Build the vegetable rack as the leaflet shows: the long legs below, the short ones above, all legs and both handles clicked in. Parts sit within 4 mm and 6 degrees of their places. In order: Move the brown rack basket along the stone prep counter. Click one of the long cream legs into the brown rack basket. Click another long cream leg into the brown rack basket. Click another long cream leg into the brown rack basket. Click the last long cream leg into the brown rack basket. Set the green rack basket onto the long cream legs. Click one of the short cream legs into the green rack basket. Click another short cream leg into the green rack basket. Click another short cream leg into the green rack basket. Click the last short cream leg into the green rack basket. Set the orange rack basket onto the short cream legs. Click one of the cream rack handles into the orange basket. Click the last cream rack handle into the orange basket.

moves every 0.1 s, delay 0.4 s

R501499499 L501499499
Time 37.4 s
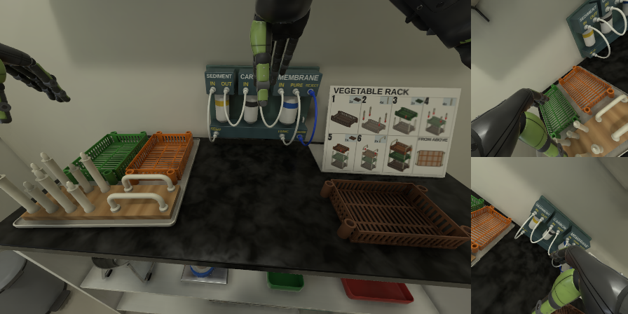C537 R513521327500600500508500600096t515488623i521606624m504606625r487607622l472604602e576510288 L398532335500600500493500400096t515512623i521394624m504394625r487393622l472396602e379546275

hold
R500500498499499501500
R498502497499498503500
R496503496498498505500e504501500
R493504495496497508500e505500499
R491504493494496510500e506502499 L501498498
R489505491493495512500e508504500
R487505489492495514500e509505500
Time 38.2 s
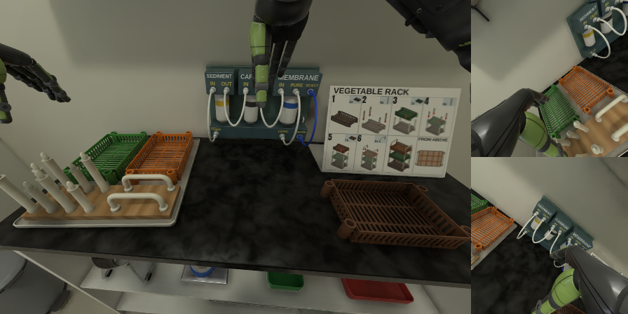C537 R511522327496600498506503600096t515488623i521606624m504606625r487607622l472604602e577511288 L398532335500600500493500400096t515512623i521394624m504394625r487393622l472396602e379546275

R485504487490495516500e511505500
R484503484488496518500e512506499
R483499481487496521500e514507499
R483495479484496523500e515509498
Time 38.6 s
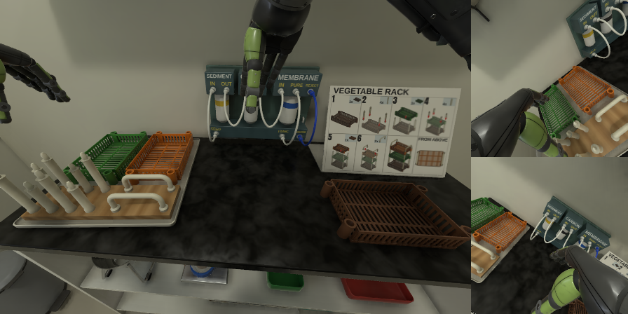C537 R505524323479597487498513599096t515488623i521606624m504606625r487607622l472604602e581512288 L398532335500600500493500400096t515512623i521394624m504394625r487393622l472396602e379546275

R483490477482497525500e516509498
R485485477479499527500e517510498
R487477478477500529500e518510497
R491470480474502530500e519511496
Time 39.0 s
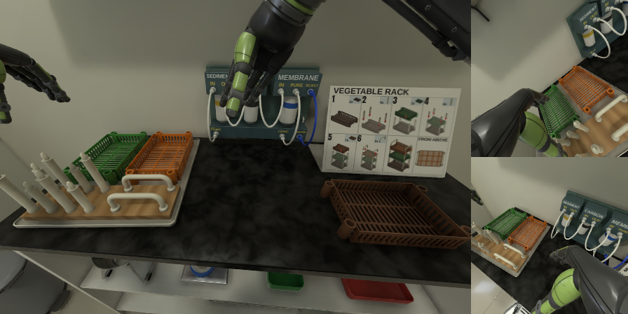C537 R496524315453582466485531594096t515488623i521606624m504606625r487607622l472604602e587515287 L398532335500600500493500400096t515512623i521394624m504394625r487393622l472396602e379546275

R496464484471503530500e519512495
R501459490468505532500e520513494
R507455498465507532500e520514493
R515453507462508532500e520514492
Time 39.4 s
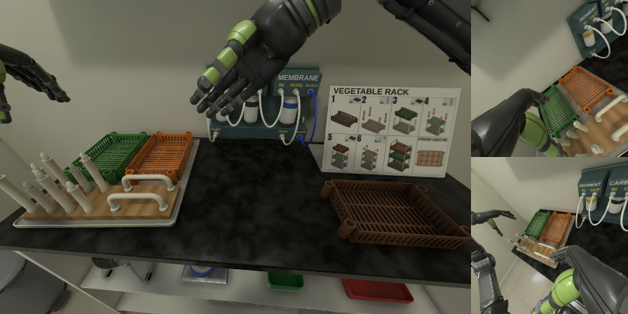C537 R489514305427540445468551580096t515488623i521606624m504606625r487607622l472604602e595520286 L398532335500600500493500400096t515512623i521394624m504394625r487393622l472396602e379546275

R523454516457509531500e521515491
R530457522450509530500
R536463525443506529500e521516489
R539472525438501529500
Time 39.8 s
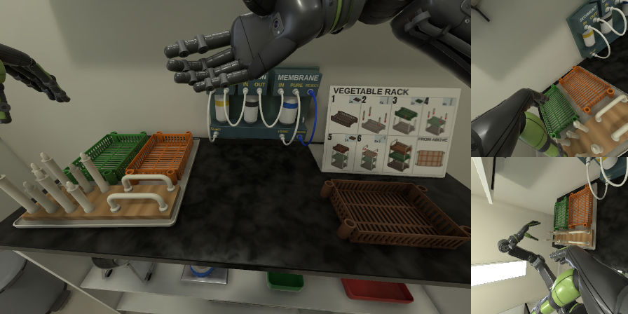C537 R491492304418474449446565553096t515488623i521606624m504606625r487607622l472604602e603525283 L398532335500600500493500400096t515512623i521394624m504394625r487393622l472396602e379546275

R540483525438498528500
R543493526439496528500
R550503529440497530500
R557514531441500532500
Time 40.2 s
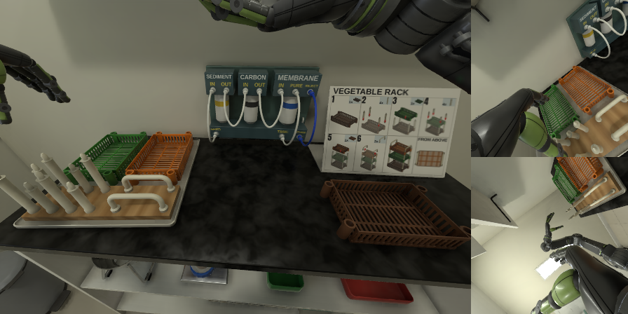C537 R506475317440420504420560504096t515488623i521606624m504606625r487607622l472604602e612532278 L398532335500600500493500400096t515512623i521394624m504394625r487393622l472396602e379547275

R561525531444503532500
R563536528447506532500e520520473
R563546523450509532500
R561554515453511530500
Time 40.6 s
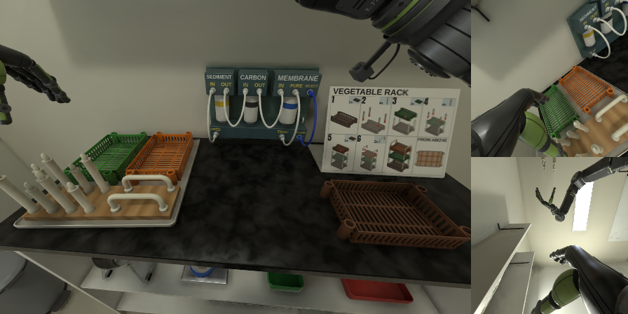C537 R528477333473437573405504469096t515488623i521606624m504606625r487607622l472604602e621540271 L398532335500600500493500400096t515512623i521394624m504394625r487393622l472396602e379547275

R557559506456513527500
R554563497459515525500e513514467
R549564488461516524500
R543564481462517522500
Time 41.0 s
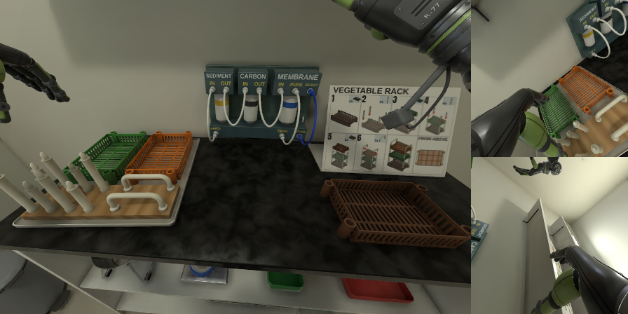C537 R555498344500502600416445501096t515488623i521606624m504606625r487607622l472604602e629548258 L398531335500600500493500400096t515512623i521394624m504394625r487393622l472396602e379546275

R537558474466517519500
R532555469468516516500
R527550465470516514500
R522544463472516513500
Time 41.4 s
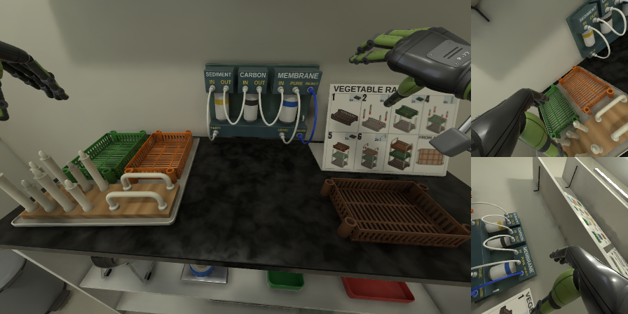C537 R577528340510559580446436555096t515488623i521606624m504606625r487607622l472604602e634552243 L398530335500600500493500400096t515512623i521394624m504394625r487393622l472396602e379545276

R518537463475515510500
R515531464478514508500e500497480
R512525467481513507500
R510521470483511505500
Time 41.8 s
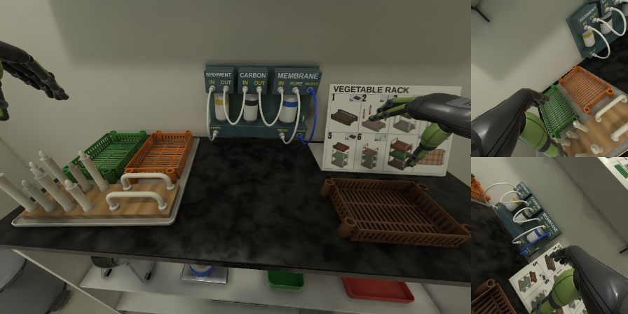C537 R589552324507590543477459588096t515488623i521606624m504606625r487607622l472604602e636554231 L398530335500600500493500400096t515512623i521394624m504394625r487393622l472396602e379545276

R507517473486509504500e499497488
R505512478489508503500
R504509484491506502500
R503506489493503501500
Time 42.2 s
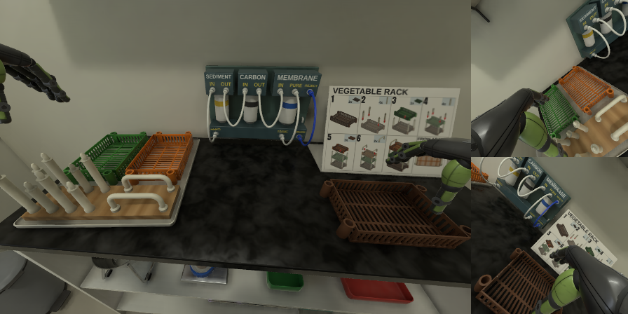C537 R594565308503599514498486599096t515488623i521606624m504606625r487607622l472604602e635555223 L398532335499600500493500400096t515512623i521394624m504394625r487393622l472396602e379546275

R502502495497502500500
R501500498499501500500
hold
hold
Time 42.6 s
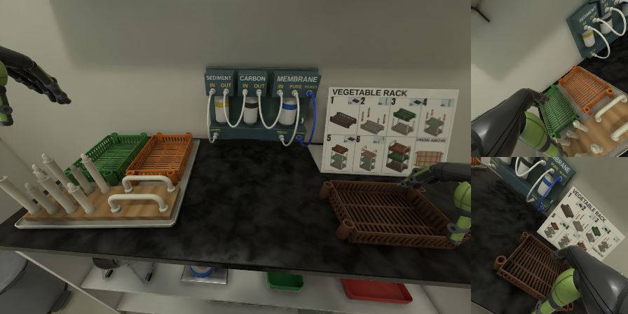C537 R596571300500600501507499600096t515488623i521606624m504606625r487607622l472604602e635555219 L398533335500600500493500400096t515512623i521394624m504394625r487393622l472396602e378547275

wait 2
R501504500t500508501i500493501m500492500r500492500l500494503
R503510499t500511501i500488501m500488500r500488500l500491505
R505517498500499500500t500514501i500486501m500488500r500488500
R507521499t500512500i500489500m500488500r500488500l501494503
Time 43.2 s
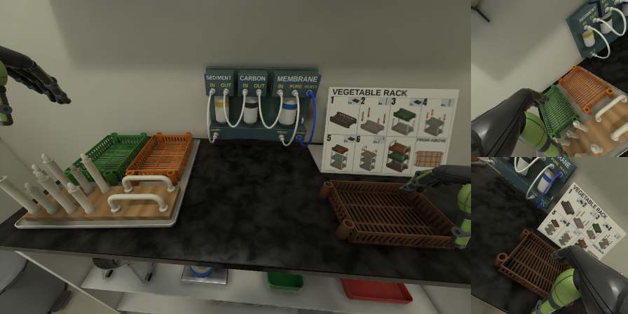C537 R596571299500600500508500600096t515488623i521606624m504606625r487607622l472604602e635555219 L398533335500600500493500400096t515512623i521394624m504394625r487393622l472396602e378547275

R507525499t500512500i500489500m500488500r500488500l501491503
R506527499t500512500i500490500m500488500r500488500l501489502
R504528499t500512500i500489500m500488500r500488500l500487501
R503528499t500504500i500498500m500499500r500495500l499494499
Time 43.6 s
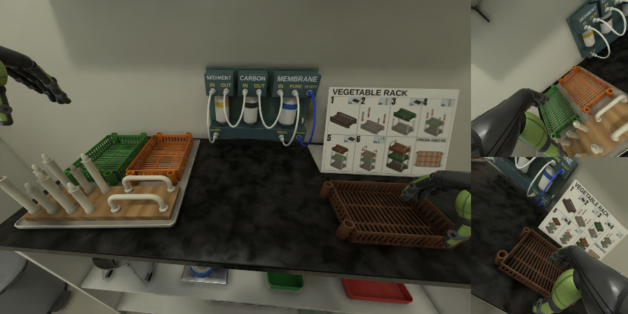C537 R598576299500600500508500600076t515501625i521591626m504593625r488594622l472596607e634555213 L398533335500600500493500400096t515512623i521394624m504394625r487393622l472396602e378547275

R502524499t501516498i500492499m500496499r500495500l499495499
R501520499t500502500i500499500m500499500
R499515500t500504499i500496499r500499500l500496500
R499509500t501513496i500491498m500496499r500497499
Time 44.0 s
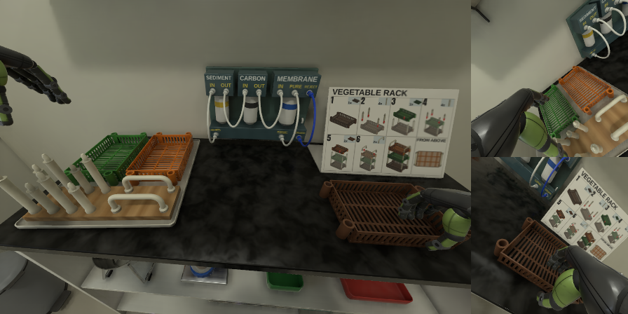C537 R600588298500600500507500600047t515516625i521578626m504578625r488578622l473580610e633554207 L398532335500600500493500400096t515512623i521394624m504394625r487393622l472396602e378547275

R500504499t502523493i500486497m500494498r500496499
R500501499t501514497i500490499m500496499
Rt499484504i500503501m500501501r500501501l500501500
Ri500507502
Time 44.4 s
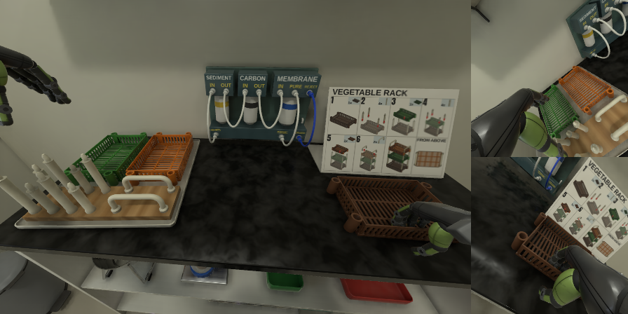C537 R600597298500600500507500600039t515523624i521576625m504577625r487576622l472576609e633554206 L398533335500600500493500400096t515512623i521394624m504394625r487393622l472396602e378547275

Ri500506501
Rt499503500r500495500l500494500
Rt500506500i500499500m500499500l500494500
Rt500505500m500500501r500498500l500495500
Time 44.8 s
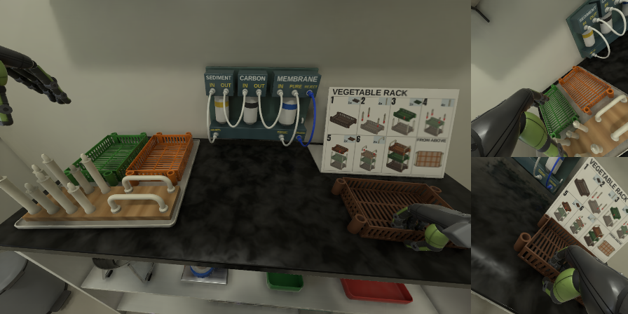C537 R600597298500600500508500600029t516529623i521573625m504574625r487574622l472576609e632554205 L398533335500600500493500400096t515512623i521394624m504394625r487393622l472396602e378547275

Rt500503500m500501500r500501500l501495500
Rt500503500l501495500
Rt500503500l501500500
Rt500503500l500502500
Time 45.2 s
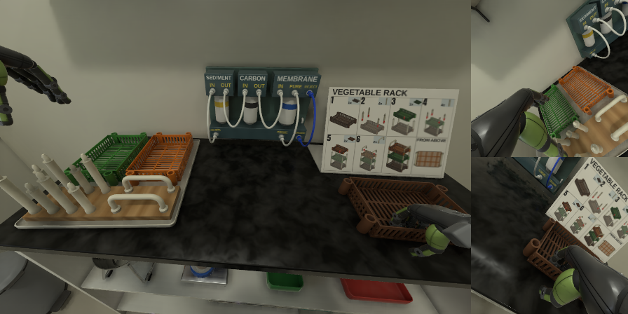C537 R600597298500600500507500600034t515526624i521576626m504575625r487571622l472571609e632554205 L398533335500600500493500400096t515512623i521394624m504394625r487393622l472396602e378547275

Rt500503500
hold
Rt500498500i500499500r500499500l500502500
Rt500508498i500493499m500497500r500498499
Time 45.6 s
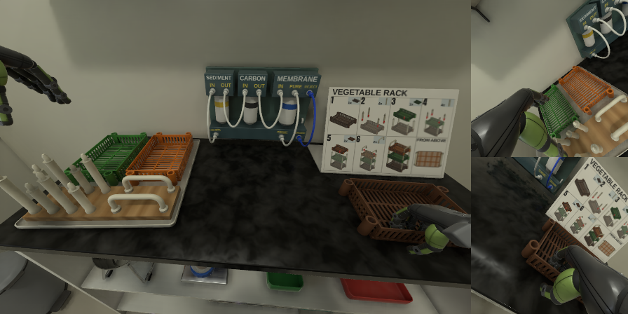C537 R600597298500600500507500600031t515529624i521576626m504576625r487572622l473568609e632554205 L398533335500600500493500400096t515512623i521394624m504394625r487393622l472396602e378547275

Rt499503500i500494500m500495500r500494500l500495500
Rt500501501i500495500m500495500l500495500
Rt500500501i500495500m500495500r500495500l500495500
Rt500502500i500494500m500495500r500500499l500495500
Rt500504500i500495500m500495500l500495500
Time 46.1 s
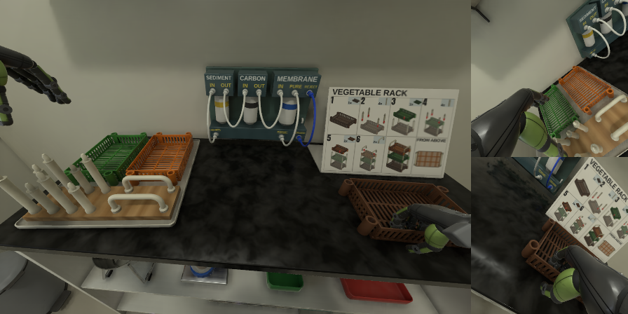C537 R600597298500600500507500600023t515534623i521571625m504574625r487571622l473571609e632554205 L398533335500600500493500400096t515512623i521394624m504394625r487393622l472396602e378547275

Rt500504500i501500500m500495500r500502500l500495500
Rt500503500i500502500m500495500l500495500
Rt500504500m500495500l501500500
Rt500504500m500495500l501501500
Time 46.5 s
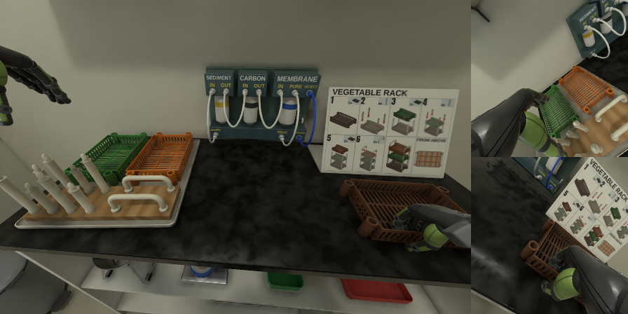C537 R600597298500600500508500600016t515535624i521565626m504568625r487567621l472563609e632554205 L398533335500600500493500400096t515512623i521394624m504394625r487393622l472396602e378547275

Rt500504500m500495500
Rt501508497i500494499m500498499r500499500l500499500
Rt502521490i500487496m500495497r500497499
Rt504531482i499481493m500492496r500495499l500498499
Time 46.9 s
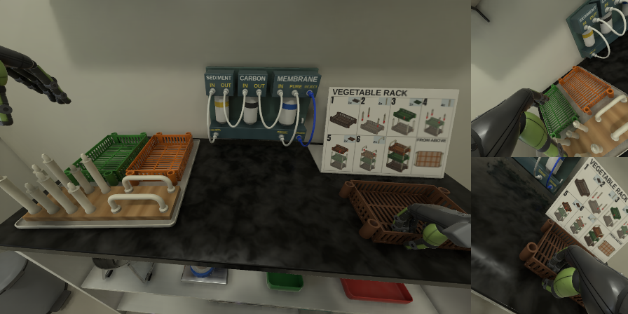C537 R600597298500600500507500600009t515540624i521567626m504561625r487568622l473560609e632554205 L398533335500600500493500400096t515512623i521394624m504394625r487393622l472396602e378547275

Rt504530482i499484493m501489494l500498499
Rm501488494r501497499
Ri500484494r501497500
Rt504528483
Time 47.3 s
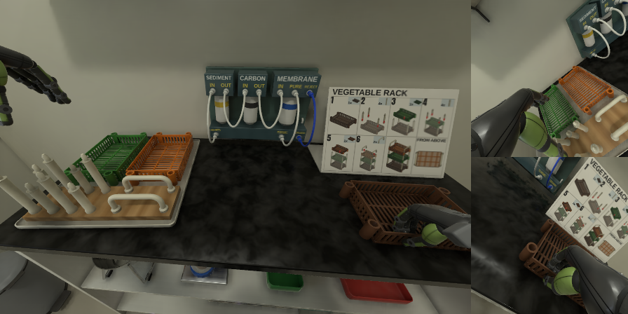C537 R600597298500600500507500600000t516547622i521560624m504560625r487566621l473560609e632554205 L398533335500600500493500400096t515512623i521394624m504394625r487393622l472396602e378547275

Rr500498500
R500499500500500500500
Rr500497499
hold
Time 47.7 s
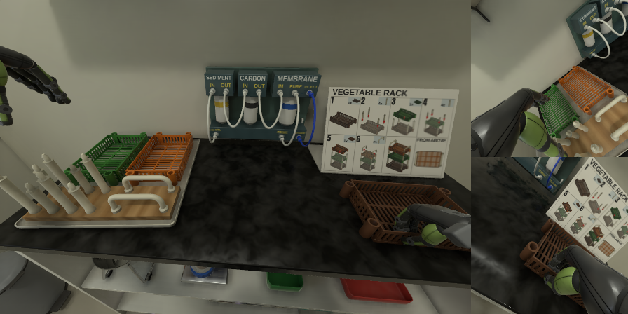C537 R600597298500600500507500600000t516548622i521560624m504560625r488561620l473559609e632554205 L398533335500600500493500400096t515512623i521394624m504394625r487393622l472396602e378547275

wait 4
R499496500t503527484i499484493
R498492500
R496488501
R494486501
R488487501500498500500
R482490502500496500500
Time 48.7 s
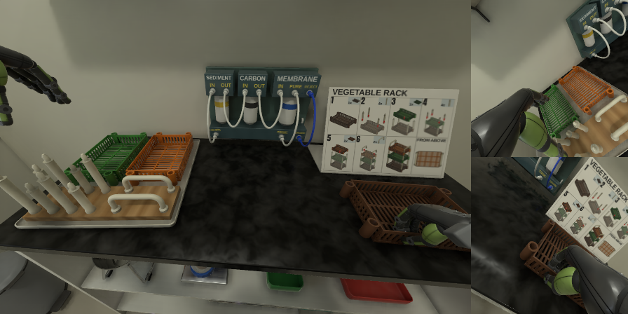C537 R600596298500600500507500600000t516548622i520560624m504560624r488560620l473559609e632554206 L398533335500600500493500400096t515512623i521394624m504394625r487393622l472396602e378547275

R476494503500494500500
R471496504500492500500t502525486i500482493m500490496
R469496504500492500500
R469496504500492500500
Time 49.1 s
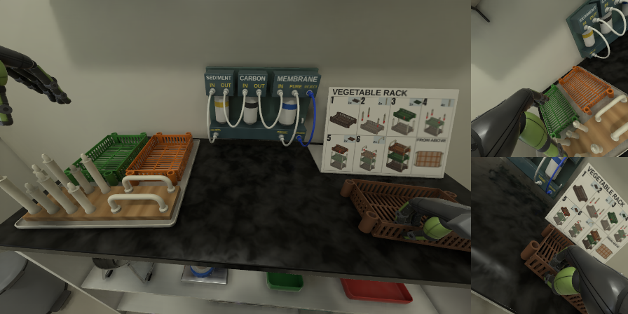C537 R596591299500600500505500600000t516549622i520561624m504559624r488559620l473559609e634554210 L398532335500600500493500400096t515512623i521394624m504394625r487393622l472396602e378547275

R472497503500493500500i500480492
R475497502500493500500
R479497502500494500500
R482498503499495501500
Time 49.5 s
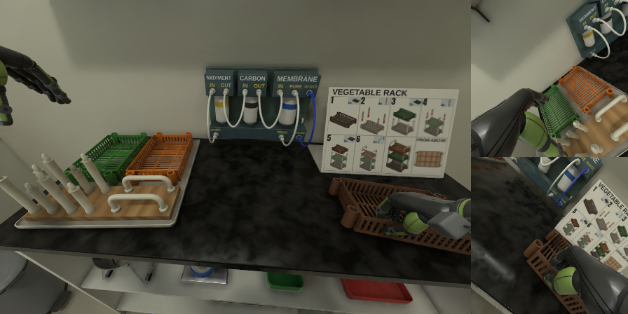C537 R584589300500600500494500600000t517549622i520562625m503558625r488558620l473558608e635555221 L398533335499600500493500400096t515512623i521394624m504394625r487393622l472396602e378547275

R487498503499496500500
R492498502500498500500
R496498501t500524486m501490495
hold
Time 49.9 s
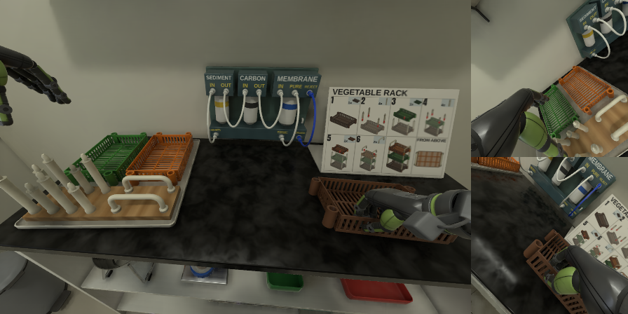C537 R573589301500600500485500599000t517549622i520562625m503558625r488558620l473558608e636556231 L398533335500600500493500400096t515512623i521394624m504394625r487393622l472396602e378547275

R500499499500499500500
hold
hold
hold
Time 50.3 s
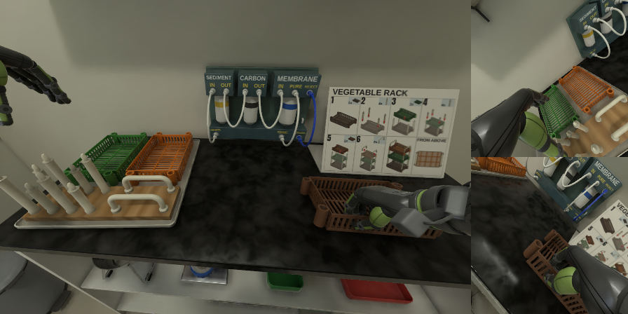C537 R570588302500600499483501598000t517549622i520562625m504558625r488558620l473558608e635556234 L398533335500600500493500400096t515512623i521394624m504394625r487393622l472396602e378547275

hold
R498500502500501500500t499523487i500479491
R494501505500502500500
R490502507500503500500e497498520
R486503509501504500500
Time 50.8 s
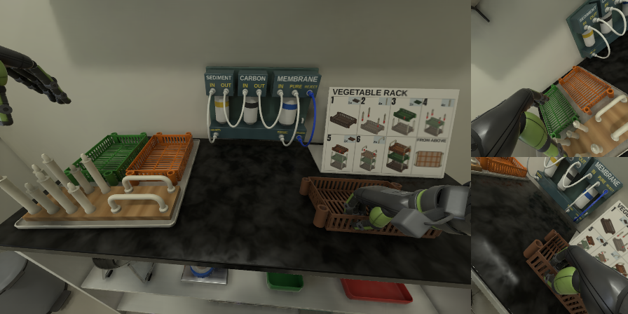C537 R570588302500600499482501598000t517549622i520562625m504558625r488558620l473558608e635556234 L398533335500600500493500400096t515512623i521394624m504394625r487393622l472396602e378547275

R482504511501505500500
R479505512500506500500
R478504514500508500500e486500544
R478505515500509500500 Le502502503
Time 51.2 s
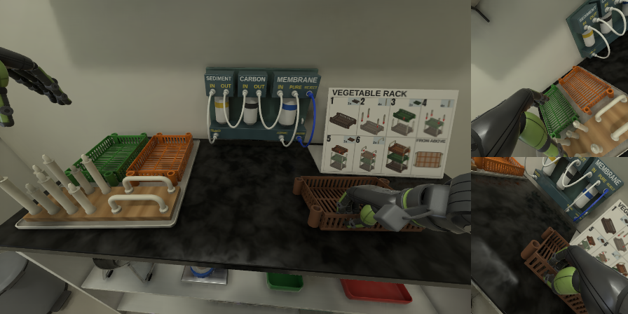C537 R566591305500600500487500599000t517548622i524561625m504558625r488558620l473558608e634557242 L398534335500600500493500400096t515512623i521394624m504394625r487393622l472396602e378548274

R479503515500511500500e480500543
R481502512500512500500
R484500511501513500500
R485501510500513500500
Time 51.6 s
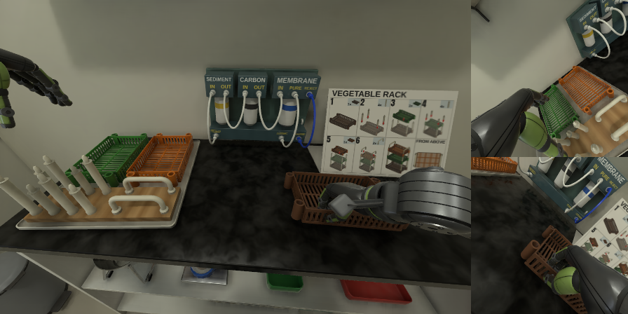C537 R557593311500600500498500600000t517548622i524560624m504558625r488558620l473558608e629558260 L398533335500600500493500400096t515512623i521394624m504394625r487393622l472396602e378548274

R485500510500513500500
R484500509500513500500e476491528
R485500509500513500500e476484525 Le501501502
R486499510501513500500e476482522
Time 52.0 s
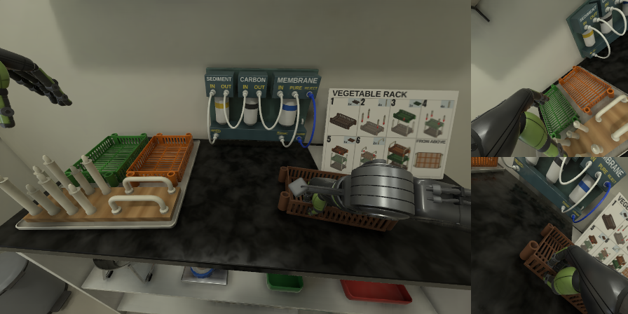C537 R549594316500600500517500598000t517547622i524560624m504558625r488559620l473558609e619559276 L398534335500600500493500400096t515512623i521394624m504394625r487393622l472396602e378548274

R486500509500513500500e475483520 Le502502502
R486499509500514500500e475482518
R487501509500514500500e475484515
R487497510501513500500e475481513 Le500498499
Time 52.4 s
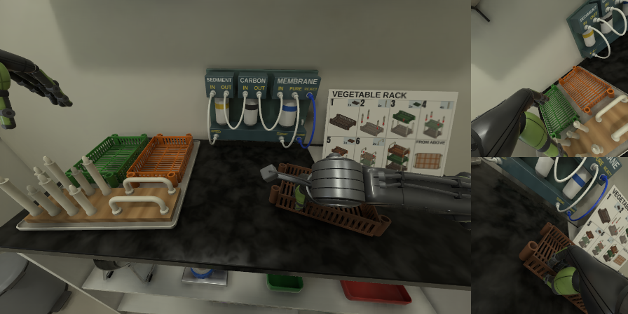C537 R542596321500600500536500593000t517547622i524559624m504558625r488559620l473559609e609555287 L398535335500600500493500400096t515512623i521394624m504394625r487393622l472396602e378549274

R487499509500513500500i496482492r500498499l501499500e475483512
R487498509500513500500e474483511
R487499510500513500500e474484510
R487499510501513500500e474484509
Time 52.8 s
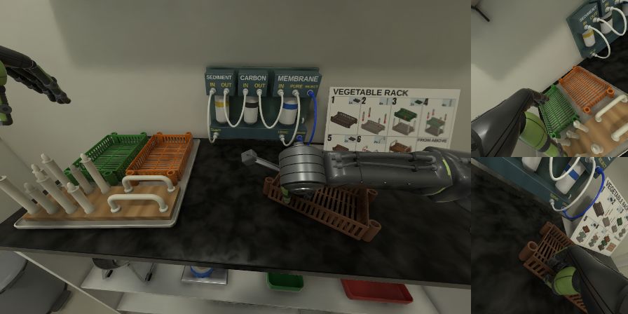C537 R536593325500600500555500584000t516547623i524559624m504558625r488559620l473559609e598544294 L398532335500600500493500400096t515512623i521394624m504394625r487393622l472396602e379547275

R488500509501514500500e473484507
R487499509500514500500e472485506
R486499509500513501500e472486505
R486499509500513501500e471487504
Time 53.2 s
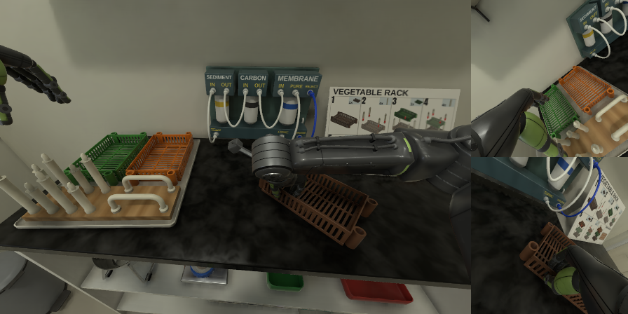C537 R530594330500600500570500571000t516547622i522559624m504558625r488559620l473558609e587538298 L398533335500600500493500400096t515512623i521394624m504394625r487393622l472396602e379547274

R486499509500513500500e469488503
R485499509500513500500e468490502
R484499510501513500500e468492502
R485499510501514500500t499524487r500497499
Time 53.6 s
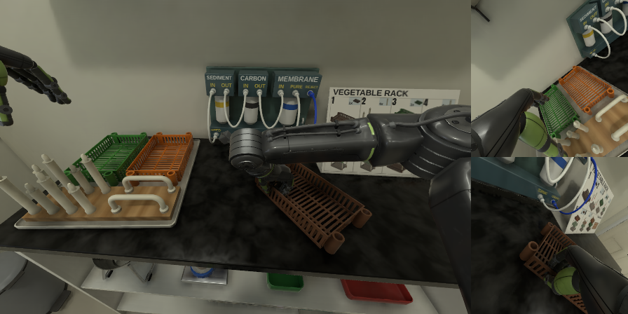C537 R524594334500600500583501556000t516547622i522559624m504558625r488559620l473558609e575532300 L398533335500600500493500400096t515512623i521394624m504394625r487393622l472396602e379547274

R485499510500514500500
R485500509500513501500
R485499510501513501500e475518505
R485499509501513500500e475522505
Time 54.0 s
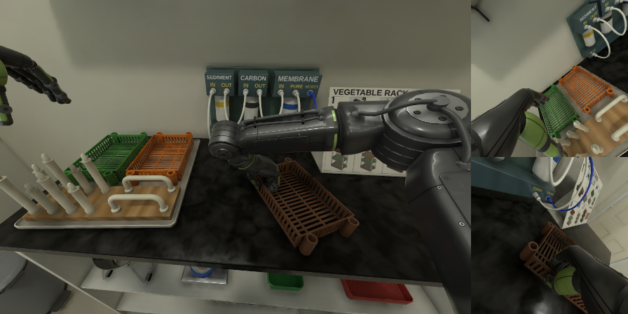C537 R517594339500600500593500538000t516547622i522559624m504558625r488559620l473558609e562529301 L398533335500600500493500400096t515512623i521394624m504394625r487393622l472396602e379547274

R487500508500512500500
R488499507500511500500
R490499506500509500500
R492499505501507500500
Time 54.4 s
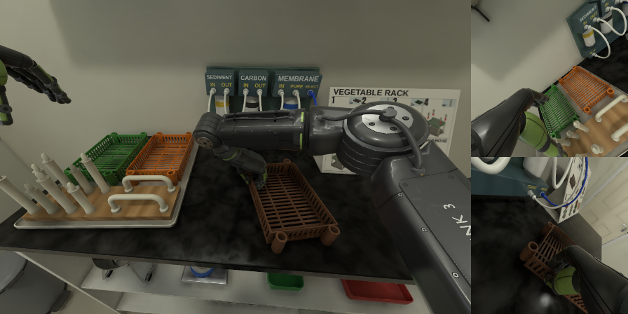C537 R510594344500600500598500518000t515547623i522559624m504558625r488558620l473558609e551535303 L398532335500600500493500400096t515512623i521394624m504394625r487393622l472396602e379546274

R494499504501506500500
R496499502500504500500
hold
R501499499501501501500
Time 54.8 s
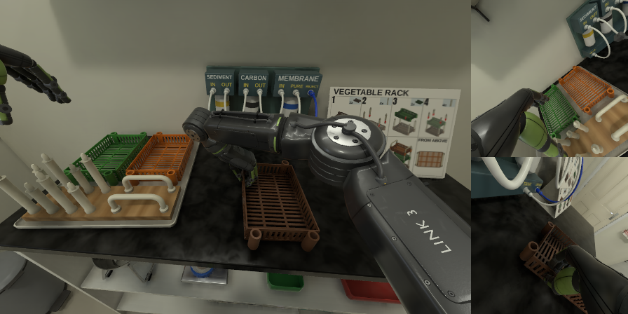C537 R505594347500600500600500505000t515547623i522559624m504558625r488558620l473558609e542539303 L398532335500600500493500400096t515512623i521394624m504394625r487393622l472396602e379547274

hold
R501498499t501525487l500499500
R501498499500500500500 B500501500
B500507500
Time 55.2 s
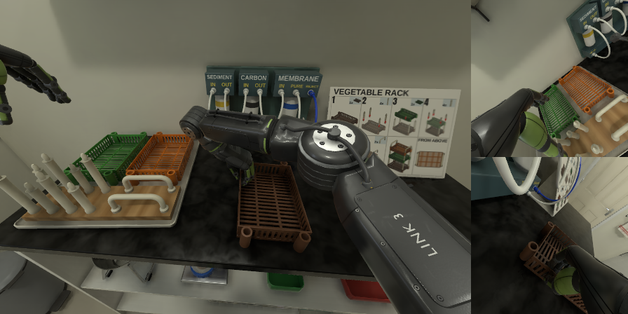C537 R504595348500600500600500501000t515547623i522559624m504558625r488558620l473558609e539540303 L398532335500600500493500400096t515512623i521394624m504394625r487393622l472396602e379547274

R500499499 B500518500
Rr501497499l500498499 B500531500
B500541500
B500547500
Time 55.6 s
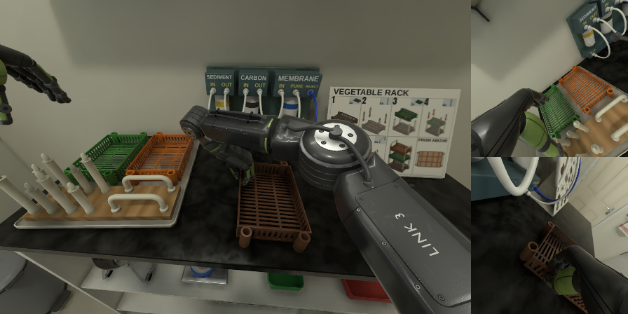C537 R503594348499600500600501501000t515547623i522559624m504558625r488558620l473558609e538540303 L398532335499600500493500400096t515512623i521394624m504394625r487393622l472396602e378547274

B500547501
B500544501
B500536500
B500526500
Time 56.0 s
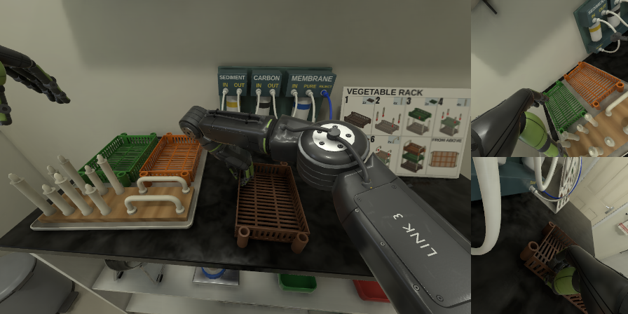C537 R503595348500600500600500501000t515547623i522559624m504558625r488558619l473557608e539540303 L398533335500600500493500400096t515512623i521394624m504394625r487393622l472396602e379547274

B500513500
hold
hold
hold
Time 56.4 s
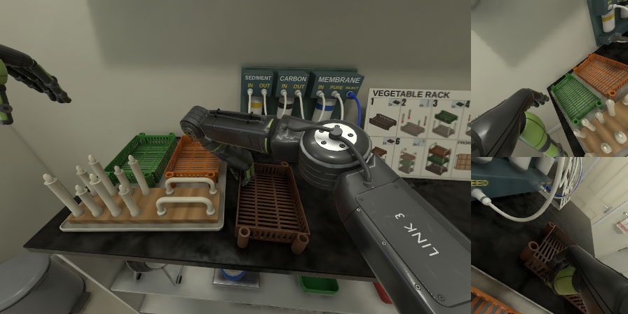C537 R504594348500600501600500501000t515547623i522559624m504558625r489558619l473557608e541540303 L399533335500600500493500400096t515512623i521394624m504394625r487393622l472396602e381546274

Rl500501501
hold
hold
hold
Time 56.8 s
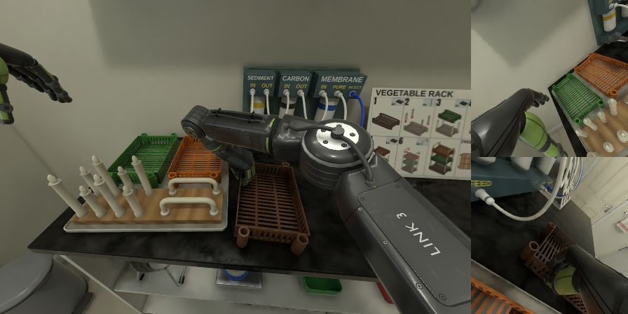C537 R504594348499600501600501500000t516547623i522559624m504558624r489557619l473556608e539540303 L399532335499600500493500400096t515512623i521394624m504394625r487393622l472396602e379546275

R503498499500500500500
R502498499
hold
R500501499
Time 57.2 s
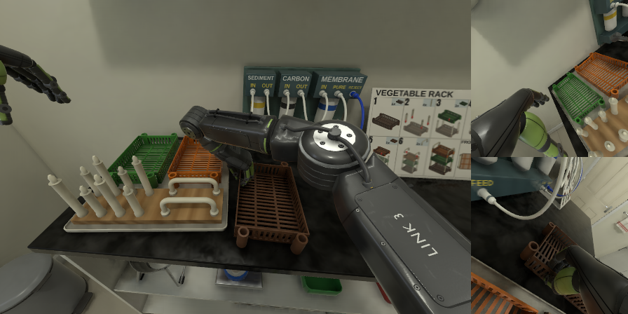C537 R504595348500600500600500501000t516546623i522559624m504558624r489557619l473558609e539540303 L398533335500600500493500400096t515512623i521394624m504394625r487393622l472396602e379547274

R501504499
R501504499
R501503498
R501502498
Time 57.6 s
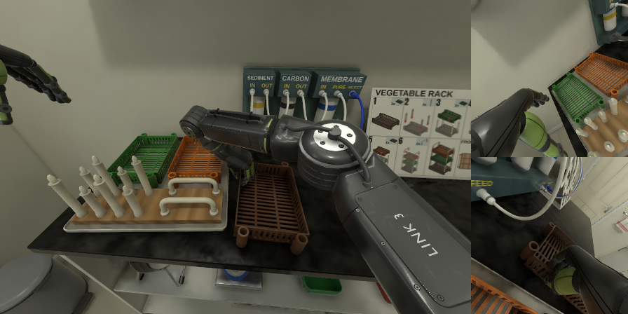C537 R504595348500600500600500501000t516547623i522559624m504558624r489557619l473558609e539540303 L398532335500600500493500400096t515512623i521394624m504394625r487393622l472396602e379547274

hold
hold
hold
hold
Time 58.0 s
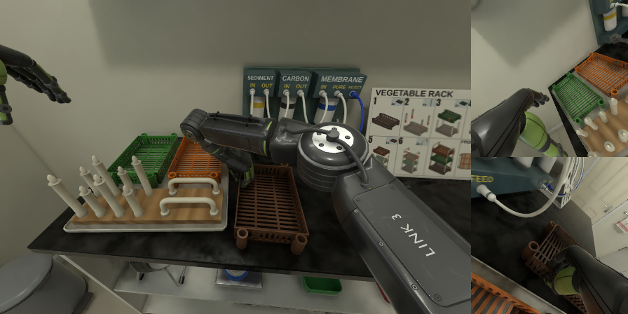C537 R504597348500600500600500501000t515546623i522559624m504558624r489557619l473558609e539541303 L398532335500600500493500400096t515512623i521394624m504394625r487393622l472396602e379547274

hold
R502498498
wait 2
Rt502526486i498482491m501491496r500497499
hold
Rt501517492i499488495m501494497r500498499
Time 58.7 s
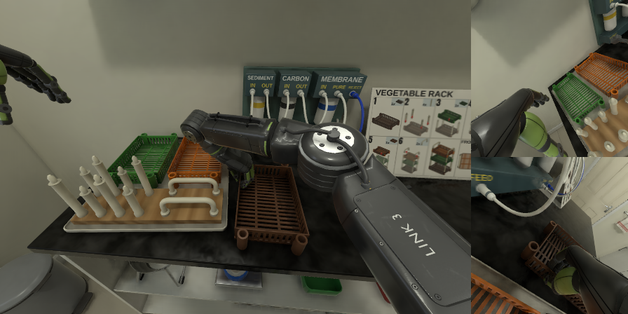C537 R504597348500600500600500500000t515546623i522559624m504558624r489557619l473558609e540541303 L398532335500600500493500400096t515512623i521394624m504394625r487393622l472396602e379546274

Rt500504498i502497499m500499499r500499500
Rt500498500i502502500m500501500r500502500l500502500
Rt500497500i501504500m499503500r500504500l500504500
Rt500491500i501507500m500507500r500508500l500508500
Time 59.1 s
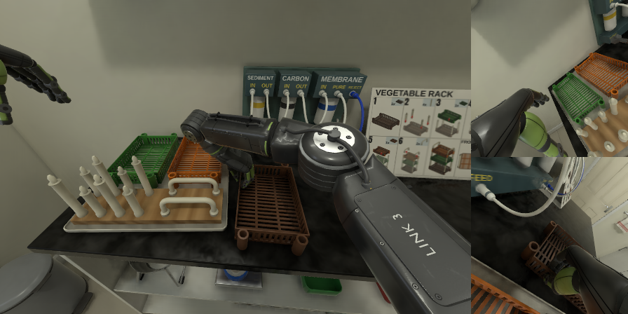C537 R504597348500600500600500501000t515546623i519559624m504558625r488557619l473558609e540541303 L398532335500600500493500400096t515512623i521394624m504394625r487393622l472396602e379547274

Rt500480500i500513501m500512500r500512502l499511500
Rt500483501i500508501m500507500r500507502l500509500
Ri499501501m500503501r499503501l500506500
Rr499501500
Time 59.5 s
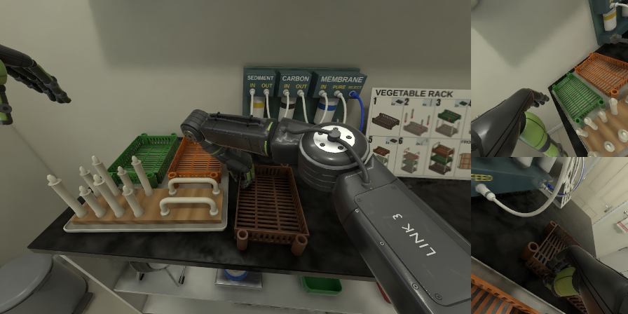C537 R504597348500600500600500501006t515541623i521564624m503562625r488561619l473562609e540541303 L398532335500600500493500400096t515512623i521394624m504394625r487393622l472396602e379547274

hold
Rl499500500
hold
hold
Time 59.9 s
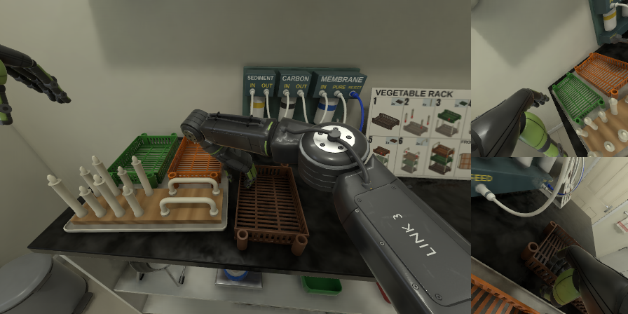C537 R504597348500600500600500501030t515525624i521570625m504569625r488569621l473572609e540541303 L398532335500600500493500400096t515512623i521394624m504394625r487393622l472396602e379547274

R501498499 L501498499
R501493499e498494500 L501493499e500495499
R501485498e499485500 L501485499e499486499
R501477498e499478500 L502477498e499479499
R502473499e498476499 L501473498e500475500
R501471499e497476499 L501470499e502475502
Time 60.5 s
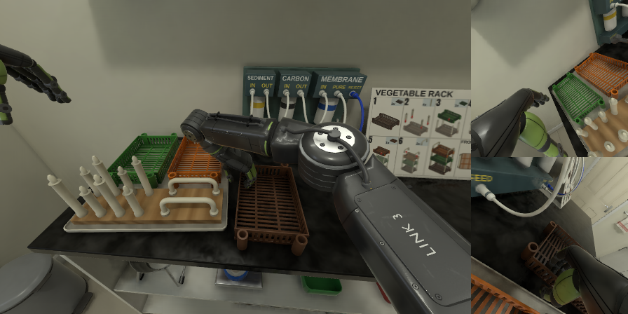C537 R504596348500600500600500501030t515524624i521569625m504569626r487570621l472572609e540541303 L398532335500600500493500400096t515512623i521394624m504394625r487393622l472396602e379547274

R501474499e497478499 L501473499e501477502
R501476499e498478499 L501476499e500479500
R501480499e498481500 L501481498e498481498
R501487498e498485500 L501487498e497486495
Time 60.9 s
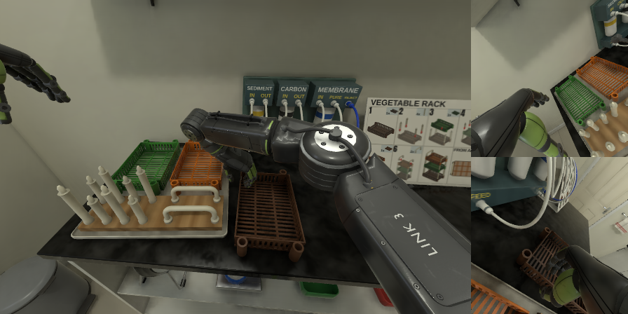C537 R504595348500600500600500500030t515524624i521569625m504569626r487570621l472572609e540541303 L398531335500600500493500400096t515512623i521394624m504394625r487393622l472396602e380546275

hold
hold
hold
hold
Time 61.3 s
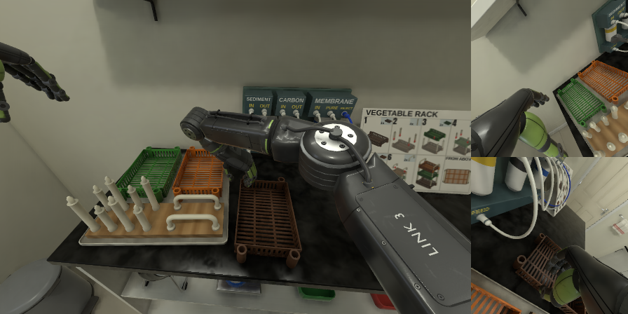C537 R504596347500600500600500501030t515524624i521569625m504569626r487570621l472572609e540541303 L398532334500600500493500400096t515512623i521394624m504394625r487393622l472396602e379546274

hold
hold
Li501500500r500505501
Lm501500500r500528499l501515506
Li502500500m502500500r501559478l505546502
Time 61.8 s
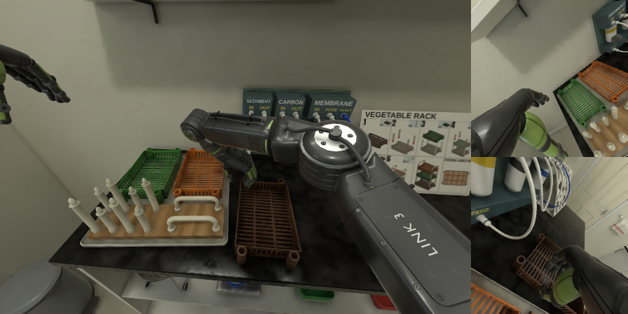C537 R504596347500600500600500501030t515524624i521569625m504569626r487570621l472572609e540540303 L398532334500600500493500400096t515512623i521394624m504394625r487393622l472396602e379546274

R501499499 Lr502557452l507562477
Lr503531449l505544453
Ll502516461
Ll500500480
hold
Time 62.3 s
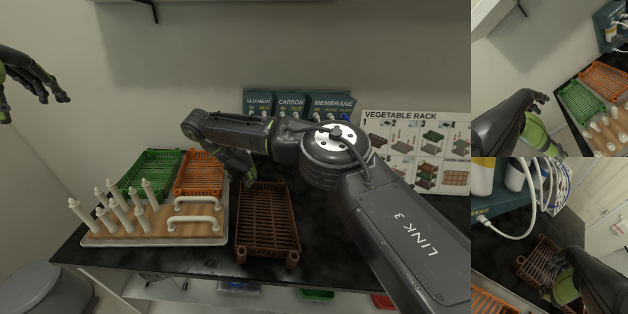C537 R504596347500600500600500500030t515524624i521569625m504569626r487570621l472572609e540540303 L398532334500600500493500400096t515512623i523395624m505394625r487443609l475431608e379546274

R502498498500499500500 Lt500491501i500512501m500509500r500500499l501500497
R505498497500497500500 L502500498t500488501i500515501m500512500
R508497497500495500500 L502503497t500486501i501513500m500512500e496501493
R512496495500493500500e518498503 L502505495t500488500i501511500m500512500
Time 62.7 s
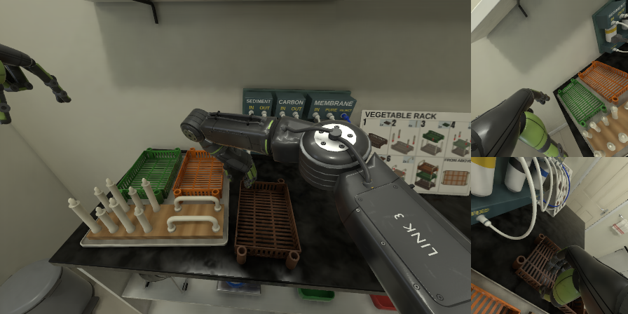C537 R504596347500600500600500500030t515524624i521569625m504569626r487570621l472572609e540540303 L398532334500600500493500400096t515512623i523394624m506394625r490460567l478461562e379546274

R516496494500490500500 L502507494500499500500t500488500i500512500m500512500
R519496494500488500500 L502509495t500488500i500512500m500512500
R521494493500486500500 L502511494t500489500i500505500m500511500
R523494492500485500500e531482495 L502511493t500497500i500504500m500505500
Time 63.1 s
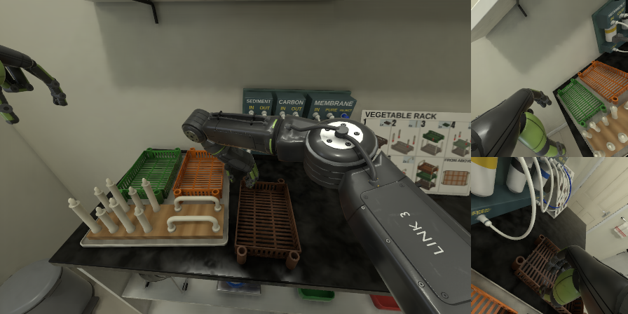C537 R506596347500600500600500506030t515524624i521569625m504569626r487570621l472572609e545539303 L398533334500600500493500400075t515498624i524411625m506407625r490460566l479461560e378546271

R524494492500484500500e530476492 L501512493500499500500t500498500m500504500
R524494491500484500500e529478490 L501512493
R524493491500484500500 L502512493500499500500t501489498i499506499m500506498r500500498l500499498
R524494492500485500500 L502512493t500498500i500502500m500501500r501500500l501500500
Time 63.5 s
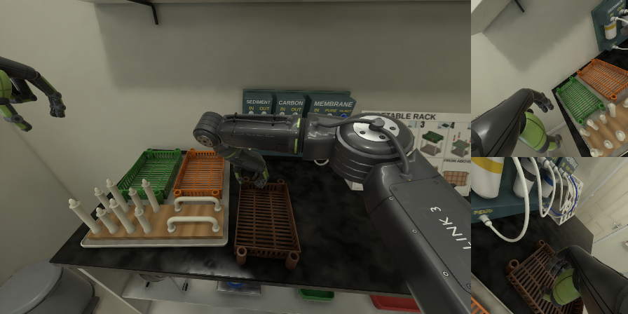C537 R514594344500600500597500525030t515524624i521569625m504569626r487570621l472572609e559535303 L399539332499600500494500400047t515484624i524423625m506422625r490460566l479461560e375550267

R524494492500485500500 L502511493500499500500i500499500
R524495492499484500500 L502511493r500500501l500500501
R523495492499484500500 L502511493500499500500i500498500
R522495493500484500500e531494485 L502511493
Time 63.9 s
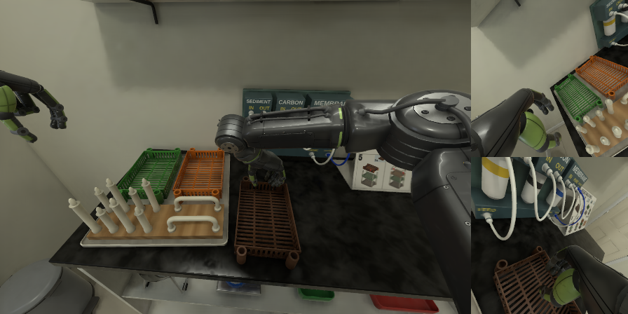C537 R524592341500600501588500548030t515524624i521569625m504569626r487570621l472572609e573527299 L399544330499600500495500400037t516479624i523428625m506427624r490460565l478461559e373552262

R522496493500484500500 L501511493500499500500
R522496494500484500500 L501510493
R521497494500484500500 L502510493501499500500
R521497495500484500500e532509482 L502510493
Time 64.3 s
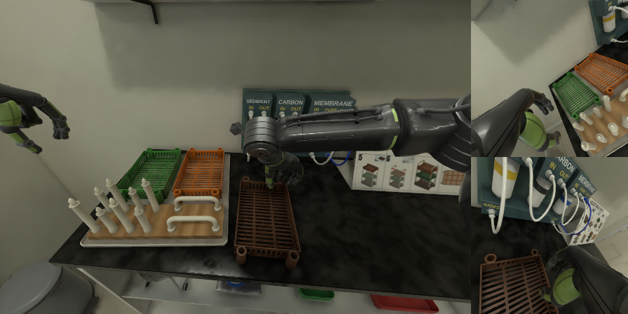C537 R534590338500600500574500567030t515524624i521569625m504569626r487570621l472572609e587525293 L399550327499600500497500400042t515482624i524425625m506425625r490460566l478461560e371553255

R522497495500484500500 L501510493500499500500
R522497494500484500500 L501509494
R521496494500484500500 L502509494500499500500
R521496494500485500500 L502510493500499500500
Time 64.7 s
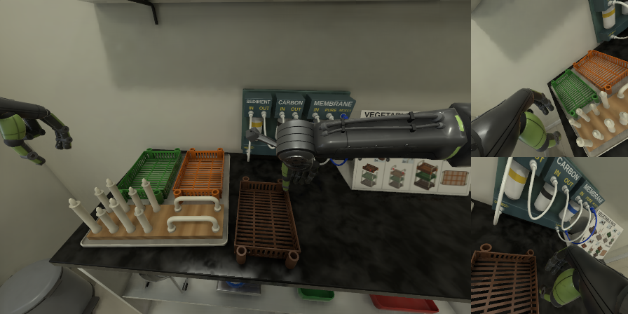C537 R543589336500600500555500583030t515524624i521569625m504569626r487570621l472572609e601527285 L399555325499600501498501400042t515482624i523425625m506425625r490460566l478461560e369554248

R521496494501485500500 L501510493500499500500
R521496494501484500500 L501510493500499500500
R522496494500484500500 L502510493500499500500
R522496495500484501500 L502509494500499500500
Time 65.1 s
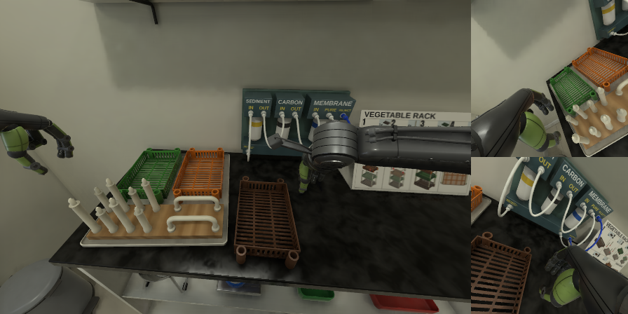C537 R552588334500600500533500594030t515524624i521569625m504569626r487570621l472572609e614531275 L400560322499600500499500400042t515482624i523425625m506425625r490460566l478461560e368554243

R521497496500484501500 L502509495500499500500
R521497497499484500500e515509475 L501508496
R521497498499484500500 L500507497
R520496500500484500500 L500507497
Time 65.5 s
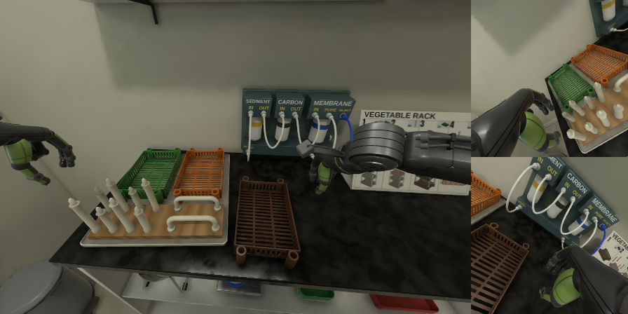C537 R561586332500600500510500599030t515524624i521569625m504569626r487570621l472572609e624537263 L400564320499600500501500400042t515482624i523425625m506425625r490460566l478461560e368553237

R520496500500484500500 L500507497
R520496500500484500500 L500506498
R521496500500484500500 L500506498
R521496500500484500500 L500506498
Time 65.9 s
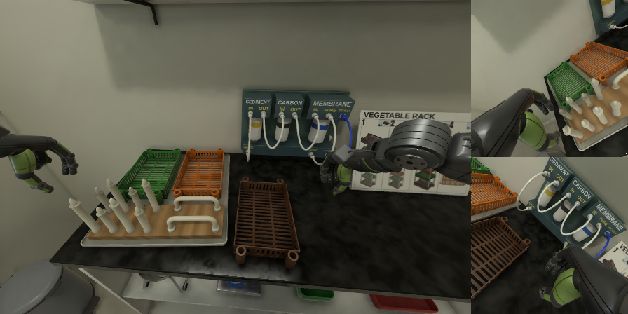C537 R570586331500600500486500599030t515524624i521569625m504569626r487570621l472572609e630542253 L400569318499600500502500400042t515482624i523425625m506425625r490460566l478461560e368553233

R521496500500484500500 L500506498
R520497500500483499500 L500506498
R519496500501484499500 L500506498
R517496500501485500500 L500506498
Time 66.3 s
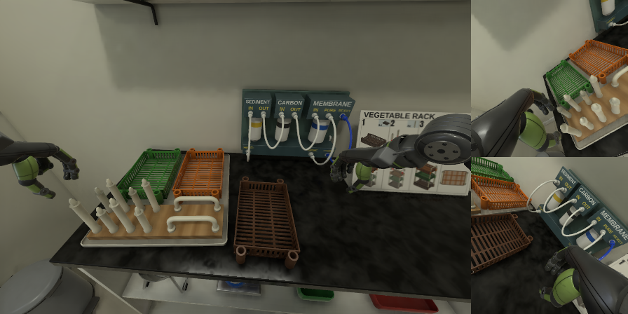C537 R578584331500600500463500593030t515524624i521569625m504569626r487570621l472572609e632545248 L400572318499600500501500400042t515482624i523425625m506425625r490460566l478461560e368552230

R515497499500487500500 L500505499
R513497499500490500500 L500504499
R510497500500493500500 L500503499
R507498500500495500500 L500502499
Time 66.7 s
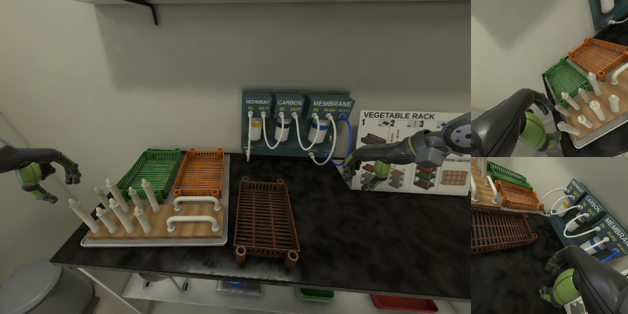C537 R587582332500600500442500581030t515524624i521569625m504569626r487570621l472572609e633547246 L400575317499600500501500400042t515482624i523425625m506425625r490460566l478461560e368552228

R504499500500497500500
R502499500500498500500
hold
hold
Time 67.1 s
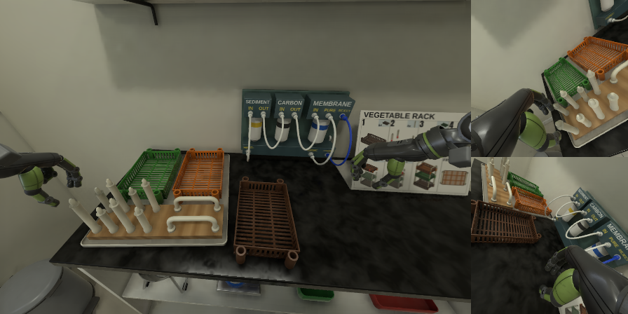C537 R592581332500600500431500572030t515524624i521569625m504569626r487570621l472572609e633548246 L399577317499600500501500400042t515482624i523425625m506425625r490460566l478461560e368552227

hold
hold
hold
R499500500
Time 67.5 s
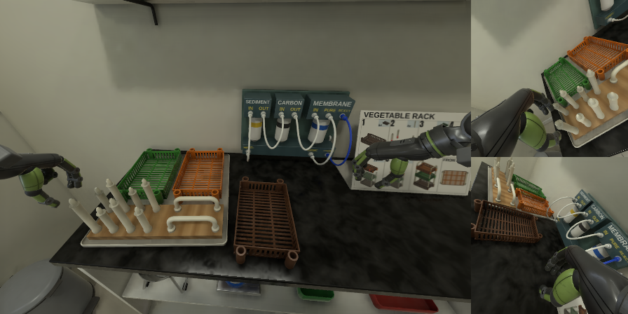C537 R592581332500600500429500570030t515524624i521569625m504569626r487570621l472572609e633548246 L399577316499600500501500400042t515482624i523425625m506425625r490460566l478461560e368552227

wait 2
L500499499
hold
L500501500
L500505500
L500511500
L500518500
L499522500
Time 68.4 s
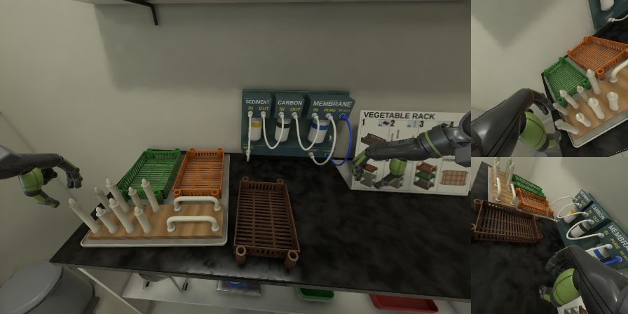C537 R592582332500600500429500570030t515524624i521569625m504569626r487570621l472572609e633548246 L399577316499600500501500400042t515482624i523425625m506425625r490460566l478461560e368552226

L499521500
L499517500
L499512500
L500507500
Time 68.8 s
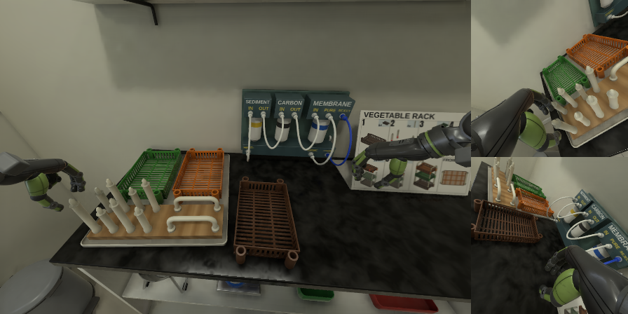C537 R592582332500600500429500570030t515524624i521569625m504569626r487570621l472572609e633548246 L399583317499600500501500400042t515482624i523425625m506425625r490460566l478461560e369551224

L501503500
hold
hold
Lt500496500i500503500m500504500
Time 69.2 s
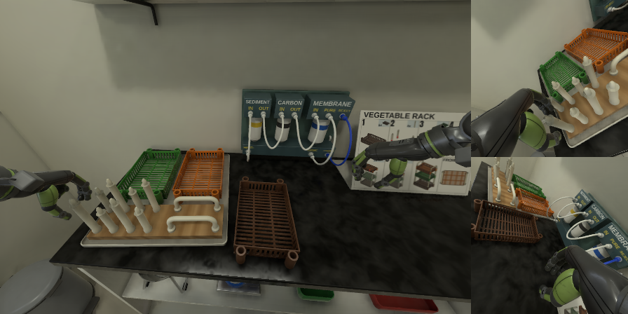C537 R592582332500600500429500570030t515524624i521569625m504569626r487570621l472572609e633548246 L399590317499600500501500400042t515482624i523425625m506425625r490460566l478461560e369550223

Lt500494500i500505500m500505500
Lm500505500
Lt500495500i500505500m501505500
Lt500496500i500504500m501505500
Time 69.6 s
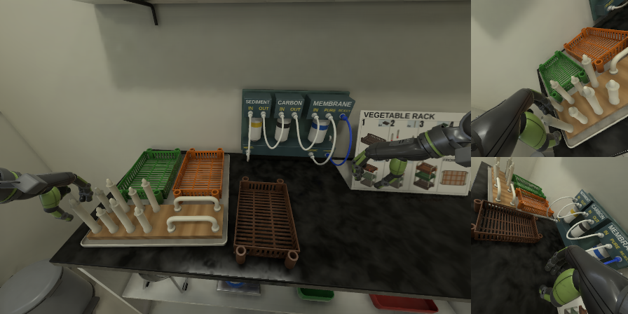C537 R592582332500600500429500570030t515524624i521569625m504569626r487570621l472572609e633548246 L399591317499600500501500400040t515481624i523426625m506426625r490460566l478461560e369550223

Lt500496500i500504500m500505500
Lt500495500i500505500m500505500
Lt500495500m500505500
Lt500495500i500505500m500505500
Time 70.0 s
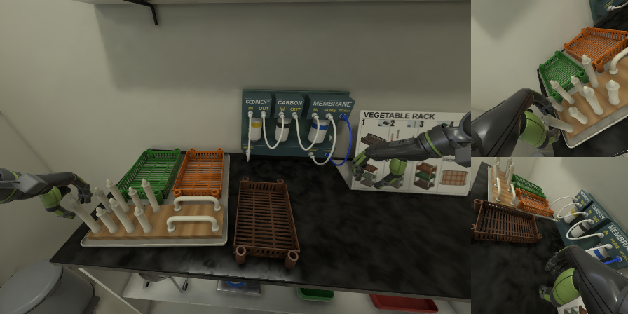C537 R592582332500600500429500570030t515524624i521569625m504569626r487570621l472572609e633548246 L399591317499600500501500400027t515474625i523432625m507433625r490460566l478461560e369550223

Lt500495500i500505500m500505500
Lt499500500i500505500m500500499
Li500505500m500500499
Li500505500
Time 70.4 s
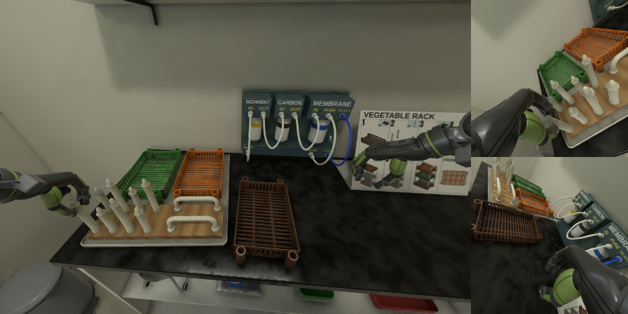C537 R592582332500600500429500570030t515524624i521569625m504569626r487570621l472572609e633548246 L399591317499600500501500400016t515469625i524437625m507439626r490460566l478461560e369550223

Li500506500
Lt501493498i500501499m500502499r500500499
Lt501490498i499501499m500503499r500500497l501500498
L499496499t502487496i499502498m499505498
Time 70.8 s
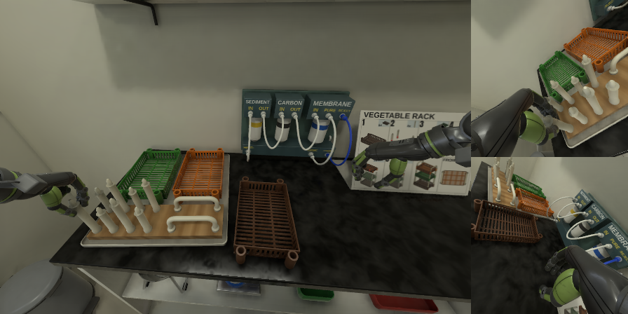C537 R592582332500600500429500570030t515524624i521569625m504569626r487570621l472572609e633548246 L399591317499600500501500400014t515470625i524443626m507439625r490460566l478461560e369550223

L499491499t502484495i498507497m499508497r500500497l501500497
L500484500t502480493i498510496m499510496r500500497
L501479500r500500497l501500497
L501474500r500500497
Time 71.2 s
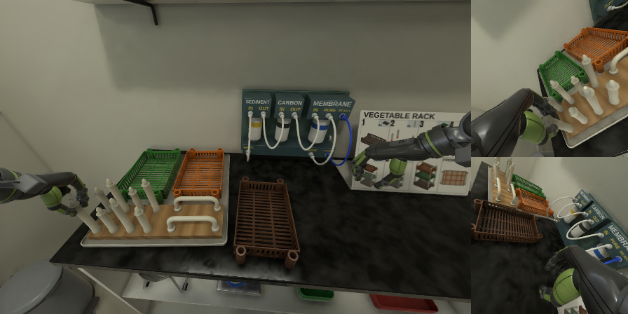C537 R592582332500600500429500570030t515524624i521569625m504569626r487570621l472572609e633548246 L399590317499600500501500400012t515467624i524443626m506439625r490460564l479461558e369550223

L501468501r500500497l500500498e498506513
Re499496500 L502462501r500499497l500500498
L503457501t502479492i498510496m500512495l500499498
R500498500500500500500 L504452502t502476491i497512495m500513494l500499498
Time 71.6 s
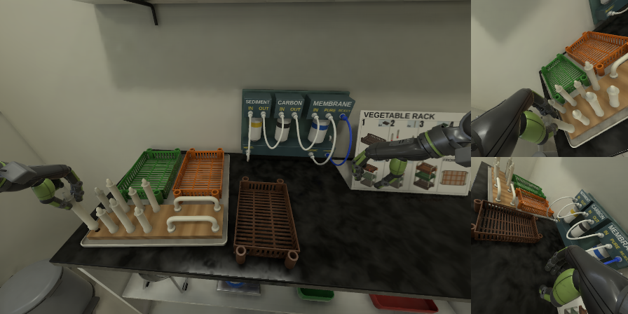C537 R592582332500600500429500570030t515524624i521569625m504569626r487570621l472572609e633548246 L399582317499600500501500400010t515466624i524444625m506439625r490460560l479461555e369551224

L505452502t502474489i497513494m500514493r500499499
R500500500 L510457504500501500500l500499499e503502547
L517465507500502500500r499499499
L528478511500504500500i498512495r499499499l500499499e510497548
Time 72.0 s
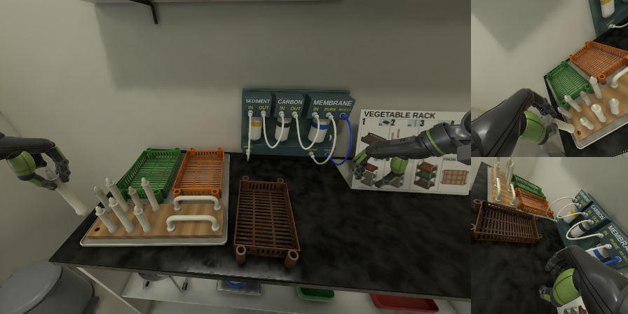C537 R592581332500600500429500570030t515524624i521569625m504569626r487570621l472572609e633546246 L400563317499600501501501400009t515466624i524444625m506439625r490459558l479460552e368552236

Re500504501 L539490515499506500500
L545496517500507501500t502476490i497511495r500498499e515496544
Re500502501 L547499518500508501500t501482494i497507497m499511495
L548498519500508500500e517488533
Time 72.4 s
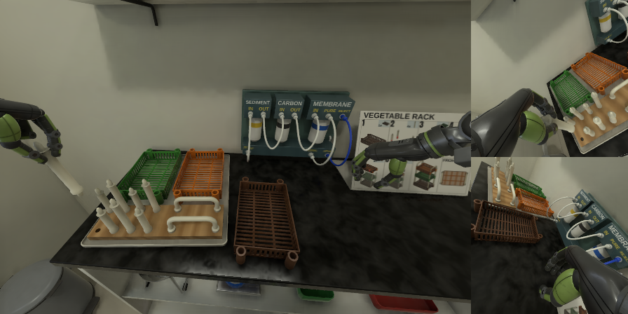C537 R592582332500600500429500570030t515524624i521569625m504569626r487570621l472572609e633546246 L408550320500600501498501400009t515466624i524445625m507439625r490458556l478459551e370554256

L546500518500507500500
L546495517501507499500t502480493i499509497e519484526
L546499516500508499500t502482493i499508497
L546500515501507500500t502479492i498509496m499512494
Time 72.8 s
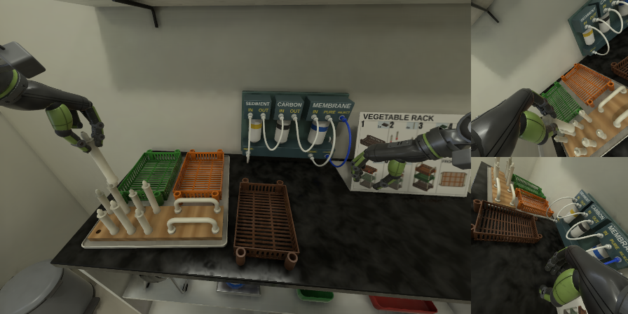C537 R592583331500600500429500570030t515524624i521569625m504569626r487570621l472572609e633547246 L428549328499600500487499401009t515466624i523444625m507439625r490457556l478458551e378553275

L547503514501506500500t501482494i498508497m499511495e525493528
L547507513500506499500
L546509512500506499500t502479492i498509496m500512494
L547511512501506500500t501482493i498508497m500511495
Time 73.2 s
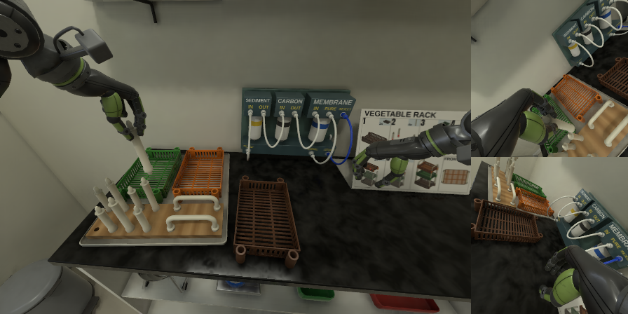C537 R592580332500600500429500571030t515524624i521569625m504569626r487570621l472572609e632547246 L448547336499600500476500403009t515466624i524445625m506439625r490457556l478458551e388546288

L546510512501506500500i498507497
L547510512500505499500t502480493i498508497
L547511512500505499500
L546511512501505500500t502479492m499512494e534499517
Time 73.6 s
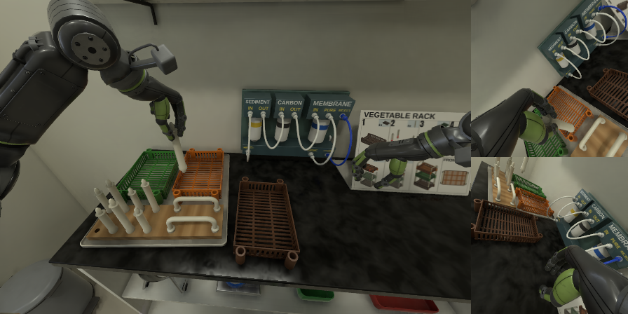C537 R592582331500600500429500570030t515524624i521569625m504569626r487570621l472572609e632547246 L469552342499600500467500405009t515466624i524445625m507439625r490457556l478458551e400545299

L546510512501506500500t502476491i498510496m499513494
L546510512501506499500t502474489i497511495m499515493
L545511512500505499500
L545510512500505499500
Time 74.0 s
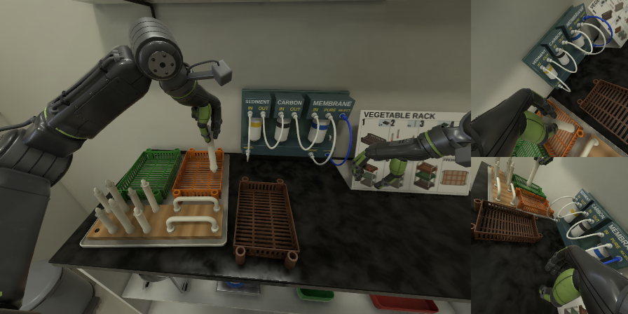C537 R592582331500600500429500570030t515524624i521569625m504569626r487570621l472572609e632547246 L489557348499600500460500408009t515466624i524445625m506439625r490457556l478458551e415546308

L546509512501506499500
L546510512501506500500
L545510511501505500500e541498502
L542511510501504499500
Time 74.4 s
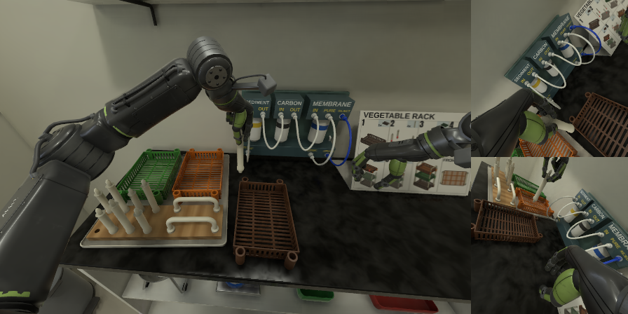C537 R592582331500600500429500570030t515524624i521569625m504569626r487570621l472572609e632547246 L510562354499600500452499412009t515465624i523445625m506439625r490457556l478458551e432547313

L537511509501503499500
L532512507501502499500
L527513505e527501497
L518514503e516497497
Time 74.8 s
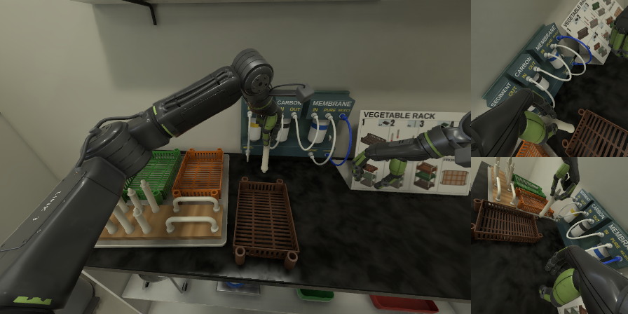C537 R592582331500600500429500570030t515524624i521569625m504569626r487570621l472572609e632547246 L530567359499600500445499416008t515465624i523445625m506439625r490457556l478458551e449546314

L509515502e506496498
L502512501t502476491i498510496
L499509500t501483494i499507497m500512494e499499500
L498505499
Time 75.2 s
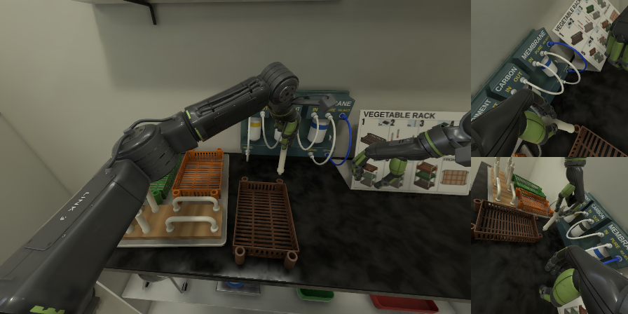C537 R591582331500600500429500570030t515524624i521569625m504569626r487570621l472572609e632547246 L542573362499600500444500417008t515465624i523445625m506439625r490457556l478458551e460546313

hold
Li499506498
hold
hold
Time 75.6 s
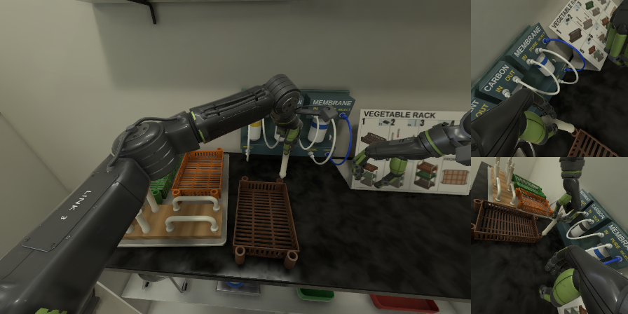C537 R591581331500600500429500570030t515524624i521569625m504569626r487570621l472572609e632547246 L543578362500600501444500417009t515466624i523445624m507439625r490457556l478458551e460545313

hold
hold
L498499498
hold
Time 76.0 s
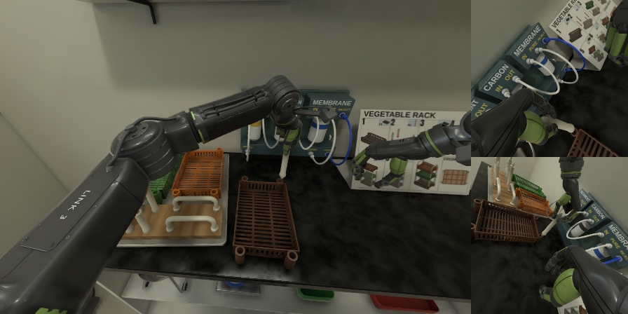C537 R592581331500600500429500570030t515524624i521569625m504569626r487570621l472572609e632547246 L543578362500600501444501417009t515466624i524445625m507439625r490457556l478458551e459545313

hold
L498498499
hold
L498499498
L498501496501500501500
L498504495502500502500
L498506496502500502500t502482494m498512494
L498507496501500502500
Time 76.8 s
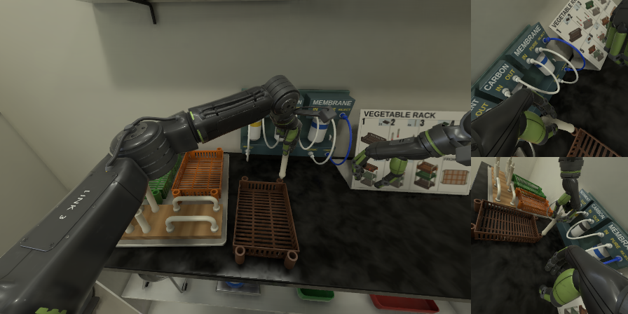C537 R592581331500600500429500570030t515524624i521569625m504569626r487570621l472572609e632547246 L543578362500600501444501417009t515466624i524445625m507439625r490457556l478458551e459545313

L498508498
L499508498
L498505499
L498502499
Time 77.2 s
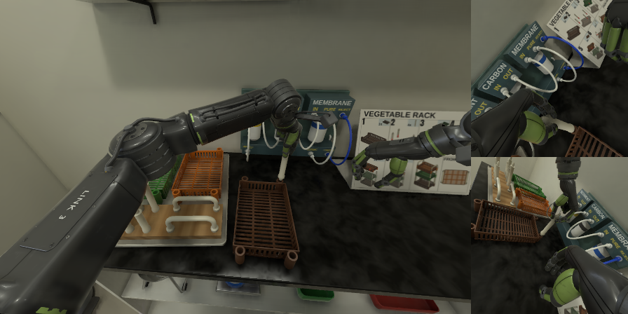C537 R592581331500600500429500570030t515524624i521569625m504569626r487570621l472572609e632547246 L543580361497600503444501417009t515466624i524445625m506439625r490457556l478458551e458546313

hold
hold
hold
L499500499t502479492i498508497m500513494
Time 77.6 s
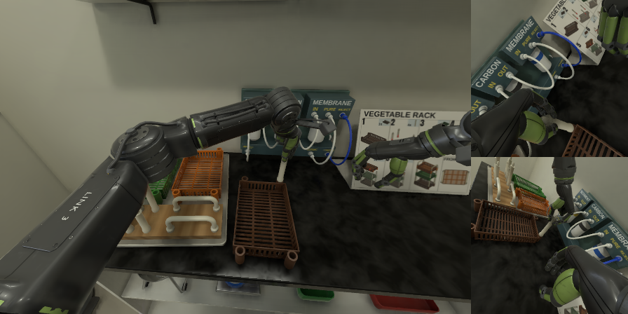C537 R592581331500600500429500570030t515524624i521569625m504569626r487570621l472572609e632547246 L542583360497600503444500417009t515466624i524445625m505440625r490457556l478458551e458548313

L499502499t502476490i497510496m500515493
L499503499t502475490
L499503499m500515492
L498504499t503472488i498512495m500517491
L498505499t504469485i498514494m499519490
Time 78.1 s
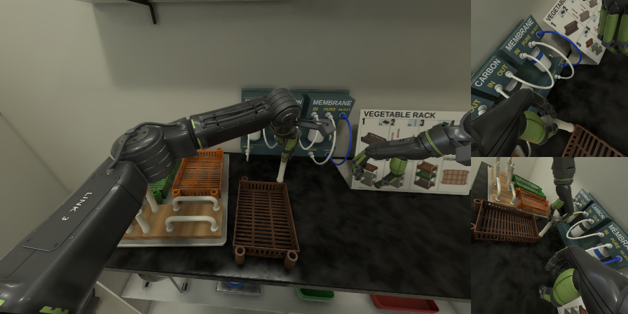C537 R591581331500600500429500570030t515524624i521569625m504569626r487570621l472572609e632547246 L542584360497600503444501417008t515466624i523445625m505440625r490457556l478458551e458548314

L498505499t504465483i497516493m498520489
Lt504466483m501521489
Li497511495m501522488
hold
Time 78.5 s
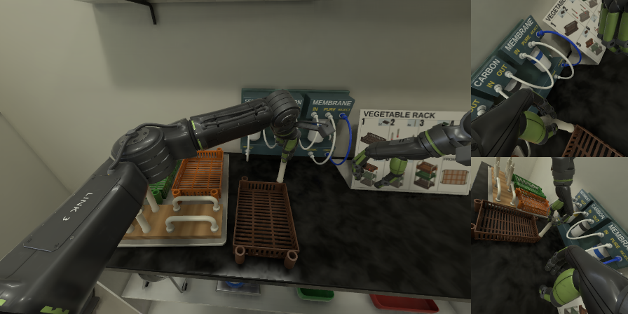C537 R592581331500600500429500570030t515524624i521569625m504569626r487570621l472572609e632547246 L543584361497600503444501417007t515465624i524446624m504439624r490457556l478458551e458548314

hold
L498506500
L498507500
L498508500
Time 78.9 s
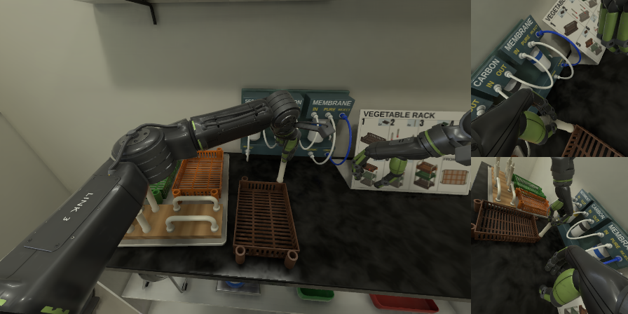C537 R592581332500600500429500570030t515524624i521569625m504569626r487570621l472572609e632547246 L543584361497600504444501417006t514464623i523449624m507438625r490457556l478458551e458548314

L498509500
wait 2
L498508500
L498506500
L498504500
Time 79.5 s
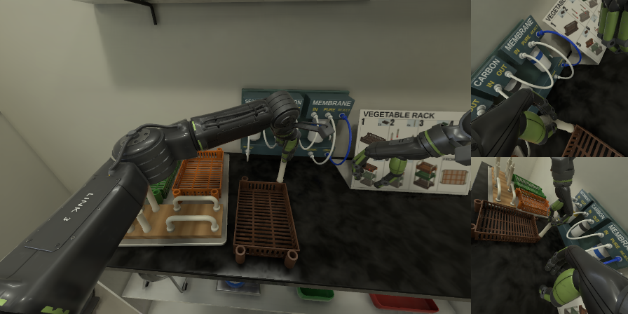C537 R592581332500600500429500570030t515524624i521569625m504569626r487570621l472572609e632547247 L543584361497600504444502417006t514464623i523449624m507438625r490457556l478458551e458549314

L498502500
L498500500
L498498499t505467484i497510495m498524487
L498497499
L498496499t505470486i498509496m499523488
Lt505469485i498509496m501523487
L499497498t505467483i497510495m501524486
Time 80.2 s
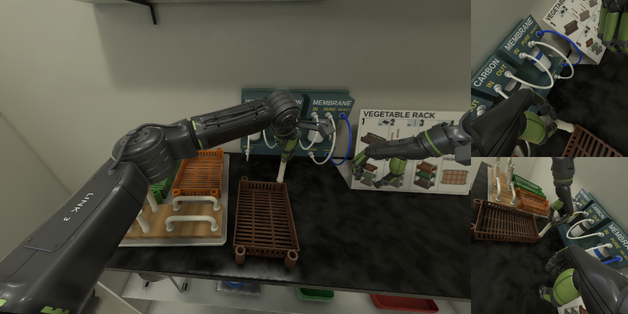C537 R592581332500600500429500570030t515524624i521569625m504569626r487570621l472572609e632547246 L543584361497600503444501417006t515464623i523449624m507438625r490457556l478458551e458548314

Lt505467484i497510495
hold
Lt504474489i499507497m500521489
Lt503478491i499505498m499520490
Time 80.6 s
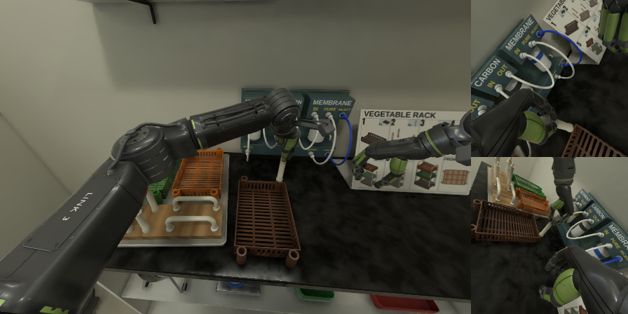C537 R591581331500600500429500570030t515524624i521569625m504569626r487570621l472572609e632547246 L542584361497600503444500417005t514464623i523449624m504438625r490457556l478458551e458548313

L499497499t503477491
L499495499t504474488i498505498m506521488
L499495498t503471486i498507497m505522487
L499496498t502470485i498509496m505523486
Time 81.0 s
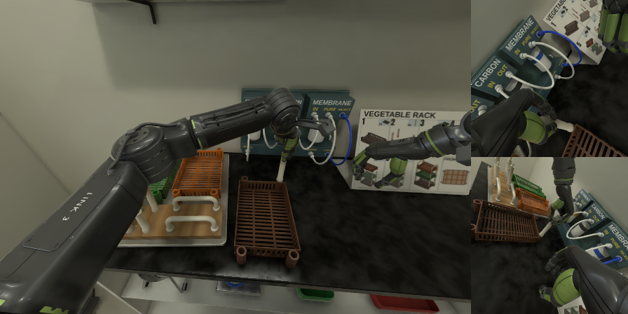C537 R592581331500600500429500570030t515524624i521569625m504569626r487570621l472572609e632547246 L542584361497600503444500417004t514463623i523449623m500439624r490457556l478458551e458548313

L498497499t500478490i498505497m502522488
Lt499477490m500522488
Lt500473488i498507497m500524487
Lt501470485i498508496m499524487
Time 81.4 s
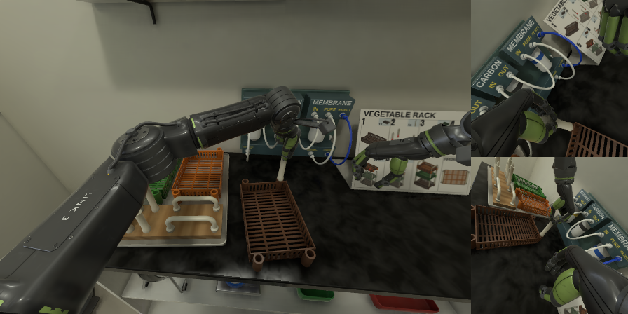C537 R592581331500600500429500570030t515524624i521569625m504569626r487570621l472572609e632547246 L543583360497600503444500417004t516462623i523449624m504438625r490457556l478458551e458547313

Lt501468484i498507497m496525486
Li498505498
Lt502468484m498526485
Lt501476489i499502499m499523487
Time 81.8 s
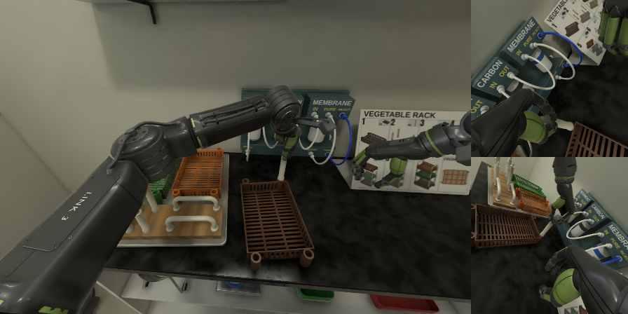C537 R591581331500600500429500570030t515524624i521569625m504569626r487570621l472572609e632547246 L542582361497600503444501417004t515463624i523451623m509437625r490457556l478458551e458547313

Lt500479491i500500499m499522488
hold
Lt500478491i500502500m501522488
Lt500478491i500501500m498521489
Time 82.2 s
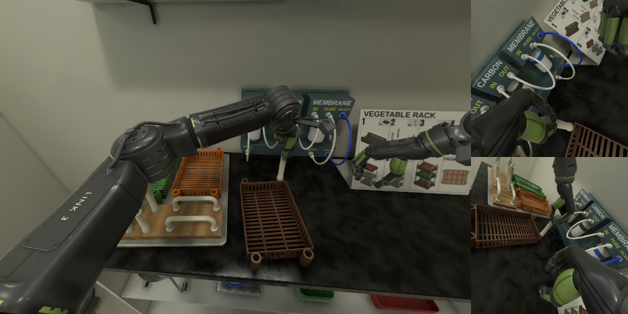C537 R591581331500600500429500570030t515524624i521569625m504569626r487570621l472572609e632547246 L542582361497600503444501417004t515463623i522451623m505437625r490457556l478458551e458547313

hold
Lm500522488
hold
hold
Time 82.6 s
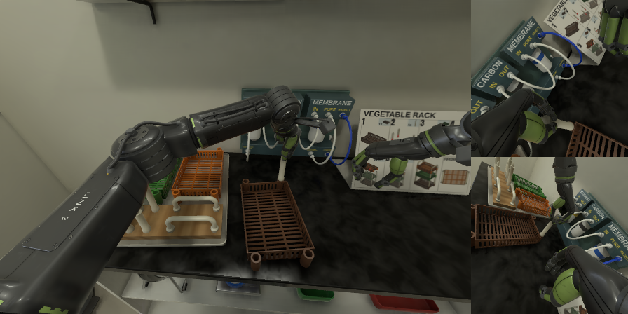C537 R591581331500600500429500570030t515524624i521569625m504569626r487570621l472572609e632547246 L542582361497600503444501417005t515463624i523450623m505438625r490457556l478458551e458547313

Lt499476489m495521489
Lt500470486i499503499m495523488
L499499499t501467483i498504498m493524486
L499501499t502467483
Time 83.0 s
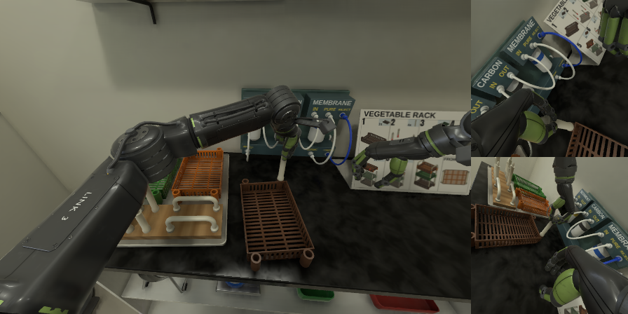C537 R591581331500600500429500570030t515524624i521569625m504569626r487570621l472572609e632547246 L542582361497600503444500417005t515464624i523451623m510438624r490457556l478458551e458547313

L499503499t503470486i500501500m498526485
L499503499t501476490i501498501m497524487
L499502499t501478491m497523488
L499502498t501477491i500498501
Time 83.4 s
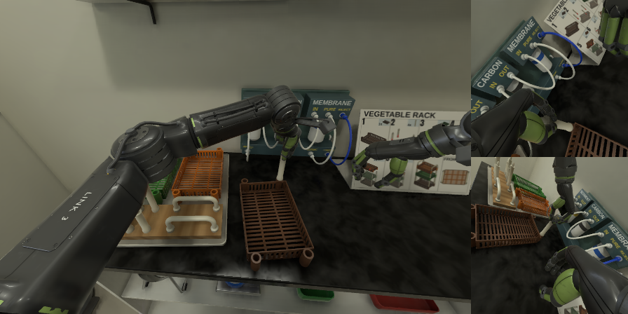C537 R592581331500600500429500570030t515524624i521569625m504569626r487570621l472572609e632547246 L542582361497600503444501417004t514463623i522452622m507437625r490457556l478458551e458548313

Lm496522488
Lt501473488i500500501m495523487
L498500499t502470485i500502499m496526485
Lt504468484i497512493
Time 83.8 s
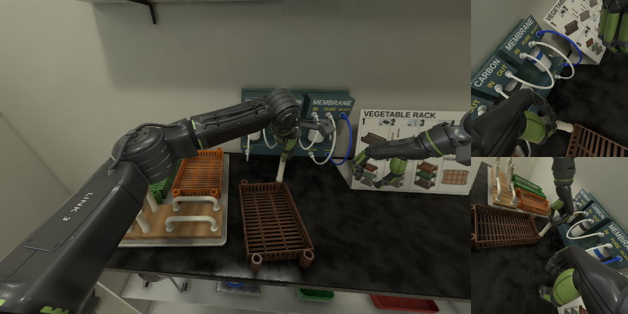C537 R591581331500600500429500570030t515524624i521569625m504569626r487570621l472572609e632547246 L543584361497600503444501417005t515464624i523451623m510438625r490457556l478458551e458548313

Lt503472487i498510494m499522488
Lt501488496i501503499m499510496
Lt500501500i502497502m500499500
Lt500503500i501493503m500497500
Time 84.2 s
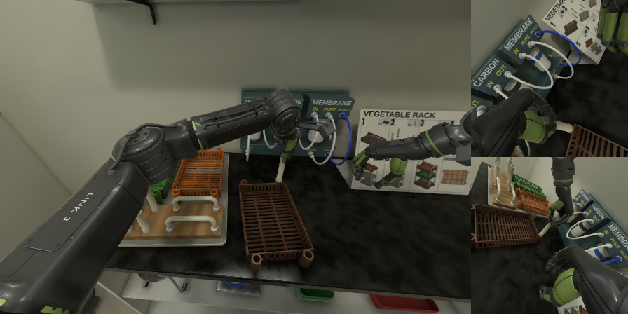C537 R591581331500600500429500570030t515524624i521569625m504569626r487570621l472572609e632547246 L543584361497600503444501417003t514463623i522452623m506437625r490457556l478458551e458549314

Lt500505500i501492502m500496500
Lt500515500i501479501m500486500r500502504l500501503
Lt501517500i500482501m500486500r500501503
Lt501512500i500483501m500494500r500502507l501502506
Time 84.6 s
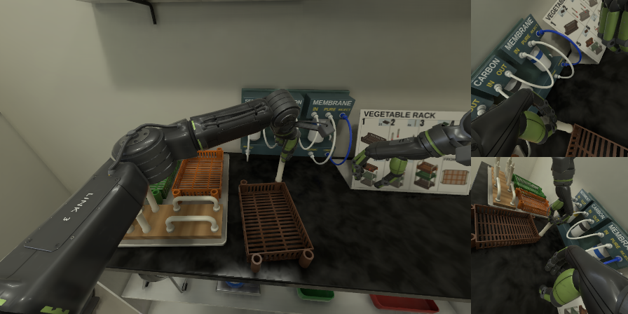C537 R592581331500600500429500570030t515524624i521569625m504569626r487570621l472572609e632547246 L542584361496600503444501417006t514464624i522452623m506436625r490457556l478458551e458549314

Lt501504500m500501500r500501504
Lr500500504l500500503
Lr500500502l500500502
Lr500500502
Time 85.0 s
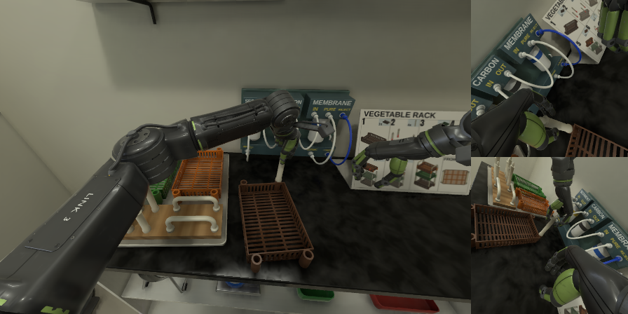C537 R591581331500600500429500570030t515524624i521569625m504569626r487570621l472572609e632547246 L542585361496600503444500417038t514480624i523432625m506422625r490458559l478460554e458549314

hold
Li500499500r500501501l500500501
Lr500501501
hold
L499495499r500500501
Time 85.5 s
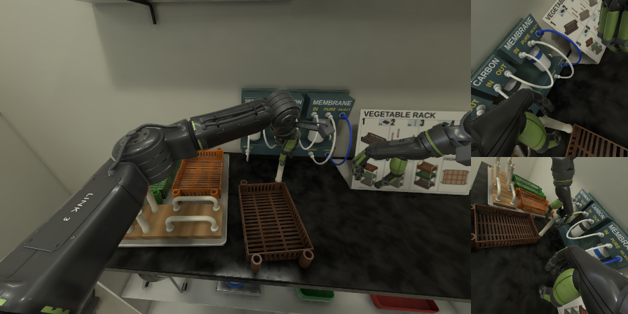C537 R592581331500600500429500570030t515524624i521569625m504569626r487570621l472572609e632547246 L542584361497600503444500417042t515481624i523425625m506425625r490460565l478461559e458549314

L499489499
L499481498e503488498
L499475498
L497469499e503477496
L495466498e501473494
L484468495500498499500
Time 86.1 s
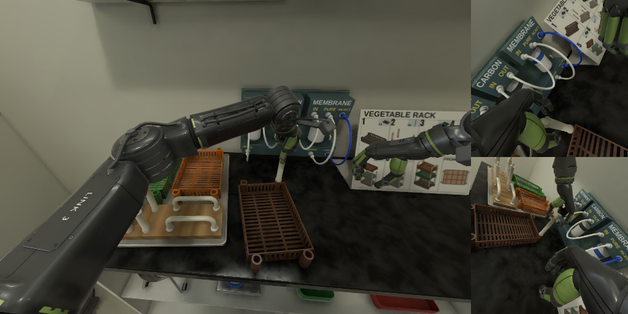C537 R591581331500600500429500570030t515524624i521569625m504569626r487570621l472572609e632547246 L542581360497600503444500417042t515481624i523425625m506425625r490460566l478461559e458546313

L470478492499496499500
L458484490499494499500
L452490488499493498500
L451493487499493498500
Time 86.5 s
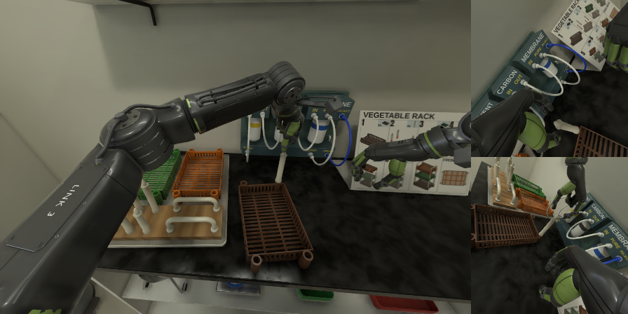C537 R591582331500600500429500570030t515524624i521569625m504569626r487570621l472572609e632547246 L540568360497600503445501417042t515481624i523425625m506425625r490460566l478461559e456537312

L452494487499493499500
L452496488499493500500
L451499489499494500500
L450501489499494500500
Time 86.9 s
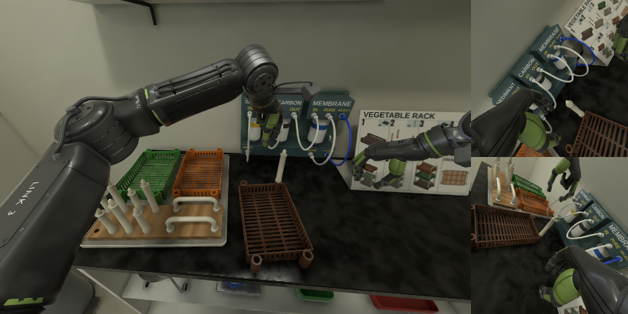C537 R592582331500600500429500570030t515524624i521569625m504569626r487570621l472572609e632547246 L521563355499600502453501412042t515481624i523425625m506425625r490460566l478461559e438536312

L449501489499493500500
L450500489499493500500
L451500489499493501500e463503481
L452500489500493501500
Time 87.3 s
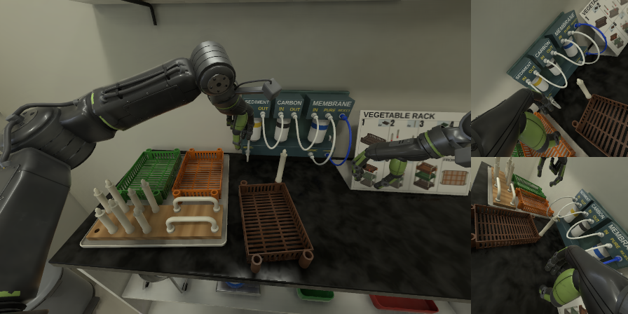C537 R592582331500600500429500570030t515524624i521569625m504569626r487570621l472572609e632547246 L500563351500600501462501407042t515481624i523425625m506425625r490460566l478461559e419538308

L451500489500493501500
L451501490499493500500
L451501491499493500500
L450502491500493500500
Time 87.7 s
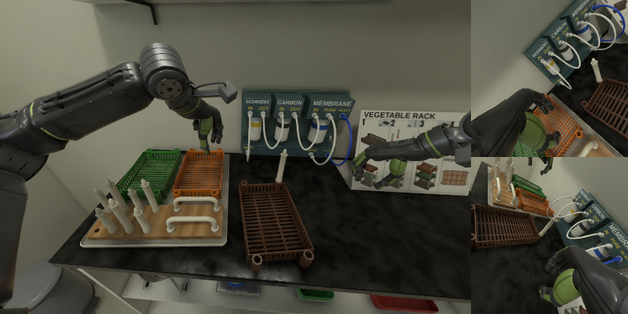C537 R592582331500600500429500570030t515524624i521569625m504569626r487570621l472572609e632547246 L479563346500600501472501404042t515481624i523425625m506425625r490460566l478461559e403540300

L450501490500494500500e470506468
L450500489500494500500
L451500490500493500500
L451501490499493501500
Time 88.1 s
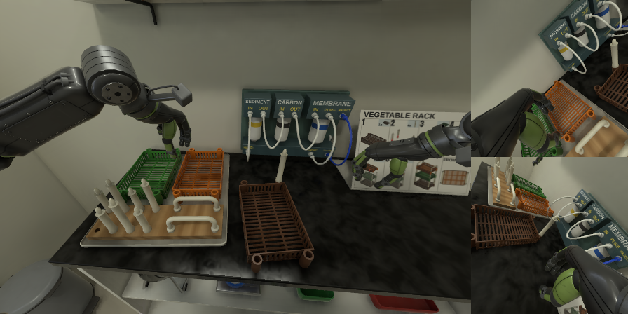C537 R592582331500600500429500570030t515524624i521569625m504569626r487570621l472572609e632547246 L458564342500600501483501402042t515481624i523425625m506425625r490460566l478461559e389544288

L452501490499493501500
L454504490500493500500
L456507491500494500500
L464513493500496500500
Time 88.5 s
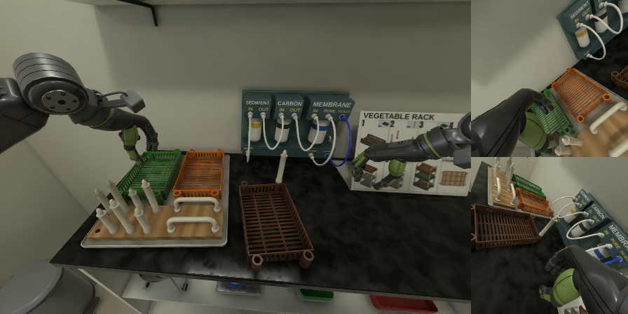C537 R592582331500600500429500570030t515524624i521569625m504569626r487570621l472572609e633547246 L437565338500600501493501400042t515481624i523425625m506425625r490460566l478461559e377548273

L475520495
L483522497
L487520498
L491514498
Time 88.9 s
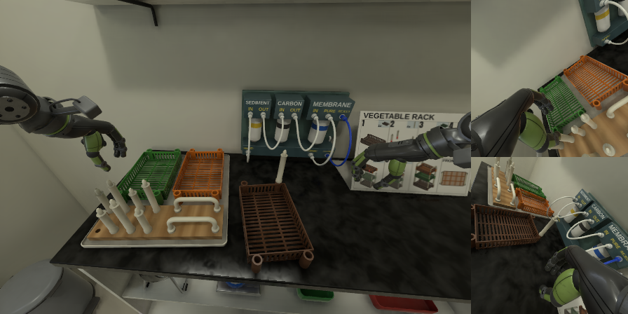C537 R592582332500600500429500570030t515524624i521569625m504569626r487570621l472572609e633547246 L418569335500600500501500400042t515481624i523425625m506425625r490460566l478461559e371553259

L494509499
L497505499
L499501499
hold
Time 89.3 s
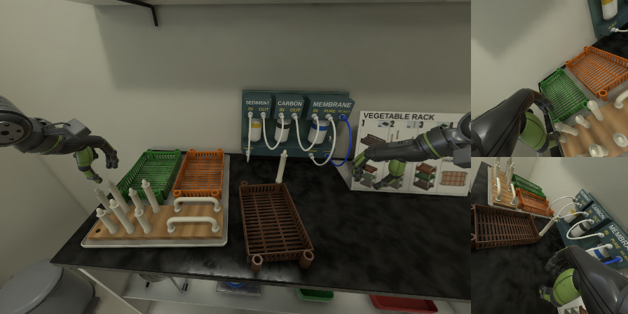C537 R592582332500600500429500570030t515524624i521569625m504569626r487570621l472572609e633547246 L412578334500600500501500400042t515481624i523425625m506425625r490460566l478461559e369555251

hold
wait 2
L501499500
hold
L501499499
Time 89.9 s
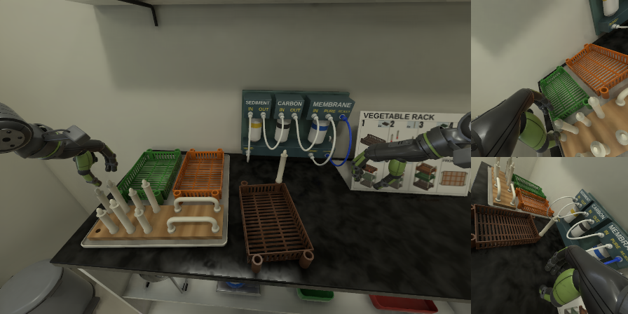C537 R592582332500600500429500570030t515524624i521569625m504569626r487570621l472572609e633547246 L411579334500600500501500400042t515481624i523425625m506425625r490460566l478461559e369555251

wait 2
L500504499
L500509499
L499514499
L499518499
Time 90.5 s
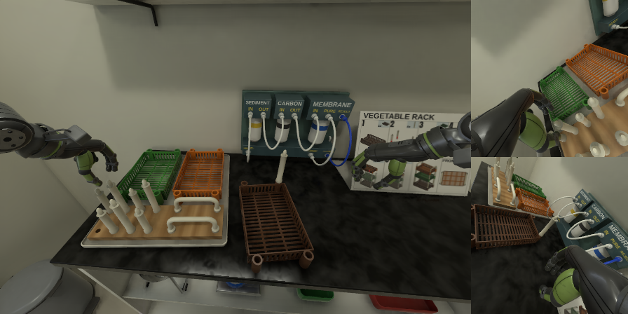C537 R592582332500600500429500570030t515524624i521569625m504569626r487570621l472572609e633547246 L412579334500600500501500400042t515481624i523425625m506425625r490460566l478461559e369555251

L499519499
L499518498
L500512498
L500508499
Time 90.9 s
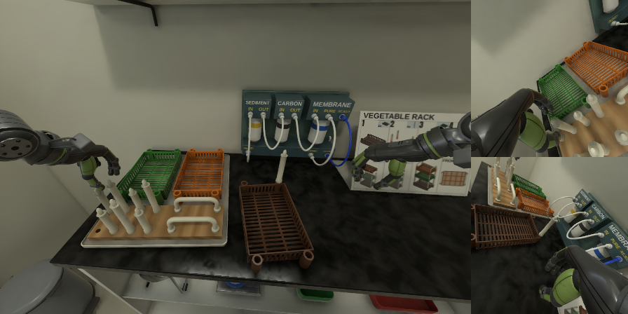C537 R592582332500600500429500570030t515524624i521569625m504569626r487570621l472572609e633547246 L411585334500600500502500400042t515481624i523425625m506425625r490460566l478461559e369556249

hold
hold
hold
Lt500496500i500505500m500504500
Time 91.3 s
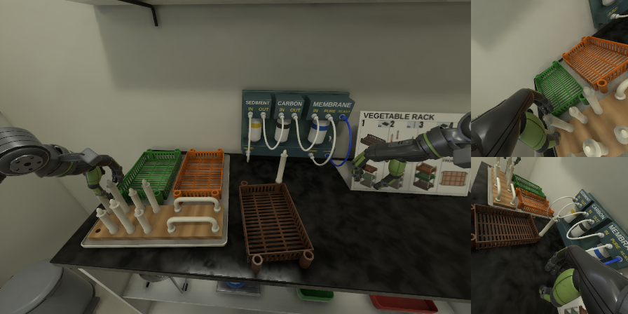C537 R592582332500600500429500570030t515524624i521569625m504569626r487570621l472572609e633547246 L411591334500600500501500400042t515481624i523425625m506425625r490460566l478461559e368556247

hold
Lt500496500i500505500m500504500
Lt500497500i500505500m500504500
Lt500497500i500504500m500504500
Lt500497500i500505500m500504500
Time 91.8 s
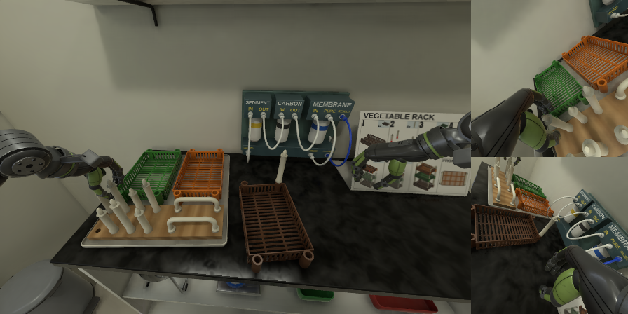C537 R592582332500600500429500570030t515524624i521569625m504569626r487570621l472572609e633547246 L411591334500600500501500400036t515479624i523428625m506428625r490460566l478461559e368556247

Lt500497500i500505500m500504500
Lt500497500i500505500m500504500
Lt500497500i500505500m500504500
Lt500502500i500505500m500504500
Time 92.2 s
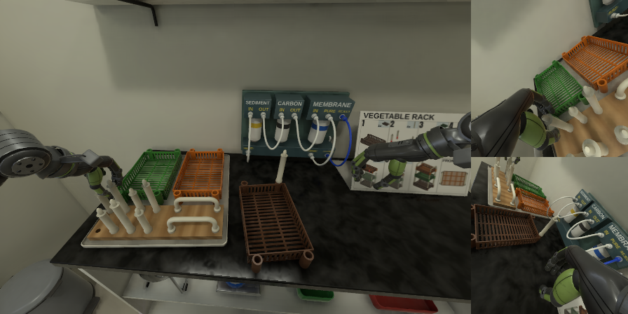C537 R592582332500600500429500570030t515524624i521569625m504569626r487570621l472572609e633547246 L411591334500600500501500400027t515475624i523434625m506432625r490460566l478461559e368556247

Li500505500m500504500
Li500505500m500504500
Li500505500m500504500
Li500505500m500504500
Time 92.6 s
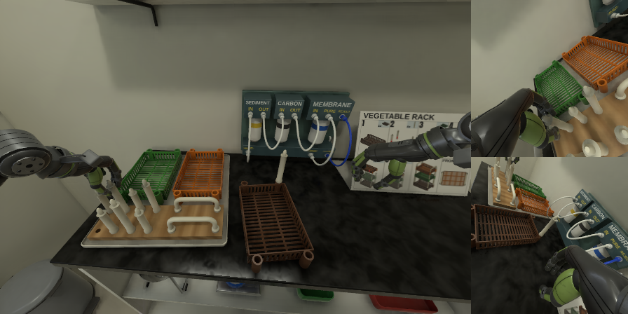C537 R592582332500600500429500570030t515524624i521569625m504569626r487570621l472572609e633547246 L411591334500600500501500400019t515473624i523440625m506438625r490460566l478461559e368556247

Li500505499m500504500
Lm500504500
Li500502500m500505500
Lt500496500m500500499
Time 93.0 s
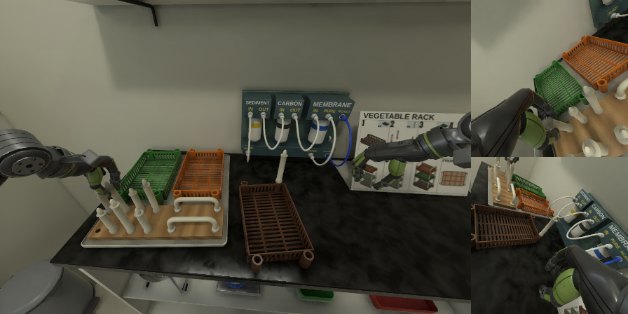C537 R592582332500600500429500570030t515524624i521569625m504569626r487570621l472572609e633547246 L411591334500600500501500400016t515475624i523446626m506443625r490460566l478461559e368556247

Lt500489498i499503498m500502498r500500498l501500499
Lt501484496i498505497m500504497r500500497l501500497
Lt501488497m500506497r500500497
Lt501492499i499504499m500505498r500500497l501500497
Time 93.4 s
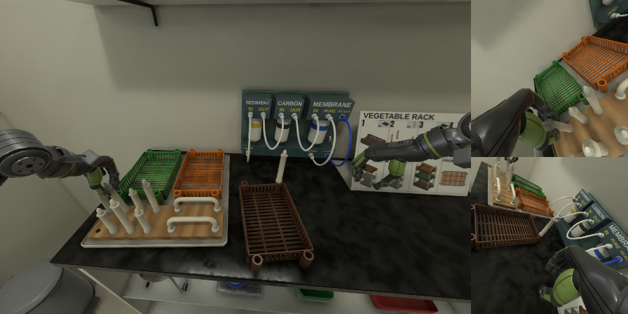C537 R592582332500600500429500570030t515524624i521569625m504569626r487570621l472572609e633547246 L411591334500600500501500400014t515476624i524449626m506446626r490460566l478461559e368556247

Lt500493499r500500497
Lr500500497l500500498
Lt500492498r500500497l500500498
L500497499
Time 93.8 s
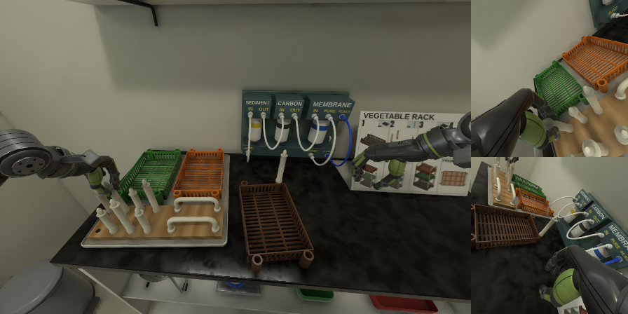C537 R592582332500600500429500570030t515524624i521569625m504569626r487570621l472572609e633547246 L411591334500600500501500400011t515473624i523449625m506444625r490460563l479461556e368556247

L500492499r500499497l500499498
L500486499
L500480499
L500474500i499503498r500499499l500499499
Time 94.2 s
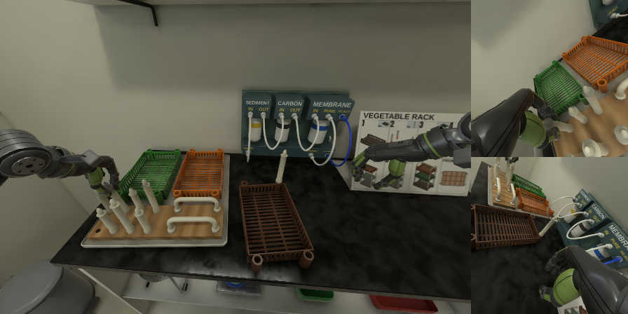C537 R592582332500600500429500570030t515524624i521569625m504569626r487570621l472572609e633547246 L411591334500600500501500400011t515473624i523450625m507444625r490460559l479461554e368556247

L501470499
L501464499
L501459499m499506497r499499499l500499499
L503454500
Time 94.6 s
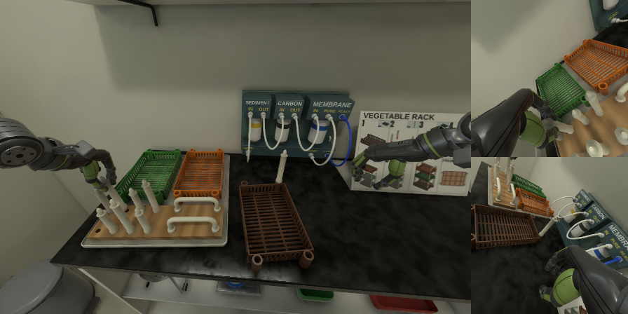C537 R592582332500600500429500570030t515524624i521569625m504569626r487570621l472572609e633547246 L411583334500600500502500400011t515473624i523450625m507444625r490459557l479459552e369556249

L504451499e507487524
Re500501500 L508452498
L514458496500501501500e510483522
L524471491500504501500t500491498r500499500
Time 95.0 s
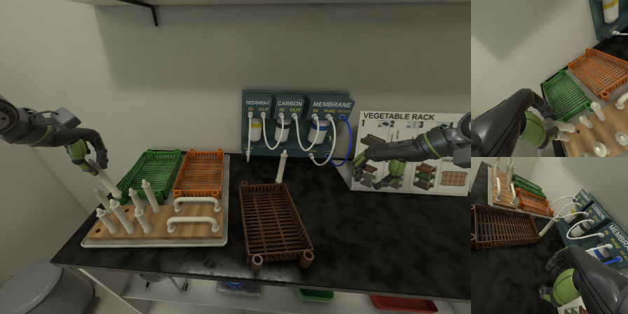C537 R592582332500600500429500570030t515524624i521569625m504569626r487570621l472572609e633547246 L412566334500600500501500400011t515473624i523449625m506445625r490458556l478458551e370553256

L536482486500506500500t500492498i500503499
L544493484500508500500
L547498484500508500500t500491498i499503499
L548500484500508500500t500490498m500507497
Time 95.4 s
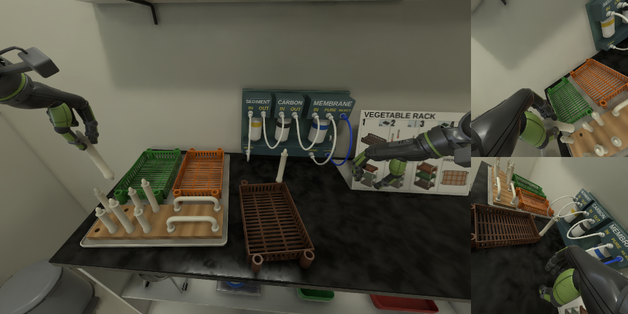C537 R592581331500600500429500570030t515524624i521569625m504569626r487570621l472572609e633547246 L418548332499600501499501400011t515473624i523449625m506445625r490458556l478458551e374545265

L549501483500508500500t500489497i499504498
L547501484500508499500t500488497m500508496
L547503484499508499500e517486521
L547506485499507500500i499504499
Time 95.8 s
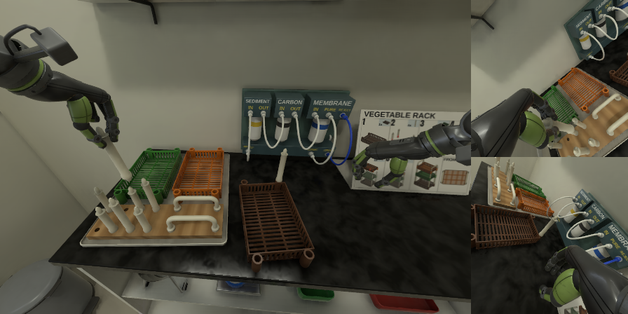C537 R592581332500600500429500570030t515524624i521569625m504569626r487570621l472572609e633547246 L438546326499600501487501401010t515472624i523449625m506444625r490457556l478458551e379541273

L547509486500507500500t499493498i499502500m499506497
L547510487500507499500t499491498m499507497
L548509487500506499500t499493498m499506497
L548510486500506499500
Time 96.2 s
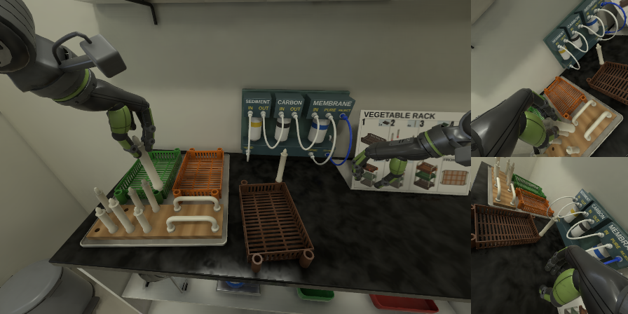C537 R592582332500600500429500570030t515524624i521569625m504569626r487570621l472572609e633547246 L459549319499600500476500403010t515472624i524450624m507444625r490457556l478458551e387536283

L547510486500507500500e535487521
L547510486500507500500
L546509486500506499500t500491498
L546509486500506499500t500492498
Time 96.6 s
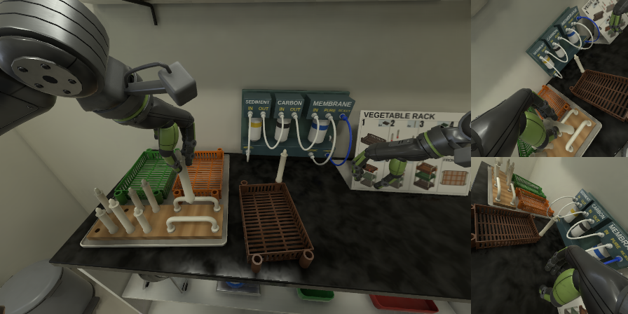C537 R592582331500600500429500570030t515524624i521569625m504569626r487570621l472572609e632547246 L480554314499600501467500406010t515472624i524450625m506444625r490457556l478458551e400531294

L546510487500507499500
L546510487500507499500
L547510486500506499500
L546510487501506500500t500491498m500507497
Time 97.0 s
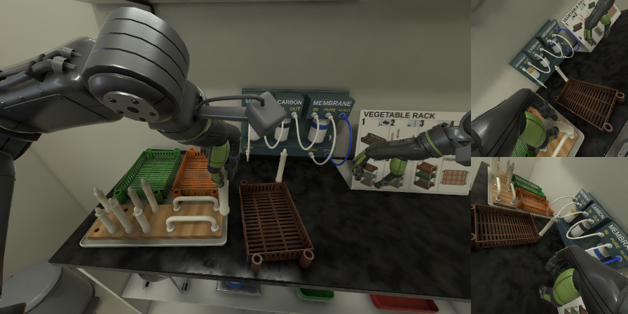C537 R592581331500600500429500570030t515524624i521569625m504569626r487570621l472572609e632547246 L501558308499600500458500409010t515472624i524450625m506445625r490457556l478458551e417526303

L546510487501507500500t500492498e545497504
L544512488500506499500t500490498i499503499m500507496
L540513489t500489498m499508496
L534514491500501499500t500488497
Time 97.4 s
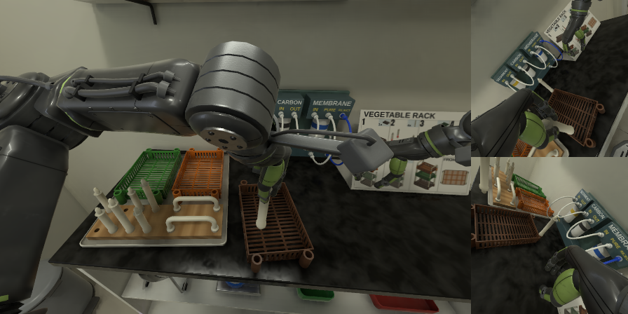C537 R592582331500600500429500570030t515524624i521569625m504569626r487570621l472572609e632547246 L522563303499600501449500414010t515472624i524450625m506445625r490457556l478458551e437525308

L529514492e530500497
L521514495i499504498m500508496e521493494
L512514497t500490497i499503498e512489493
L504513498t500489497i499504498e505491494
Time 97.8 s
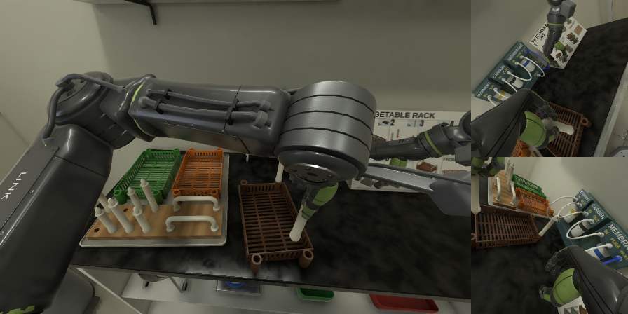C537 R592581331500600500429500570030t515524624i521569625m504569626r487570621l472572609e632547246 L540569299499600500444500417010t515472624i523450625m505445625r490457556l478458551e455525308

L500510499i499503499e502493496
L499506499t499493499i500501500m500506497
hold
L499500499
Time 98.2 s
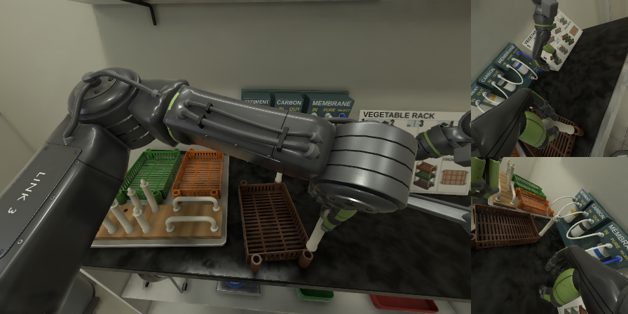C537 R591582331500600500429500570030t515524624i521569625m504569626r487570621l472572609e632547246 L547575297499600501444500417010t515472624i523450625m506445625r490457556l478458551e461522305

Lt500492498
hold
hold
hold
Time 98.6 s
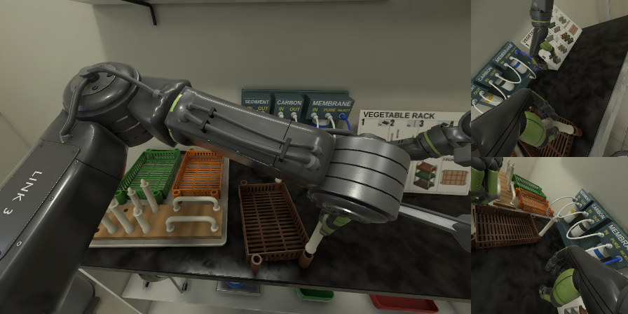C537 R591582331500600500429500570030t515524624i521569625m504569626r487570621l472572609e632547246 L547577297499600500444500417010t515472624i524450625m506445625r490457556l478458551e461521305

L498499499
L497499499
hold
hold
hold
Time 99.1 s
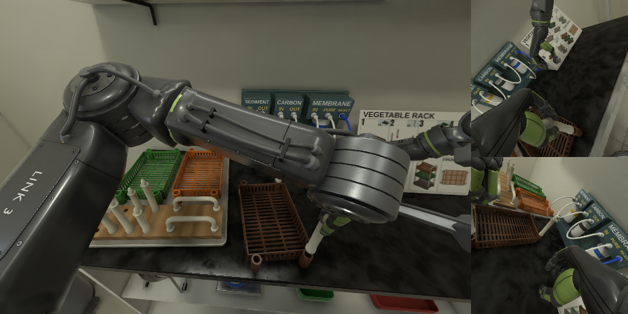C537 R591582331500600500429500570030t515524624i521569625m504569626r487570621l472572609e632547246 L547577297500600500444500417010t515472624i524449625m506444625r490457556l478458551e461521305

L501501500
L502504500499500501500
L502506500
L502508500499501501500
L500509499
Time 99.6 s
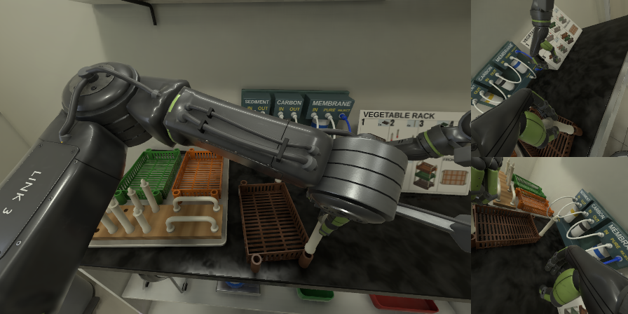C537 R591582331500600500429500570030t515524624i521569625m504569626r487570621l472572609e632547246 L547578297500600500444500417010t515472624i524449625m506444625r490457556l478458551e461522305

L499509499
L498506499
L498504499
Le502497498
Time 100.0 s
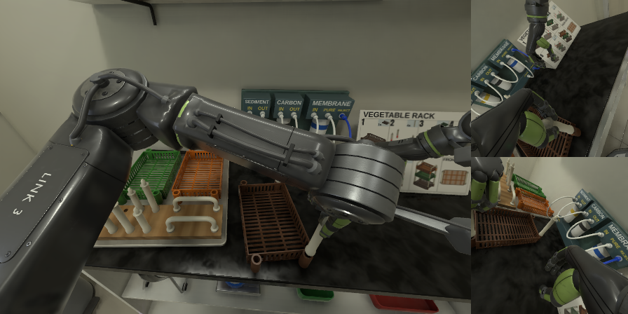C537 R591582331500600500429500570030t515524624i521569625m504569626r487570621l472572609e632547246 L548582298498600499443498418010t515472624i524449625m506444625r490457556l478458551e462524306

hold
hold
hold
L499501499t499490497i499503499m500508496
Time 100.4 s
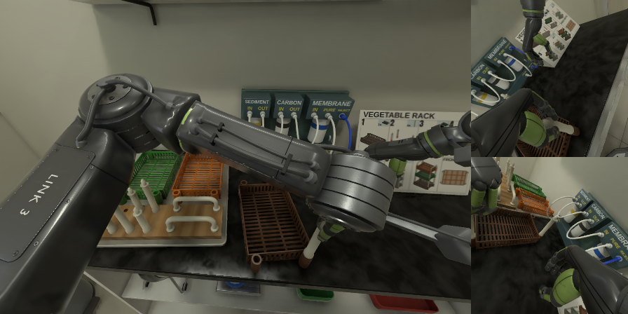C537 R591582331500600500429500570030t515524624i521569625m504569626r487570621l472572609e632547246 L547584298498600499444498417010t515472624i524449625m506444625r490457556l478458551e463524306

L499502499t500483495i498506498m499511494l500501501
L499503499t501481494i498507497m499512494
L499504500t501479493i498508497m499514493
L498505500t501478493i498508497m500514493l501500500
L498506500t501475491i497509497m500515492
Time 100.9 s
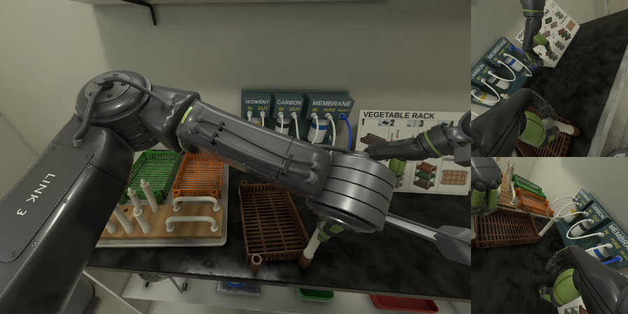C537 R591582331500600500429500570030t515524624i521569625m504569626r487570621l472572609e632547246 L548584298498600499444498418010t515472624i524450625m506444625r490457556l478458551e463524306

L498507500t502472489i497509496m500517491
L498508500t502470489i497510496
L498508500
Lt504470489i496512494m501515493
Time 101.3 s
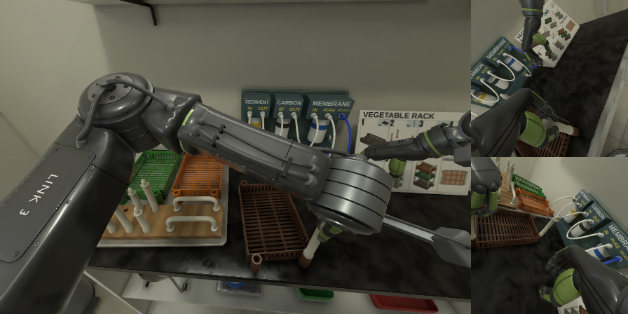C537 R592582332500600500429500570030t515524624i521569625m504569626r487570621l472572609e632547247 L548585298498600499443498418008t515471624i523452625m506445625r490457556l478459551e463525307

hold
L498508500500499501500
Li496506497
hold
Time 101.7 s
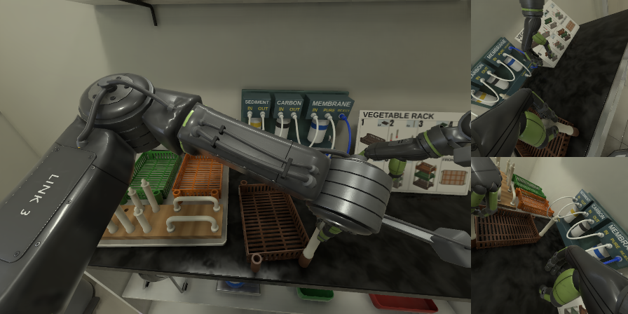C537 R592582332500600500429500570030t515524624i521569625m504569626r487570621l472572609e632547247 L548585298499600499443499418006t514471624i523454624m504446624r490457556l478459551e463525307

L498507501t503478493i497505497m502513494
L498506501t501492498i499503498m501504498
L497505501t500501500i501500500m499499500
L498503501t500503500i501498500m499498500
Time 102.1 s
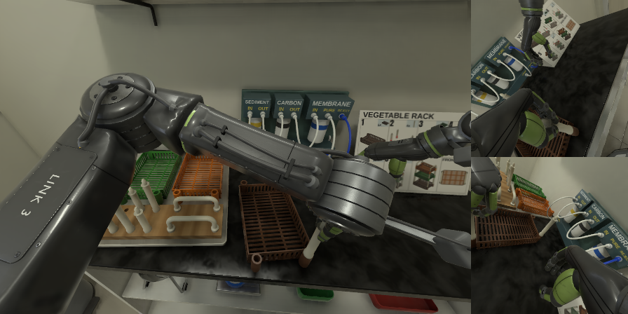C537 R592582332500600500429500570030t515524624i521569625m504569626r487570621l472572609e632547247 L548585298498600499444498417005t514470624i523456623m503445625r490457556l478459551e464525307

L498501501t500505500i502494501m499496500
L498498500t500515500i504472500m500483500r500502503l500501501
L498496499t500517500i501468501m501482500r500501503l500502505
Lt500508500i498480500m502488500r500502507l500501504
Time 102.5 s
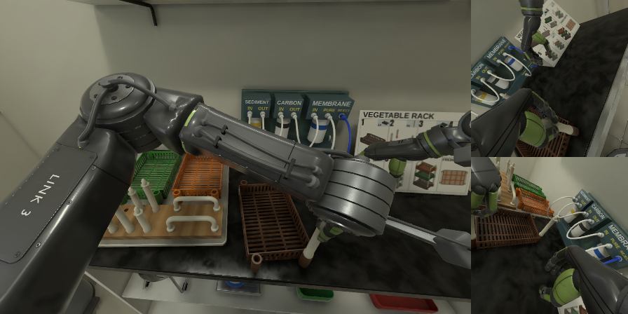C537 R592582332500600500429500570030t515524624i521569625m504569626r487570621l472572609e632547247 L548586298498600499444498417008t514472624i524456623m503443625r490457556l478459551e464525306

Lt501497500i497492501m502496500r500501505
Li499499501m502499500r500500503l501500502
Lr500500502
L499498499r500500502l500500502
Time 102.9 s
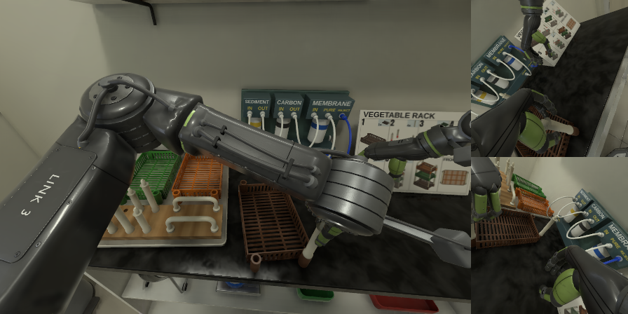C537 R591582331500600500429500570030t515524624i521569625m504569626r487570621l472572609e632547246 L548585298498600499444498417045t514487624i526427624m504427625r490458559l478460554e463524306

L499494499i499500500l500500502
L499487499r500500502
L499480499
L498474499l500500501
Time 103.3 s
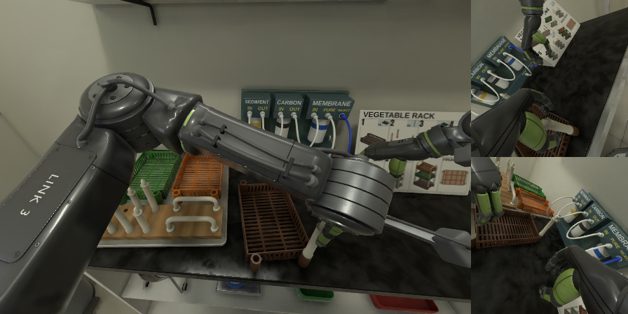C537 R591582331500600500429500570030t515524624i521569625m504569626r487570621l472572609e632547246 L548585298498600499444498417043t515482624i524424625m506425625r490459564l479460557e463524306

L497469500e494477489
L493466500e490472486
L479471502500498500500l501501500
L465480504500496499500
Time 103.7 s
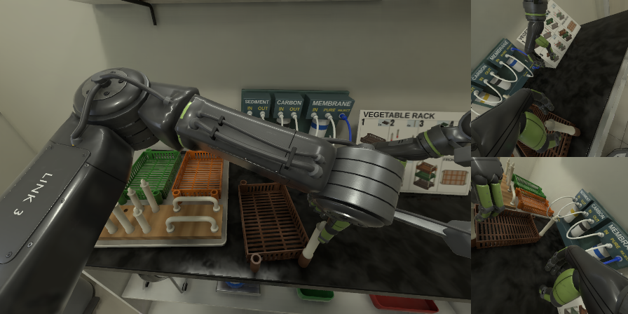C537 R591582331500600500429500570030t515524624i521569625m504569626r487570621l472572609e632547246 L548579298498600499444498417043t515482624i523424625m506425625r490459566l478460559e462521305

L456488506501494499500
L451492507501494499500e457496497
L450493507501494500500e455503499
L449493507501494500500
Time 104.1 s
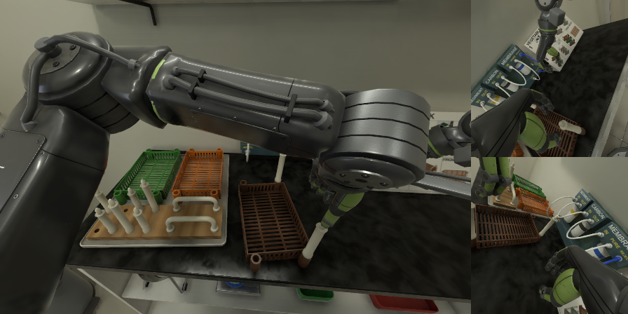C537 R591582331500600500429500570030t515524624i521569625m504569626r487570621l472572609e632547246 L542567299498600499446498416043t515482624i523424625m506424625r490459566l479461559e452513302

L450496507500493500500
L449498507500493500500
L449499507500492501500
L449500507500492501500
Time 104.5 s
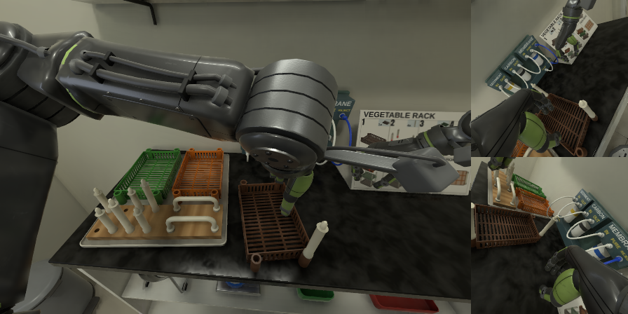C537 R592582331500600500429500570030t515524624i521569625m504569626r487570621l472572609e632547246 L521563302500600501454500411043t515482624i523424625m506424625r490459566l479461559e432514301

L450501506500492500500
L449502506500492500500e455514478
L450502506500492501500
L450501507500492501500
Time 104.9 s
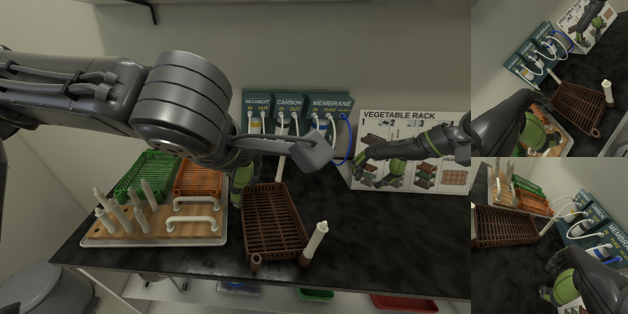C537 R592582331500600500429500570030t515524624i521569625m504569626r487570621l472572609e632547246 L500562306500600501464501407043t515482624i523424625m506424625r490459566l479461559e412519296

L450500507500492500500
L450499507500492500500
L450500507500492501500
L450501507500492501500
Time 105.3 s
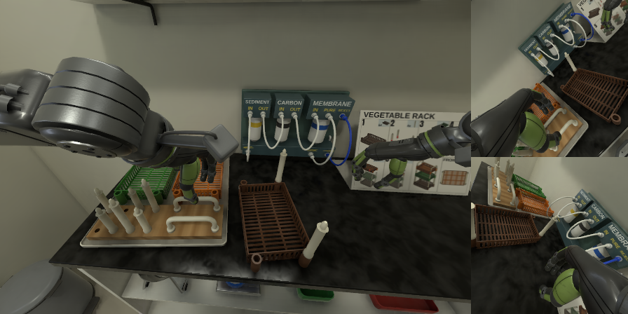C537 R592582331500600500429500570030t515524624i521569625m504569626r487570621l472572609e632547246 L478564309500600501475501403043t515482624i523424625m506424625r490459566l479461559e393527286

L450501507500492500500
L450501506500492500500
L451504506500492501500
L455508506500493501500
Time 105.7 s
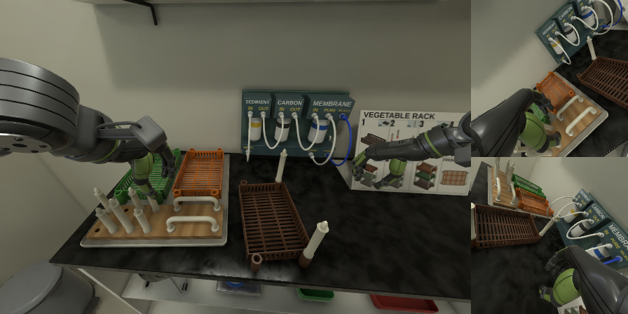C537 R592582332500600500429500570030t515524624i521569625m504569626r487570621l472572609e633547246 L457564312500600501487501401043t515482624i523424625m506424625r490459566l479461559e379537272

L465515504
L476521502500498500500
L484522501
L488519501
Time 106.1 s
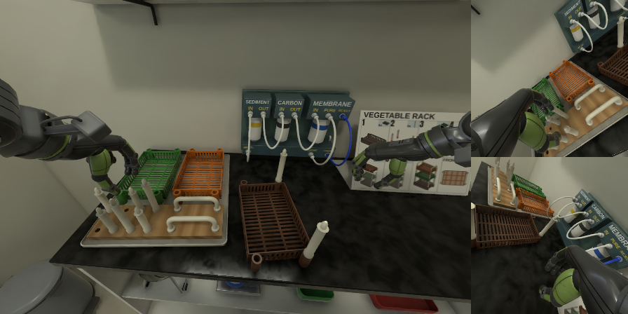C537 R592582332500600500429500570030t515524624i521569625m504569626r487570621l472572609e633547246 L435566315500600500499500400043t515482624i523424625m506424625r490459566l479461559e371548257

L492513500
L494508500
L497504499
hold
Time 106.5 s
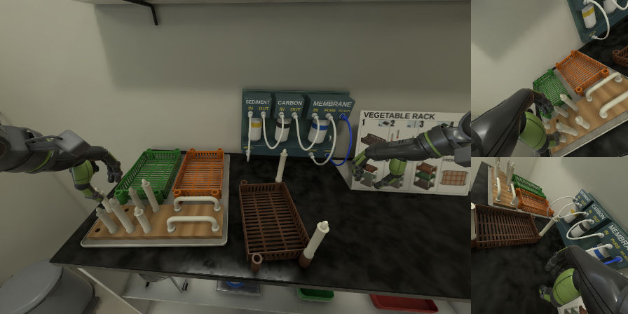C537 R592582332500600500429500570030t515524624i521569625m504569626r487570621l472572609e633547246 L425574317500600500502500400043t515482624i523424625m506424625r490459566l479461559e369554248

hold
hold
hold
L500499500
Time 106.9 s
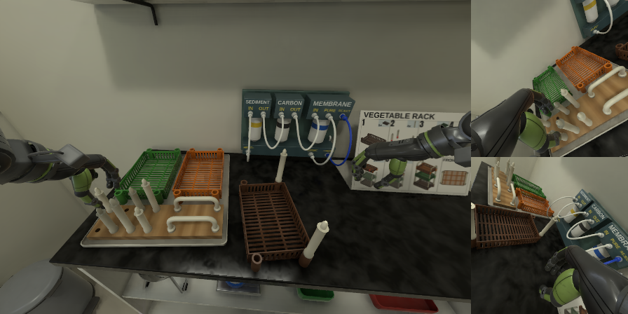C537 R592582332500600500429500570030t515524624i521569625m504569626r487570621l472572609e633547246 L423578317500600500502500400043t515482624i523424625m506424625r490459566l479461559e368555246

L501499500
hold
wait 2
L500504500
L501510500
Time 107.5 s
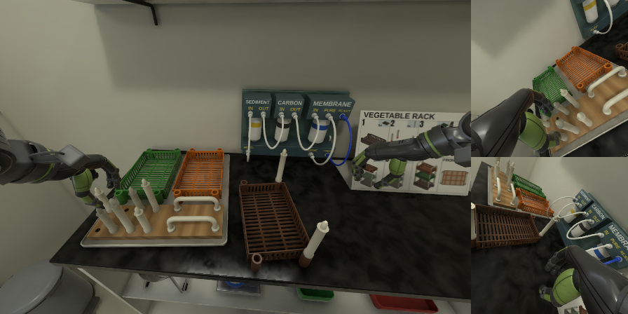C537 R592582332500600500429500570030t515524624i521569625m504569626r487570621l472572609e633547246 L423578317500600500502500400043t515482624i523424625m506424625r490459566l479461559e368555246

L500516499
L500519499
L500520499
L500518499
L500513499
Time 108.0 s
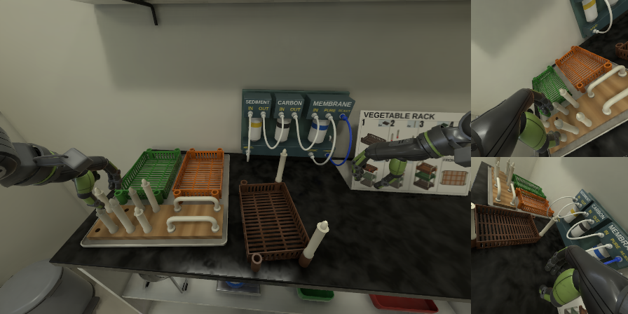C537 R592582332500600500429500570030t515524624i521569625m504569626r487570621l472572609e633547246 L424581317499600500502500400043t515482624i523424625m506424625r490459566l479461559e368556245

L500508499
hold
hold
L500499500
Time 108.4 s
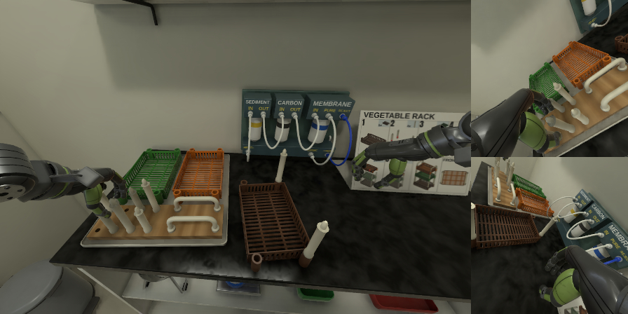C537 R592582332500600500429500570030t515524624i521569625m504569626r487570621l472572609e633547246 L424589317499600500502500400043t515482624i523424625m506424625r490459566l479461559e368557242

hold
Lt500496500i500504500m500504500
hold
Lt500496500i500504500m500504500
Lt500497500i500504500m500504500
Lt500497500i500504500m500504500
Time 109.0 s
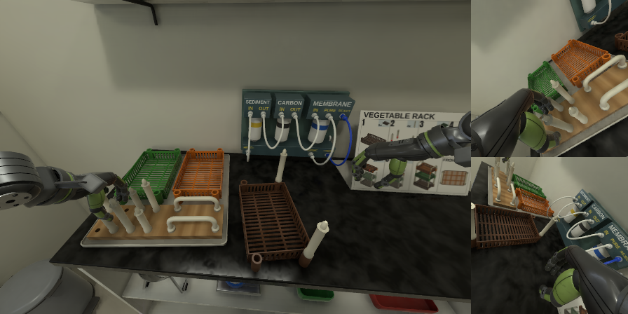C537 R592582332500600500429500570030t515524624i521569625m504569626r487570621l472572609e633547246 L424591317500600500502500400042t515482624i523424625m506425625r490459566l479461559e368557242

Lt499497500i500504500m500504500
Lt499497500i500504500m500504500
Lt500497500i500504500m500504500
Lt500497500i500504500m500504500
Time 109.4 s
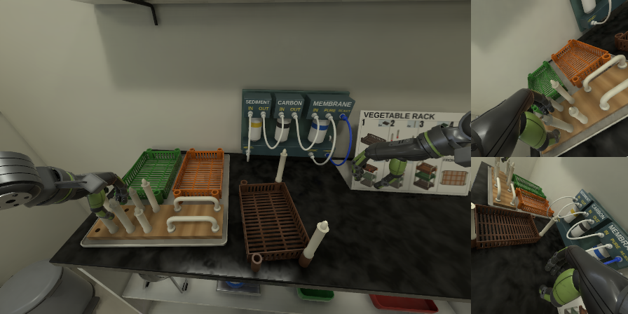C537 R592582332500600500429500570030t515524624i521569625m504569626r487570621l472572609e633547246 L424591317500600500502500400032t516477624i523430625m506430625r490459566l479461559e368557242

Lt500502500i500504500m500504500
Li500504500m500504500
Li500504500m500504500
Li500504500m500504500
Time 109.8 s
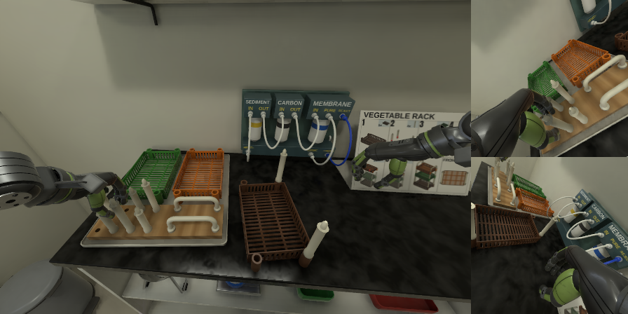C537 R592582332500600500429500570030t515524624i521569625m504569626r487570621l472572609e633547246 L424591317500600500502500400023t515474624i523435625m506436625r490459566l479461559e368557242

Li500505500m500505500
Li500505500m500505500
Li500505500m500505500
Li500505500m500505500
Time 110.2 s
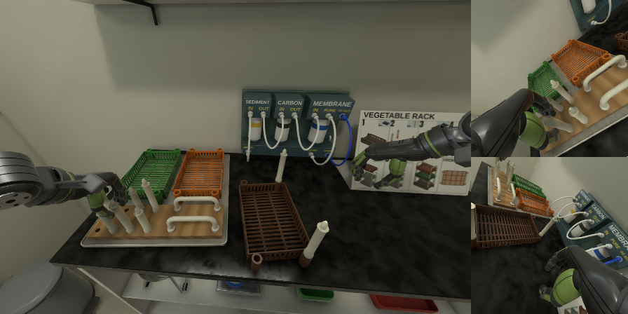C537 R592582332500600500429500570030t515524624i521569625m504569626r487570621l472572609e633547246 L424591317500600500502500400020t515476624i523440625m506441625r490459566l479461559e368557242

Lt501495499i500501499m500501499r500500499
Lt501489498i499502498m500501498r500500497l500499498
Lt501484497i499503498m500503497l500500497
Lt501488498i499505498m499505498r500500497l501500497
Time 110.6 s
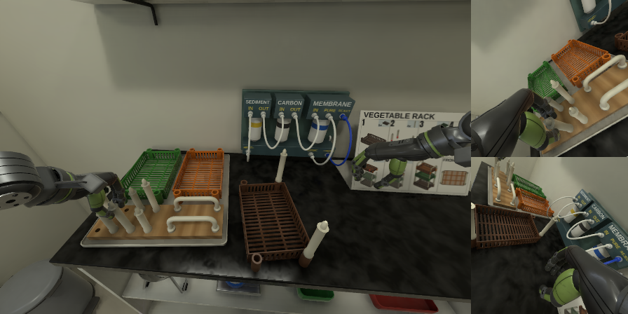C537 R592582332500600500429500570030t515524624i521569625m504569626r487570621l472572609e633547246 L424591317500600500502500400016t515477624i524446626m506446625r490459566l479461559e368557242

Lt500492499r500500497l501500498
Li499506498r500500497l501499498
Lt500492498r500500497l500500498
Lr500500497l500500498
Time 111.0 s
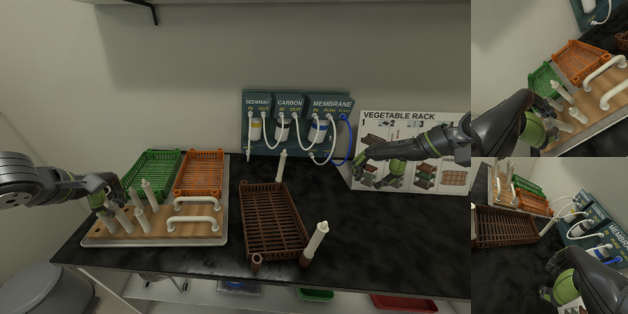C537 R592582332500600500429500570030t515524624i521569625m504569626r487570621l472572609e633547246 L424591317500600500502500400012t515472624i524445625m507445625r490459564l479461557e368557242

hold
L500495499r500499497l500499498
L500489499
L500483500
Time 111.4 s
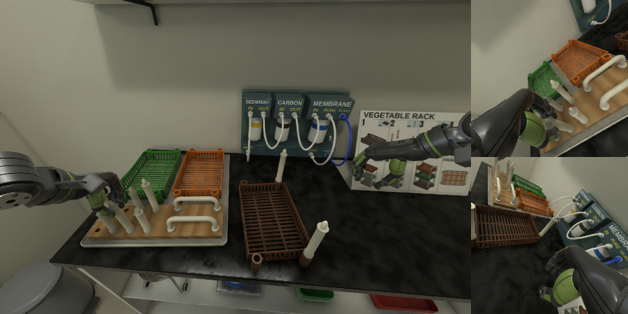C537 R592582332500600500429500570030t515524624i521569625m504569626r487570621l472572609e633547246 L424591317500600500502500400012t515473624i524446625m505446625r490460560l479461554e368557242

L500479500
L500473500r500499499l500499499
L500467500
L501462499
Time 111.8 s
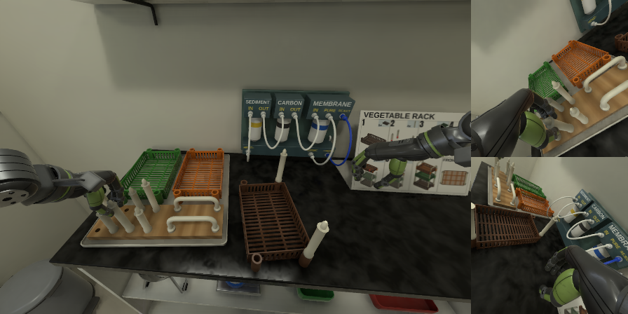C537 R592582332500600500429500570030t515524624i521569625m504569626r487570621l472572609e633547246 L424588317500600500502500400012t515473624i524446625m505446625r490459557l479460552e368557243

L501457499t500491498r499499499l500499500
L502454500e505482520
L506455500500501500500t500489497
L518466502500503500500t501489497i498506498m500506497
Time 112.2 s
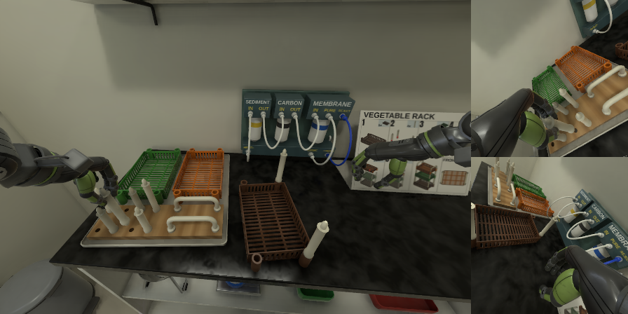C537 R592582332500600500429500570030t515524624i521569625m504569626r487570621l472572609e633547246 L424576317500600500502500400012t515473624i524447625m505446625r490458556l478459551e368554248

L530480504500505500500e512477526
L541490506500506501500t501489498
L546496506500507500500
L548500507500507500500
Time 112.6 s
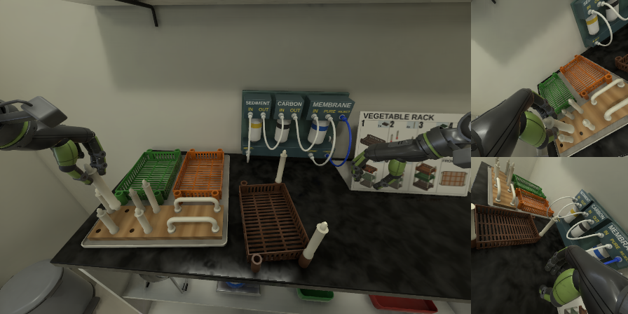C537 R592583332500600500429500570030t515524624i521569625m504569626r487570621l472572609e633547246 L426558317500600501501501400012t514473624i524446625m505446625r490457556l478458551e371547258

L548500508500507500500e523480530
L545502513500507499500
L543505518500507499500t501488497i499507497
L540509523500507499500t501487496
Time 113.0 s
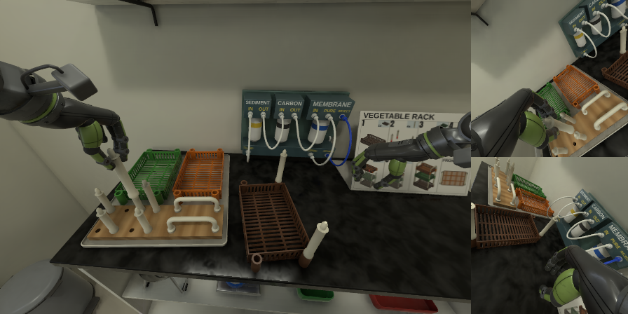C537 R592582332500600500429500570030t515524624i521569625m504569626r487570621l472572609e633547246 L444554320499600500491500400012t514473624i523446625m506446625r490457556l478458551e379537271

L539511527501507500500
L537511528501506500500m500507497
L536511528501506499500e528498525
L536511528501506499500
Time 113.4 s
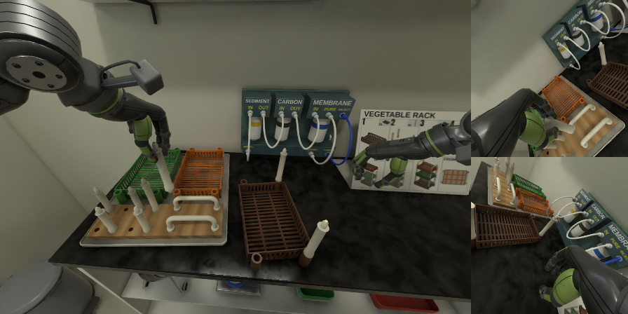C537 R592581332500600500429500571030t515524624i521569625m504569626r487570621l472572609e632547246 L464554327499600500480500402011t514473624i524447625m506446625r490457556l478458551e390530285

L537511528501507499500
L537511527501507499500
L536510527501506500500
L533511526501505500500
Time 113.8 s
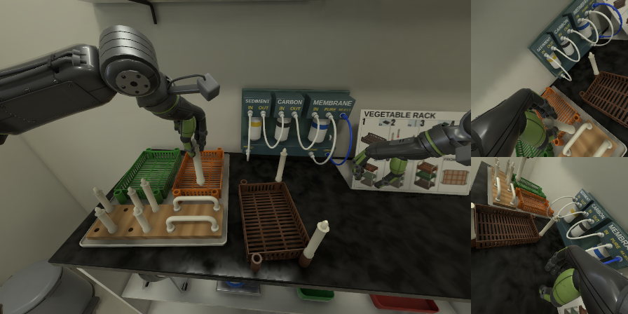C537 R592582331500600500429500570030t515524624i521569625m504569626r487570621l472572609e632547246 L481560339499600500471500404011t515472624i524447625m506446625r490457556l478458551e403529296

L529512523501504499500e529505514
L524514519501503499500
L519515515
L512516510
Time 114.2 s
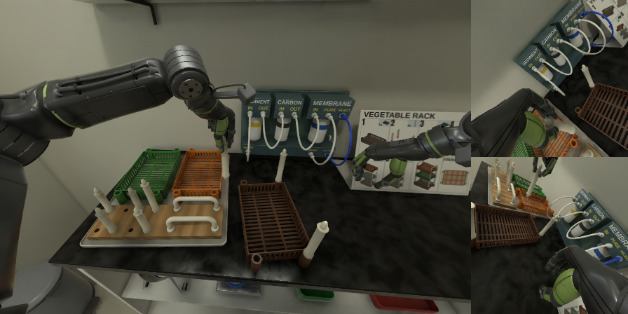C537 R592582331500600500429500570030t515524624i521569625m504569626r487570621l472572609e632547246 L497565351499600500462500407011t515472624i524447625m506446625r490457556l478458551e418532305

L505515504
L500511501
L499509499
hold
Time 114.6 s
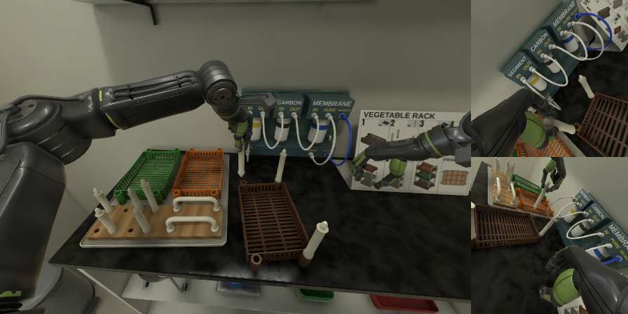C537 R592582331500600500429500570030t515524624i521569625m504569626r487570621l472572609e632547246 L508572359499600500459500409011t515472624i524447625m506446625r490457556l478458551e427535309

hold
hold
hold
L498499499
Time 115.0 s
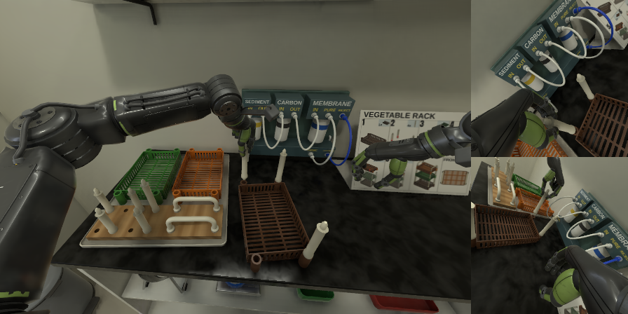C537 R592582331500600500429500570030t515524624i521569625m504569626r487570621l472572609e632547246 L509577360499600501459500409011t515472624i524447625m506446625r490457556l478458551e427537310

L497499499
hold
hold
hold
L499501499
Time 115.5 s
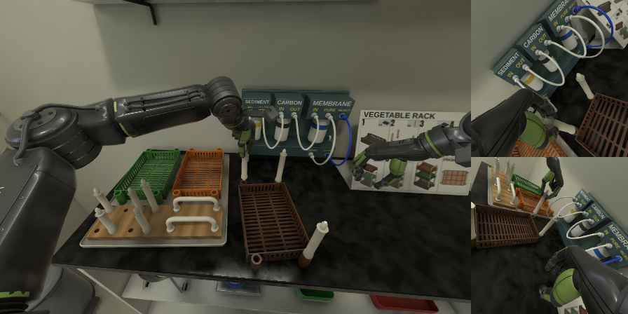C537 R592582331500600500429500570030t515524624i521569625m504569626r487570621l472572609e632547246 L509577360500600501459501409011t515472624i524447625m506446625r490457556l478458551e426537310

L500504499500500501500t502487497m500507495
L500507500
L500508500500500501500
L500509500
L500509499t502489498i498505498m499507497
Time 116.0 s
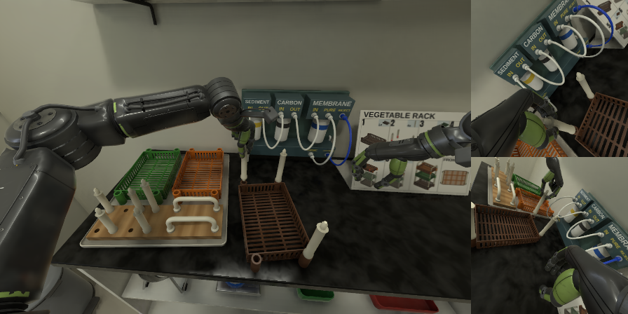C537 R592582331500600500429500570030t515524624i521569625m504569626r487570621l472572609e632547246 L509578360499600501459500409011t515473624i524447625m506446625r490457556l478458551e427538310

L499506499t501491498i498504498m499506497
L499503499
hold
hold
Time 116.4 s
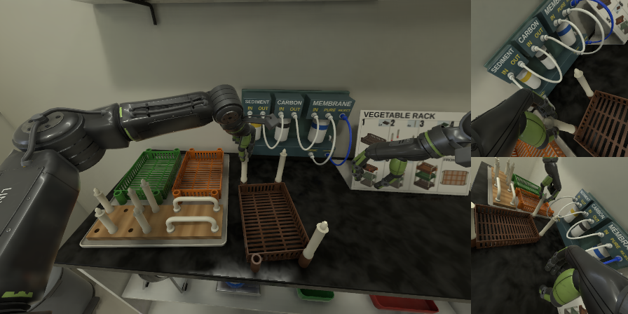C537 R592582331500600500429500570030t515524624i521569625m504569626r487570621l472572609e632547246 L509583361498600501459500409012t515473624i524447625m507446625r490457556l478458551e427540311

L499499499
hold
Lt501488497i499506498m499507497
L499501499t502481494i498510496m499510495l500501501
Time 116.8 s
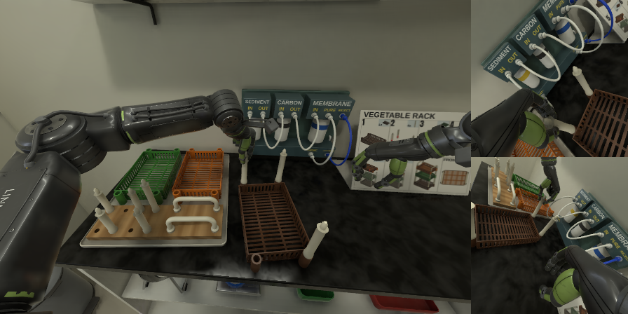C537 R592582331500600500429500570030t515524624i521569625m504569626r487570621l472572609e632547246 L509584361498600501459500409012t515473624i523446625m507446625r490457556l478458551e427540311

L499503499t502477493i497512496m499512494e501498500
L499504499t502475492i497513495m498514493
L499505498t502473491i497514495l501500500
L499506498t504471489i496515493m500515491
L499507499t504471489i495516493m503513492
Li496517492m503514492
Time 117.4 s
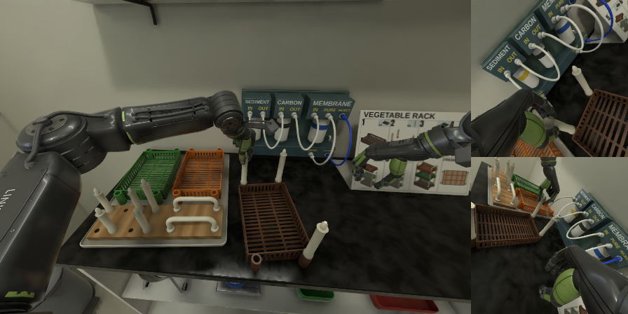C537 R592582331500600500429500570030t515524624i521569625m504569626r487570621l472572609e632547246 L509585361498600501459500409011t515472624i524447625m507446625r490457556l478459552e427540311

L500507498t503472489i499517493m501514492
Lt502471489i501520491m500513493
hold
Lt501479493i495514494m502510494
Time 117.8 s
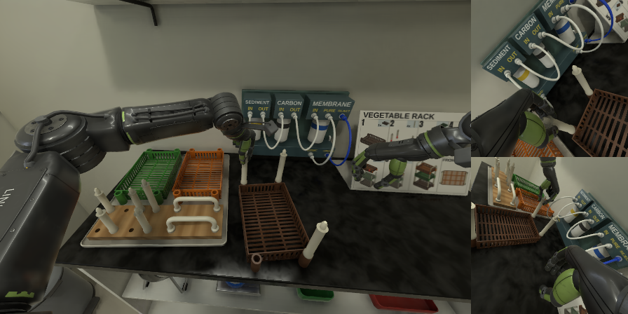C537 R592582332500600500429500570030t515524624i521569625m504569626r487570621l472572609e632547246 L509585361498600502459501409010t516471624i520444626m505448624r490457556l478459551e427540311

L499504499t501493499i496503499m503503499
L499502499t501502500i498496501m501500500
L499501499t500504500i498497500m499499499
L499500498t500505500i499495500m499496500
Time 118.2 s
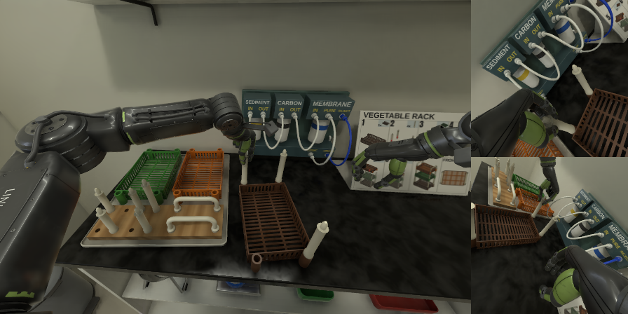C537 R592582332500600500429500570030t515524624i521569625m504569626r487570621l472572609e632547246 L509585361498600501459500409005t514470623i527449625m502450624r490457556l478459551e427540311

L499499498t500513500i499483499m500483500r500500503l500501502
Lt500510500i499482498m500479500r500501504l501502505
Lt500502500i500489499m502484500r500502507l500501504
Li500498500m502494501r500501504
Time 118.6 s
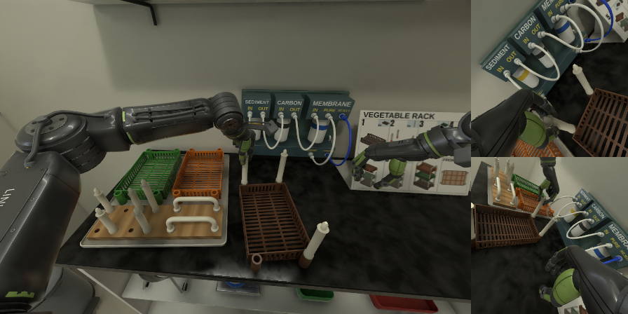C537 R592582331500600500429500570030t515524624i521569625m504569626r487570621l472572609e632547246 L509585361498600501459500409013t515473624i524442626m504448624r490457556l478459551e427540311

Lm502500501r500499503l500500502
Lt500498501r500500502
L498497498i500501500r500500502
L498493497l500500502
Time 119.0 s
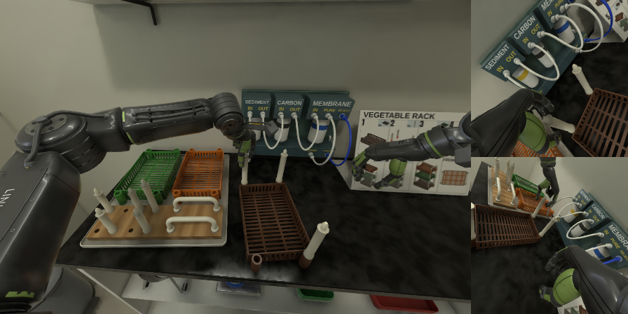C537 R592582331500600500429500570030t515524624i521569625m504569626r487570621l472572609e632547246 L509585360498600501459500409040t515481624i523426625m505427624r490459562l478460556e427540311

L498487496r500501501
L498480496r500501501l501500501
L498474497l501500501
L497469498r500500501l501501501
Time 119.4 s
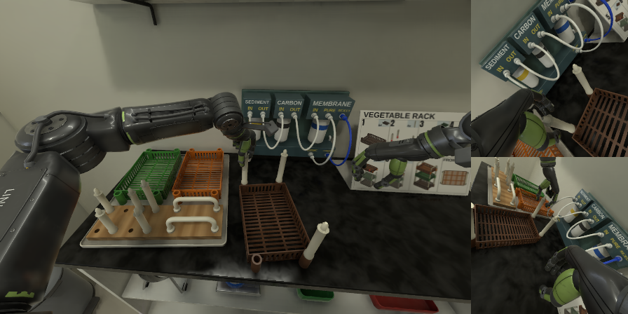C537 R592582331500600500429500570030t515524624i521569625m504569626r487570621l472572609e632547246 L509585360498600501459500409036t515479625i523427625m506428625r490459564l478460557e427540310

L492468497500499500500
L480474493500496500500
L467482488500493500500e475489488
L458490485500492499500
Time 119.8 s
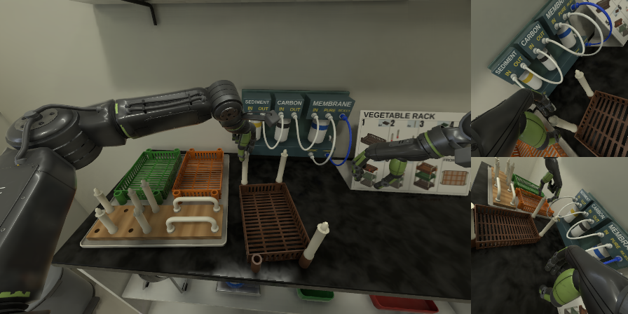C537 R592582331500600500429500570030t515524624i521569625m504569626r487570621l472572609e632547246 L508576359498600501459500409036t515479625i523428625m506428625r490460566l479460559e427535309

L455494484500491499500
L455495484500491499500
L455496483499491500500
L456498483499492500500e467501478
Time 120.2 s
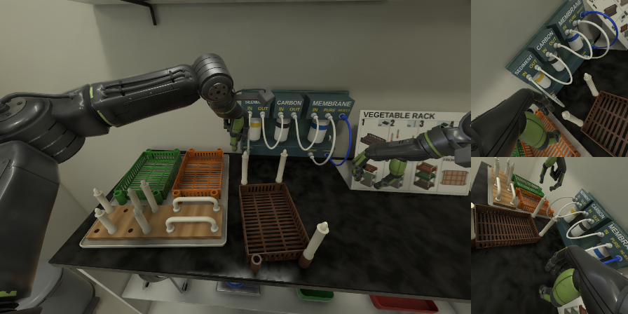C537 R592582331500600500429500570030t515524624i521569625m504569626r487570621l472572609e632547246 L498566356498600501466500406036t515479625i523428625m506428625r490460566l479461560e417531304

L455498483500492500500
L454500483500492500500
L454501483499492500500
L454501483499492500500
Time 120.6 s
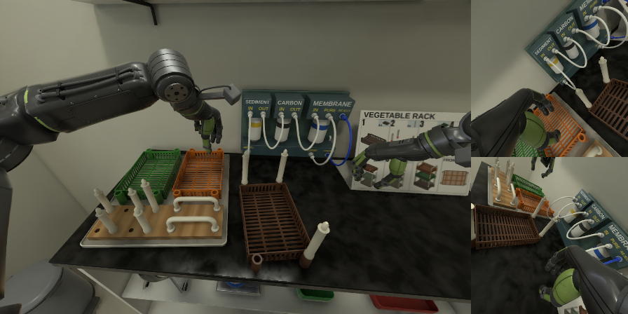C537 R592582331500600500429500570030t515524624i521569625m504569626r487570621l472572609e632547246 L479565349499600501478501402036t515479625i523428625m506428625r490460566l479461560e401532296

L455501484500492500500
L457504484500492501500
L462509486499493501500e479511472
L471515490
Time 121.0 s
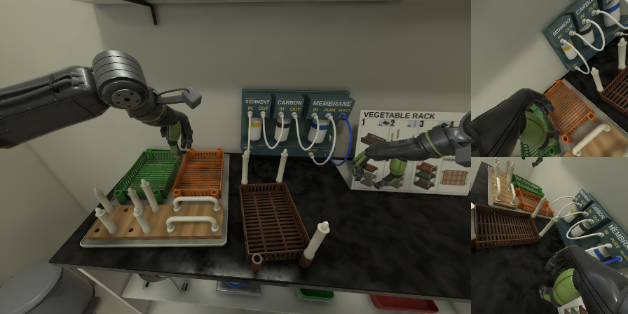C537 R592582331500600500429500570030t515524624i521569625m504569626r487570621l472572609e633547246 L460565342500600501490501400036t515479625i523428625m506428625r490460566l479461560e388536284

L479519493500499500500
L485520495
L489517496
L492512497
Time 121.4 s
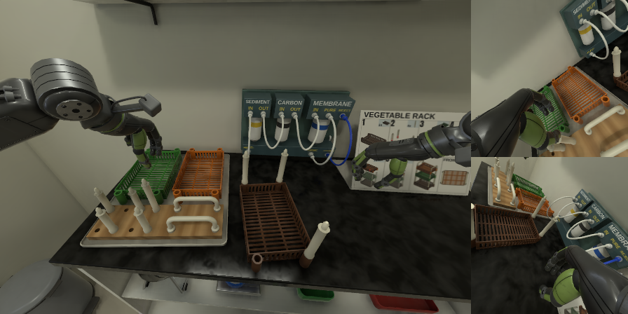C537 R592581331500600500429500570030t515524624i521569625m504569626r487570621l472572609e633547246 L442568336500600500501500400036t515479625i523428625m506428625r490460566l479461560e378541272

L495507498
hold
hold
hold
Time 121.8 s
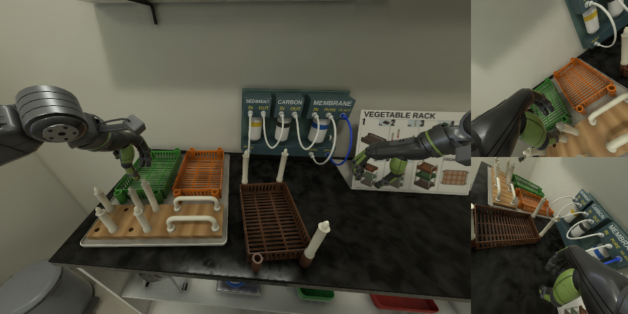C537 R592581332500600500429500570030t515524624i521569625m504569626r487570621l472572609e633547246 L436576334500600501502501400036t515479625i523428625m506428625r490460566l479461560e375546267

hold
hold
L501499499
hold
hold
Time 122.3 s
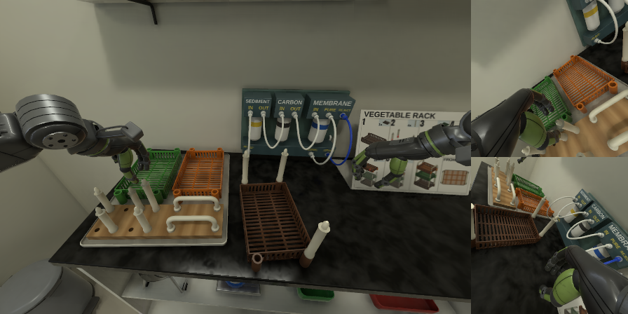C537 R592581332500600500429500570030t515524624i521569625m504569626r487570621l472572609e633547246 L436577334499600500502501400036t515479625i523428625m506428625r490460566l479461560e374547266

hold
L499504499
L499510499
L500516499
L500519499
L500520500
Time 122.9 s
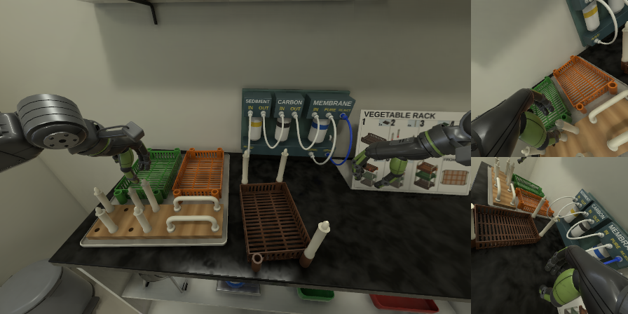C537 R592581332500600500429500570030t515524624i521569625m504569626r487570621l472572609e633547246 L436577334499600501502501400036t515479625i523428625m506428625r490460566l479461560e374547267

L500518500
L500514499
L499509498
L499504498
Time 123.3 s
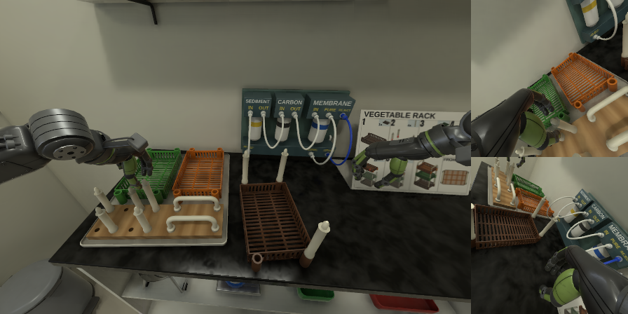C537 R592581332500600500429500570030t515524624i521569625m504569626r487570621l472572609e633547246 L436585334499600500502500400036t515479625i523428625m506428625r490460566l479461560e374549266

hold
L500499499
hold
Lt500494499i500504500m500504500
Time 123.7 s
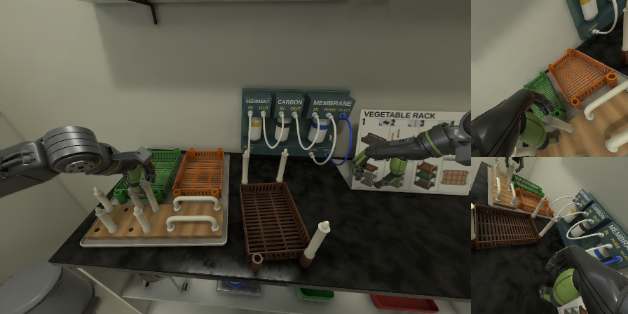C537 R592581332500600500429500570030t515524624i521569625m504569626r487570621l472572609e633547246 L436591334499600500502500400036t515479625i523428625m506428625r490460566l479461560e373551265

hold
Lt500495500i500505500m500504500
Lt499497500i500504500m500504500
Lt499497500i500505500m500504500
Lt500496500i500505500m500504500
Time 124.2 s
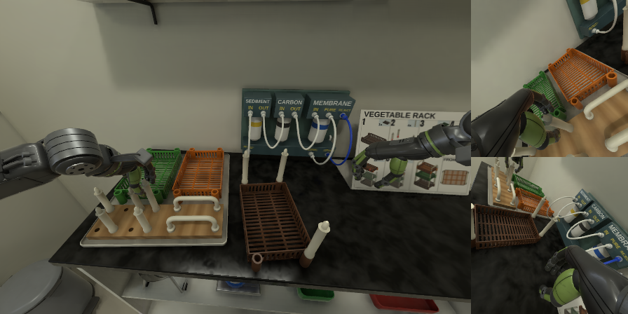C537 R592581332500600500429500570030t515524624i521569625m504569626r487570621l472572609e633547246 L436591334499600501502501400029t515474624i523431625m506431625r490460566l479461560e373551265

Li500505500m500504500
Lt500497500i500505500m500504500
Lt500496500i500505500m500504500
Lt500498500i500505500m500505500
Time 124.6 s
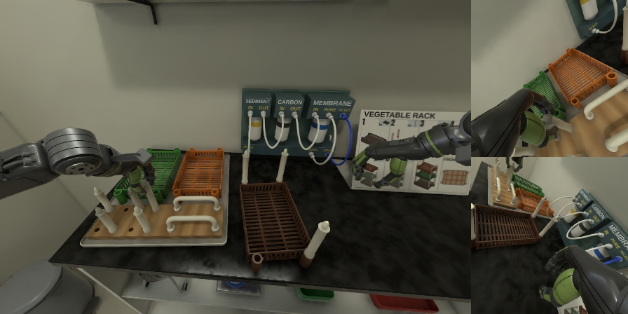C537 R592581332500600500429500570030t515524624i521569625m504569626r487570621l472572609e633547246 L436591334499600501502501400020t515470624i523437625m506435625r490460566l479461560e373551265

Li500501500m500501500
Lt501493498i499503499m500502499r500500499l500500499
Lt501487496i499505498m500504498r500500497l500500497
Lt501485495i499507497m500506497l501500497
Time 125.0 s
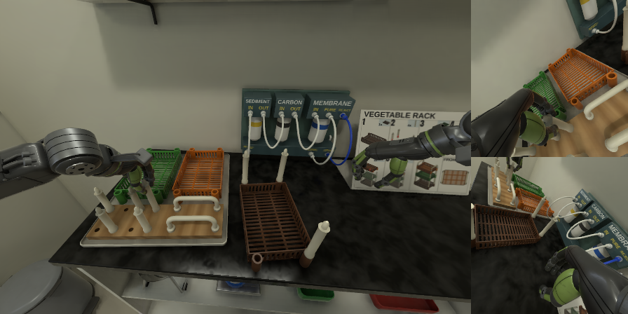C537 R592581332500600500429500570030t515524624i521569625m504569626r487570621l472572609e633547246 L436591334499600501502501400013t515469625i524441626m506440626r490460566l479461560e373551265

Lr500500497
L500498499t502486496i499508498m500507497r500500497l501499497
L500494499
L500489499r500500497l500500498
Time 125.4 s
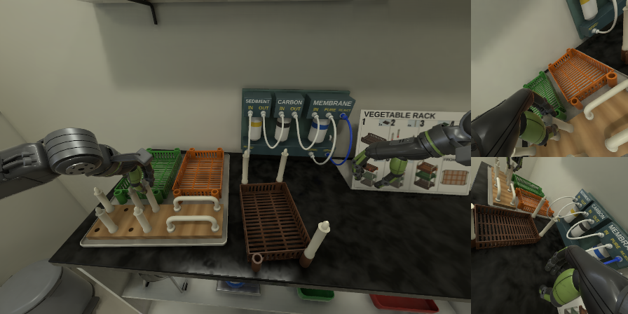C537 R592581332500600500429500570030t515524624i521569625m504569626r487570621l472572609e633547246 L436591334499600501502501400011t515467624i524442625m506440625r490460564l479461557e373551265

L499483499i498507497r500499497l500500498
L499478499e501491502
L500472499r500499497l500499498
L500469499
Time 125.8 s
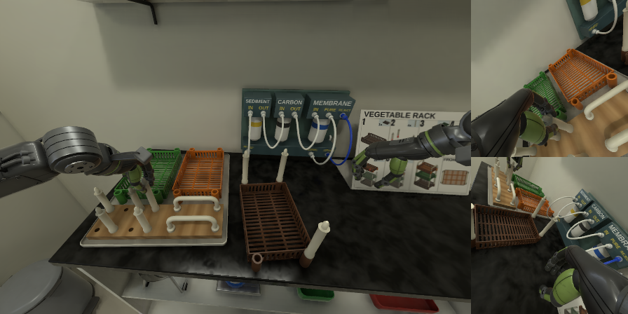C537 R592581332500600500429500570030t515524624i521569625m504569626r487570621l472572609e633547246 L436589334500600501502501400011t515467624i524442626m507440625r490460561l479460555e374550265

L503464498
L507460497500501500500r500499499l500499499
L518468493500505500500e509483511
L531480489500510500500
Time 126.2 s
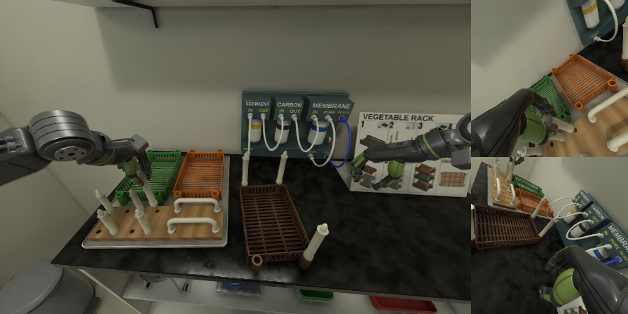C537 R592584332500600500429500570030t515524624i521569625m504569626r487570621l472572609e633547246 L436580334500600501502501400011t515467624i524442625m507440625r490459557l479460552e374549267

L540489485500513500500
L544495482500515500500
L545498481500516500500e516487518
L545498482500516500500
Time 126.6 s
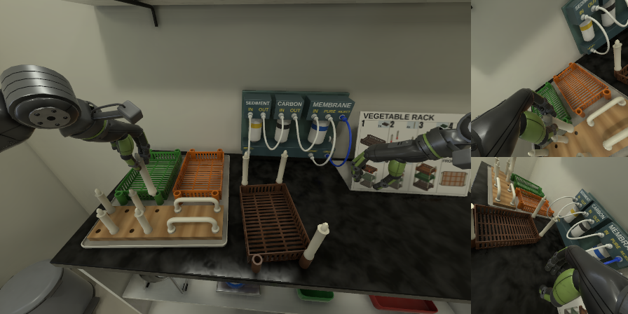C537 R592582331500600500429500570030t515524624i521569625m504569626r487570621l472572609e633547246 L444566332500600501494501400011t515467624i524442625m507440625r490458556l478459551e378541272

L545497481500515500500
L545498480499515499500
L543501478500515499500e522488519
L541503475500515499500
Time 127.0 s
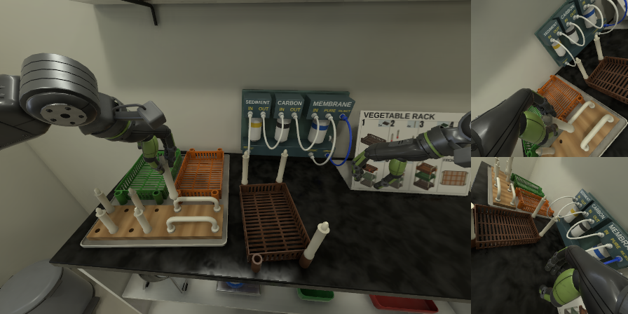C537 R592582331500600500429500570030t515524624i521569625m504569626r487570621l472572609e633547246 L463564325499600501471501404011t515467624i524442625m507440625r490458556l478459551e385535280

L541503473500515500500
L541503473500515500500
L541503473500515499500
L540504474500515499500e532490517
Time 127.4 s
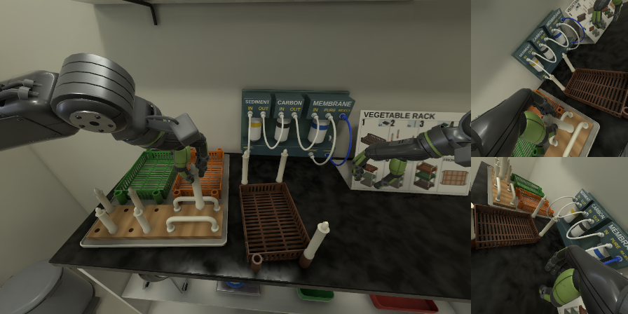C537 R592582331500600500429500570030t515524624i521569625m504569626r487570621l472572609e632547246 L483565315499600501450500413011t515467624i524442625m507440625r490458556l478459551e395530289

L538505475500514499500
L534507478500512499500
L527511483
L521514487499502500500
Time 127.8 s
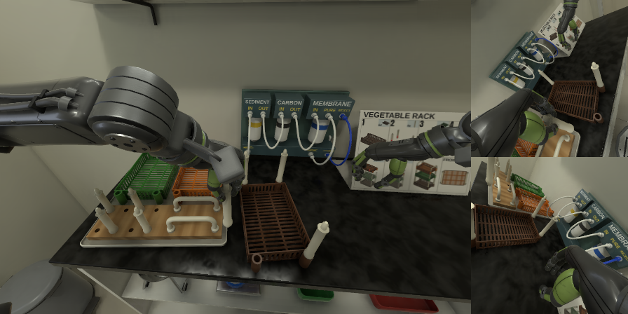C537 R592582331500600500429500570030t515524624i521569625m504569626r487570621l472572609e632547246 L501567304499600501432500427011t515467624i524442625m507440625r490458556l478459551e408525298

L512516491
L505516495
L501513498
L499509499
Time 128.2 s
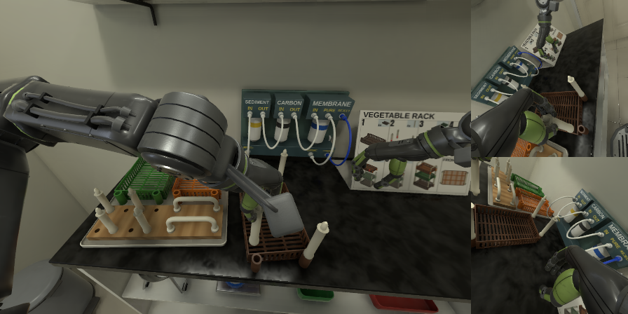C537 R592582331500600500429500570030t515524624i521569625m504569626r487570621l472572609e632547246 L514571297499600501424500435011t515467624i524442625m507440625r490458556l478459551e421524303

L499504499501500499500
hold
Lt503486496m499507497r499499499
hold
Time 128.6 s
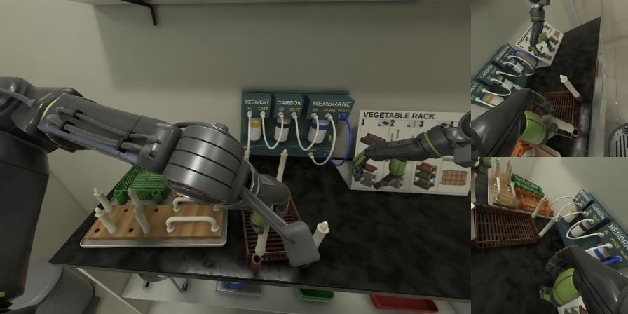C537 R592582331500600500429500570030t515524624i521569625m504569626r487570621l472572609e632547246 L516578296499600500424500435011t515467624i524442625m507440625r490458556l478459551e424526305

hold
hold
L498499499
hold
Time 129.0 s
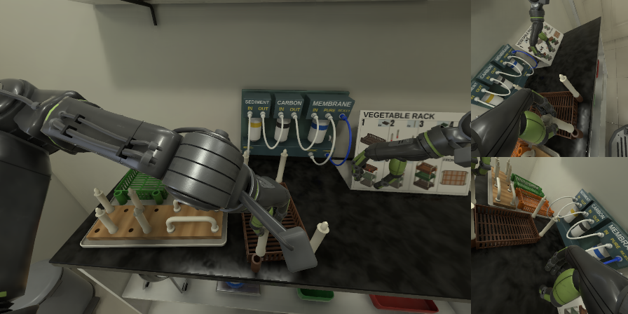C537 R592582331500600500429500570030t515524624i521569625m504569626r487570621l472572609e632547246 L516578296500600501424501435011t516467624i524442625m506440625r490457556l478459551e424526305

L498499499
hold
hold
L497501498
L496503497499500501500e499499499
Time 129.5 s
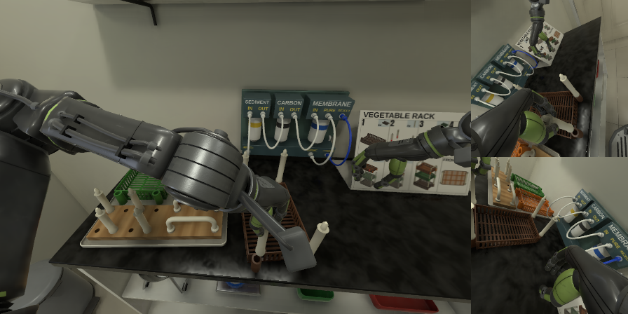C537 R592582331500600500429500570030t515524624i521569625m504569626r487570621l472572609e632547246 L515578296500600501424501435011t516467624i524442625m506440625r489457556l478459551e424526305

L496505497
L496507497
L497508498t501486495
L498509498
L499507499
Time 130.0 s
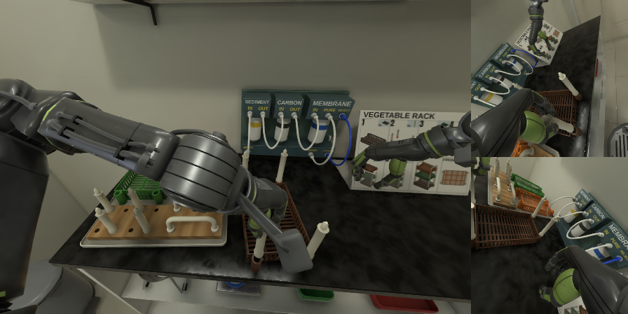C537 R592582331500600500429500570030t515524624i521569625m504569626r487570621l472572609e632547246 L515579295499600500424499435011t516467624i524442625m506440625r489457556l478459551e423526305

L499504499
hold
hold
hold
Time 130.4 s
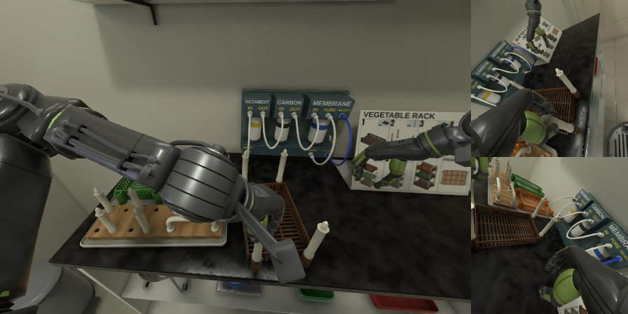C537 R592582331500600500429500570030t515524624i521569625m504569626r487570621l472572609e632547246 L514583295499600500424499435011t516466624i524442625m506440625r489457556l478459551e423528306

L499502499t501478492i498512496m500510496
L499504499t502471488i497515494m500514494
L499505499t503471487m499514493
L499504499t503470487i496515494m499516492
L499505499
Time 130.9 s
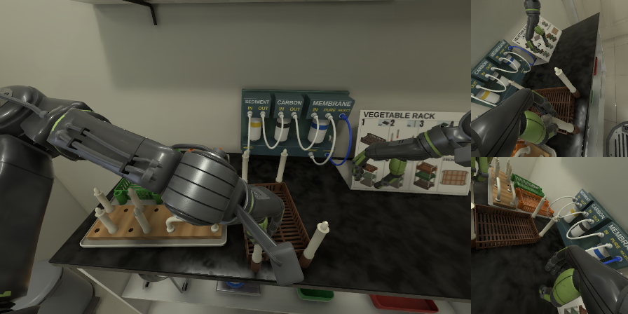C537 R592582331500600500429500570030t515524624i521569625m504569626r487570621l472572609e632547246 L514584295499600500424499435010t516466624i524442625m506440625r489457556l478459551e423529306

L498506499
hold
L498506499
hold
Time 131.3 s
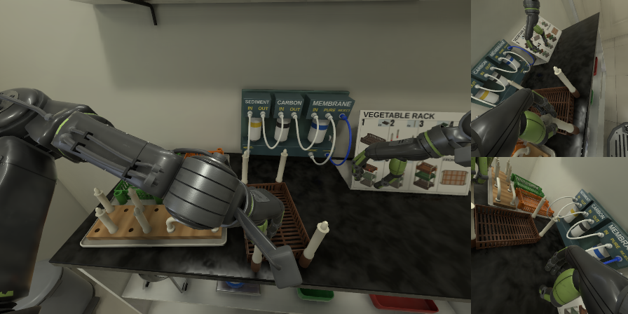C537 R592582332500600500429500570030t515524624i521569625m504569626r487570621l472572609e632547246 L514585295500600501424500435009t515466624i524443625m507440625r489457556l478459551e424530307

hold
L498504499t502484495i498507498m499508497
L498502499t500501500i500501500m500501500
L498501499t500502500i500498500m500498500
L498500499t500504500i500496500m500496500
L498499499t500509500i501488500m500489500r500501502l500501502
Lt500514500i501483499m500483500r501503503l501503503
Lt500510500i499487499m500490500r500502506l501502505
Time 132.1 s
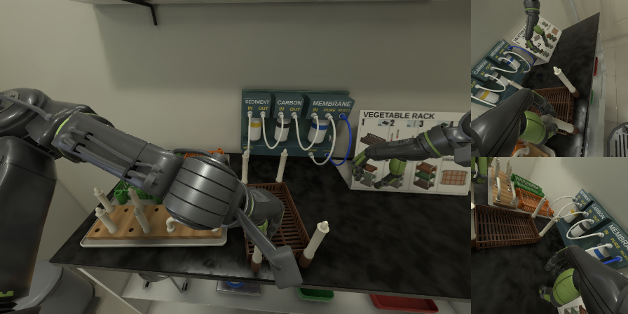C537 R592582332500600500429500570030t515524624i521569625m504569626r487570621l472572609e632547246 L514585295499600500424500435012t515468624i524442626m507440625r489457556l478459551e424530307

Lt500504500i499495500r500501504
Ri500501500 Lm499501500l500500502
Rt500496501i501506501m500502500r500499500 Lr500500502l500500502
Rt500485502i501517502m501512501r501489495l501494499
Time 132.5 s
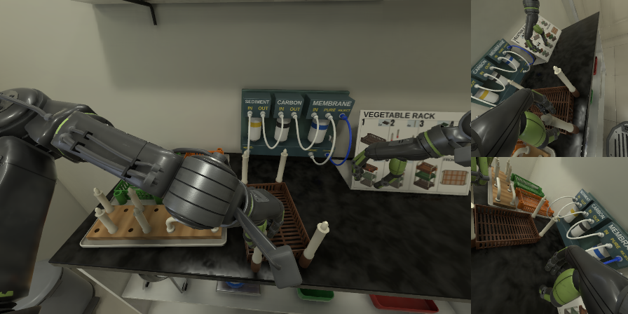C537 R592582331500600500429500570030t515524624i521569625m504569626r487570621l472572609e632547246 L514585294499600500424499435038t515479624i525428625m507425625r490460559l479461553e424530307

Rt500473501i502525502m502525502r502472475l504480490 Lr500500502
Rt500471498i502528498m502531500r502474459l507467469 Lr500500502l501500502
Rt500479497i502518496m502524498r502486457l506475459 Lr500500502
Rr501497475l501492467 Lr500500502
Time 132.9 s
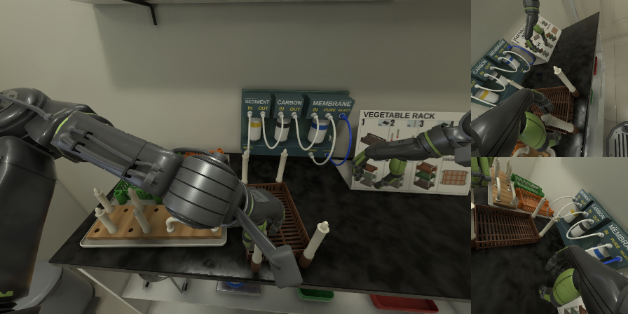C537 R592582331500600500429500570035t515522625i521573626m504571626r487569621l472571609e632547246 L514585295499600500424499435041t515481624i524426625m506425625r490460563l478461557e424530307

Rr500500491l500500485 Ll500500501
Rr500500498l500501493
R499498499t500505501i500497500m500494500r500501496 L499498499
R498494499500499499500t500511501i500491500m500488500 L499494499
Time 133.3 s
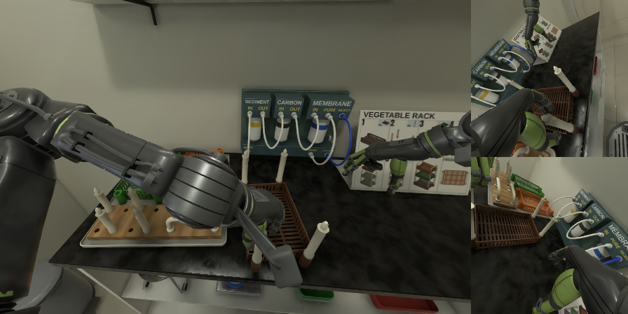C537 R592582331500600500429500570096t515490624i524602625m506604626r490540574l479537571e632547246 L514585295499600500424499435041t515481624i524426625m506425625r490460565l479461559e424529307

R497490499501498499500t500515501i500493499m500488500 L499487499
R495485498501497499500t500512500i500496498m500488500 L498480499
R494481497501496499500t500511500i500493499m500488500 L498474499e496485492
R491477498502495498500t500512500i500489500m500488500 L497469500
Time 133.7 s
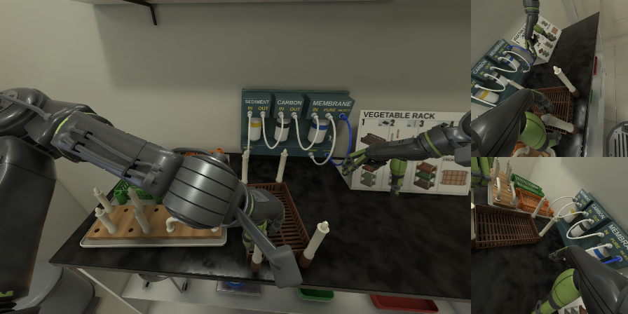C537 R592582331500600500429500570093t515492624i523598627m506602625r490540567l479539560e632547246 L514585295499600500424499435041t515481624i524426625m506425625r490460566l479461560e424529306

R486475498503494497500t500512500i500488500m500488500 L494468503
R475477500503492498500t500510500i500488500m500488500e494487511 L484473512501504501500
R464481502503490498500t500499500i500499500m500499500 L474482521503507502500
R455485503504489498500t501509499i500495500m500496499r500500499l500501498 L466490528504509502500
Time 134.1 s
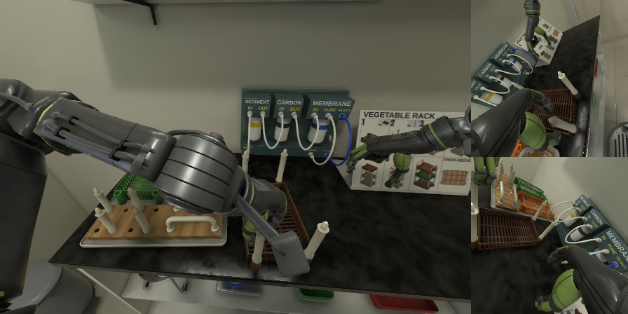C537 R590575331501600501426500567064t515508624i523588625m506586625r490540566l479539560e631545248 L514575295499600500424499435041t515481624i524426625m506425625r490460566l479461560e422523303

R451488504504489498500t500503500i500495500m500497500r500499500l500500499 L462494531504510502500
R451490504504490498500t500504500e487485523 L461495532505510502500e463520485
R451490503504490498500t500508498i500495499m500496499r500500499 L462495532505510502500
R451490502504490498500t501522494i499489497m500490496r500500497l500501498 L462495532505510503500
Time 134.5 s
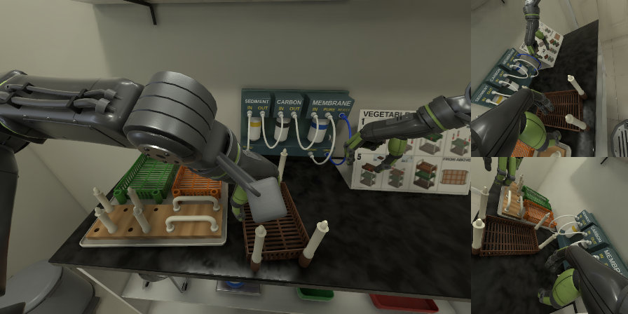C537 R578566332504600507417500556045t515517625i523577626m506576625r490540566l479539560e628539255 L506565302497600503420500440041t515481624i524426625m506425625r490460566l479461560e409527299

R451491503504489498500t500499500i500501500m500500501r500501500l500500501 L462496532505510503500
R451491505504489499500m500504502e477485526 L463496531505509502500
R453494507504490499500t499488503m500505502r500500502 L464497530505509502500
R454497512504491499500 L466498528505509502500
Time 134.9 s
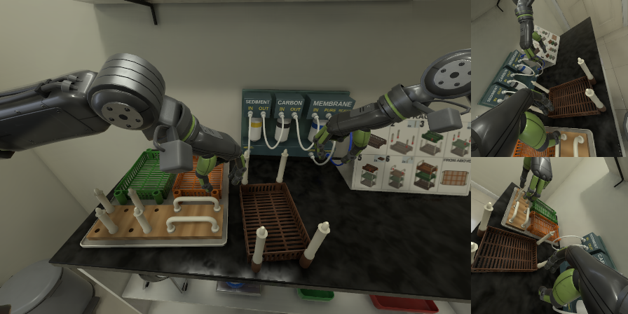C537 R558562334506599513410500543028t516526623i523570625m506570624r490540565l479539559e622533265 L490564316496599510412501453041t515481624i524426625m506425625r490460566l479461560e396536293

R455501516504492500500 L469500527504509502500
R455503519504493500500e467495528 L471501527504509501500
R455504520504493500500 L473501526505508501500
R455504520504493500500 L472501525505508501500
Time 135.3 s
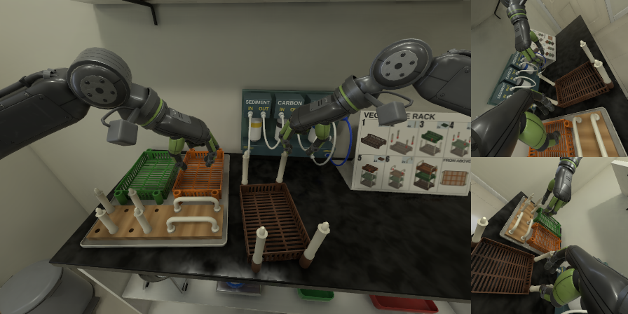C537 R537559337506598520404500528033t515523624i523571625m506571625r490540566l478539560e611528277 L474563330494598518406501465041t515481624i524426625m506425625r490460566l479461560e388543287

R456504520504493500500e461501524 L472501524504508501500e498504498
R456504520504493500500 L472500525505508501500
R457503519504493500500 L474500525505508501500
R462503517504494500500 L477501523504508501500
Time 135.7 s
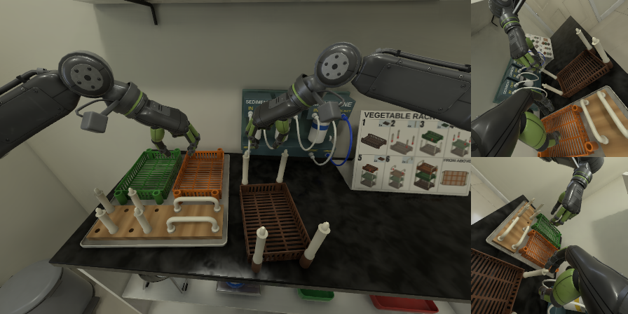C537 R517561346504597525401500517034t515522624i523572625m506571625r490540566l478539560e595527289 L462563342496597524403501478041t515481624i524426625m506425625r490460566l479461560e386547285

R468503514503495500500e465505512 L480500519503506501500
R475502511503496500500 L485499514503505501500
R481501508502497500500 L489500510503504501500
R487500505502497500500 L493499507502503501500
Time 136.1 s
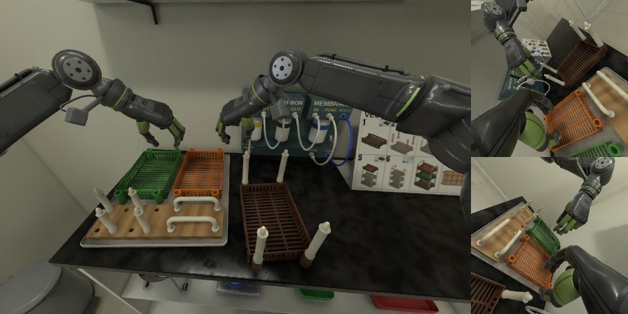C537 R497563356502595530400500506034t515522624i523572625m506571625r490540566l478539560e578529298 L450564354498595531401502490041t515481624i524426625m506425625r490460566l479461560e386548285

R492500503 L495499504
R496499501
hold
L501498499
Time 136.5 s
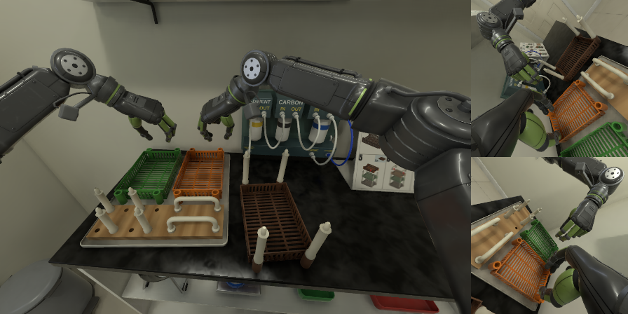C537 R487564361501594533400500501034t515522624i523572625m506571625r490540566l478539560e567530301 L443564360500594534400501497041t515481624i524426625m506425625r490460566l479461560e388549287

hold
hold
hold
R502499498 L502499499
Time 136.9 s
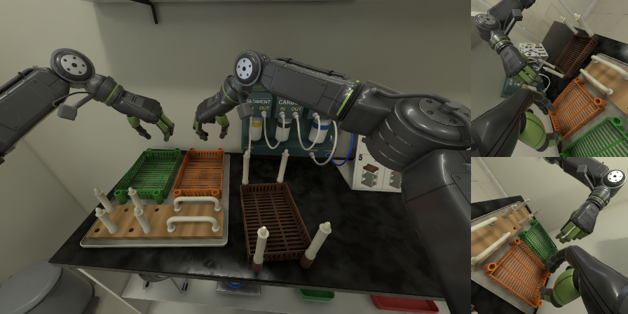C537 R485564362500594534400500500034t515522624i523572625m506571625r490540566l478539560e566530301 L442564361500594535400501498041t515481624i524426625m506425625r490460566l479461560e388549287

L503498498
R502498498
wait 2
R501499499 L501499499
R501500499 L501500499e500497499
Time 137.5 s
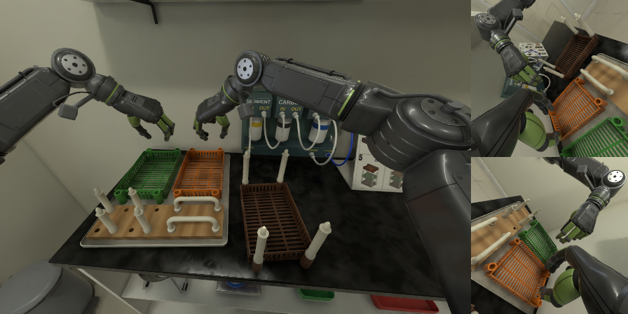C537 R485564361500594534400500500034t515522624i523572625m506571625r490540566l478539560e566530301 L442564361500594535400501498041t515481624i524426625m506425625r490460566l479461560e388549287

Re500497501 Le499496499
hold
Re502493502 Le498493498
Re502494502 Le497491497
Re502490502 Le497489497
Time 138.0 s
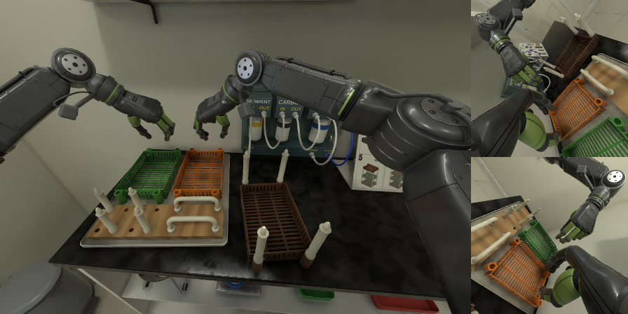C537 R485564361500594534400500500034t515522624i523572625m506571625r490540566l478539560e566530301 L442564361500594535400501498041t515481624i524426625m506425625r490460566l479461560e388547287

Re502491503 Le497490498
Re502490503 Le497488497
Re502490503 Le497488497
Re502490502 Le498488497
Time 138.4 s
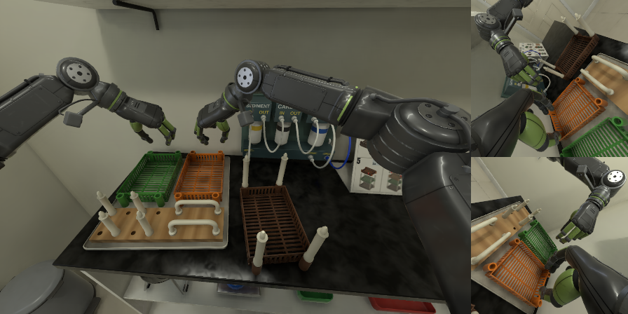C537 R485570361500594534400500500034t515522624i523572625m506571625r490540566l478539560e568532301 L442570361500594535400501498041t515481624i524426625m506425625r490460566l479461560e386550286

Re501490502 Le498488498
Re501491502 Le498488498
Re500492502 Le499489499
Re499494502 Le499492500
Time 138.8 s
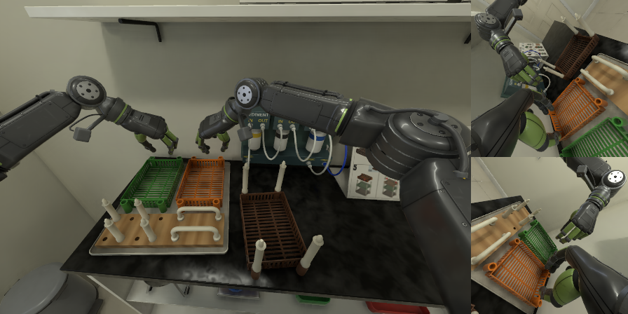C537 R485579361500594534400501500034t515522624i523572625m506571625r490540566l478539560e569536302 L442579361500594535400501498041t515481624i524426625m506425625r490460566l479461560e385553284

R501498498e499495501 Le500493500
Re499496501 L501497498e500494500
hold
hold
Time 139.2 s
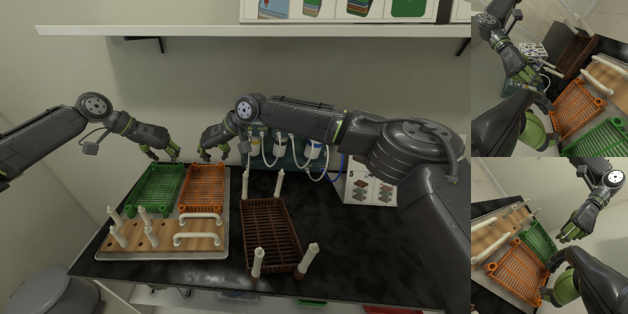C537 R485586361500594534400500500034t515522624i523572625m506571625r490540566l478539560e570539303 L442587361500594535400501498041t515481624i524426625m506425625r490460566l479461560e384556283

hold
hold
hold
B500505500
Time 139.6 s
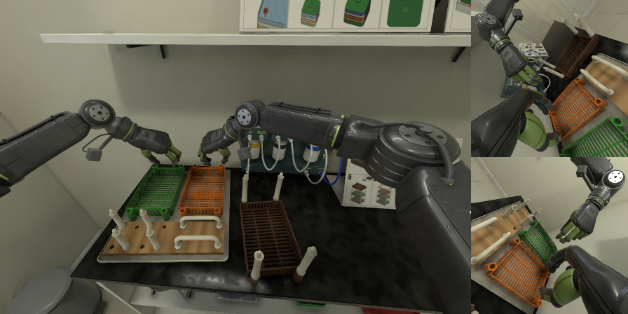C537 R485589361500594534400500500034t515522624i523572625m506571625r490540566l478539560e570541303 L442589361500594535400501498041t515481624i524426625m506425625r490460566l479461560e384557282

B500514500
L499499499 B500526500
B500536500
B500543500
B500549500
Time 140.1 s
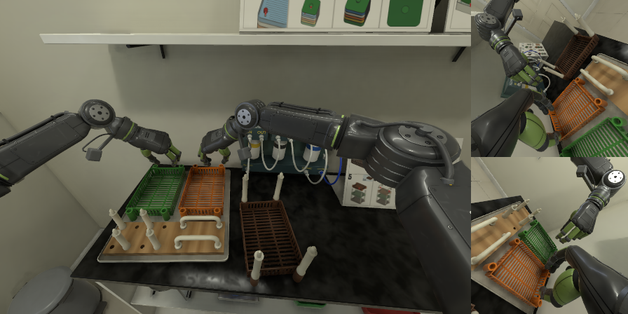C537 R485589361500594534400500500034t515522624i523572625m506571625r490540566l478539560e568541303 L442589361500594535400500498041t515481624i524426625m506425625r490460566l479461560e381557282

R500499499 B500552500
B500552500
B500550500
B500547500
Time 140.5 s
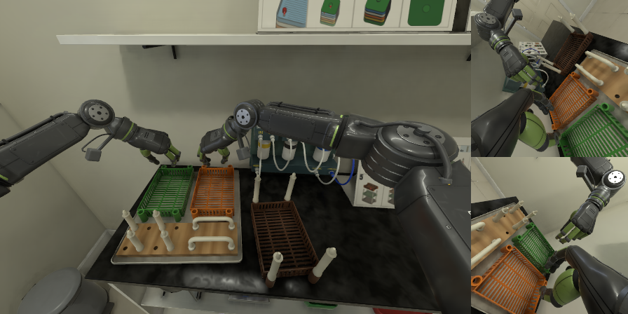C537 R484589361500594534400500500034t515522624i523572625m506571625r490540566l478539560e566541303 L442589361500594535400501498041t515481624i524426625m506425625r490460566l479461560e380557282

B500540500
B500532500
B500521500
B500511500
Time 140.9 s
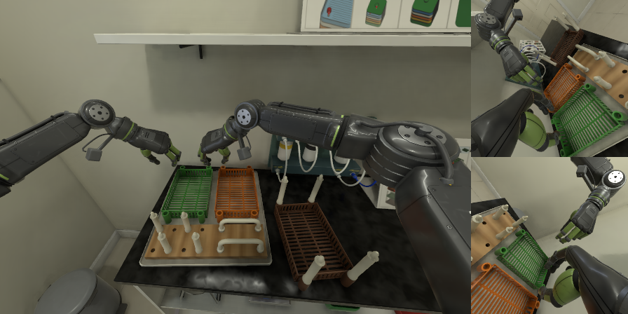C537 R485589361501594534400501500034t515522624i523572625m506571625r490540566l478539560e569541303 L443589361500594535400501498041t515481624i524426625m506425625r490460566l479461560e382557283

hold
hold
hold
hold
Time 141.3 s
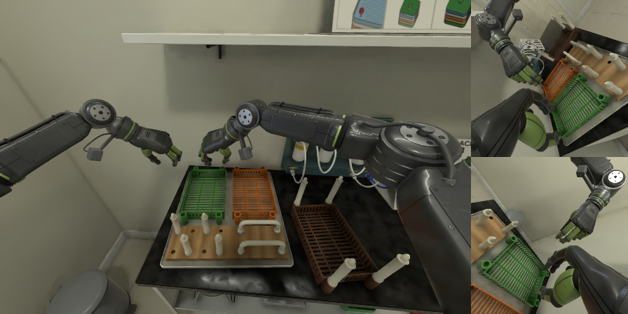C537 R486589361501594534400501500034t515522624i523572625m506571625r490540566l478539560e573541303 L444589361500594535400501498041t515481624i524426625m506425625r490460566l479461560e386557283

hold
hold
hold
hold
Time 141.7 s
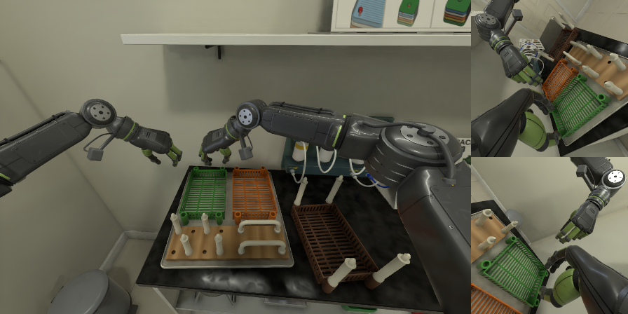C537 R485589361500594534400500500034t515522624i523572625m506571625r490540566l478539560e569541303 L442589361500594535400500498041t515481624i524426625m506425625r490460566l479461560e383557282

hold
R502503500500500499500t500503500i500498500m500498500 L503503501500500501500t500497500i500503500m500502500
R502509503500501498500t500505500i500496500m500495500 L503509503500499502500t500495500i500505500m500505500
R502515506500501497500i500496500 L505515506500499503500t500495500i500505500
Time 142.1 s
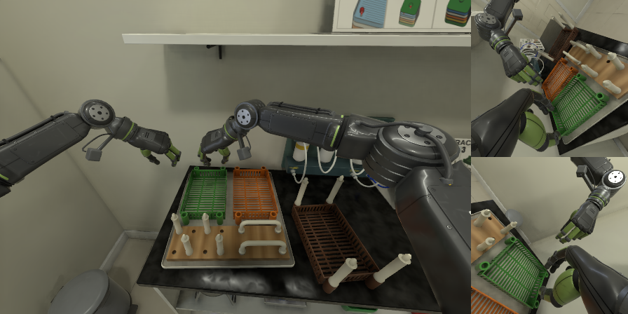C537 R485589361500594534400501500034t515522624i523572625m506571625r490540566l478539560e571541303 L442589361500594535400501498041t515481624i524426625m506425625r490460566l479461560e384557282

R504519508500501496500t500504499i500499500m500498499l500500499 L507519509500499504500t500495500i500505500m500505500
R505525510500502495500t501513497i500494499m500495498r500500498l501501498 L510524511500498505500t500499500i500501500m500501500
R506529512501503495500t500504499i500498499m500498499r500500499l501500500 L512528512500498506500t501492498i499504499m500504499r500500499l500499499
R506530513501502494500t501508498i500496499m500495499r500501498l500500498 L511529513501498506500t500498500i500502500m500502500r501500500
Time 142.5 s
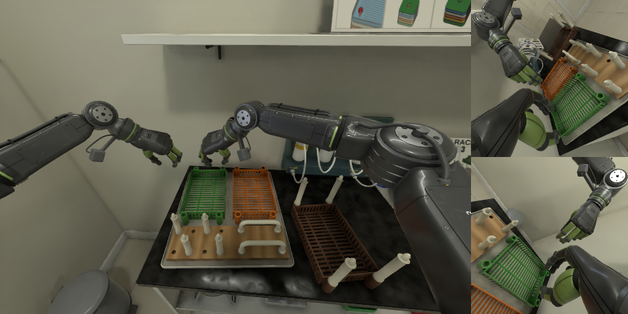C537 R486592363503594534400502501028t515526624i523569625m506568625r490540566l478539560e568543304 L443592362498594534400499497034t515477624i524429625m506428625r490460566l479461560e385558284

R505530513500502494500t499493502i500502501m500503502r500500501l500500501e480513503 L510530513501498506500t500492498i500505499m500504499r500500499l500500499
R505530512500503494500 L510530512500497506500t501484496i499508498m500508498r500500497l500500497
R504530511501502494500m500503501 L510530511500498506500t500503501i500499501m500500501r500500501l500500501
R504532506501501496500m500501500e486530501 L507531507500499505500
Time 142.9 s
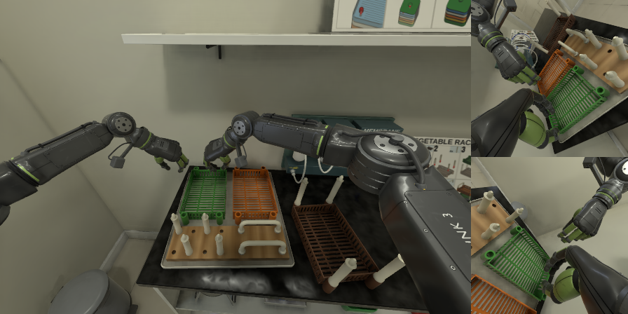C537 R488604368511593534401510504015t516534623i523565624m506564624r490540565l479539559e563549305 L447604368490594534401491495023t516471624i523434625m506433625r490460566l479461559e390562290

R503528503501501498500e492533500 L504527504i501495501r500500502l500500502e508512506
R503525500 L503524500
R501518500e493521498 L502516500t500501500
R501515498 L501515498
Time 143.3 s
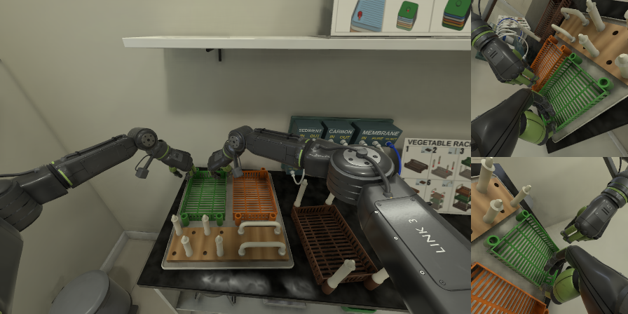C537 R490619373520592533402519506023t515528625i523566625m506566625r490540566l479539560e556558306 L450619373481592533402482492015t516466623i523437625m506436625r490460565l479461559e397567295

R501510498 L501509499
L501504499
hold
hold
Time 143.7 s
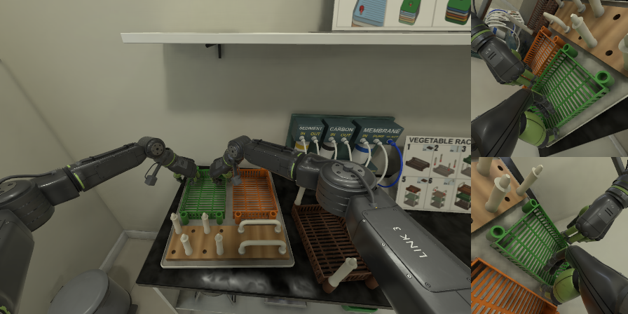C537 R490628374521592533402520507024t515528625i523566625m506566625r490540566l479539560e555566305 L451628374479592533402481492024t515473624i524434625m506434626r490460566l479461560e398568296

hold
R501502498 L501502498
R501507498 L501507498
R501512498 L501511498
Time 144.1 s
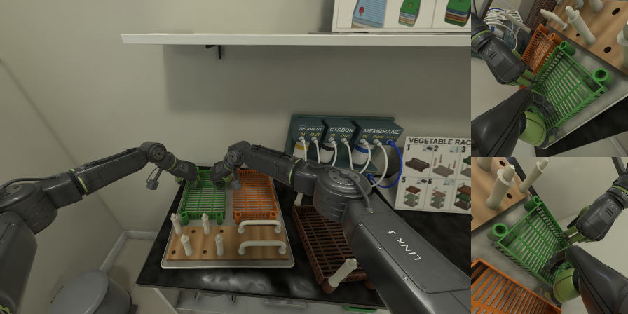C537 R490630374521592533402520507024t515528625i523566625m506566625r490540566l479539560e555567305 L451630374480592533402481492024t515473624i524434625m506434626r490460566l479461560e398569296

R500514499 L500514498
R500513498 L500514498
R500512497 L501513498
R501509497e495512497 L501508498
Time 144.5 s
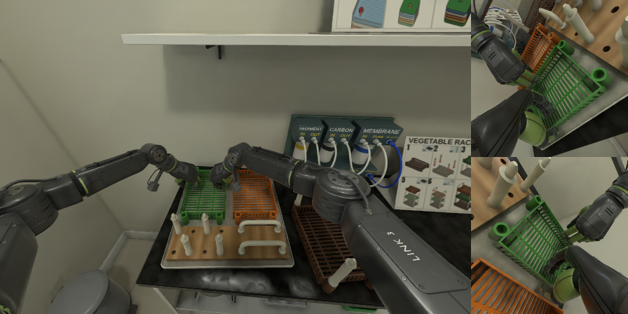C537 R490633374521592533402520507024t515528625i523566625m506566625r490540566l479539560e554569305 L451633374480592533402481492024t515473624i524434625m506434626r490460566l479461560e398571296

R501505498 L500505498
hold
hold
R501499498
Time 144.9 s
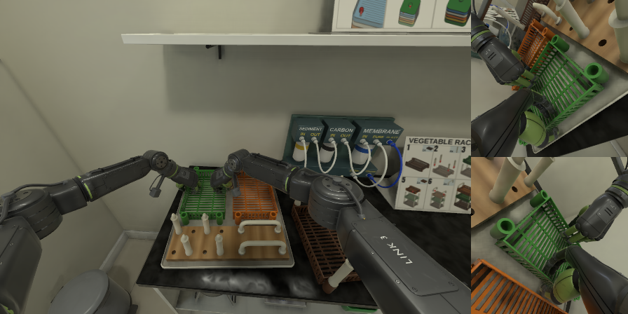C537 R490639374521592533402520507024t515528625i523566625m506566625r490540566l479539560e553573304 L451639373480592533402481492024t515473624i524434625m506434626r490460566l479461560e399573296

L501498499
Rt500506500i500495500m500495500 Lt500495500i500505500m500506500
hold
Rt500506500i500494500m500494500 Lt500495500i500505500m500506499
Rt500505500i500494500m500494500 Lt500495500i500505500m500506500
Rt500505500i500494500m500494500 Lt500496500i500505500m500505500
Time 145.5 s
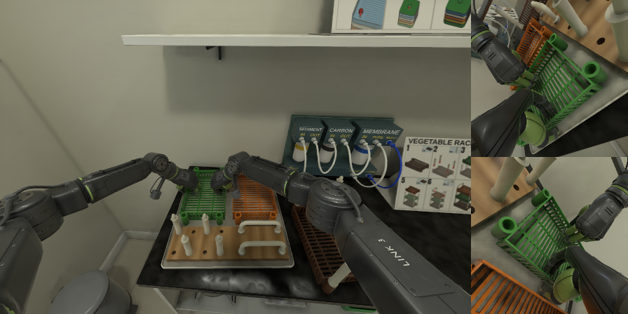C537 R490640374521592534402520507023t515528625i523566625m506566625r490540566l479539560e552574304 L450640374480592533402481492024t515473624i524434625m506434626r490460566l479461560e399574295

Rt500505500i500494500m500494500 Lt500495500i500505500m500505500
Rt500501500i500494500m500494500 Lt499500500i500505500m500506500
Rt500503499i500499499m500499499 Li500506500
Rt501507497i499498498m500499498r500500499l500500499 Lt500497499i499501499m500501499
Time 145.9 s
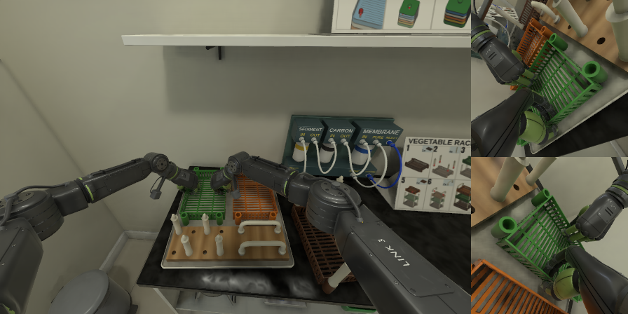C537 R490640374521592533402520507008t515535625i524558626m506558626r490540566l479539560e552574304 L450640374480592533402481492009t515466625i524441626m506443626r490460566l479461560e399574295

Rt501512496i499497498m499497497r500500497l500500497 Lt501491498i499501499m500501498r500500498l500500499
Rl501500497 Lt501487496i499502498m500503497r500500497l501500497
Rt501509497r500500497 Lr500500497
Rm500497499r500500497l501501498 Lr500500497l501499497
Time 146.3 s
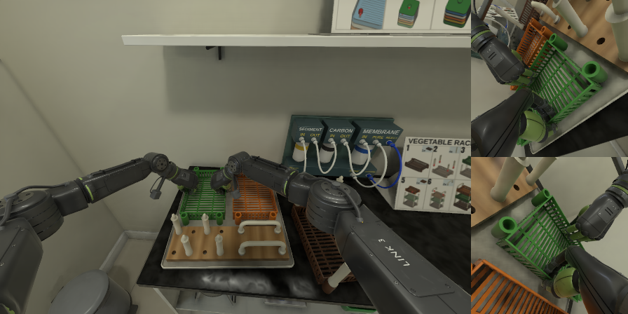C537 R490640374521592534402520507002t515537625i524553625m507554625r490540566l479539560e552574304 L450640374480592533402481492003t515466625i524447626m506448626r490460566l479461560e399574296

R500497498l500500498 Lr500500497
R500494498r500500497l500500498 L503494498r500500497l500500498
R500490498r500500497l500500498 L503490498r500500497l500500498
R500484498 L502484499l500500498
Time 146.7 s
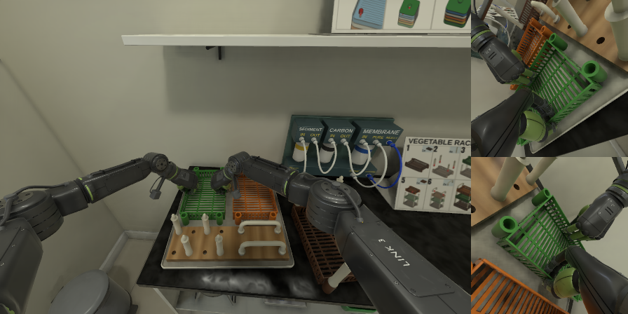C537 R490641374521592533402520507000t515538624i523553625m506553624r490540562l479539556e552575304 L450640374479592533402481492000t515463624i523448624m506448624r490460563l479461557e399574295

R500480497t501510497r500501498l500501498 L502480499r500499497l500499498
R500474497 L502475499
R500471498r499501498l500501498 L502471499
R500466498r499501499 L502467498m500504498r499499499l500499498
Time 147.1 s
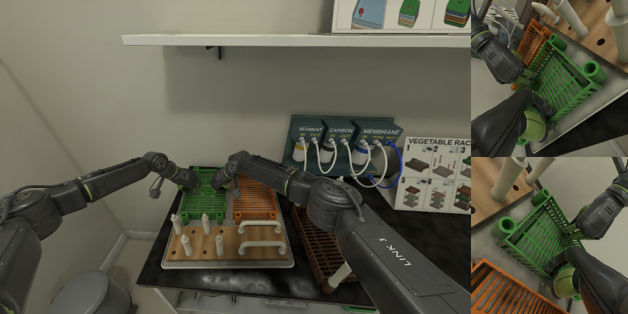C537 R490638374522592533402520507000t515538624i523553625m506553624r491540559l479540554e553573304 L450638373479592533402481492000t515463624i523448624m506448624r490460560l479460554e398573295

R499465497 L502465497
R499463497 L502463498
R500463497r500502499l500501500 L503463498r500498499e500483502
R501463496 L503464497
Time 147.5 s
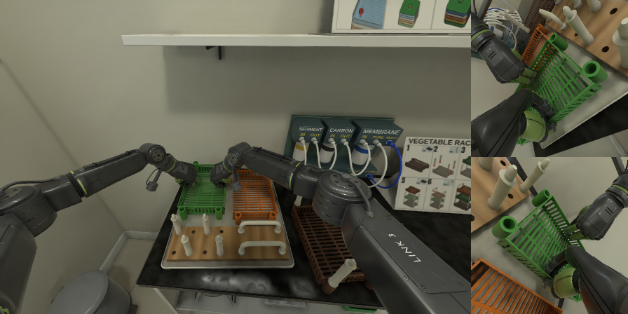C537 R490628374521592534402520507000t515538624i523553625m506553625r490541557l478541551e556567305 L450628373479592533402481492000t515463624i523448624m506448624r490459557l479459552e397568295

R501463494t500510497e501480500 L503464495
R504467491 L506467491e499488500
R507472487e512484499 L510471487501499500500
R512481481499499500500m500498499 L514480480e497496498
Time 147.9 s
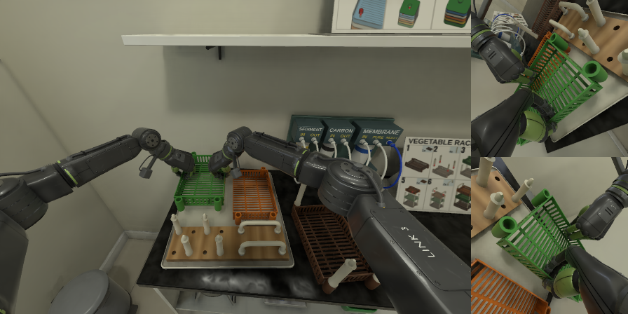C537 R490613373522592534402520507000t515538624i523553625m506553624r490542556l478542551e558560306 L450613373479592533402481492000t515463624i523448624m507448624r490457556l478458551e396562295

R515479477 L517479477500499500500
R517484474500499500500 L520484475500499500500
R519488473500499500500 L522490473
R519487473500499501500 L521488472500499500500
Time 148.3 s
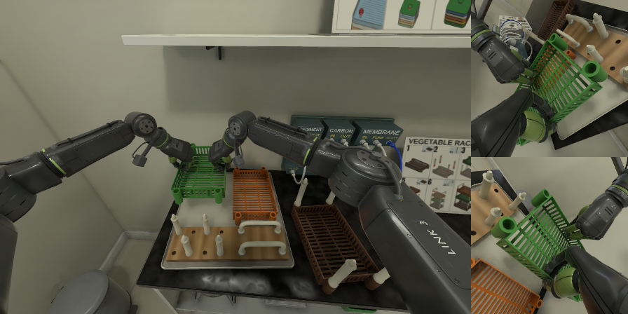C537 R492600369522592534402520507000t514538624i523553625m506553624r490543556l478542551e565551305 L452600369479592534402481491000t515463624i523448624m507448624r490457556l478458551e394556293

R518487472500498501500 L521487472
R518487473 L522487472500499500500
R518486473 L522488472500499500500
R519487473499499500500 L522488472500499500500e504491502
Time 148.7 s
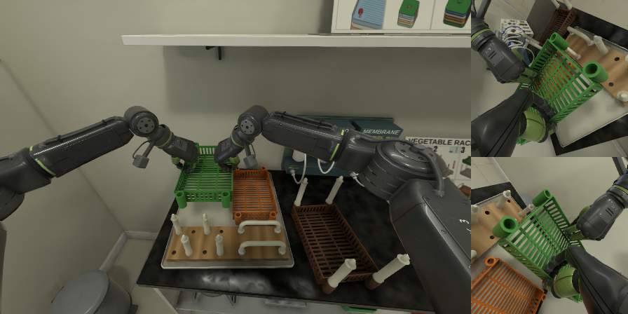C537 R500596359521592534402520506000t514538624i523553625m506553624r490543556l478542551e578549302 L460596359479592533402481490000t515463624i523448624m507448624r490457556l478458551e392555292

R519487473e523494488 L523488473500499499500
R521489475500499500500i500498499 L524489474
R524489480500499500500 L527489478500499500500t501489497
R528496483499499500500 L531496481i500501500
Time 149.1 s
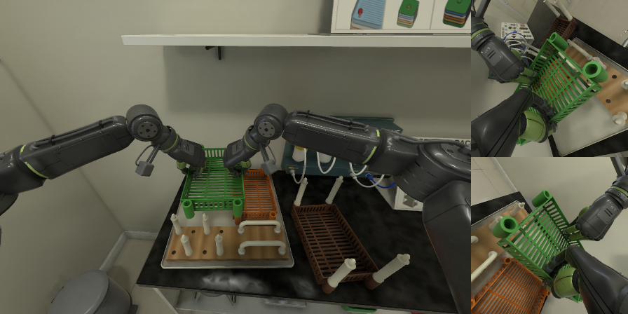C537 R508591348520592535402520504000t514538625i523553625m506553624r490543556l478542551e589547298 L468591347478592533403481488000t515463624i523448624m507449624r490457556l478458551e392552292

R530496486 L533496486500499500500m499503499
R531498487500499500500 L534498486
R531498487e525502480 L535498487
R531498487500499500500t501511496 L535499487500499499500
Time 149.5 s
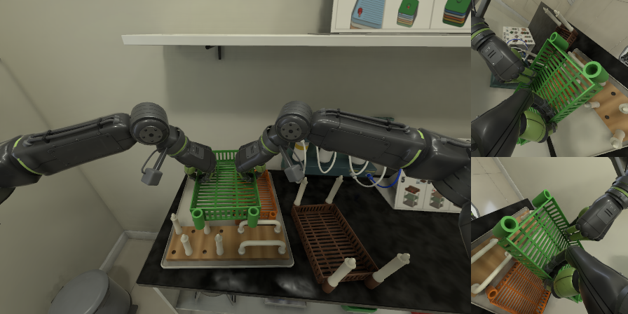C537 R518587339520592534402520503000t514538625i524553625m506553624r490543556l478542551e601545292 L478588338477592533403481487000t515463624i523448624m507449624r490457556l478458551e397547296

R530498488 L534498488
R526498490m500499500 L530498489
R522498491500499500500 L526498491
R517498492 L520498492
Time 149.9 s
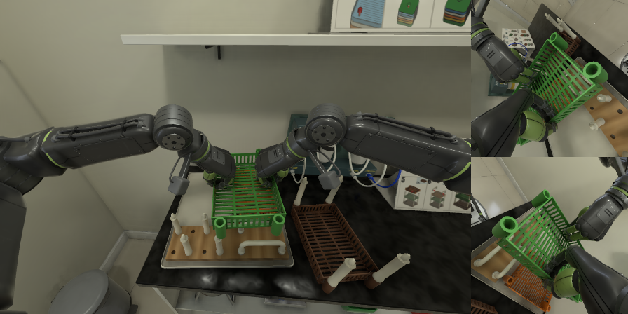C537 R531587334519592535402520502000t514538625i524553624m506553624r490543556l478542551e611547283 L491588333477592532403480486000t515463625i523448624m506449624r490457556l478458551e407545303

R513498493i499499500 L516498494501499500500
R508498495 L512498495
R504498496 L508498496
Ri500498499 L504498498500500499500
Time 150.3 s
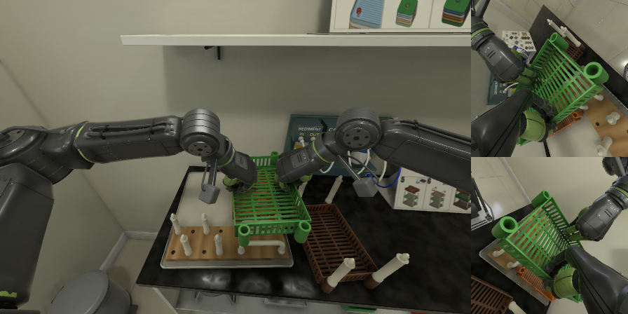C537 R542587331519592535402520501000t514538624i524553624m506553625r490543556l478542551e618549275 L503588329477592532403481485000t515464625i523449624m506449624r490457556l478458551e416544307

hold
hold
Ri500499500
B500494500
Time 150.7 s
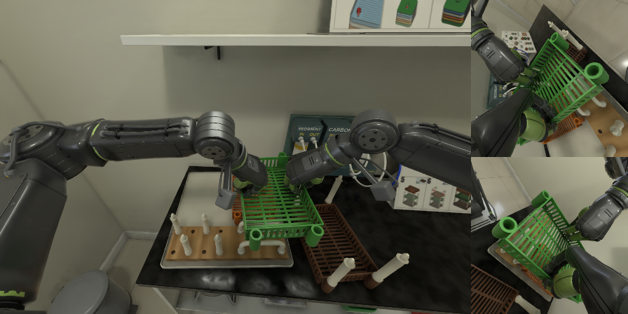C537 R546587329519592535402520501000t514538624i523553625m506553625r490543556l478542551e620549272 L507588327476592532403480484000t515464625i523449624m506449624r490457556l478458551e420543309

B500484500
R501498498 B500472500
B500462500
B500453500
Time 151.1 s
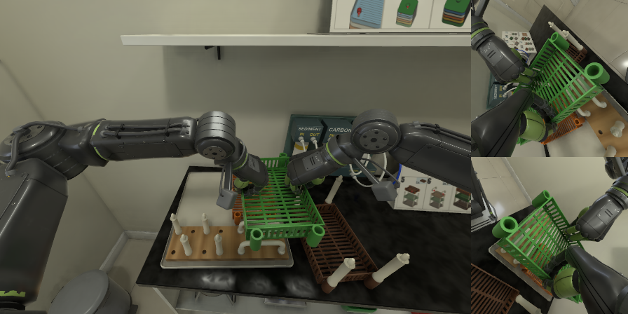C537 R547587329519592535402520501000t514538624i524553625m506553625r490543556l478542551e621549272 L507588327477592532403481484000t515464625i523449624m506449624r490457556l478458551e421543309

B500448500
B500446500
B500446500
B500448500
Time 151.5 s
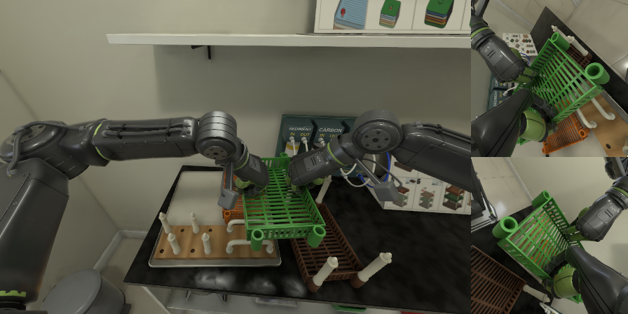C537 R548587329519592535402520501000t514538624i524553625m506553625r490543556l478542551e622550272 L508588327477592532403481484000t515464625i523449624m506449624r490457556l478458551e421543309

B500453500
B500461500
B500471500
R493497499 Lt501488496 B500482500
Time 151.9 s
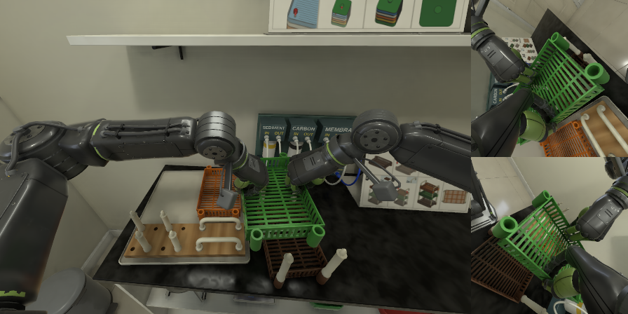C537 R547587329519592535402520501000t514538624i524553625m506553625r490543556l478542551e620549272 L507588327476592532403480484000t515464625i523449624m506449624r490457556l478458551e419543309

hold
hold
Rt500512496
hold
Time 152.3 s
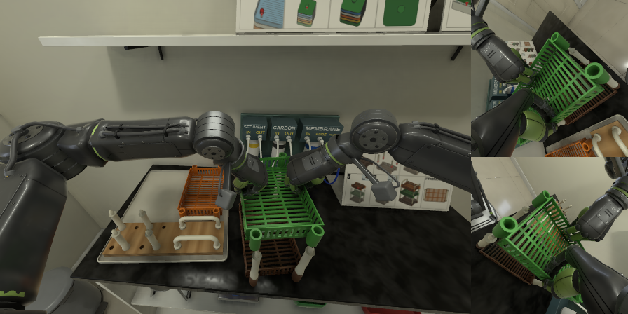C537 R545588329519592535402520501000t514538624i524553625m506553625r490543556l478542551e618549273 L506588327476592532403480484000t515464625i523449624m506449624r490457556l478458551e417543309

hold
hold
hold
hold
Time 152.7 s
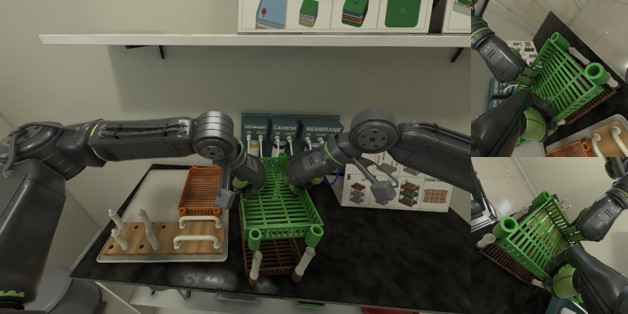C537 R547587329520592535402521501000t514538624i524553625m506553625r490543556l478542551e621549272 L507588327477592532403481484000t515464625i523449624m506449624r490457556l478458551e420543308

hold
R496500499500499500500 L500500499
R497503499 L501502499
R499506499499499501500 L503505498499500500500
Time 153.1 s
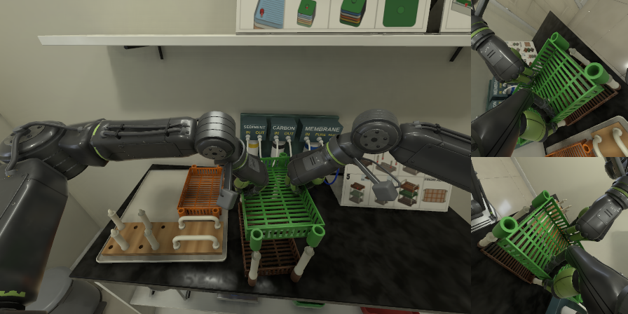C537 R547587329519592535402520501000t514538624i524553625m506553625r490543556l478542551e620549272 L507588327476592532403480484000t515464625i523449624m506449624r490457556l478458551e419543309

R500507499t501512496 L503506498499499500500m500502499
R499507499499499501500 L503507498
R499507499 L503507498500499500500
R498505499500499501500 L502505498
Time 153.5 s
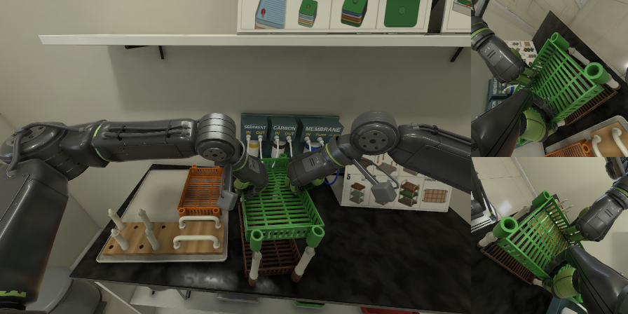C537 R547589330519592535402520500000t514538624i524553625m506553625r490543556l478542551e621550272 L507589327476592531403480484000t515464625i523449624m506449624r490457556l478458551e420544309

R497503498 L501503498
L501501498500500500500
hold
R497498499
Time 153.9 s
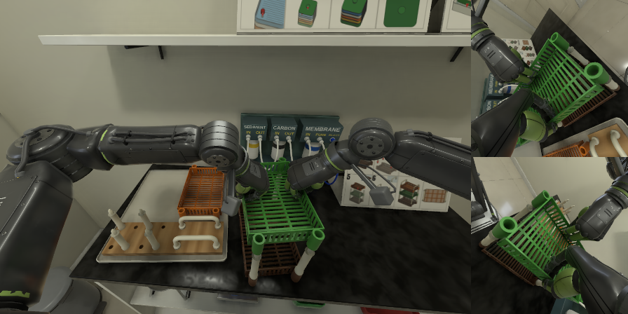C537 R547593330517593534402519499000t514538624i524553625m506553625r490543556l478542551e621552272 L508593327475592530404479483000t515464625i523449624m506449624r490457556l478458551e421546309

hold
hold
R498500498499500500500 L501500499
R498502498 L502502499499500500500
R498504498 L502504499
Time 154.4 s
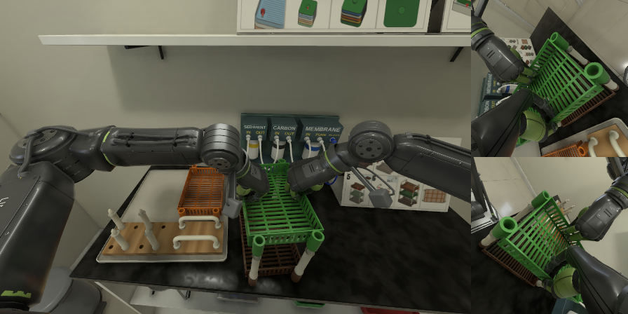C537 R547594330517593534402519499000t514538624i524553625m506553625r490543556l478542551e621553272 L508593327474592530404479483000t515464625i523449624m506449624r490457556l478458551e421546310

R498505498 L501505499
R497506498 L501506499
R497506499 L501506499
R497506499 L500506499
R497505499 L500506499
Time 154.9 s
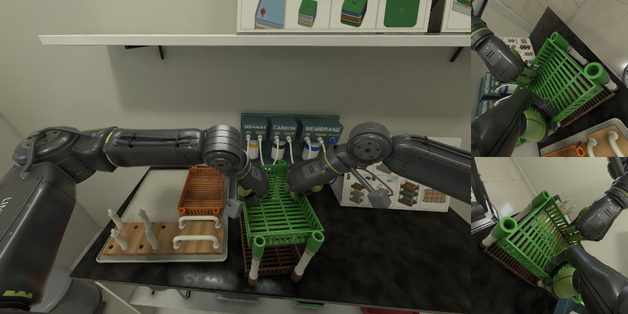C537 R548596329517593533402519499000t514538624i524553625m506553625r490543556l478542551e621554271 L508595327474592529404478483000t515464625i523449624m506449624r490457556l478458551e422547310

R497504498 L501504499
R497502498 L501502499
L501502499
R498502499 Li500499500
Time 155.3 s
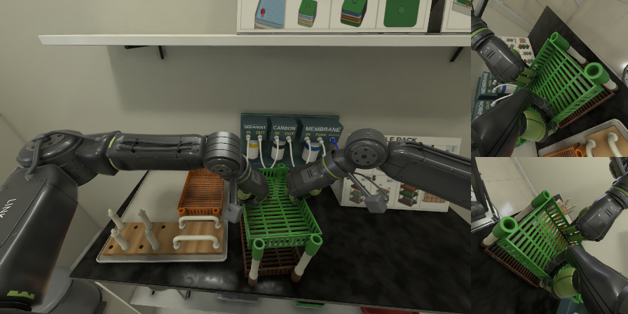C537 R548599330517593533402519498000t514538624i524553625m506553625r490543556l478542551e621555271 L508598327474592529404478483000t515464625i523449624m506449624r490457556l478458551e422549310

Lt502487496
Li499501500
Rt501509497 Lt502490497i500502500m500501500
R497500499t500503499i500499500m500499500 L501500499t500497499i500501500
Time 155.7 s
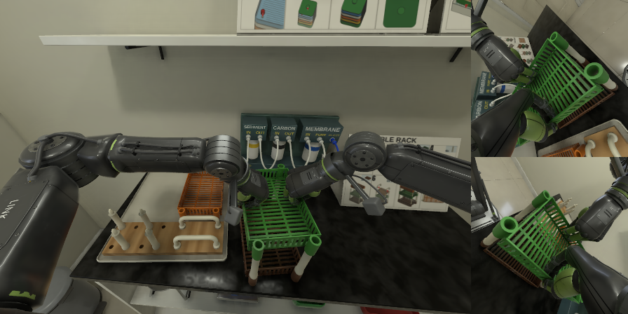C537 R548600330517593533402519499000t514538624i524553625m506553625r490543556l478542551e622555272 L508599327474592529404478483000t515464625i523448624m506449624r490457556l478458551e422549311

R498499499t500499500i500501500m500501500 L500498499t500501500i500498500m500499500
R498498499t500497500i500504500m500504500 Lt500503500i500496500m500496500
Rt500496500i500506500m500506500 Lt500504500i500494500m500494500
Rt501487499i500515500m500515500r500498504l501498503 Lt500513499i501485501m500484501r500502504l500502504
Rm500513501r500499503l500499503 L499499499t500510499m500486501r500501503l500501503
Rt501493500r500498506l500498505 Lt501505500i501490501m500490501r500502506l500502505
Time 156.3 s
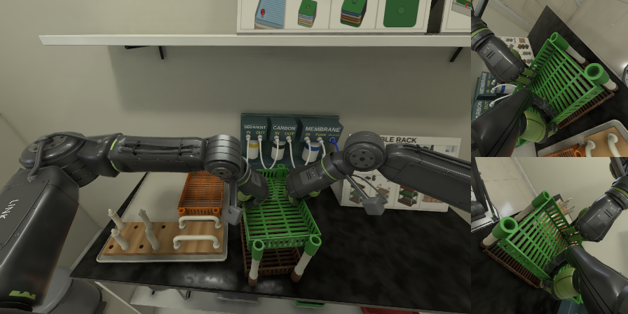C537 R547599330517593533402518498004t514535625i524554625m506554625r490543556l478542551e621555272 L508599327474592529404478483004t515467625i523447624m506448624r490457556l478458551e422549310

Rt501499500r500500504l500499503 Li500496500r500500504
Ri500501501r500500504 Lr500500504l500500502
R498499499r500500502l501500502 L498500499t500499500m500499500r500500502l501500502
Rr500500502 Lr500500502
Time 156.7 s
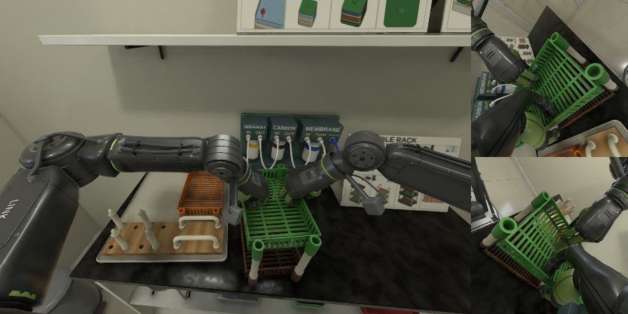C537 R547599329517593533402518498030t514523624i524568625m506568625r490541560l478540554e621555272 L508599327474592529404479483030t515477624i524433625m506432625r490459560l478460554e422549310

Rr500500502l500500502 L498499499l500500502
Rl500500502 Lr500500502l500500502
Rr500499501 Lr500501501
R499496499 L499496499r500501501
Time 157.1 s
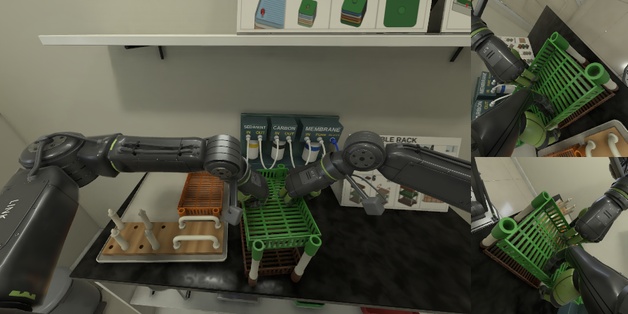C537 R547599329517593533402518498030t515524624i524569626m506569625r490541564l479540558e621555272 L508599327474592529404479483030t515476625i524431625m506431625r490459564l479461558e422549310

R499491499 L499491499
R499484499 L499484499
R499478499 L499478499
R499472499 L498473499
R500470499e498486501 L495470499e497483496
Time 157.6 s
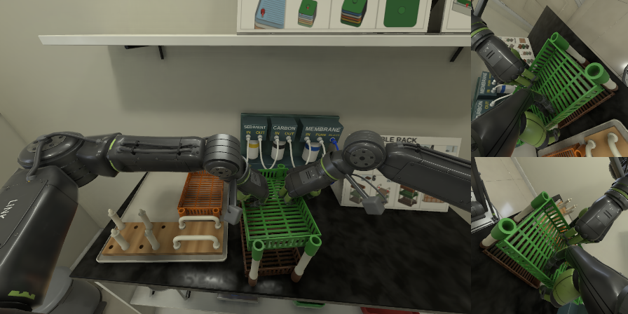C537 R547598329517593533402519498030t515524624i524569626m506569625r490540566l479540559e621555272 L508598327474592529404479483030t515476625i524431625m506431625r490460566l479461559e421549310

R505473501499502501500 L488473499499496498500
R511482502497506502500 L478482499498491496500
R515489504496508502500 L470491499498487495500
R517494505496508502500 L466496500497486495500
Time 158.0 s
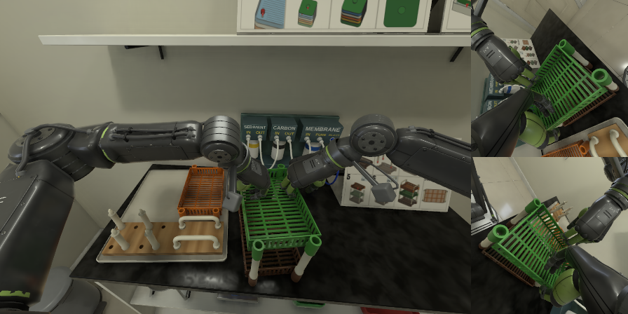C537 R547587329517593533402518498030t515524624i524569626m506569625r490540566l479540559e620550272 L507587327474592529404479483030t515476625i524431625m506431625r490460566l479461559e421543309

R518495505496508503500 L465497499497486495500
R518496504496509503500 L466497498497486495500
R518495504496509502500 L466496498497486495500
R518495504496508502500 L465496498497486495500e470503478
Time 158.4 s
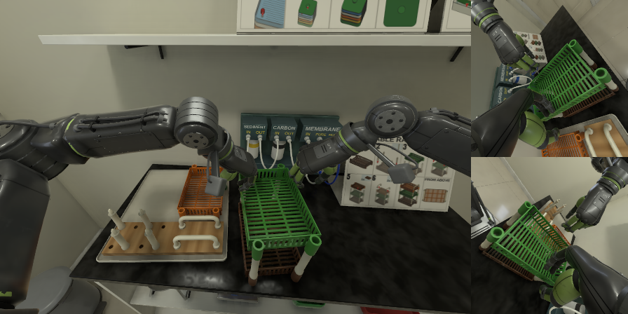C537 R554582331517595526401515507030t515524624i524569626m506569625r490540566l479540559e622549270 L496582327477595522407484467030t515476625i524431625m506431625r490460566l479461559e410542304

R517495504496508503500 L465498498498486495500
R517497504496507503500 L464502497498486495500
R516498504497507502500 L462507496498486496500
R514498503498506502500 L461509494499485496500
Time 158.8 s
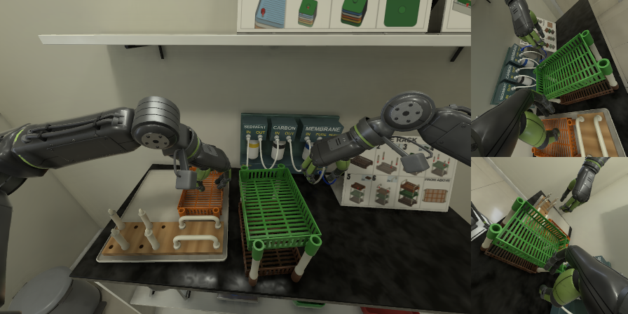C537 R562580333515597518403512519030t515524624i524569626m506569625r490540566l479540559e624549267 L481581326481597513415490449030t515476625i524431625m506431625r490460566l479461559e396545295

R513498502498505502500 L461511493499485496500
R513498502498505503500 L460513494499485496500
R514498503498506503500 L459513495500486496500
R514499503498506503500 L459513495500486497500
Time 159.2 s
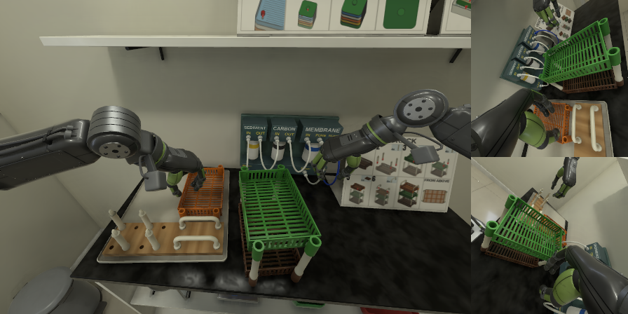C537 R569580335513598512405509529030t515524624i524569626m506569625r490540566l479540559e625550265 L465584324486599507427494432030t515476625i524431625m506431625r490460566l479461559e383549282

R514499503498505502500 L460513494499485497500
R514499503498505502500 L460512494499485496500
R514499503498505503500 L461512493499486496500
R513499503498505503500 L461512492499486496500
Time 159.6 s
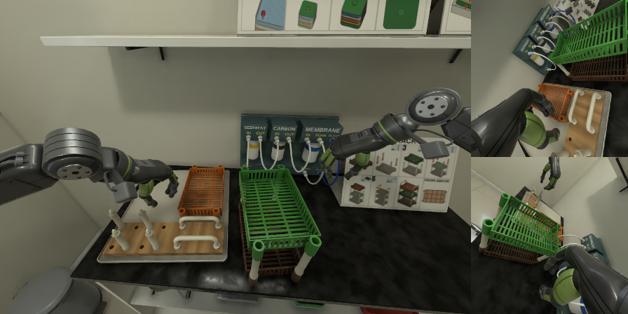C537 R575580337509599508407506536030t515524624i524569626m506569625r490540566l479540559e627551263 L448590322490599504444498417030t515476625i524431625m506431625r490460566l479461559e373554264

R514499503498506502500 L461514493500486496500e496506459
R515499503498506502500e501499497 L462517494500486497500
R516499503499505503500 L467520494500489498500e500504470
R516498504499505502500 L473522495500492499500
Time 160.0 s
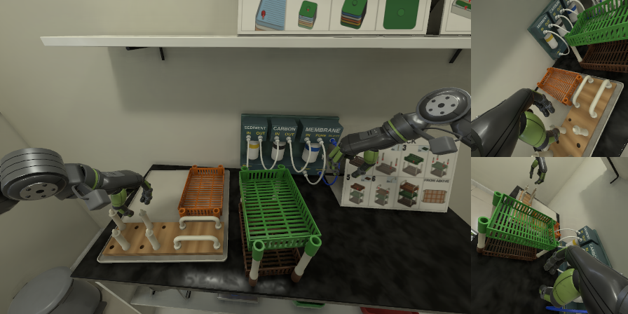C537 R581580338506600504410503543030t515524624i524569626m506569625r490540566l479540559e627552262 L431596320496600501463499407030t515476625i524431625m506431625r490460566l479461559e368556244

R515500503499505502500 L479523496500495500500
R512498502499504501500e501496497 L484518497500497501500
R509499501499503501500 L488514497500497501500
R506499501 L492510497
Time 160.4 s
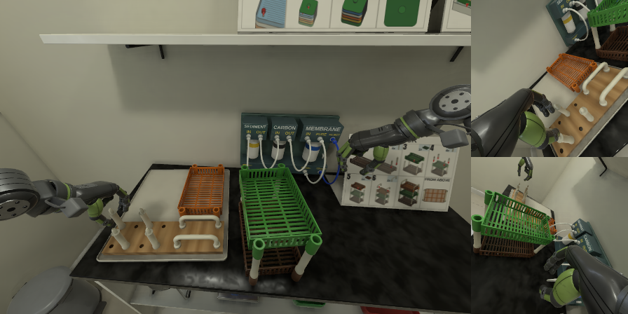C537 R587578340502600501414501551030t515524624i524569626m506569625r490540566l479540559e628551261 L416604318500600500479500402030t515476625i524431625m506431625r490460566l479461559e368556231

R504500499500501500500 L495505498500499500500
hold
hold
hold
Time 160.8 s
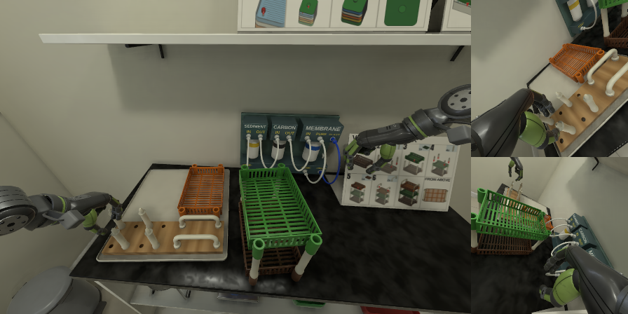C537 R591578341500600500416500554030t515524624i524569626m506569625r490540566l479540559e628550261 L411611317499600500484500401030t515476625i524431625m506431625r490460566l479461559e368555227

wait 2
L502499498
hold
R500499499
hold
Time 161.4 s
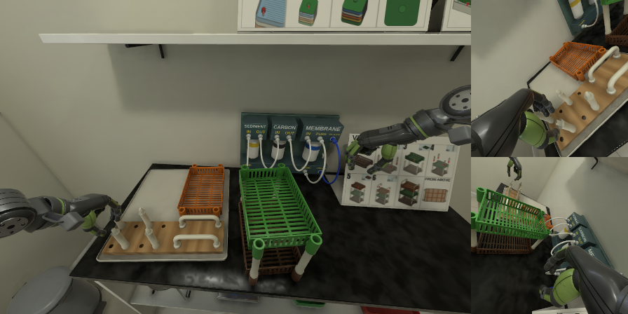C537 R592578341501600500416501555030t515524624i524569626m506569625r490540566l479540559e628550260 L410611317499600500484500401030t515476625i524431625m506431625r490460566l479461559e368555227

hold
L500504499t500504500i500496500m500496500
L500509499
L500514499
L500517499
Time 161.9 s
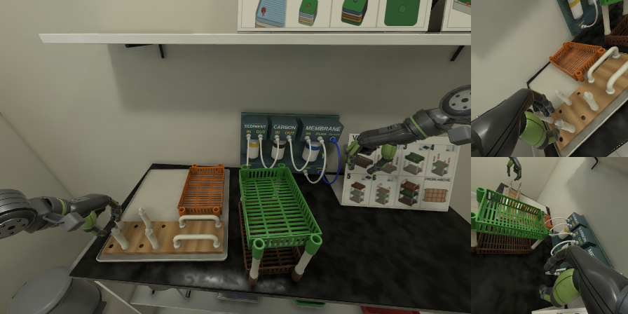C537 R592578341501600500416501555030t515524624i524569626m506569625r490540566l479540559e628550261 L411611317499600500484500401030t515476625i524431625m506431625r490460566l479461559e368555227

L499519499e500504502
Re500500500 L499518499
L500513498e500502503
Re501497499 L500508499
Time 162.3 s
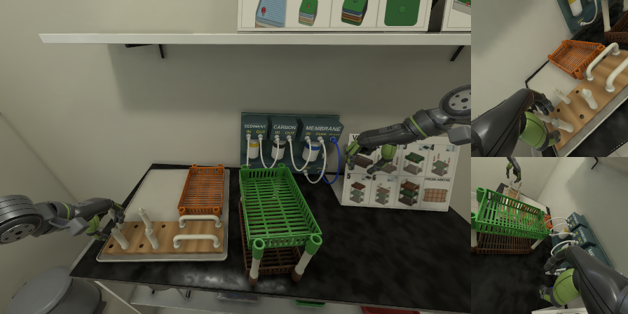C537 R592578341501600500416501555030t515524624i524569626m506569625r490540566l479540559e628550261 L411617317499600500484500401038t515480625i524427625m506427625r490460566l479461559e368555228

Le500503501
Re501497499
Le500505498
Re501496499
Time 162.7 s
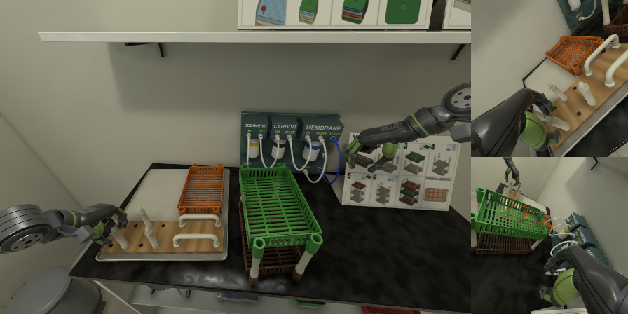C537 R592578341501600499416501555030t515524624i524569626m506569625r490540566l479540559e628550261 L410623316499600500484500401038t515480625i524427625m506427625r490460566l479461559e368555230

Le500506499
Re500496499
hold
hold
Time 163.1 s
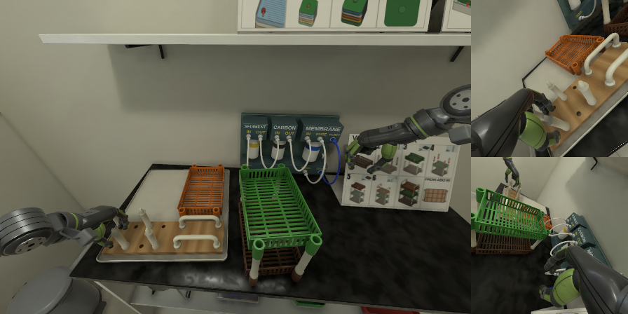C537 R592579341501600499416501555030t515524624i524569626m506569625r490540566l479540559e628551261 L410624316499600500484500401038t515480625i524427625m506427625r490460566l479461559e368555230

Lt500493500i500504500m500505500
hold
Lt500494500i500504500m500505500
Lt500495500i500504500m500505500
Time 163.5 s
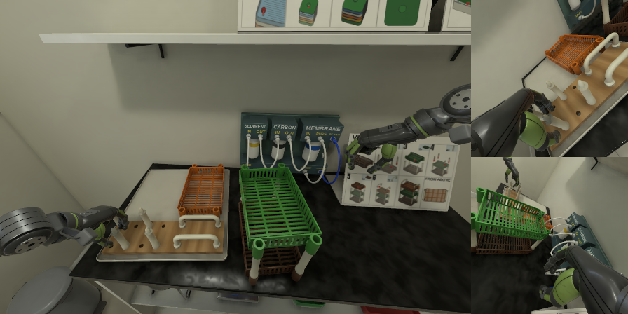C537 R592578341501600500416501555030t515524624i524569626m506569625r490540566l479540559e628550261 L410624316499600500484500401038t515480625i524427625m506427625r490460566l479461559e368555229

Lt500495500i500504500m500505500
Lt500495500i500504500m500506500
Lt500495500i500504500m500506500
Lt500495500i500504500m500506500
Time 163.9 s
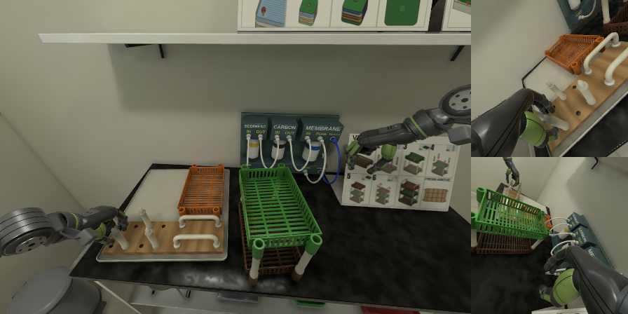C537 R592578341501600500416501555030t515524624i524569626m506569625r490540566l479540559e628550260 L410624316499600500484500401024t515472625i524432625m506433626r490460566l479461559e368555229

Lt500500499i500504500m500501499
Lt500500499i500504500m500500499
Li500505500
Lt500494499i500500499m500503499
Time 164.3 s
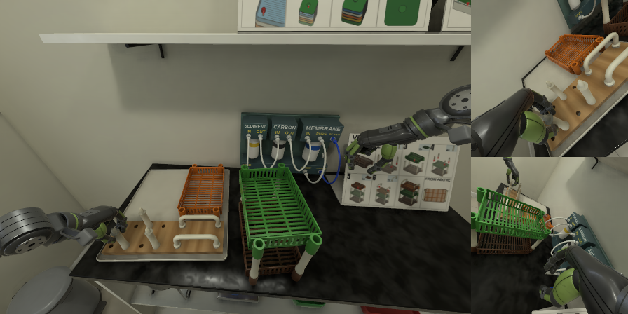C537 R592578341501600500416501555030t515524624i524569626m506569625r490540566l479540559e628550261 L410624316499600500484500401014t515467625i524437625m506439626r490460566l479461559e368555229

Lt501488497i499502499m500506498r500500498l500500498
Lt501491498i499501499m500504499r500500497l501500497
L500495499t501492498i499503499m500505499r500500497
L500489499t500491498i499505499m500506498r500500497l501499497
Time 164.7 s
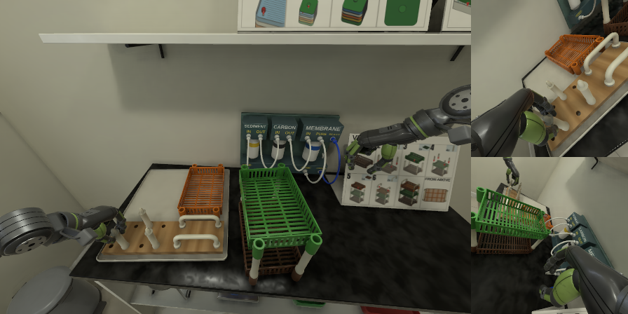C537 R592578341501600500416501555030t515524624i524569626m506569625r490540566l479540559e628550260 L410624316499600500484500401014t515468624i524440626m506439625r490460566l479461559e368555229

L500483499t500490497r500500497
L501478499r500500497l500500498e500503495
L501472499r500500497l500500498
L502466499i499504498l500500498
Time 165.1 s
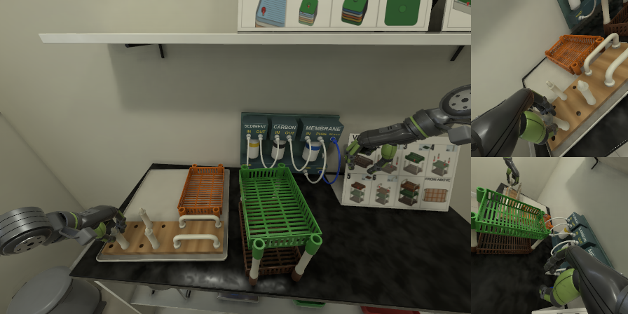C537 R592578341501600500416501555030t515524624i524569626m506569625r490540566l479540559e628550260 L410622316499600500484500401012t516467624i524439625m507440626r490460563l479460556e368555229

L503460499r500499497l500499498
L504455499
L506453499t501489497m499506497l500499499
L510454501t501488496i499505498m499507496r500499499l500499499
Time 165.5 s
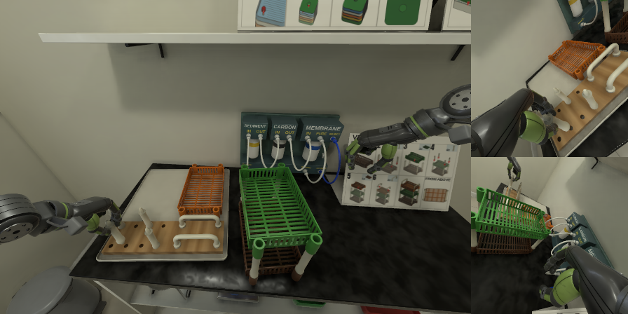C537 R592578341501600500416501555030t515524624i524569626m506569625r490540566l479540559e628550261 L411610316499600500484500401012t515466624i524440625m507440626r490460559l479460553e368556227

L520461504500501500500t501486496i499506499
L531469508500503500500i499506498m500507497r499499499
L539476511500504500500r499499499e502494547
L544480512500503500500
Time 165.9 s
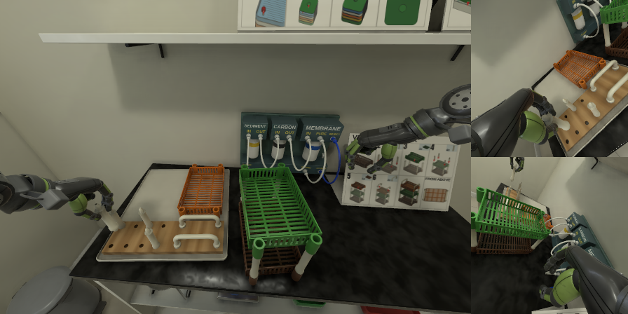C537 R592578341501600500416501555030t515524624i524569626m506569625r490540566l479540559e628550261 L413591317499600500484500401012t516466624i523439625m506440625r490459557l479459552e368556230

L547481512500503500500e510488554
Re500503500 L546483512500504500500
L545481512500504500500e519486551
L545482511500504500500
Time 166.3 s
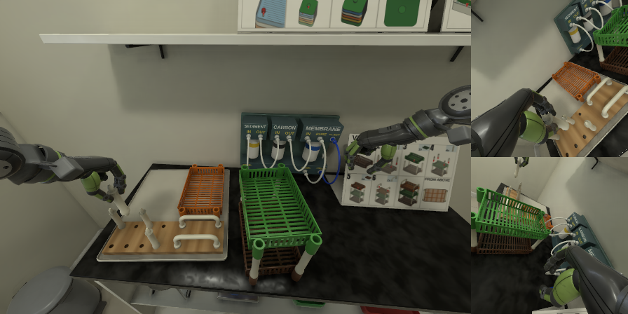C537 R592579341501600500416501555030t515524624i524569626m506569625r490540566l479540559e628550260 L429581321499600500479500402011t516466624i523439625m506440625r490458556l478458551e369555250

L545479512501504499500
L546482513500504499500
L545482513500504500500
L545484514500504500500
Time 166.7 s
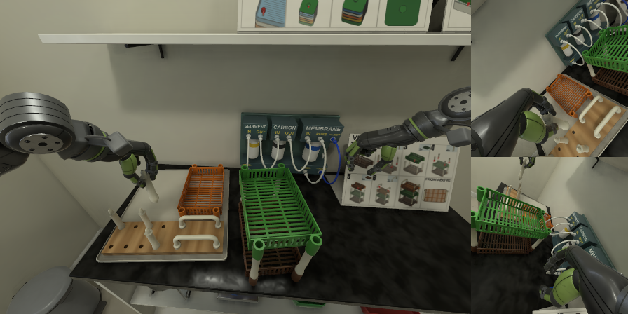C537 R592579341500600500416501555030t515524624i524569626m506569625r490540566l479540559e628550260 L449572327499600500474500404011t516466624i523439625m506440625r490458556l478458551e377548272

L544488515501504500500
L545492517501504499500e537487529
L545496519501504499500
L545499520501504499500
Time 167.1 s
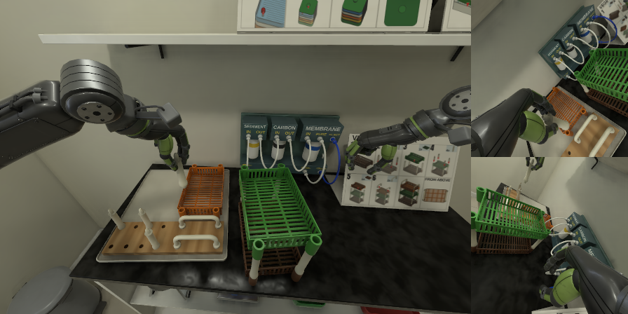C537 R592579341501600500416501555030t515524624i524569626m506569625r490540566l479540559e628551260 L469565333499600500468499405011t516466624i523439625m506440625r490458556l478458551e391542290

L544501520500503500500
L545500520500503500500
L544500520501504499500
L544500520501504499500
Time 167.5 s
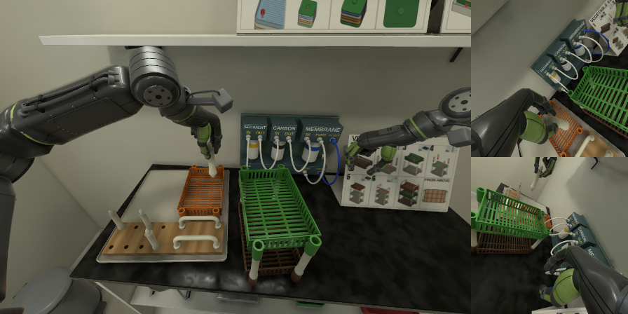C537 R592580341500600500416501555030t515524624i524569626m506569625r490540566l479540559e628551260 L489564342500600500462500407011t516466624i523439625m506440625r490458556l478458551e408538302

L544500521501504499500t500487496r500499500e545496510
L543500520501504500500
L541498519501503500500
L538499518501503499500
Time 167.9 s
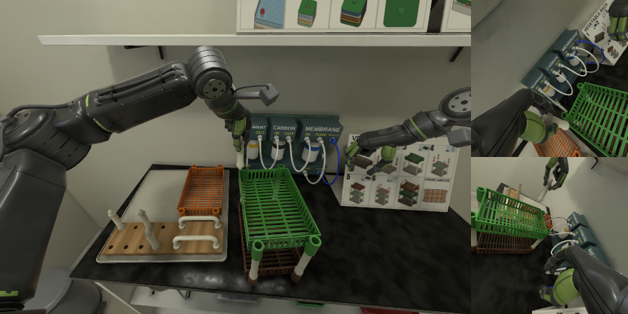C537 R592580341500600500416501555030t515524624i524569626m506569625r490540566l479540559e628551259 L509565351499600500457499410011t516466624i523439625m506440625r490458556l478458551e427537310

L533501515
L527504510501502499500
L521506506
L516507503
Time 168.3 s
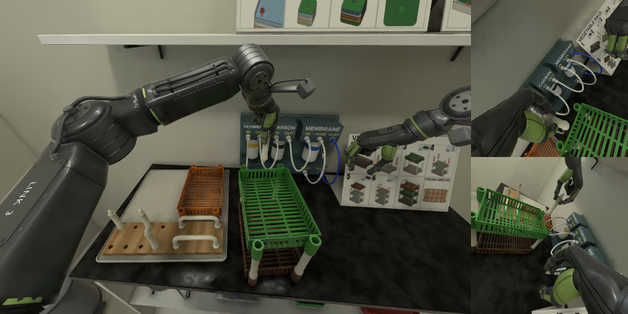C537 R591579341500600500416501555030t515524624i524569626m506569625r490540566l479540559e627551260 L528564360499600500453499412011t515466624i523440625m506440625r490457556l478458551e447536312

L511506500e514499498
L507504499
L503501499
hold
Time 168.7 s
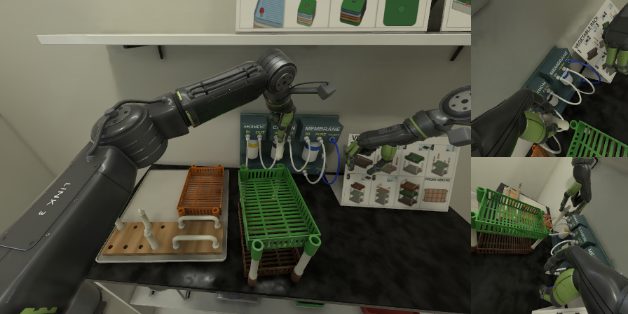C537 R591579341500600500416501555030t515524624i524569626m506569625r490540566l479540559e627551260 L539567363499600500451500413011t515466624i523440625m506440625r490457556l478458551e458538311

hold
hold
hold
hold
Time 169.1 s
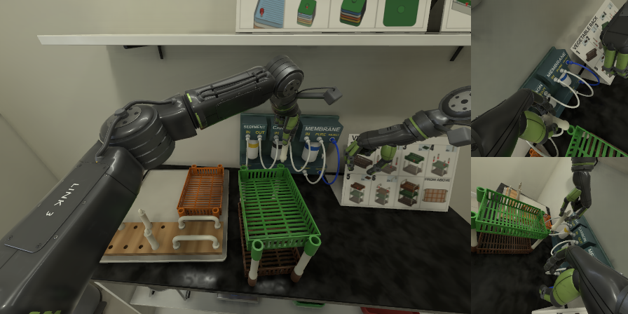C537 R591579341500600500416501555030t515524624i524569626m506569625r490540566l479540559e627551260 L541569363500600500451500413011t515466624i523440625m506440625r490457556l478458551e460537311

L497498498
hold
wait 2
L498501497
L498503495
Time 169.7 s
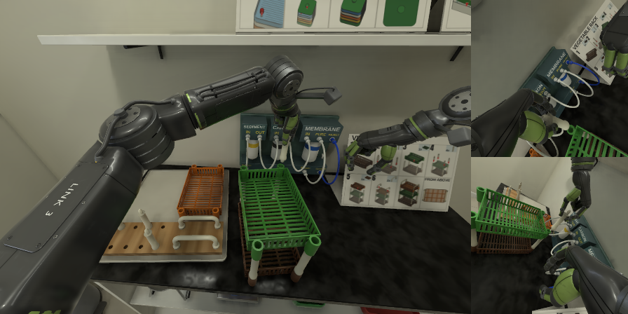C537 R591579341500600500416501555030t515524624i524569626m506569625r490540566l479540559e627551260 L541569363500600501451500413011t515466624i523440625m506440625r490457556l478458551e459537311

L497506495500500501500
L497507495
L497509496
L498509498
L499507499
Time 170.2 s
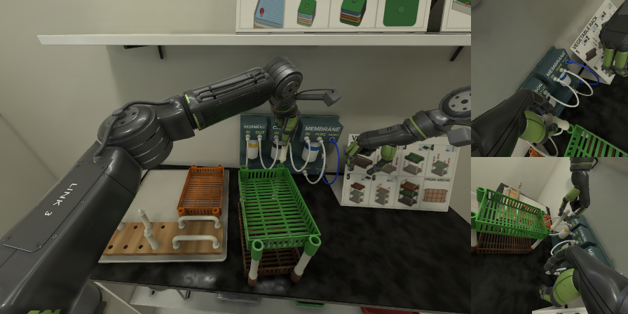C537 R591579341500600500416501555030t515524624i524569626m506569625r490540566l479540559e627551260 L540570362500600501451500413011t515466624i523440625m506440625r490457556l478458551e458538311

L499504499
L499502498
hold
hold
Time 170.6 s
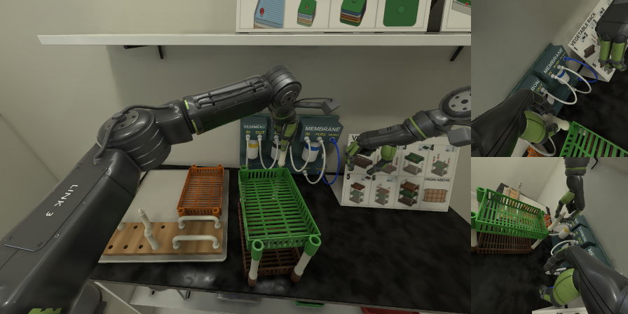C537 R591579341500600500416501555030t515524624i524569626m506569625r490540566l479540559e627551260 L540574361499600500451500413011t515466624i523440625m506440625r490457556l478458551e457540312

hold
L498501499t500479492i499509497m499512494
L498503499t502472487i498513495m499516492
L499504499t502472487
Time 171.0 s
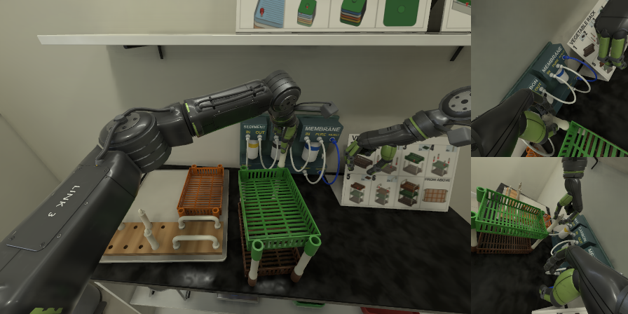C537 R591579341500600500416501555030t515524624i524569626m506569625r490540566l479540559e627551260 L540575361499600500451500413011t515466624i523440625m506440625r490457556l478458551e457540312

L499505499e502500500
L498506498
L498507498
hold
hold
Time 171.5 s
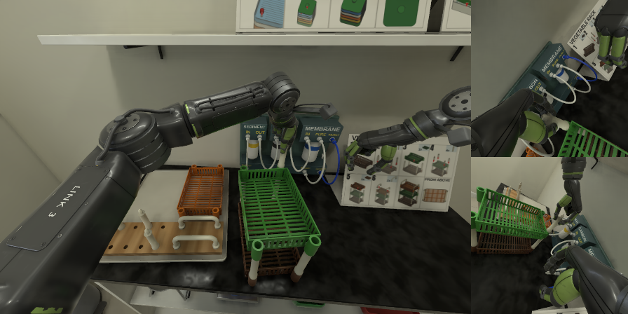C537 R591579341500600500416501555030t515524624i524569626m506569625r490540566l479540559e627550260 L540576362499600501451501413009t515464624i524440625m506440625r490457556l478458551e457540312

L498505498t501479492i498510497m500513494
L499503498t500493498i499503499m500505498
L499501498t500501500i500499500m500499500
L499500498t500503500i500497500m500497500
Lt500505500i500495500m500495500
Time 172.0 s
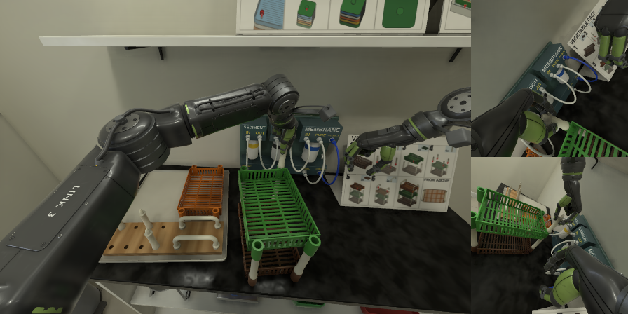C537 R591580341500600500416501555030t515524624i524569626m506569625r490540566l479540559e627551260 L540577362499600501451501413010t515464624i524440625m506440625r490457556l478458551e457541313

Lt500514500i500486500m500487500r500502503l501502502
Li500488500m500488500r500503504l501503503
Lt500508500i500494500m500493500r500502506l500501504
Lm500499500l500501504
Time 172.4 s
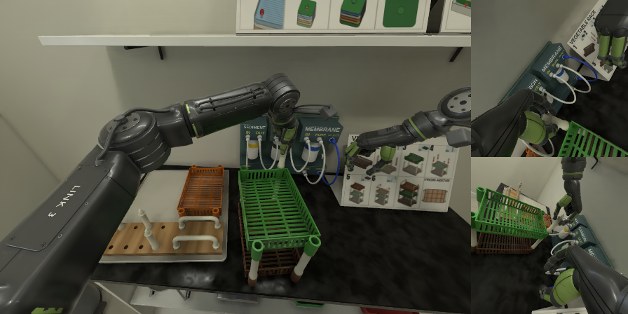C537 R591580341500600500416501555030t515524624i524569626m506569625r490540566l479540559e627551260 L540577362499600501451500413017t515468624i524437625m506437625r490457556l478458551e457540312

hold
Lr500500502l500500502
Lr500500502l500500502
Lr500500502
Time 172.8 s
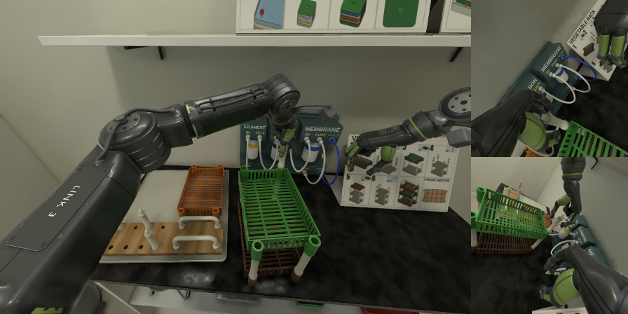C537 R591580341500600500416501555030t515524624i524569626m506569625r490540566l479540559e627551259 L540577361499600500451500413039t515480624i524426625m506426625r490460562l479461556e457541312

Lr500500502l500500502
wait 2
L498494499
L498487499
L499480498
L498475498
L495471497
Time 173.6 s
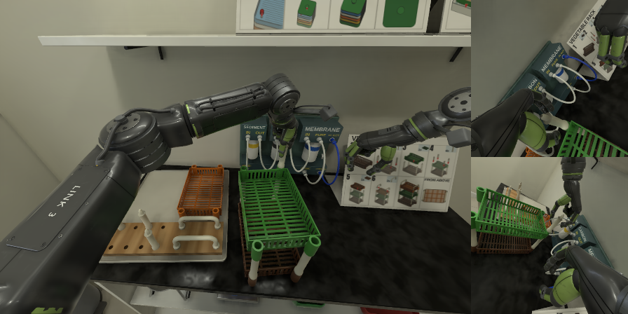C537 R591580341500600500416501555030t515524624i524569626m506569625r490540566l479540559e627551259 L540577361499600500451500413039t515480624i524426625m506426625r490460566l478461560e457540312

L490471495500499500500
L476482490500497500500
L461493486500496500500e461494501
L453498483500496500500
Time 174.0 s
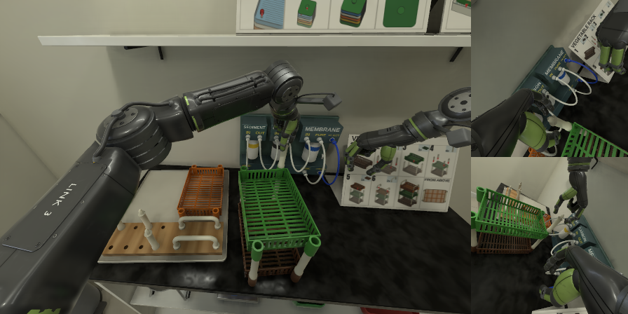C537 R591580341500600500416501555030t515524624i524569626m506569625r490540566l479540559e627551259 L540568361499600501451500413039t515480624i524426625m506426625r490460566l478461560e458536311

L452499482500496500500
L453500482499496500500
L454500482499496500500
L453500482499495500500e457502490
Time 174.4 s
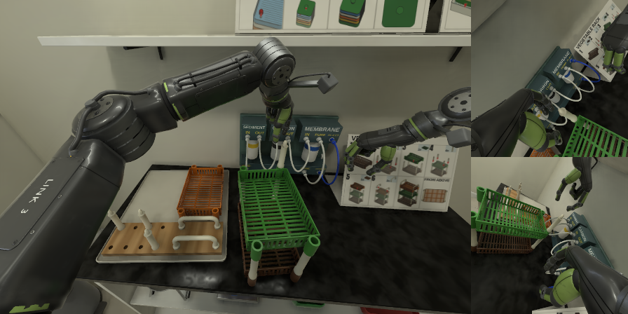C537 R591580341500600500416500555030t515524624i524569626m506569625r490540566l479540559e627551260 L528562357499600501455500411039t515480624i524426625m506426625r490460566l478461560e443532311

L453501482500495500500
L453501482500496500500
L453502483499496500500
L453507487499496500500
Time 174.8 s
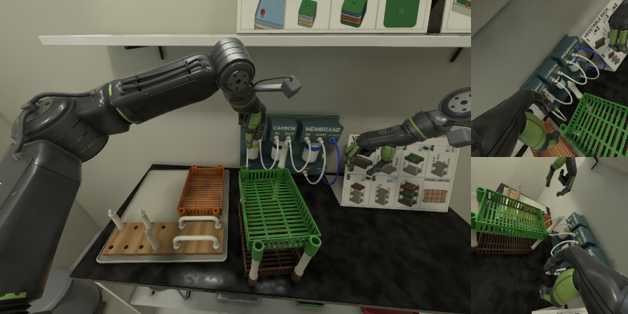C537 R591580341500600500416500555030t515524624i524569626m506569625r490540566l479540559e628551259 L509562350499600501461501408039t515480624i524426625m506426625r490460566l478461560e424534308

L454512491499497500500e462511479
L455515493499498500500
L456516494500497500500
L455517494500497500500
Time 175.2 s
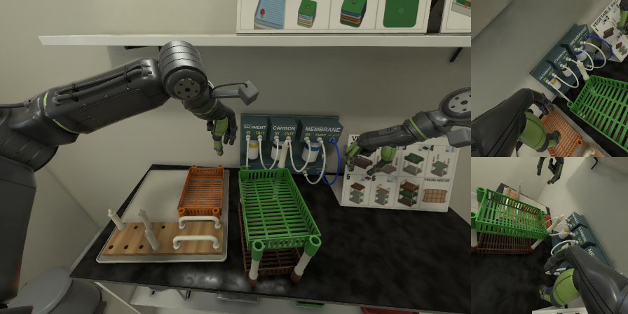C537 R591580341500600500416500555030t515524624i524569626m506569625r490540566l479540559e628551260 L489563343500600501467501406039t515480624i524426625m506426625r490460566l478461560e406537300

L454518494499498501500
L454518494499497501500
L455518494500497500500
L455518494500497500500
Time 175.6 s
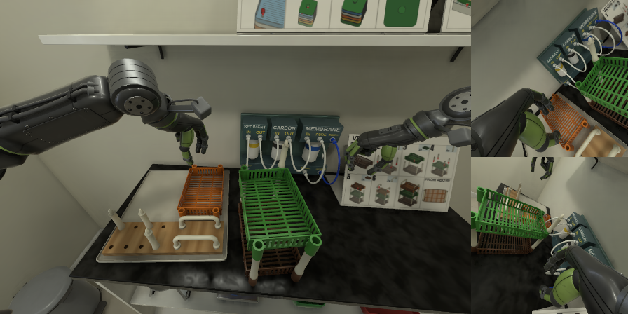C537 R592579341500600500416500555030t515524624i524569626m506569625r490540566l479540559e628551260 L469570340500600501471501404039t515480624i524426625m506426625r490460566l478461560e390543289

L455518494500497500500
L455518494
L456518494500498500500
L456518494500497500500
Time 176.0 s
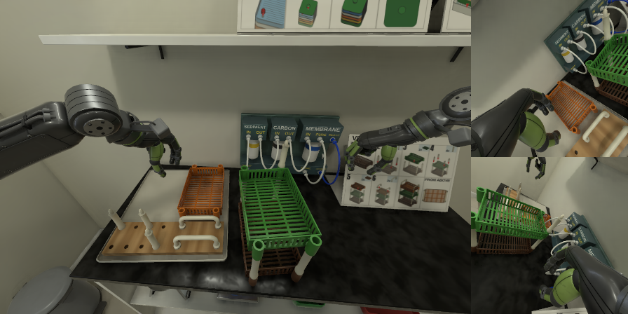C537 R592579341500600500416501555030t515524624i524569626m506569625r490540566l479540559e628551260 L450578338500600500475500403039t515480624i524426625m506426625r490460566l478461560e378550275

L455518495500497500500
L456517495500497500500
L457517495500497501500
L459520495500498501500
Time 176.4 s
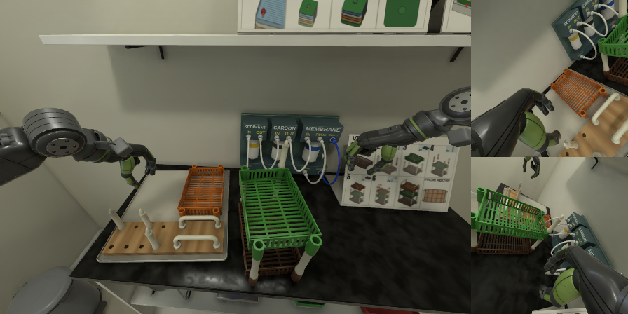C537 R592579341500600500416501555030t515524624i524569626m506569625r490540566l479540559e628551260 L430586336500600500479500402039t515480624i524426625m506426625r490460566l478461560e371555258

L463525496500498500500
L473527497
L481528497
L487525498
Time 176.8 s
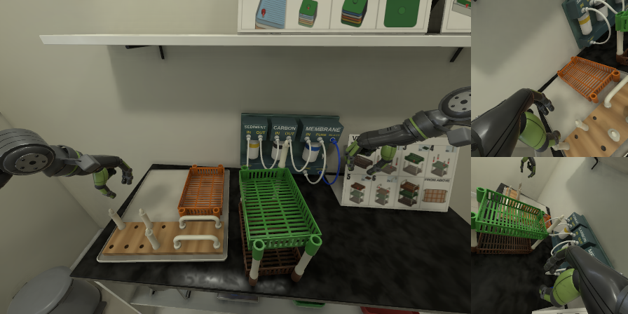C537 R592579341501600500416501555030t515524624i524569626m506569625r490540566l479540559e628551260 L411594334499600500483500401039t515480624i524426625m506426625r490460566l478461560e368556244

L491520499
L493513499
L495507499
L498503499
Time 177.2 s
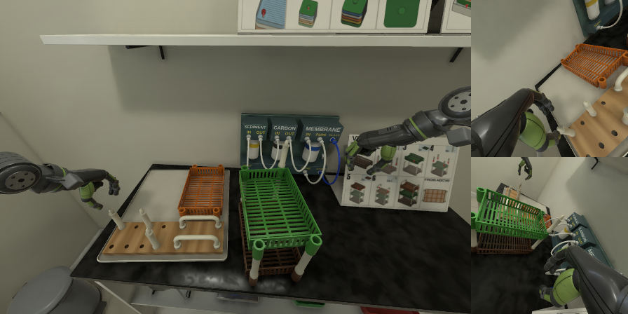C537 R592579341501600500416501555030t515524624i524569626m506569625r490540566l479540559e628551260 L400607333500600500484500401039t515480624i524426625m506426625r490460566l478461560e368556239

hold
hold
hold
hold
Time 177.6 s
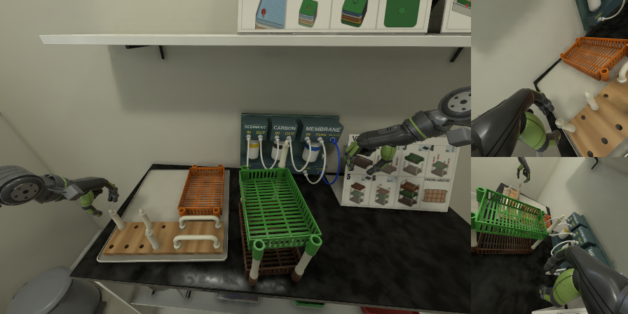C537 R592579341501600500416501555030t515524624i524569626m506569625r490540566l479540559e628551260 L397612333500600500484500401039t515480624i524426625m506426625r490460566l478461560e368556238

hold
L502499499
hold
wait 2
L501503499
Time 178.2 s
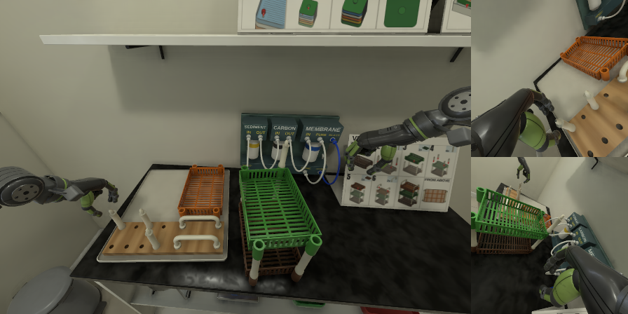C537 R592579341501600500416501555030t515524624i524569626m506569625r490540566l479540559e628551260 L398612333500600500484500401039t515480624i524426625m506426625r490460566l478461560e368556238

L501509500
L501514500
L500517499
L500518499
L500517499
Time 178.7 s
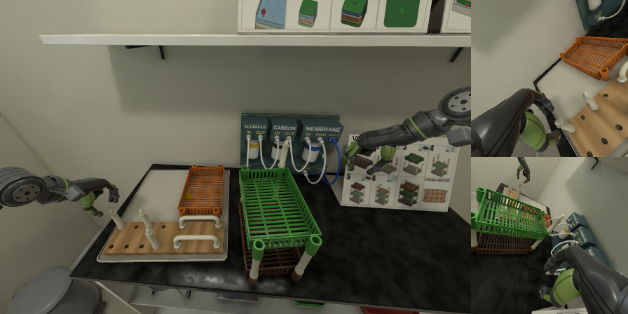C537 R592579341501600500416501555030t515524624i524569626m506569625r490540566l479540559e628551260 L398614334500600500484500401039t515480624i524426625m506426625r490460566l478461560e368557239

L500513499
L500508499
L500503499
hold
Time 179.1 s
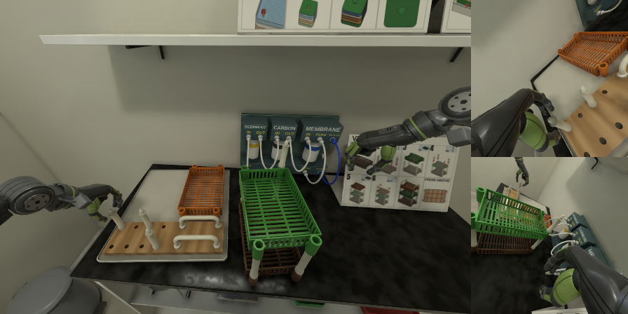C537 R592579341501600500416501555030t515524624i524569626m506569625r490540566l479540559e628551260 L398621334500600500484500401039t515480624i524426625m506426625r490460566l478461560e368557240

hold
Lt500496500i500504500m500504500
hold
Lt500496500m500504500
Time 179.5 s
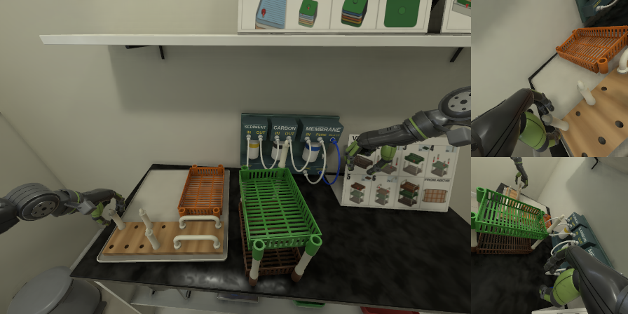C537 R592579341501600500416501555030t515524624i524569626m506569625r490540566l479540559e628551260 L398625334500600500484500401039t515480624i524426625m506426625r490460566l478461560e368557241

Lt500497500i500503500m500504500
Lt500497500i500503500m500504500
Lt500497500i500503500m500504500
Lt500497500i500503500m500504500
Lt500497500i500503500m500504500
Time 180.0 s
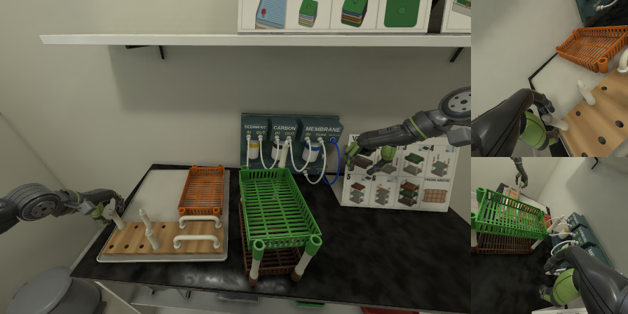C537 R592579341501600500416501555030t515524624i524569626m506569625r490540566l479540559e628551260 L398625334500600500484500401031t515476624i524430625m506431625r490460566l478461560e368557241

Lt500497500i500503500m501504500
Lt500502500i500503500m501504500
Li500503500m500504500
Li500503500m500505500
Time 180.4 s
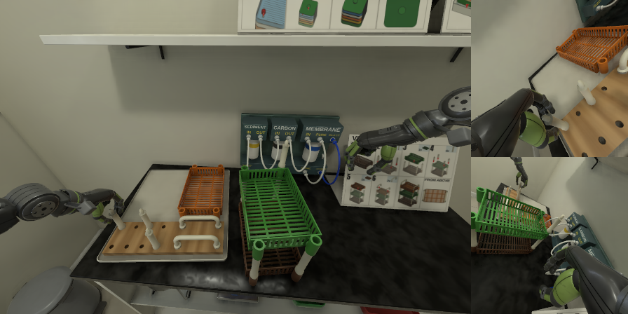C537 R592579341501600500416501555030t515524624i524569626m506569625r490540566l479540559e628551260 L398625334500600500484500401022t515472624i524434625m506436625r490460566l478461560e368557241

Li500498500m500505500
Lm500505500
Lm500505500
Lt500495499i499502500m500501499
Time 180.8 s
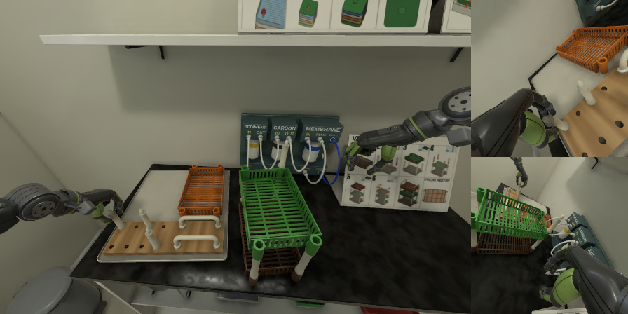C537 R592579341501600500416501555030t515524624i524569626m506569625r490540566l479540559e628551260 L398625334500600500484500401019t515473624i524438625m506441625r490460566l478461560e368557241

Lt501490498i499504499m499501498r500500498l501500498
Li499504499m499502498r500500497
Lt500493499i500503500m500504498r500500497l501500497
L501498499i500502500m500506497r500500497
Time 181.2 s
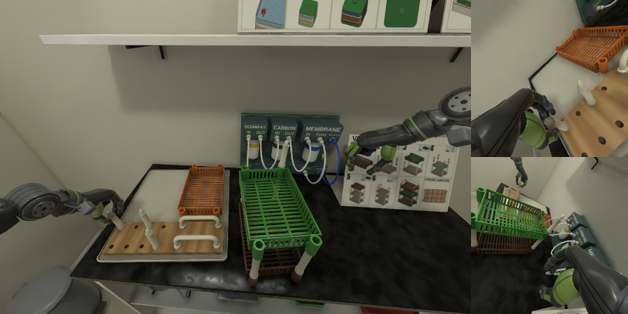C537 R592579341501600500416501555030t515524624i524569626m506569625r490540566l479540559e628551260 L398625334500600500484500401019t515475624i524436625m507446626r490460566l478461560e368557241

L501494499m500507497r500500497l501500497
L501489499t499493498i500502499r500500497
L500483499t499491498i500503499m499508497r500500497l500500498
L500477499i500502500r500499497l500500498
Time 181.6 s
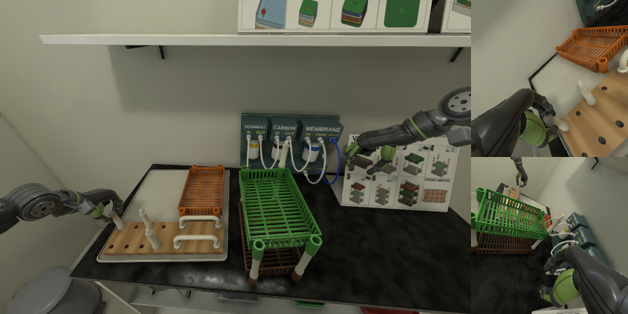C537 R592579341501600500416501555030t515524624i524569626m506569625r490540566l479540559e628551260 L398625334500600500484500401014t516470624i523440625m506444625r490460563l479461557e368557241

L500470499
L502465498t499490498r500499498l500499498
L503460498i499504499m500508496r500499498
L504456499t499490497m500509496l500499499
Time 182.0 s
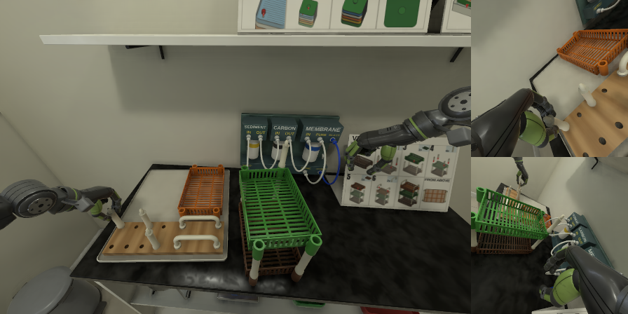C537 R592579341501600500416501555030t515524624i524569626m506569625r490540566l479540559e628551260 L398620334500600500484500401013t516470624i523441624m506445625r490460559l479461554e368557239

L507453499t499489497r500499499l500499499
L511454497t499487497r499498499
L521462495500502500500l500499500
L532472492500504500500t499487496i499504498m499510495l500499500
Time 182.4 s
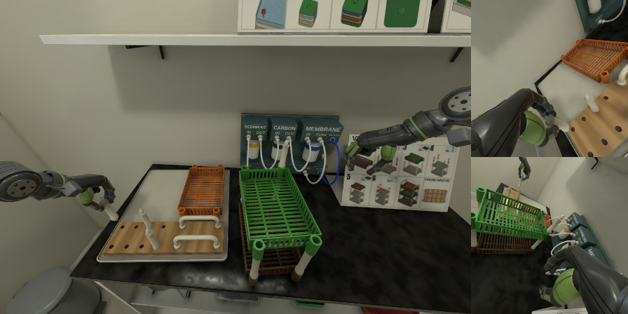C537 R592579341501600500416501555030t515524624i524569626m506569625r490540566l479540559e628551260 L399604334500600500484500401012t516470624i523442625m506445625r490459557l479460552e368556238

L541478490500505500500
L546481488500505500500
L549483487500505500500
L549483487500505500500
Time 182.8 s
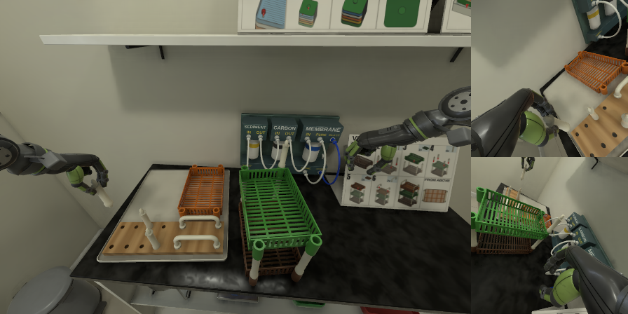C537 R592579341501600500416501555030t515524624i524569626m506569625r490540566l479540559e628551260 L406587332500600500482500402012t515470624i523442625m506445626r490457556l478459551e368556243

L549483488500505500500e508494534
L548483488499505500500
L548484488499505499500e514489538
L548486487500505499500
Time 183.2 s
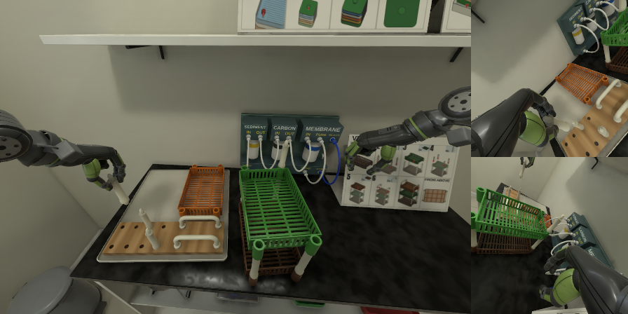C537 R592579341501600500416501555030t515524624i524569626m506569625r490540566l479540559e628551260 L426579327499600501475501403011t515470624i523442624m506445626r489457556l478458551e370555253

L548484487500505500500
L548484486500506500500
L548485487500506500500
L548487487500505500500e533480537
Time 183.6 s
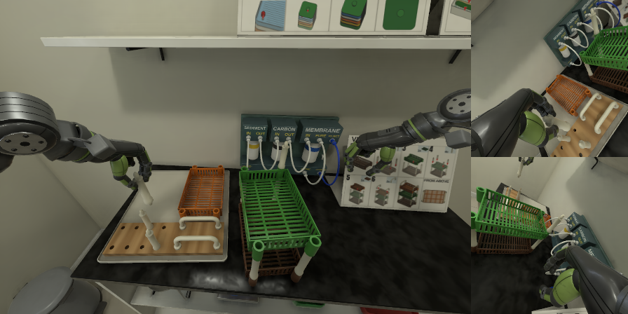C537 R592580341501600499416501555030t515524624i524569626m506569625r490540566l479540559e628551260 L447573323500600500468500405011t515470624i523442624m506445626r489457556l478458551e375551270

L549491487500505499500
L549495485500505499500
L548498485500506499500
L547499485500506500500
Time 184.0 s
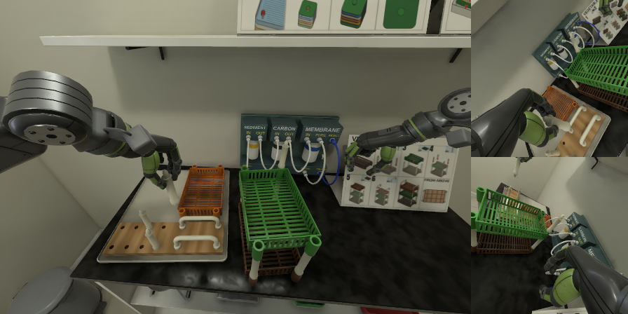C537 R592580341501600500416501555030t515524624i524569626m506569625r490540566l479540559e628551260 L468566317499600501460500408011t515470624i523442624m506445626r489457556l478458551e389544288

L548500485500505500500
L548500485500505499500e547485519
L548499485500506499500
L546498485500506499500
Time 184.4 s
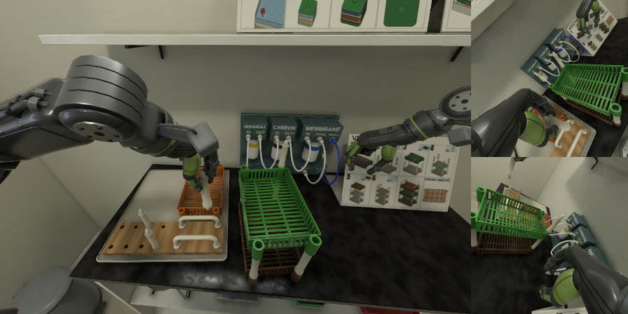C537 R592579341500600500416501555030t515524624i524569626m506569625r490540566l479540559e628551260 L489564311500600501453500412011t515469624i523442624m506445626r489457556l478458551e407536301

L547499485500505499500t498488496i500504499
L547498486500505499500
L545499486500505500500
L541500488501505500500
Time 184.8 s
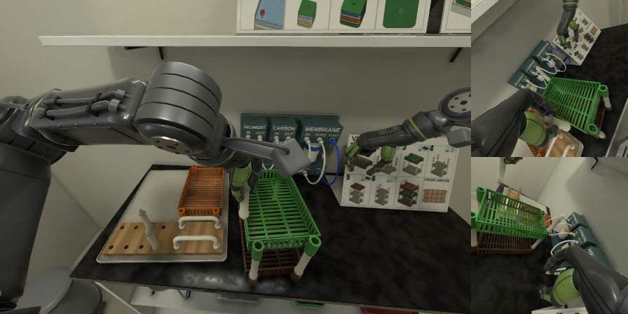C537 R592580341500600500416501555030t515524624i524569626m506569625r490540566l479540559e628551260 L511565305499600500446500416011t515469624i523442624m506445626r489457556l478458551e428531308

L535502490501504499500
R498498499 L529504493500503499500e527499497
L522506497
L517507500
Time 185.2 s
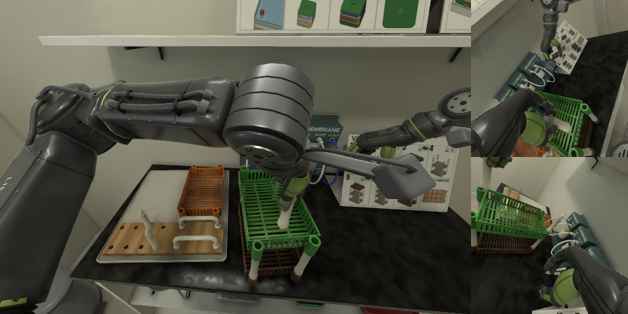C537 R591580341500600500416501555030t515524624i524569626m506569625r490540566l479540559e627551260 L531565300499600500440499420011t514470624i524442624m506445626r489457556l478458551e448528309

L513506500e512500498
L508504500
L503501499
hold
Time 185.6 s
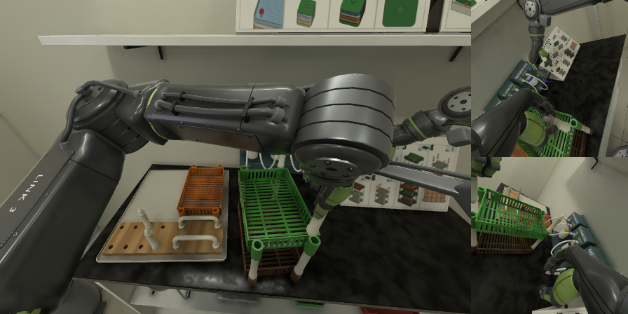C537 R591579341500600500416501555030t515524624i524569626m506569625r490540566l479540559e627551260 L543567298499600500437500423011t514470624i524442624m506445626r489457556l478458551e458528308

hold
hold
hold
Lt500488497i499504499m500511495
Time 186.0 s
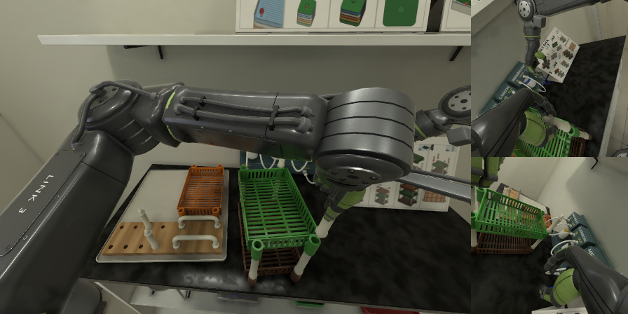C537 R591579341500600500416501555030t515524624i524569626m506569625r490540566l479540559e627551260 L547569298499600500437500423011t514470624i524442624m506445626r489457556l478458551e460527308

L498499499
L497499499
Le499497499
hold
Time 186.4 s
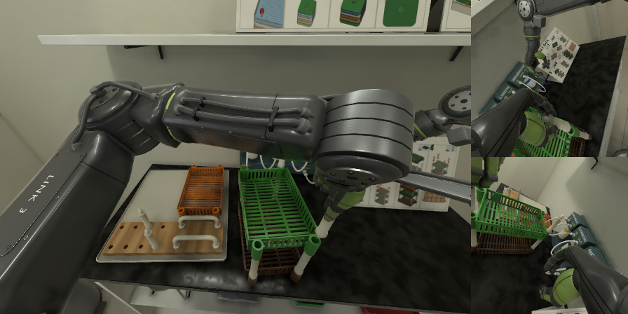C537 R591579341500600500416501555030t515524624i524569626m506569625r490540566l479540559e627551260 L547569298500600500437500423011t514470624i523442624m506445626r489457556l478458551e460527308

hold
L499502498501500501500
L499504498502500503500t501486496m498510494e504492496
L498506498502500504500e504489494
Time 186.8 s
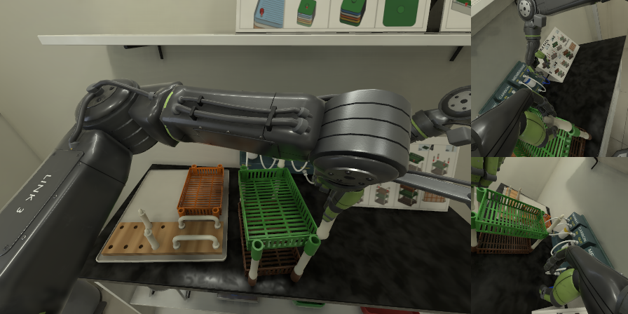C537 R591579341500600500416501555030t515524624i524569626m506569625r490540566l479540559e627551260 L547569298500600500437500422011t514470624i523443624m508446626r489457556l478458551e459526307

L498508499501500503500e504491495
L498509499
L498508499e502495498
L498507499
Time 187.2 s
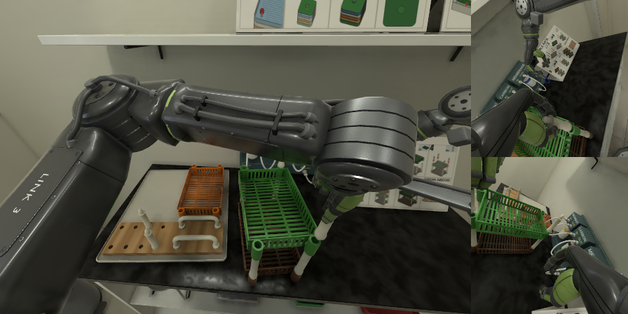C537 R591579341500600500416501555030t515524624i524569626m506569625r490540566l479540559e627551260 L546571298496600502437499422011t514470624i523443624m507446626r489457556l478458551e460524306

L499504499e501493496
hold
hold
hold
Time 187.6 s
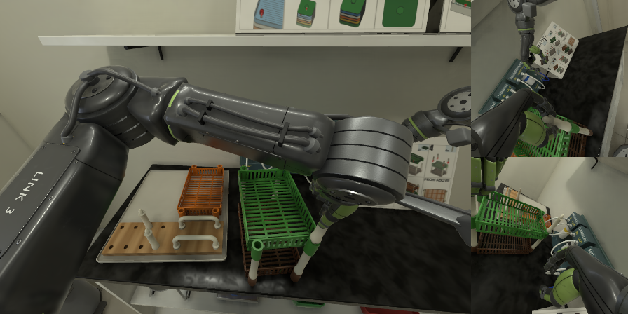C537 R591580341500600500416501555030t515524624i524569626m506569625r490540566l479540559e627551260 L546575298495600502437498423011t514470624i523443624m507446625r489457556l478458551e460522305

hold
L498501500t502483495i499505498m499512494
L498503500t503474491i498509497m498516491r500500501
L499504499t503471489i498511496m498517490
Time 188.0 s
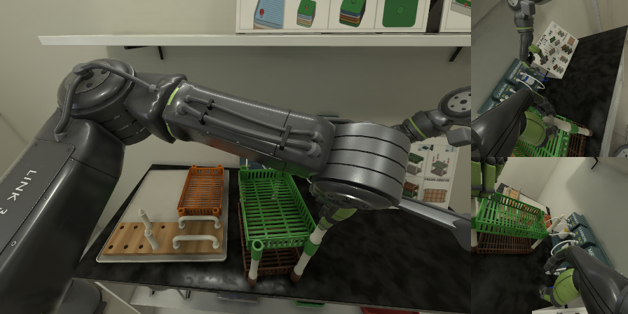C537 R591579341500600500416501555030t515524624i524569626m506569625r490540566l479540559e627551260 L546575298495600502437498423011t514470624i523443624m507446625r489457556l478458551e460520304

L499505498r501500500
L499506499500500501500r500500499
L499507499t504471488i498511495
hold
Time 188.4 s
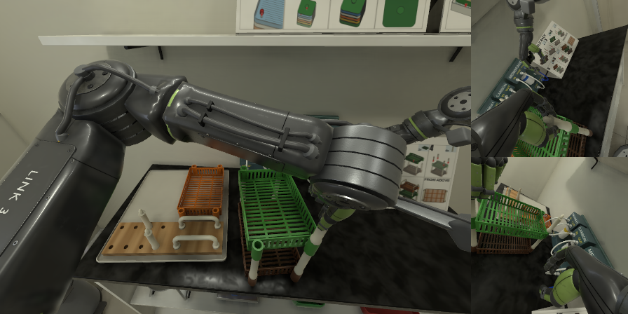C537 R591579341500600500416501555030t515524624i524569626m506569625r490540566l479540559e627551260 L546576298495600502437499422010t515470624i523444624m506447625r490457557l478458551e460521305

hold
L498504500t503475491m501512493
L498502500t501489497i499506498m501505497
L498501500t500501500i500499500m500499500
L499500500t500502500i500498500m500497500
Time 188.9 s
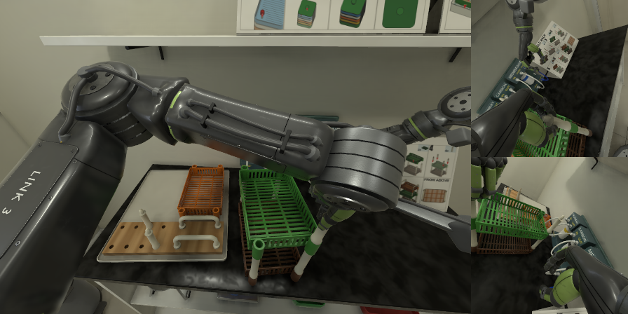C537 R591579341500600500416501555030t515524624i524569626m506569625r490540566l479540559e627551261 L547577298495600502437499422007t515468623i523442624m504450623r490457556l478458551e461521305

L499500499t500504500i500496500m499495500
Lt500512500i500486501m500484501r500501502l500501501
Lt500513500i500488501m501479502r500502506l501502505
Lt500507500m502484501r500501505l500501503
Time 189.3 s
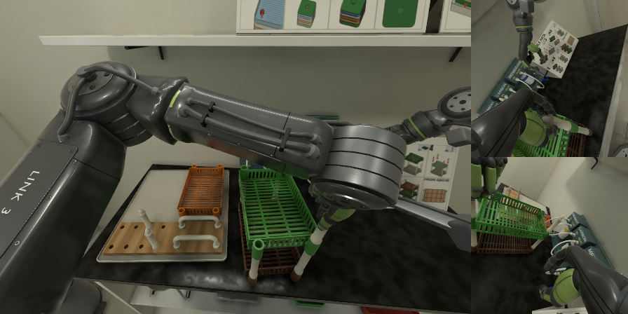C537 R591579341500600500416501555030t515524624i524569626m506569625r490540566l479540559e627551260 L546577298494600502437498423011t515471624i523441624m504449623r490457556l478458551e460521305

Lt500500501i500498500m502493501l501502503
Lt500497500i500499500r500500502l501501504
Lr500500502
Lr500500502l500500503
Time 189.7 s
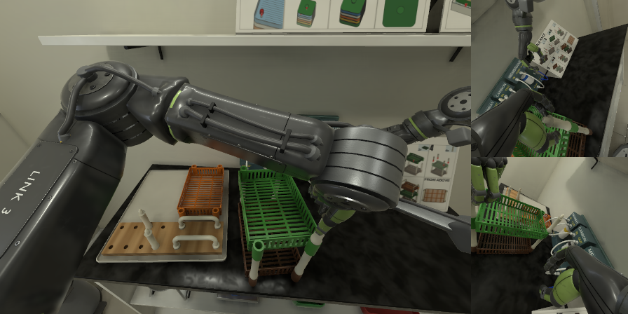C537 R591579341500600500416501555030t515524624i524569626m506569625r490540566l479540559e627551260 L546577298494600502437498422040t515483624i523428625m505429625r490459561l478460555e460521305

Lr500500502
Ll500500501
Lr500500501
Lr500501501
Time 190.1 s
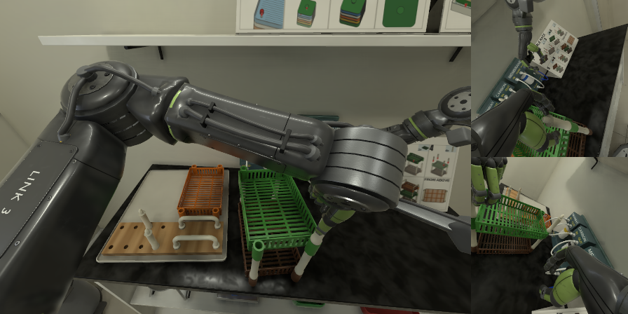C537 R591579341500600500416501555030t515524624i524569626m506569625r490540566l479540559e627551260 L546577298494600502437498423038t515480624i523427625m506427625r490459564l479461559e460521305

L499497499
L499492499r500501501e500493496
L499486499
L499479498e499488493
L497473498
L493470500
L485473502500498499500
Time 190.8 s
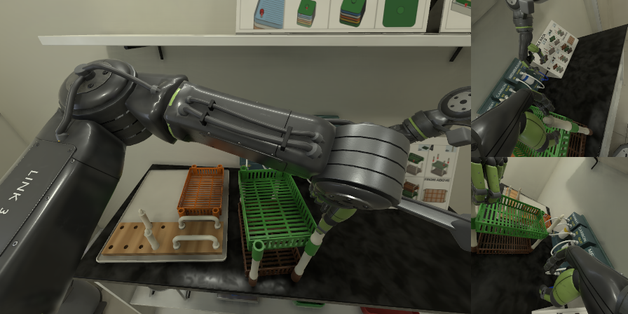C537 R591579341500600500416501555030t515524624i524569626m506569625r490540566l479540559e627551260 L546575298494600502437498423038t515480624i523427625m506427625r490460566l479461559e460519303

L469485505500496499500
L455495508500494499500
L449500509500493499500e454502501
L448501509500493499500
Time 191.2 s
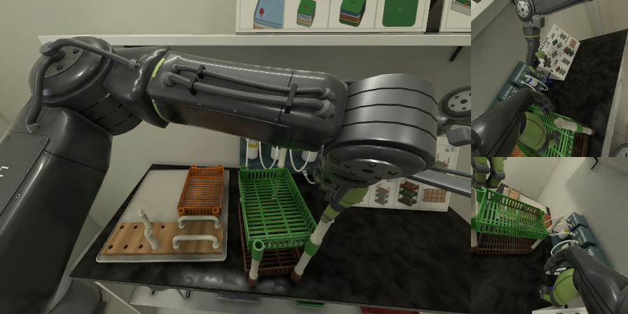C537 R591579341500600500416500555030t515524624i524569626m506569625r490540566l479540559e627551260 L544563299494600502437498422038t515480624i523427625m506427625r490460566l479461559e456514301

L449500509499493499500
L450500509499494499500
L449500509499494499500
L450500509500493499500e452511487
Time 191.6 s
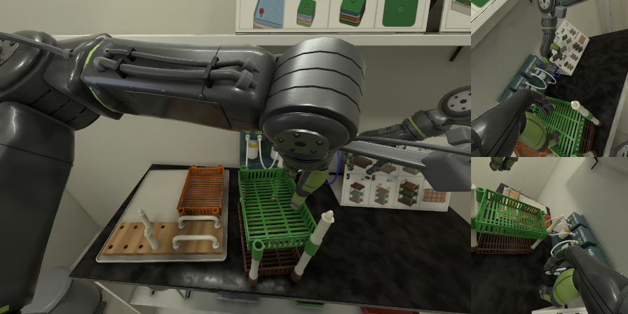C537 R591579341500600500416501555030t515524624i524569626m506569625r490540566l479540559e627551260 L526561302496600502444500417038t515480624i523427625m506427625r490460566l479461559e436514301

L450501509500493499500
L451504510500494499500
L453511513500494500500
L456517515500494500500
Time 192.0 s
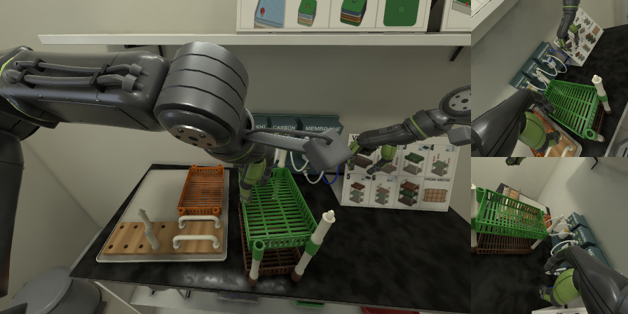C537 R591579341500600500416500555030t515524624i524569626m506569625r490540566l479540559e627550260 L504562307499600501453500412038t515480624i523427625m506427625r490460566l479461559e415519298

L458521515499495500500e465524479
L459522515500495501500
L459522515500495501500
L458523515500495500500
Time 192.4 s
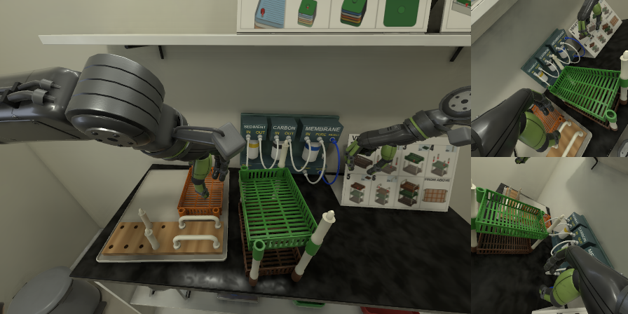C537 R592579341500600500416500555030t515524624i524569626m506569625r490540566l479540559e628551260 L484565312500600501462501408038t515480624i523427625m506427625r490460566l479461559e396530290

L458522515501495500500
L458522515501495500500
L458523515500494500500
L458523515500494500500
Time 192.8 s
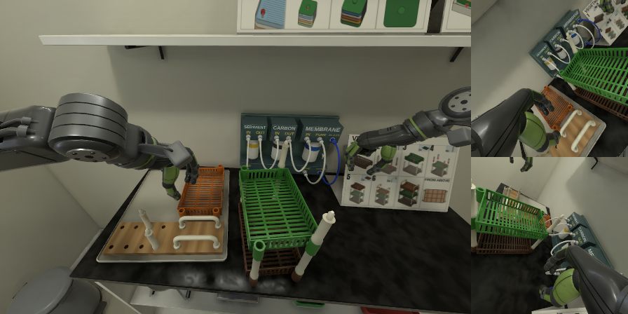C537 R592579341500600500416501555030t515524624i524569626m506569625r490540566l479540559e628551260 L467576319500600500469500405038t515480624i523427625m506427625r490460566l479461559e382541279

L459522515500495501500
L460523515500495501500
L461525514501495500500
L465528510501496500500
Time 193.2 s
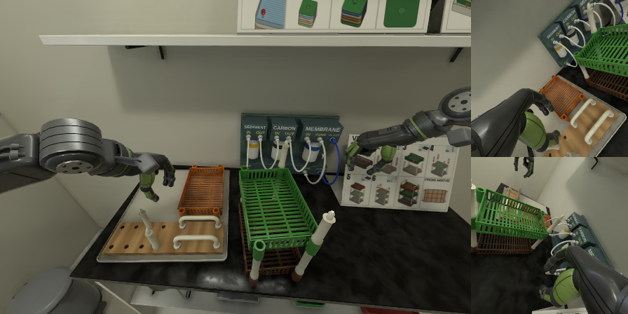C537 R592579341500600500416501555030t515524624i524569626m506569625r490540566l479540559e628551260 L449586326500600500477500403038t515480624i523427625m506427625r490460566l479461559e374550266

L474529504
L483529500
L488524499
L491519499
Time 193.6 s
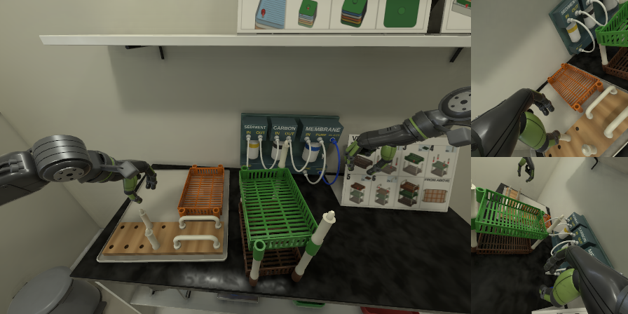C537 R592579341500600500416501555030t515524624i524569626m506569625r490540566l479540559e628551260 L431597333500600500483500401038t515480624i523427625m506427625r490460566l479461559e370555256

L493513500
L496508499
L498503499
hold
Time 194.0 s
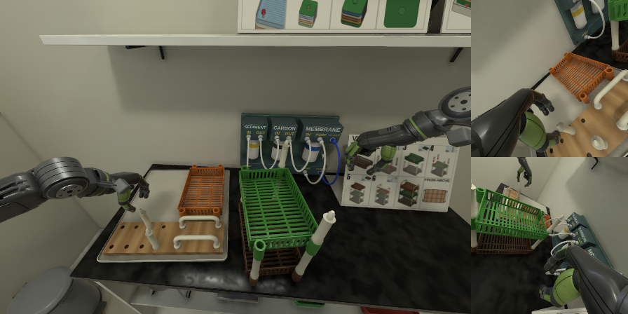C537 R592579341501600500416501555030t515524624i524569626m506569625r490540566l479540559e628551260 L424609334500600500484500401038t515480624i523427625m506427625r490460566l479461559e369557251

hold
hold
hold
hold
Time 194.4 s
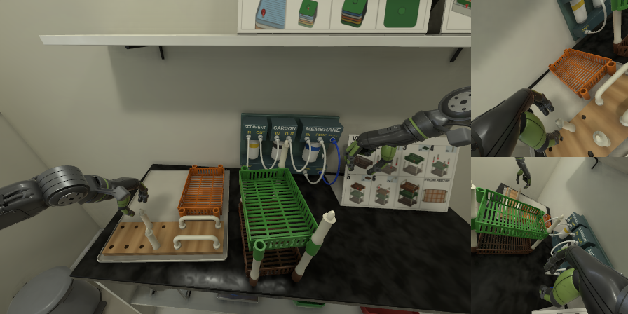C537 R592579341501600500416501555030t515524624i524569626m506569625r490540566l479540559e628551260 L422612334499600500484500401038t515480624i523427625m506427625r490460566l479461559e369558251

L502498499
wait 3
L500504499
L500510499
L500515499
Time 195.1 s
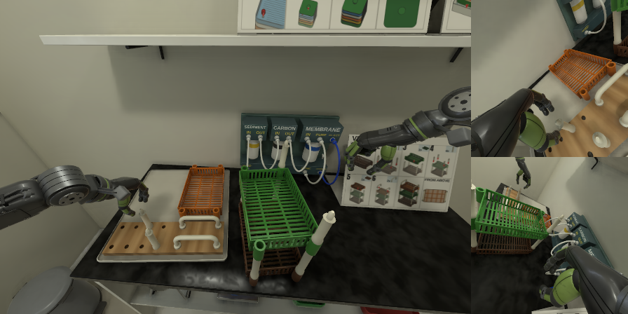C537 R592579341501600500416501555030t515524624i524569626m506569625r490540566l479540559e628551260 L423612334499600500484500401038t515480624i523427625m506427625r490460566l479461559e369558251

L499517499
L500519499
L500518499
L500514499
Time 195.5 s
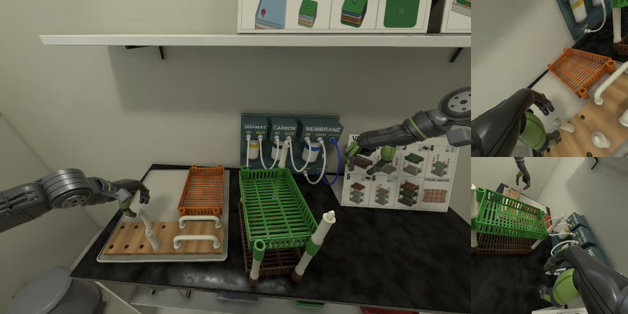C537 R592579341501600500416501555030t515524624i524569626m506569625r490540566l479540559e628551260 L423616334499600500484500401038t515480624i523427625m506427625r490460566l479461559e369558252

L500508499
L500504499
hold
hold
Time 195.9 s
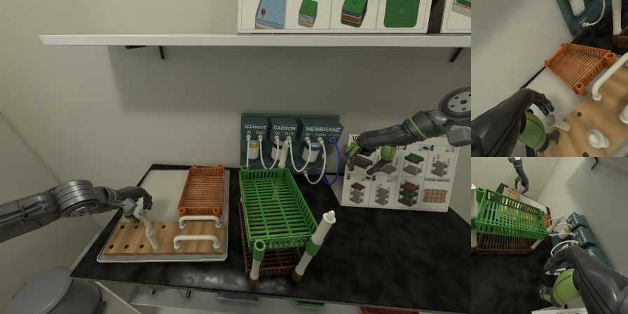C537 R592579341501600500416501555030t515524624i524569626m506569625r490540566l479540559e628551260 L423624334499600500484500401038t515480624i523427625m506427625r490460566l479461559e369559253

hold
Lt500496501i500505500m500505500
hold
Lt500496500i500505500m500505500
Lt500494500i500505500m500505500
Li500505500m500505500
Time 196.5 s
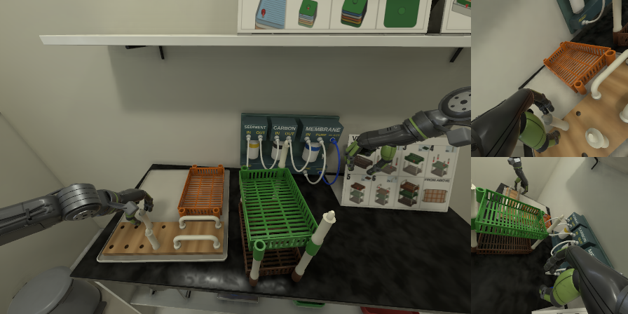C537 R592579341501600500416501555030t515524624i524569626m506569625r490540566l479540559e628551260 L423625334499600500484500401037t515480624i523427625m506427625r490460566l479461559e369559253

Lt500495500i500505500m500506500
Lt500495500i500505500m500506500
Lt500495500i500505500m500506500
Lt500495500i500505500m500506500
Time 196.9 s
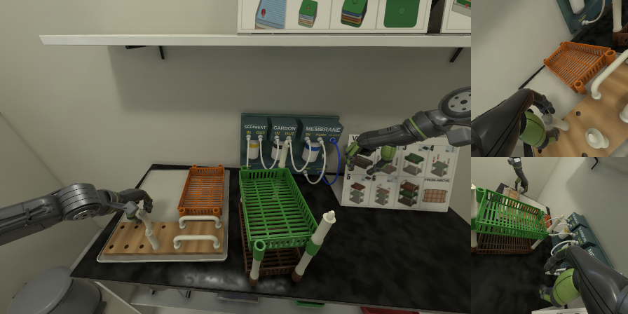C537 R592579341501600500416501555030t515524624i524569626m506569625r490540566l479540559e628551260 L423625334499600500484500401024t515473625i523435625m506435626r490460566l479461559e369559253

Lt500500499i500506500m500500499
Lt500493498i500502499m500503498
Lt501487496i499503498m500505497r500500497l500500498
Lt501486496l501500497
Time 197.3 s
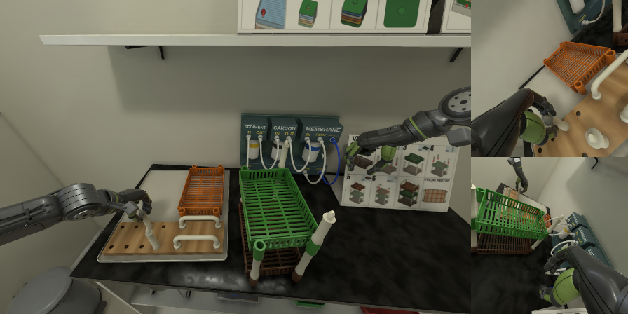C537 R592579341501600500416501555030t515524624i524569626m506569625r490540566l479540559e628551260 L423625334499600500484500401014t515469625i524440626m506441626r490460566l479461559e369559253

Lt501488497i499504498r500500497
Lt501490497i499505498m500506498r500500497l501499497
L500496499
L500492499t501489497r500500497l500500498
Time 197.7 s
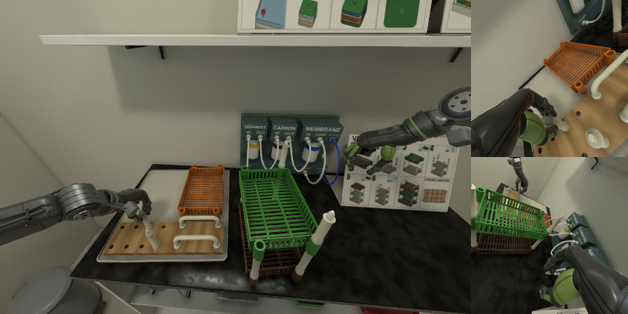C537 R592579341501600500416501555030t515524624i524569626m506569625r490540566l479540559e628551260 L423625334499600500484500401012t515468624i524441625m506441625r490460564l479461558e369559253

L500486499r500499497l500500498
L500481499
L500476499r500499498l500499498
L501471499
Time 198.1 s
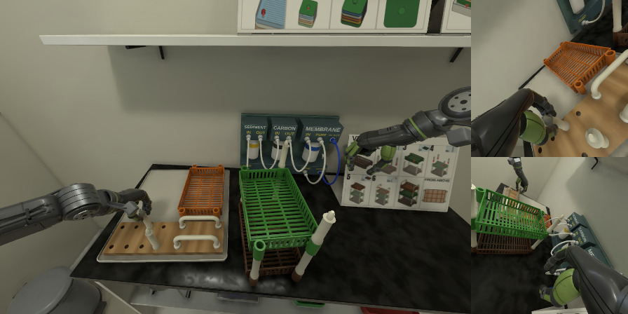C537 R592579341501600500416501555030t515524624i524569626m506569625r490540566l479540559e628551260 L423624334499600500484500401012t515468624i524441625m506441626r490460561l479460555e369559253

L502465499
L503459499r500499499l500499499
L505455499
L508452499m499507497r500499499
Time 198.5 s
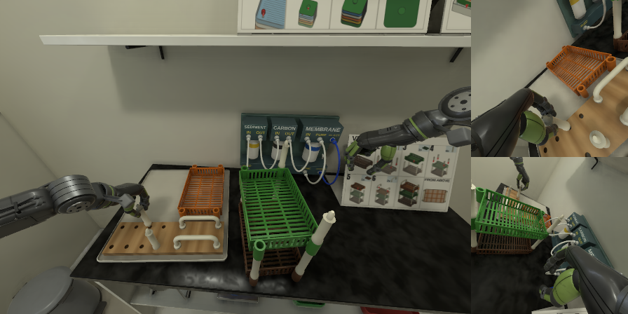C537 R592579341501600500416501555030t515524624i524569626m506569625r490540566l479540559e628551260 L423616334499600500485500401012t515467624i524441625m506441626r490459558l479460552e369558251

L513455501500501500500t501487496i499506498r499499499e504488517
Re500501500 L521461505500502500500t501486496i499507498m500508497
L530469508500503500500e511484532
Re499503501 L538475509499504500500
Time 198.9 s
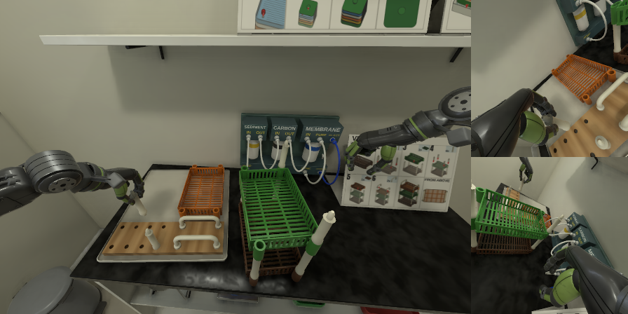C537 R592579341501600500416501555030t515524624i524569626m506569625r490540566l479540559e628551260 L425598334499600501484500401012t515467624i524441625m506441626r490458557l478459551e370556253

L542474511500504500500m499508496e519478538
L543478509500504500500
L542473509501503500500
L542478509500504500500
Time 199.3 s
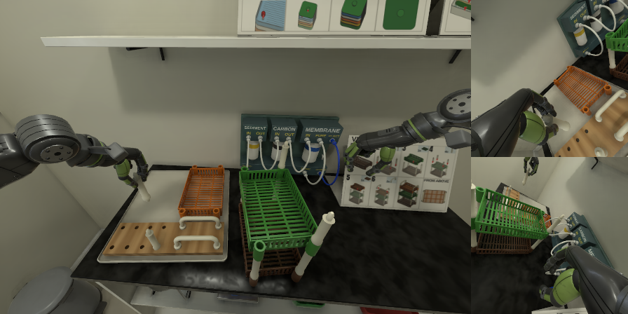C537 R592581341501600500416501555030t515524624i524569626m506569625r490540566l479540559e628552260 L435584337500600501481501402011t515467624i524441625m507441626r489458556l478458551e374552266

L542479511500504500500
L542481513500504499500e531482530
L543486514501504499500
L544492515501505500500
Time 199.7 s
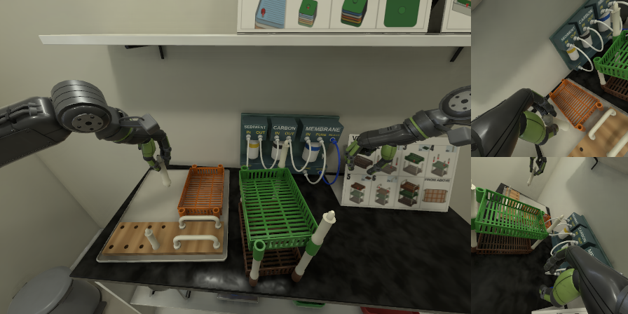C537 R592579341500600500416501555030t515524624i524569626m506569625r490540566l479540559e628550260 L453572341499600500476500403011t515467624i524442625m506442625r489458556l478458551e384541282

L545496517500505500500
L544498518500505499500
L542499517501505499500e537494520
L538498516501504500500
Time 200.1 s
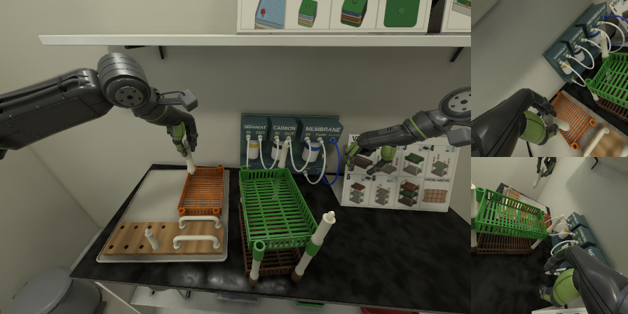C537 R592579341501600500416501555030t515524624i524569626m506569625r490540566l479540559e628550260 L472566347499600500469500405011t515467624i524442625m506442625r489458556l478458551e398535294

L534498513501503500500
L530501510501503499500
L524505506
L519507503
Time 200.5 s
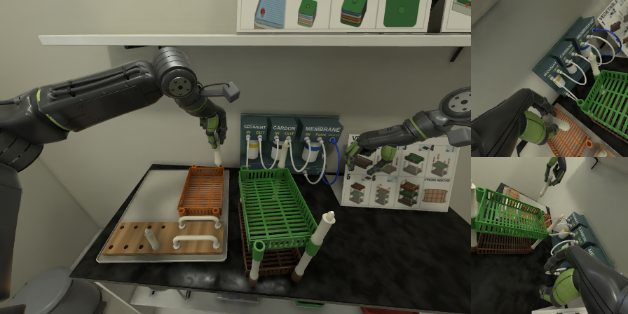C537 R592579341500600500416501555030t515524624i524569626m506569625r490540566l479540559e628550259 L492565355499600500462500407011t515467624i524442625m506442625r489458556l478458551e415532303

L514507500
L509505499
L505503499
hold
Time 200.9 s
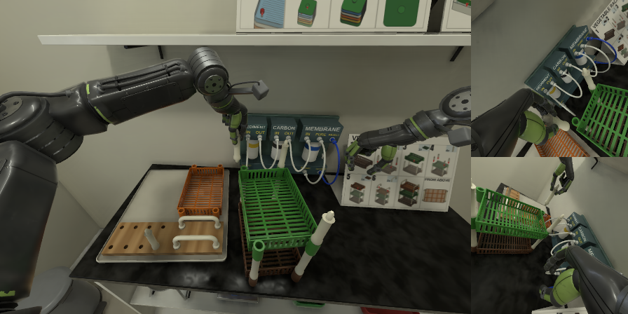C537 R591579341500600500416501555030t515524624i524569626m506569625r490540566l479540559e628550259 L504566360500600500459500409011t515467624i524442625m506442625r489458556l478458551e425533308

hold
hold
hold
hold
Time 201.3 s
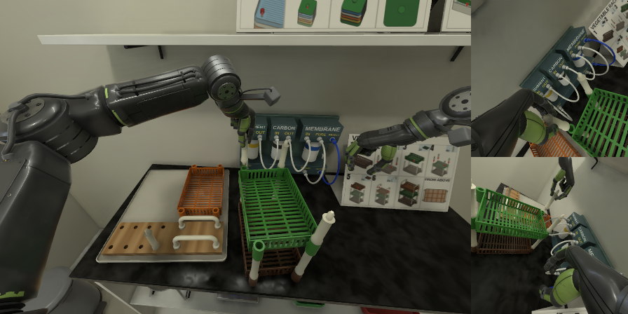C537 R591579341500600500416501555030t515524624i524569626m506569625r490540566l479540559e628550259 L508569360500600501459500409011t515467624i524442625m506442625r489458556l478458551e427533309

L497499498
hold
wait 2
L499501498500500501500
L500504497
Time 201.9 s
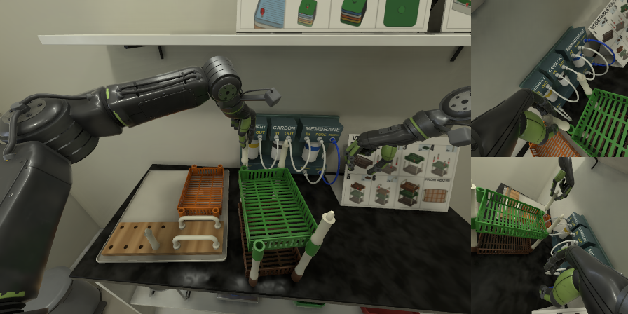C537 R591579341500600500416501555030t515524624i524569626m506569625r490540566l479540559e628550260 L508569360500600501459500409011t515467624i524442625m506442625r489458556l478458551e427533308

L500507496
L499508496501500501500
L498509498
L499509498e500502501
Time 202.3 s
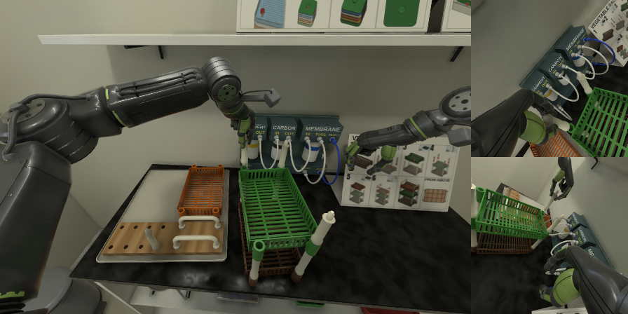C537 R591579341500600500416501555030t515524624i524569626m506569625r490540566l479540559e628550260 L508570360499600500459500409011t515467624i524442625m506442625r489458556l478458551e427534309

L499506499
L499503499
hold
Li498507497m500507497
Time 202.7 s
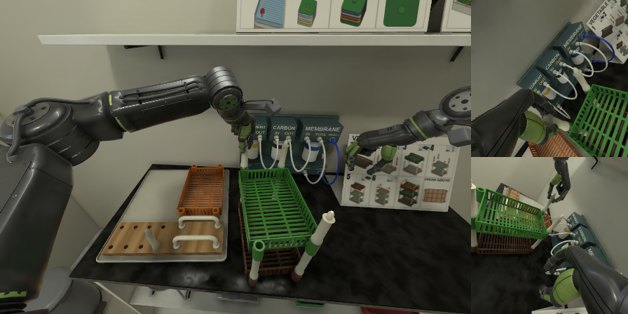C537 R591579341500600500416501555030t515524624i524569626m506569625r490540566l479540559e628550260 L508574359498600501459500409011t515467624i524442625m506442625r489458556l478458551e427535309

hold
hold
L498501499t502478492i498511496m500510495
L498504499t503470487i497515494m500514493
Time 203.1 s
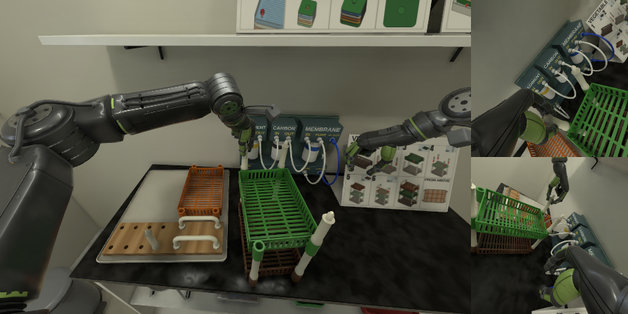C537 R591580341500600500416501555030t515524624i524569626m506569625r490540566l479540559e628550259 L508576359498600501459500409011t515467624i524442625m506442625r489458556l478458551e427535309

L499505499
L499505498t502473489i497513495m499513494
L499507498t502472488i497514494m498514493
L499508498t503471487i497515494m499515492
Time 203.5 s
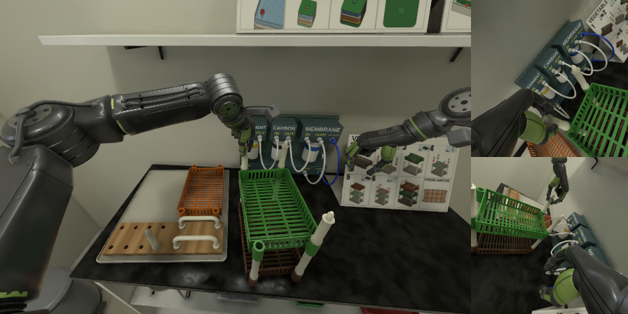C537 R591580341500600500416501555030t515524624i524569626m506569625r490540566l479540559e628551259 L508576359498600502459501409010t515467624i524442625m506442625r489458556l478458551e426536309

hold
hold
hold
hold
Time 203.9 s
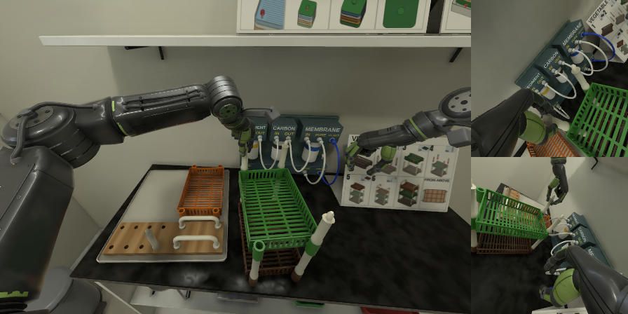C537 R591579341500600500416500555030t515524624i524569626m506569625r490540566l479540559e628551260 L508577360499600502459502409009t515466624i523442625m506441625r489458556l478458551e426536310

L499505498t502478492i498511496m498512495
L499503498t500492498i499504499m499504499
L499502498t500501500i500499500m500499500
L499501498t500503500i500497500m501497500
Lt500505500i500495500m501495500
Lt500513500i501485500m500485499r500501502l500501501
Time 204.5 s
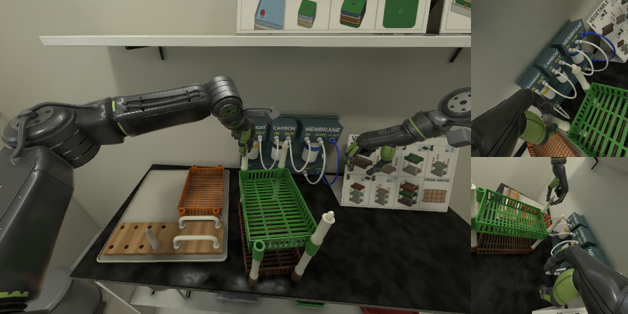C537 R591580341500600500416501555030t515524624i524569626m506569625r490540566l479540559e628551260 L508577360498600502460501409010t515466624i524442625m507441625r489458556l478458551e427536310

Lt500511500i500487500m499486499r500502506l501502505
Lt500506500i500493500m499492500r500500505l500501504
Li499499500m499499500r500500503l500501502
Lr500500502l500500502
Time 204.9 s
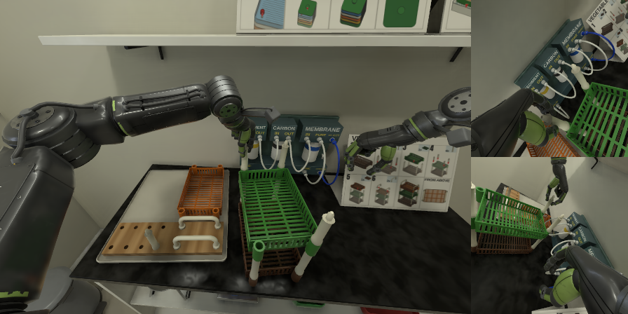C537 R591580341500600500416501555030t515524624i524569626m506569625r490540566l479540559e628550259 L508577359498600501459500409020t515471624i524437625m508436626r489458556l478458551e426536309

Lr500500502
Lm500501500r500500502
Lr500500502l500500502
hold
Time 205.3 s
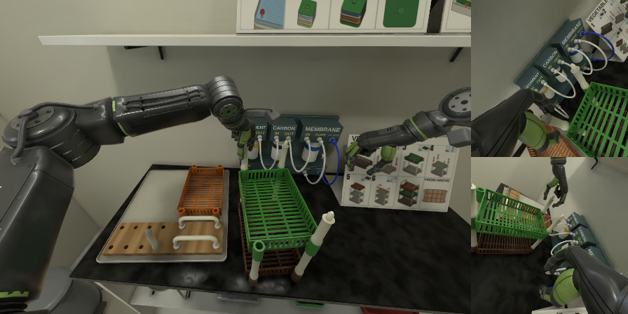C537 R591579341500600500416501555030t515524624i524569626m506569625r490540566l479540559e628551259 L508577359498600501459500409039t515480624i524427625m507426625r490459562l478460556e426536309

Lr500500502
Lr500501501l501500501
L499497499
L499492499
L499486499
L499479499
L498474498
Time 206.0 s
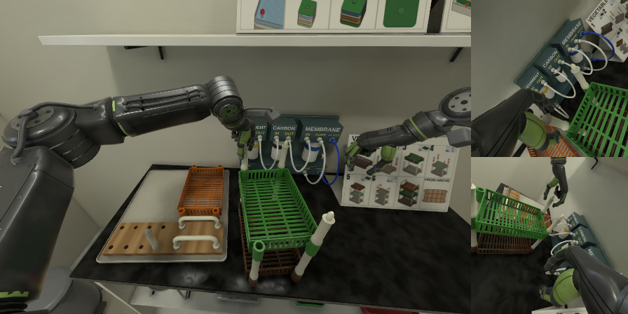C537 R591580341500600500416501555030t515524624i524569626m506569625r490540566l479540559e628551259 L508577359498600501459500409038t515480624i523427625m507427625r490459566l479460559e426536309

L494471497e501486495
L486474495500501500500
L470485489500502499500
L456497484499502499500
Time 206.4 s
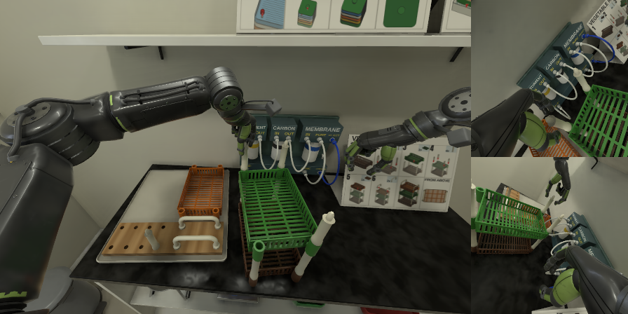C537 R591580341500600500416501555030t515524624i524569626m506569625r490540566l479540559e628550259 L508570359498600501459500409038t515480624i523427625m507427625r490460566l479460559e427533308

L450503482499502499500
L452505481499503499500e456509480
L457512478
L462519474
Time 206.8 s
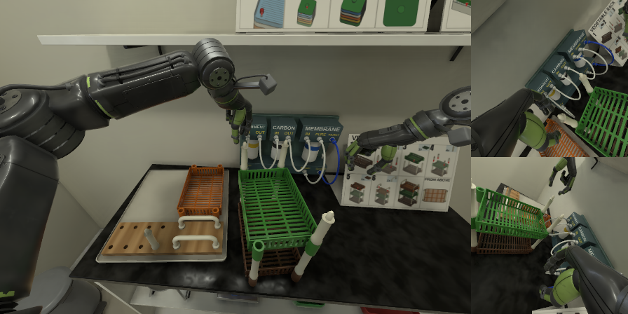C537 R591579341500600500416500555030t515524624i524569626m506569625r490540566l479540559e627550260 L499562356499600501458501409038t515480624i523427625m507427625r490460566l479460559e416531304

L465524471500501500500
L466525471500502500500
L466526471
L465527471
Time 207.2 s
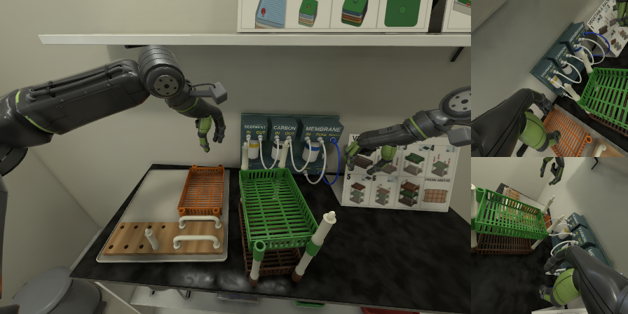C537 R592579341500600500416501555030t515524624i524569626m506569625r490540566l479540559e628550260 L481566347500600501455501411038t515480624i523427625m507427625r490460566l479460559e398536295

L465526472499501501500
L465526472
L466525472499501500500
L467526472500501500500
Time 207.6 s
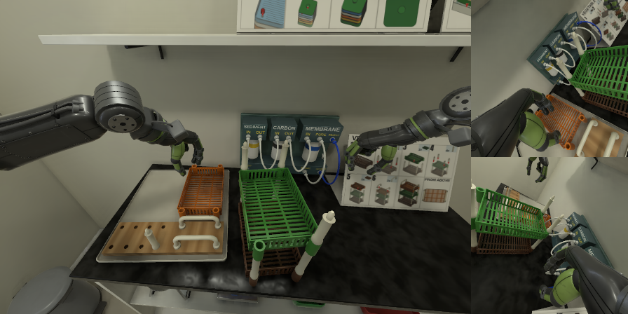C537 R592579341500600500416500555030t515524624i524569626m506569625r490540566l479540559e628550260 L466578335500600501454501411038t515480624i523427625m507427625r490460566l479460559e383545281

L468528475500501500500
L470531480
L476531488499501500500
L482530496
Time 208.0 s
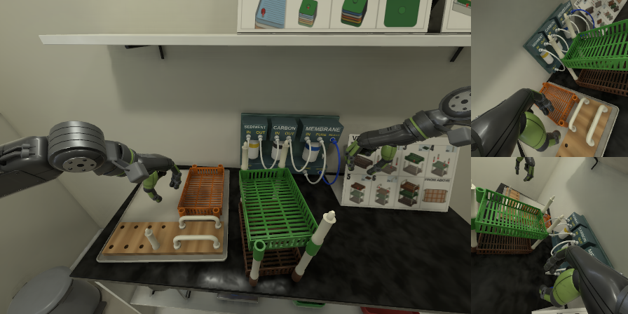C537 R592579341500600500416501555030t515524624i524569626m506569625r490540566l479540559e628550260 L451589323500600501453500412038t515480624i523427625m507427625r490460566l479460559e372553261

L486526500
L489521500
L492515498
L496508498
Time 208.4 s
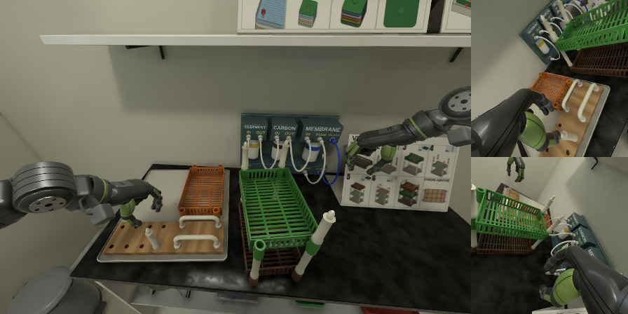C537 R592579341500600500416501555030t515524624i524569626m506569625r490540566l479540559e628550261 L440603317500600500451500413038t515480624i523427625m507427625r490460566l479460559e368557247

L498503499
hold
hold
hold
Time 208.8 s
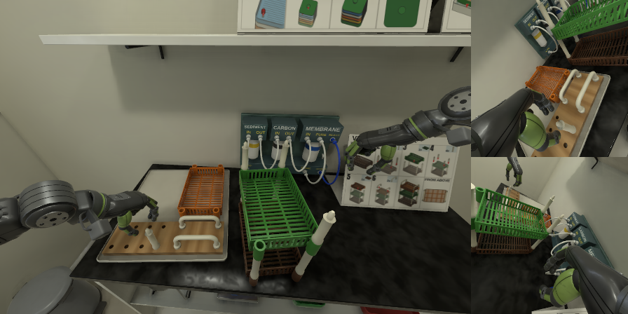C537 R592579341501600500416501555030t515524624i524569626m506569625r490540566l479540559e628550260 L435611317500600500451500413038t515480624i523427625m507427625r490460566l479460559e368558243

hold
hold
L501499499
hold
L501499499
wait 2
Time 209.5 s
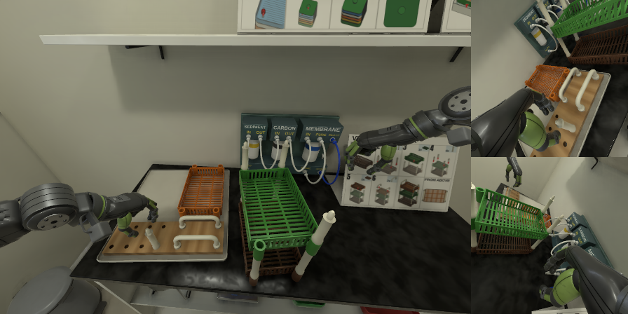C537 R592579341501600500416501555030t515524624i524569626m506569625r490540566l479540559e628550260 L435612317500600500451500413038t515480624i523427625m507427625r490460566l479460559e368558243

L500504499
L500510500
L500515500
L500518500
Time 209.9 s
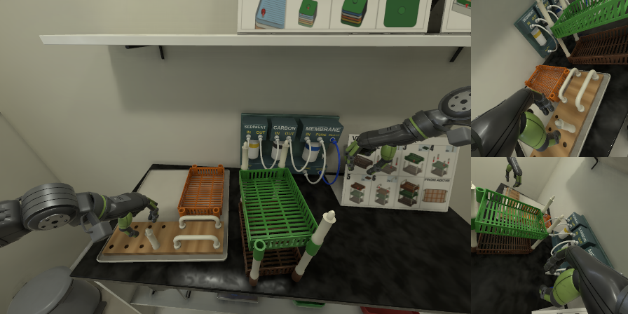C537 R592579341501600500416501555030t515524624i524569626m506569625r490540566l479540559e628550260 L435612317500600500451500413038t515480624i523427625m507427625r490460566l479460559e368558243

L500520499
L500518499
L500513499
L500509499
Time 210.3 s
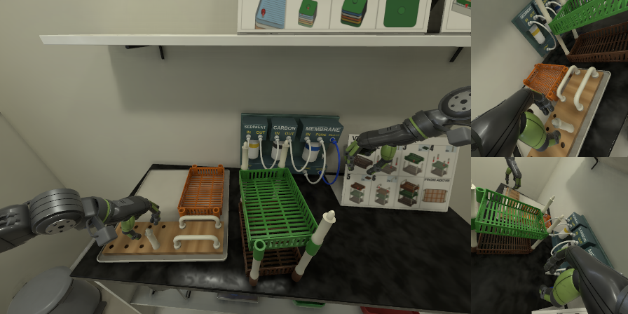C537 R592579341501600500416501555030t515524624i524569626m506569625r490540566l479540559e628550260 L435618317500600500451500413038t515480624i523427625m507427625r490460566l479460559e368558245

L500504499
hold
hold
Lt500495500i500504500m500504500
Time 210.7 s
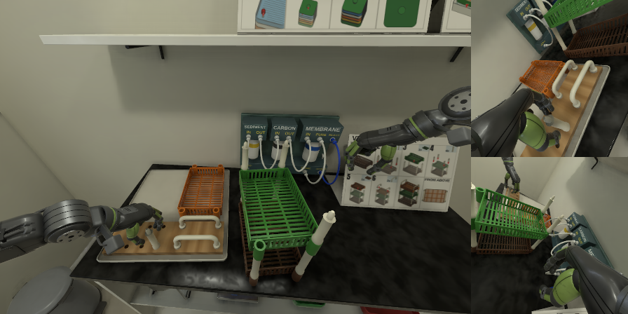C537 R592579341501600500416501555030t515524624i524569626m506569625r490540566l479540559e628550260 L436625317500600500451500413038t515480624i523427625m507427625r490460566l479460559e368559246

hold
Li500504500m500504500
Lt500496500i500504500m500504500
Lt500496500i500504500m500504500
Lt500496500i500504500m500504500
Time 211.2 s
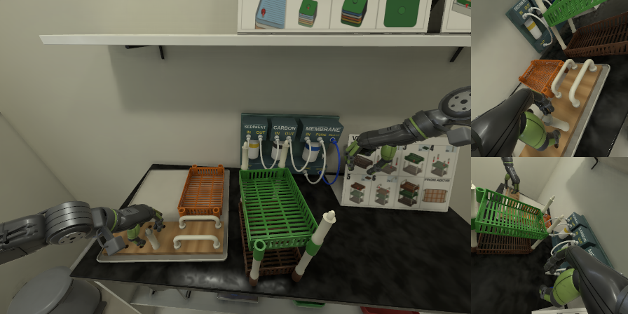C537 R592579341501600500416501555030t515524624i524569626m506569625r490540566l479540559e628550260 L436625317500600500451500413032t515476624i523430625m507430625r490460566l479460559e368559246

Lt500496500i500504500m500504500
Lt500496500i500504500m500504500
Lt500496500i500504500m500504500
Lt500496500i500504500m500504500
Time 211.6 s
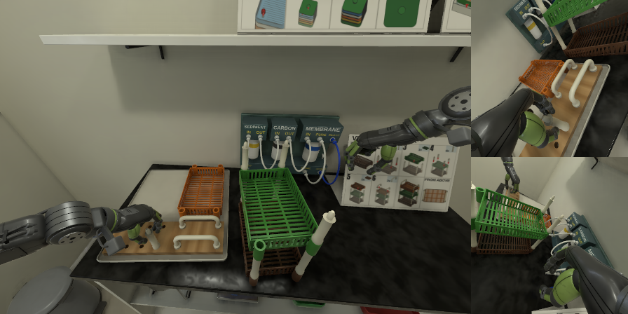C537 R592579341501600500416501555030t515524624i524569626m506569625r490540566l479540559e628550260 L436625317500600500451500413022t515472624i523435625m507434625r490460566l479460559e368559246

Lt499500500i500505500m500505500
Lt500498500i500501500m500501500
Lt500491498i499502499m500502499r500500499l500500499
Lt501485495i499503498m499503497r500500497l500500497
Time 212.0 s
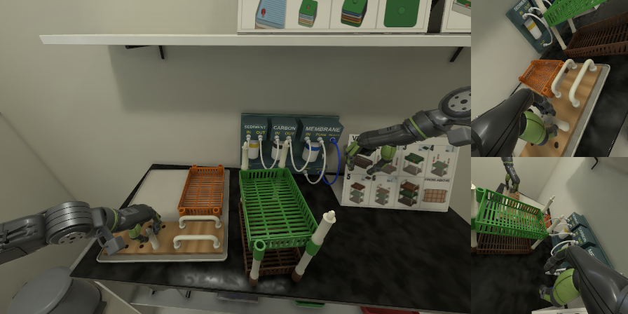C537 R592579341501600500416501555030t515524624i524569626m506569625r490540566l479540559e628550260 L436625317500600500451500413015t516468625i524439625m507439625r490460566l479460559e368559246

Lt501485495i499506498m499506497
Lt501486495i499508497m499508497r500500497l501500498
Lt501487496r500500497l501499498
Ll501499498
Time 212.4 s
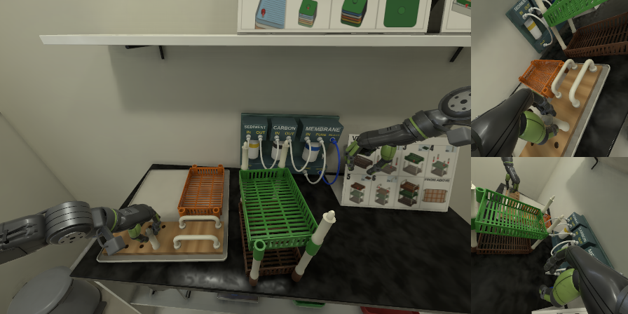C537 R592579341500600500416501555030t515524624i524569626m506569625r490540566l479540559e628550260 L436625317500600500451500413012t515467624i523439625m506439625r490460564l479460558e368559246

Lm500507497r500499497l500500498
Li499507498l500500498
L500494499
L500489499r500499497l500499498
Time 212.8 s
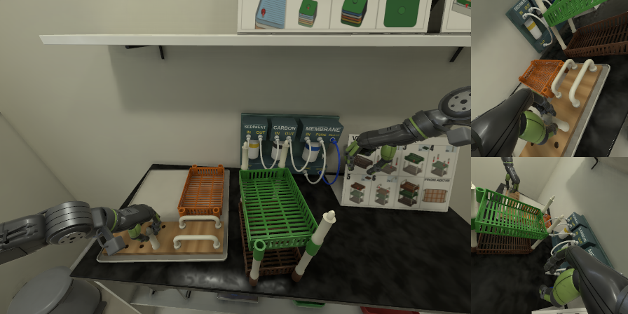C537 R592579341501600500416501555030t515524624i524569626m506569625r490540566l479540559e628550260 L436625317500600500451500413011t515466624i524440625m506440625r490460561l479460555e368559246

L500483499
L500478499
L500471499
L501466499r500499499l500499499
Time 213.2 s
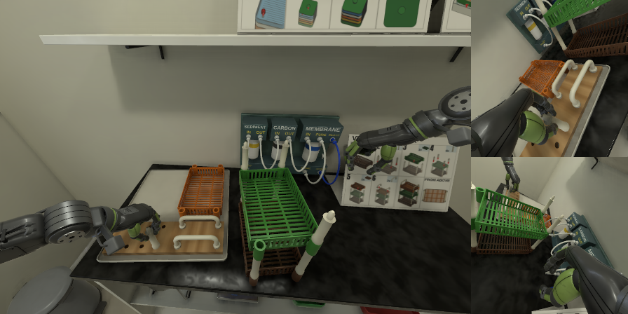C537 R592579341501600500416501555030t515524624i524569626m506569625r490540566l479540559e628550260 L436623317500600500451500413011t515466624i524440625m506440625r490459558l479459553e368559246

L503461499
L504457499
L506453499
L509453498
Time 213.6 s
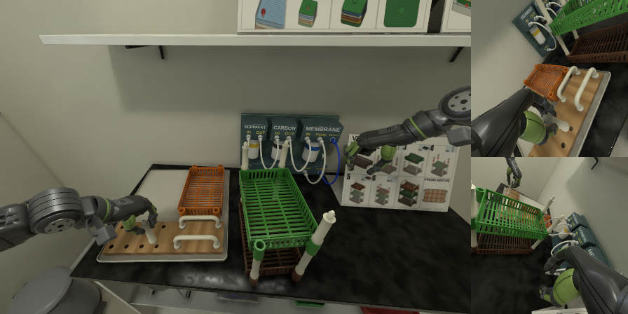C537 R592579341501600500416501555030t515524624i524569626m506569625r490540566l479540559e628550260 L436611317500600500451500413011t515466624i524440625m506440625r490458556l478458551e368558244

L518458495500503500500
L528465491500506500500e506488527
L536471488500508500500
L540473487500509500500e512481536
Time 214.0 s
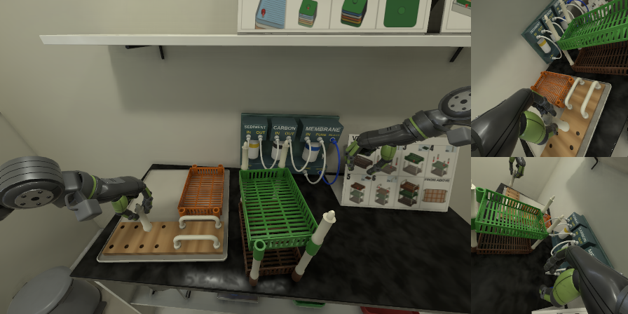C537 R592579341501600500416501555030t515524624i524569626m506569625r490540566l479540559e628550260 L438592317500600500451500413011t515466624i524440625m506440625r490458556l478458551e368556247

L542475486500509500500
L542474487500509500500
L543476486499510500500e523475537
L544479485499509500500
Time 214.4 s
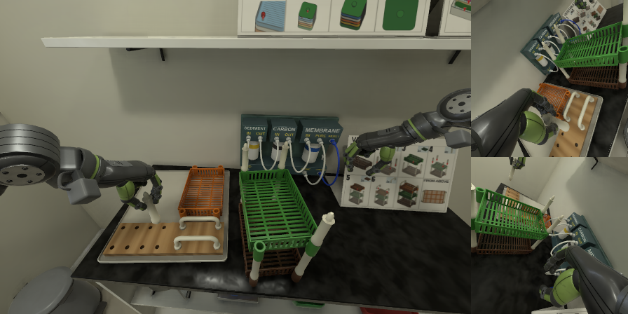C537 R592580341501600500416501555030t515524624i524569626m506569625r490540566l479540559e628551260 L453580313500600501442500419011t515466624i524440625m506440625r490458556l478458551e372551261

L545484484500509499500
L546489484500510499500
L546494483500511499500
L547496483500511499500
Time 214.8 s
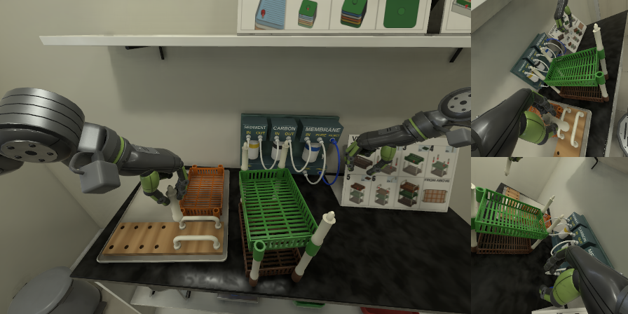C537 R592579341501600499416501555030t515524624i524569626m506569625r490540566l479540559e628550260 L472568307499600500431499427011t515466624i524440625m506440625r490458556l478458551e382539277

L544496484500510499500e539481526
L540496484500509500500
L534499488500507499500
L529503491500505499500
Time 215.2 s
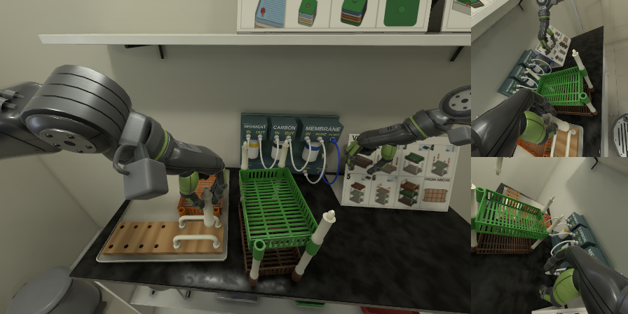C537 R592579341501600500416501555030t515524624i524569626m506569625r490540566l479540559e628550260 L492565300500600500421500439011t515466624i524440625m506440625r490458556l478458551e397530292

L522506495
L517507498
L511506500i498508497r500499500
L507504500
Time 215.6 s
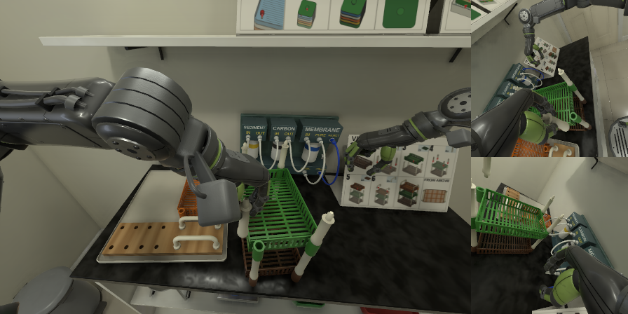C537 R592580341500600500416501555030t515524624i524569626m506569625r490540566l479540559e628551260 L508566295499600500414500448011t515466624i524440625m506440625r490458556l478458551e412525300

L503502499
hold
hold
hold
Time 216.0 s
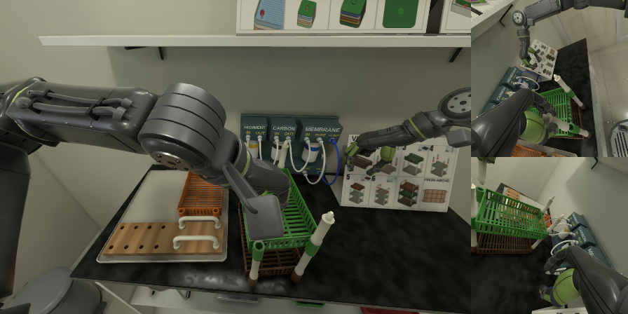C537 R591580341500600500416501555030t515524624i524569626m506569625r490540566l479540559e628551260 L514569295500600500414500449011t515466624i524441625m506440625r490457556l478458551e419525303

hold
L498499499
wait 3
L497502498501500499500
L497505497
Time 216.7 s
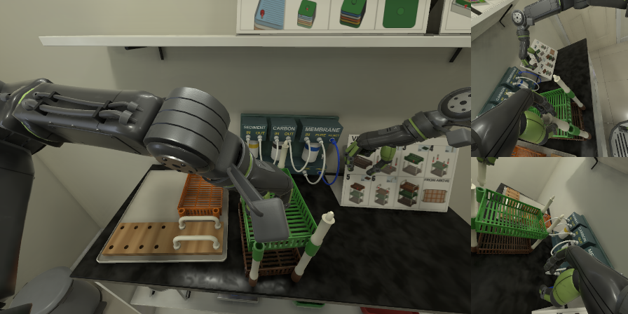C537 R591580341500600500416501555030t515524624i524569626m506569625r490540566l479540559e628551260 L515569295500600500414500448011t515466624i524441625m506440625r490457556l478458551e419525303

L497507497501500499500
L497509497
L498510497501500500500e499502500
L499510498
L499507499
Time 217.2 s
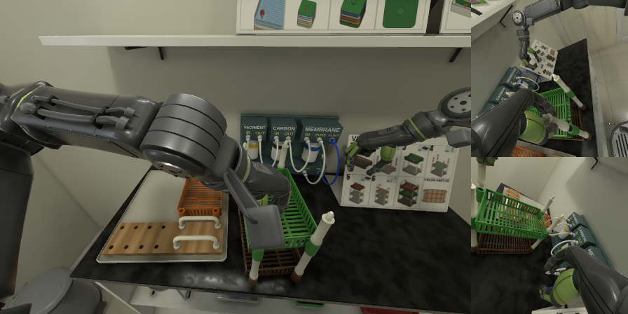C537 R591580341500600500416501555030t515524624i524569626m506569625r490540566l479540559e628551260 L514571295501600501414501449011t515466624i524441625m506440625r490457556l478458551e418526303

L499504499
L498502499
hold
hold
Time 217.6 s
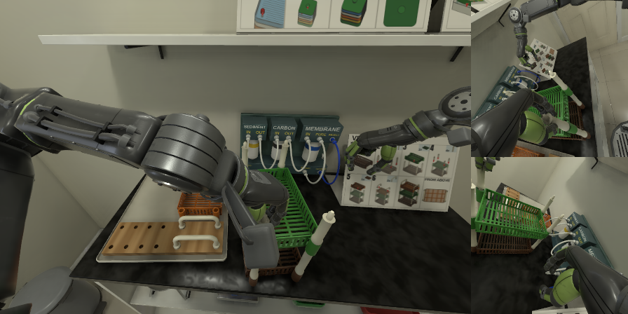C537 R591579341500600500416501555030t515524624i524569626m506569625r490540566l479540559e628550260 L514575294501600502414502449011t515466624i524441625m506440625r490457556l478458551e418527303

L499499499
Lt501484494i498509497m500508496
L499501499t502474489i497514495m500512494l500501501
L499503499t503471487i497515494m500514493
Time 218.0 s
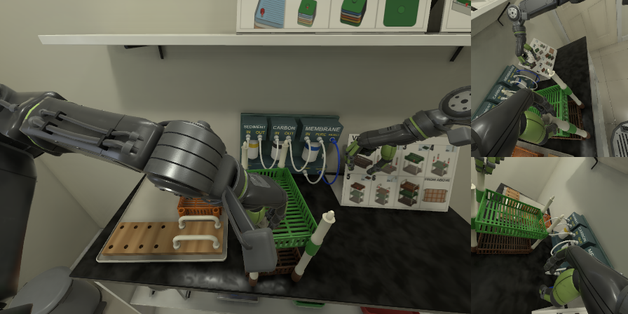C537 R591579341500600500416501555030t515524624i524569626m506569625r490540566l479540559e628550260 L514576294501600502414502449011t515466624i524441625m506440625r490457556l478458551e418527303

L499505499i498516494
L498506499l501500500
L498508499i497515494
L498509499
Lt503471487i497513495
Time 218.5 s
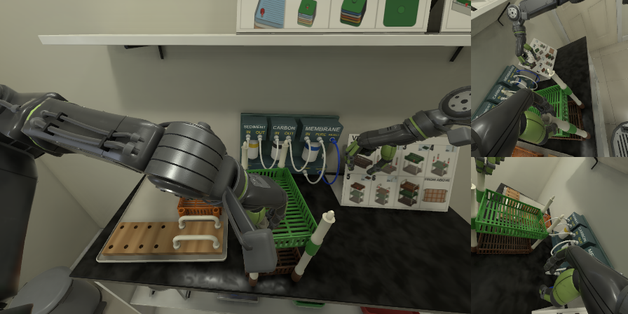C537 R591579341500600500416501555030t515524624i524569626m506569625r490540566l479540559e628550260 L514576295501600502414502449010t516465624i523441625m506441625r490457556l478459551e418528304

hold
hold
L498506499t501485495i498507498m499507497
L498504499t500501500i499500500m500501500
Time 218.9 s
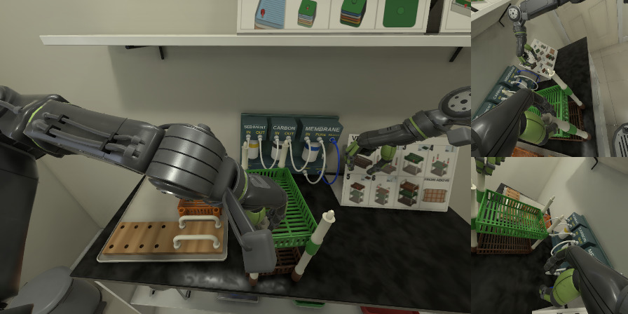C537 R592579341500600500416501555030t515524624i524569626m506569625r490540566l479540559e628550261 L514577295502600503414503449010t516466624i524442625m507441624r490457556l478459551e418528304

L498503499t500502500i500498500m500498500
L498502499t500504500i500496500m501495500
Lt500509500i500490500m500488500r500501502l500501501
L498499498t499513500i500486500m500488501r500500504l500501504
Lt499509500i500491500r500501504l500501503
Ll501501505
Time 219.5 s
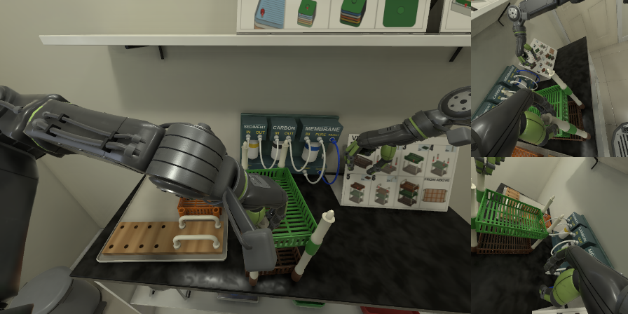C537 R591579341500600500416501555030t515524624i524569626m506569625r490540566l479540559e627550260 L514577295501600502414502449014t516469624i524439625m507439624r490457556l478459551e418528304

L499498499r500503504
R498496499501499500500 L499493499r500502504l500501504
R496493498501498499500 L499487499t500499500r500501504l500500502
R494489498501496498500 L499480499
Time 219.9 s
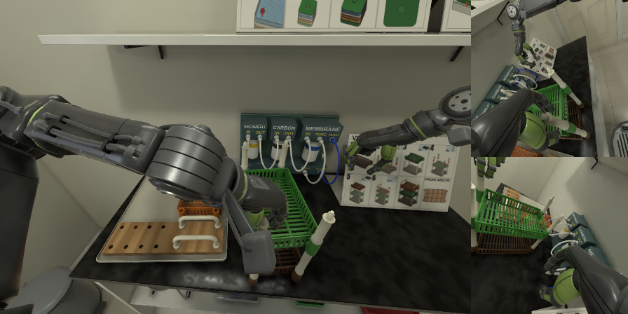C537 R591579341500600500416501555030t515524624i524569626m506569625r490540566l479540559e628550260 L514577294501600502414502449038t515480624i524427625m507427625r490458560l478460555e418528304

R494487498501495497500 L498475500r500500502l500500501
R493484498502494496500 L495472502
R491483498502494496500 L490473505500501500500
R490484499502494496500 L478482514501503502500e479502491
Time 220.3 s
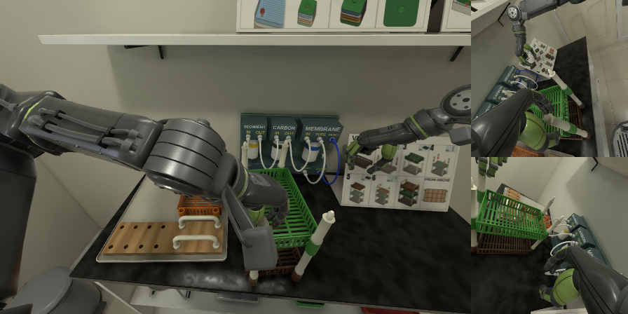C537 R591577341501600501415501553030t515524624i524569626m506569625r490540566l479540559e627550261 L514574294501600502414502449039t515480624i524427625m507427625r490460565l479461559e418526303

R490486499503493496500 L466494523502504503500
R489487498503493496500 L460501527502504503500
R489487498503494496500 L459502528502504504500
R489487498503494497500 L460502528503505504500
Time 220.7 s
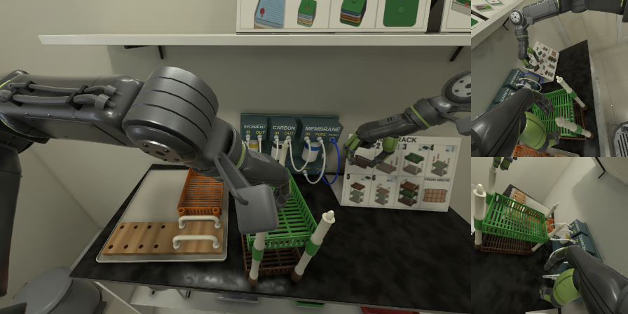C537 R588571341506600504411504545030t515524624i524569626m506569625r490540566l479540559e625547264 L511562297501600502414502450038t515479624i524427625m507427625r490460566l478461560e412524299

R491488497503494497500 L462502528503505504500
R491488497504494496500 L462502528502504504500e478514486
R491487498504494496500 L462502528502504504500
R490487498503494497500 L462505529503505504500
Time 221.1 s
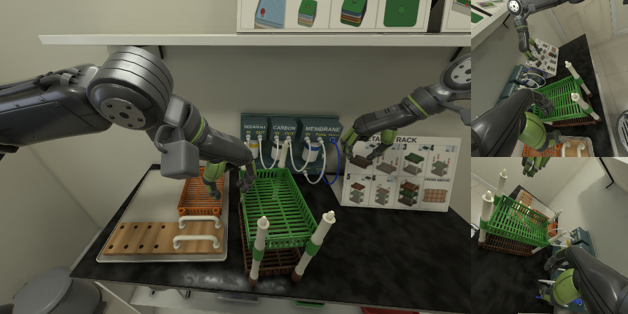C537 R585566341512599509407507537030t515524624i524569626m506569625r490540566l479540559e624545265 L494563309496600506411499455038t515479624i524427625m507427625r490460566l478461560e399533294

R491489498503494497500 L465510531503506504500
R492492498503494497500 L472518532504506504500
R493494498503495497500 L478526533504506504500
R494495498502496498500 L481529533504506504500
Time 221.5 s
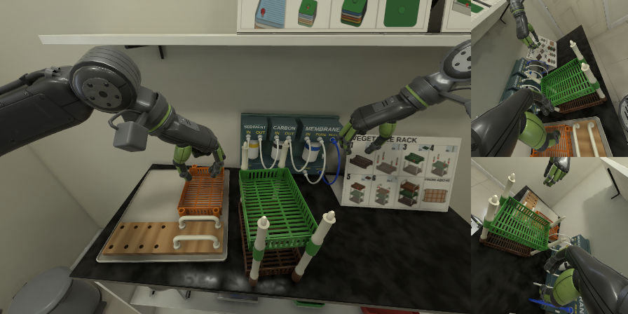C537 R581561340516598516405511529030t515524624i524569626m506569625r490540566l479540559e623542267 L478564322491599509408495461038t515479624i524427625m507427625r490460566l478461560e390540288

R495495498502496498500 L482530533504506504500e500511502
R495495498503496498500 L483529532505507504500
R495495498503496498500 L482528532505507504500
R494494498503496498500 L482528532505506504500
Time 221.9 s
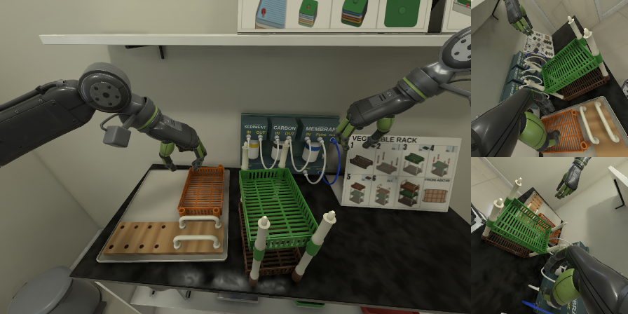C537 R578558340519596521403514521030t515524624i524569626m506569625r490540566l479540559e622541269 L466573337486598515405491470038t515479624i524427625m507427625r490460566l478461560e388547287

R494494498503496498500e498494502 L481530533504506503500
R494494498503495498500 L481530533504507503500
R494494498503495498500 L482530533505507504500
R494496498502496498500 L483530531505506504500
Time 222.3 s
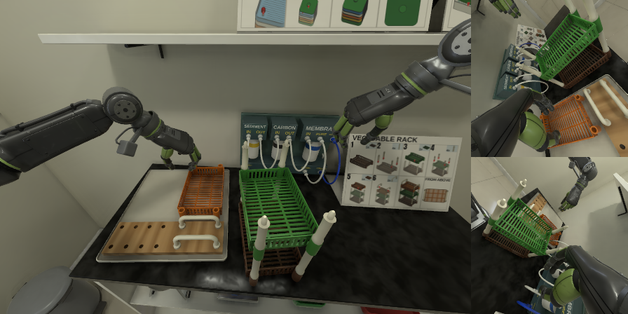C537 R576556340520595526403516516030t515524624i524569626m506569625r490540566l479540559e621540269 L458586352482596523403487479038t515479624i524427625m507427625r490460566l478461560e389551289

R495495498502496498500 L484531529504506503500
R496495499 L489536522503504502500
R496496499 L496541513
R497497499 L499540508e508515506
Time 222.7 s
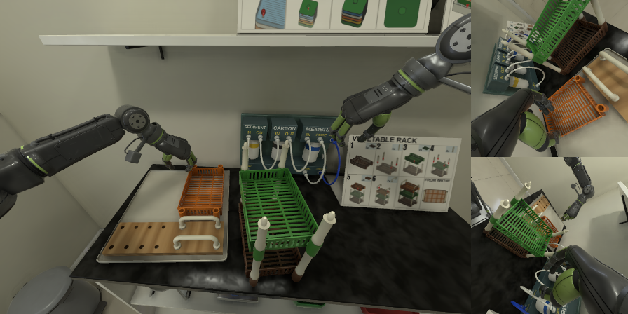C537 R573554340521593531402519510030t515524624i524569626m506569625r490540566l479540559e620539269 L450600367480593530402483487038t515479624i524427625m507427625r490460566l478461560e392557293

R498497498 L500534506
R499497498 L499526505
R499497499501500500500 L500521504
R499498499 L501515502
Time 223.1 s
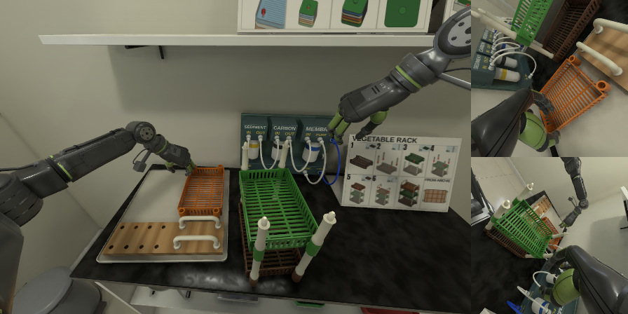C537 R571552340521592533402520507030t515524624i524569626m506569625r490540566l479540559e620538270 L446617376479592533402481491038t515479624i524427625m507427625r490460566l478461560e396564296

L501509501
L500504500
hold
hold
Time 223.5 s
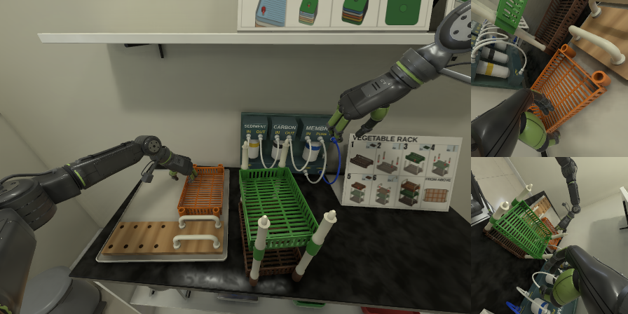C537 R571551340521592534402520508030t515524624i524569626m506569625r490540566l479540559e619537271 L446628378479592533402481491038t515479624i524427625m507427625r490460566l478461560e398568297

hold
hold
hold
L501498499
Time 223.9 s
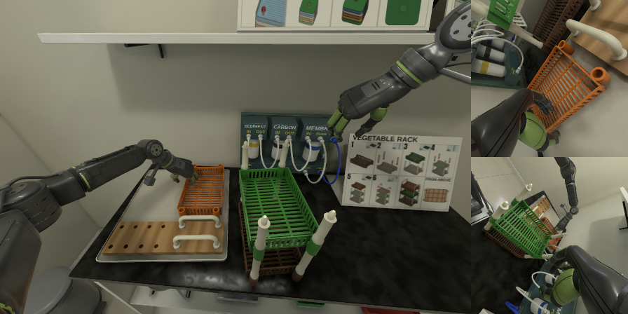C537 R571551340521592534402520508030t515524624i524569626m506569625r490540566l479540559e619537271 L446630379479592534402481491038t515479624i524427625m507427625r490460566l478461560e399569297

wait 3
L500502498t500496500i500504500m499505500
L500507498
L500511499t500496500i500505500m500505500
L500514500t500497500i500504500m500503500
L500514499t500497500
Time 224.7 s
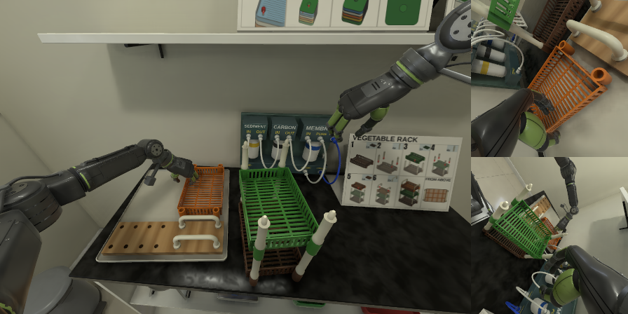C537 R571551340521592534402520508030t515524624i524569626m506569625r490540566l479540559e619537271 L447630379479592534402481491036t515479624i524428625m507428625r490460566l478461560e399569297

L499513499t500494499i499503500m500504499r500500499l501500499
L499509499t500499500i500501500m500501500r499500500l501500500
L500505499t500493499i499504499m500504499r500500499l500500499
L500502498t500502501i500499500m500499500r500500501l500500501
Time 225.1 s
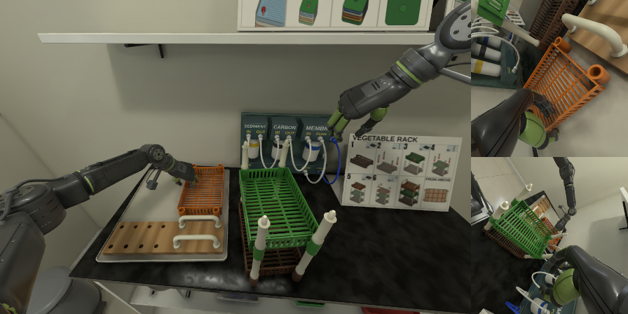C537 R571551340521592533402520508030t515524624i524569626m506569625r490540566l479540559e619537271 L447636379479592534402481491026t515474624i524433625m506433625r490460566l478461560e400572297

hold
L500499499
hold
Lt500495500i500504500m500504500l500500499
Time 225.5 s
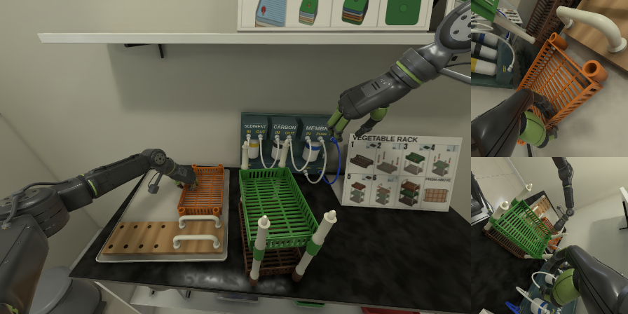C537 R571551340521592533402520508030t515524624i524569626m506569625r490540566l479540559e619537271 L447639379479592534402481491018t515469624i523436625m506436625r490460566l479461559e400574297

hold
Lt500495500i500504500m500504500
Lt500495500i500504500m500504500
Lt500496500i500504500m500504500
Lt500495500i500505500m500504500
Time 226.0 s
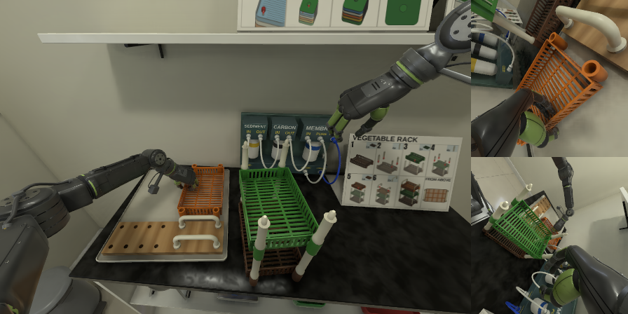C537 R571551340521592534402520508030t515524624i524569626m506569625r490540566l479540559e619537271 L447639379479592534402481491019t515470625i524436625m506436625r490460567l479461560e400574297

Lt500495500i500505500m500504500
Lt499500500i500505500m500504500
Li500505500m500505500
Li500505500m500505500
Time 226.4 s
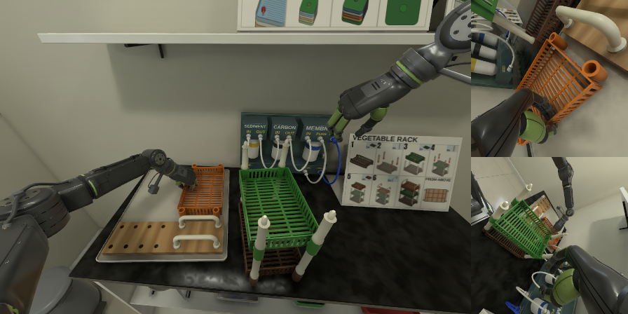C537 R571551340521592534402520508030t515524624i524569626m506569625r490540566l479540559e619537271 L447639379479592534402481491009t515465625i524441625m506441625r490460567l479461559e400574297

Lt500496499i500501499m500500499r500500499
Lt501490497i499502498m500501498r500500498l500500499
Lt501487496i499503498m500502498r500500497l501500497
Lt501490497r500500497
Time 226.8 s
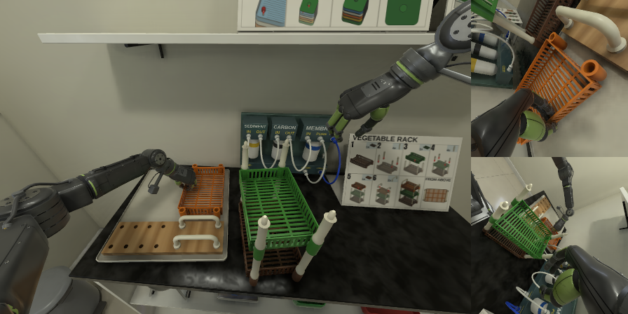C537 R571551340521592534402520508030t515524624i524569626m506569625r490540566l479540559e619537271 L447639379479592534402481491003t515464625i524447626m506446625r490460567l479461559e400574297

Li499505498r500500497l501499497
Lm499504498r500500497
Lr500500497l500500498
Lr500500497l500500498
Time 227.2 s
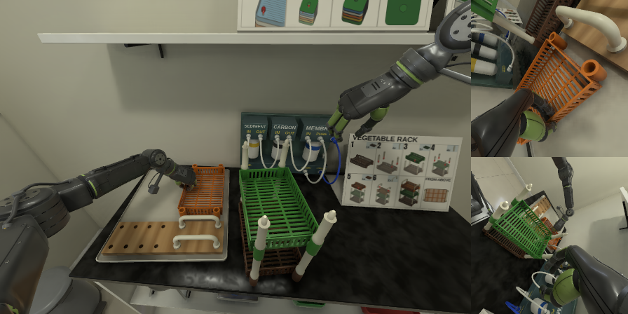C537 R571551340521592533402520508030t515524624i524569626m506569625r490540566l479540559e619537271 L447639379479592534402481491000t515461624i524447625m506447624r490460564l479461557e401574297

L497499499
L494499498r500499497l500499498
L490498498
L487498498e498497499
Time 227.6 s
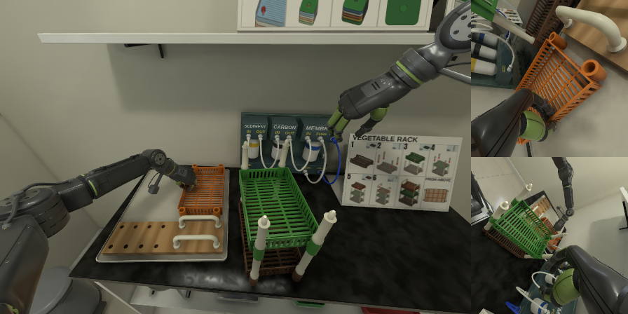C537 R571551340521592534402520508030t515524624i524569626m506569625r490540566l479540559e619537271 L447639379479592534402481491000t515461624i524447625m506447624r490460560l479460554e400574297

L484498499r500499499l500499499
L482498499
L480499498
L477498499r499499499
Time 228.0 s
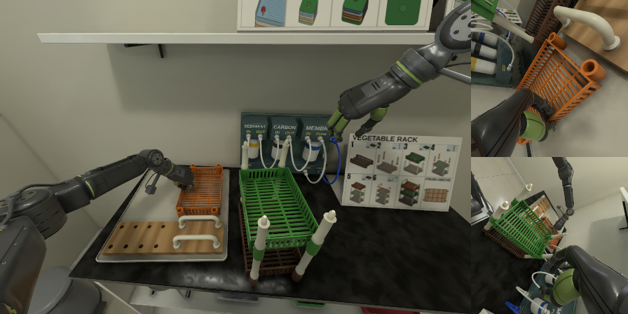C537 R571551340521592533402520508030t515524624i524569626m506569625r490540566l479540559e619537271 L443640378479592534402481491000t515461624i524447625m506447624r490459557l479459552e399574296

L477499499
L477499498
L477499498
L477498499
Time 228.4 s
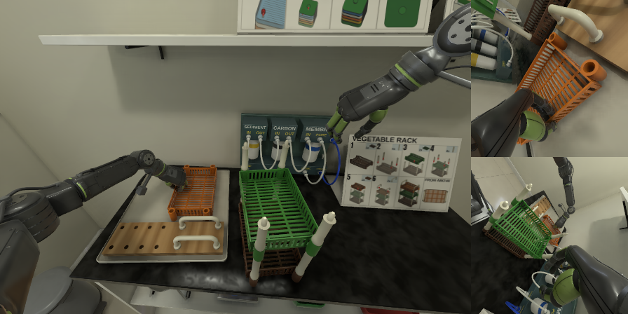C537 R571552340521592533402520508030t515524624i524569626m506569625r490540566l479540559e619538270 L434640378479592534402481491000t515461624i524447625m506447624r490458557l478458551e396574294

L477499498
L477499498
L478499499
L477499499
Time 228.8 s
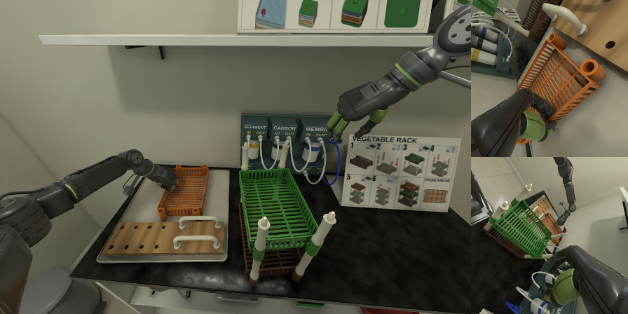C537 R571552340521592534402520508030t515524624i524569626m506569625r490540566l479540559e620538270 L424640378479592534402481491000t515461624i524447625m506447624r490458556l478458551e394575292

L477499498e499497500
L477499498
L479498499
L482498499
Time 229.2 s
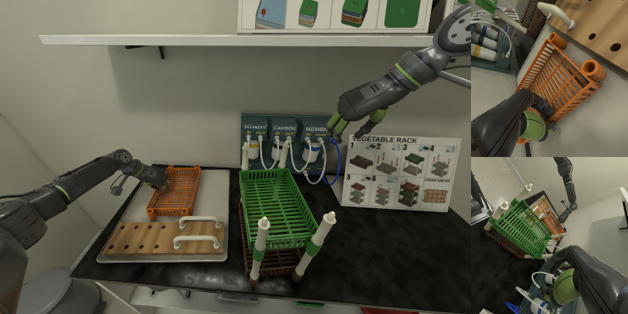C537 R571552340521592534402520508030t515524624i524569626m506569625r490540566l479540559e620538271 L414640378480592534402482491000t515461624i524447625m506447624r490458556l478458551e393575290

L486499498
L488498498
L491498498
L495498499
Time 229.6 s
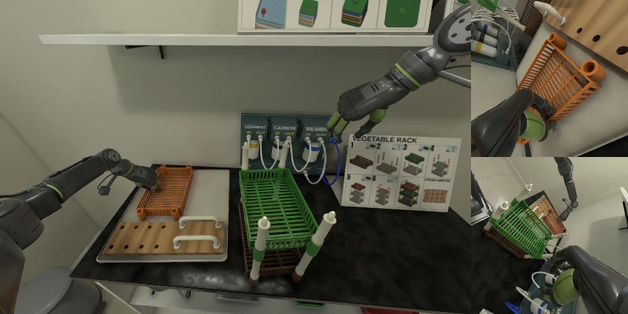C537 R571552340521592533402520508030t515524624i524569626m506569625r490540566l479540559e620538270 L405640378480592534402481491000t515461624i524447625m506447624r490458556l478458551e392574290

L498498499
Lt500491497r500499499
hold
hold
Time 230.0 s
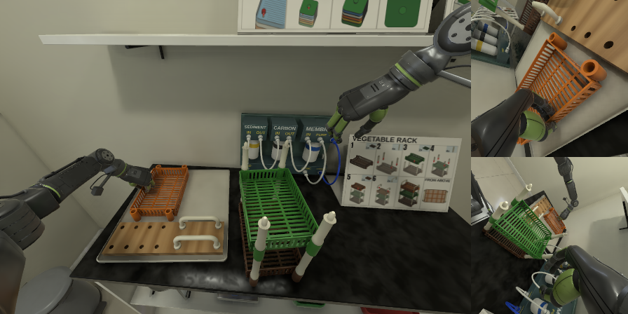C537 R571552340521592534402520508030t515524624i524569626m506569625r490540566l479540559e620538271 L401640378480592534402481491000t515461624i524447625m506447624r490458556l478458551e392574290

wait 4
L502498499
hold
B500501500
L502498498
L503499498 B500502500
L503499498 B500503500
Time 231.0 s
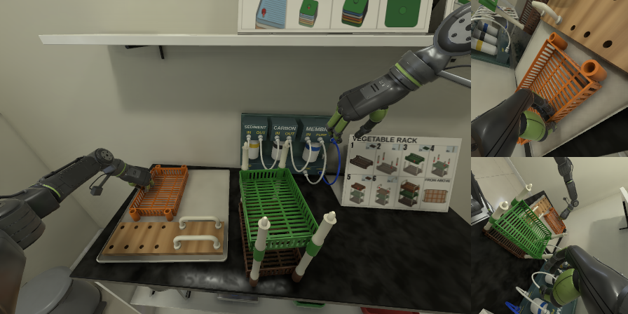C537 R571552340521592533402520508030t515524624i524569626m506569625r490540566l479540559e620538270 L401640378479592534402481491000t515461624i524447625m506447624r490457556l478458551e393574290

L503498498 B500504500
L504498498 B500504500
L505499499 B500504500
L505499499 B500504500
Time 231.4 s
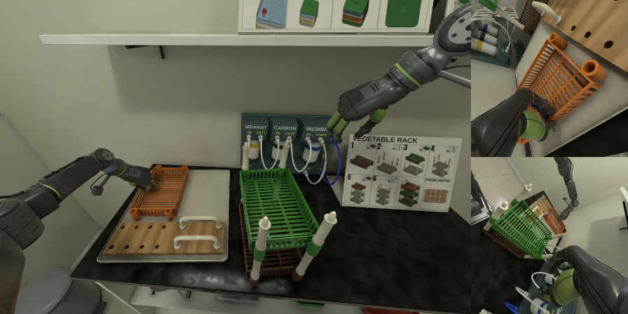C537 R571552340521592534402520508030t515524624i524569626m506569625r490540566l479540559e619538271 L402640378479592534402481491000t515461624i524447625m506447624r490457556l478458551e392574290

L506498498 B500505500
L506498498 B500506500
L506498498 B500506500
L506499498 B500507500
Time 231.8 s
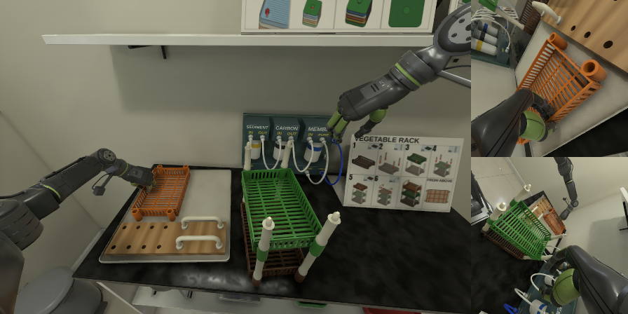C537 R571552340521592533402520508030t515524624i524569626m506569625r490540566l479540559e619538271 L403640378479592534402481491000t515461624i524447625m506447624r490457556l478458551e392574290

L507499498 B500507500
L509498498 B500507500
L509498498 B500508500
L510498498 B500509500
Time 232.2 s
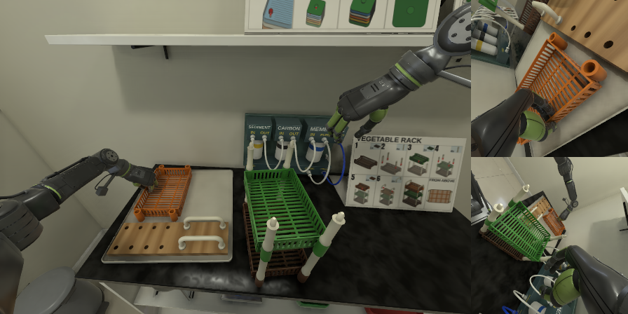C537 R571552340521592533402520508030t515524624i524569626m506569625r490540566l479540559e619538271 L406640377479592534402481491000t515461624i524447625m506447624r490457556l478458551e391574289

L509498499 B500509500
L509498499 B500509500
L511498498 B500510500
L511498498t499491497i499504499m500504498 B500510500
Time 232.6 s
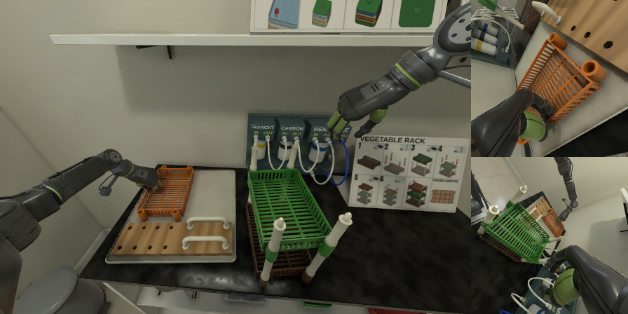C537 R571552340521592533402520508030t515524624i524569626m506569625r490540566l479540559e619538271 L409640377479592534402481491000t515461624i524447625m506447624r490457556l478458551e391574289

L511499498 B500511500
L511499498e502497503 B500511500
L512498498 B500511500
L512498498 B500512501
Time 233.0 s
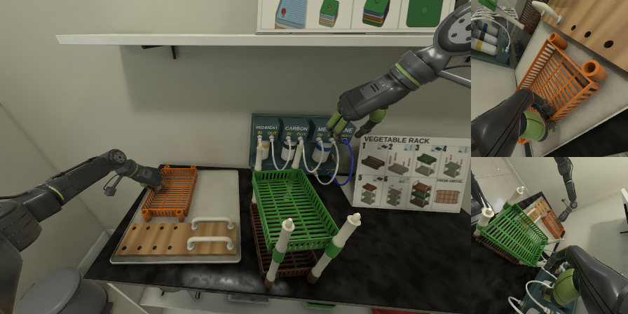C537 R571552340521592533402520508030t515524624i524569626m506569625r490540566l479540559e619538271 L413640377479592534402481491000t515461624i524447625m506447624r490457556l478458551e391574289

L513499497 B500513501
L512499497 B500513500
L513498498 B500513500
L514498498 B500513500
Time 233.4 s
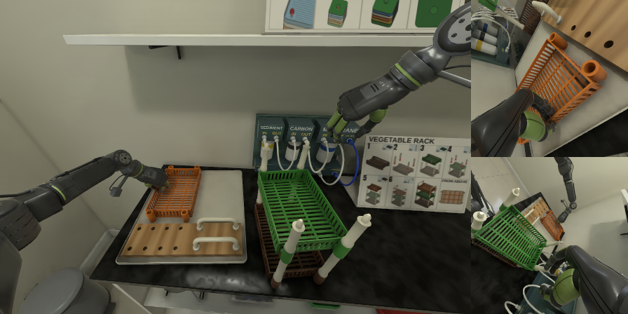C537 R571552340521592534402520508030t515524624i524569626m506569625r490540566l479540559e619538271 L418640377479592534402481491000t514461624i524447625m506447624r490457556l478458551e391574290

L515498498 B500514500
L514498498 B500514500
L514498498 B500514500
L515499497 B500515500
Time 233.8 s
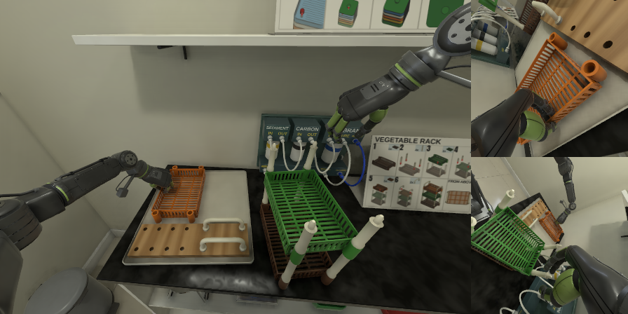C537 R571552340521592533402520508030t515524624i524569626m506569625r490540566l479540559e619538271 L424640376479592534402481491000t514461624i524447625m506447624r490457556l478458551e392574290

L516499497 B500515500
L515499498 B500515500
L515498498 B500515500
L516498498 B500516500
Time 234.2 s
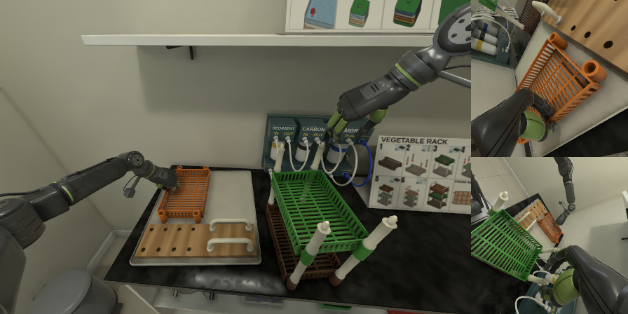C537 R571552340521592533402520508030t515524624i524569626m506569625r490540566l479540559e619538271 L430640376479592534402481491000t514461624i524447625m506447624r490457556l478458551e392574291

L516498497e505497506 B500516500
L517498497 B500516500
L517499497 B500517500
L517499498 B500517501
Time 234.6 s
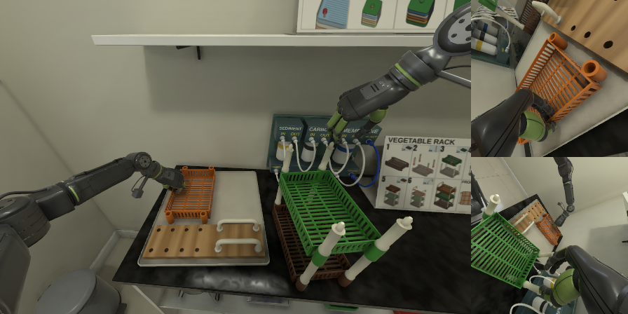C537 R571552340521592533402520508030t515524624i524569626m506569625r490540566l479540559e619538271 L437640375479592534402481491000t514461624i524447625m506447624r490457556l478458551e394574293

L516499498 B500517501
L516498497t501491497 B500517500
L517498497 B500517500
L517498497 B500517500
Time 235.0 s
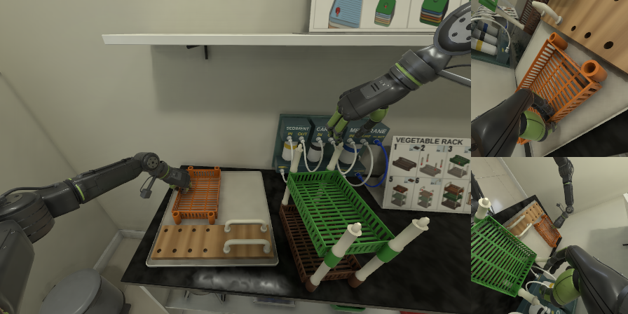C537 R571552340521592534402520508030t515524624i524569626m506569625r490540566l479540559e618538271 L444640374479592534402481491000t514461624i524447625m506447624r490457556l478458551e395573294

L517499498 B500517500
L518499498 B500517500
L518499497 B500518500
L518498497e509497507 B500518500
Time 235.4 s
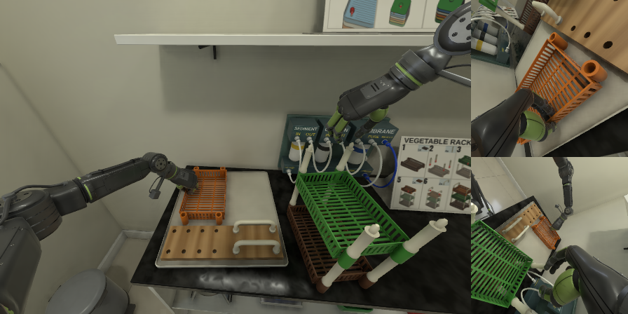C537 R571552340521592533402520508030t515524624i524569626m506569625r490540566l479540559e618538271 L451640374479592534402481491000t514461624i524447625m506447624r490457556l478458551e398573296

L518498497 B500518500
L516498498 B500517500
L518499497 B500518500
L518499497 B500518500
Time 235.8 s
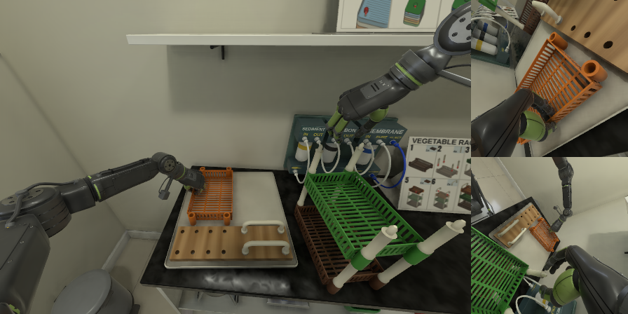C537 R571552340521592533402520508030t515524624i524569626m506569625r490540566l479540559e618538271 L459640373479592534402481491000t514461624i524447625m506447624r490457556l478458551e401573299

L517499498 B500518501
L517498498 B500518501
L517498497 B500518500
L517499497 B500517500
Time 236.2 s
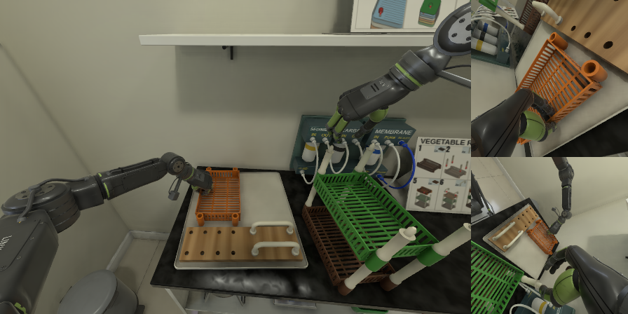C537 R571552340521592533402520508030t515524624i524569626m506569625r490540566l479540559e618538271 L466640373479592534402481491000t514461624i524447625m506447624r490457556l478458551e405573301

L517499497 B500517500
L518499497 B500518500
L517498498e513497507 B500518500
L516498498 B500518500
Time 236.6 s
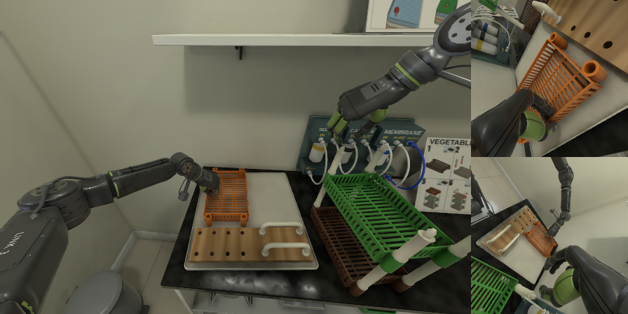C537 R571552340521592533402520508030t515524624i524569626m506569625r490540566l479540559e619538270 L474640372479592534402481491000t514461624i524447625m506447624r490457556l478458551e409574304

L516498498 B500517500
L517499497 B500517500
L517499497 B500517500
L517498497 B500517500
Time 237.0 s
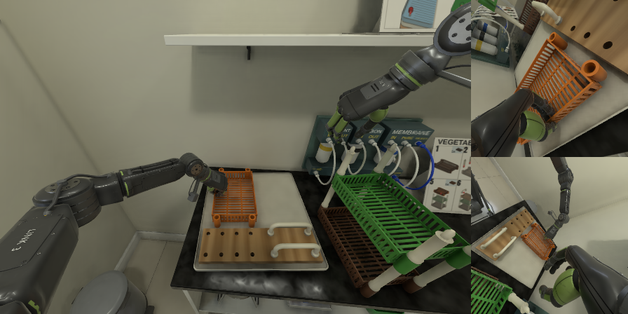C537 R571552340521592534402520508030t515524624i524569626m506569625r490540566l479540559e618538270 L482640372479592534402481491000t514461624i524447625m506447624r490457556l478458551e414573306

L516498497 B500516500
L515498498 B500516500
L515499498 B500517501
L515499498 B500516501
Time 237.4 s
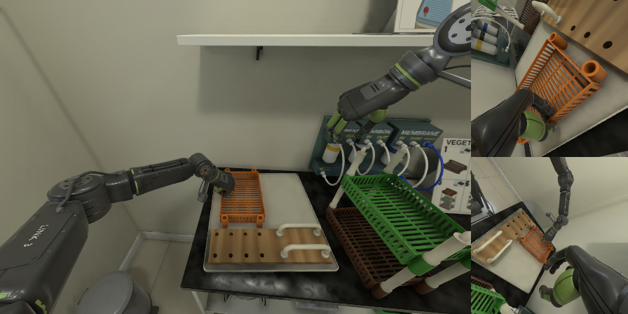C537 R571552340521592533402520508030t515524624i524569626m506569625r490540566l479540559e618538270 L489640371479592534402481491000t514461624i524447625m506447624r490457556l478458551e419574308

L515499497 B500516500
L515498497 B500516500
L515498498 B500515500
L514498498 B500515500
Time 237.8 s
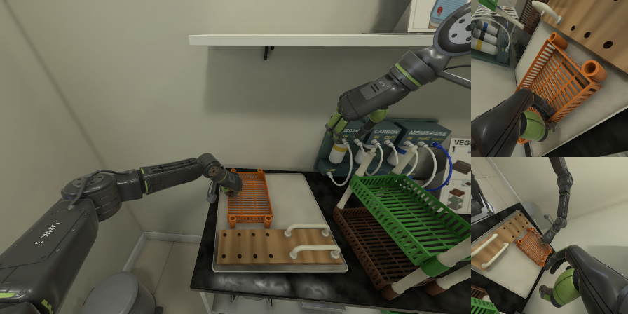C537 R571552340521592534402520508030t515524624i524569626m506569625r490540566l479540559e618538270 L496640370479592534402481491000t514461624i524447625m506447624r490457556l478458551e424574310

L514498497 B500515500
L513499497e514497503 B500514500
L512499498 B500514500
L513498498 B500514500
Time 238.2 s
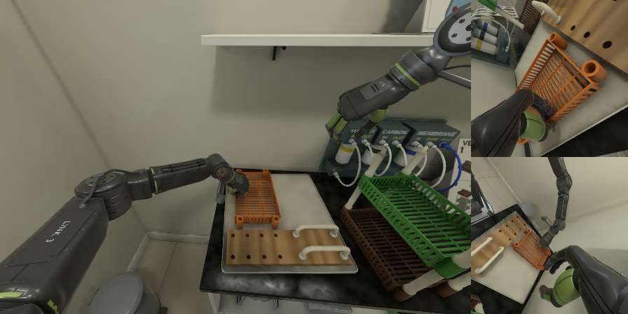C537 R571552340521592534402520508030t515524624i524569626m506569625r490540566l479540559e618538270 L503640370479592534402481491000t514461624i524447625m506447624r490457556l478458551e429575311

L512499498 B500513500
L512498498 B500513500
L512498498 B500513500
L511499497 B500512500
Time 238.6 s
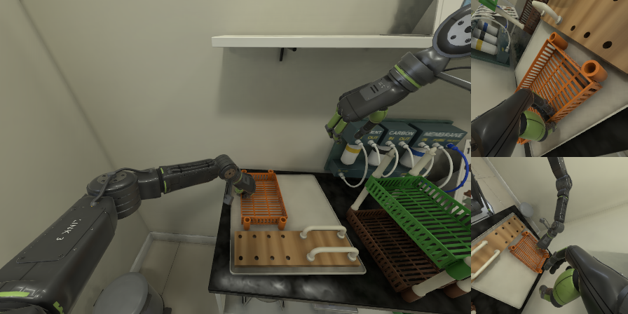C537 R571553340521592534402520508030t515524624i524569626m506569625r490540566l479540559e618538270 L509641369479592534402481491000t514461624i524447625m506447624r490457556l478458551e434575312

L510499497 B500512500
L511499498 B500511500
L511498498 B500511500
L510498498 B500511501
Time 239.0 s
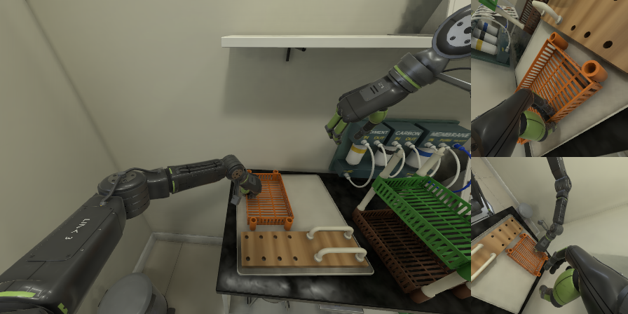C537 R571553340521592533402520508030t515524624i524569626m506569625r490540566l479540559e619538270 L515641369479592534402481491000t514461624i524447625m506447624r490457556l478458551e439575312

L509498498 B500511500
L508499498 B500510500
L508498498 B500509500
L508498498 B500509500
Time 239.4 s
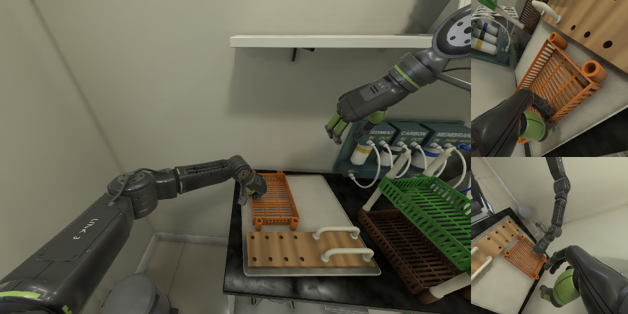C537 R571553340521592534402520508030t515524624i524569626m506569625r490540566l479540559e618538270 L520641368479592534402481491000t514461624i524447625m506447624r490457556l478458551e444575312

L508498498 B500509500
L507498498 B500508500
L506499498 B500507500
L506499498 B500507500
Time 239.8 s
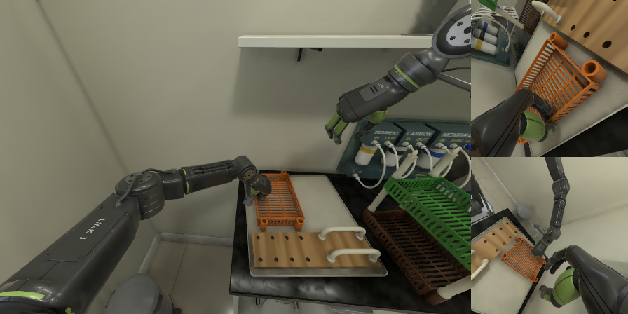C537 R571553340521592534402520508030t515524624i524569626m506569625r490540566l479540559e619538270 L524641368479592534402481491000t514461624i524447625m506447624r490457556l478458551e448576312

L506498498 B500507500
L505498499 B500506500
L504498499 B500505500
L504499498 B500505500
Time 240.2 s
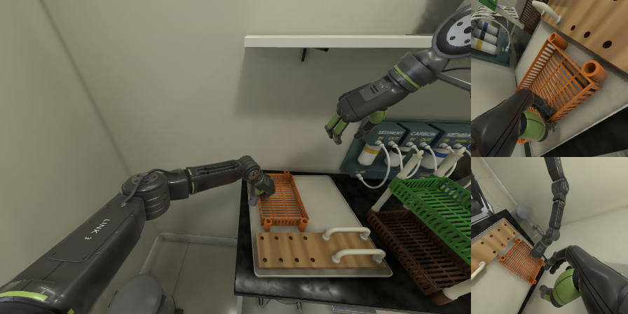C537 R571553340521592534402520508030t515524624i524569626m506569625r490540566l479540559e619538270 L527641368479592534402481491000t514461624i524447625m506447624r490457556l478458551e451576312

L504499498 B500505500
L503498498 B500504500
L502498498 B500504500
L502498499 B500503500
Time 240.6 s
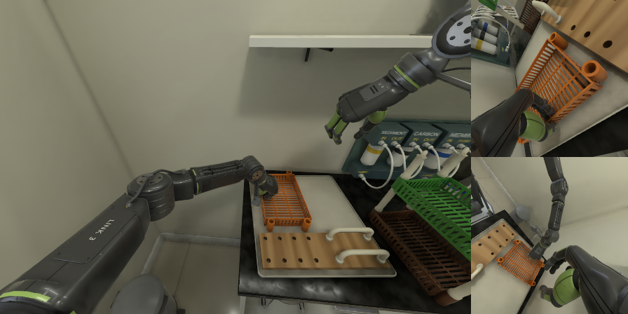C537 R571553340521592534402520508030t515524624i524569626m506569625r490540566l479540559e619538270 L530641368479592534402481491000t514461624i524447625m506447624r490457556l478458551e454576312

L502499499t502491497i498505498 B500503500
hold
L500498498 B500502500
hold
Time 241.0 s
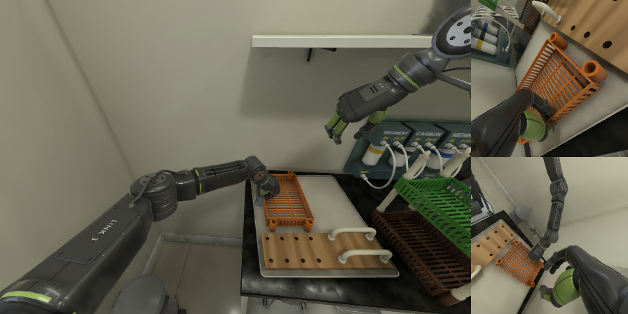C537 R571553340521592534402520508030t515524624i524569626m506569625r490540566l479540559e619538270 L531641368479592534402481491000t514461624i524447625m506447624r490457556l478458551e455576312

hold
L499499499
hold
hold
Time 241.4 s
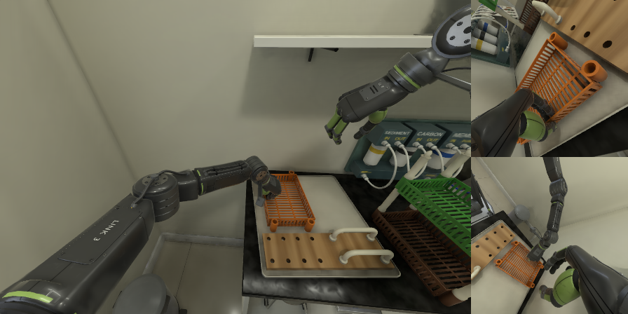C537 R571553340521592534402520508030t515524624i524569626m506569625r490540566l479540559e619538270 L532641367479592534402481491000t515461624i523447625m506447624r490457556l478458551e456576312

hold
R498499499i500498500m500499500
R499503501t500502500i500497499m500498499
R499508504t500507499i500495499m500496499r500500498l500500498
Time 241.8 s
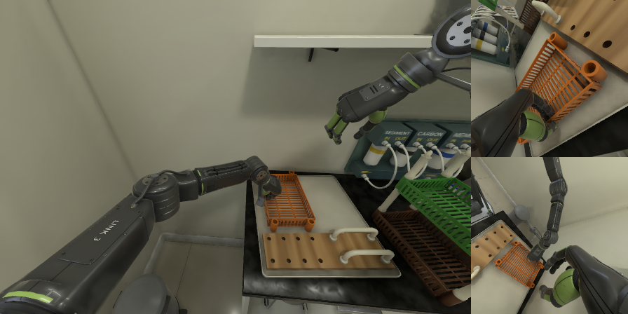C537 R571553340521592534402520508030t515524624i524569626m506569625r490540566l479540559e619538270 L532641368479592534402481491000t515461624i523447625m506447624r490457556l478458551e456576312

R500514507t500501500i500499500m500499500r500500501l500499500
R500519510t500504500i500498500m500498500r500500499l500500499
R501525514t500498501i500502501m500501501r500500501l500500501
R501530516i500502500 Lt500491497i499504498
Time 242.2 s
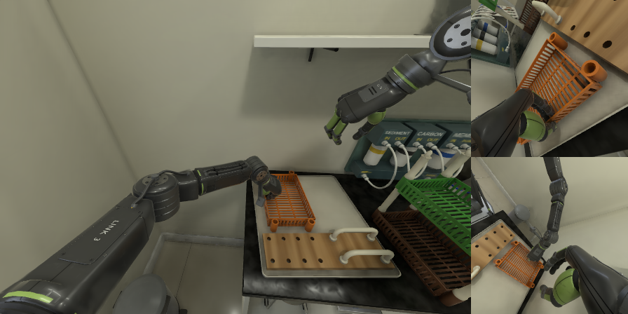C537 R571555341521592533402520508025t515527624i524566625m506567625r490540565l479540559e619539271 L532641368479592534402481491000t515461624i523447625m506447624r490457556l478458551e456576312

R501533518
R500534519m500501500
R500535519e495512509
R501536519
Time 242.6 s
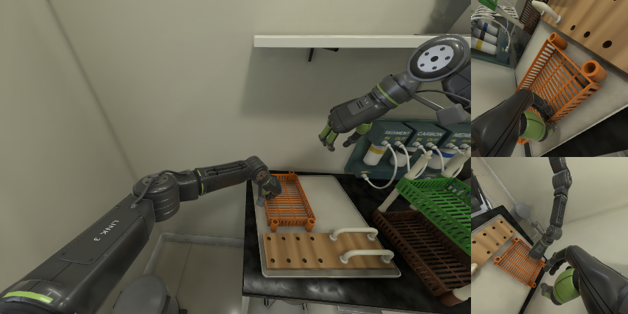C537 R572565347521592533402520508024t515527624i524566626m506566626r490540566l478539559e619544273 L532641367479592534402481491000t514461624i523447625m506447624r490457556l478458551e456576312

R500536517
R500536515
R500537513
R499537511e494514507
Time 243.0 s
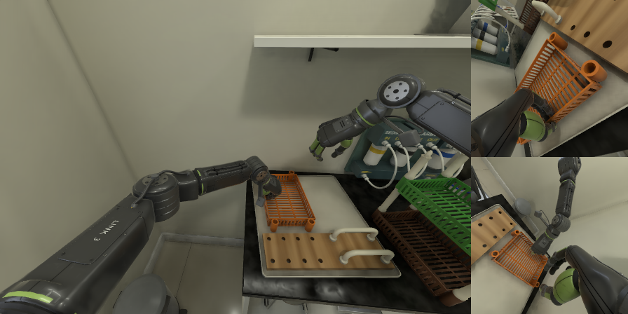C537 R572581356521592533402520508026t515527624i524567625m506567626r490540566l478539559e617549276 L532641367479592534402481491000t514461624i523447625m506447624r490457556l478458551e456576311

R498538510
R499538510
R499539509
R500538508
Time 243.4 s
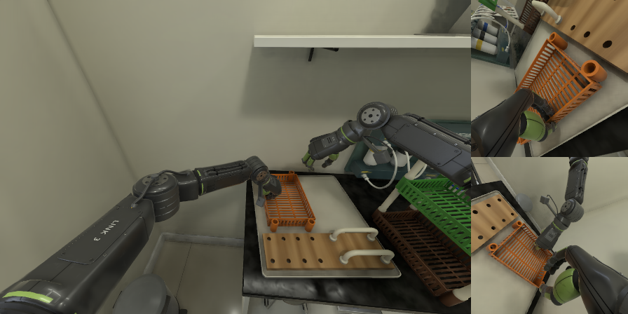C537 R573598362521592533402520507026t515526624i524567625m506567626r490540566l478539559e615556279 L532641367479592534402481491000t514461624i523447625m506447624r490457556l478458551e456576311

R500535505
R500531502e495512503
R500526500
R500520499
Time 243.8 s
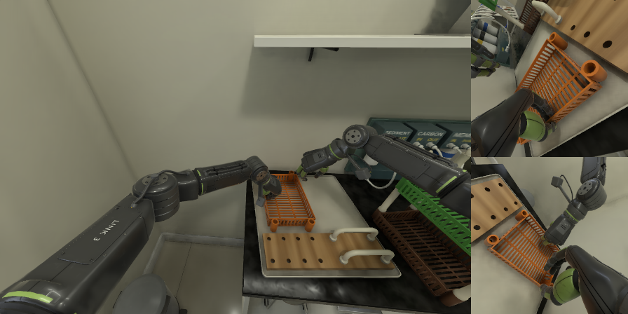C537 R573616367521592533402520508026t515526624i524567625m506567626r490540566l478539559e612564282 L532641367479592534402481491000t514461624i523447625m506447624r490457556l478458551e456576311

R499514498
R498508498
R498503499
hold
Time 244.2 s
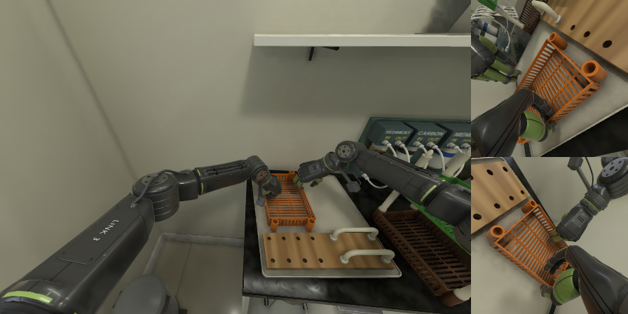C537 R573628368521592533402520508026t515526624i524567625m506567626r490540566l478539559e610568283 L532640367479592534402481491000t514461624i523447625m506447624r490457556l478458551e456576311

hold
Li500503499
hold
hold
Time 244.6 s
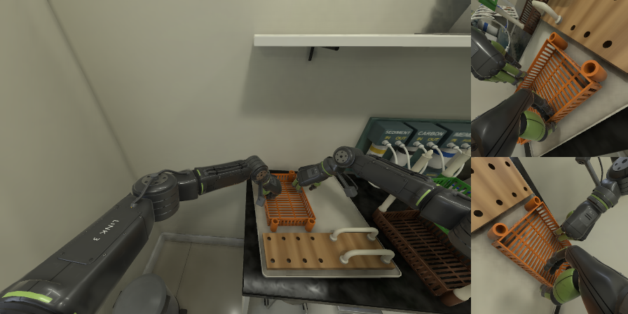C537 R573630368521592534402520508026t515526624i524567625m506567626r490540566l478539559e610570283 L532641367479592534402481491000t514461624i524447625m506447624r490457556l478458551e456576311

R499498498
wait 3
R498502499
R498506499
R499511499
R499514499
R499515499
R499513499
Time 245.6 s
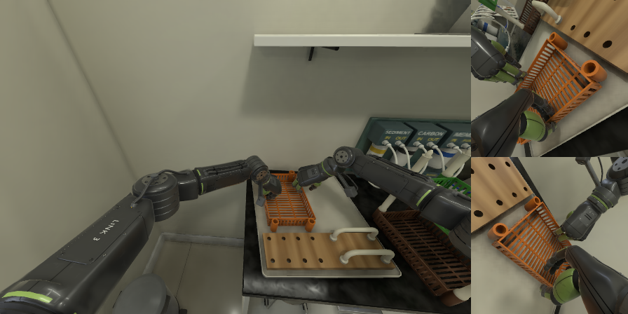C537 R573631368521592534402520508026t515526624i524567625m506567626r490540566l478539559e610570283 L532641367479592534402481491000t514461624i524447625m506447624r490457556l478458551e456576312

R499509498
R498505498
hold
hold
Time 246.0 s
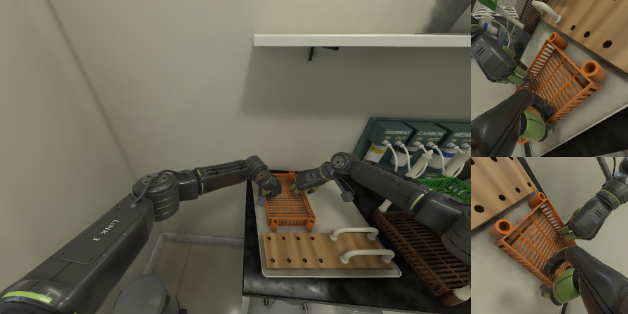C537 R573638368521592533402520508026t515526624i524567625m506567626r490540566l478539559e609574283 L532641367479592534402481491000t514461624i524447625m506447624r490457556l478458551e456576311

hold
Rt500506500i500496500m500494500
hold
R499499499t500505500i500495500m500494500
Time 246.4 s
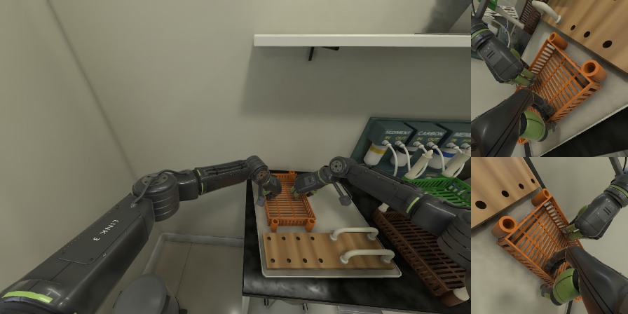C537 R573640368521592534402520508026t515526624i524567625m506567626r490540566l478539559e609575283 L532641367479592534402481491000t514461624i524447625m506447624r490457556l478458551e456576311

Rt500505500i500495500m500494500
Rt500504500i500495500m500494500
Rt500505500i500495500m500494500
Rt500505500i500495500m500494500
Rt500505500i500495500m500495500
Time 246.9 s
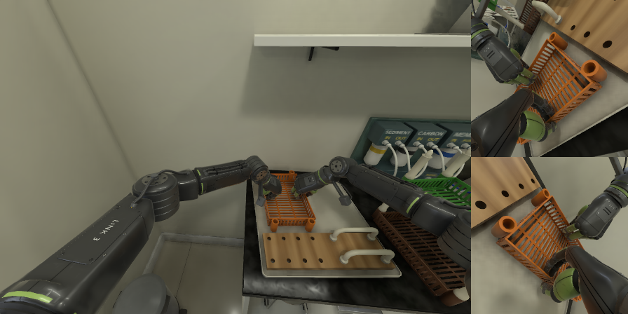C537 R573640368521592534402520508014t515532625i524562625m506561626r490540566l478539559e609575283 L532641367479592534402481491000t514461624i524447625m506447624r490457556l478458551e456576311

Rt500500499i500495500m500498499
Rt500503499i500499500m500497499
Rt500508498i499499499m500495498r500500499l501500499
Rt501513496i499497498m499494497r500500497l501500497
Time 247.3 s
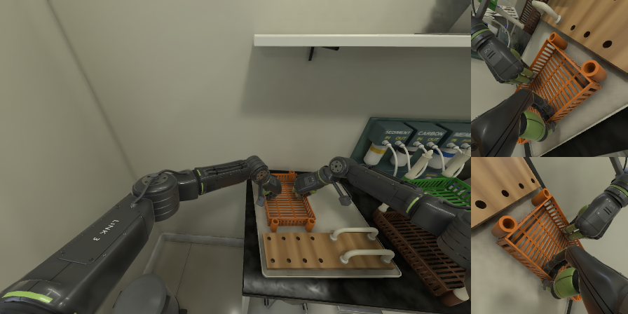C537 R573640368521592534402520508002t515537625i524556626m506554626r490540566l478539559e608575283 L532641367479592534402481491000t514461624i524447625m506447624r490457556l478458551e456576311

hold
Ri499496498m499493496r500500497l501500497
Ri499496499r500500497
Rr500500497l500500498
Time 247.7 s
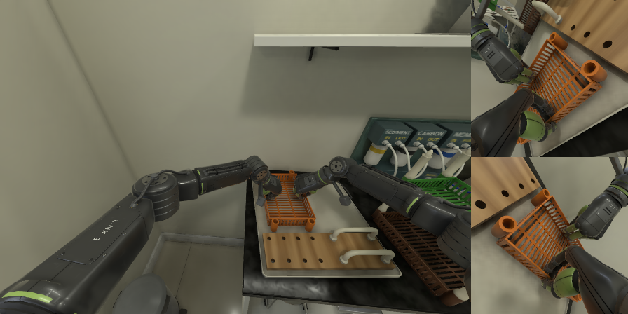C537 R573640368521592534402520508000t515538625i523553625m507553626r490540565l479539558e608575283 L532641367479592534402481491000t514461624i524447625m506447624r490457556l478458551e456576311

hold
R499496499r500500497l500500498 L499496499
R499492499 L499493499
R499487499r500501498l500501498 L499488499
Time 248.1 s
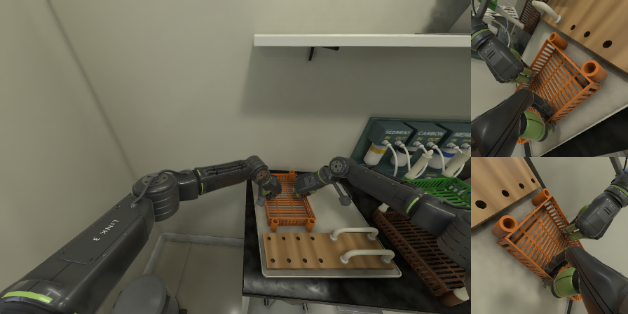C537 R573640368521592533402520507000t515539624i523553625m506553626r490540561l479539555e609575283 L532641367479592534402481491000t514461624i524447625m506447624r490457556l478458551e456576311

R498483499 L498483498
R498479499e500489502 L498479498
R498475499r499501499l500501499 L498475498
R496472497 L496471496
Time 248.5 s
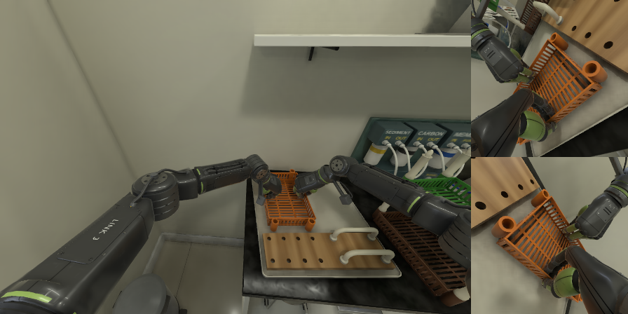C537 R573638368521592534402520508000t515539624i523553625m506553626r490540558l479540553e609574283 L532638367479592534402481491000t514461624i524447625m506447624r490457556l478458551e456575312

R492470495 L492471494
R488468494r500501499l500501499 L488469493
R484469493 L484470492
R482471493 L482470491500499500500
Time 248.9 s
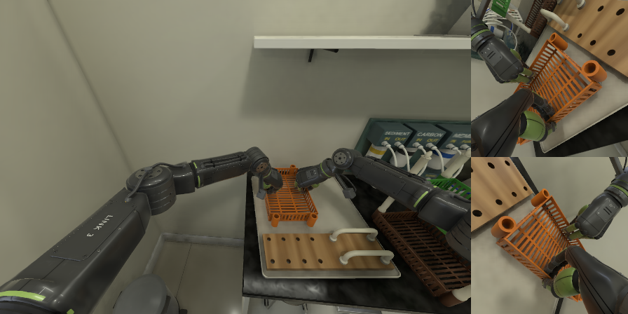C537 R572629367521592534402520507000t515539624i523553625m506553626r490541557l478541552e610570282 L532629367479592534402481491000t514461624i524447625m506447624r490457556l478458551e453570313

R481472492500499500500e498486503 L481472491e481483501
R482471491 L482472490
R484471489 L484471488t502491497
R486471486 L486472485499499500500
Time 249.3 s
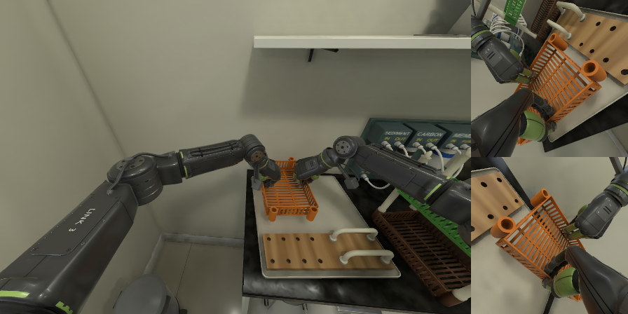C537 R566616365521592534402520507000t515539624i523553625m506553626r490542556l478542551e611564282 L526617364479592534402481491000t514461624i524447625m506447624r490457556l478458551e445564314

R488470484500499500500 L488470484
R490471483 L489471482500499500500
R490471483 L490471481
R490471483500499500500e501486498 L490472481500499501500
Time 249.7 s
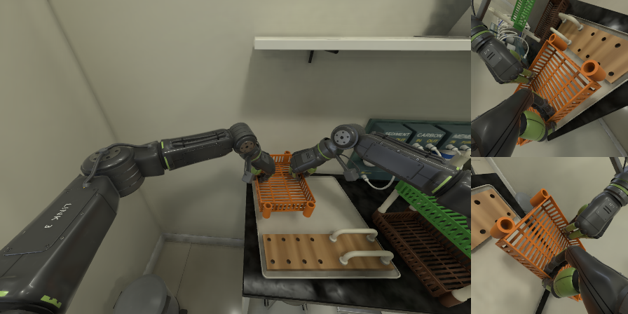C537 R560605361521592534402520507000t515539624i523553625m506553626r490542556l478542551e612559282 L519605359479592534402482490000t515461624i524447625m506447624r490457556l478458551e436558313

R490472482 L490472481499498501500e491482496
R489472482 L491472481
R489470483500499500500 L491470481500499500500
R490472483 L491473481
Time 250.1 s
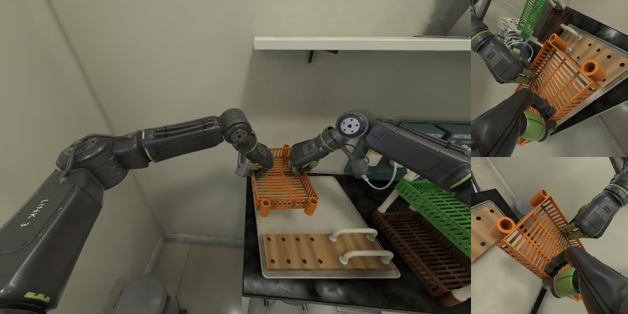C537 R556592354520592535402520505000t515539624i523553625m506553626r490542556l478542551e614553280 L515593352479592534402481489000t515461624i524447625m506447624r490457556l478458551e431551312

R490472482499499500500 L492472482500499500500
R491472481 L493472481
R493471481500499500500 L494471480500499500500
R495471481500499500500e501486496 L496471479500499500500
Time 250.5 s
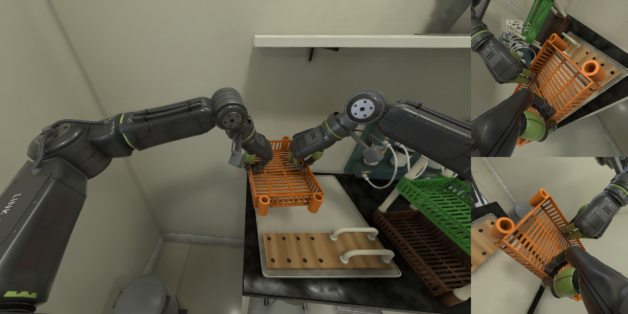C537 R552580347520592535402520504000t515538624i523553625m506553626r490542556l478542551e615547279 L512580344478592533403481487000t515461624i524447625m506447624r490457556l478458551e426543311

R497472481500499500500 L498471480499498500500
R498474483500499500500 L499473481
R498478485 L499478483500499500500
R497480488500499499500 L499481486
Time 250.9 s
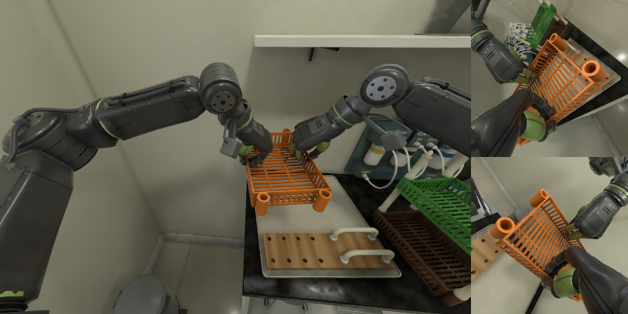C537 R549568339519592535402520502000t515538625i523553625m506552626r490542556l478542551e615543277 L509569336477592533403481486000t515461624i524447625m506447624r490457556l478458551e424537309

R497484490 L499484489
R497488492 L499488492
R498492494 L499491494t500490497m500504498
R498494496 Le500495497
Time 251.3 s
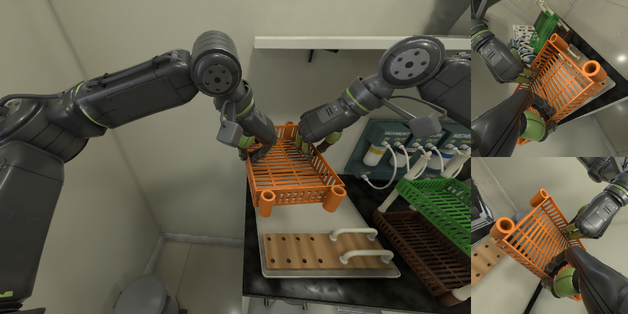C537 R549559333519592535402520501000t515538625i523553625m506552626r490542556l478542551e616539276 L509560329477592532403481484000t515462624i524447625m506447624r490457556l478458551e425532307

Rt500512496i500498499m500494498r500501499e499498499 L500498498
L499498499500499500500
hold
hold
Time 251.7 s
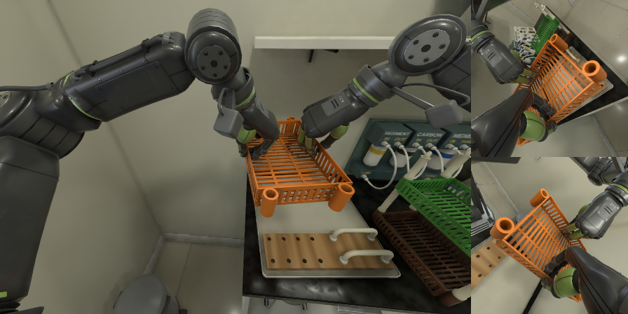C537 R549555331519592535402520500000t515538625i523552625m506552625r490542556l478542551e615537275 L509556327477592532403481484000t515462624i524447625m506448624r490457556l478458551e425529306

B500499500
R499499499 B500494500
B500488500
B500481500
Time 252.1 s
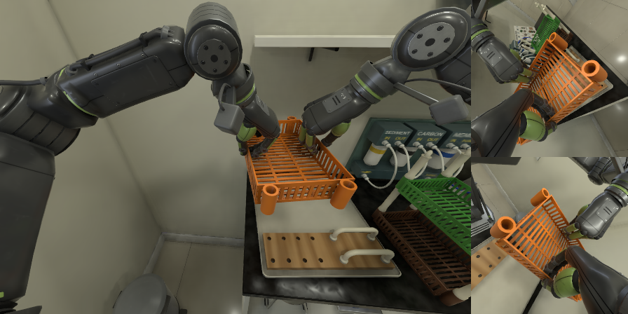C537 R549555331519592535402520500000t515538625i524553625m507552626r490543555l478542550e615536275 L509555327476592532403481483000t515462624i524447625m506447624r490457556l478458551e425528306

R503499498500500501500 B500474500
B500468500
B500463500
B500459500
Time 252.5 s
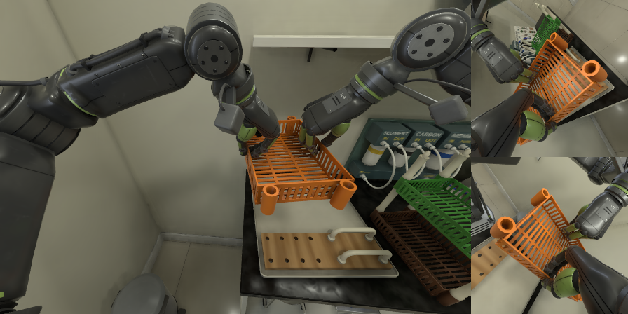C537 R549555331519592535402521500000t515538625i524553625m507552626r490543555l478542550e617536275 L509555327477592532403481483000t515462624i524447625m506447624r490457556l478458551e426528306

B500454500
B500449500
R501499498 B500446500
B500442500
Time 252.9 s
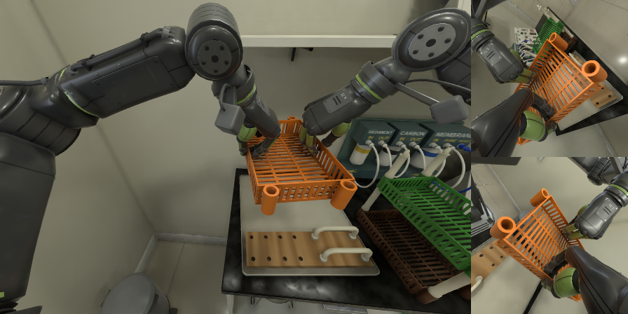C537 R549555331519592535402520500000t515538625i524553625m507552626r490543555l478542550e616536275 L509555327477592532403481483000t515462624i523447625m506448624r490457556l478458551e425528306

B500440500
B500438501
B500438501
B500437500
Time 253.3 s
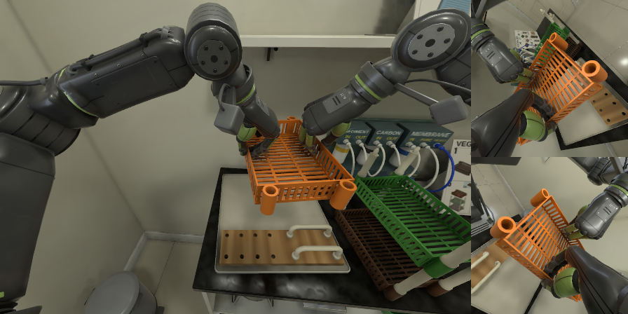C537 R549555331519592535402520500000t515538625i524553625m507552626r490543555l478542550e616536275 L509555327477592532403481483000t514462624i523447625m506447624r490457556l478458551e425528306

Rt501512496i500499499m499493496 B500438500
B500439500
B500442500
B500444500
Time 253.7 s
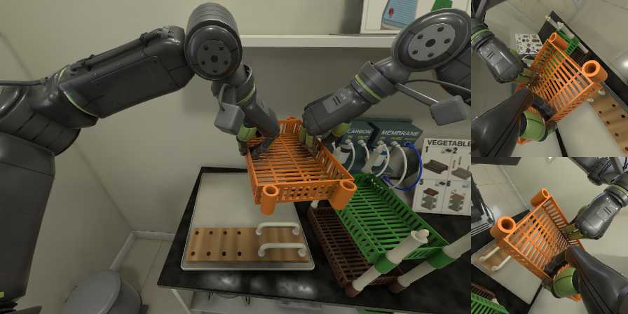C537 R549555331518592535402520500000t515538625i524553625m507552626r490543555l478542550e615536275 L509555327476592532403481483000t514462624i523447625m506447624r490457556l478458551e425528306

B500446500
B500449500
B500455500
B500460500
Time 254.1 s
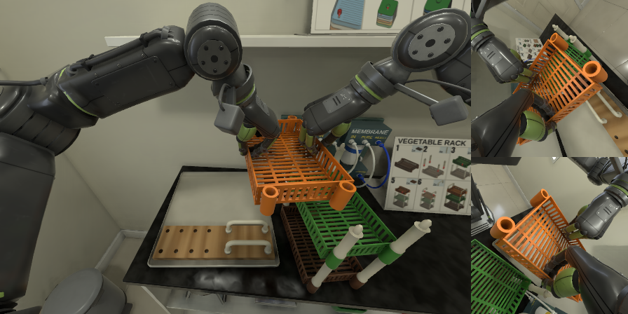C537 R548555331518592535402520500000t515538625i524553624m507552626r490543555l478542550e615536275 L508555327476592532403481483000t514462624i523447625m506447624r490457556l478458551e424528306

B500464500
B500470501
B500476501
B500483500
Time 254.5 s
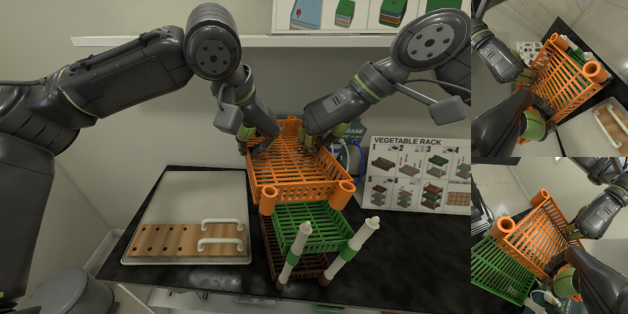C537 R548555331518592535402519500000t515538625i524553624m507552626r490543555l478542550e614536275 L508555327476592532403481483000t515462624i523447625m506447624r490457556l478458551e423528306

B500488500
hold
hold
hold
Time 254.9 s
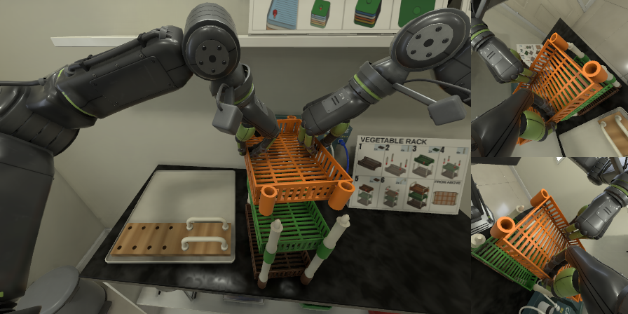C537 R548555331518592535402520500000t515538625i524553624m507552626r490543555l478542550e614536275 L508555327476592532403481483000t514462624i523447625m506447624r490457556l478458551e423528306

hold
hold
hold
R502500497 L502500498
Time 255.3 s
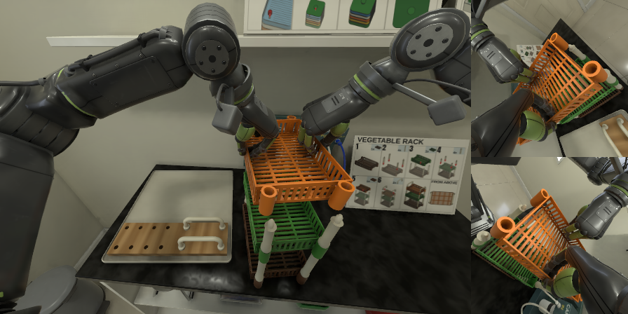C537 R548555331519592535402520500000t515538625i524553624m507552626r490543555l478542550e615536275 L508555327477592532403481483000t514462624i523447625m506447624r490457556l478458551e424528306

R503501496499500500500 L503501497499500500500
R504502495498500499500 L504503496498500500500
R505504495498501499500 L505504495498500499500
R505505496 L505505496
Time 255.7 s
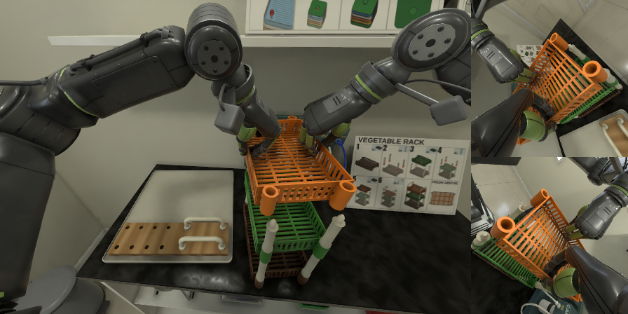C537 R549555330518592535402520500000t515538625i524553624m507552626r490543555l478542550e616536274 L509555327476592532403481483000t514462624i523447625m506447624r490457556l478458551e425528306

R504506496499501500500 L505505496499501500500
R502505497 L502505497
R500503498 L500504498
L498501499
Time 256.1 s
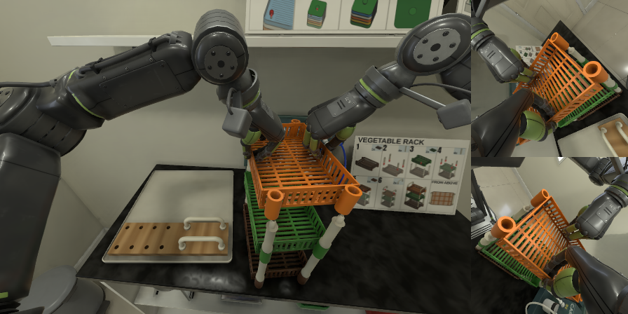C537 R552557329519593533402520500000t515538625i524553624m507552626r490543555l478542550e617538273 L512558326477593530403481484000t514462624i524447625m506447624r490457556l478458551e427529307

R498499499
Rt501513496i500499501
hold
hold
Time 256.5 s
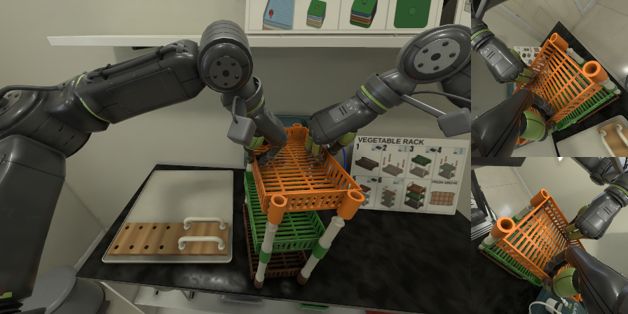C537 R552559328519593532402520500000t515538625i524553624m507552626r490543555l478542550e618539272 L512560325477593529403481485000t514461624i524447625m506447624r490457556l478458551e427530307

hold
L498499499
L497500499
hold
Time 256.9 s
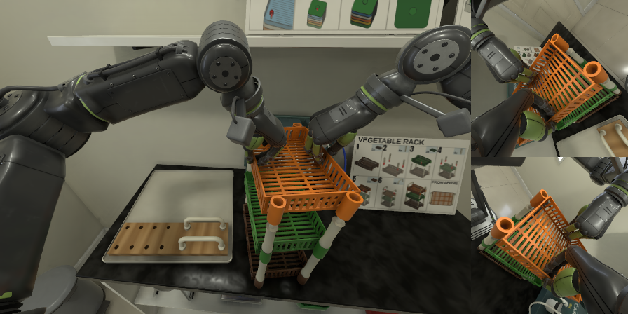C537 R552559329519593532402520500000t516539625i524553626m507552626r490543555l478542550e618539272 L512560325477593529403481485000t514461624i524447625m506447624r490457556l478458551e427530307

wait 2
R500500499499500500500 L499500499
R500502500 L499502499499499500500
R500504500499500499500 L499504500498499500500
R499505500499500499500i499498498 L499505500
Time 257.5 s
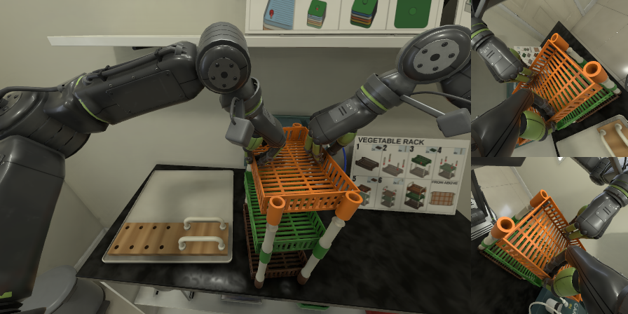C537 R552559329519593532402520500000t516539625i524554626m507553626r490543555l478542550e618539272 L512560325477593529403481485000t515461624i524447625m506447624r490457556l478458551e427530307

R499506500 L499506499
R499506499 L498505498
R499505498 L498505498
R499504498 L499505498
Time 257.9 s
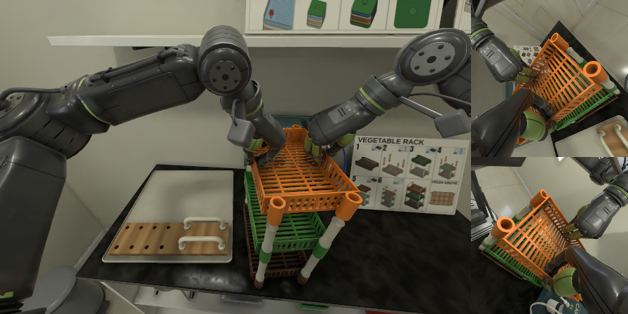C537 R553561329520593530402521500000t516539625i524554626m507553626r490543555l478542550e618540273 L512561326477593527403481484000t515461624i524446625m506447624r490457556l478458551e427531308

R499505499 L499505499
R499505499 L498505499
R499504499 L498505499
R499502499 L499503499
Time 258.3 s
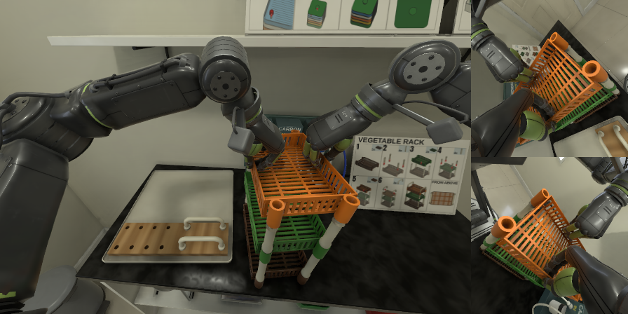C537 R553564329520593530402521500000t516539625i524554625m507553626r490543555l478542550e619541272 L512564325477593527403481484000t514461624i524447625m506447624r490457556l478458551e427533308

hold
hold
R499500500t501506498i500499500m499496498 L498501499t500495499i500501500m500502500
R499499499t501500500i500501500m500499500 L498500499t500499500i500499500m500500501
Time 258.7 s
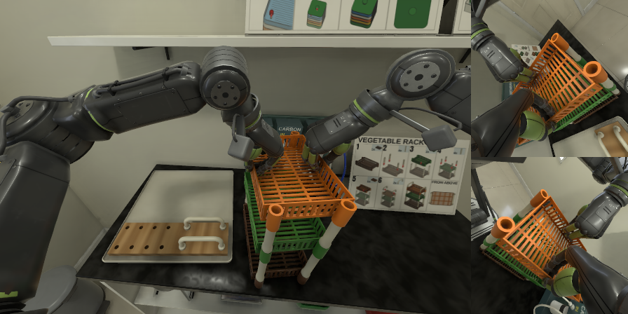C537 R553566329519593530402520500000t516539625i524554625m507553626r490543555l478542550e619542272 L512566326477593528403481484000t514461624i524447625m506447624r490457556l478458551e427534309

Rt500498500i500502500m500502500 Lt500502500i500498500m500498500
Rt500496500i500504500m500504500 Lt500504500i500496500m500496500
Rt500490499i500510500m500513499r500499502l500499501 Lt500511500i501489500m500489500r500501502l500501502
Rt499486499i500514500m500518499r500498506l501497503 Lt501514500i500485501m500484501r500503503l500502504
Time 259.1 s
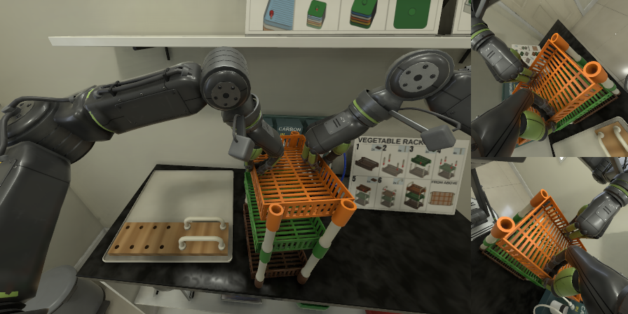C537 R553566329519593530402520500000t516538625i524554625m507553626r490543555l478542550e619542273 L512566326477593527403481484000t514462625i524446625m507447624r490457556l478458551e427533309

Rt499489500m499512500r500499504l500498504 Lt501510500i500489500m500488501r500502506l500501503
Rr500497504l501498504 Lr500501504l501501505
Rm499500500r500499505l501500505 Li500498500
Ri500501501 Lr500500502l501501504
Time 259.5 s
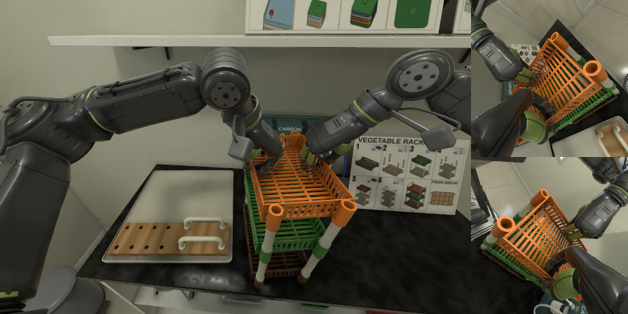C537 R553566329520593530402521500021t516529624i524564625m507566625r490541558l478541552e619542272 L512567326477593527403480484021t514472625i524435625m507435624r490459558l478460553e426534308

Rr500501503l500500503 Lr500500502l500500502
Lr500500502
Rr500500501 Lr500500502
Lr500500502
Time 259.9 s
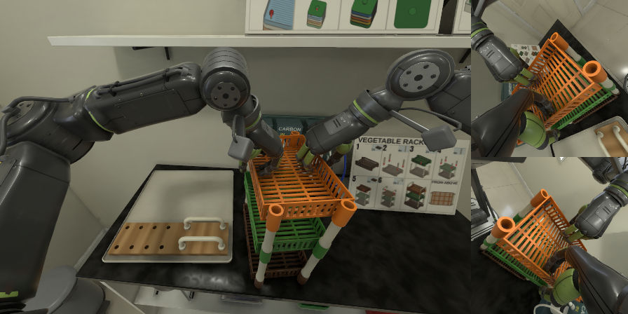C537 R553566329520593530402521500033t515523624i524570625m506571625r490540564l479539558e619542272 L512566326477593527403481484032t515477625i524430625m507430625r490460562l479461558e426534308

R498497499 L499497499
R498492499 L499492499
R498486499 L499486498
R499479498 L499479498500501499500
R499475498e495487502 L498474499500500499500
R500472498 L494472500500498499500
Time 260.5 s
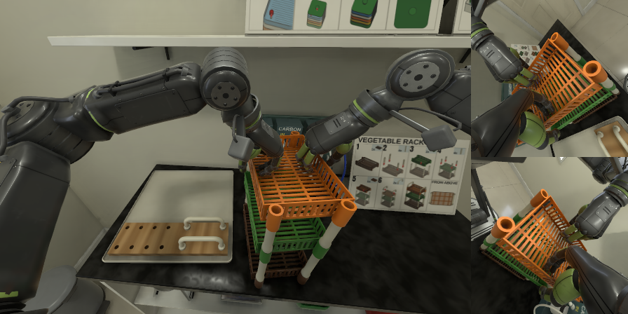C537 R553565329520593530402521500033t515523625i524571626m506571625r490540566l479539559e619541273 L512566326477593527403480484032t515477625i524430626m507430625r490460566l478461559e427533308

R502474499499501501500 L489476501500496498500
R506484501498504502500 L478487505500492496500e481497492
R508493501498505502500 L469496509499488494500
R509497501498506502500 L464500510499486493500
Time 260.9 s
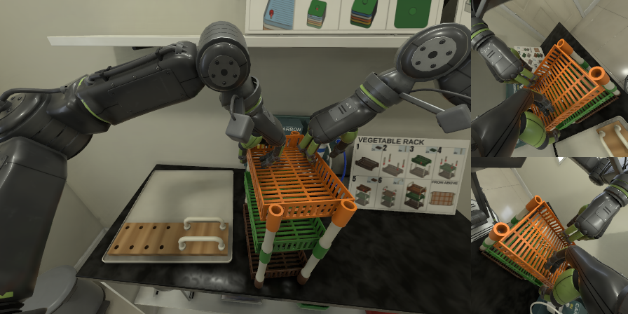C537 R553556329520593530402520500033t515523625i524571626m506571625r490540566l479539559e617537273 L512557326478594527403481484032t515477625i524430626m507430625r490460566l479461559e427529307

R509498502498506502500 L464501509500486493500
R510499502497506502500 L464502508500487493500
R510498501497506502500 L465501508500487493500
R510498501498506502500 L465501508500486493500
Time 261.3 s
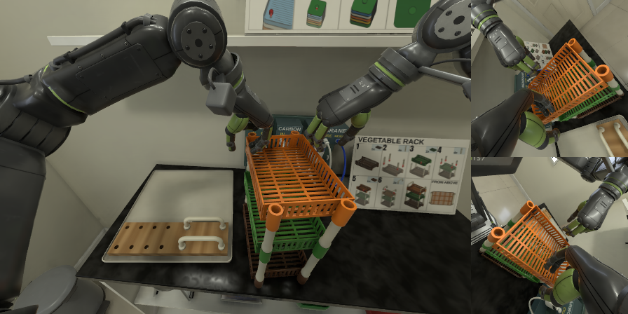C537 R556550329518595527402518505033t515523625i524571626m506571625r490540566l479539559e617536273 L502552329481595523405488471032t515477625i524430626m507430625r490460566l479461559e416529303

R510498501498506502500 L465502508499486493500e471510482
R510498501498506502500 L465502509499487493500
R509498501498506502500e503498496 L467504509500487494500
R508499501498505502500 L471512508502486494500
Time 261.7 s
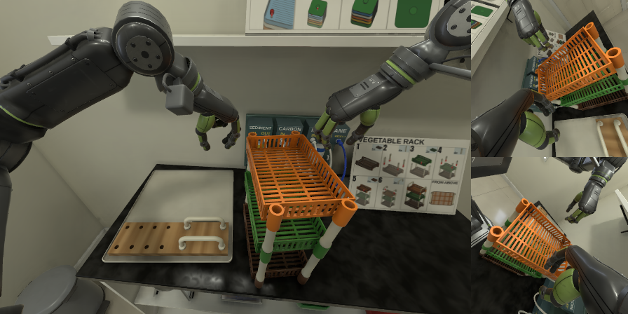C537 R561550330517596521402515513033t515523625i524571626m506571625r490540566l479539559e619536271 L487553333487597520412498452032t515477625i524430626m507430625r490460566l479461559e402535297

R506500501498505502500 L474518508505486494500
R505502501498504502500 L476522508505487495500
R504501501499504502500 L478523508505487495500
R505500501499504502500 L478524508506487495500
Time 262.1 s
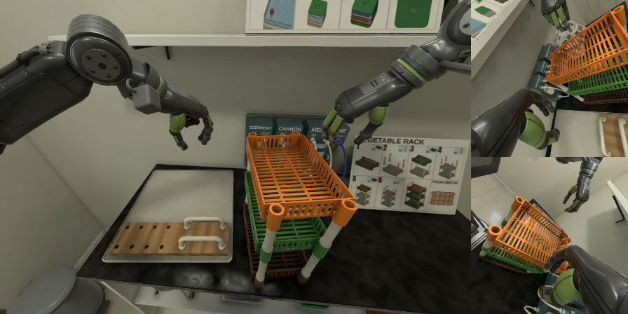C537 R565550331516597516403512521033t515523625i524571626m506571625r490540566l479539559e620537269 L473555337493598518424506435032t515477625i524430626m507430625r490460566l479461559e390540289

R505500501498504502500 L477524508506487495500
R504500500498504502500 L477524508505487494500
R503500500498504502500 L478524508505487494500
R504500501499504502500 L478524508506487495500
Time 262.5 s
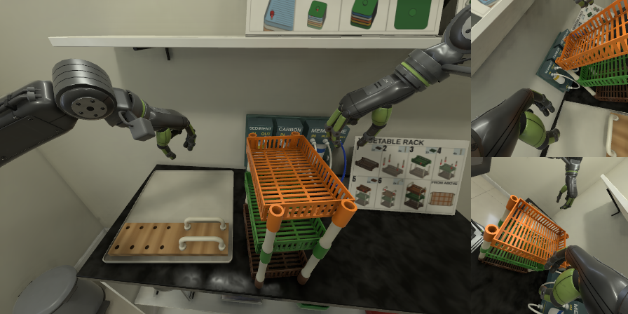C537 R567551332514598513404510527033t515523625i524571626m506571625r490540566l479539559e621538269 L463566341497597524440517422032t515477625i524430626m507430625r490460566l479461559e382548280

R505501501499504502500 L478523508506487495500
R505501501498504502500 L478523509506486494500
R505500501498504502500 L479523509505487494500
R505500501499504502500 L479524508505487495500
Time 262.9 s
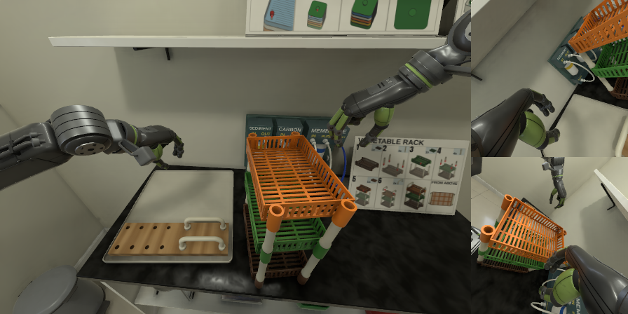C537 R569551333511599509406508533033t515523625i524571626m506571625r490540566l479539559e622539268 L453576345500595531458528414032t515477625i524430626m507430625r490460566l479461559e376554272

R505501501499504502500 L479523508505487495500
R504501500499503502500 L482519507505489496500
R503500500499503501500 L484516505504490497500
R503499500499502501500 L488513504503492497500
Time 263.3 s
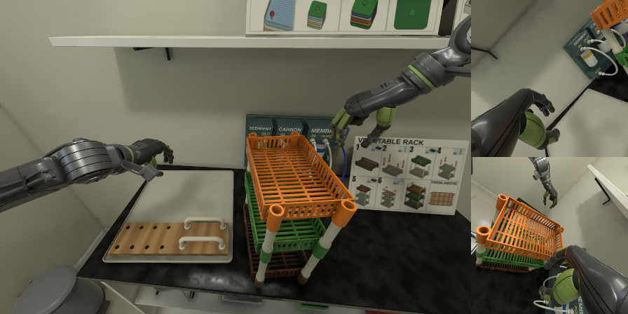C537 R571552334509599506408506538033t515523625i524571626m506571625r490540566l479539559e622539267 L443587350501592539478538410032t515477625i524430626m507430625r490460566l479461559e373559265

R502499500499502501500 L490510503503494497500
R501500499 L493506501502496498500
L496504500501497499500
hold
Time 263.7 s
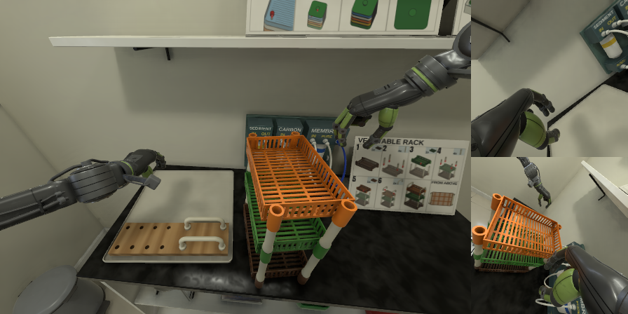C537 R573553334507600504410504543033t515523625i524571626m506571625r490540566l479539559e623540267 L436595353499589545496545411032t515477625i524430626m507430625r490460566l479461559e373562263

hold
L500499499
hold
R501499499
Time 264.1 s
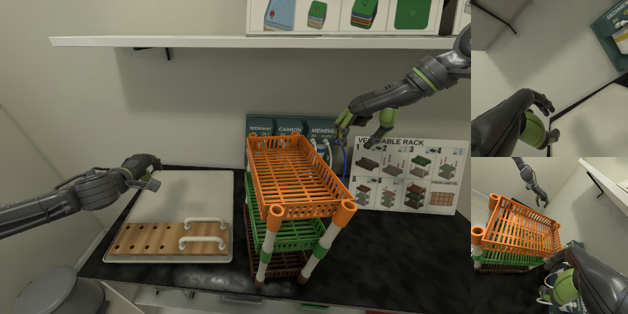C537 R573553334506600503410504544033t515523625i524571626m506571625r490540566l479539559e623540267 L433598354499588547502547412032t515477625i524430626m507430625r490460566l479461559e373562263

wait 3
B497496500
B490488500
B482478500
B474468500
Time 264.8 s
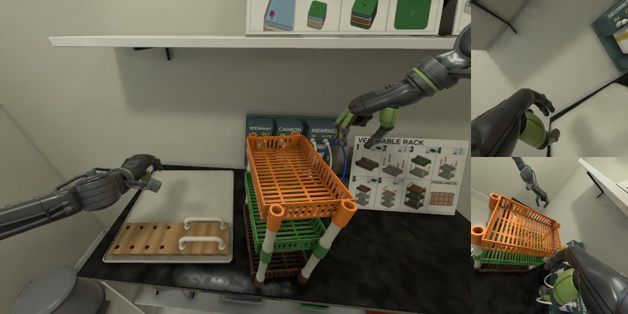C537 R573553334506600503410504544033t515523625i524571626m506571625r490540566l479539559e623540267 L433598354499588547502547412032t515477625i524430626m507430625r490460566l479461559e372562263

B468459500
B463454500
B461452500
B462453500
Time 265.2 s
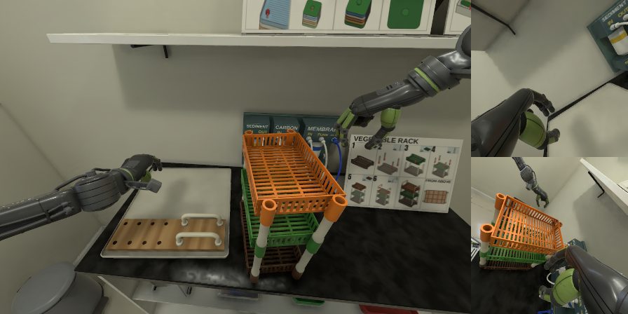C537 R574553333506600503410504544033t515523625i524571626m506571625r490540566l479539559e625540264 L434599353499588547502547412032t515477625i524430626m507430625r490460566l479461559e374562261

B465456500
B469462500
B476470500
B484479500
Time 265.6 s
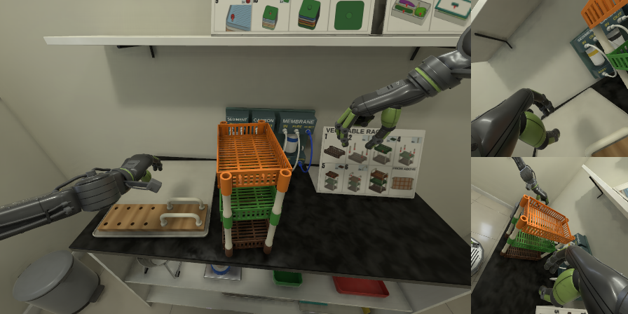C537 R573553334506600503410504544033t515523625i524571626m506571625r490540566l479539559e622540268 L433598355499588547502547412032t515477625i524430626m507430625r490460566l479461559e372562263

B492489500
hold
hold
hold
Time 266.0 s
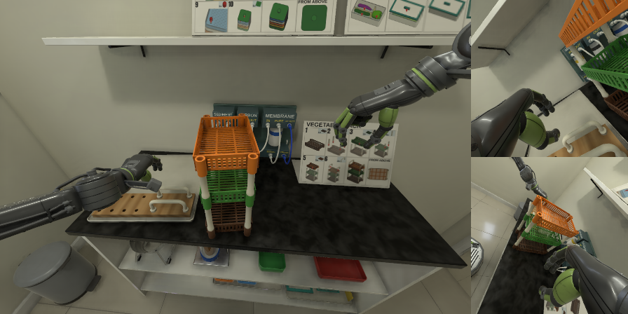C537 R573553335505600504410503544033t515523625i524571626m506571625r490540566l479539559e621540269 L432598355499588547502547412032t515477625i524430626m507430625r490460566l479461559e371563264

hold
hold
hold
hold
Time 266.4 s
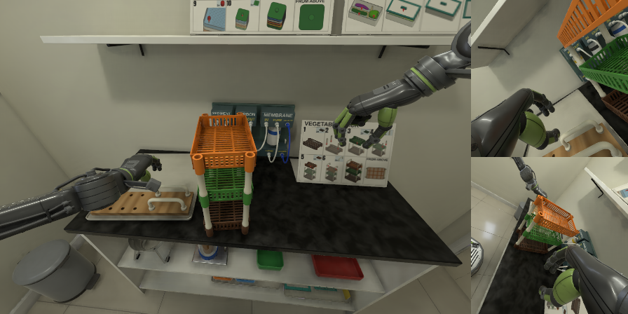C537 R573553335506600503410504544033t515523625i524571626m506571625r490540566l479539559e623540267 L433599355499588547502547412032t515477625i524430626m507430625r490460566l479461559e373562262

hold
hold
R498500504 L500502499t500502500i500498500m500498500
R496501508500501500500 L500505498t500504500i500496500m500496500
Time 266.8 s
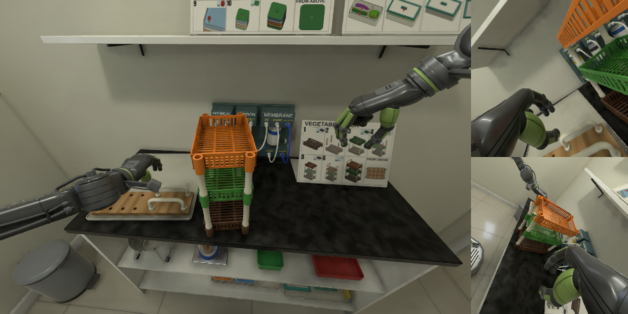C537 R573553334506600503410504544033t515523625i524571626m506571625r490540566l479539559e622540267 L433598355499588547502547412032t515477625i524430626m507430625r490460566l479461559e372562263

R494502513500502501500 L500509499
R492503518499503501500 L500513499
R490505524499503501500 L500517499
R488506528500504501500 L499519499
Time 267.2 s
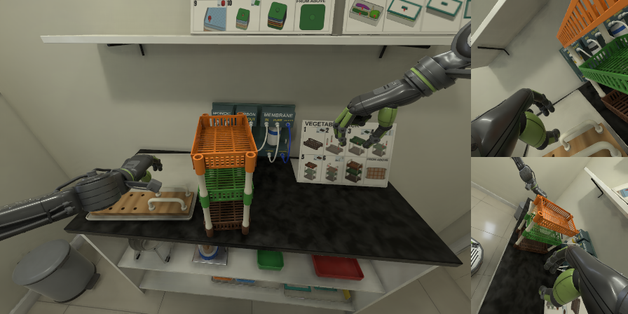C537 R572553336506600503410504544033t515523625i524571626m506571625r490540566l479539559e622540268 L433600354499588547502547412036t515478625i524428626m507428625r490460566l479461559e373563263

R487506529500504501500 L499520499
R487505529499504501500 L500519499
R488505529500503502500 L500517499
R489505529500503501500e478496519 L501515499
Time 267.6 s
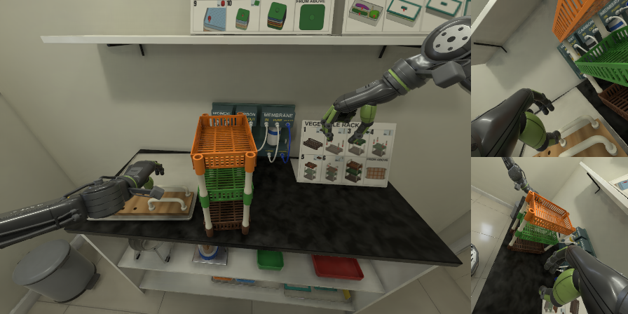C537 R568556347504600502413503549033t515523625i524571626m506571625r490540566l479539559e616540276 L433607354499588547502547412040t515480625i524426626m507426625r490460566l479461559e373565263

R489503528500503501500 L501514498
R489502526501502501500 L500513498
R491503522501502501500 L500510498
R493501518 L501507499
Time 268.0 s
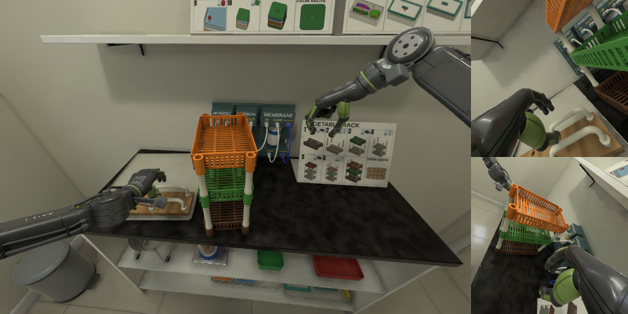C537 R563559360502600500415502553033t515523625i524571626m506571625r490540566l479539559e607539285 L433615354499588547502547412040t515480625i524426626m507426625r490460566l479461559e374567264

R496500512 L501505499
R498501507500501500500 L500503499
hold
L501499499
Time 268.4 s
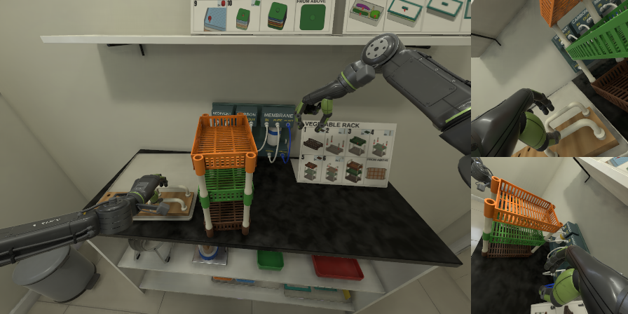C537 R558560370501600500417501555033t515523625i524571626m506571625r490540566l479539559e598538292 L433620354499588547502547412040t515480625i524426626m507426625r490460566l479461559e374569264

hold
hold
R501499499
hold
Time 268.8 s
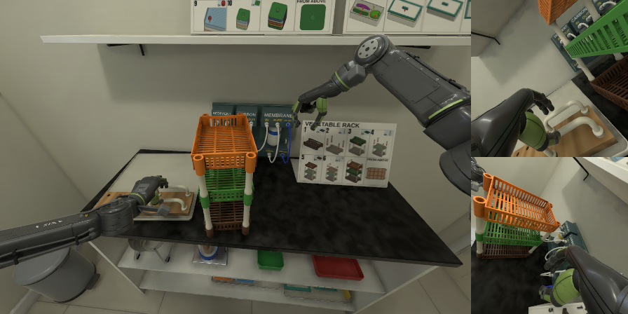C537 R558560373501600500417501556033t515523625i524571626m506571625r490540566l479539559e595538293 L433622354499588547502547412040t515480625i524426626m507426625r490460566l479461559e374570264

L502498499
hold
hold
hold
L501502499
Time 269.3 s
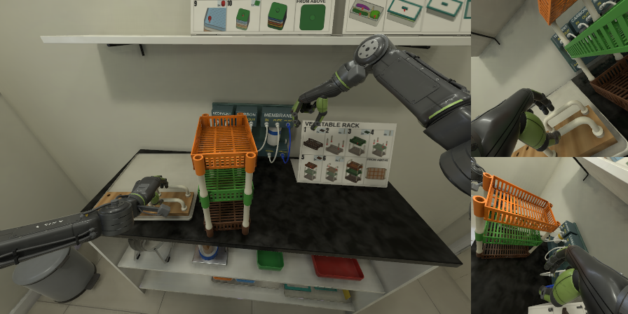C537 R558560373501600500417501556033t515523625i524571626m506571625r490540566l479539559e595538293 L433622354499588547502547412040t515480625i524426626m507426625r490460566l479461559e374570264

L501506499
L501511499
L501513499
L501513498
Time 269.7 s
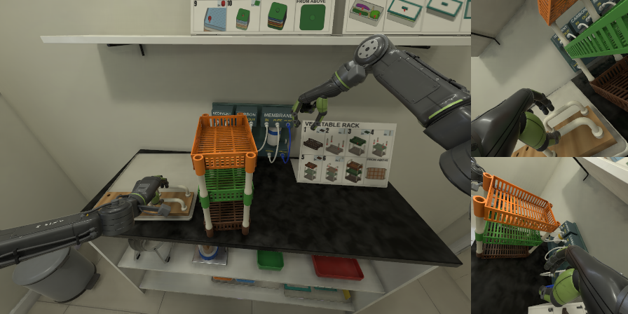C537 R558560373501600500417501556033t515523625i524571626m506571625r490540566l479539559e595538294 L433622354499588547502547412040t515480625i524426626m507426625r490460566l479461559e374570265

L501511498
L501508498
L501505499
L500502499
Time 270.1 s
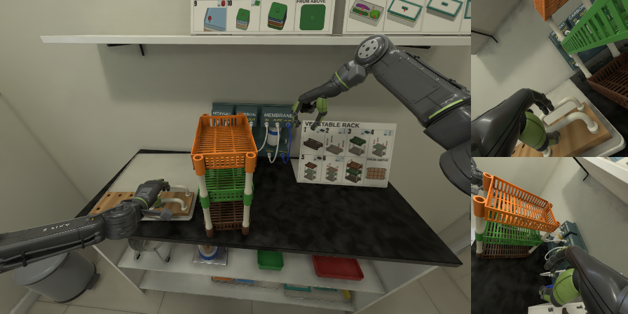C537 R558560373501600500417501556033t515523625i524571626m506571625r490540566l479539559e595538293 L433627354499588547502547412040t515480625i524426626m507426625r490460566l479461559e375572265

hold
hold
hold
Lt500493500i500506500m500505500
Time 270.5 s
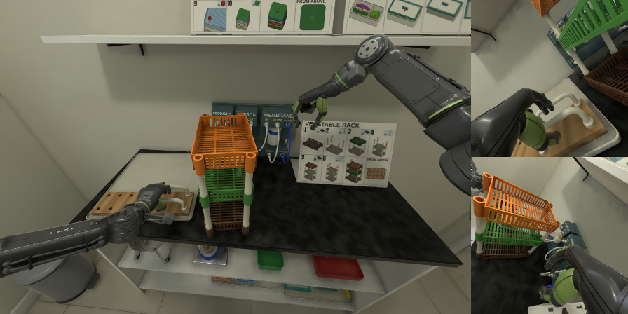C537 R558560373501600500417501556033t515523625i524571626m506571625r490540566l479539559e595538293 L434630354499588547502547412040t515480625i524426626m507426625r490460566l479461559e376574266

hold
Lt500494500i500506500m500505500
Lt500495500i500506500m500505500
Lt500495500i500506500m500505500
Lt500495500i500506500m500505500
Lt500495500i500506500m500505500
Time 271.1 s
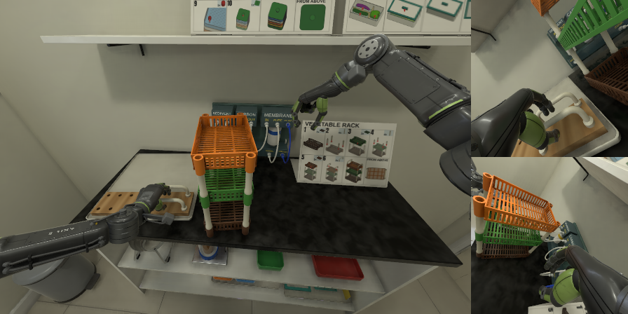C537 R558560373501600500417501556033t515523625i524571626m506571625r490540566l479539559e595538293 L433630354499588547502547412029t515475625i524431626m507430625r490460566l479461559e376574266

Lt500495500i500506500m500505500
Lt500495500i500506500m500505500
Lt500500499i500501499m500505500
Lt500497499i499503499m500501500
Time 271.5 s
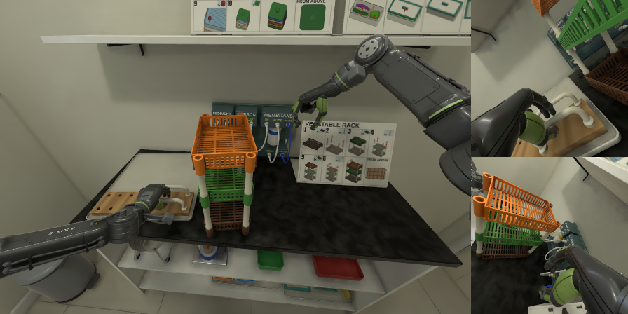C537 R558560373501600500417501556033t515523625i524571626m506571625r490540566l479539559e595538293 L433630354499588547502547412017t515469625i524438626m507436625r490460566l479461559e376574266

Lt501491498i499506499m500502499
Lt501485496i499508498m499504498r500500497l500500497
Lt502482495i498509497m499506497l501500497
Lr500500497
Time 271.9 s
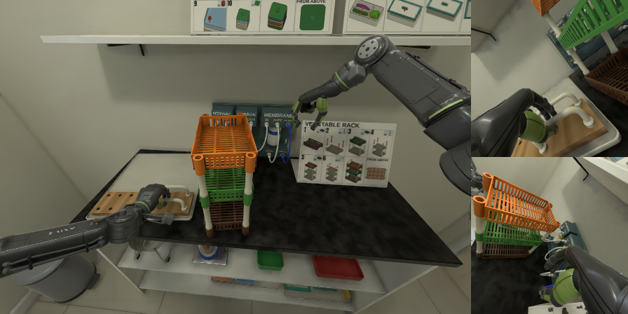C537 R558560373501600500417501556033t515523625i524571626m506571625r490540566l479539559e595538294 L433630354499588547502547412012t515468625i524441626m507441626r490460566l479461559e376574266

L501497499i498509497r500500497l501499498
L501493499t502484494m500506497l501500498
L501488499i498510496r500500497l500500498
L501484499r500499497l500500498
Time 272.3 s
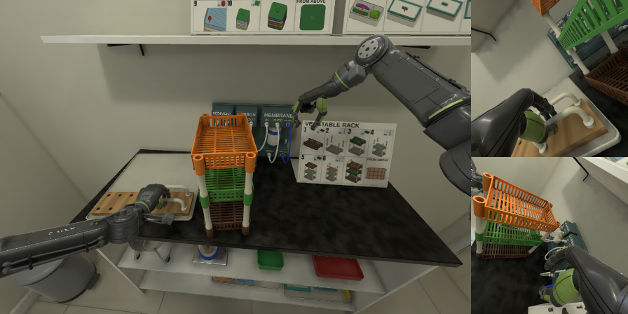C537 R558560373501600500417501556033t515523625i524571626m506571625r490540566l479539559e595538294 L433630354499588547502547412009t515466625i524442626m506441625r490460563l479461557e376574266

L501479499500501500500
L500474499t502484495i498509497r500499498l500499498
L500470500
L500466501e498487500
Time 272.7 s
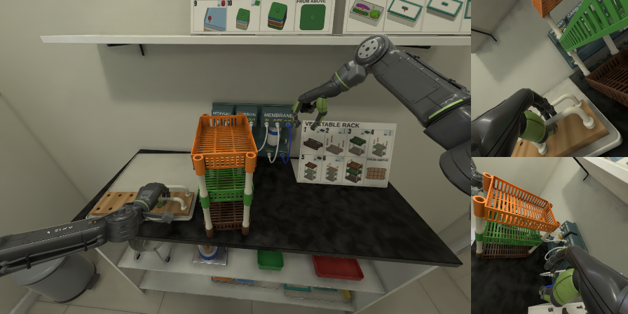C537 R558560373501600500417501556033t515523625i524571626m506571625r490540566l479539559e595538293 L433627354499588547502547412009t515466625i524442626m506441625r490460560l479460554e375572265

L500462502r500499499l500499499
L500458503
L501455503
L501455503500499500500r499499499
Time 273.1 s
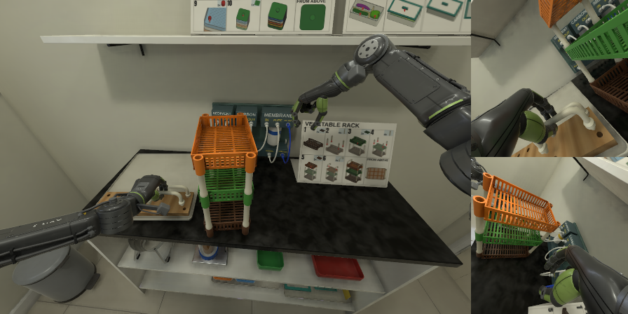C537 R558560373501600500417501556033t515523625i524571626m506571625r490540566l479539559e595538294 L433616354500588547501547412009t514466625i524442626m506441625r490459557l479459552e374567264

L501455503
L501455503
L501455505
L503455508e506488514
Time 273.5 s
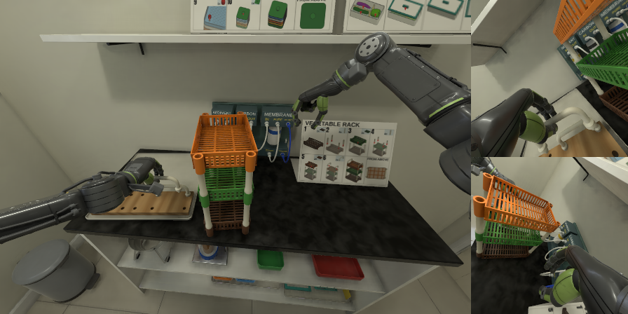C537 R558559373501600500417501556033t515523625i524571626m506571625r490540566l479539559e594538294 L433597356499588547501547412009t514466625i524442626m506441625r490458557l478458551e373562264

L505457511500499500500
L505457514
L506459515
L506456515501499500500e514486523
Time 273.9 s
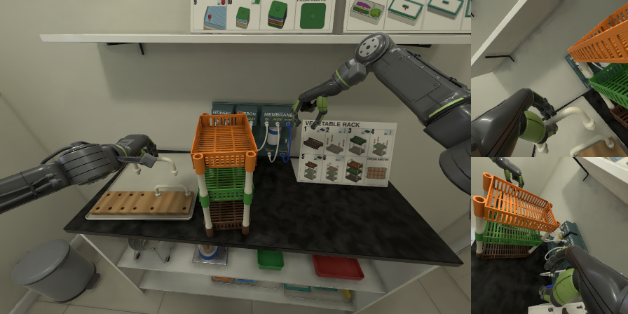C537 R558560373501600500417501556033t515523625i524571626m506571625r490540566l479539559e595537294 L433578359499588547502547412009t514466625i524442626m506441625r490458556l478458551e374558267

L505457514
L505457513501498501500
L508460513
L512464514
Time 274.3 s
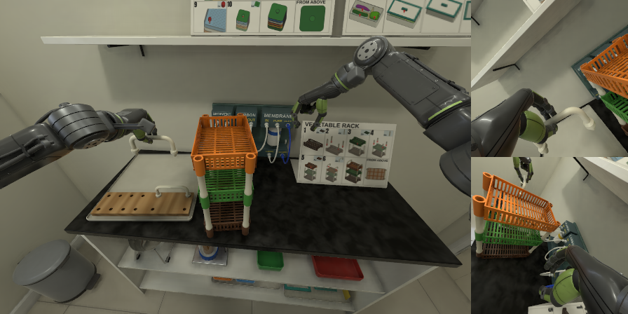C537 R558561373501600500417501556033t515523625i524571626m506571625r490540566l479539559e595539293 L435562365499589546503547412009t514466625i524442626m506441625r490458556l478458551e379554276

L519473514500499500500e522483522
L529484513
L537492512501499500500
L542497512501499500500
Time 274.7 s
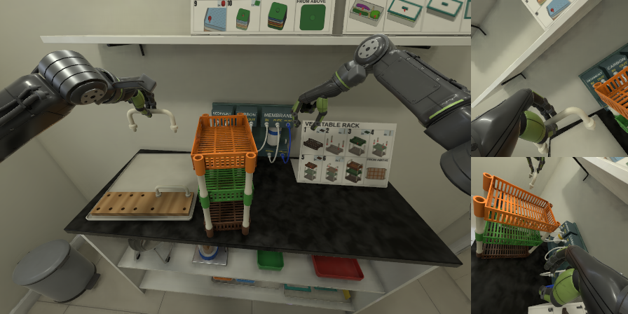C537 R558560373501600500417501556033t515523625i524571626m506571625r490540566l479539559e595538293 L438544372497588547504547412009t514466625i524442626m506441625r490458556l478458551e387546286

L543499511501498500500
L544499511e535491521
L543499511
L543500511500499500500
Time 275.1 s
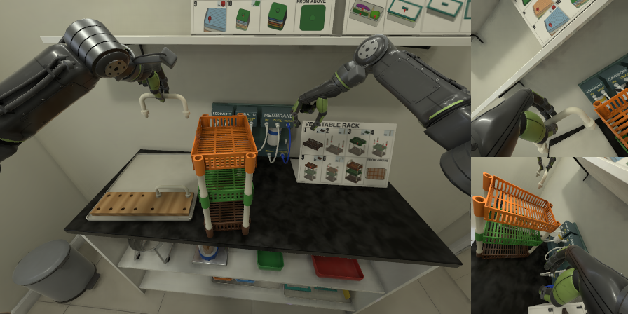C537 R558561373501600500417501556033t515523625i524571626m506571625r490540566l479539559e595538293 L451538378497588547506547412009t514466625i524442626m506441625r490458556l478458551e399542296

L539500512
L533501515
L526502517
L519503517501500500500
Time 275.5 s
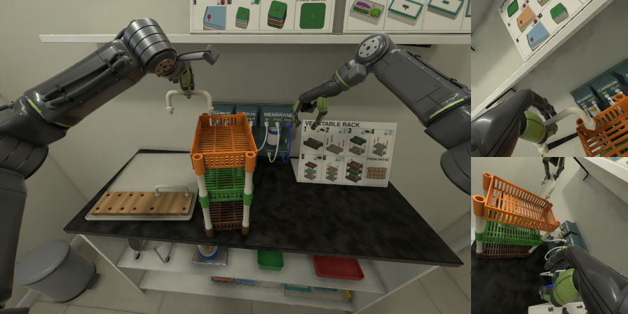C537 R558560372501600500417501556033t515523625i524571626m506571625r490540566l479539559e595538293 L470537383496588547507547412009t514466625i524442626m506441625r490458556l478458551e414537304

L514502517
L511502515
L508502511e514498503
L505501508
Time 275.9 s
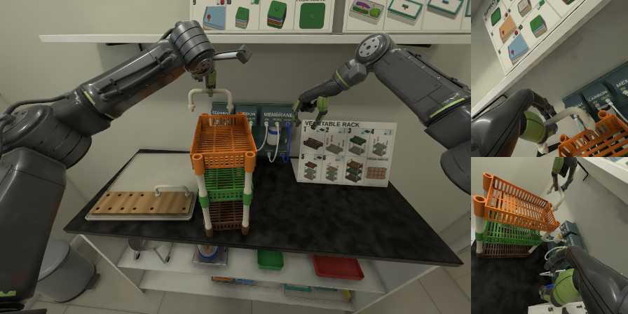C537 R558560372501600500417501556033t515523625i524571626m506571625r490540566l479539559e594538293 L483539390496588546508547412009t514466625i524442626m506441625r490458556l478458551e427537309

L502499504
L501500501
L499499499
hold
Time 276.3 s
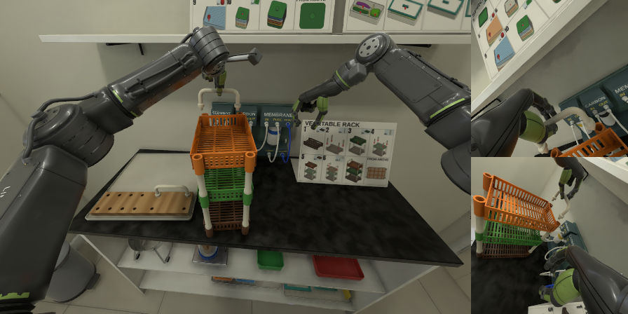C537 R558560372501600500417501556033t515523625i524571626m506571625r490540566l479539559e595538293 L488541397495588547508547412009t514466625i524442626m506441625r490458556l478458551e433536310

hold
hold
hold
L498499498
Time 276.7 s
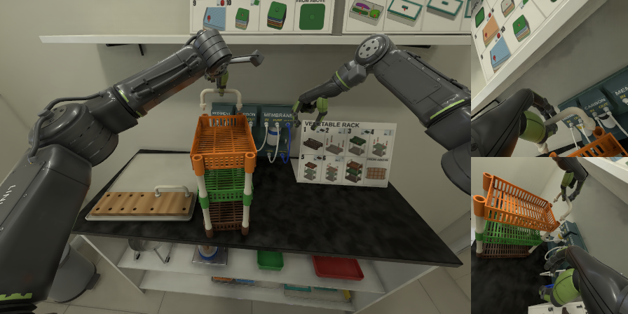C537 R558560372501600500417501556033t515523625i524571626m506571625r490540566l479539559e595538293 L489541398496588547508547412009t514466625i524442626m506441625r490458556l478458551e434537310

L497499498
hold
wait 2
L501501496500498499500
L503503494501497498500
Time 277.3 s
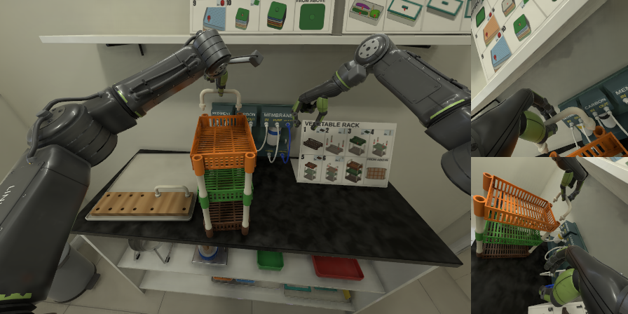C537 R558560372501600500417501556033t515523625i524571626m506571625r490540566l479539559e595538293 L488541398496588547508547412009t514466625i524442626m506441625r490458556l478458551e433537310

L503503494501497499500
L502502496501498499500
L501501497
hold
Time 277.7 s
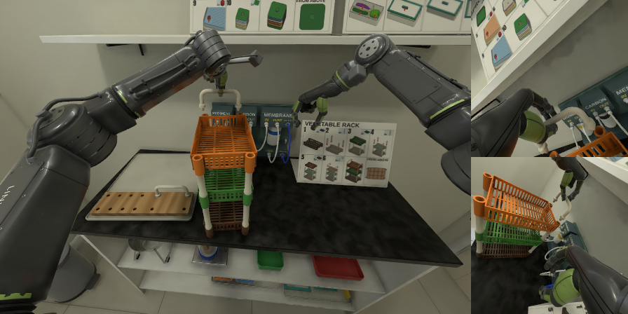C537 R558560372501600500417501556033t515523625i524571626m506571625r490540566l479539559e595538293 L489542397496588547510547412009t514466625i524442626m506441625r490458556l478458551e433537310

hold
hold
L499504499501499500500
L499508499501499501500
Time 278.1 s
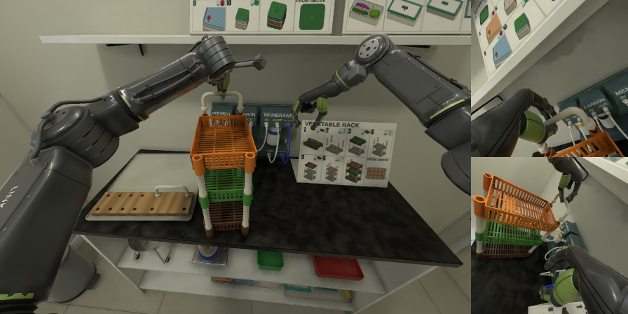C537 R558560372501600500417501556033t515523625i524571626m506571625r490540566l479539559e595538293 L490543396496588548513548413009t514466625i524443626m506441625r490458556l478458551e433538311

L499510499
L499507499
L499504499
Lt503485495m499507497
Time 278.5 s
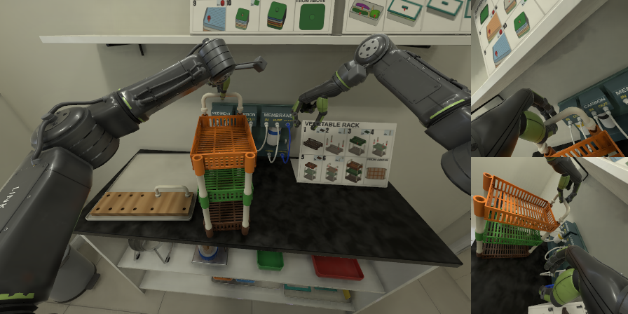C537 R558560372501600500417501556033t515523625i524571626m506571625r490540566l479539559e595538293 L490545397495587549513549414009t514466625i524443626m506441625r490458556l478458551e433539311

hold
hold
L499502499t504476491i497514495m500510495
L499506500t506465483i496519492m499516492
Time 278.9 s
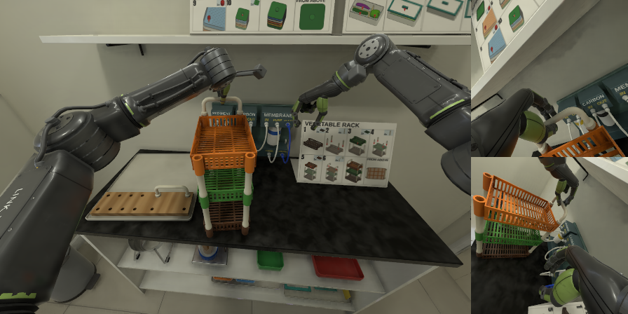C537 R558560372501600500417501556033t515523625i524571626m506571625r490540566l479539559e595538293 L489547397494587549513549414009t514466625i524443626m506441625r490458556l478458551e433540311

L499508500t506464482i496520491m499516491
L499509500
L499509500m500517491
hold
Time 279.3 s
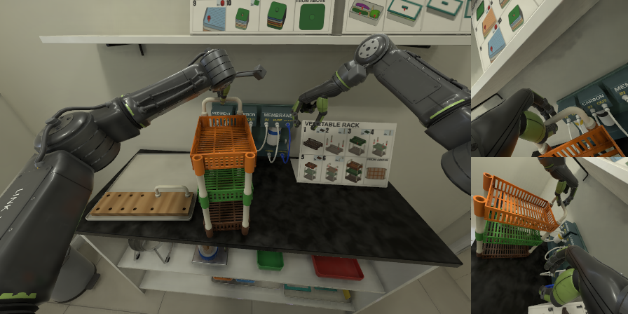C537 R558560372501600500417501556033t515523625i524571626m506571625r490540566l479539559e595538293 L489548397495587549513550414008t515465624i524443626m506441625r490458556l478458551e432541311

hold
hold
L500504499i490520491
L500499498
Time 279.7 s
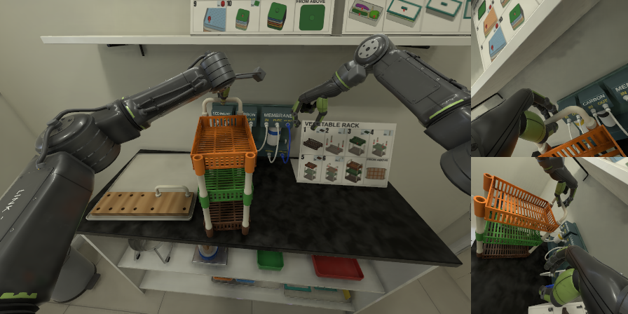C537 R558560373501600500417501556033t515523625i524571626m506571625r490540566l479539559e595538294 L489548398495586550513550415007t517464624i530443626m509441624r490458556l478458551e433541312

L500496496
L500494495
L499494495
hold
hold
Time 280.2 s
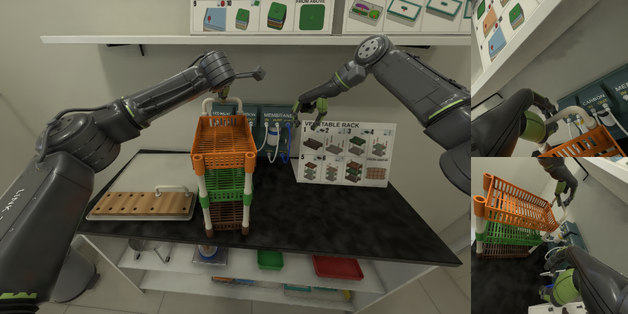C537 R558561373501600500417501556033t515523625i524571626m506571625r490540566l479539559e594538293 L489548397494587549513549414007t516464624i527443626m509441624r490458556l478458551e432541311

hold
hold
L499501500
L499504502
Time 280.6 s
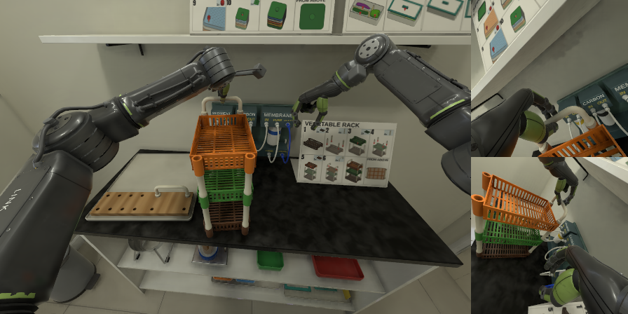C537 R558560372501600500417501556033t515523625i524571626m506571625r490540566l479539559e595538293 L489547396494587549513549414007t516464624i527443626m509441624r490458556l478458551e432540311

hold
L499500500t505465483i493521490m496516492
hold
hold
hold
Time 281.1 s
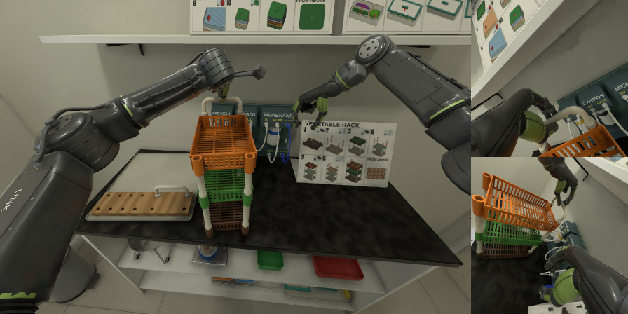C537 R558560372501600500417501556033t515523625i524571626m506571625r490540566l479539559e595538293 L489548397494587549513549414007t516464624i527443626m509441624r490458556l478458551e432541311

Lt506476491i501516494m500511495
Lt502494498i501504499m500503499
Lt500501500i500498500m500499500
Lt500503500i499496500m500496500
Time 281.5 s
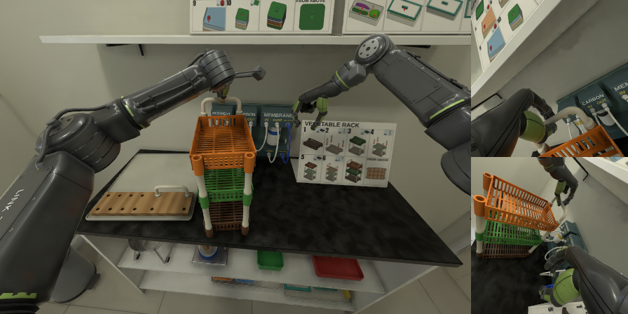C537 R558560372501600500417501556033t515523625i524571626m506571625r490540566l479539559e594538293 L489548397495587549512549414008t514464624i519442626m506441625r490458556l478458551e432541311

Lt500507500i499494500m500494500r500500501l500500501
Lt501517499i501484499m500482500r500500503l501502503
Lt501514499i503487499m500488500r500501503l500501503
Lt501507500i503492499r500502506l501503504
Li503499500m501500500l501502503
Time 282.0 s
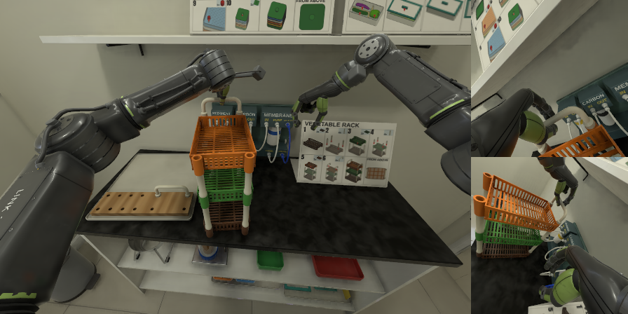C537 R558560372501600500417501556033t515523625i524571626m506571625r490540566l479539559e595538293 L489548397494587549513549414016t514469624i519438626m506437625r490458556l478458551e432541311

Lr500500504l501501503
Lr500500502
Lr500500502l500500502
hold
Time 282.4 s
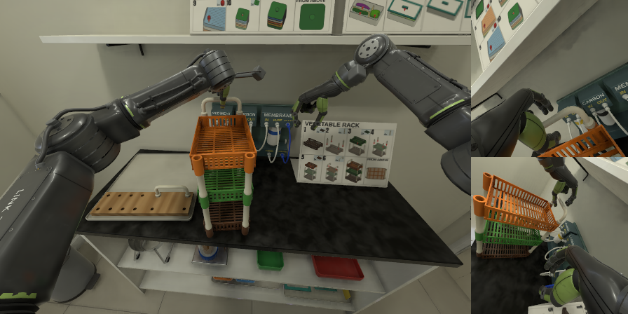C537 R558560372501600500417501556033t515523625i524571626m506571625r490540566l479539559e595538293 L489548397494587549513549414041t515481624i523425625m506425625r490460563l479462556e432541311

Lr500500501l500500501
Lr500500501l500499501
L500498498
L500493495
L499488492
L497483489e498490497
L493482486
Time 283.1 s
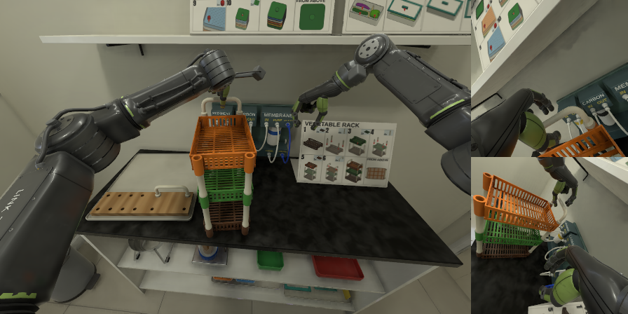C537 R558560372501600500417501556033t515523625i524571626m506571625r490540566l479539559e595538293 L489548397494587549513549414040t515481624i524426625m507425625r490460566l479461560e432541311

L482487485499501500500
L470494485497502500500
L461498486496503500500
L459500486496503500500
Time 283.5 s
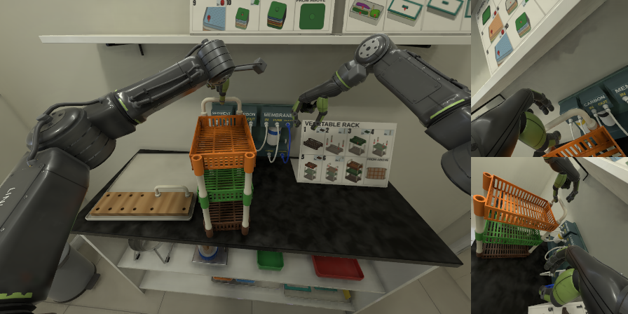C537 R558560372501600500417501556033t515523625i524571626m506571625r490540566l479539559e595538293 L488542393494587549513549414040t515481624i524426625m507425625r490460566l479461560e430537310

L458501485497503500500e464504485
L459502484497503500500
L460505484496503500500
L463511486495502500500
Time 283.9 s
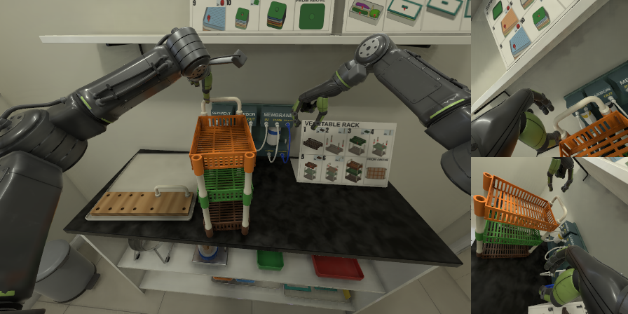C537 R558560372501600500417501556033t515523625i524571626m506571625r490540566l479539559e595538293 L474541387496589545509545411040t515481624i524426625m507425625r490460566l479461560e417539306

L468521490495502500500
L472529491495502500500
L474532492495501500500
L475533491495501500500e480513484
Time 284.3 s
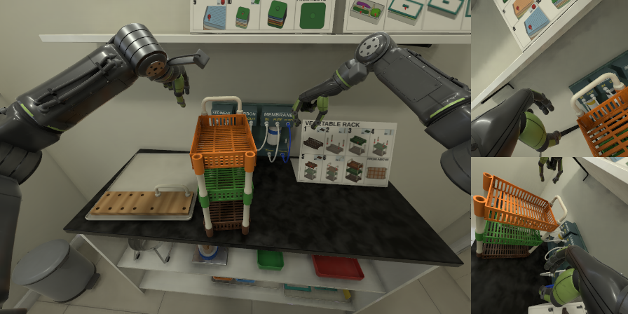C537 R558560372501600500417501556033t515523625i524571626m506571625r490540566l479539559e595538293 L456543381498591540506541409040t515481624i524426625m507425625r490460566l479461560e402542298

L475533490495501500500
L476532490495502500500
L478534490495502500500
L481535492495501500500
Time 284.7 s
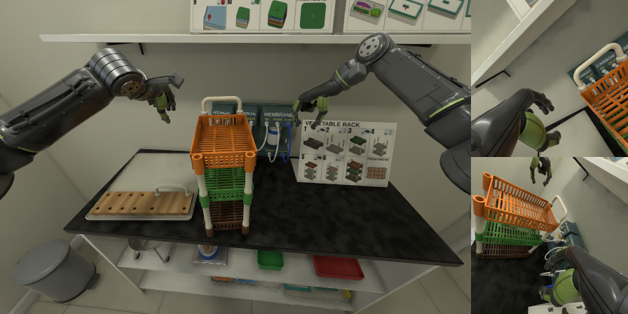C537 R558560373501600500417501556033t515523625i524571626m506571625r490540566l479539559e595538293 L445558377499594534504534406040t515481624i524426625m507425625r490460566l479461560e391549291

L488538494496501500500
L495540496497500500500
L499542497497500500500e497511496
L500543497498500500500
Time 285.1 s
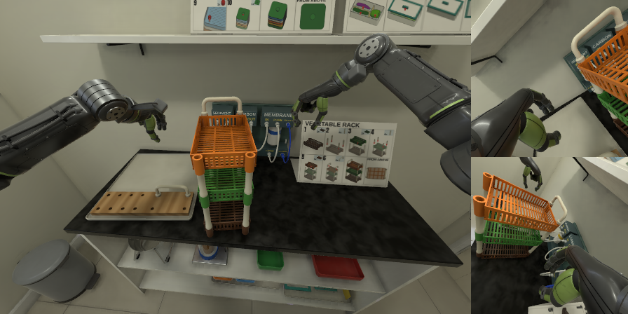C537 R558560373501600500417501556033t515523625i524571626m506571625r490540566l479539559e595538293 L435573374499596527502527404040t515481624i524426625m507425625r490460566l479461560e384555283

L500542497498500500500
L501540497498500500500
L500538497498500500500
L500534497498500500500
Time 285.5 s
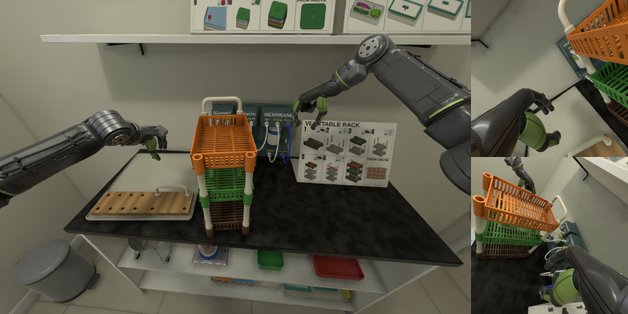C537 R558560373501600500417501556033t515523625i524571626m506571625r490540566l479539559e595538293 L433592372499597522501522403040t515481624i524426625m507425625r490460566l479461560e382560280

L500526497498500500500
L501520498
L501513498e502502502
L501508498
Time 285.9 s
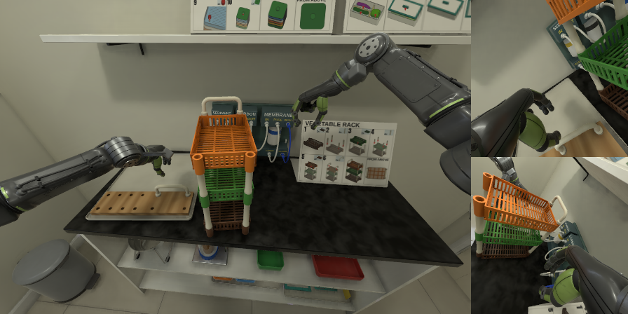C537 R558560373501600500417501556033t515523625i524571626m506571625r490540566l479539559e595538293 L433609371500598519501519402040t515481624i524426625m507425625r490460566l479461560e382566280

L500502499
hold
hold
hold
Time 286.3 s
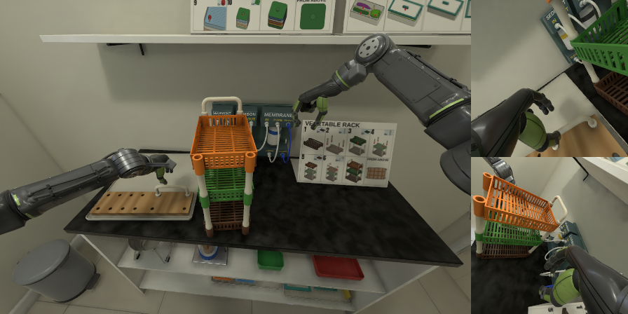C537 R558560373501600500417501556033t515523625i524571626m506571625r490540566l479539559e595538293 L433616371500598518501518402040t515481624i524426625m507425625r490460566l479461560e382568280

hold
hold
L502498499
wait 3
L501504499
L501510499
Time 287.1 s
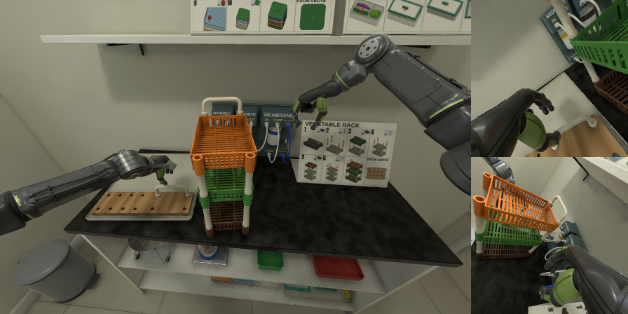C537 R558560373501600500417501556033t515523625i524571626m506571625r490540566l479539559e595538293 L433616371500598518501518402040t515481624i524426625m507425625r490460566l479461560e382568280

L501517500
L501520501
L502521500
L502518500
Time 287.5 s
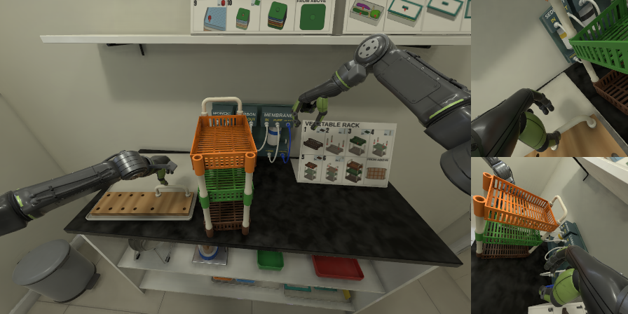C537 R558560373501600500417501556033t515523625i524571626m506571625r490540566l479539559e595538293 L434619371500598518501518402040t515481624i524426625m507425625r490460566l479461560e383569280

L501513500500500500500
L500508499
L500503499
hold
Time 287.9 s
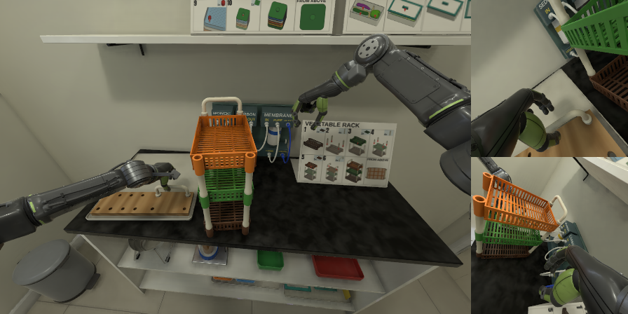C537 R558560373501600500417501556033t515523625i524571626m506571625r490540566l479539559e595538293 L434628372500598518501518402040t515481624i524426625m507425625r490460566l479461560e384572281

hold
Lt500495500i500505500m500504500
hold
Li500505500m500504500
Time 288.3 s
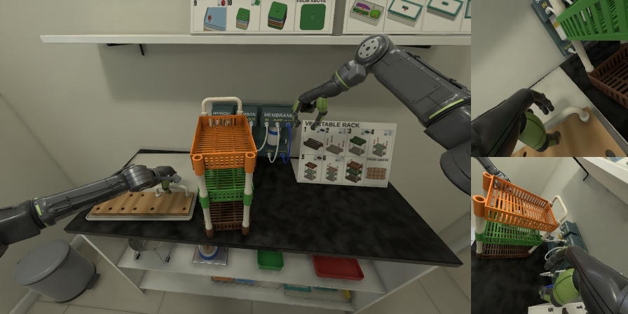C537 R558560373501600500417501556033t515523625i524571626m506571625r490540566l479539559e595538293 L434630372500598518501518402040t515481624i524426625m507425625r490460566l479461560e384573281

Lt500496500i500505500m500504500
Lt500496500i500505500m500504500
Lt500496500i500505500m500504500
Lt500496500i500505500m500504500
Lt500496500i500505500m500504500
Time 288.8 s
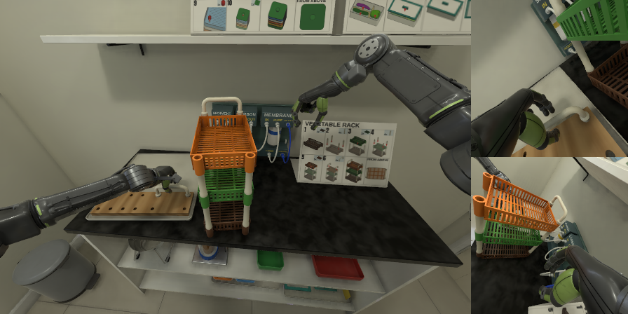C537 R558560373501600500417501556033t515523625i524571626m506571625r490540566l479539559e595538293 L434630372500598518501518402029t515476624i524432625m507430625r490460566l479461560e384573281

Lt500496500i500505500m500504500
Lt500496500i500505500m500504500
Lt500496500i500505500m500504500
Lt500501500i500501500m500505500
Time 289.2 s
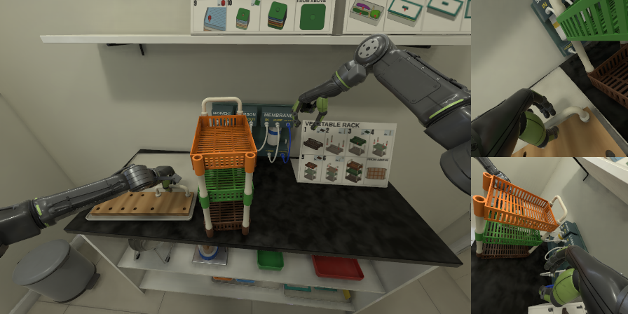C537 R558560373501600500417501556033t515523625i524571626m506571625r490540566l479539559e595538293 L434630372500598518501518402018t515470624i524439625m507436625r490460566l479461560e384573281

Lm500505500
Lm500505500
Lt500495499i500503499m499500500
Lt501489497i499506498m499501498r500500498l500500499
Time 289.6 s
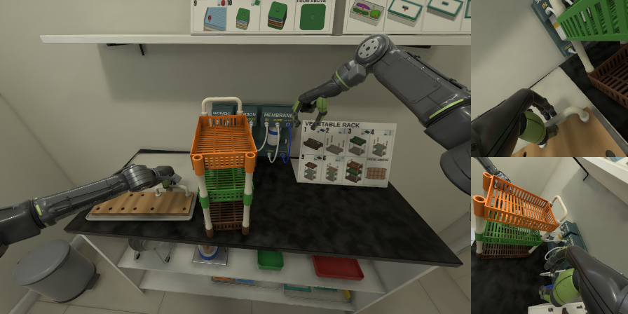C537 R558560373501600500417501556033t515523625i524571626m506571625r490540566l479539559e595538293 L434630372500598518501518402012t515469625i524442626m507441625r490460566l479461560e384573281

Lt501484495i499508497m499504497r500500497l501500497
L501498499t501484495i498508497m500506497
L501493499t501486496r500500497l501500497
L501486498r500500497
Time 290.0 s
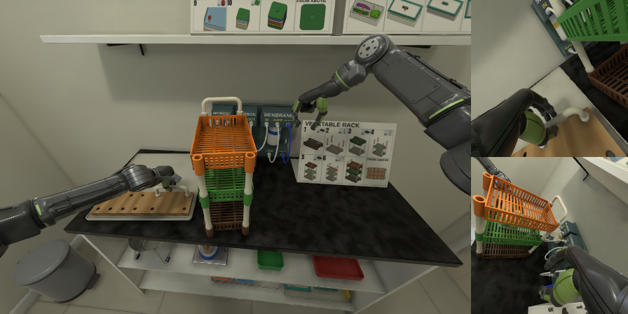C537 R558560373501600500417501556033t515523625i524571626m506571625r490540566l479539559e595538293 L434630372500598518501518402011t515468624i524443626m506442625r490460566l479461559e384573281

L500479498l500500498
L501474497r500499497l500500498
L502468493e497486499
L503463489r500499497l500499498
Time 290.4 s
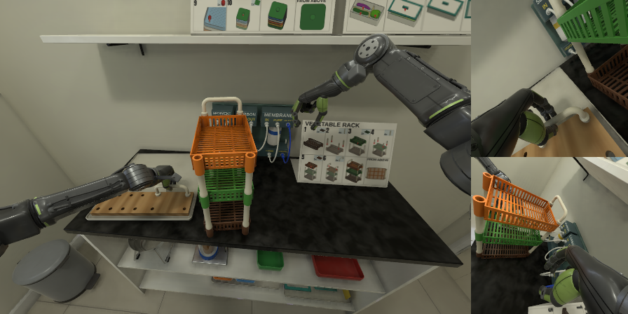C537 R558560373501600500417501556033t515523625i524571626m506571625r490540566l479539559e595538293 L434628372500598518501518402009t515467624i524443625m506443625r490460562l479461556e384572281

L504460485499499500500
L505459483
L506458483r500499498l500499498
L506457483
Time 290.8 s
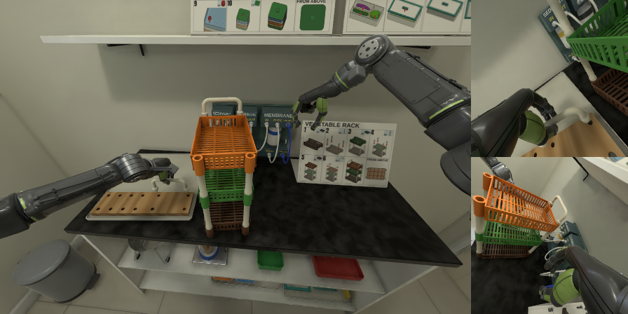C537 R558561373501600500417501556033t515523625i524571626m506571625r490540566l479539559e595538293 L434615369500598518501518402009t515467624i524443625m506442625r490459559l479460553e382568279

L506457483
L506458483499499500500
L505458484e501484503
L506457484
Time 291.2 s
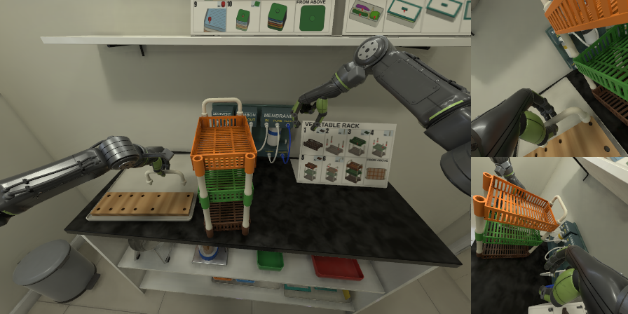C537 R558561373501600500417501556033t515523625i524571626m506571625r490540566l479539559e595538293 L437597363500598517502517402009t515467624i524443625m506442625r490458556l478459551e380562278

L506457483
L508458484499499500500
L509458485
L511458486500499500500
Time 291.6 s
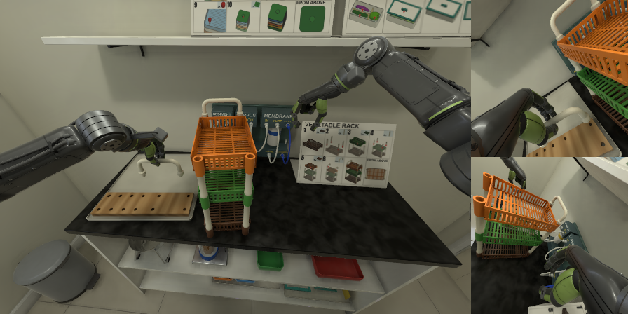C537 R558561373501600500417501556033t515523625i524571626m506571625r490540566l479539559e595539293 L439580356500599517503517401009t515467624i524443625m506442625r490458556l478459551e380557278

L512458487500498500500e512479512
L512458487
L511458486500499501500
L513459486500499500500
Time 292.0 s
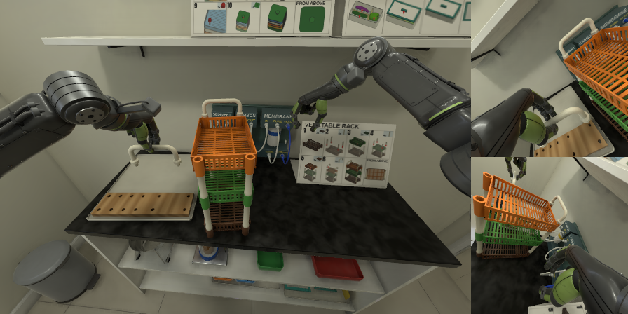C537 R558562373501600500417501556033t515523625i524571626m506571625r490540566l479539559e595539293 L442562349500599516504516401009t515467624i524443625m506442625r490458556l478459551e383550281

L519468487500499500500
L527476488500499500500e520475511
L536487490e521469506
L542495490e524471507
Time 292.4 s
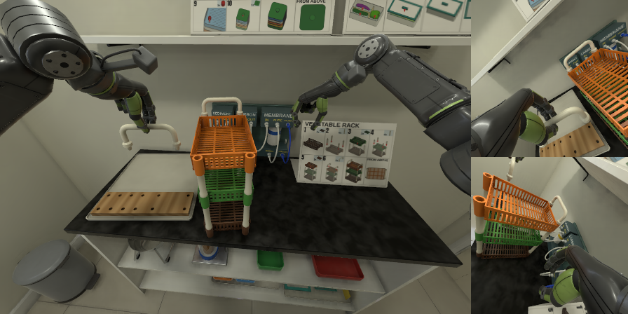C537 R558560373501600500417501556033t515523625i524571626m506571625r490540566l479539559e595538293 L447544344499599516506516402009t515467624i524443625m506442625r490458556l478459551e389540286

L544498490e527474509
L544498490500499500500e530474510
L544499490e531474507
L543500491e532476505
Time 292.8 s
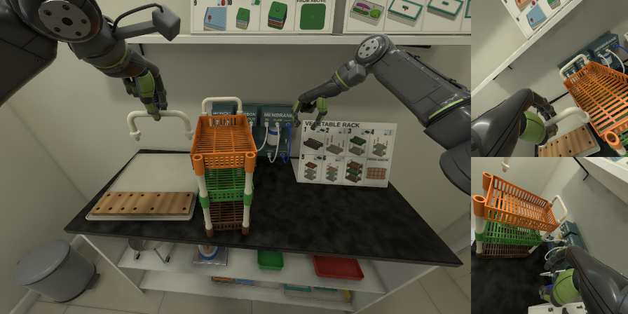C537 R558560373501600500417501556033t515523625i524571626m506571625r490540566l479539559e595538293 L462537340499599516507516402009t515467624i524443625m506442625r490458556l478459551e398527290

L538500492
L533500492
L526504494
L519508496
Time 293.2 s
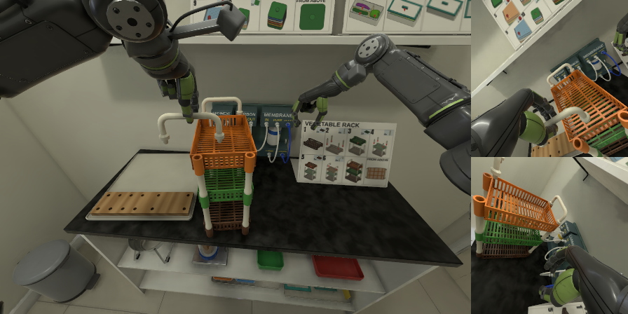C537 R558560373501600500417501556033t515523625i524571626m506571625r490540566l479539559e594538293 L481537336498599516508516402009t515467624i524443625m506442625r490458556l478459551e411516293

L512508497
L507506497
L503502498
hold
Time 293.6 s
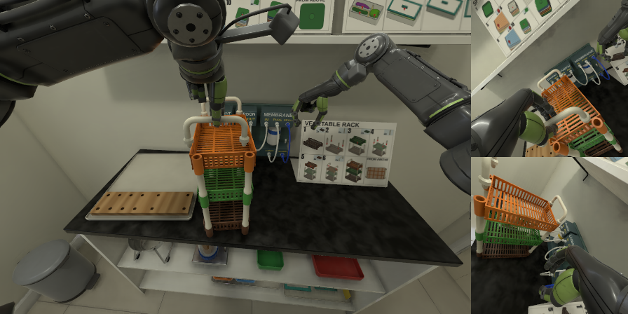C537 R558560373501600500417501556033t515523625i524571626m506571625r490540566l479539559e594538293 L493539334498599516508516402009t515467624i524443625m506442625r490458556l478459551e421513296

hold
hold
hold
hold
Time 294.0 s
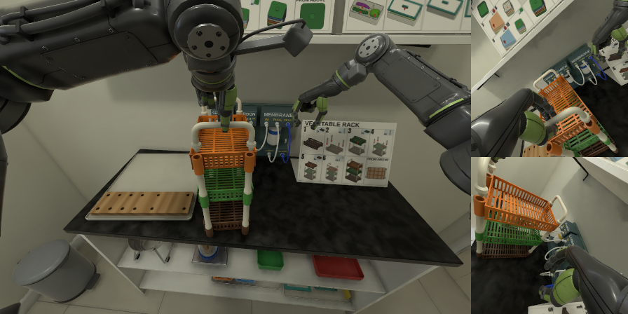C537 R558560373501600500417501556033t515523625i524571626m506571625r490540566l479539559e594538293 L495541334498599516508516402009t515467624i524443625m506442625r490458556l478459551e423514297

L497500499
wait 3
L500501497500498500500t503487496i498509497r500499500l500499500e501495497
L500503495501497500500
L499503494501498500500e500493495
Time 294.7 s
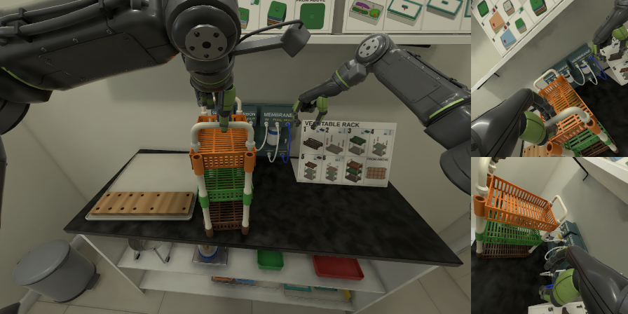C537 R558560373501600500417501556033t515523625i524571626m506571625r490540566l479539559e594538293 L494541334499599516508516402009t515467624i524443625m506442625r490458556l478459551e422514297

L499503496
L499501498500499500500
Le501498499
hold
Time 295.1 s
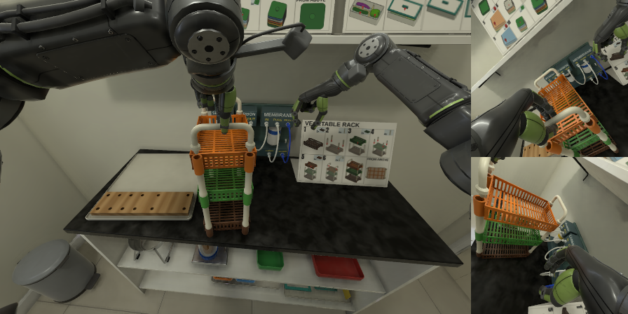C537 R558560373501600500417501556033t515523625i524571626m506571625r490540566l479539559e594538293 L495542333498599517511517402009t515467624i523443626m506443625r490457556l478458551e422511295

hold
L499501498501501499500
L498503498501502499500
L498504498t501486496
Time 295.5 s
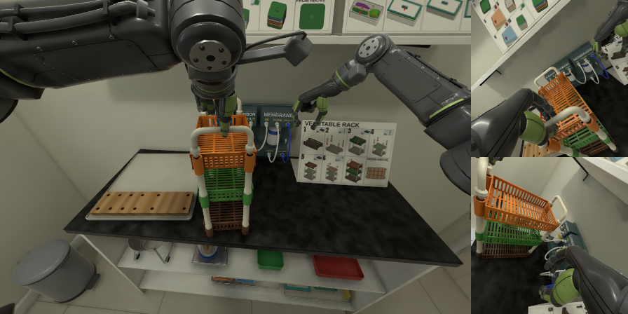C537 R558560373501600500417501556033t515523625i524571626m506571625r490540566l479539559e594538293 L495543333498599517512517402009t515467624i523443626m506443625r490457556l478458551e422510294

L499504499500501500500
L499504499
L499504499
hold
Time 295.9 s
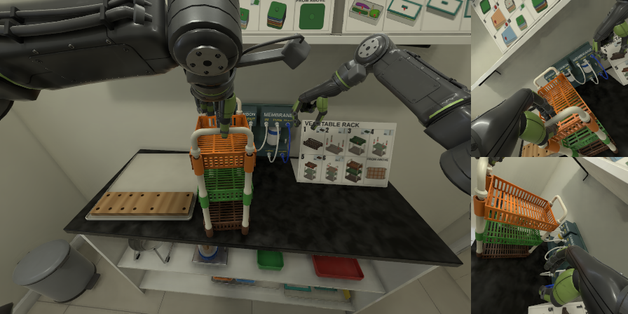C537 R558560373501600500417501556033t515523625i524571626m506571625r490540566l479539559e594538293 L494544332499598518510518402009t515467624i523443626m506443625r490457556l478458551e421511295

hold
hold
L499503499t503477492i498513495m499509496l501501501
L499507499t504466484i497519491m499515492
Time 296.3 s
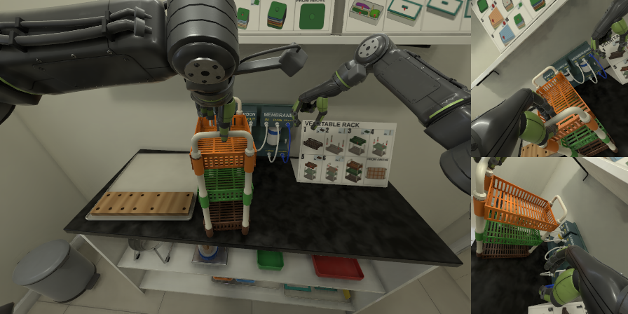C537 R558560373501600500417501556033t515523625i524571626m506571625r490540566l479539559e594538293 L494546333499598517510517402009t515467624i523444625m506443625r490457556l478458551e421512295

L499508499
L500508499t504466484i494519491m498516492
L501508499m497515493l500499499
hold
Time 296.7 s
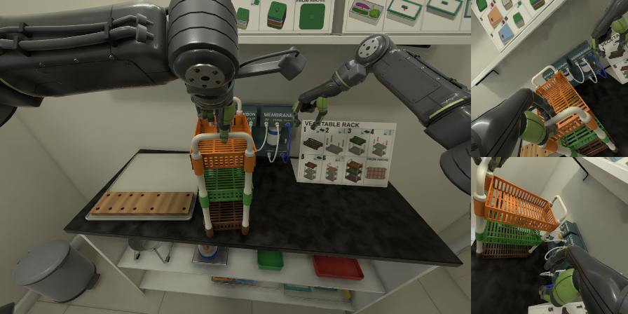C537 R558560373501600500417501556033t515523625i524571626m506571625r490540566l479539559e594538293 L494547333499598518510518402008t515466624i526444625m507443624r490457556l479459551e420513296

hold
Lt508467485i501521491m503516492
hold
L497503500
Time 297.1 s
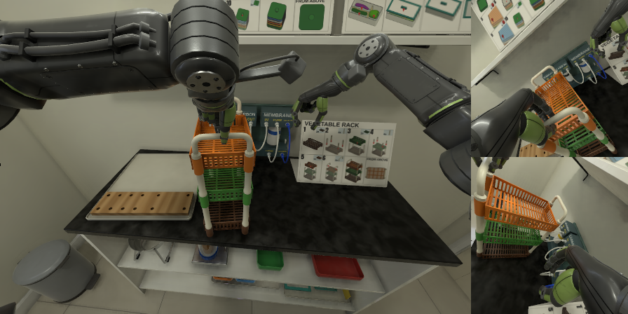C537 R558560373500600500417501556033t515523625i524571626m506571625r490540566l479539559e594538294 L495548333499598518510518402007t512465624i518444625m502443624r490457556l478458551e420513296

L500499500
L501496499
L501494499
L500494498t502465483i492519491
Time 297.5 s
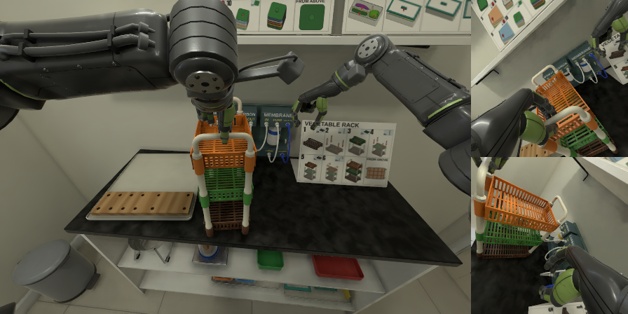C537 R558560373501600500417501556033t515523625i524571626m506571625r490540566l479539559e594538294 L494548333499598518510518402007t517466624i527445625m510444624r490457556l478458551e421513296

hold
hold
hold
L500502498
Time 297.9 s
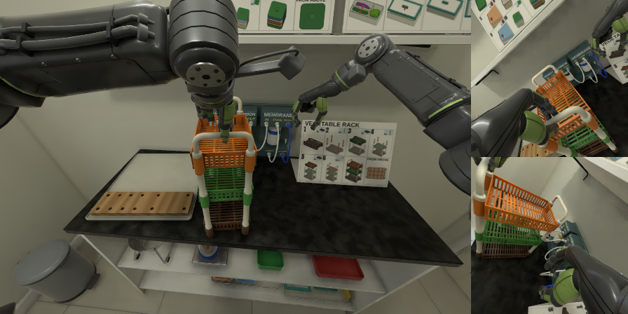C537 R558560373501600500417501556033t515523625i524571626m506571625r490540566l479539559e594538293 L494547333499599517510517402008t517466624i526444626m510444625r490457556l478458551e421513295

L500505498
hold
hold
Lt503474490i499517493m497513494
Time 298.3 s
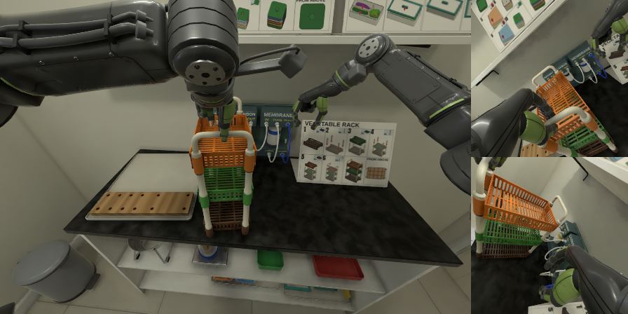C537 R558560373501600500417501556033t515523625i524571626m506571625r490540566l479539559e594538293 L494547333499598517510517402008t515466624i521444626m509444625r490457556l478458551e421513295

Lt501491497i500505498m498504498
Lt500501500i500499500m500499500
Lt500503500i499497500m501497500
Lt500504500i499495500m501495500
L499500499t500515500i500486500m500484500r500502503l500502503
Lt500517500i501483500m500482500r500503504
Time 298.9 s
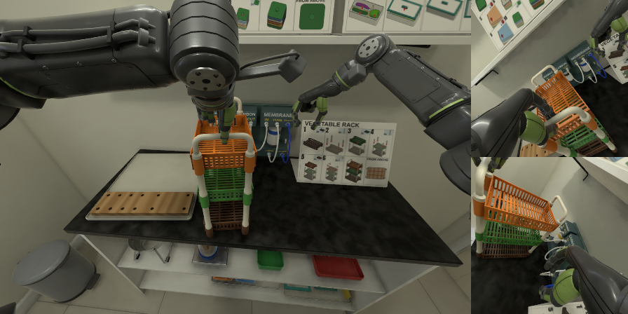C537 R558560373501600500417501556033t515523625i524571626m506571625r490540566l479539559e594538293 L494548333499598517510517402010t515468624i522443626m508443625r490457556l478458551e421513296

Lt500512500i502485500m498485500r500502506l501502506
Li502491500l500500504
Ll500500502
Lm499499500r500500502l500500502
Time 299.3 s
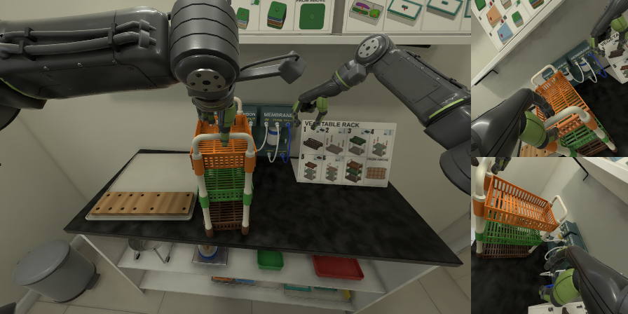C537 R558560373501600500417501556033t515523625i524571626m506571625r490540566l479539559e594538293 L494548333499598517510517402037t515481624i522430626m509428625r490459559l478460553e421513296

Lr500500502
Lr500500502
Lr500500502l500501502
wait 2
R500499496501501500500t500489500i500511500m500511500 L499494497t500505500i500495499m500495500
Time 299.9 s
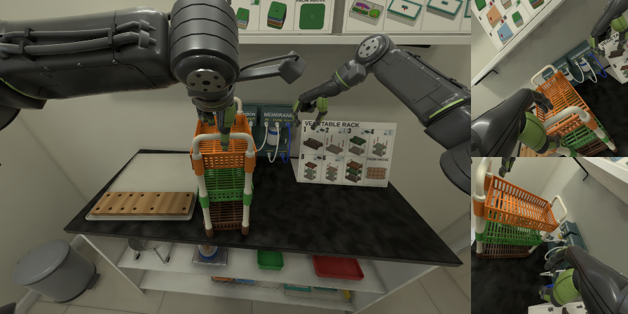C537 R558560373501600500417501556033t515523625i524571626m506571625r490540566l479539559e594538293 L494548333499598517510517402050t515486624i524421626m506420625r490460565l478461559e421513296

R501499493501502501500t500486500i500514500m500514500 L499487496
R504498490500503501500m500511500 L498480495i500496500
R505498487500503501500 L495478494
R506499484501504501500 L484482494501501500500e485496490
R506500483501505501500 L471488495502502500500
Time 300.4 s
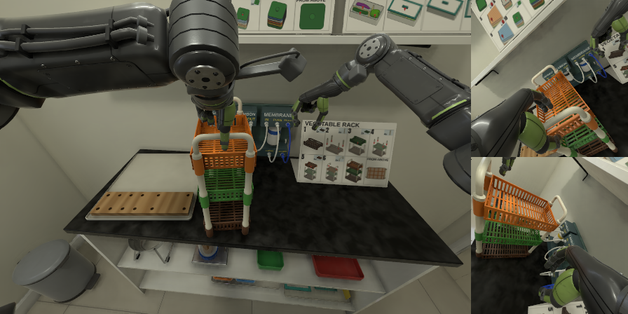C537 R558560372500600500418500557051t515514625i524580626m506580625r490540566l479539559e597538292 L494546332499598517510517402058t515489624i524417625m507417625r490460566l478461560e421512295

R506499481501505501500e520500484 L460493495502503500500
R507499481501506501500 L455496495502503500500
R508499481501506501500 L454497495502502500500
R508499480500506501500 L455498496502502501500
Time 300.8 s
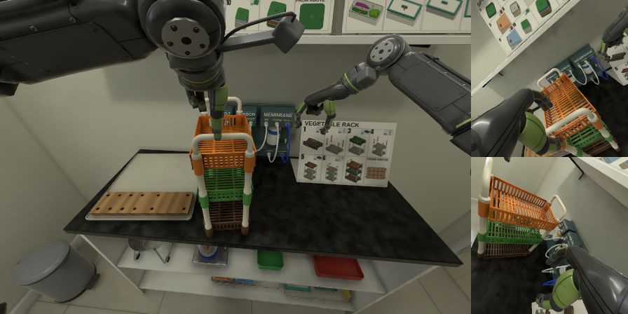C537 R561560366499600502422498562060t515509625i524584626m506584625r490540566l479539559e605540287 L488538330499598519508519402060t515491624i524416626m507416625r490460566l478461560e414511291

R509498480500506501500 L455498496502503501500e462520476
R510498480501506501500 L455499495502503501500
R509499479501506501500 L456503494502503500500
R509499479501506501500 L457510494502503500500
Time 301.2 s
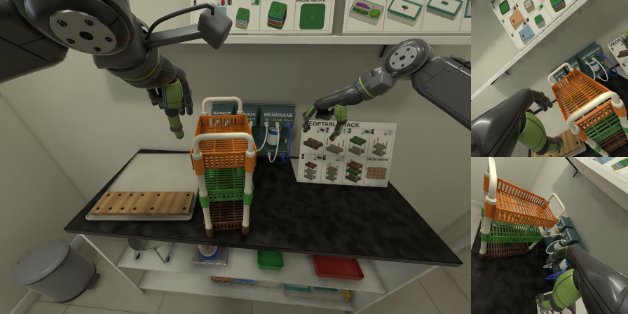C537 R565560358498600503428496569060t515509625i524584626m506584625r490540566l479539559e614540278 L469537329500598522505522403060t515491624i524416626m507416625r490460566l478461560e397518284

R509499480501506501500 L459516495503503500500
R509498480501506501500 L461521495503503500500
R509498481501505501500 L465522494503503500500
R508499483501505501500 L469520494502503500500
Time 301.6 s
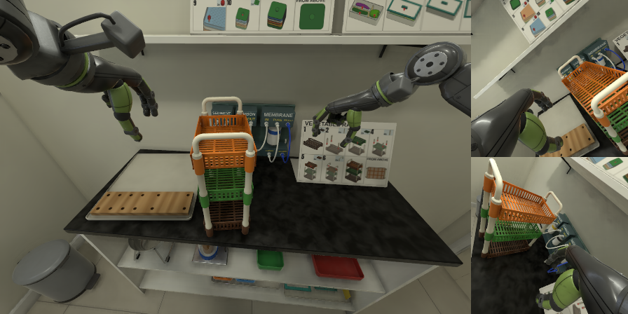C537 R569560350497600505434494575060t515509625i524584626m506584625r490540566l479539559e621542270 L450539328501597525500525403060t515491624i524416626m507416625r490460566l478461560e382530272

R507499486500504501500 L474516495502503500500
R506499488500503500500 L479512497502502500500
R504499492500502500500 L486508498
R503499495 L491505498
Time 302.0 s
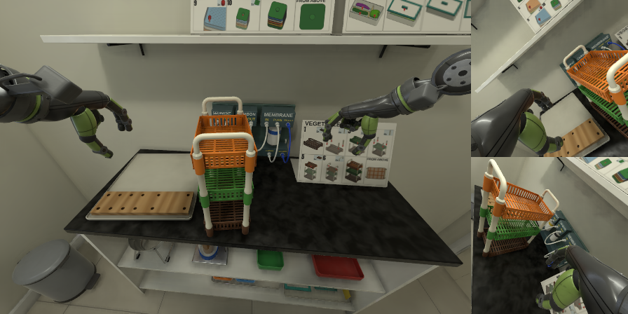C537 R573560342496600507441492580060t515509625i524584626m506584625r490540566l479539559e627544262 L434548326502596529495529405060t515491624i524416626m507416625r490460566l478461560e372545257

R502500497500501500500 L496502499500501500500
hold
R500499498 L500499498
hold
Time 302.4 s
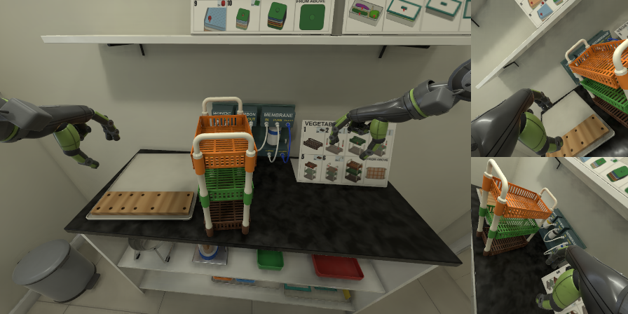C537 R575560339495600507444491582060t515509625i524584626m506584625r490540566l479539559e628545259 L427553325502595531493531405060t515491624i524416626m507416625r490460566l478461560e369552249

hold
hold
hold
hold
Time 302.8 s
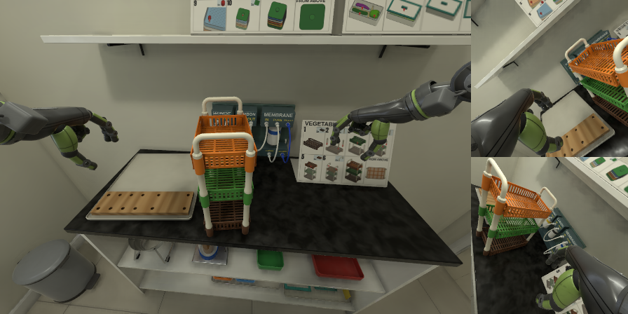C537 R575560339496600507444492583060t515509625i524584626m506584625r490540566l479539559e628545258 L427553325503595531492531405060t515491624i524416626m507416625r490460566l478461560e369552248

hold
hold
hold
hold
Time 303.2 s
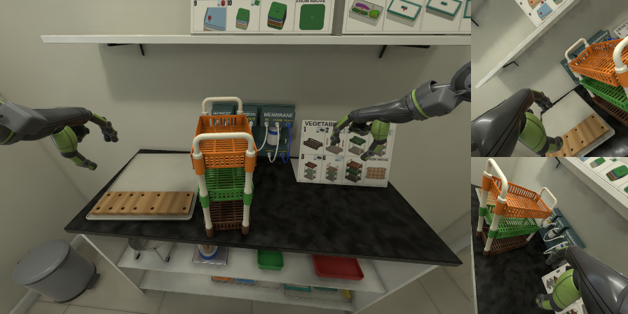C537 R575560339496600507444492583060t515509625i524584626m506584625r490540566l479539559e628545258 L427553325503595531492531405060t515491624i524416626m507416625r490460566l478461560e369552248

hold
hold
hold
hold
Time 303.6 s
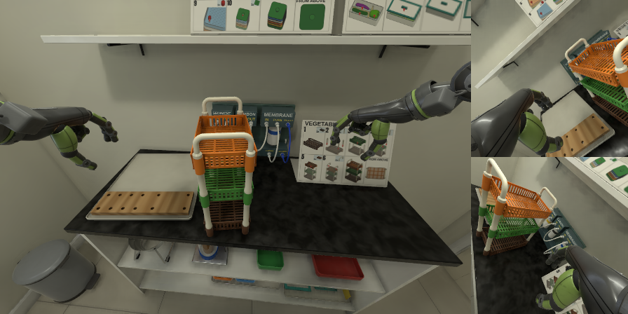C537 R575560339496600507444492583060t515509625i524584626m506584625r490540566l479539559e628545258 L427553325503595531492531405060t515491624i524416626m507416625r490460566l478461560e369552248

done
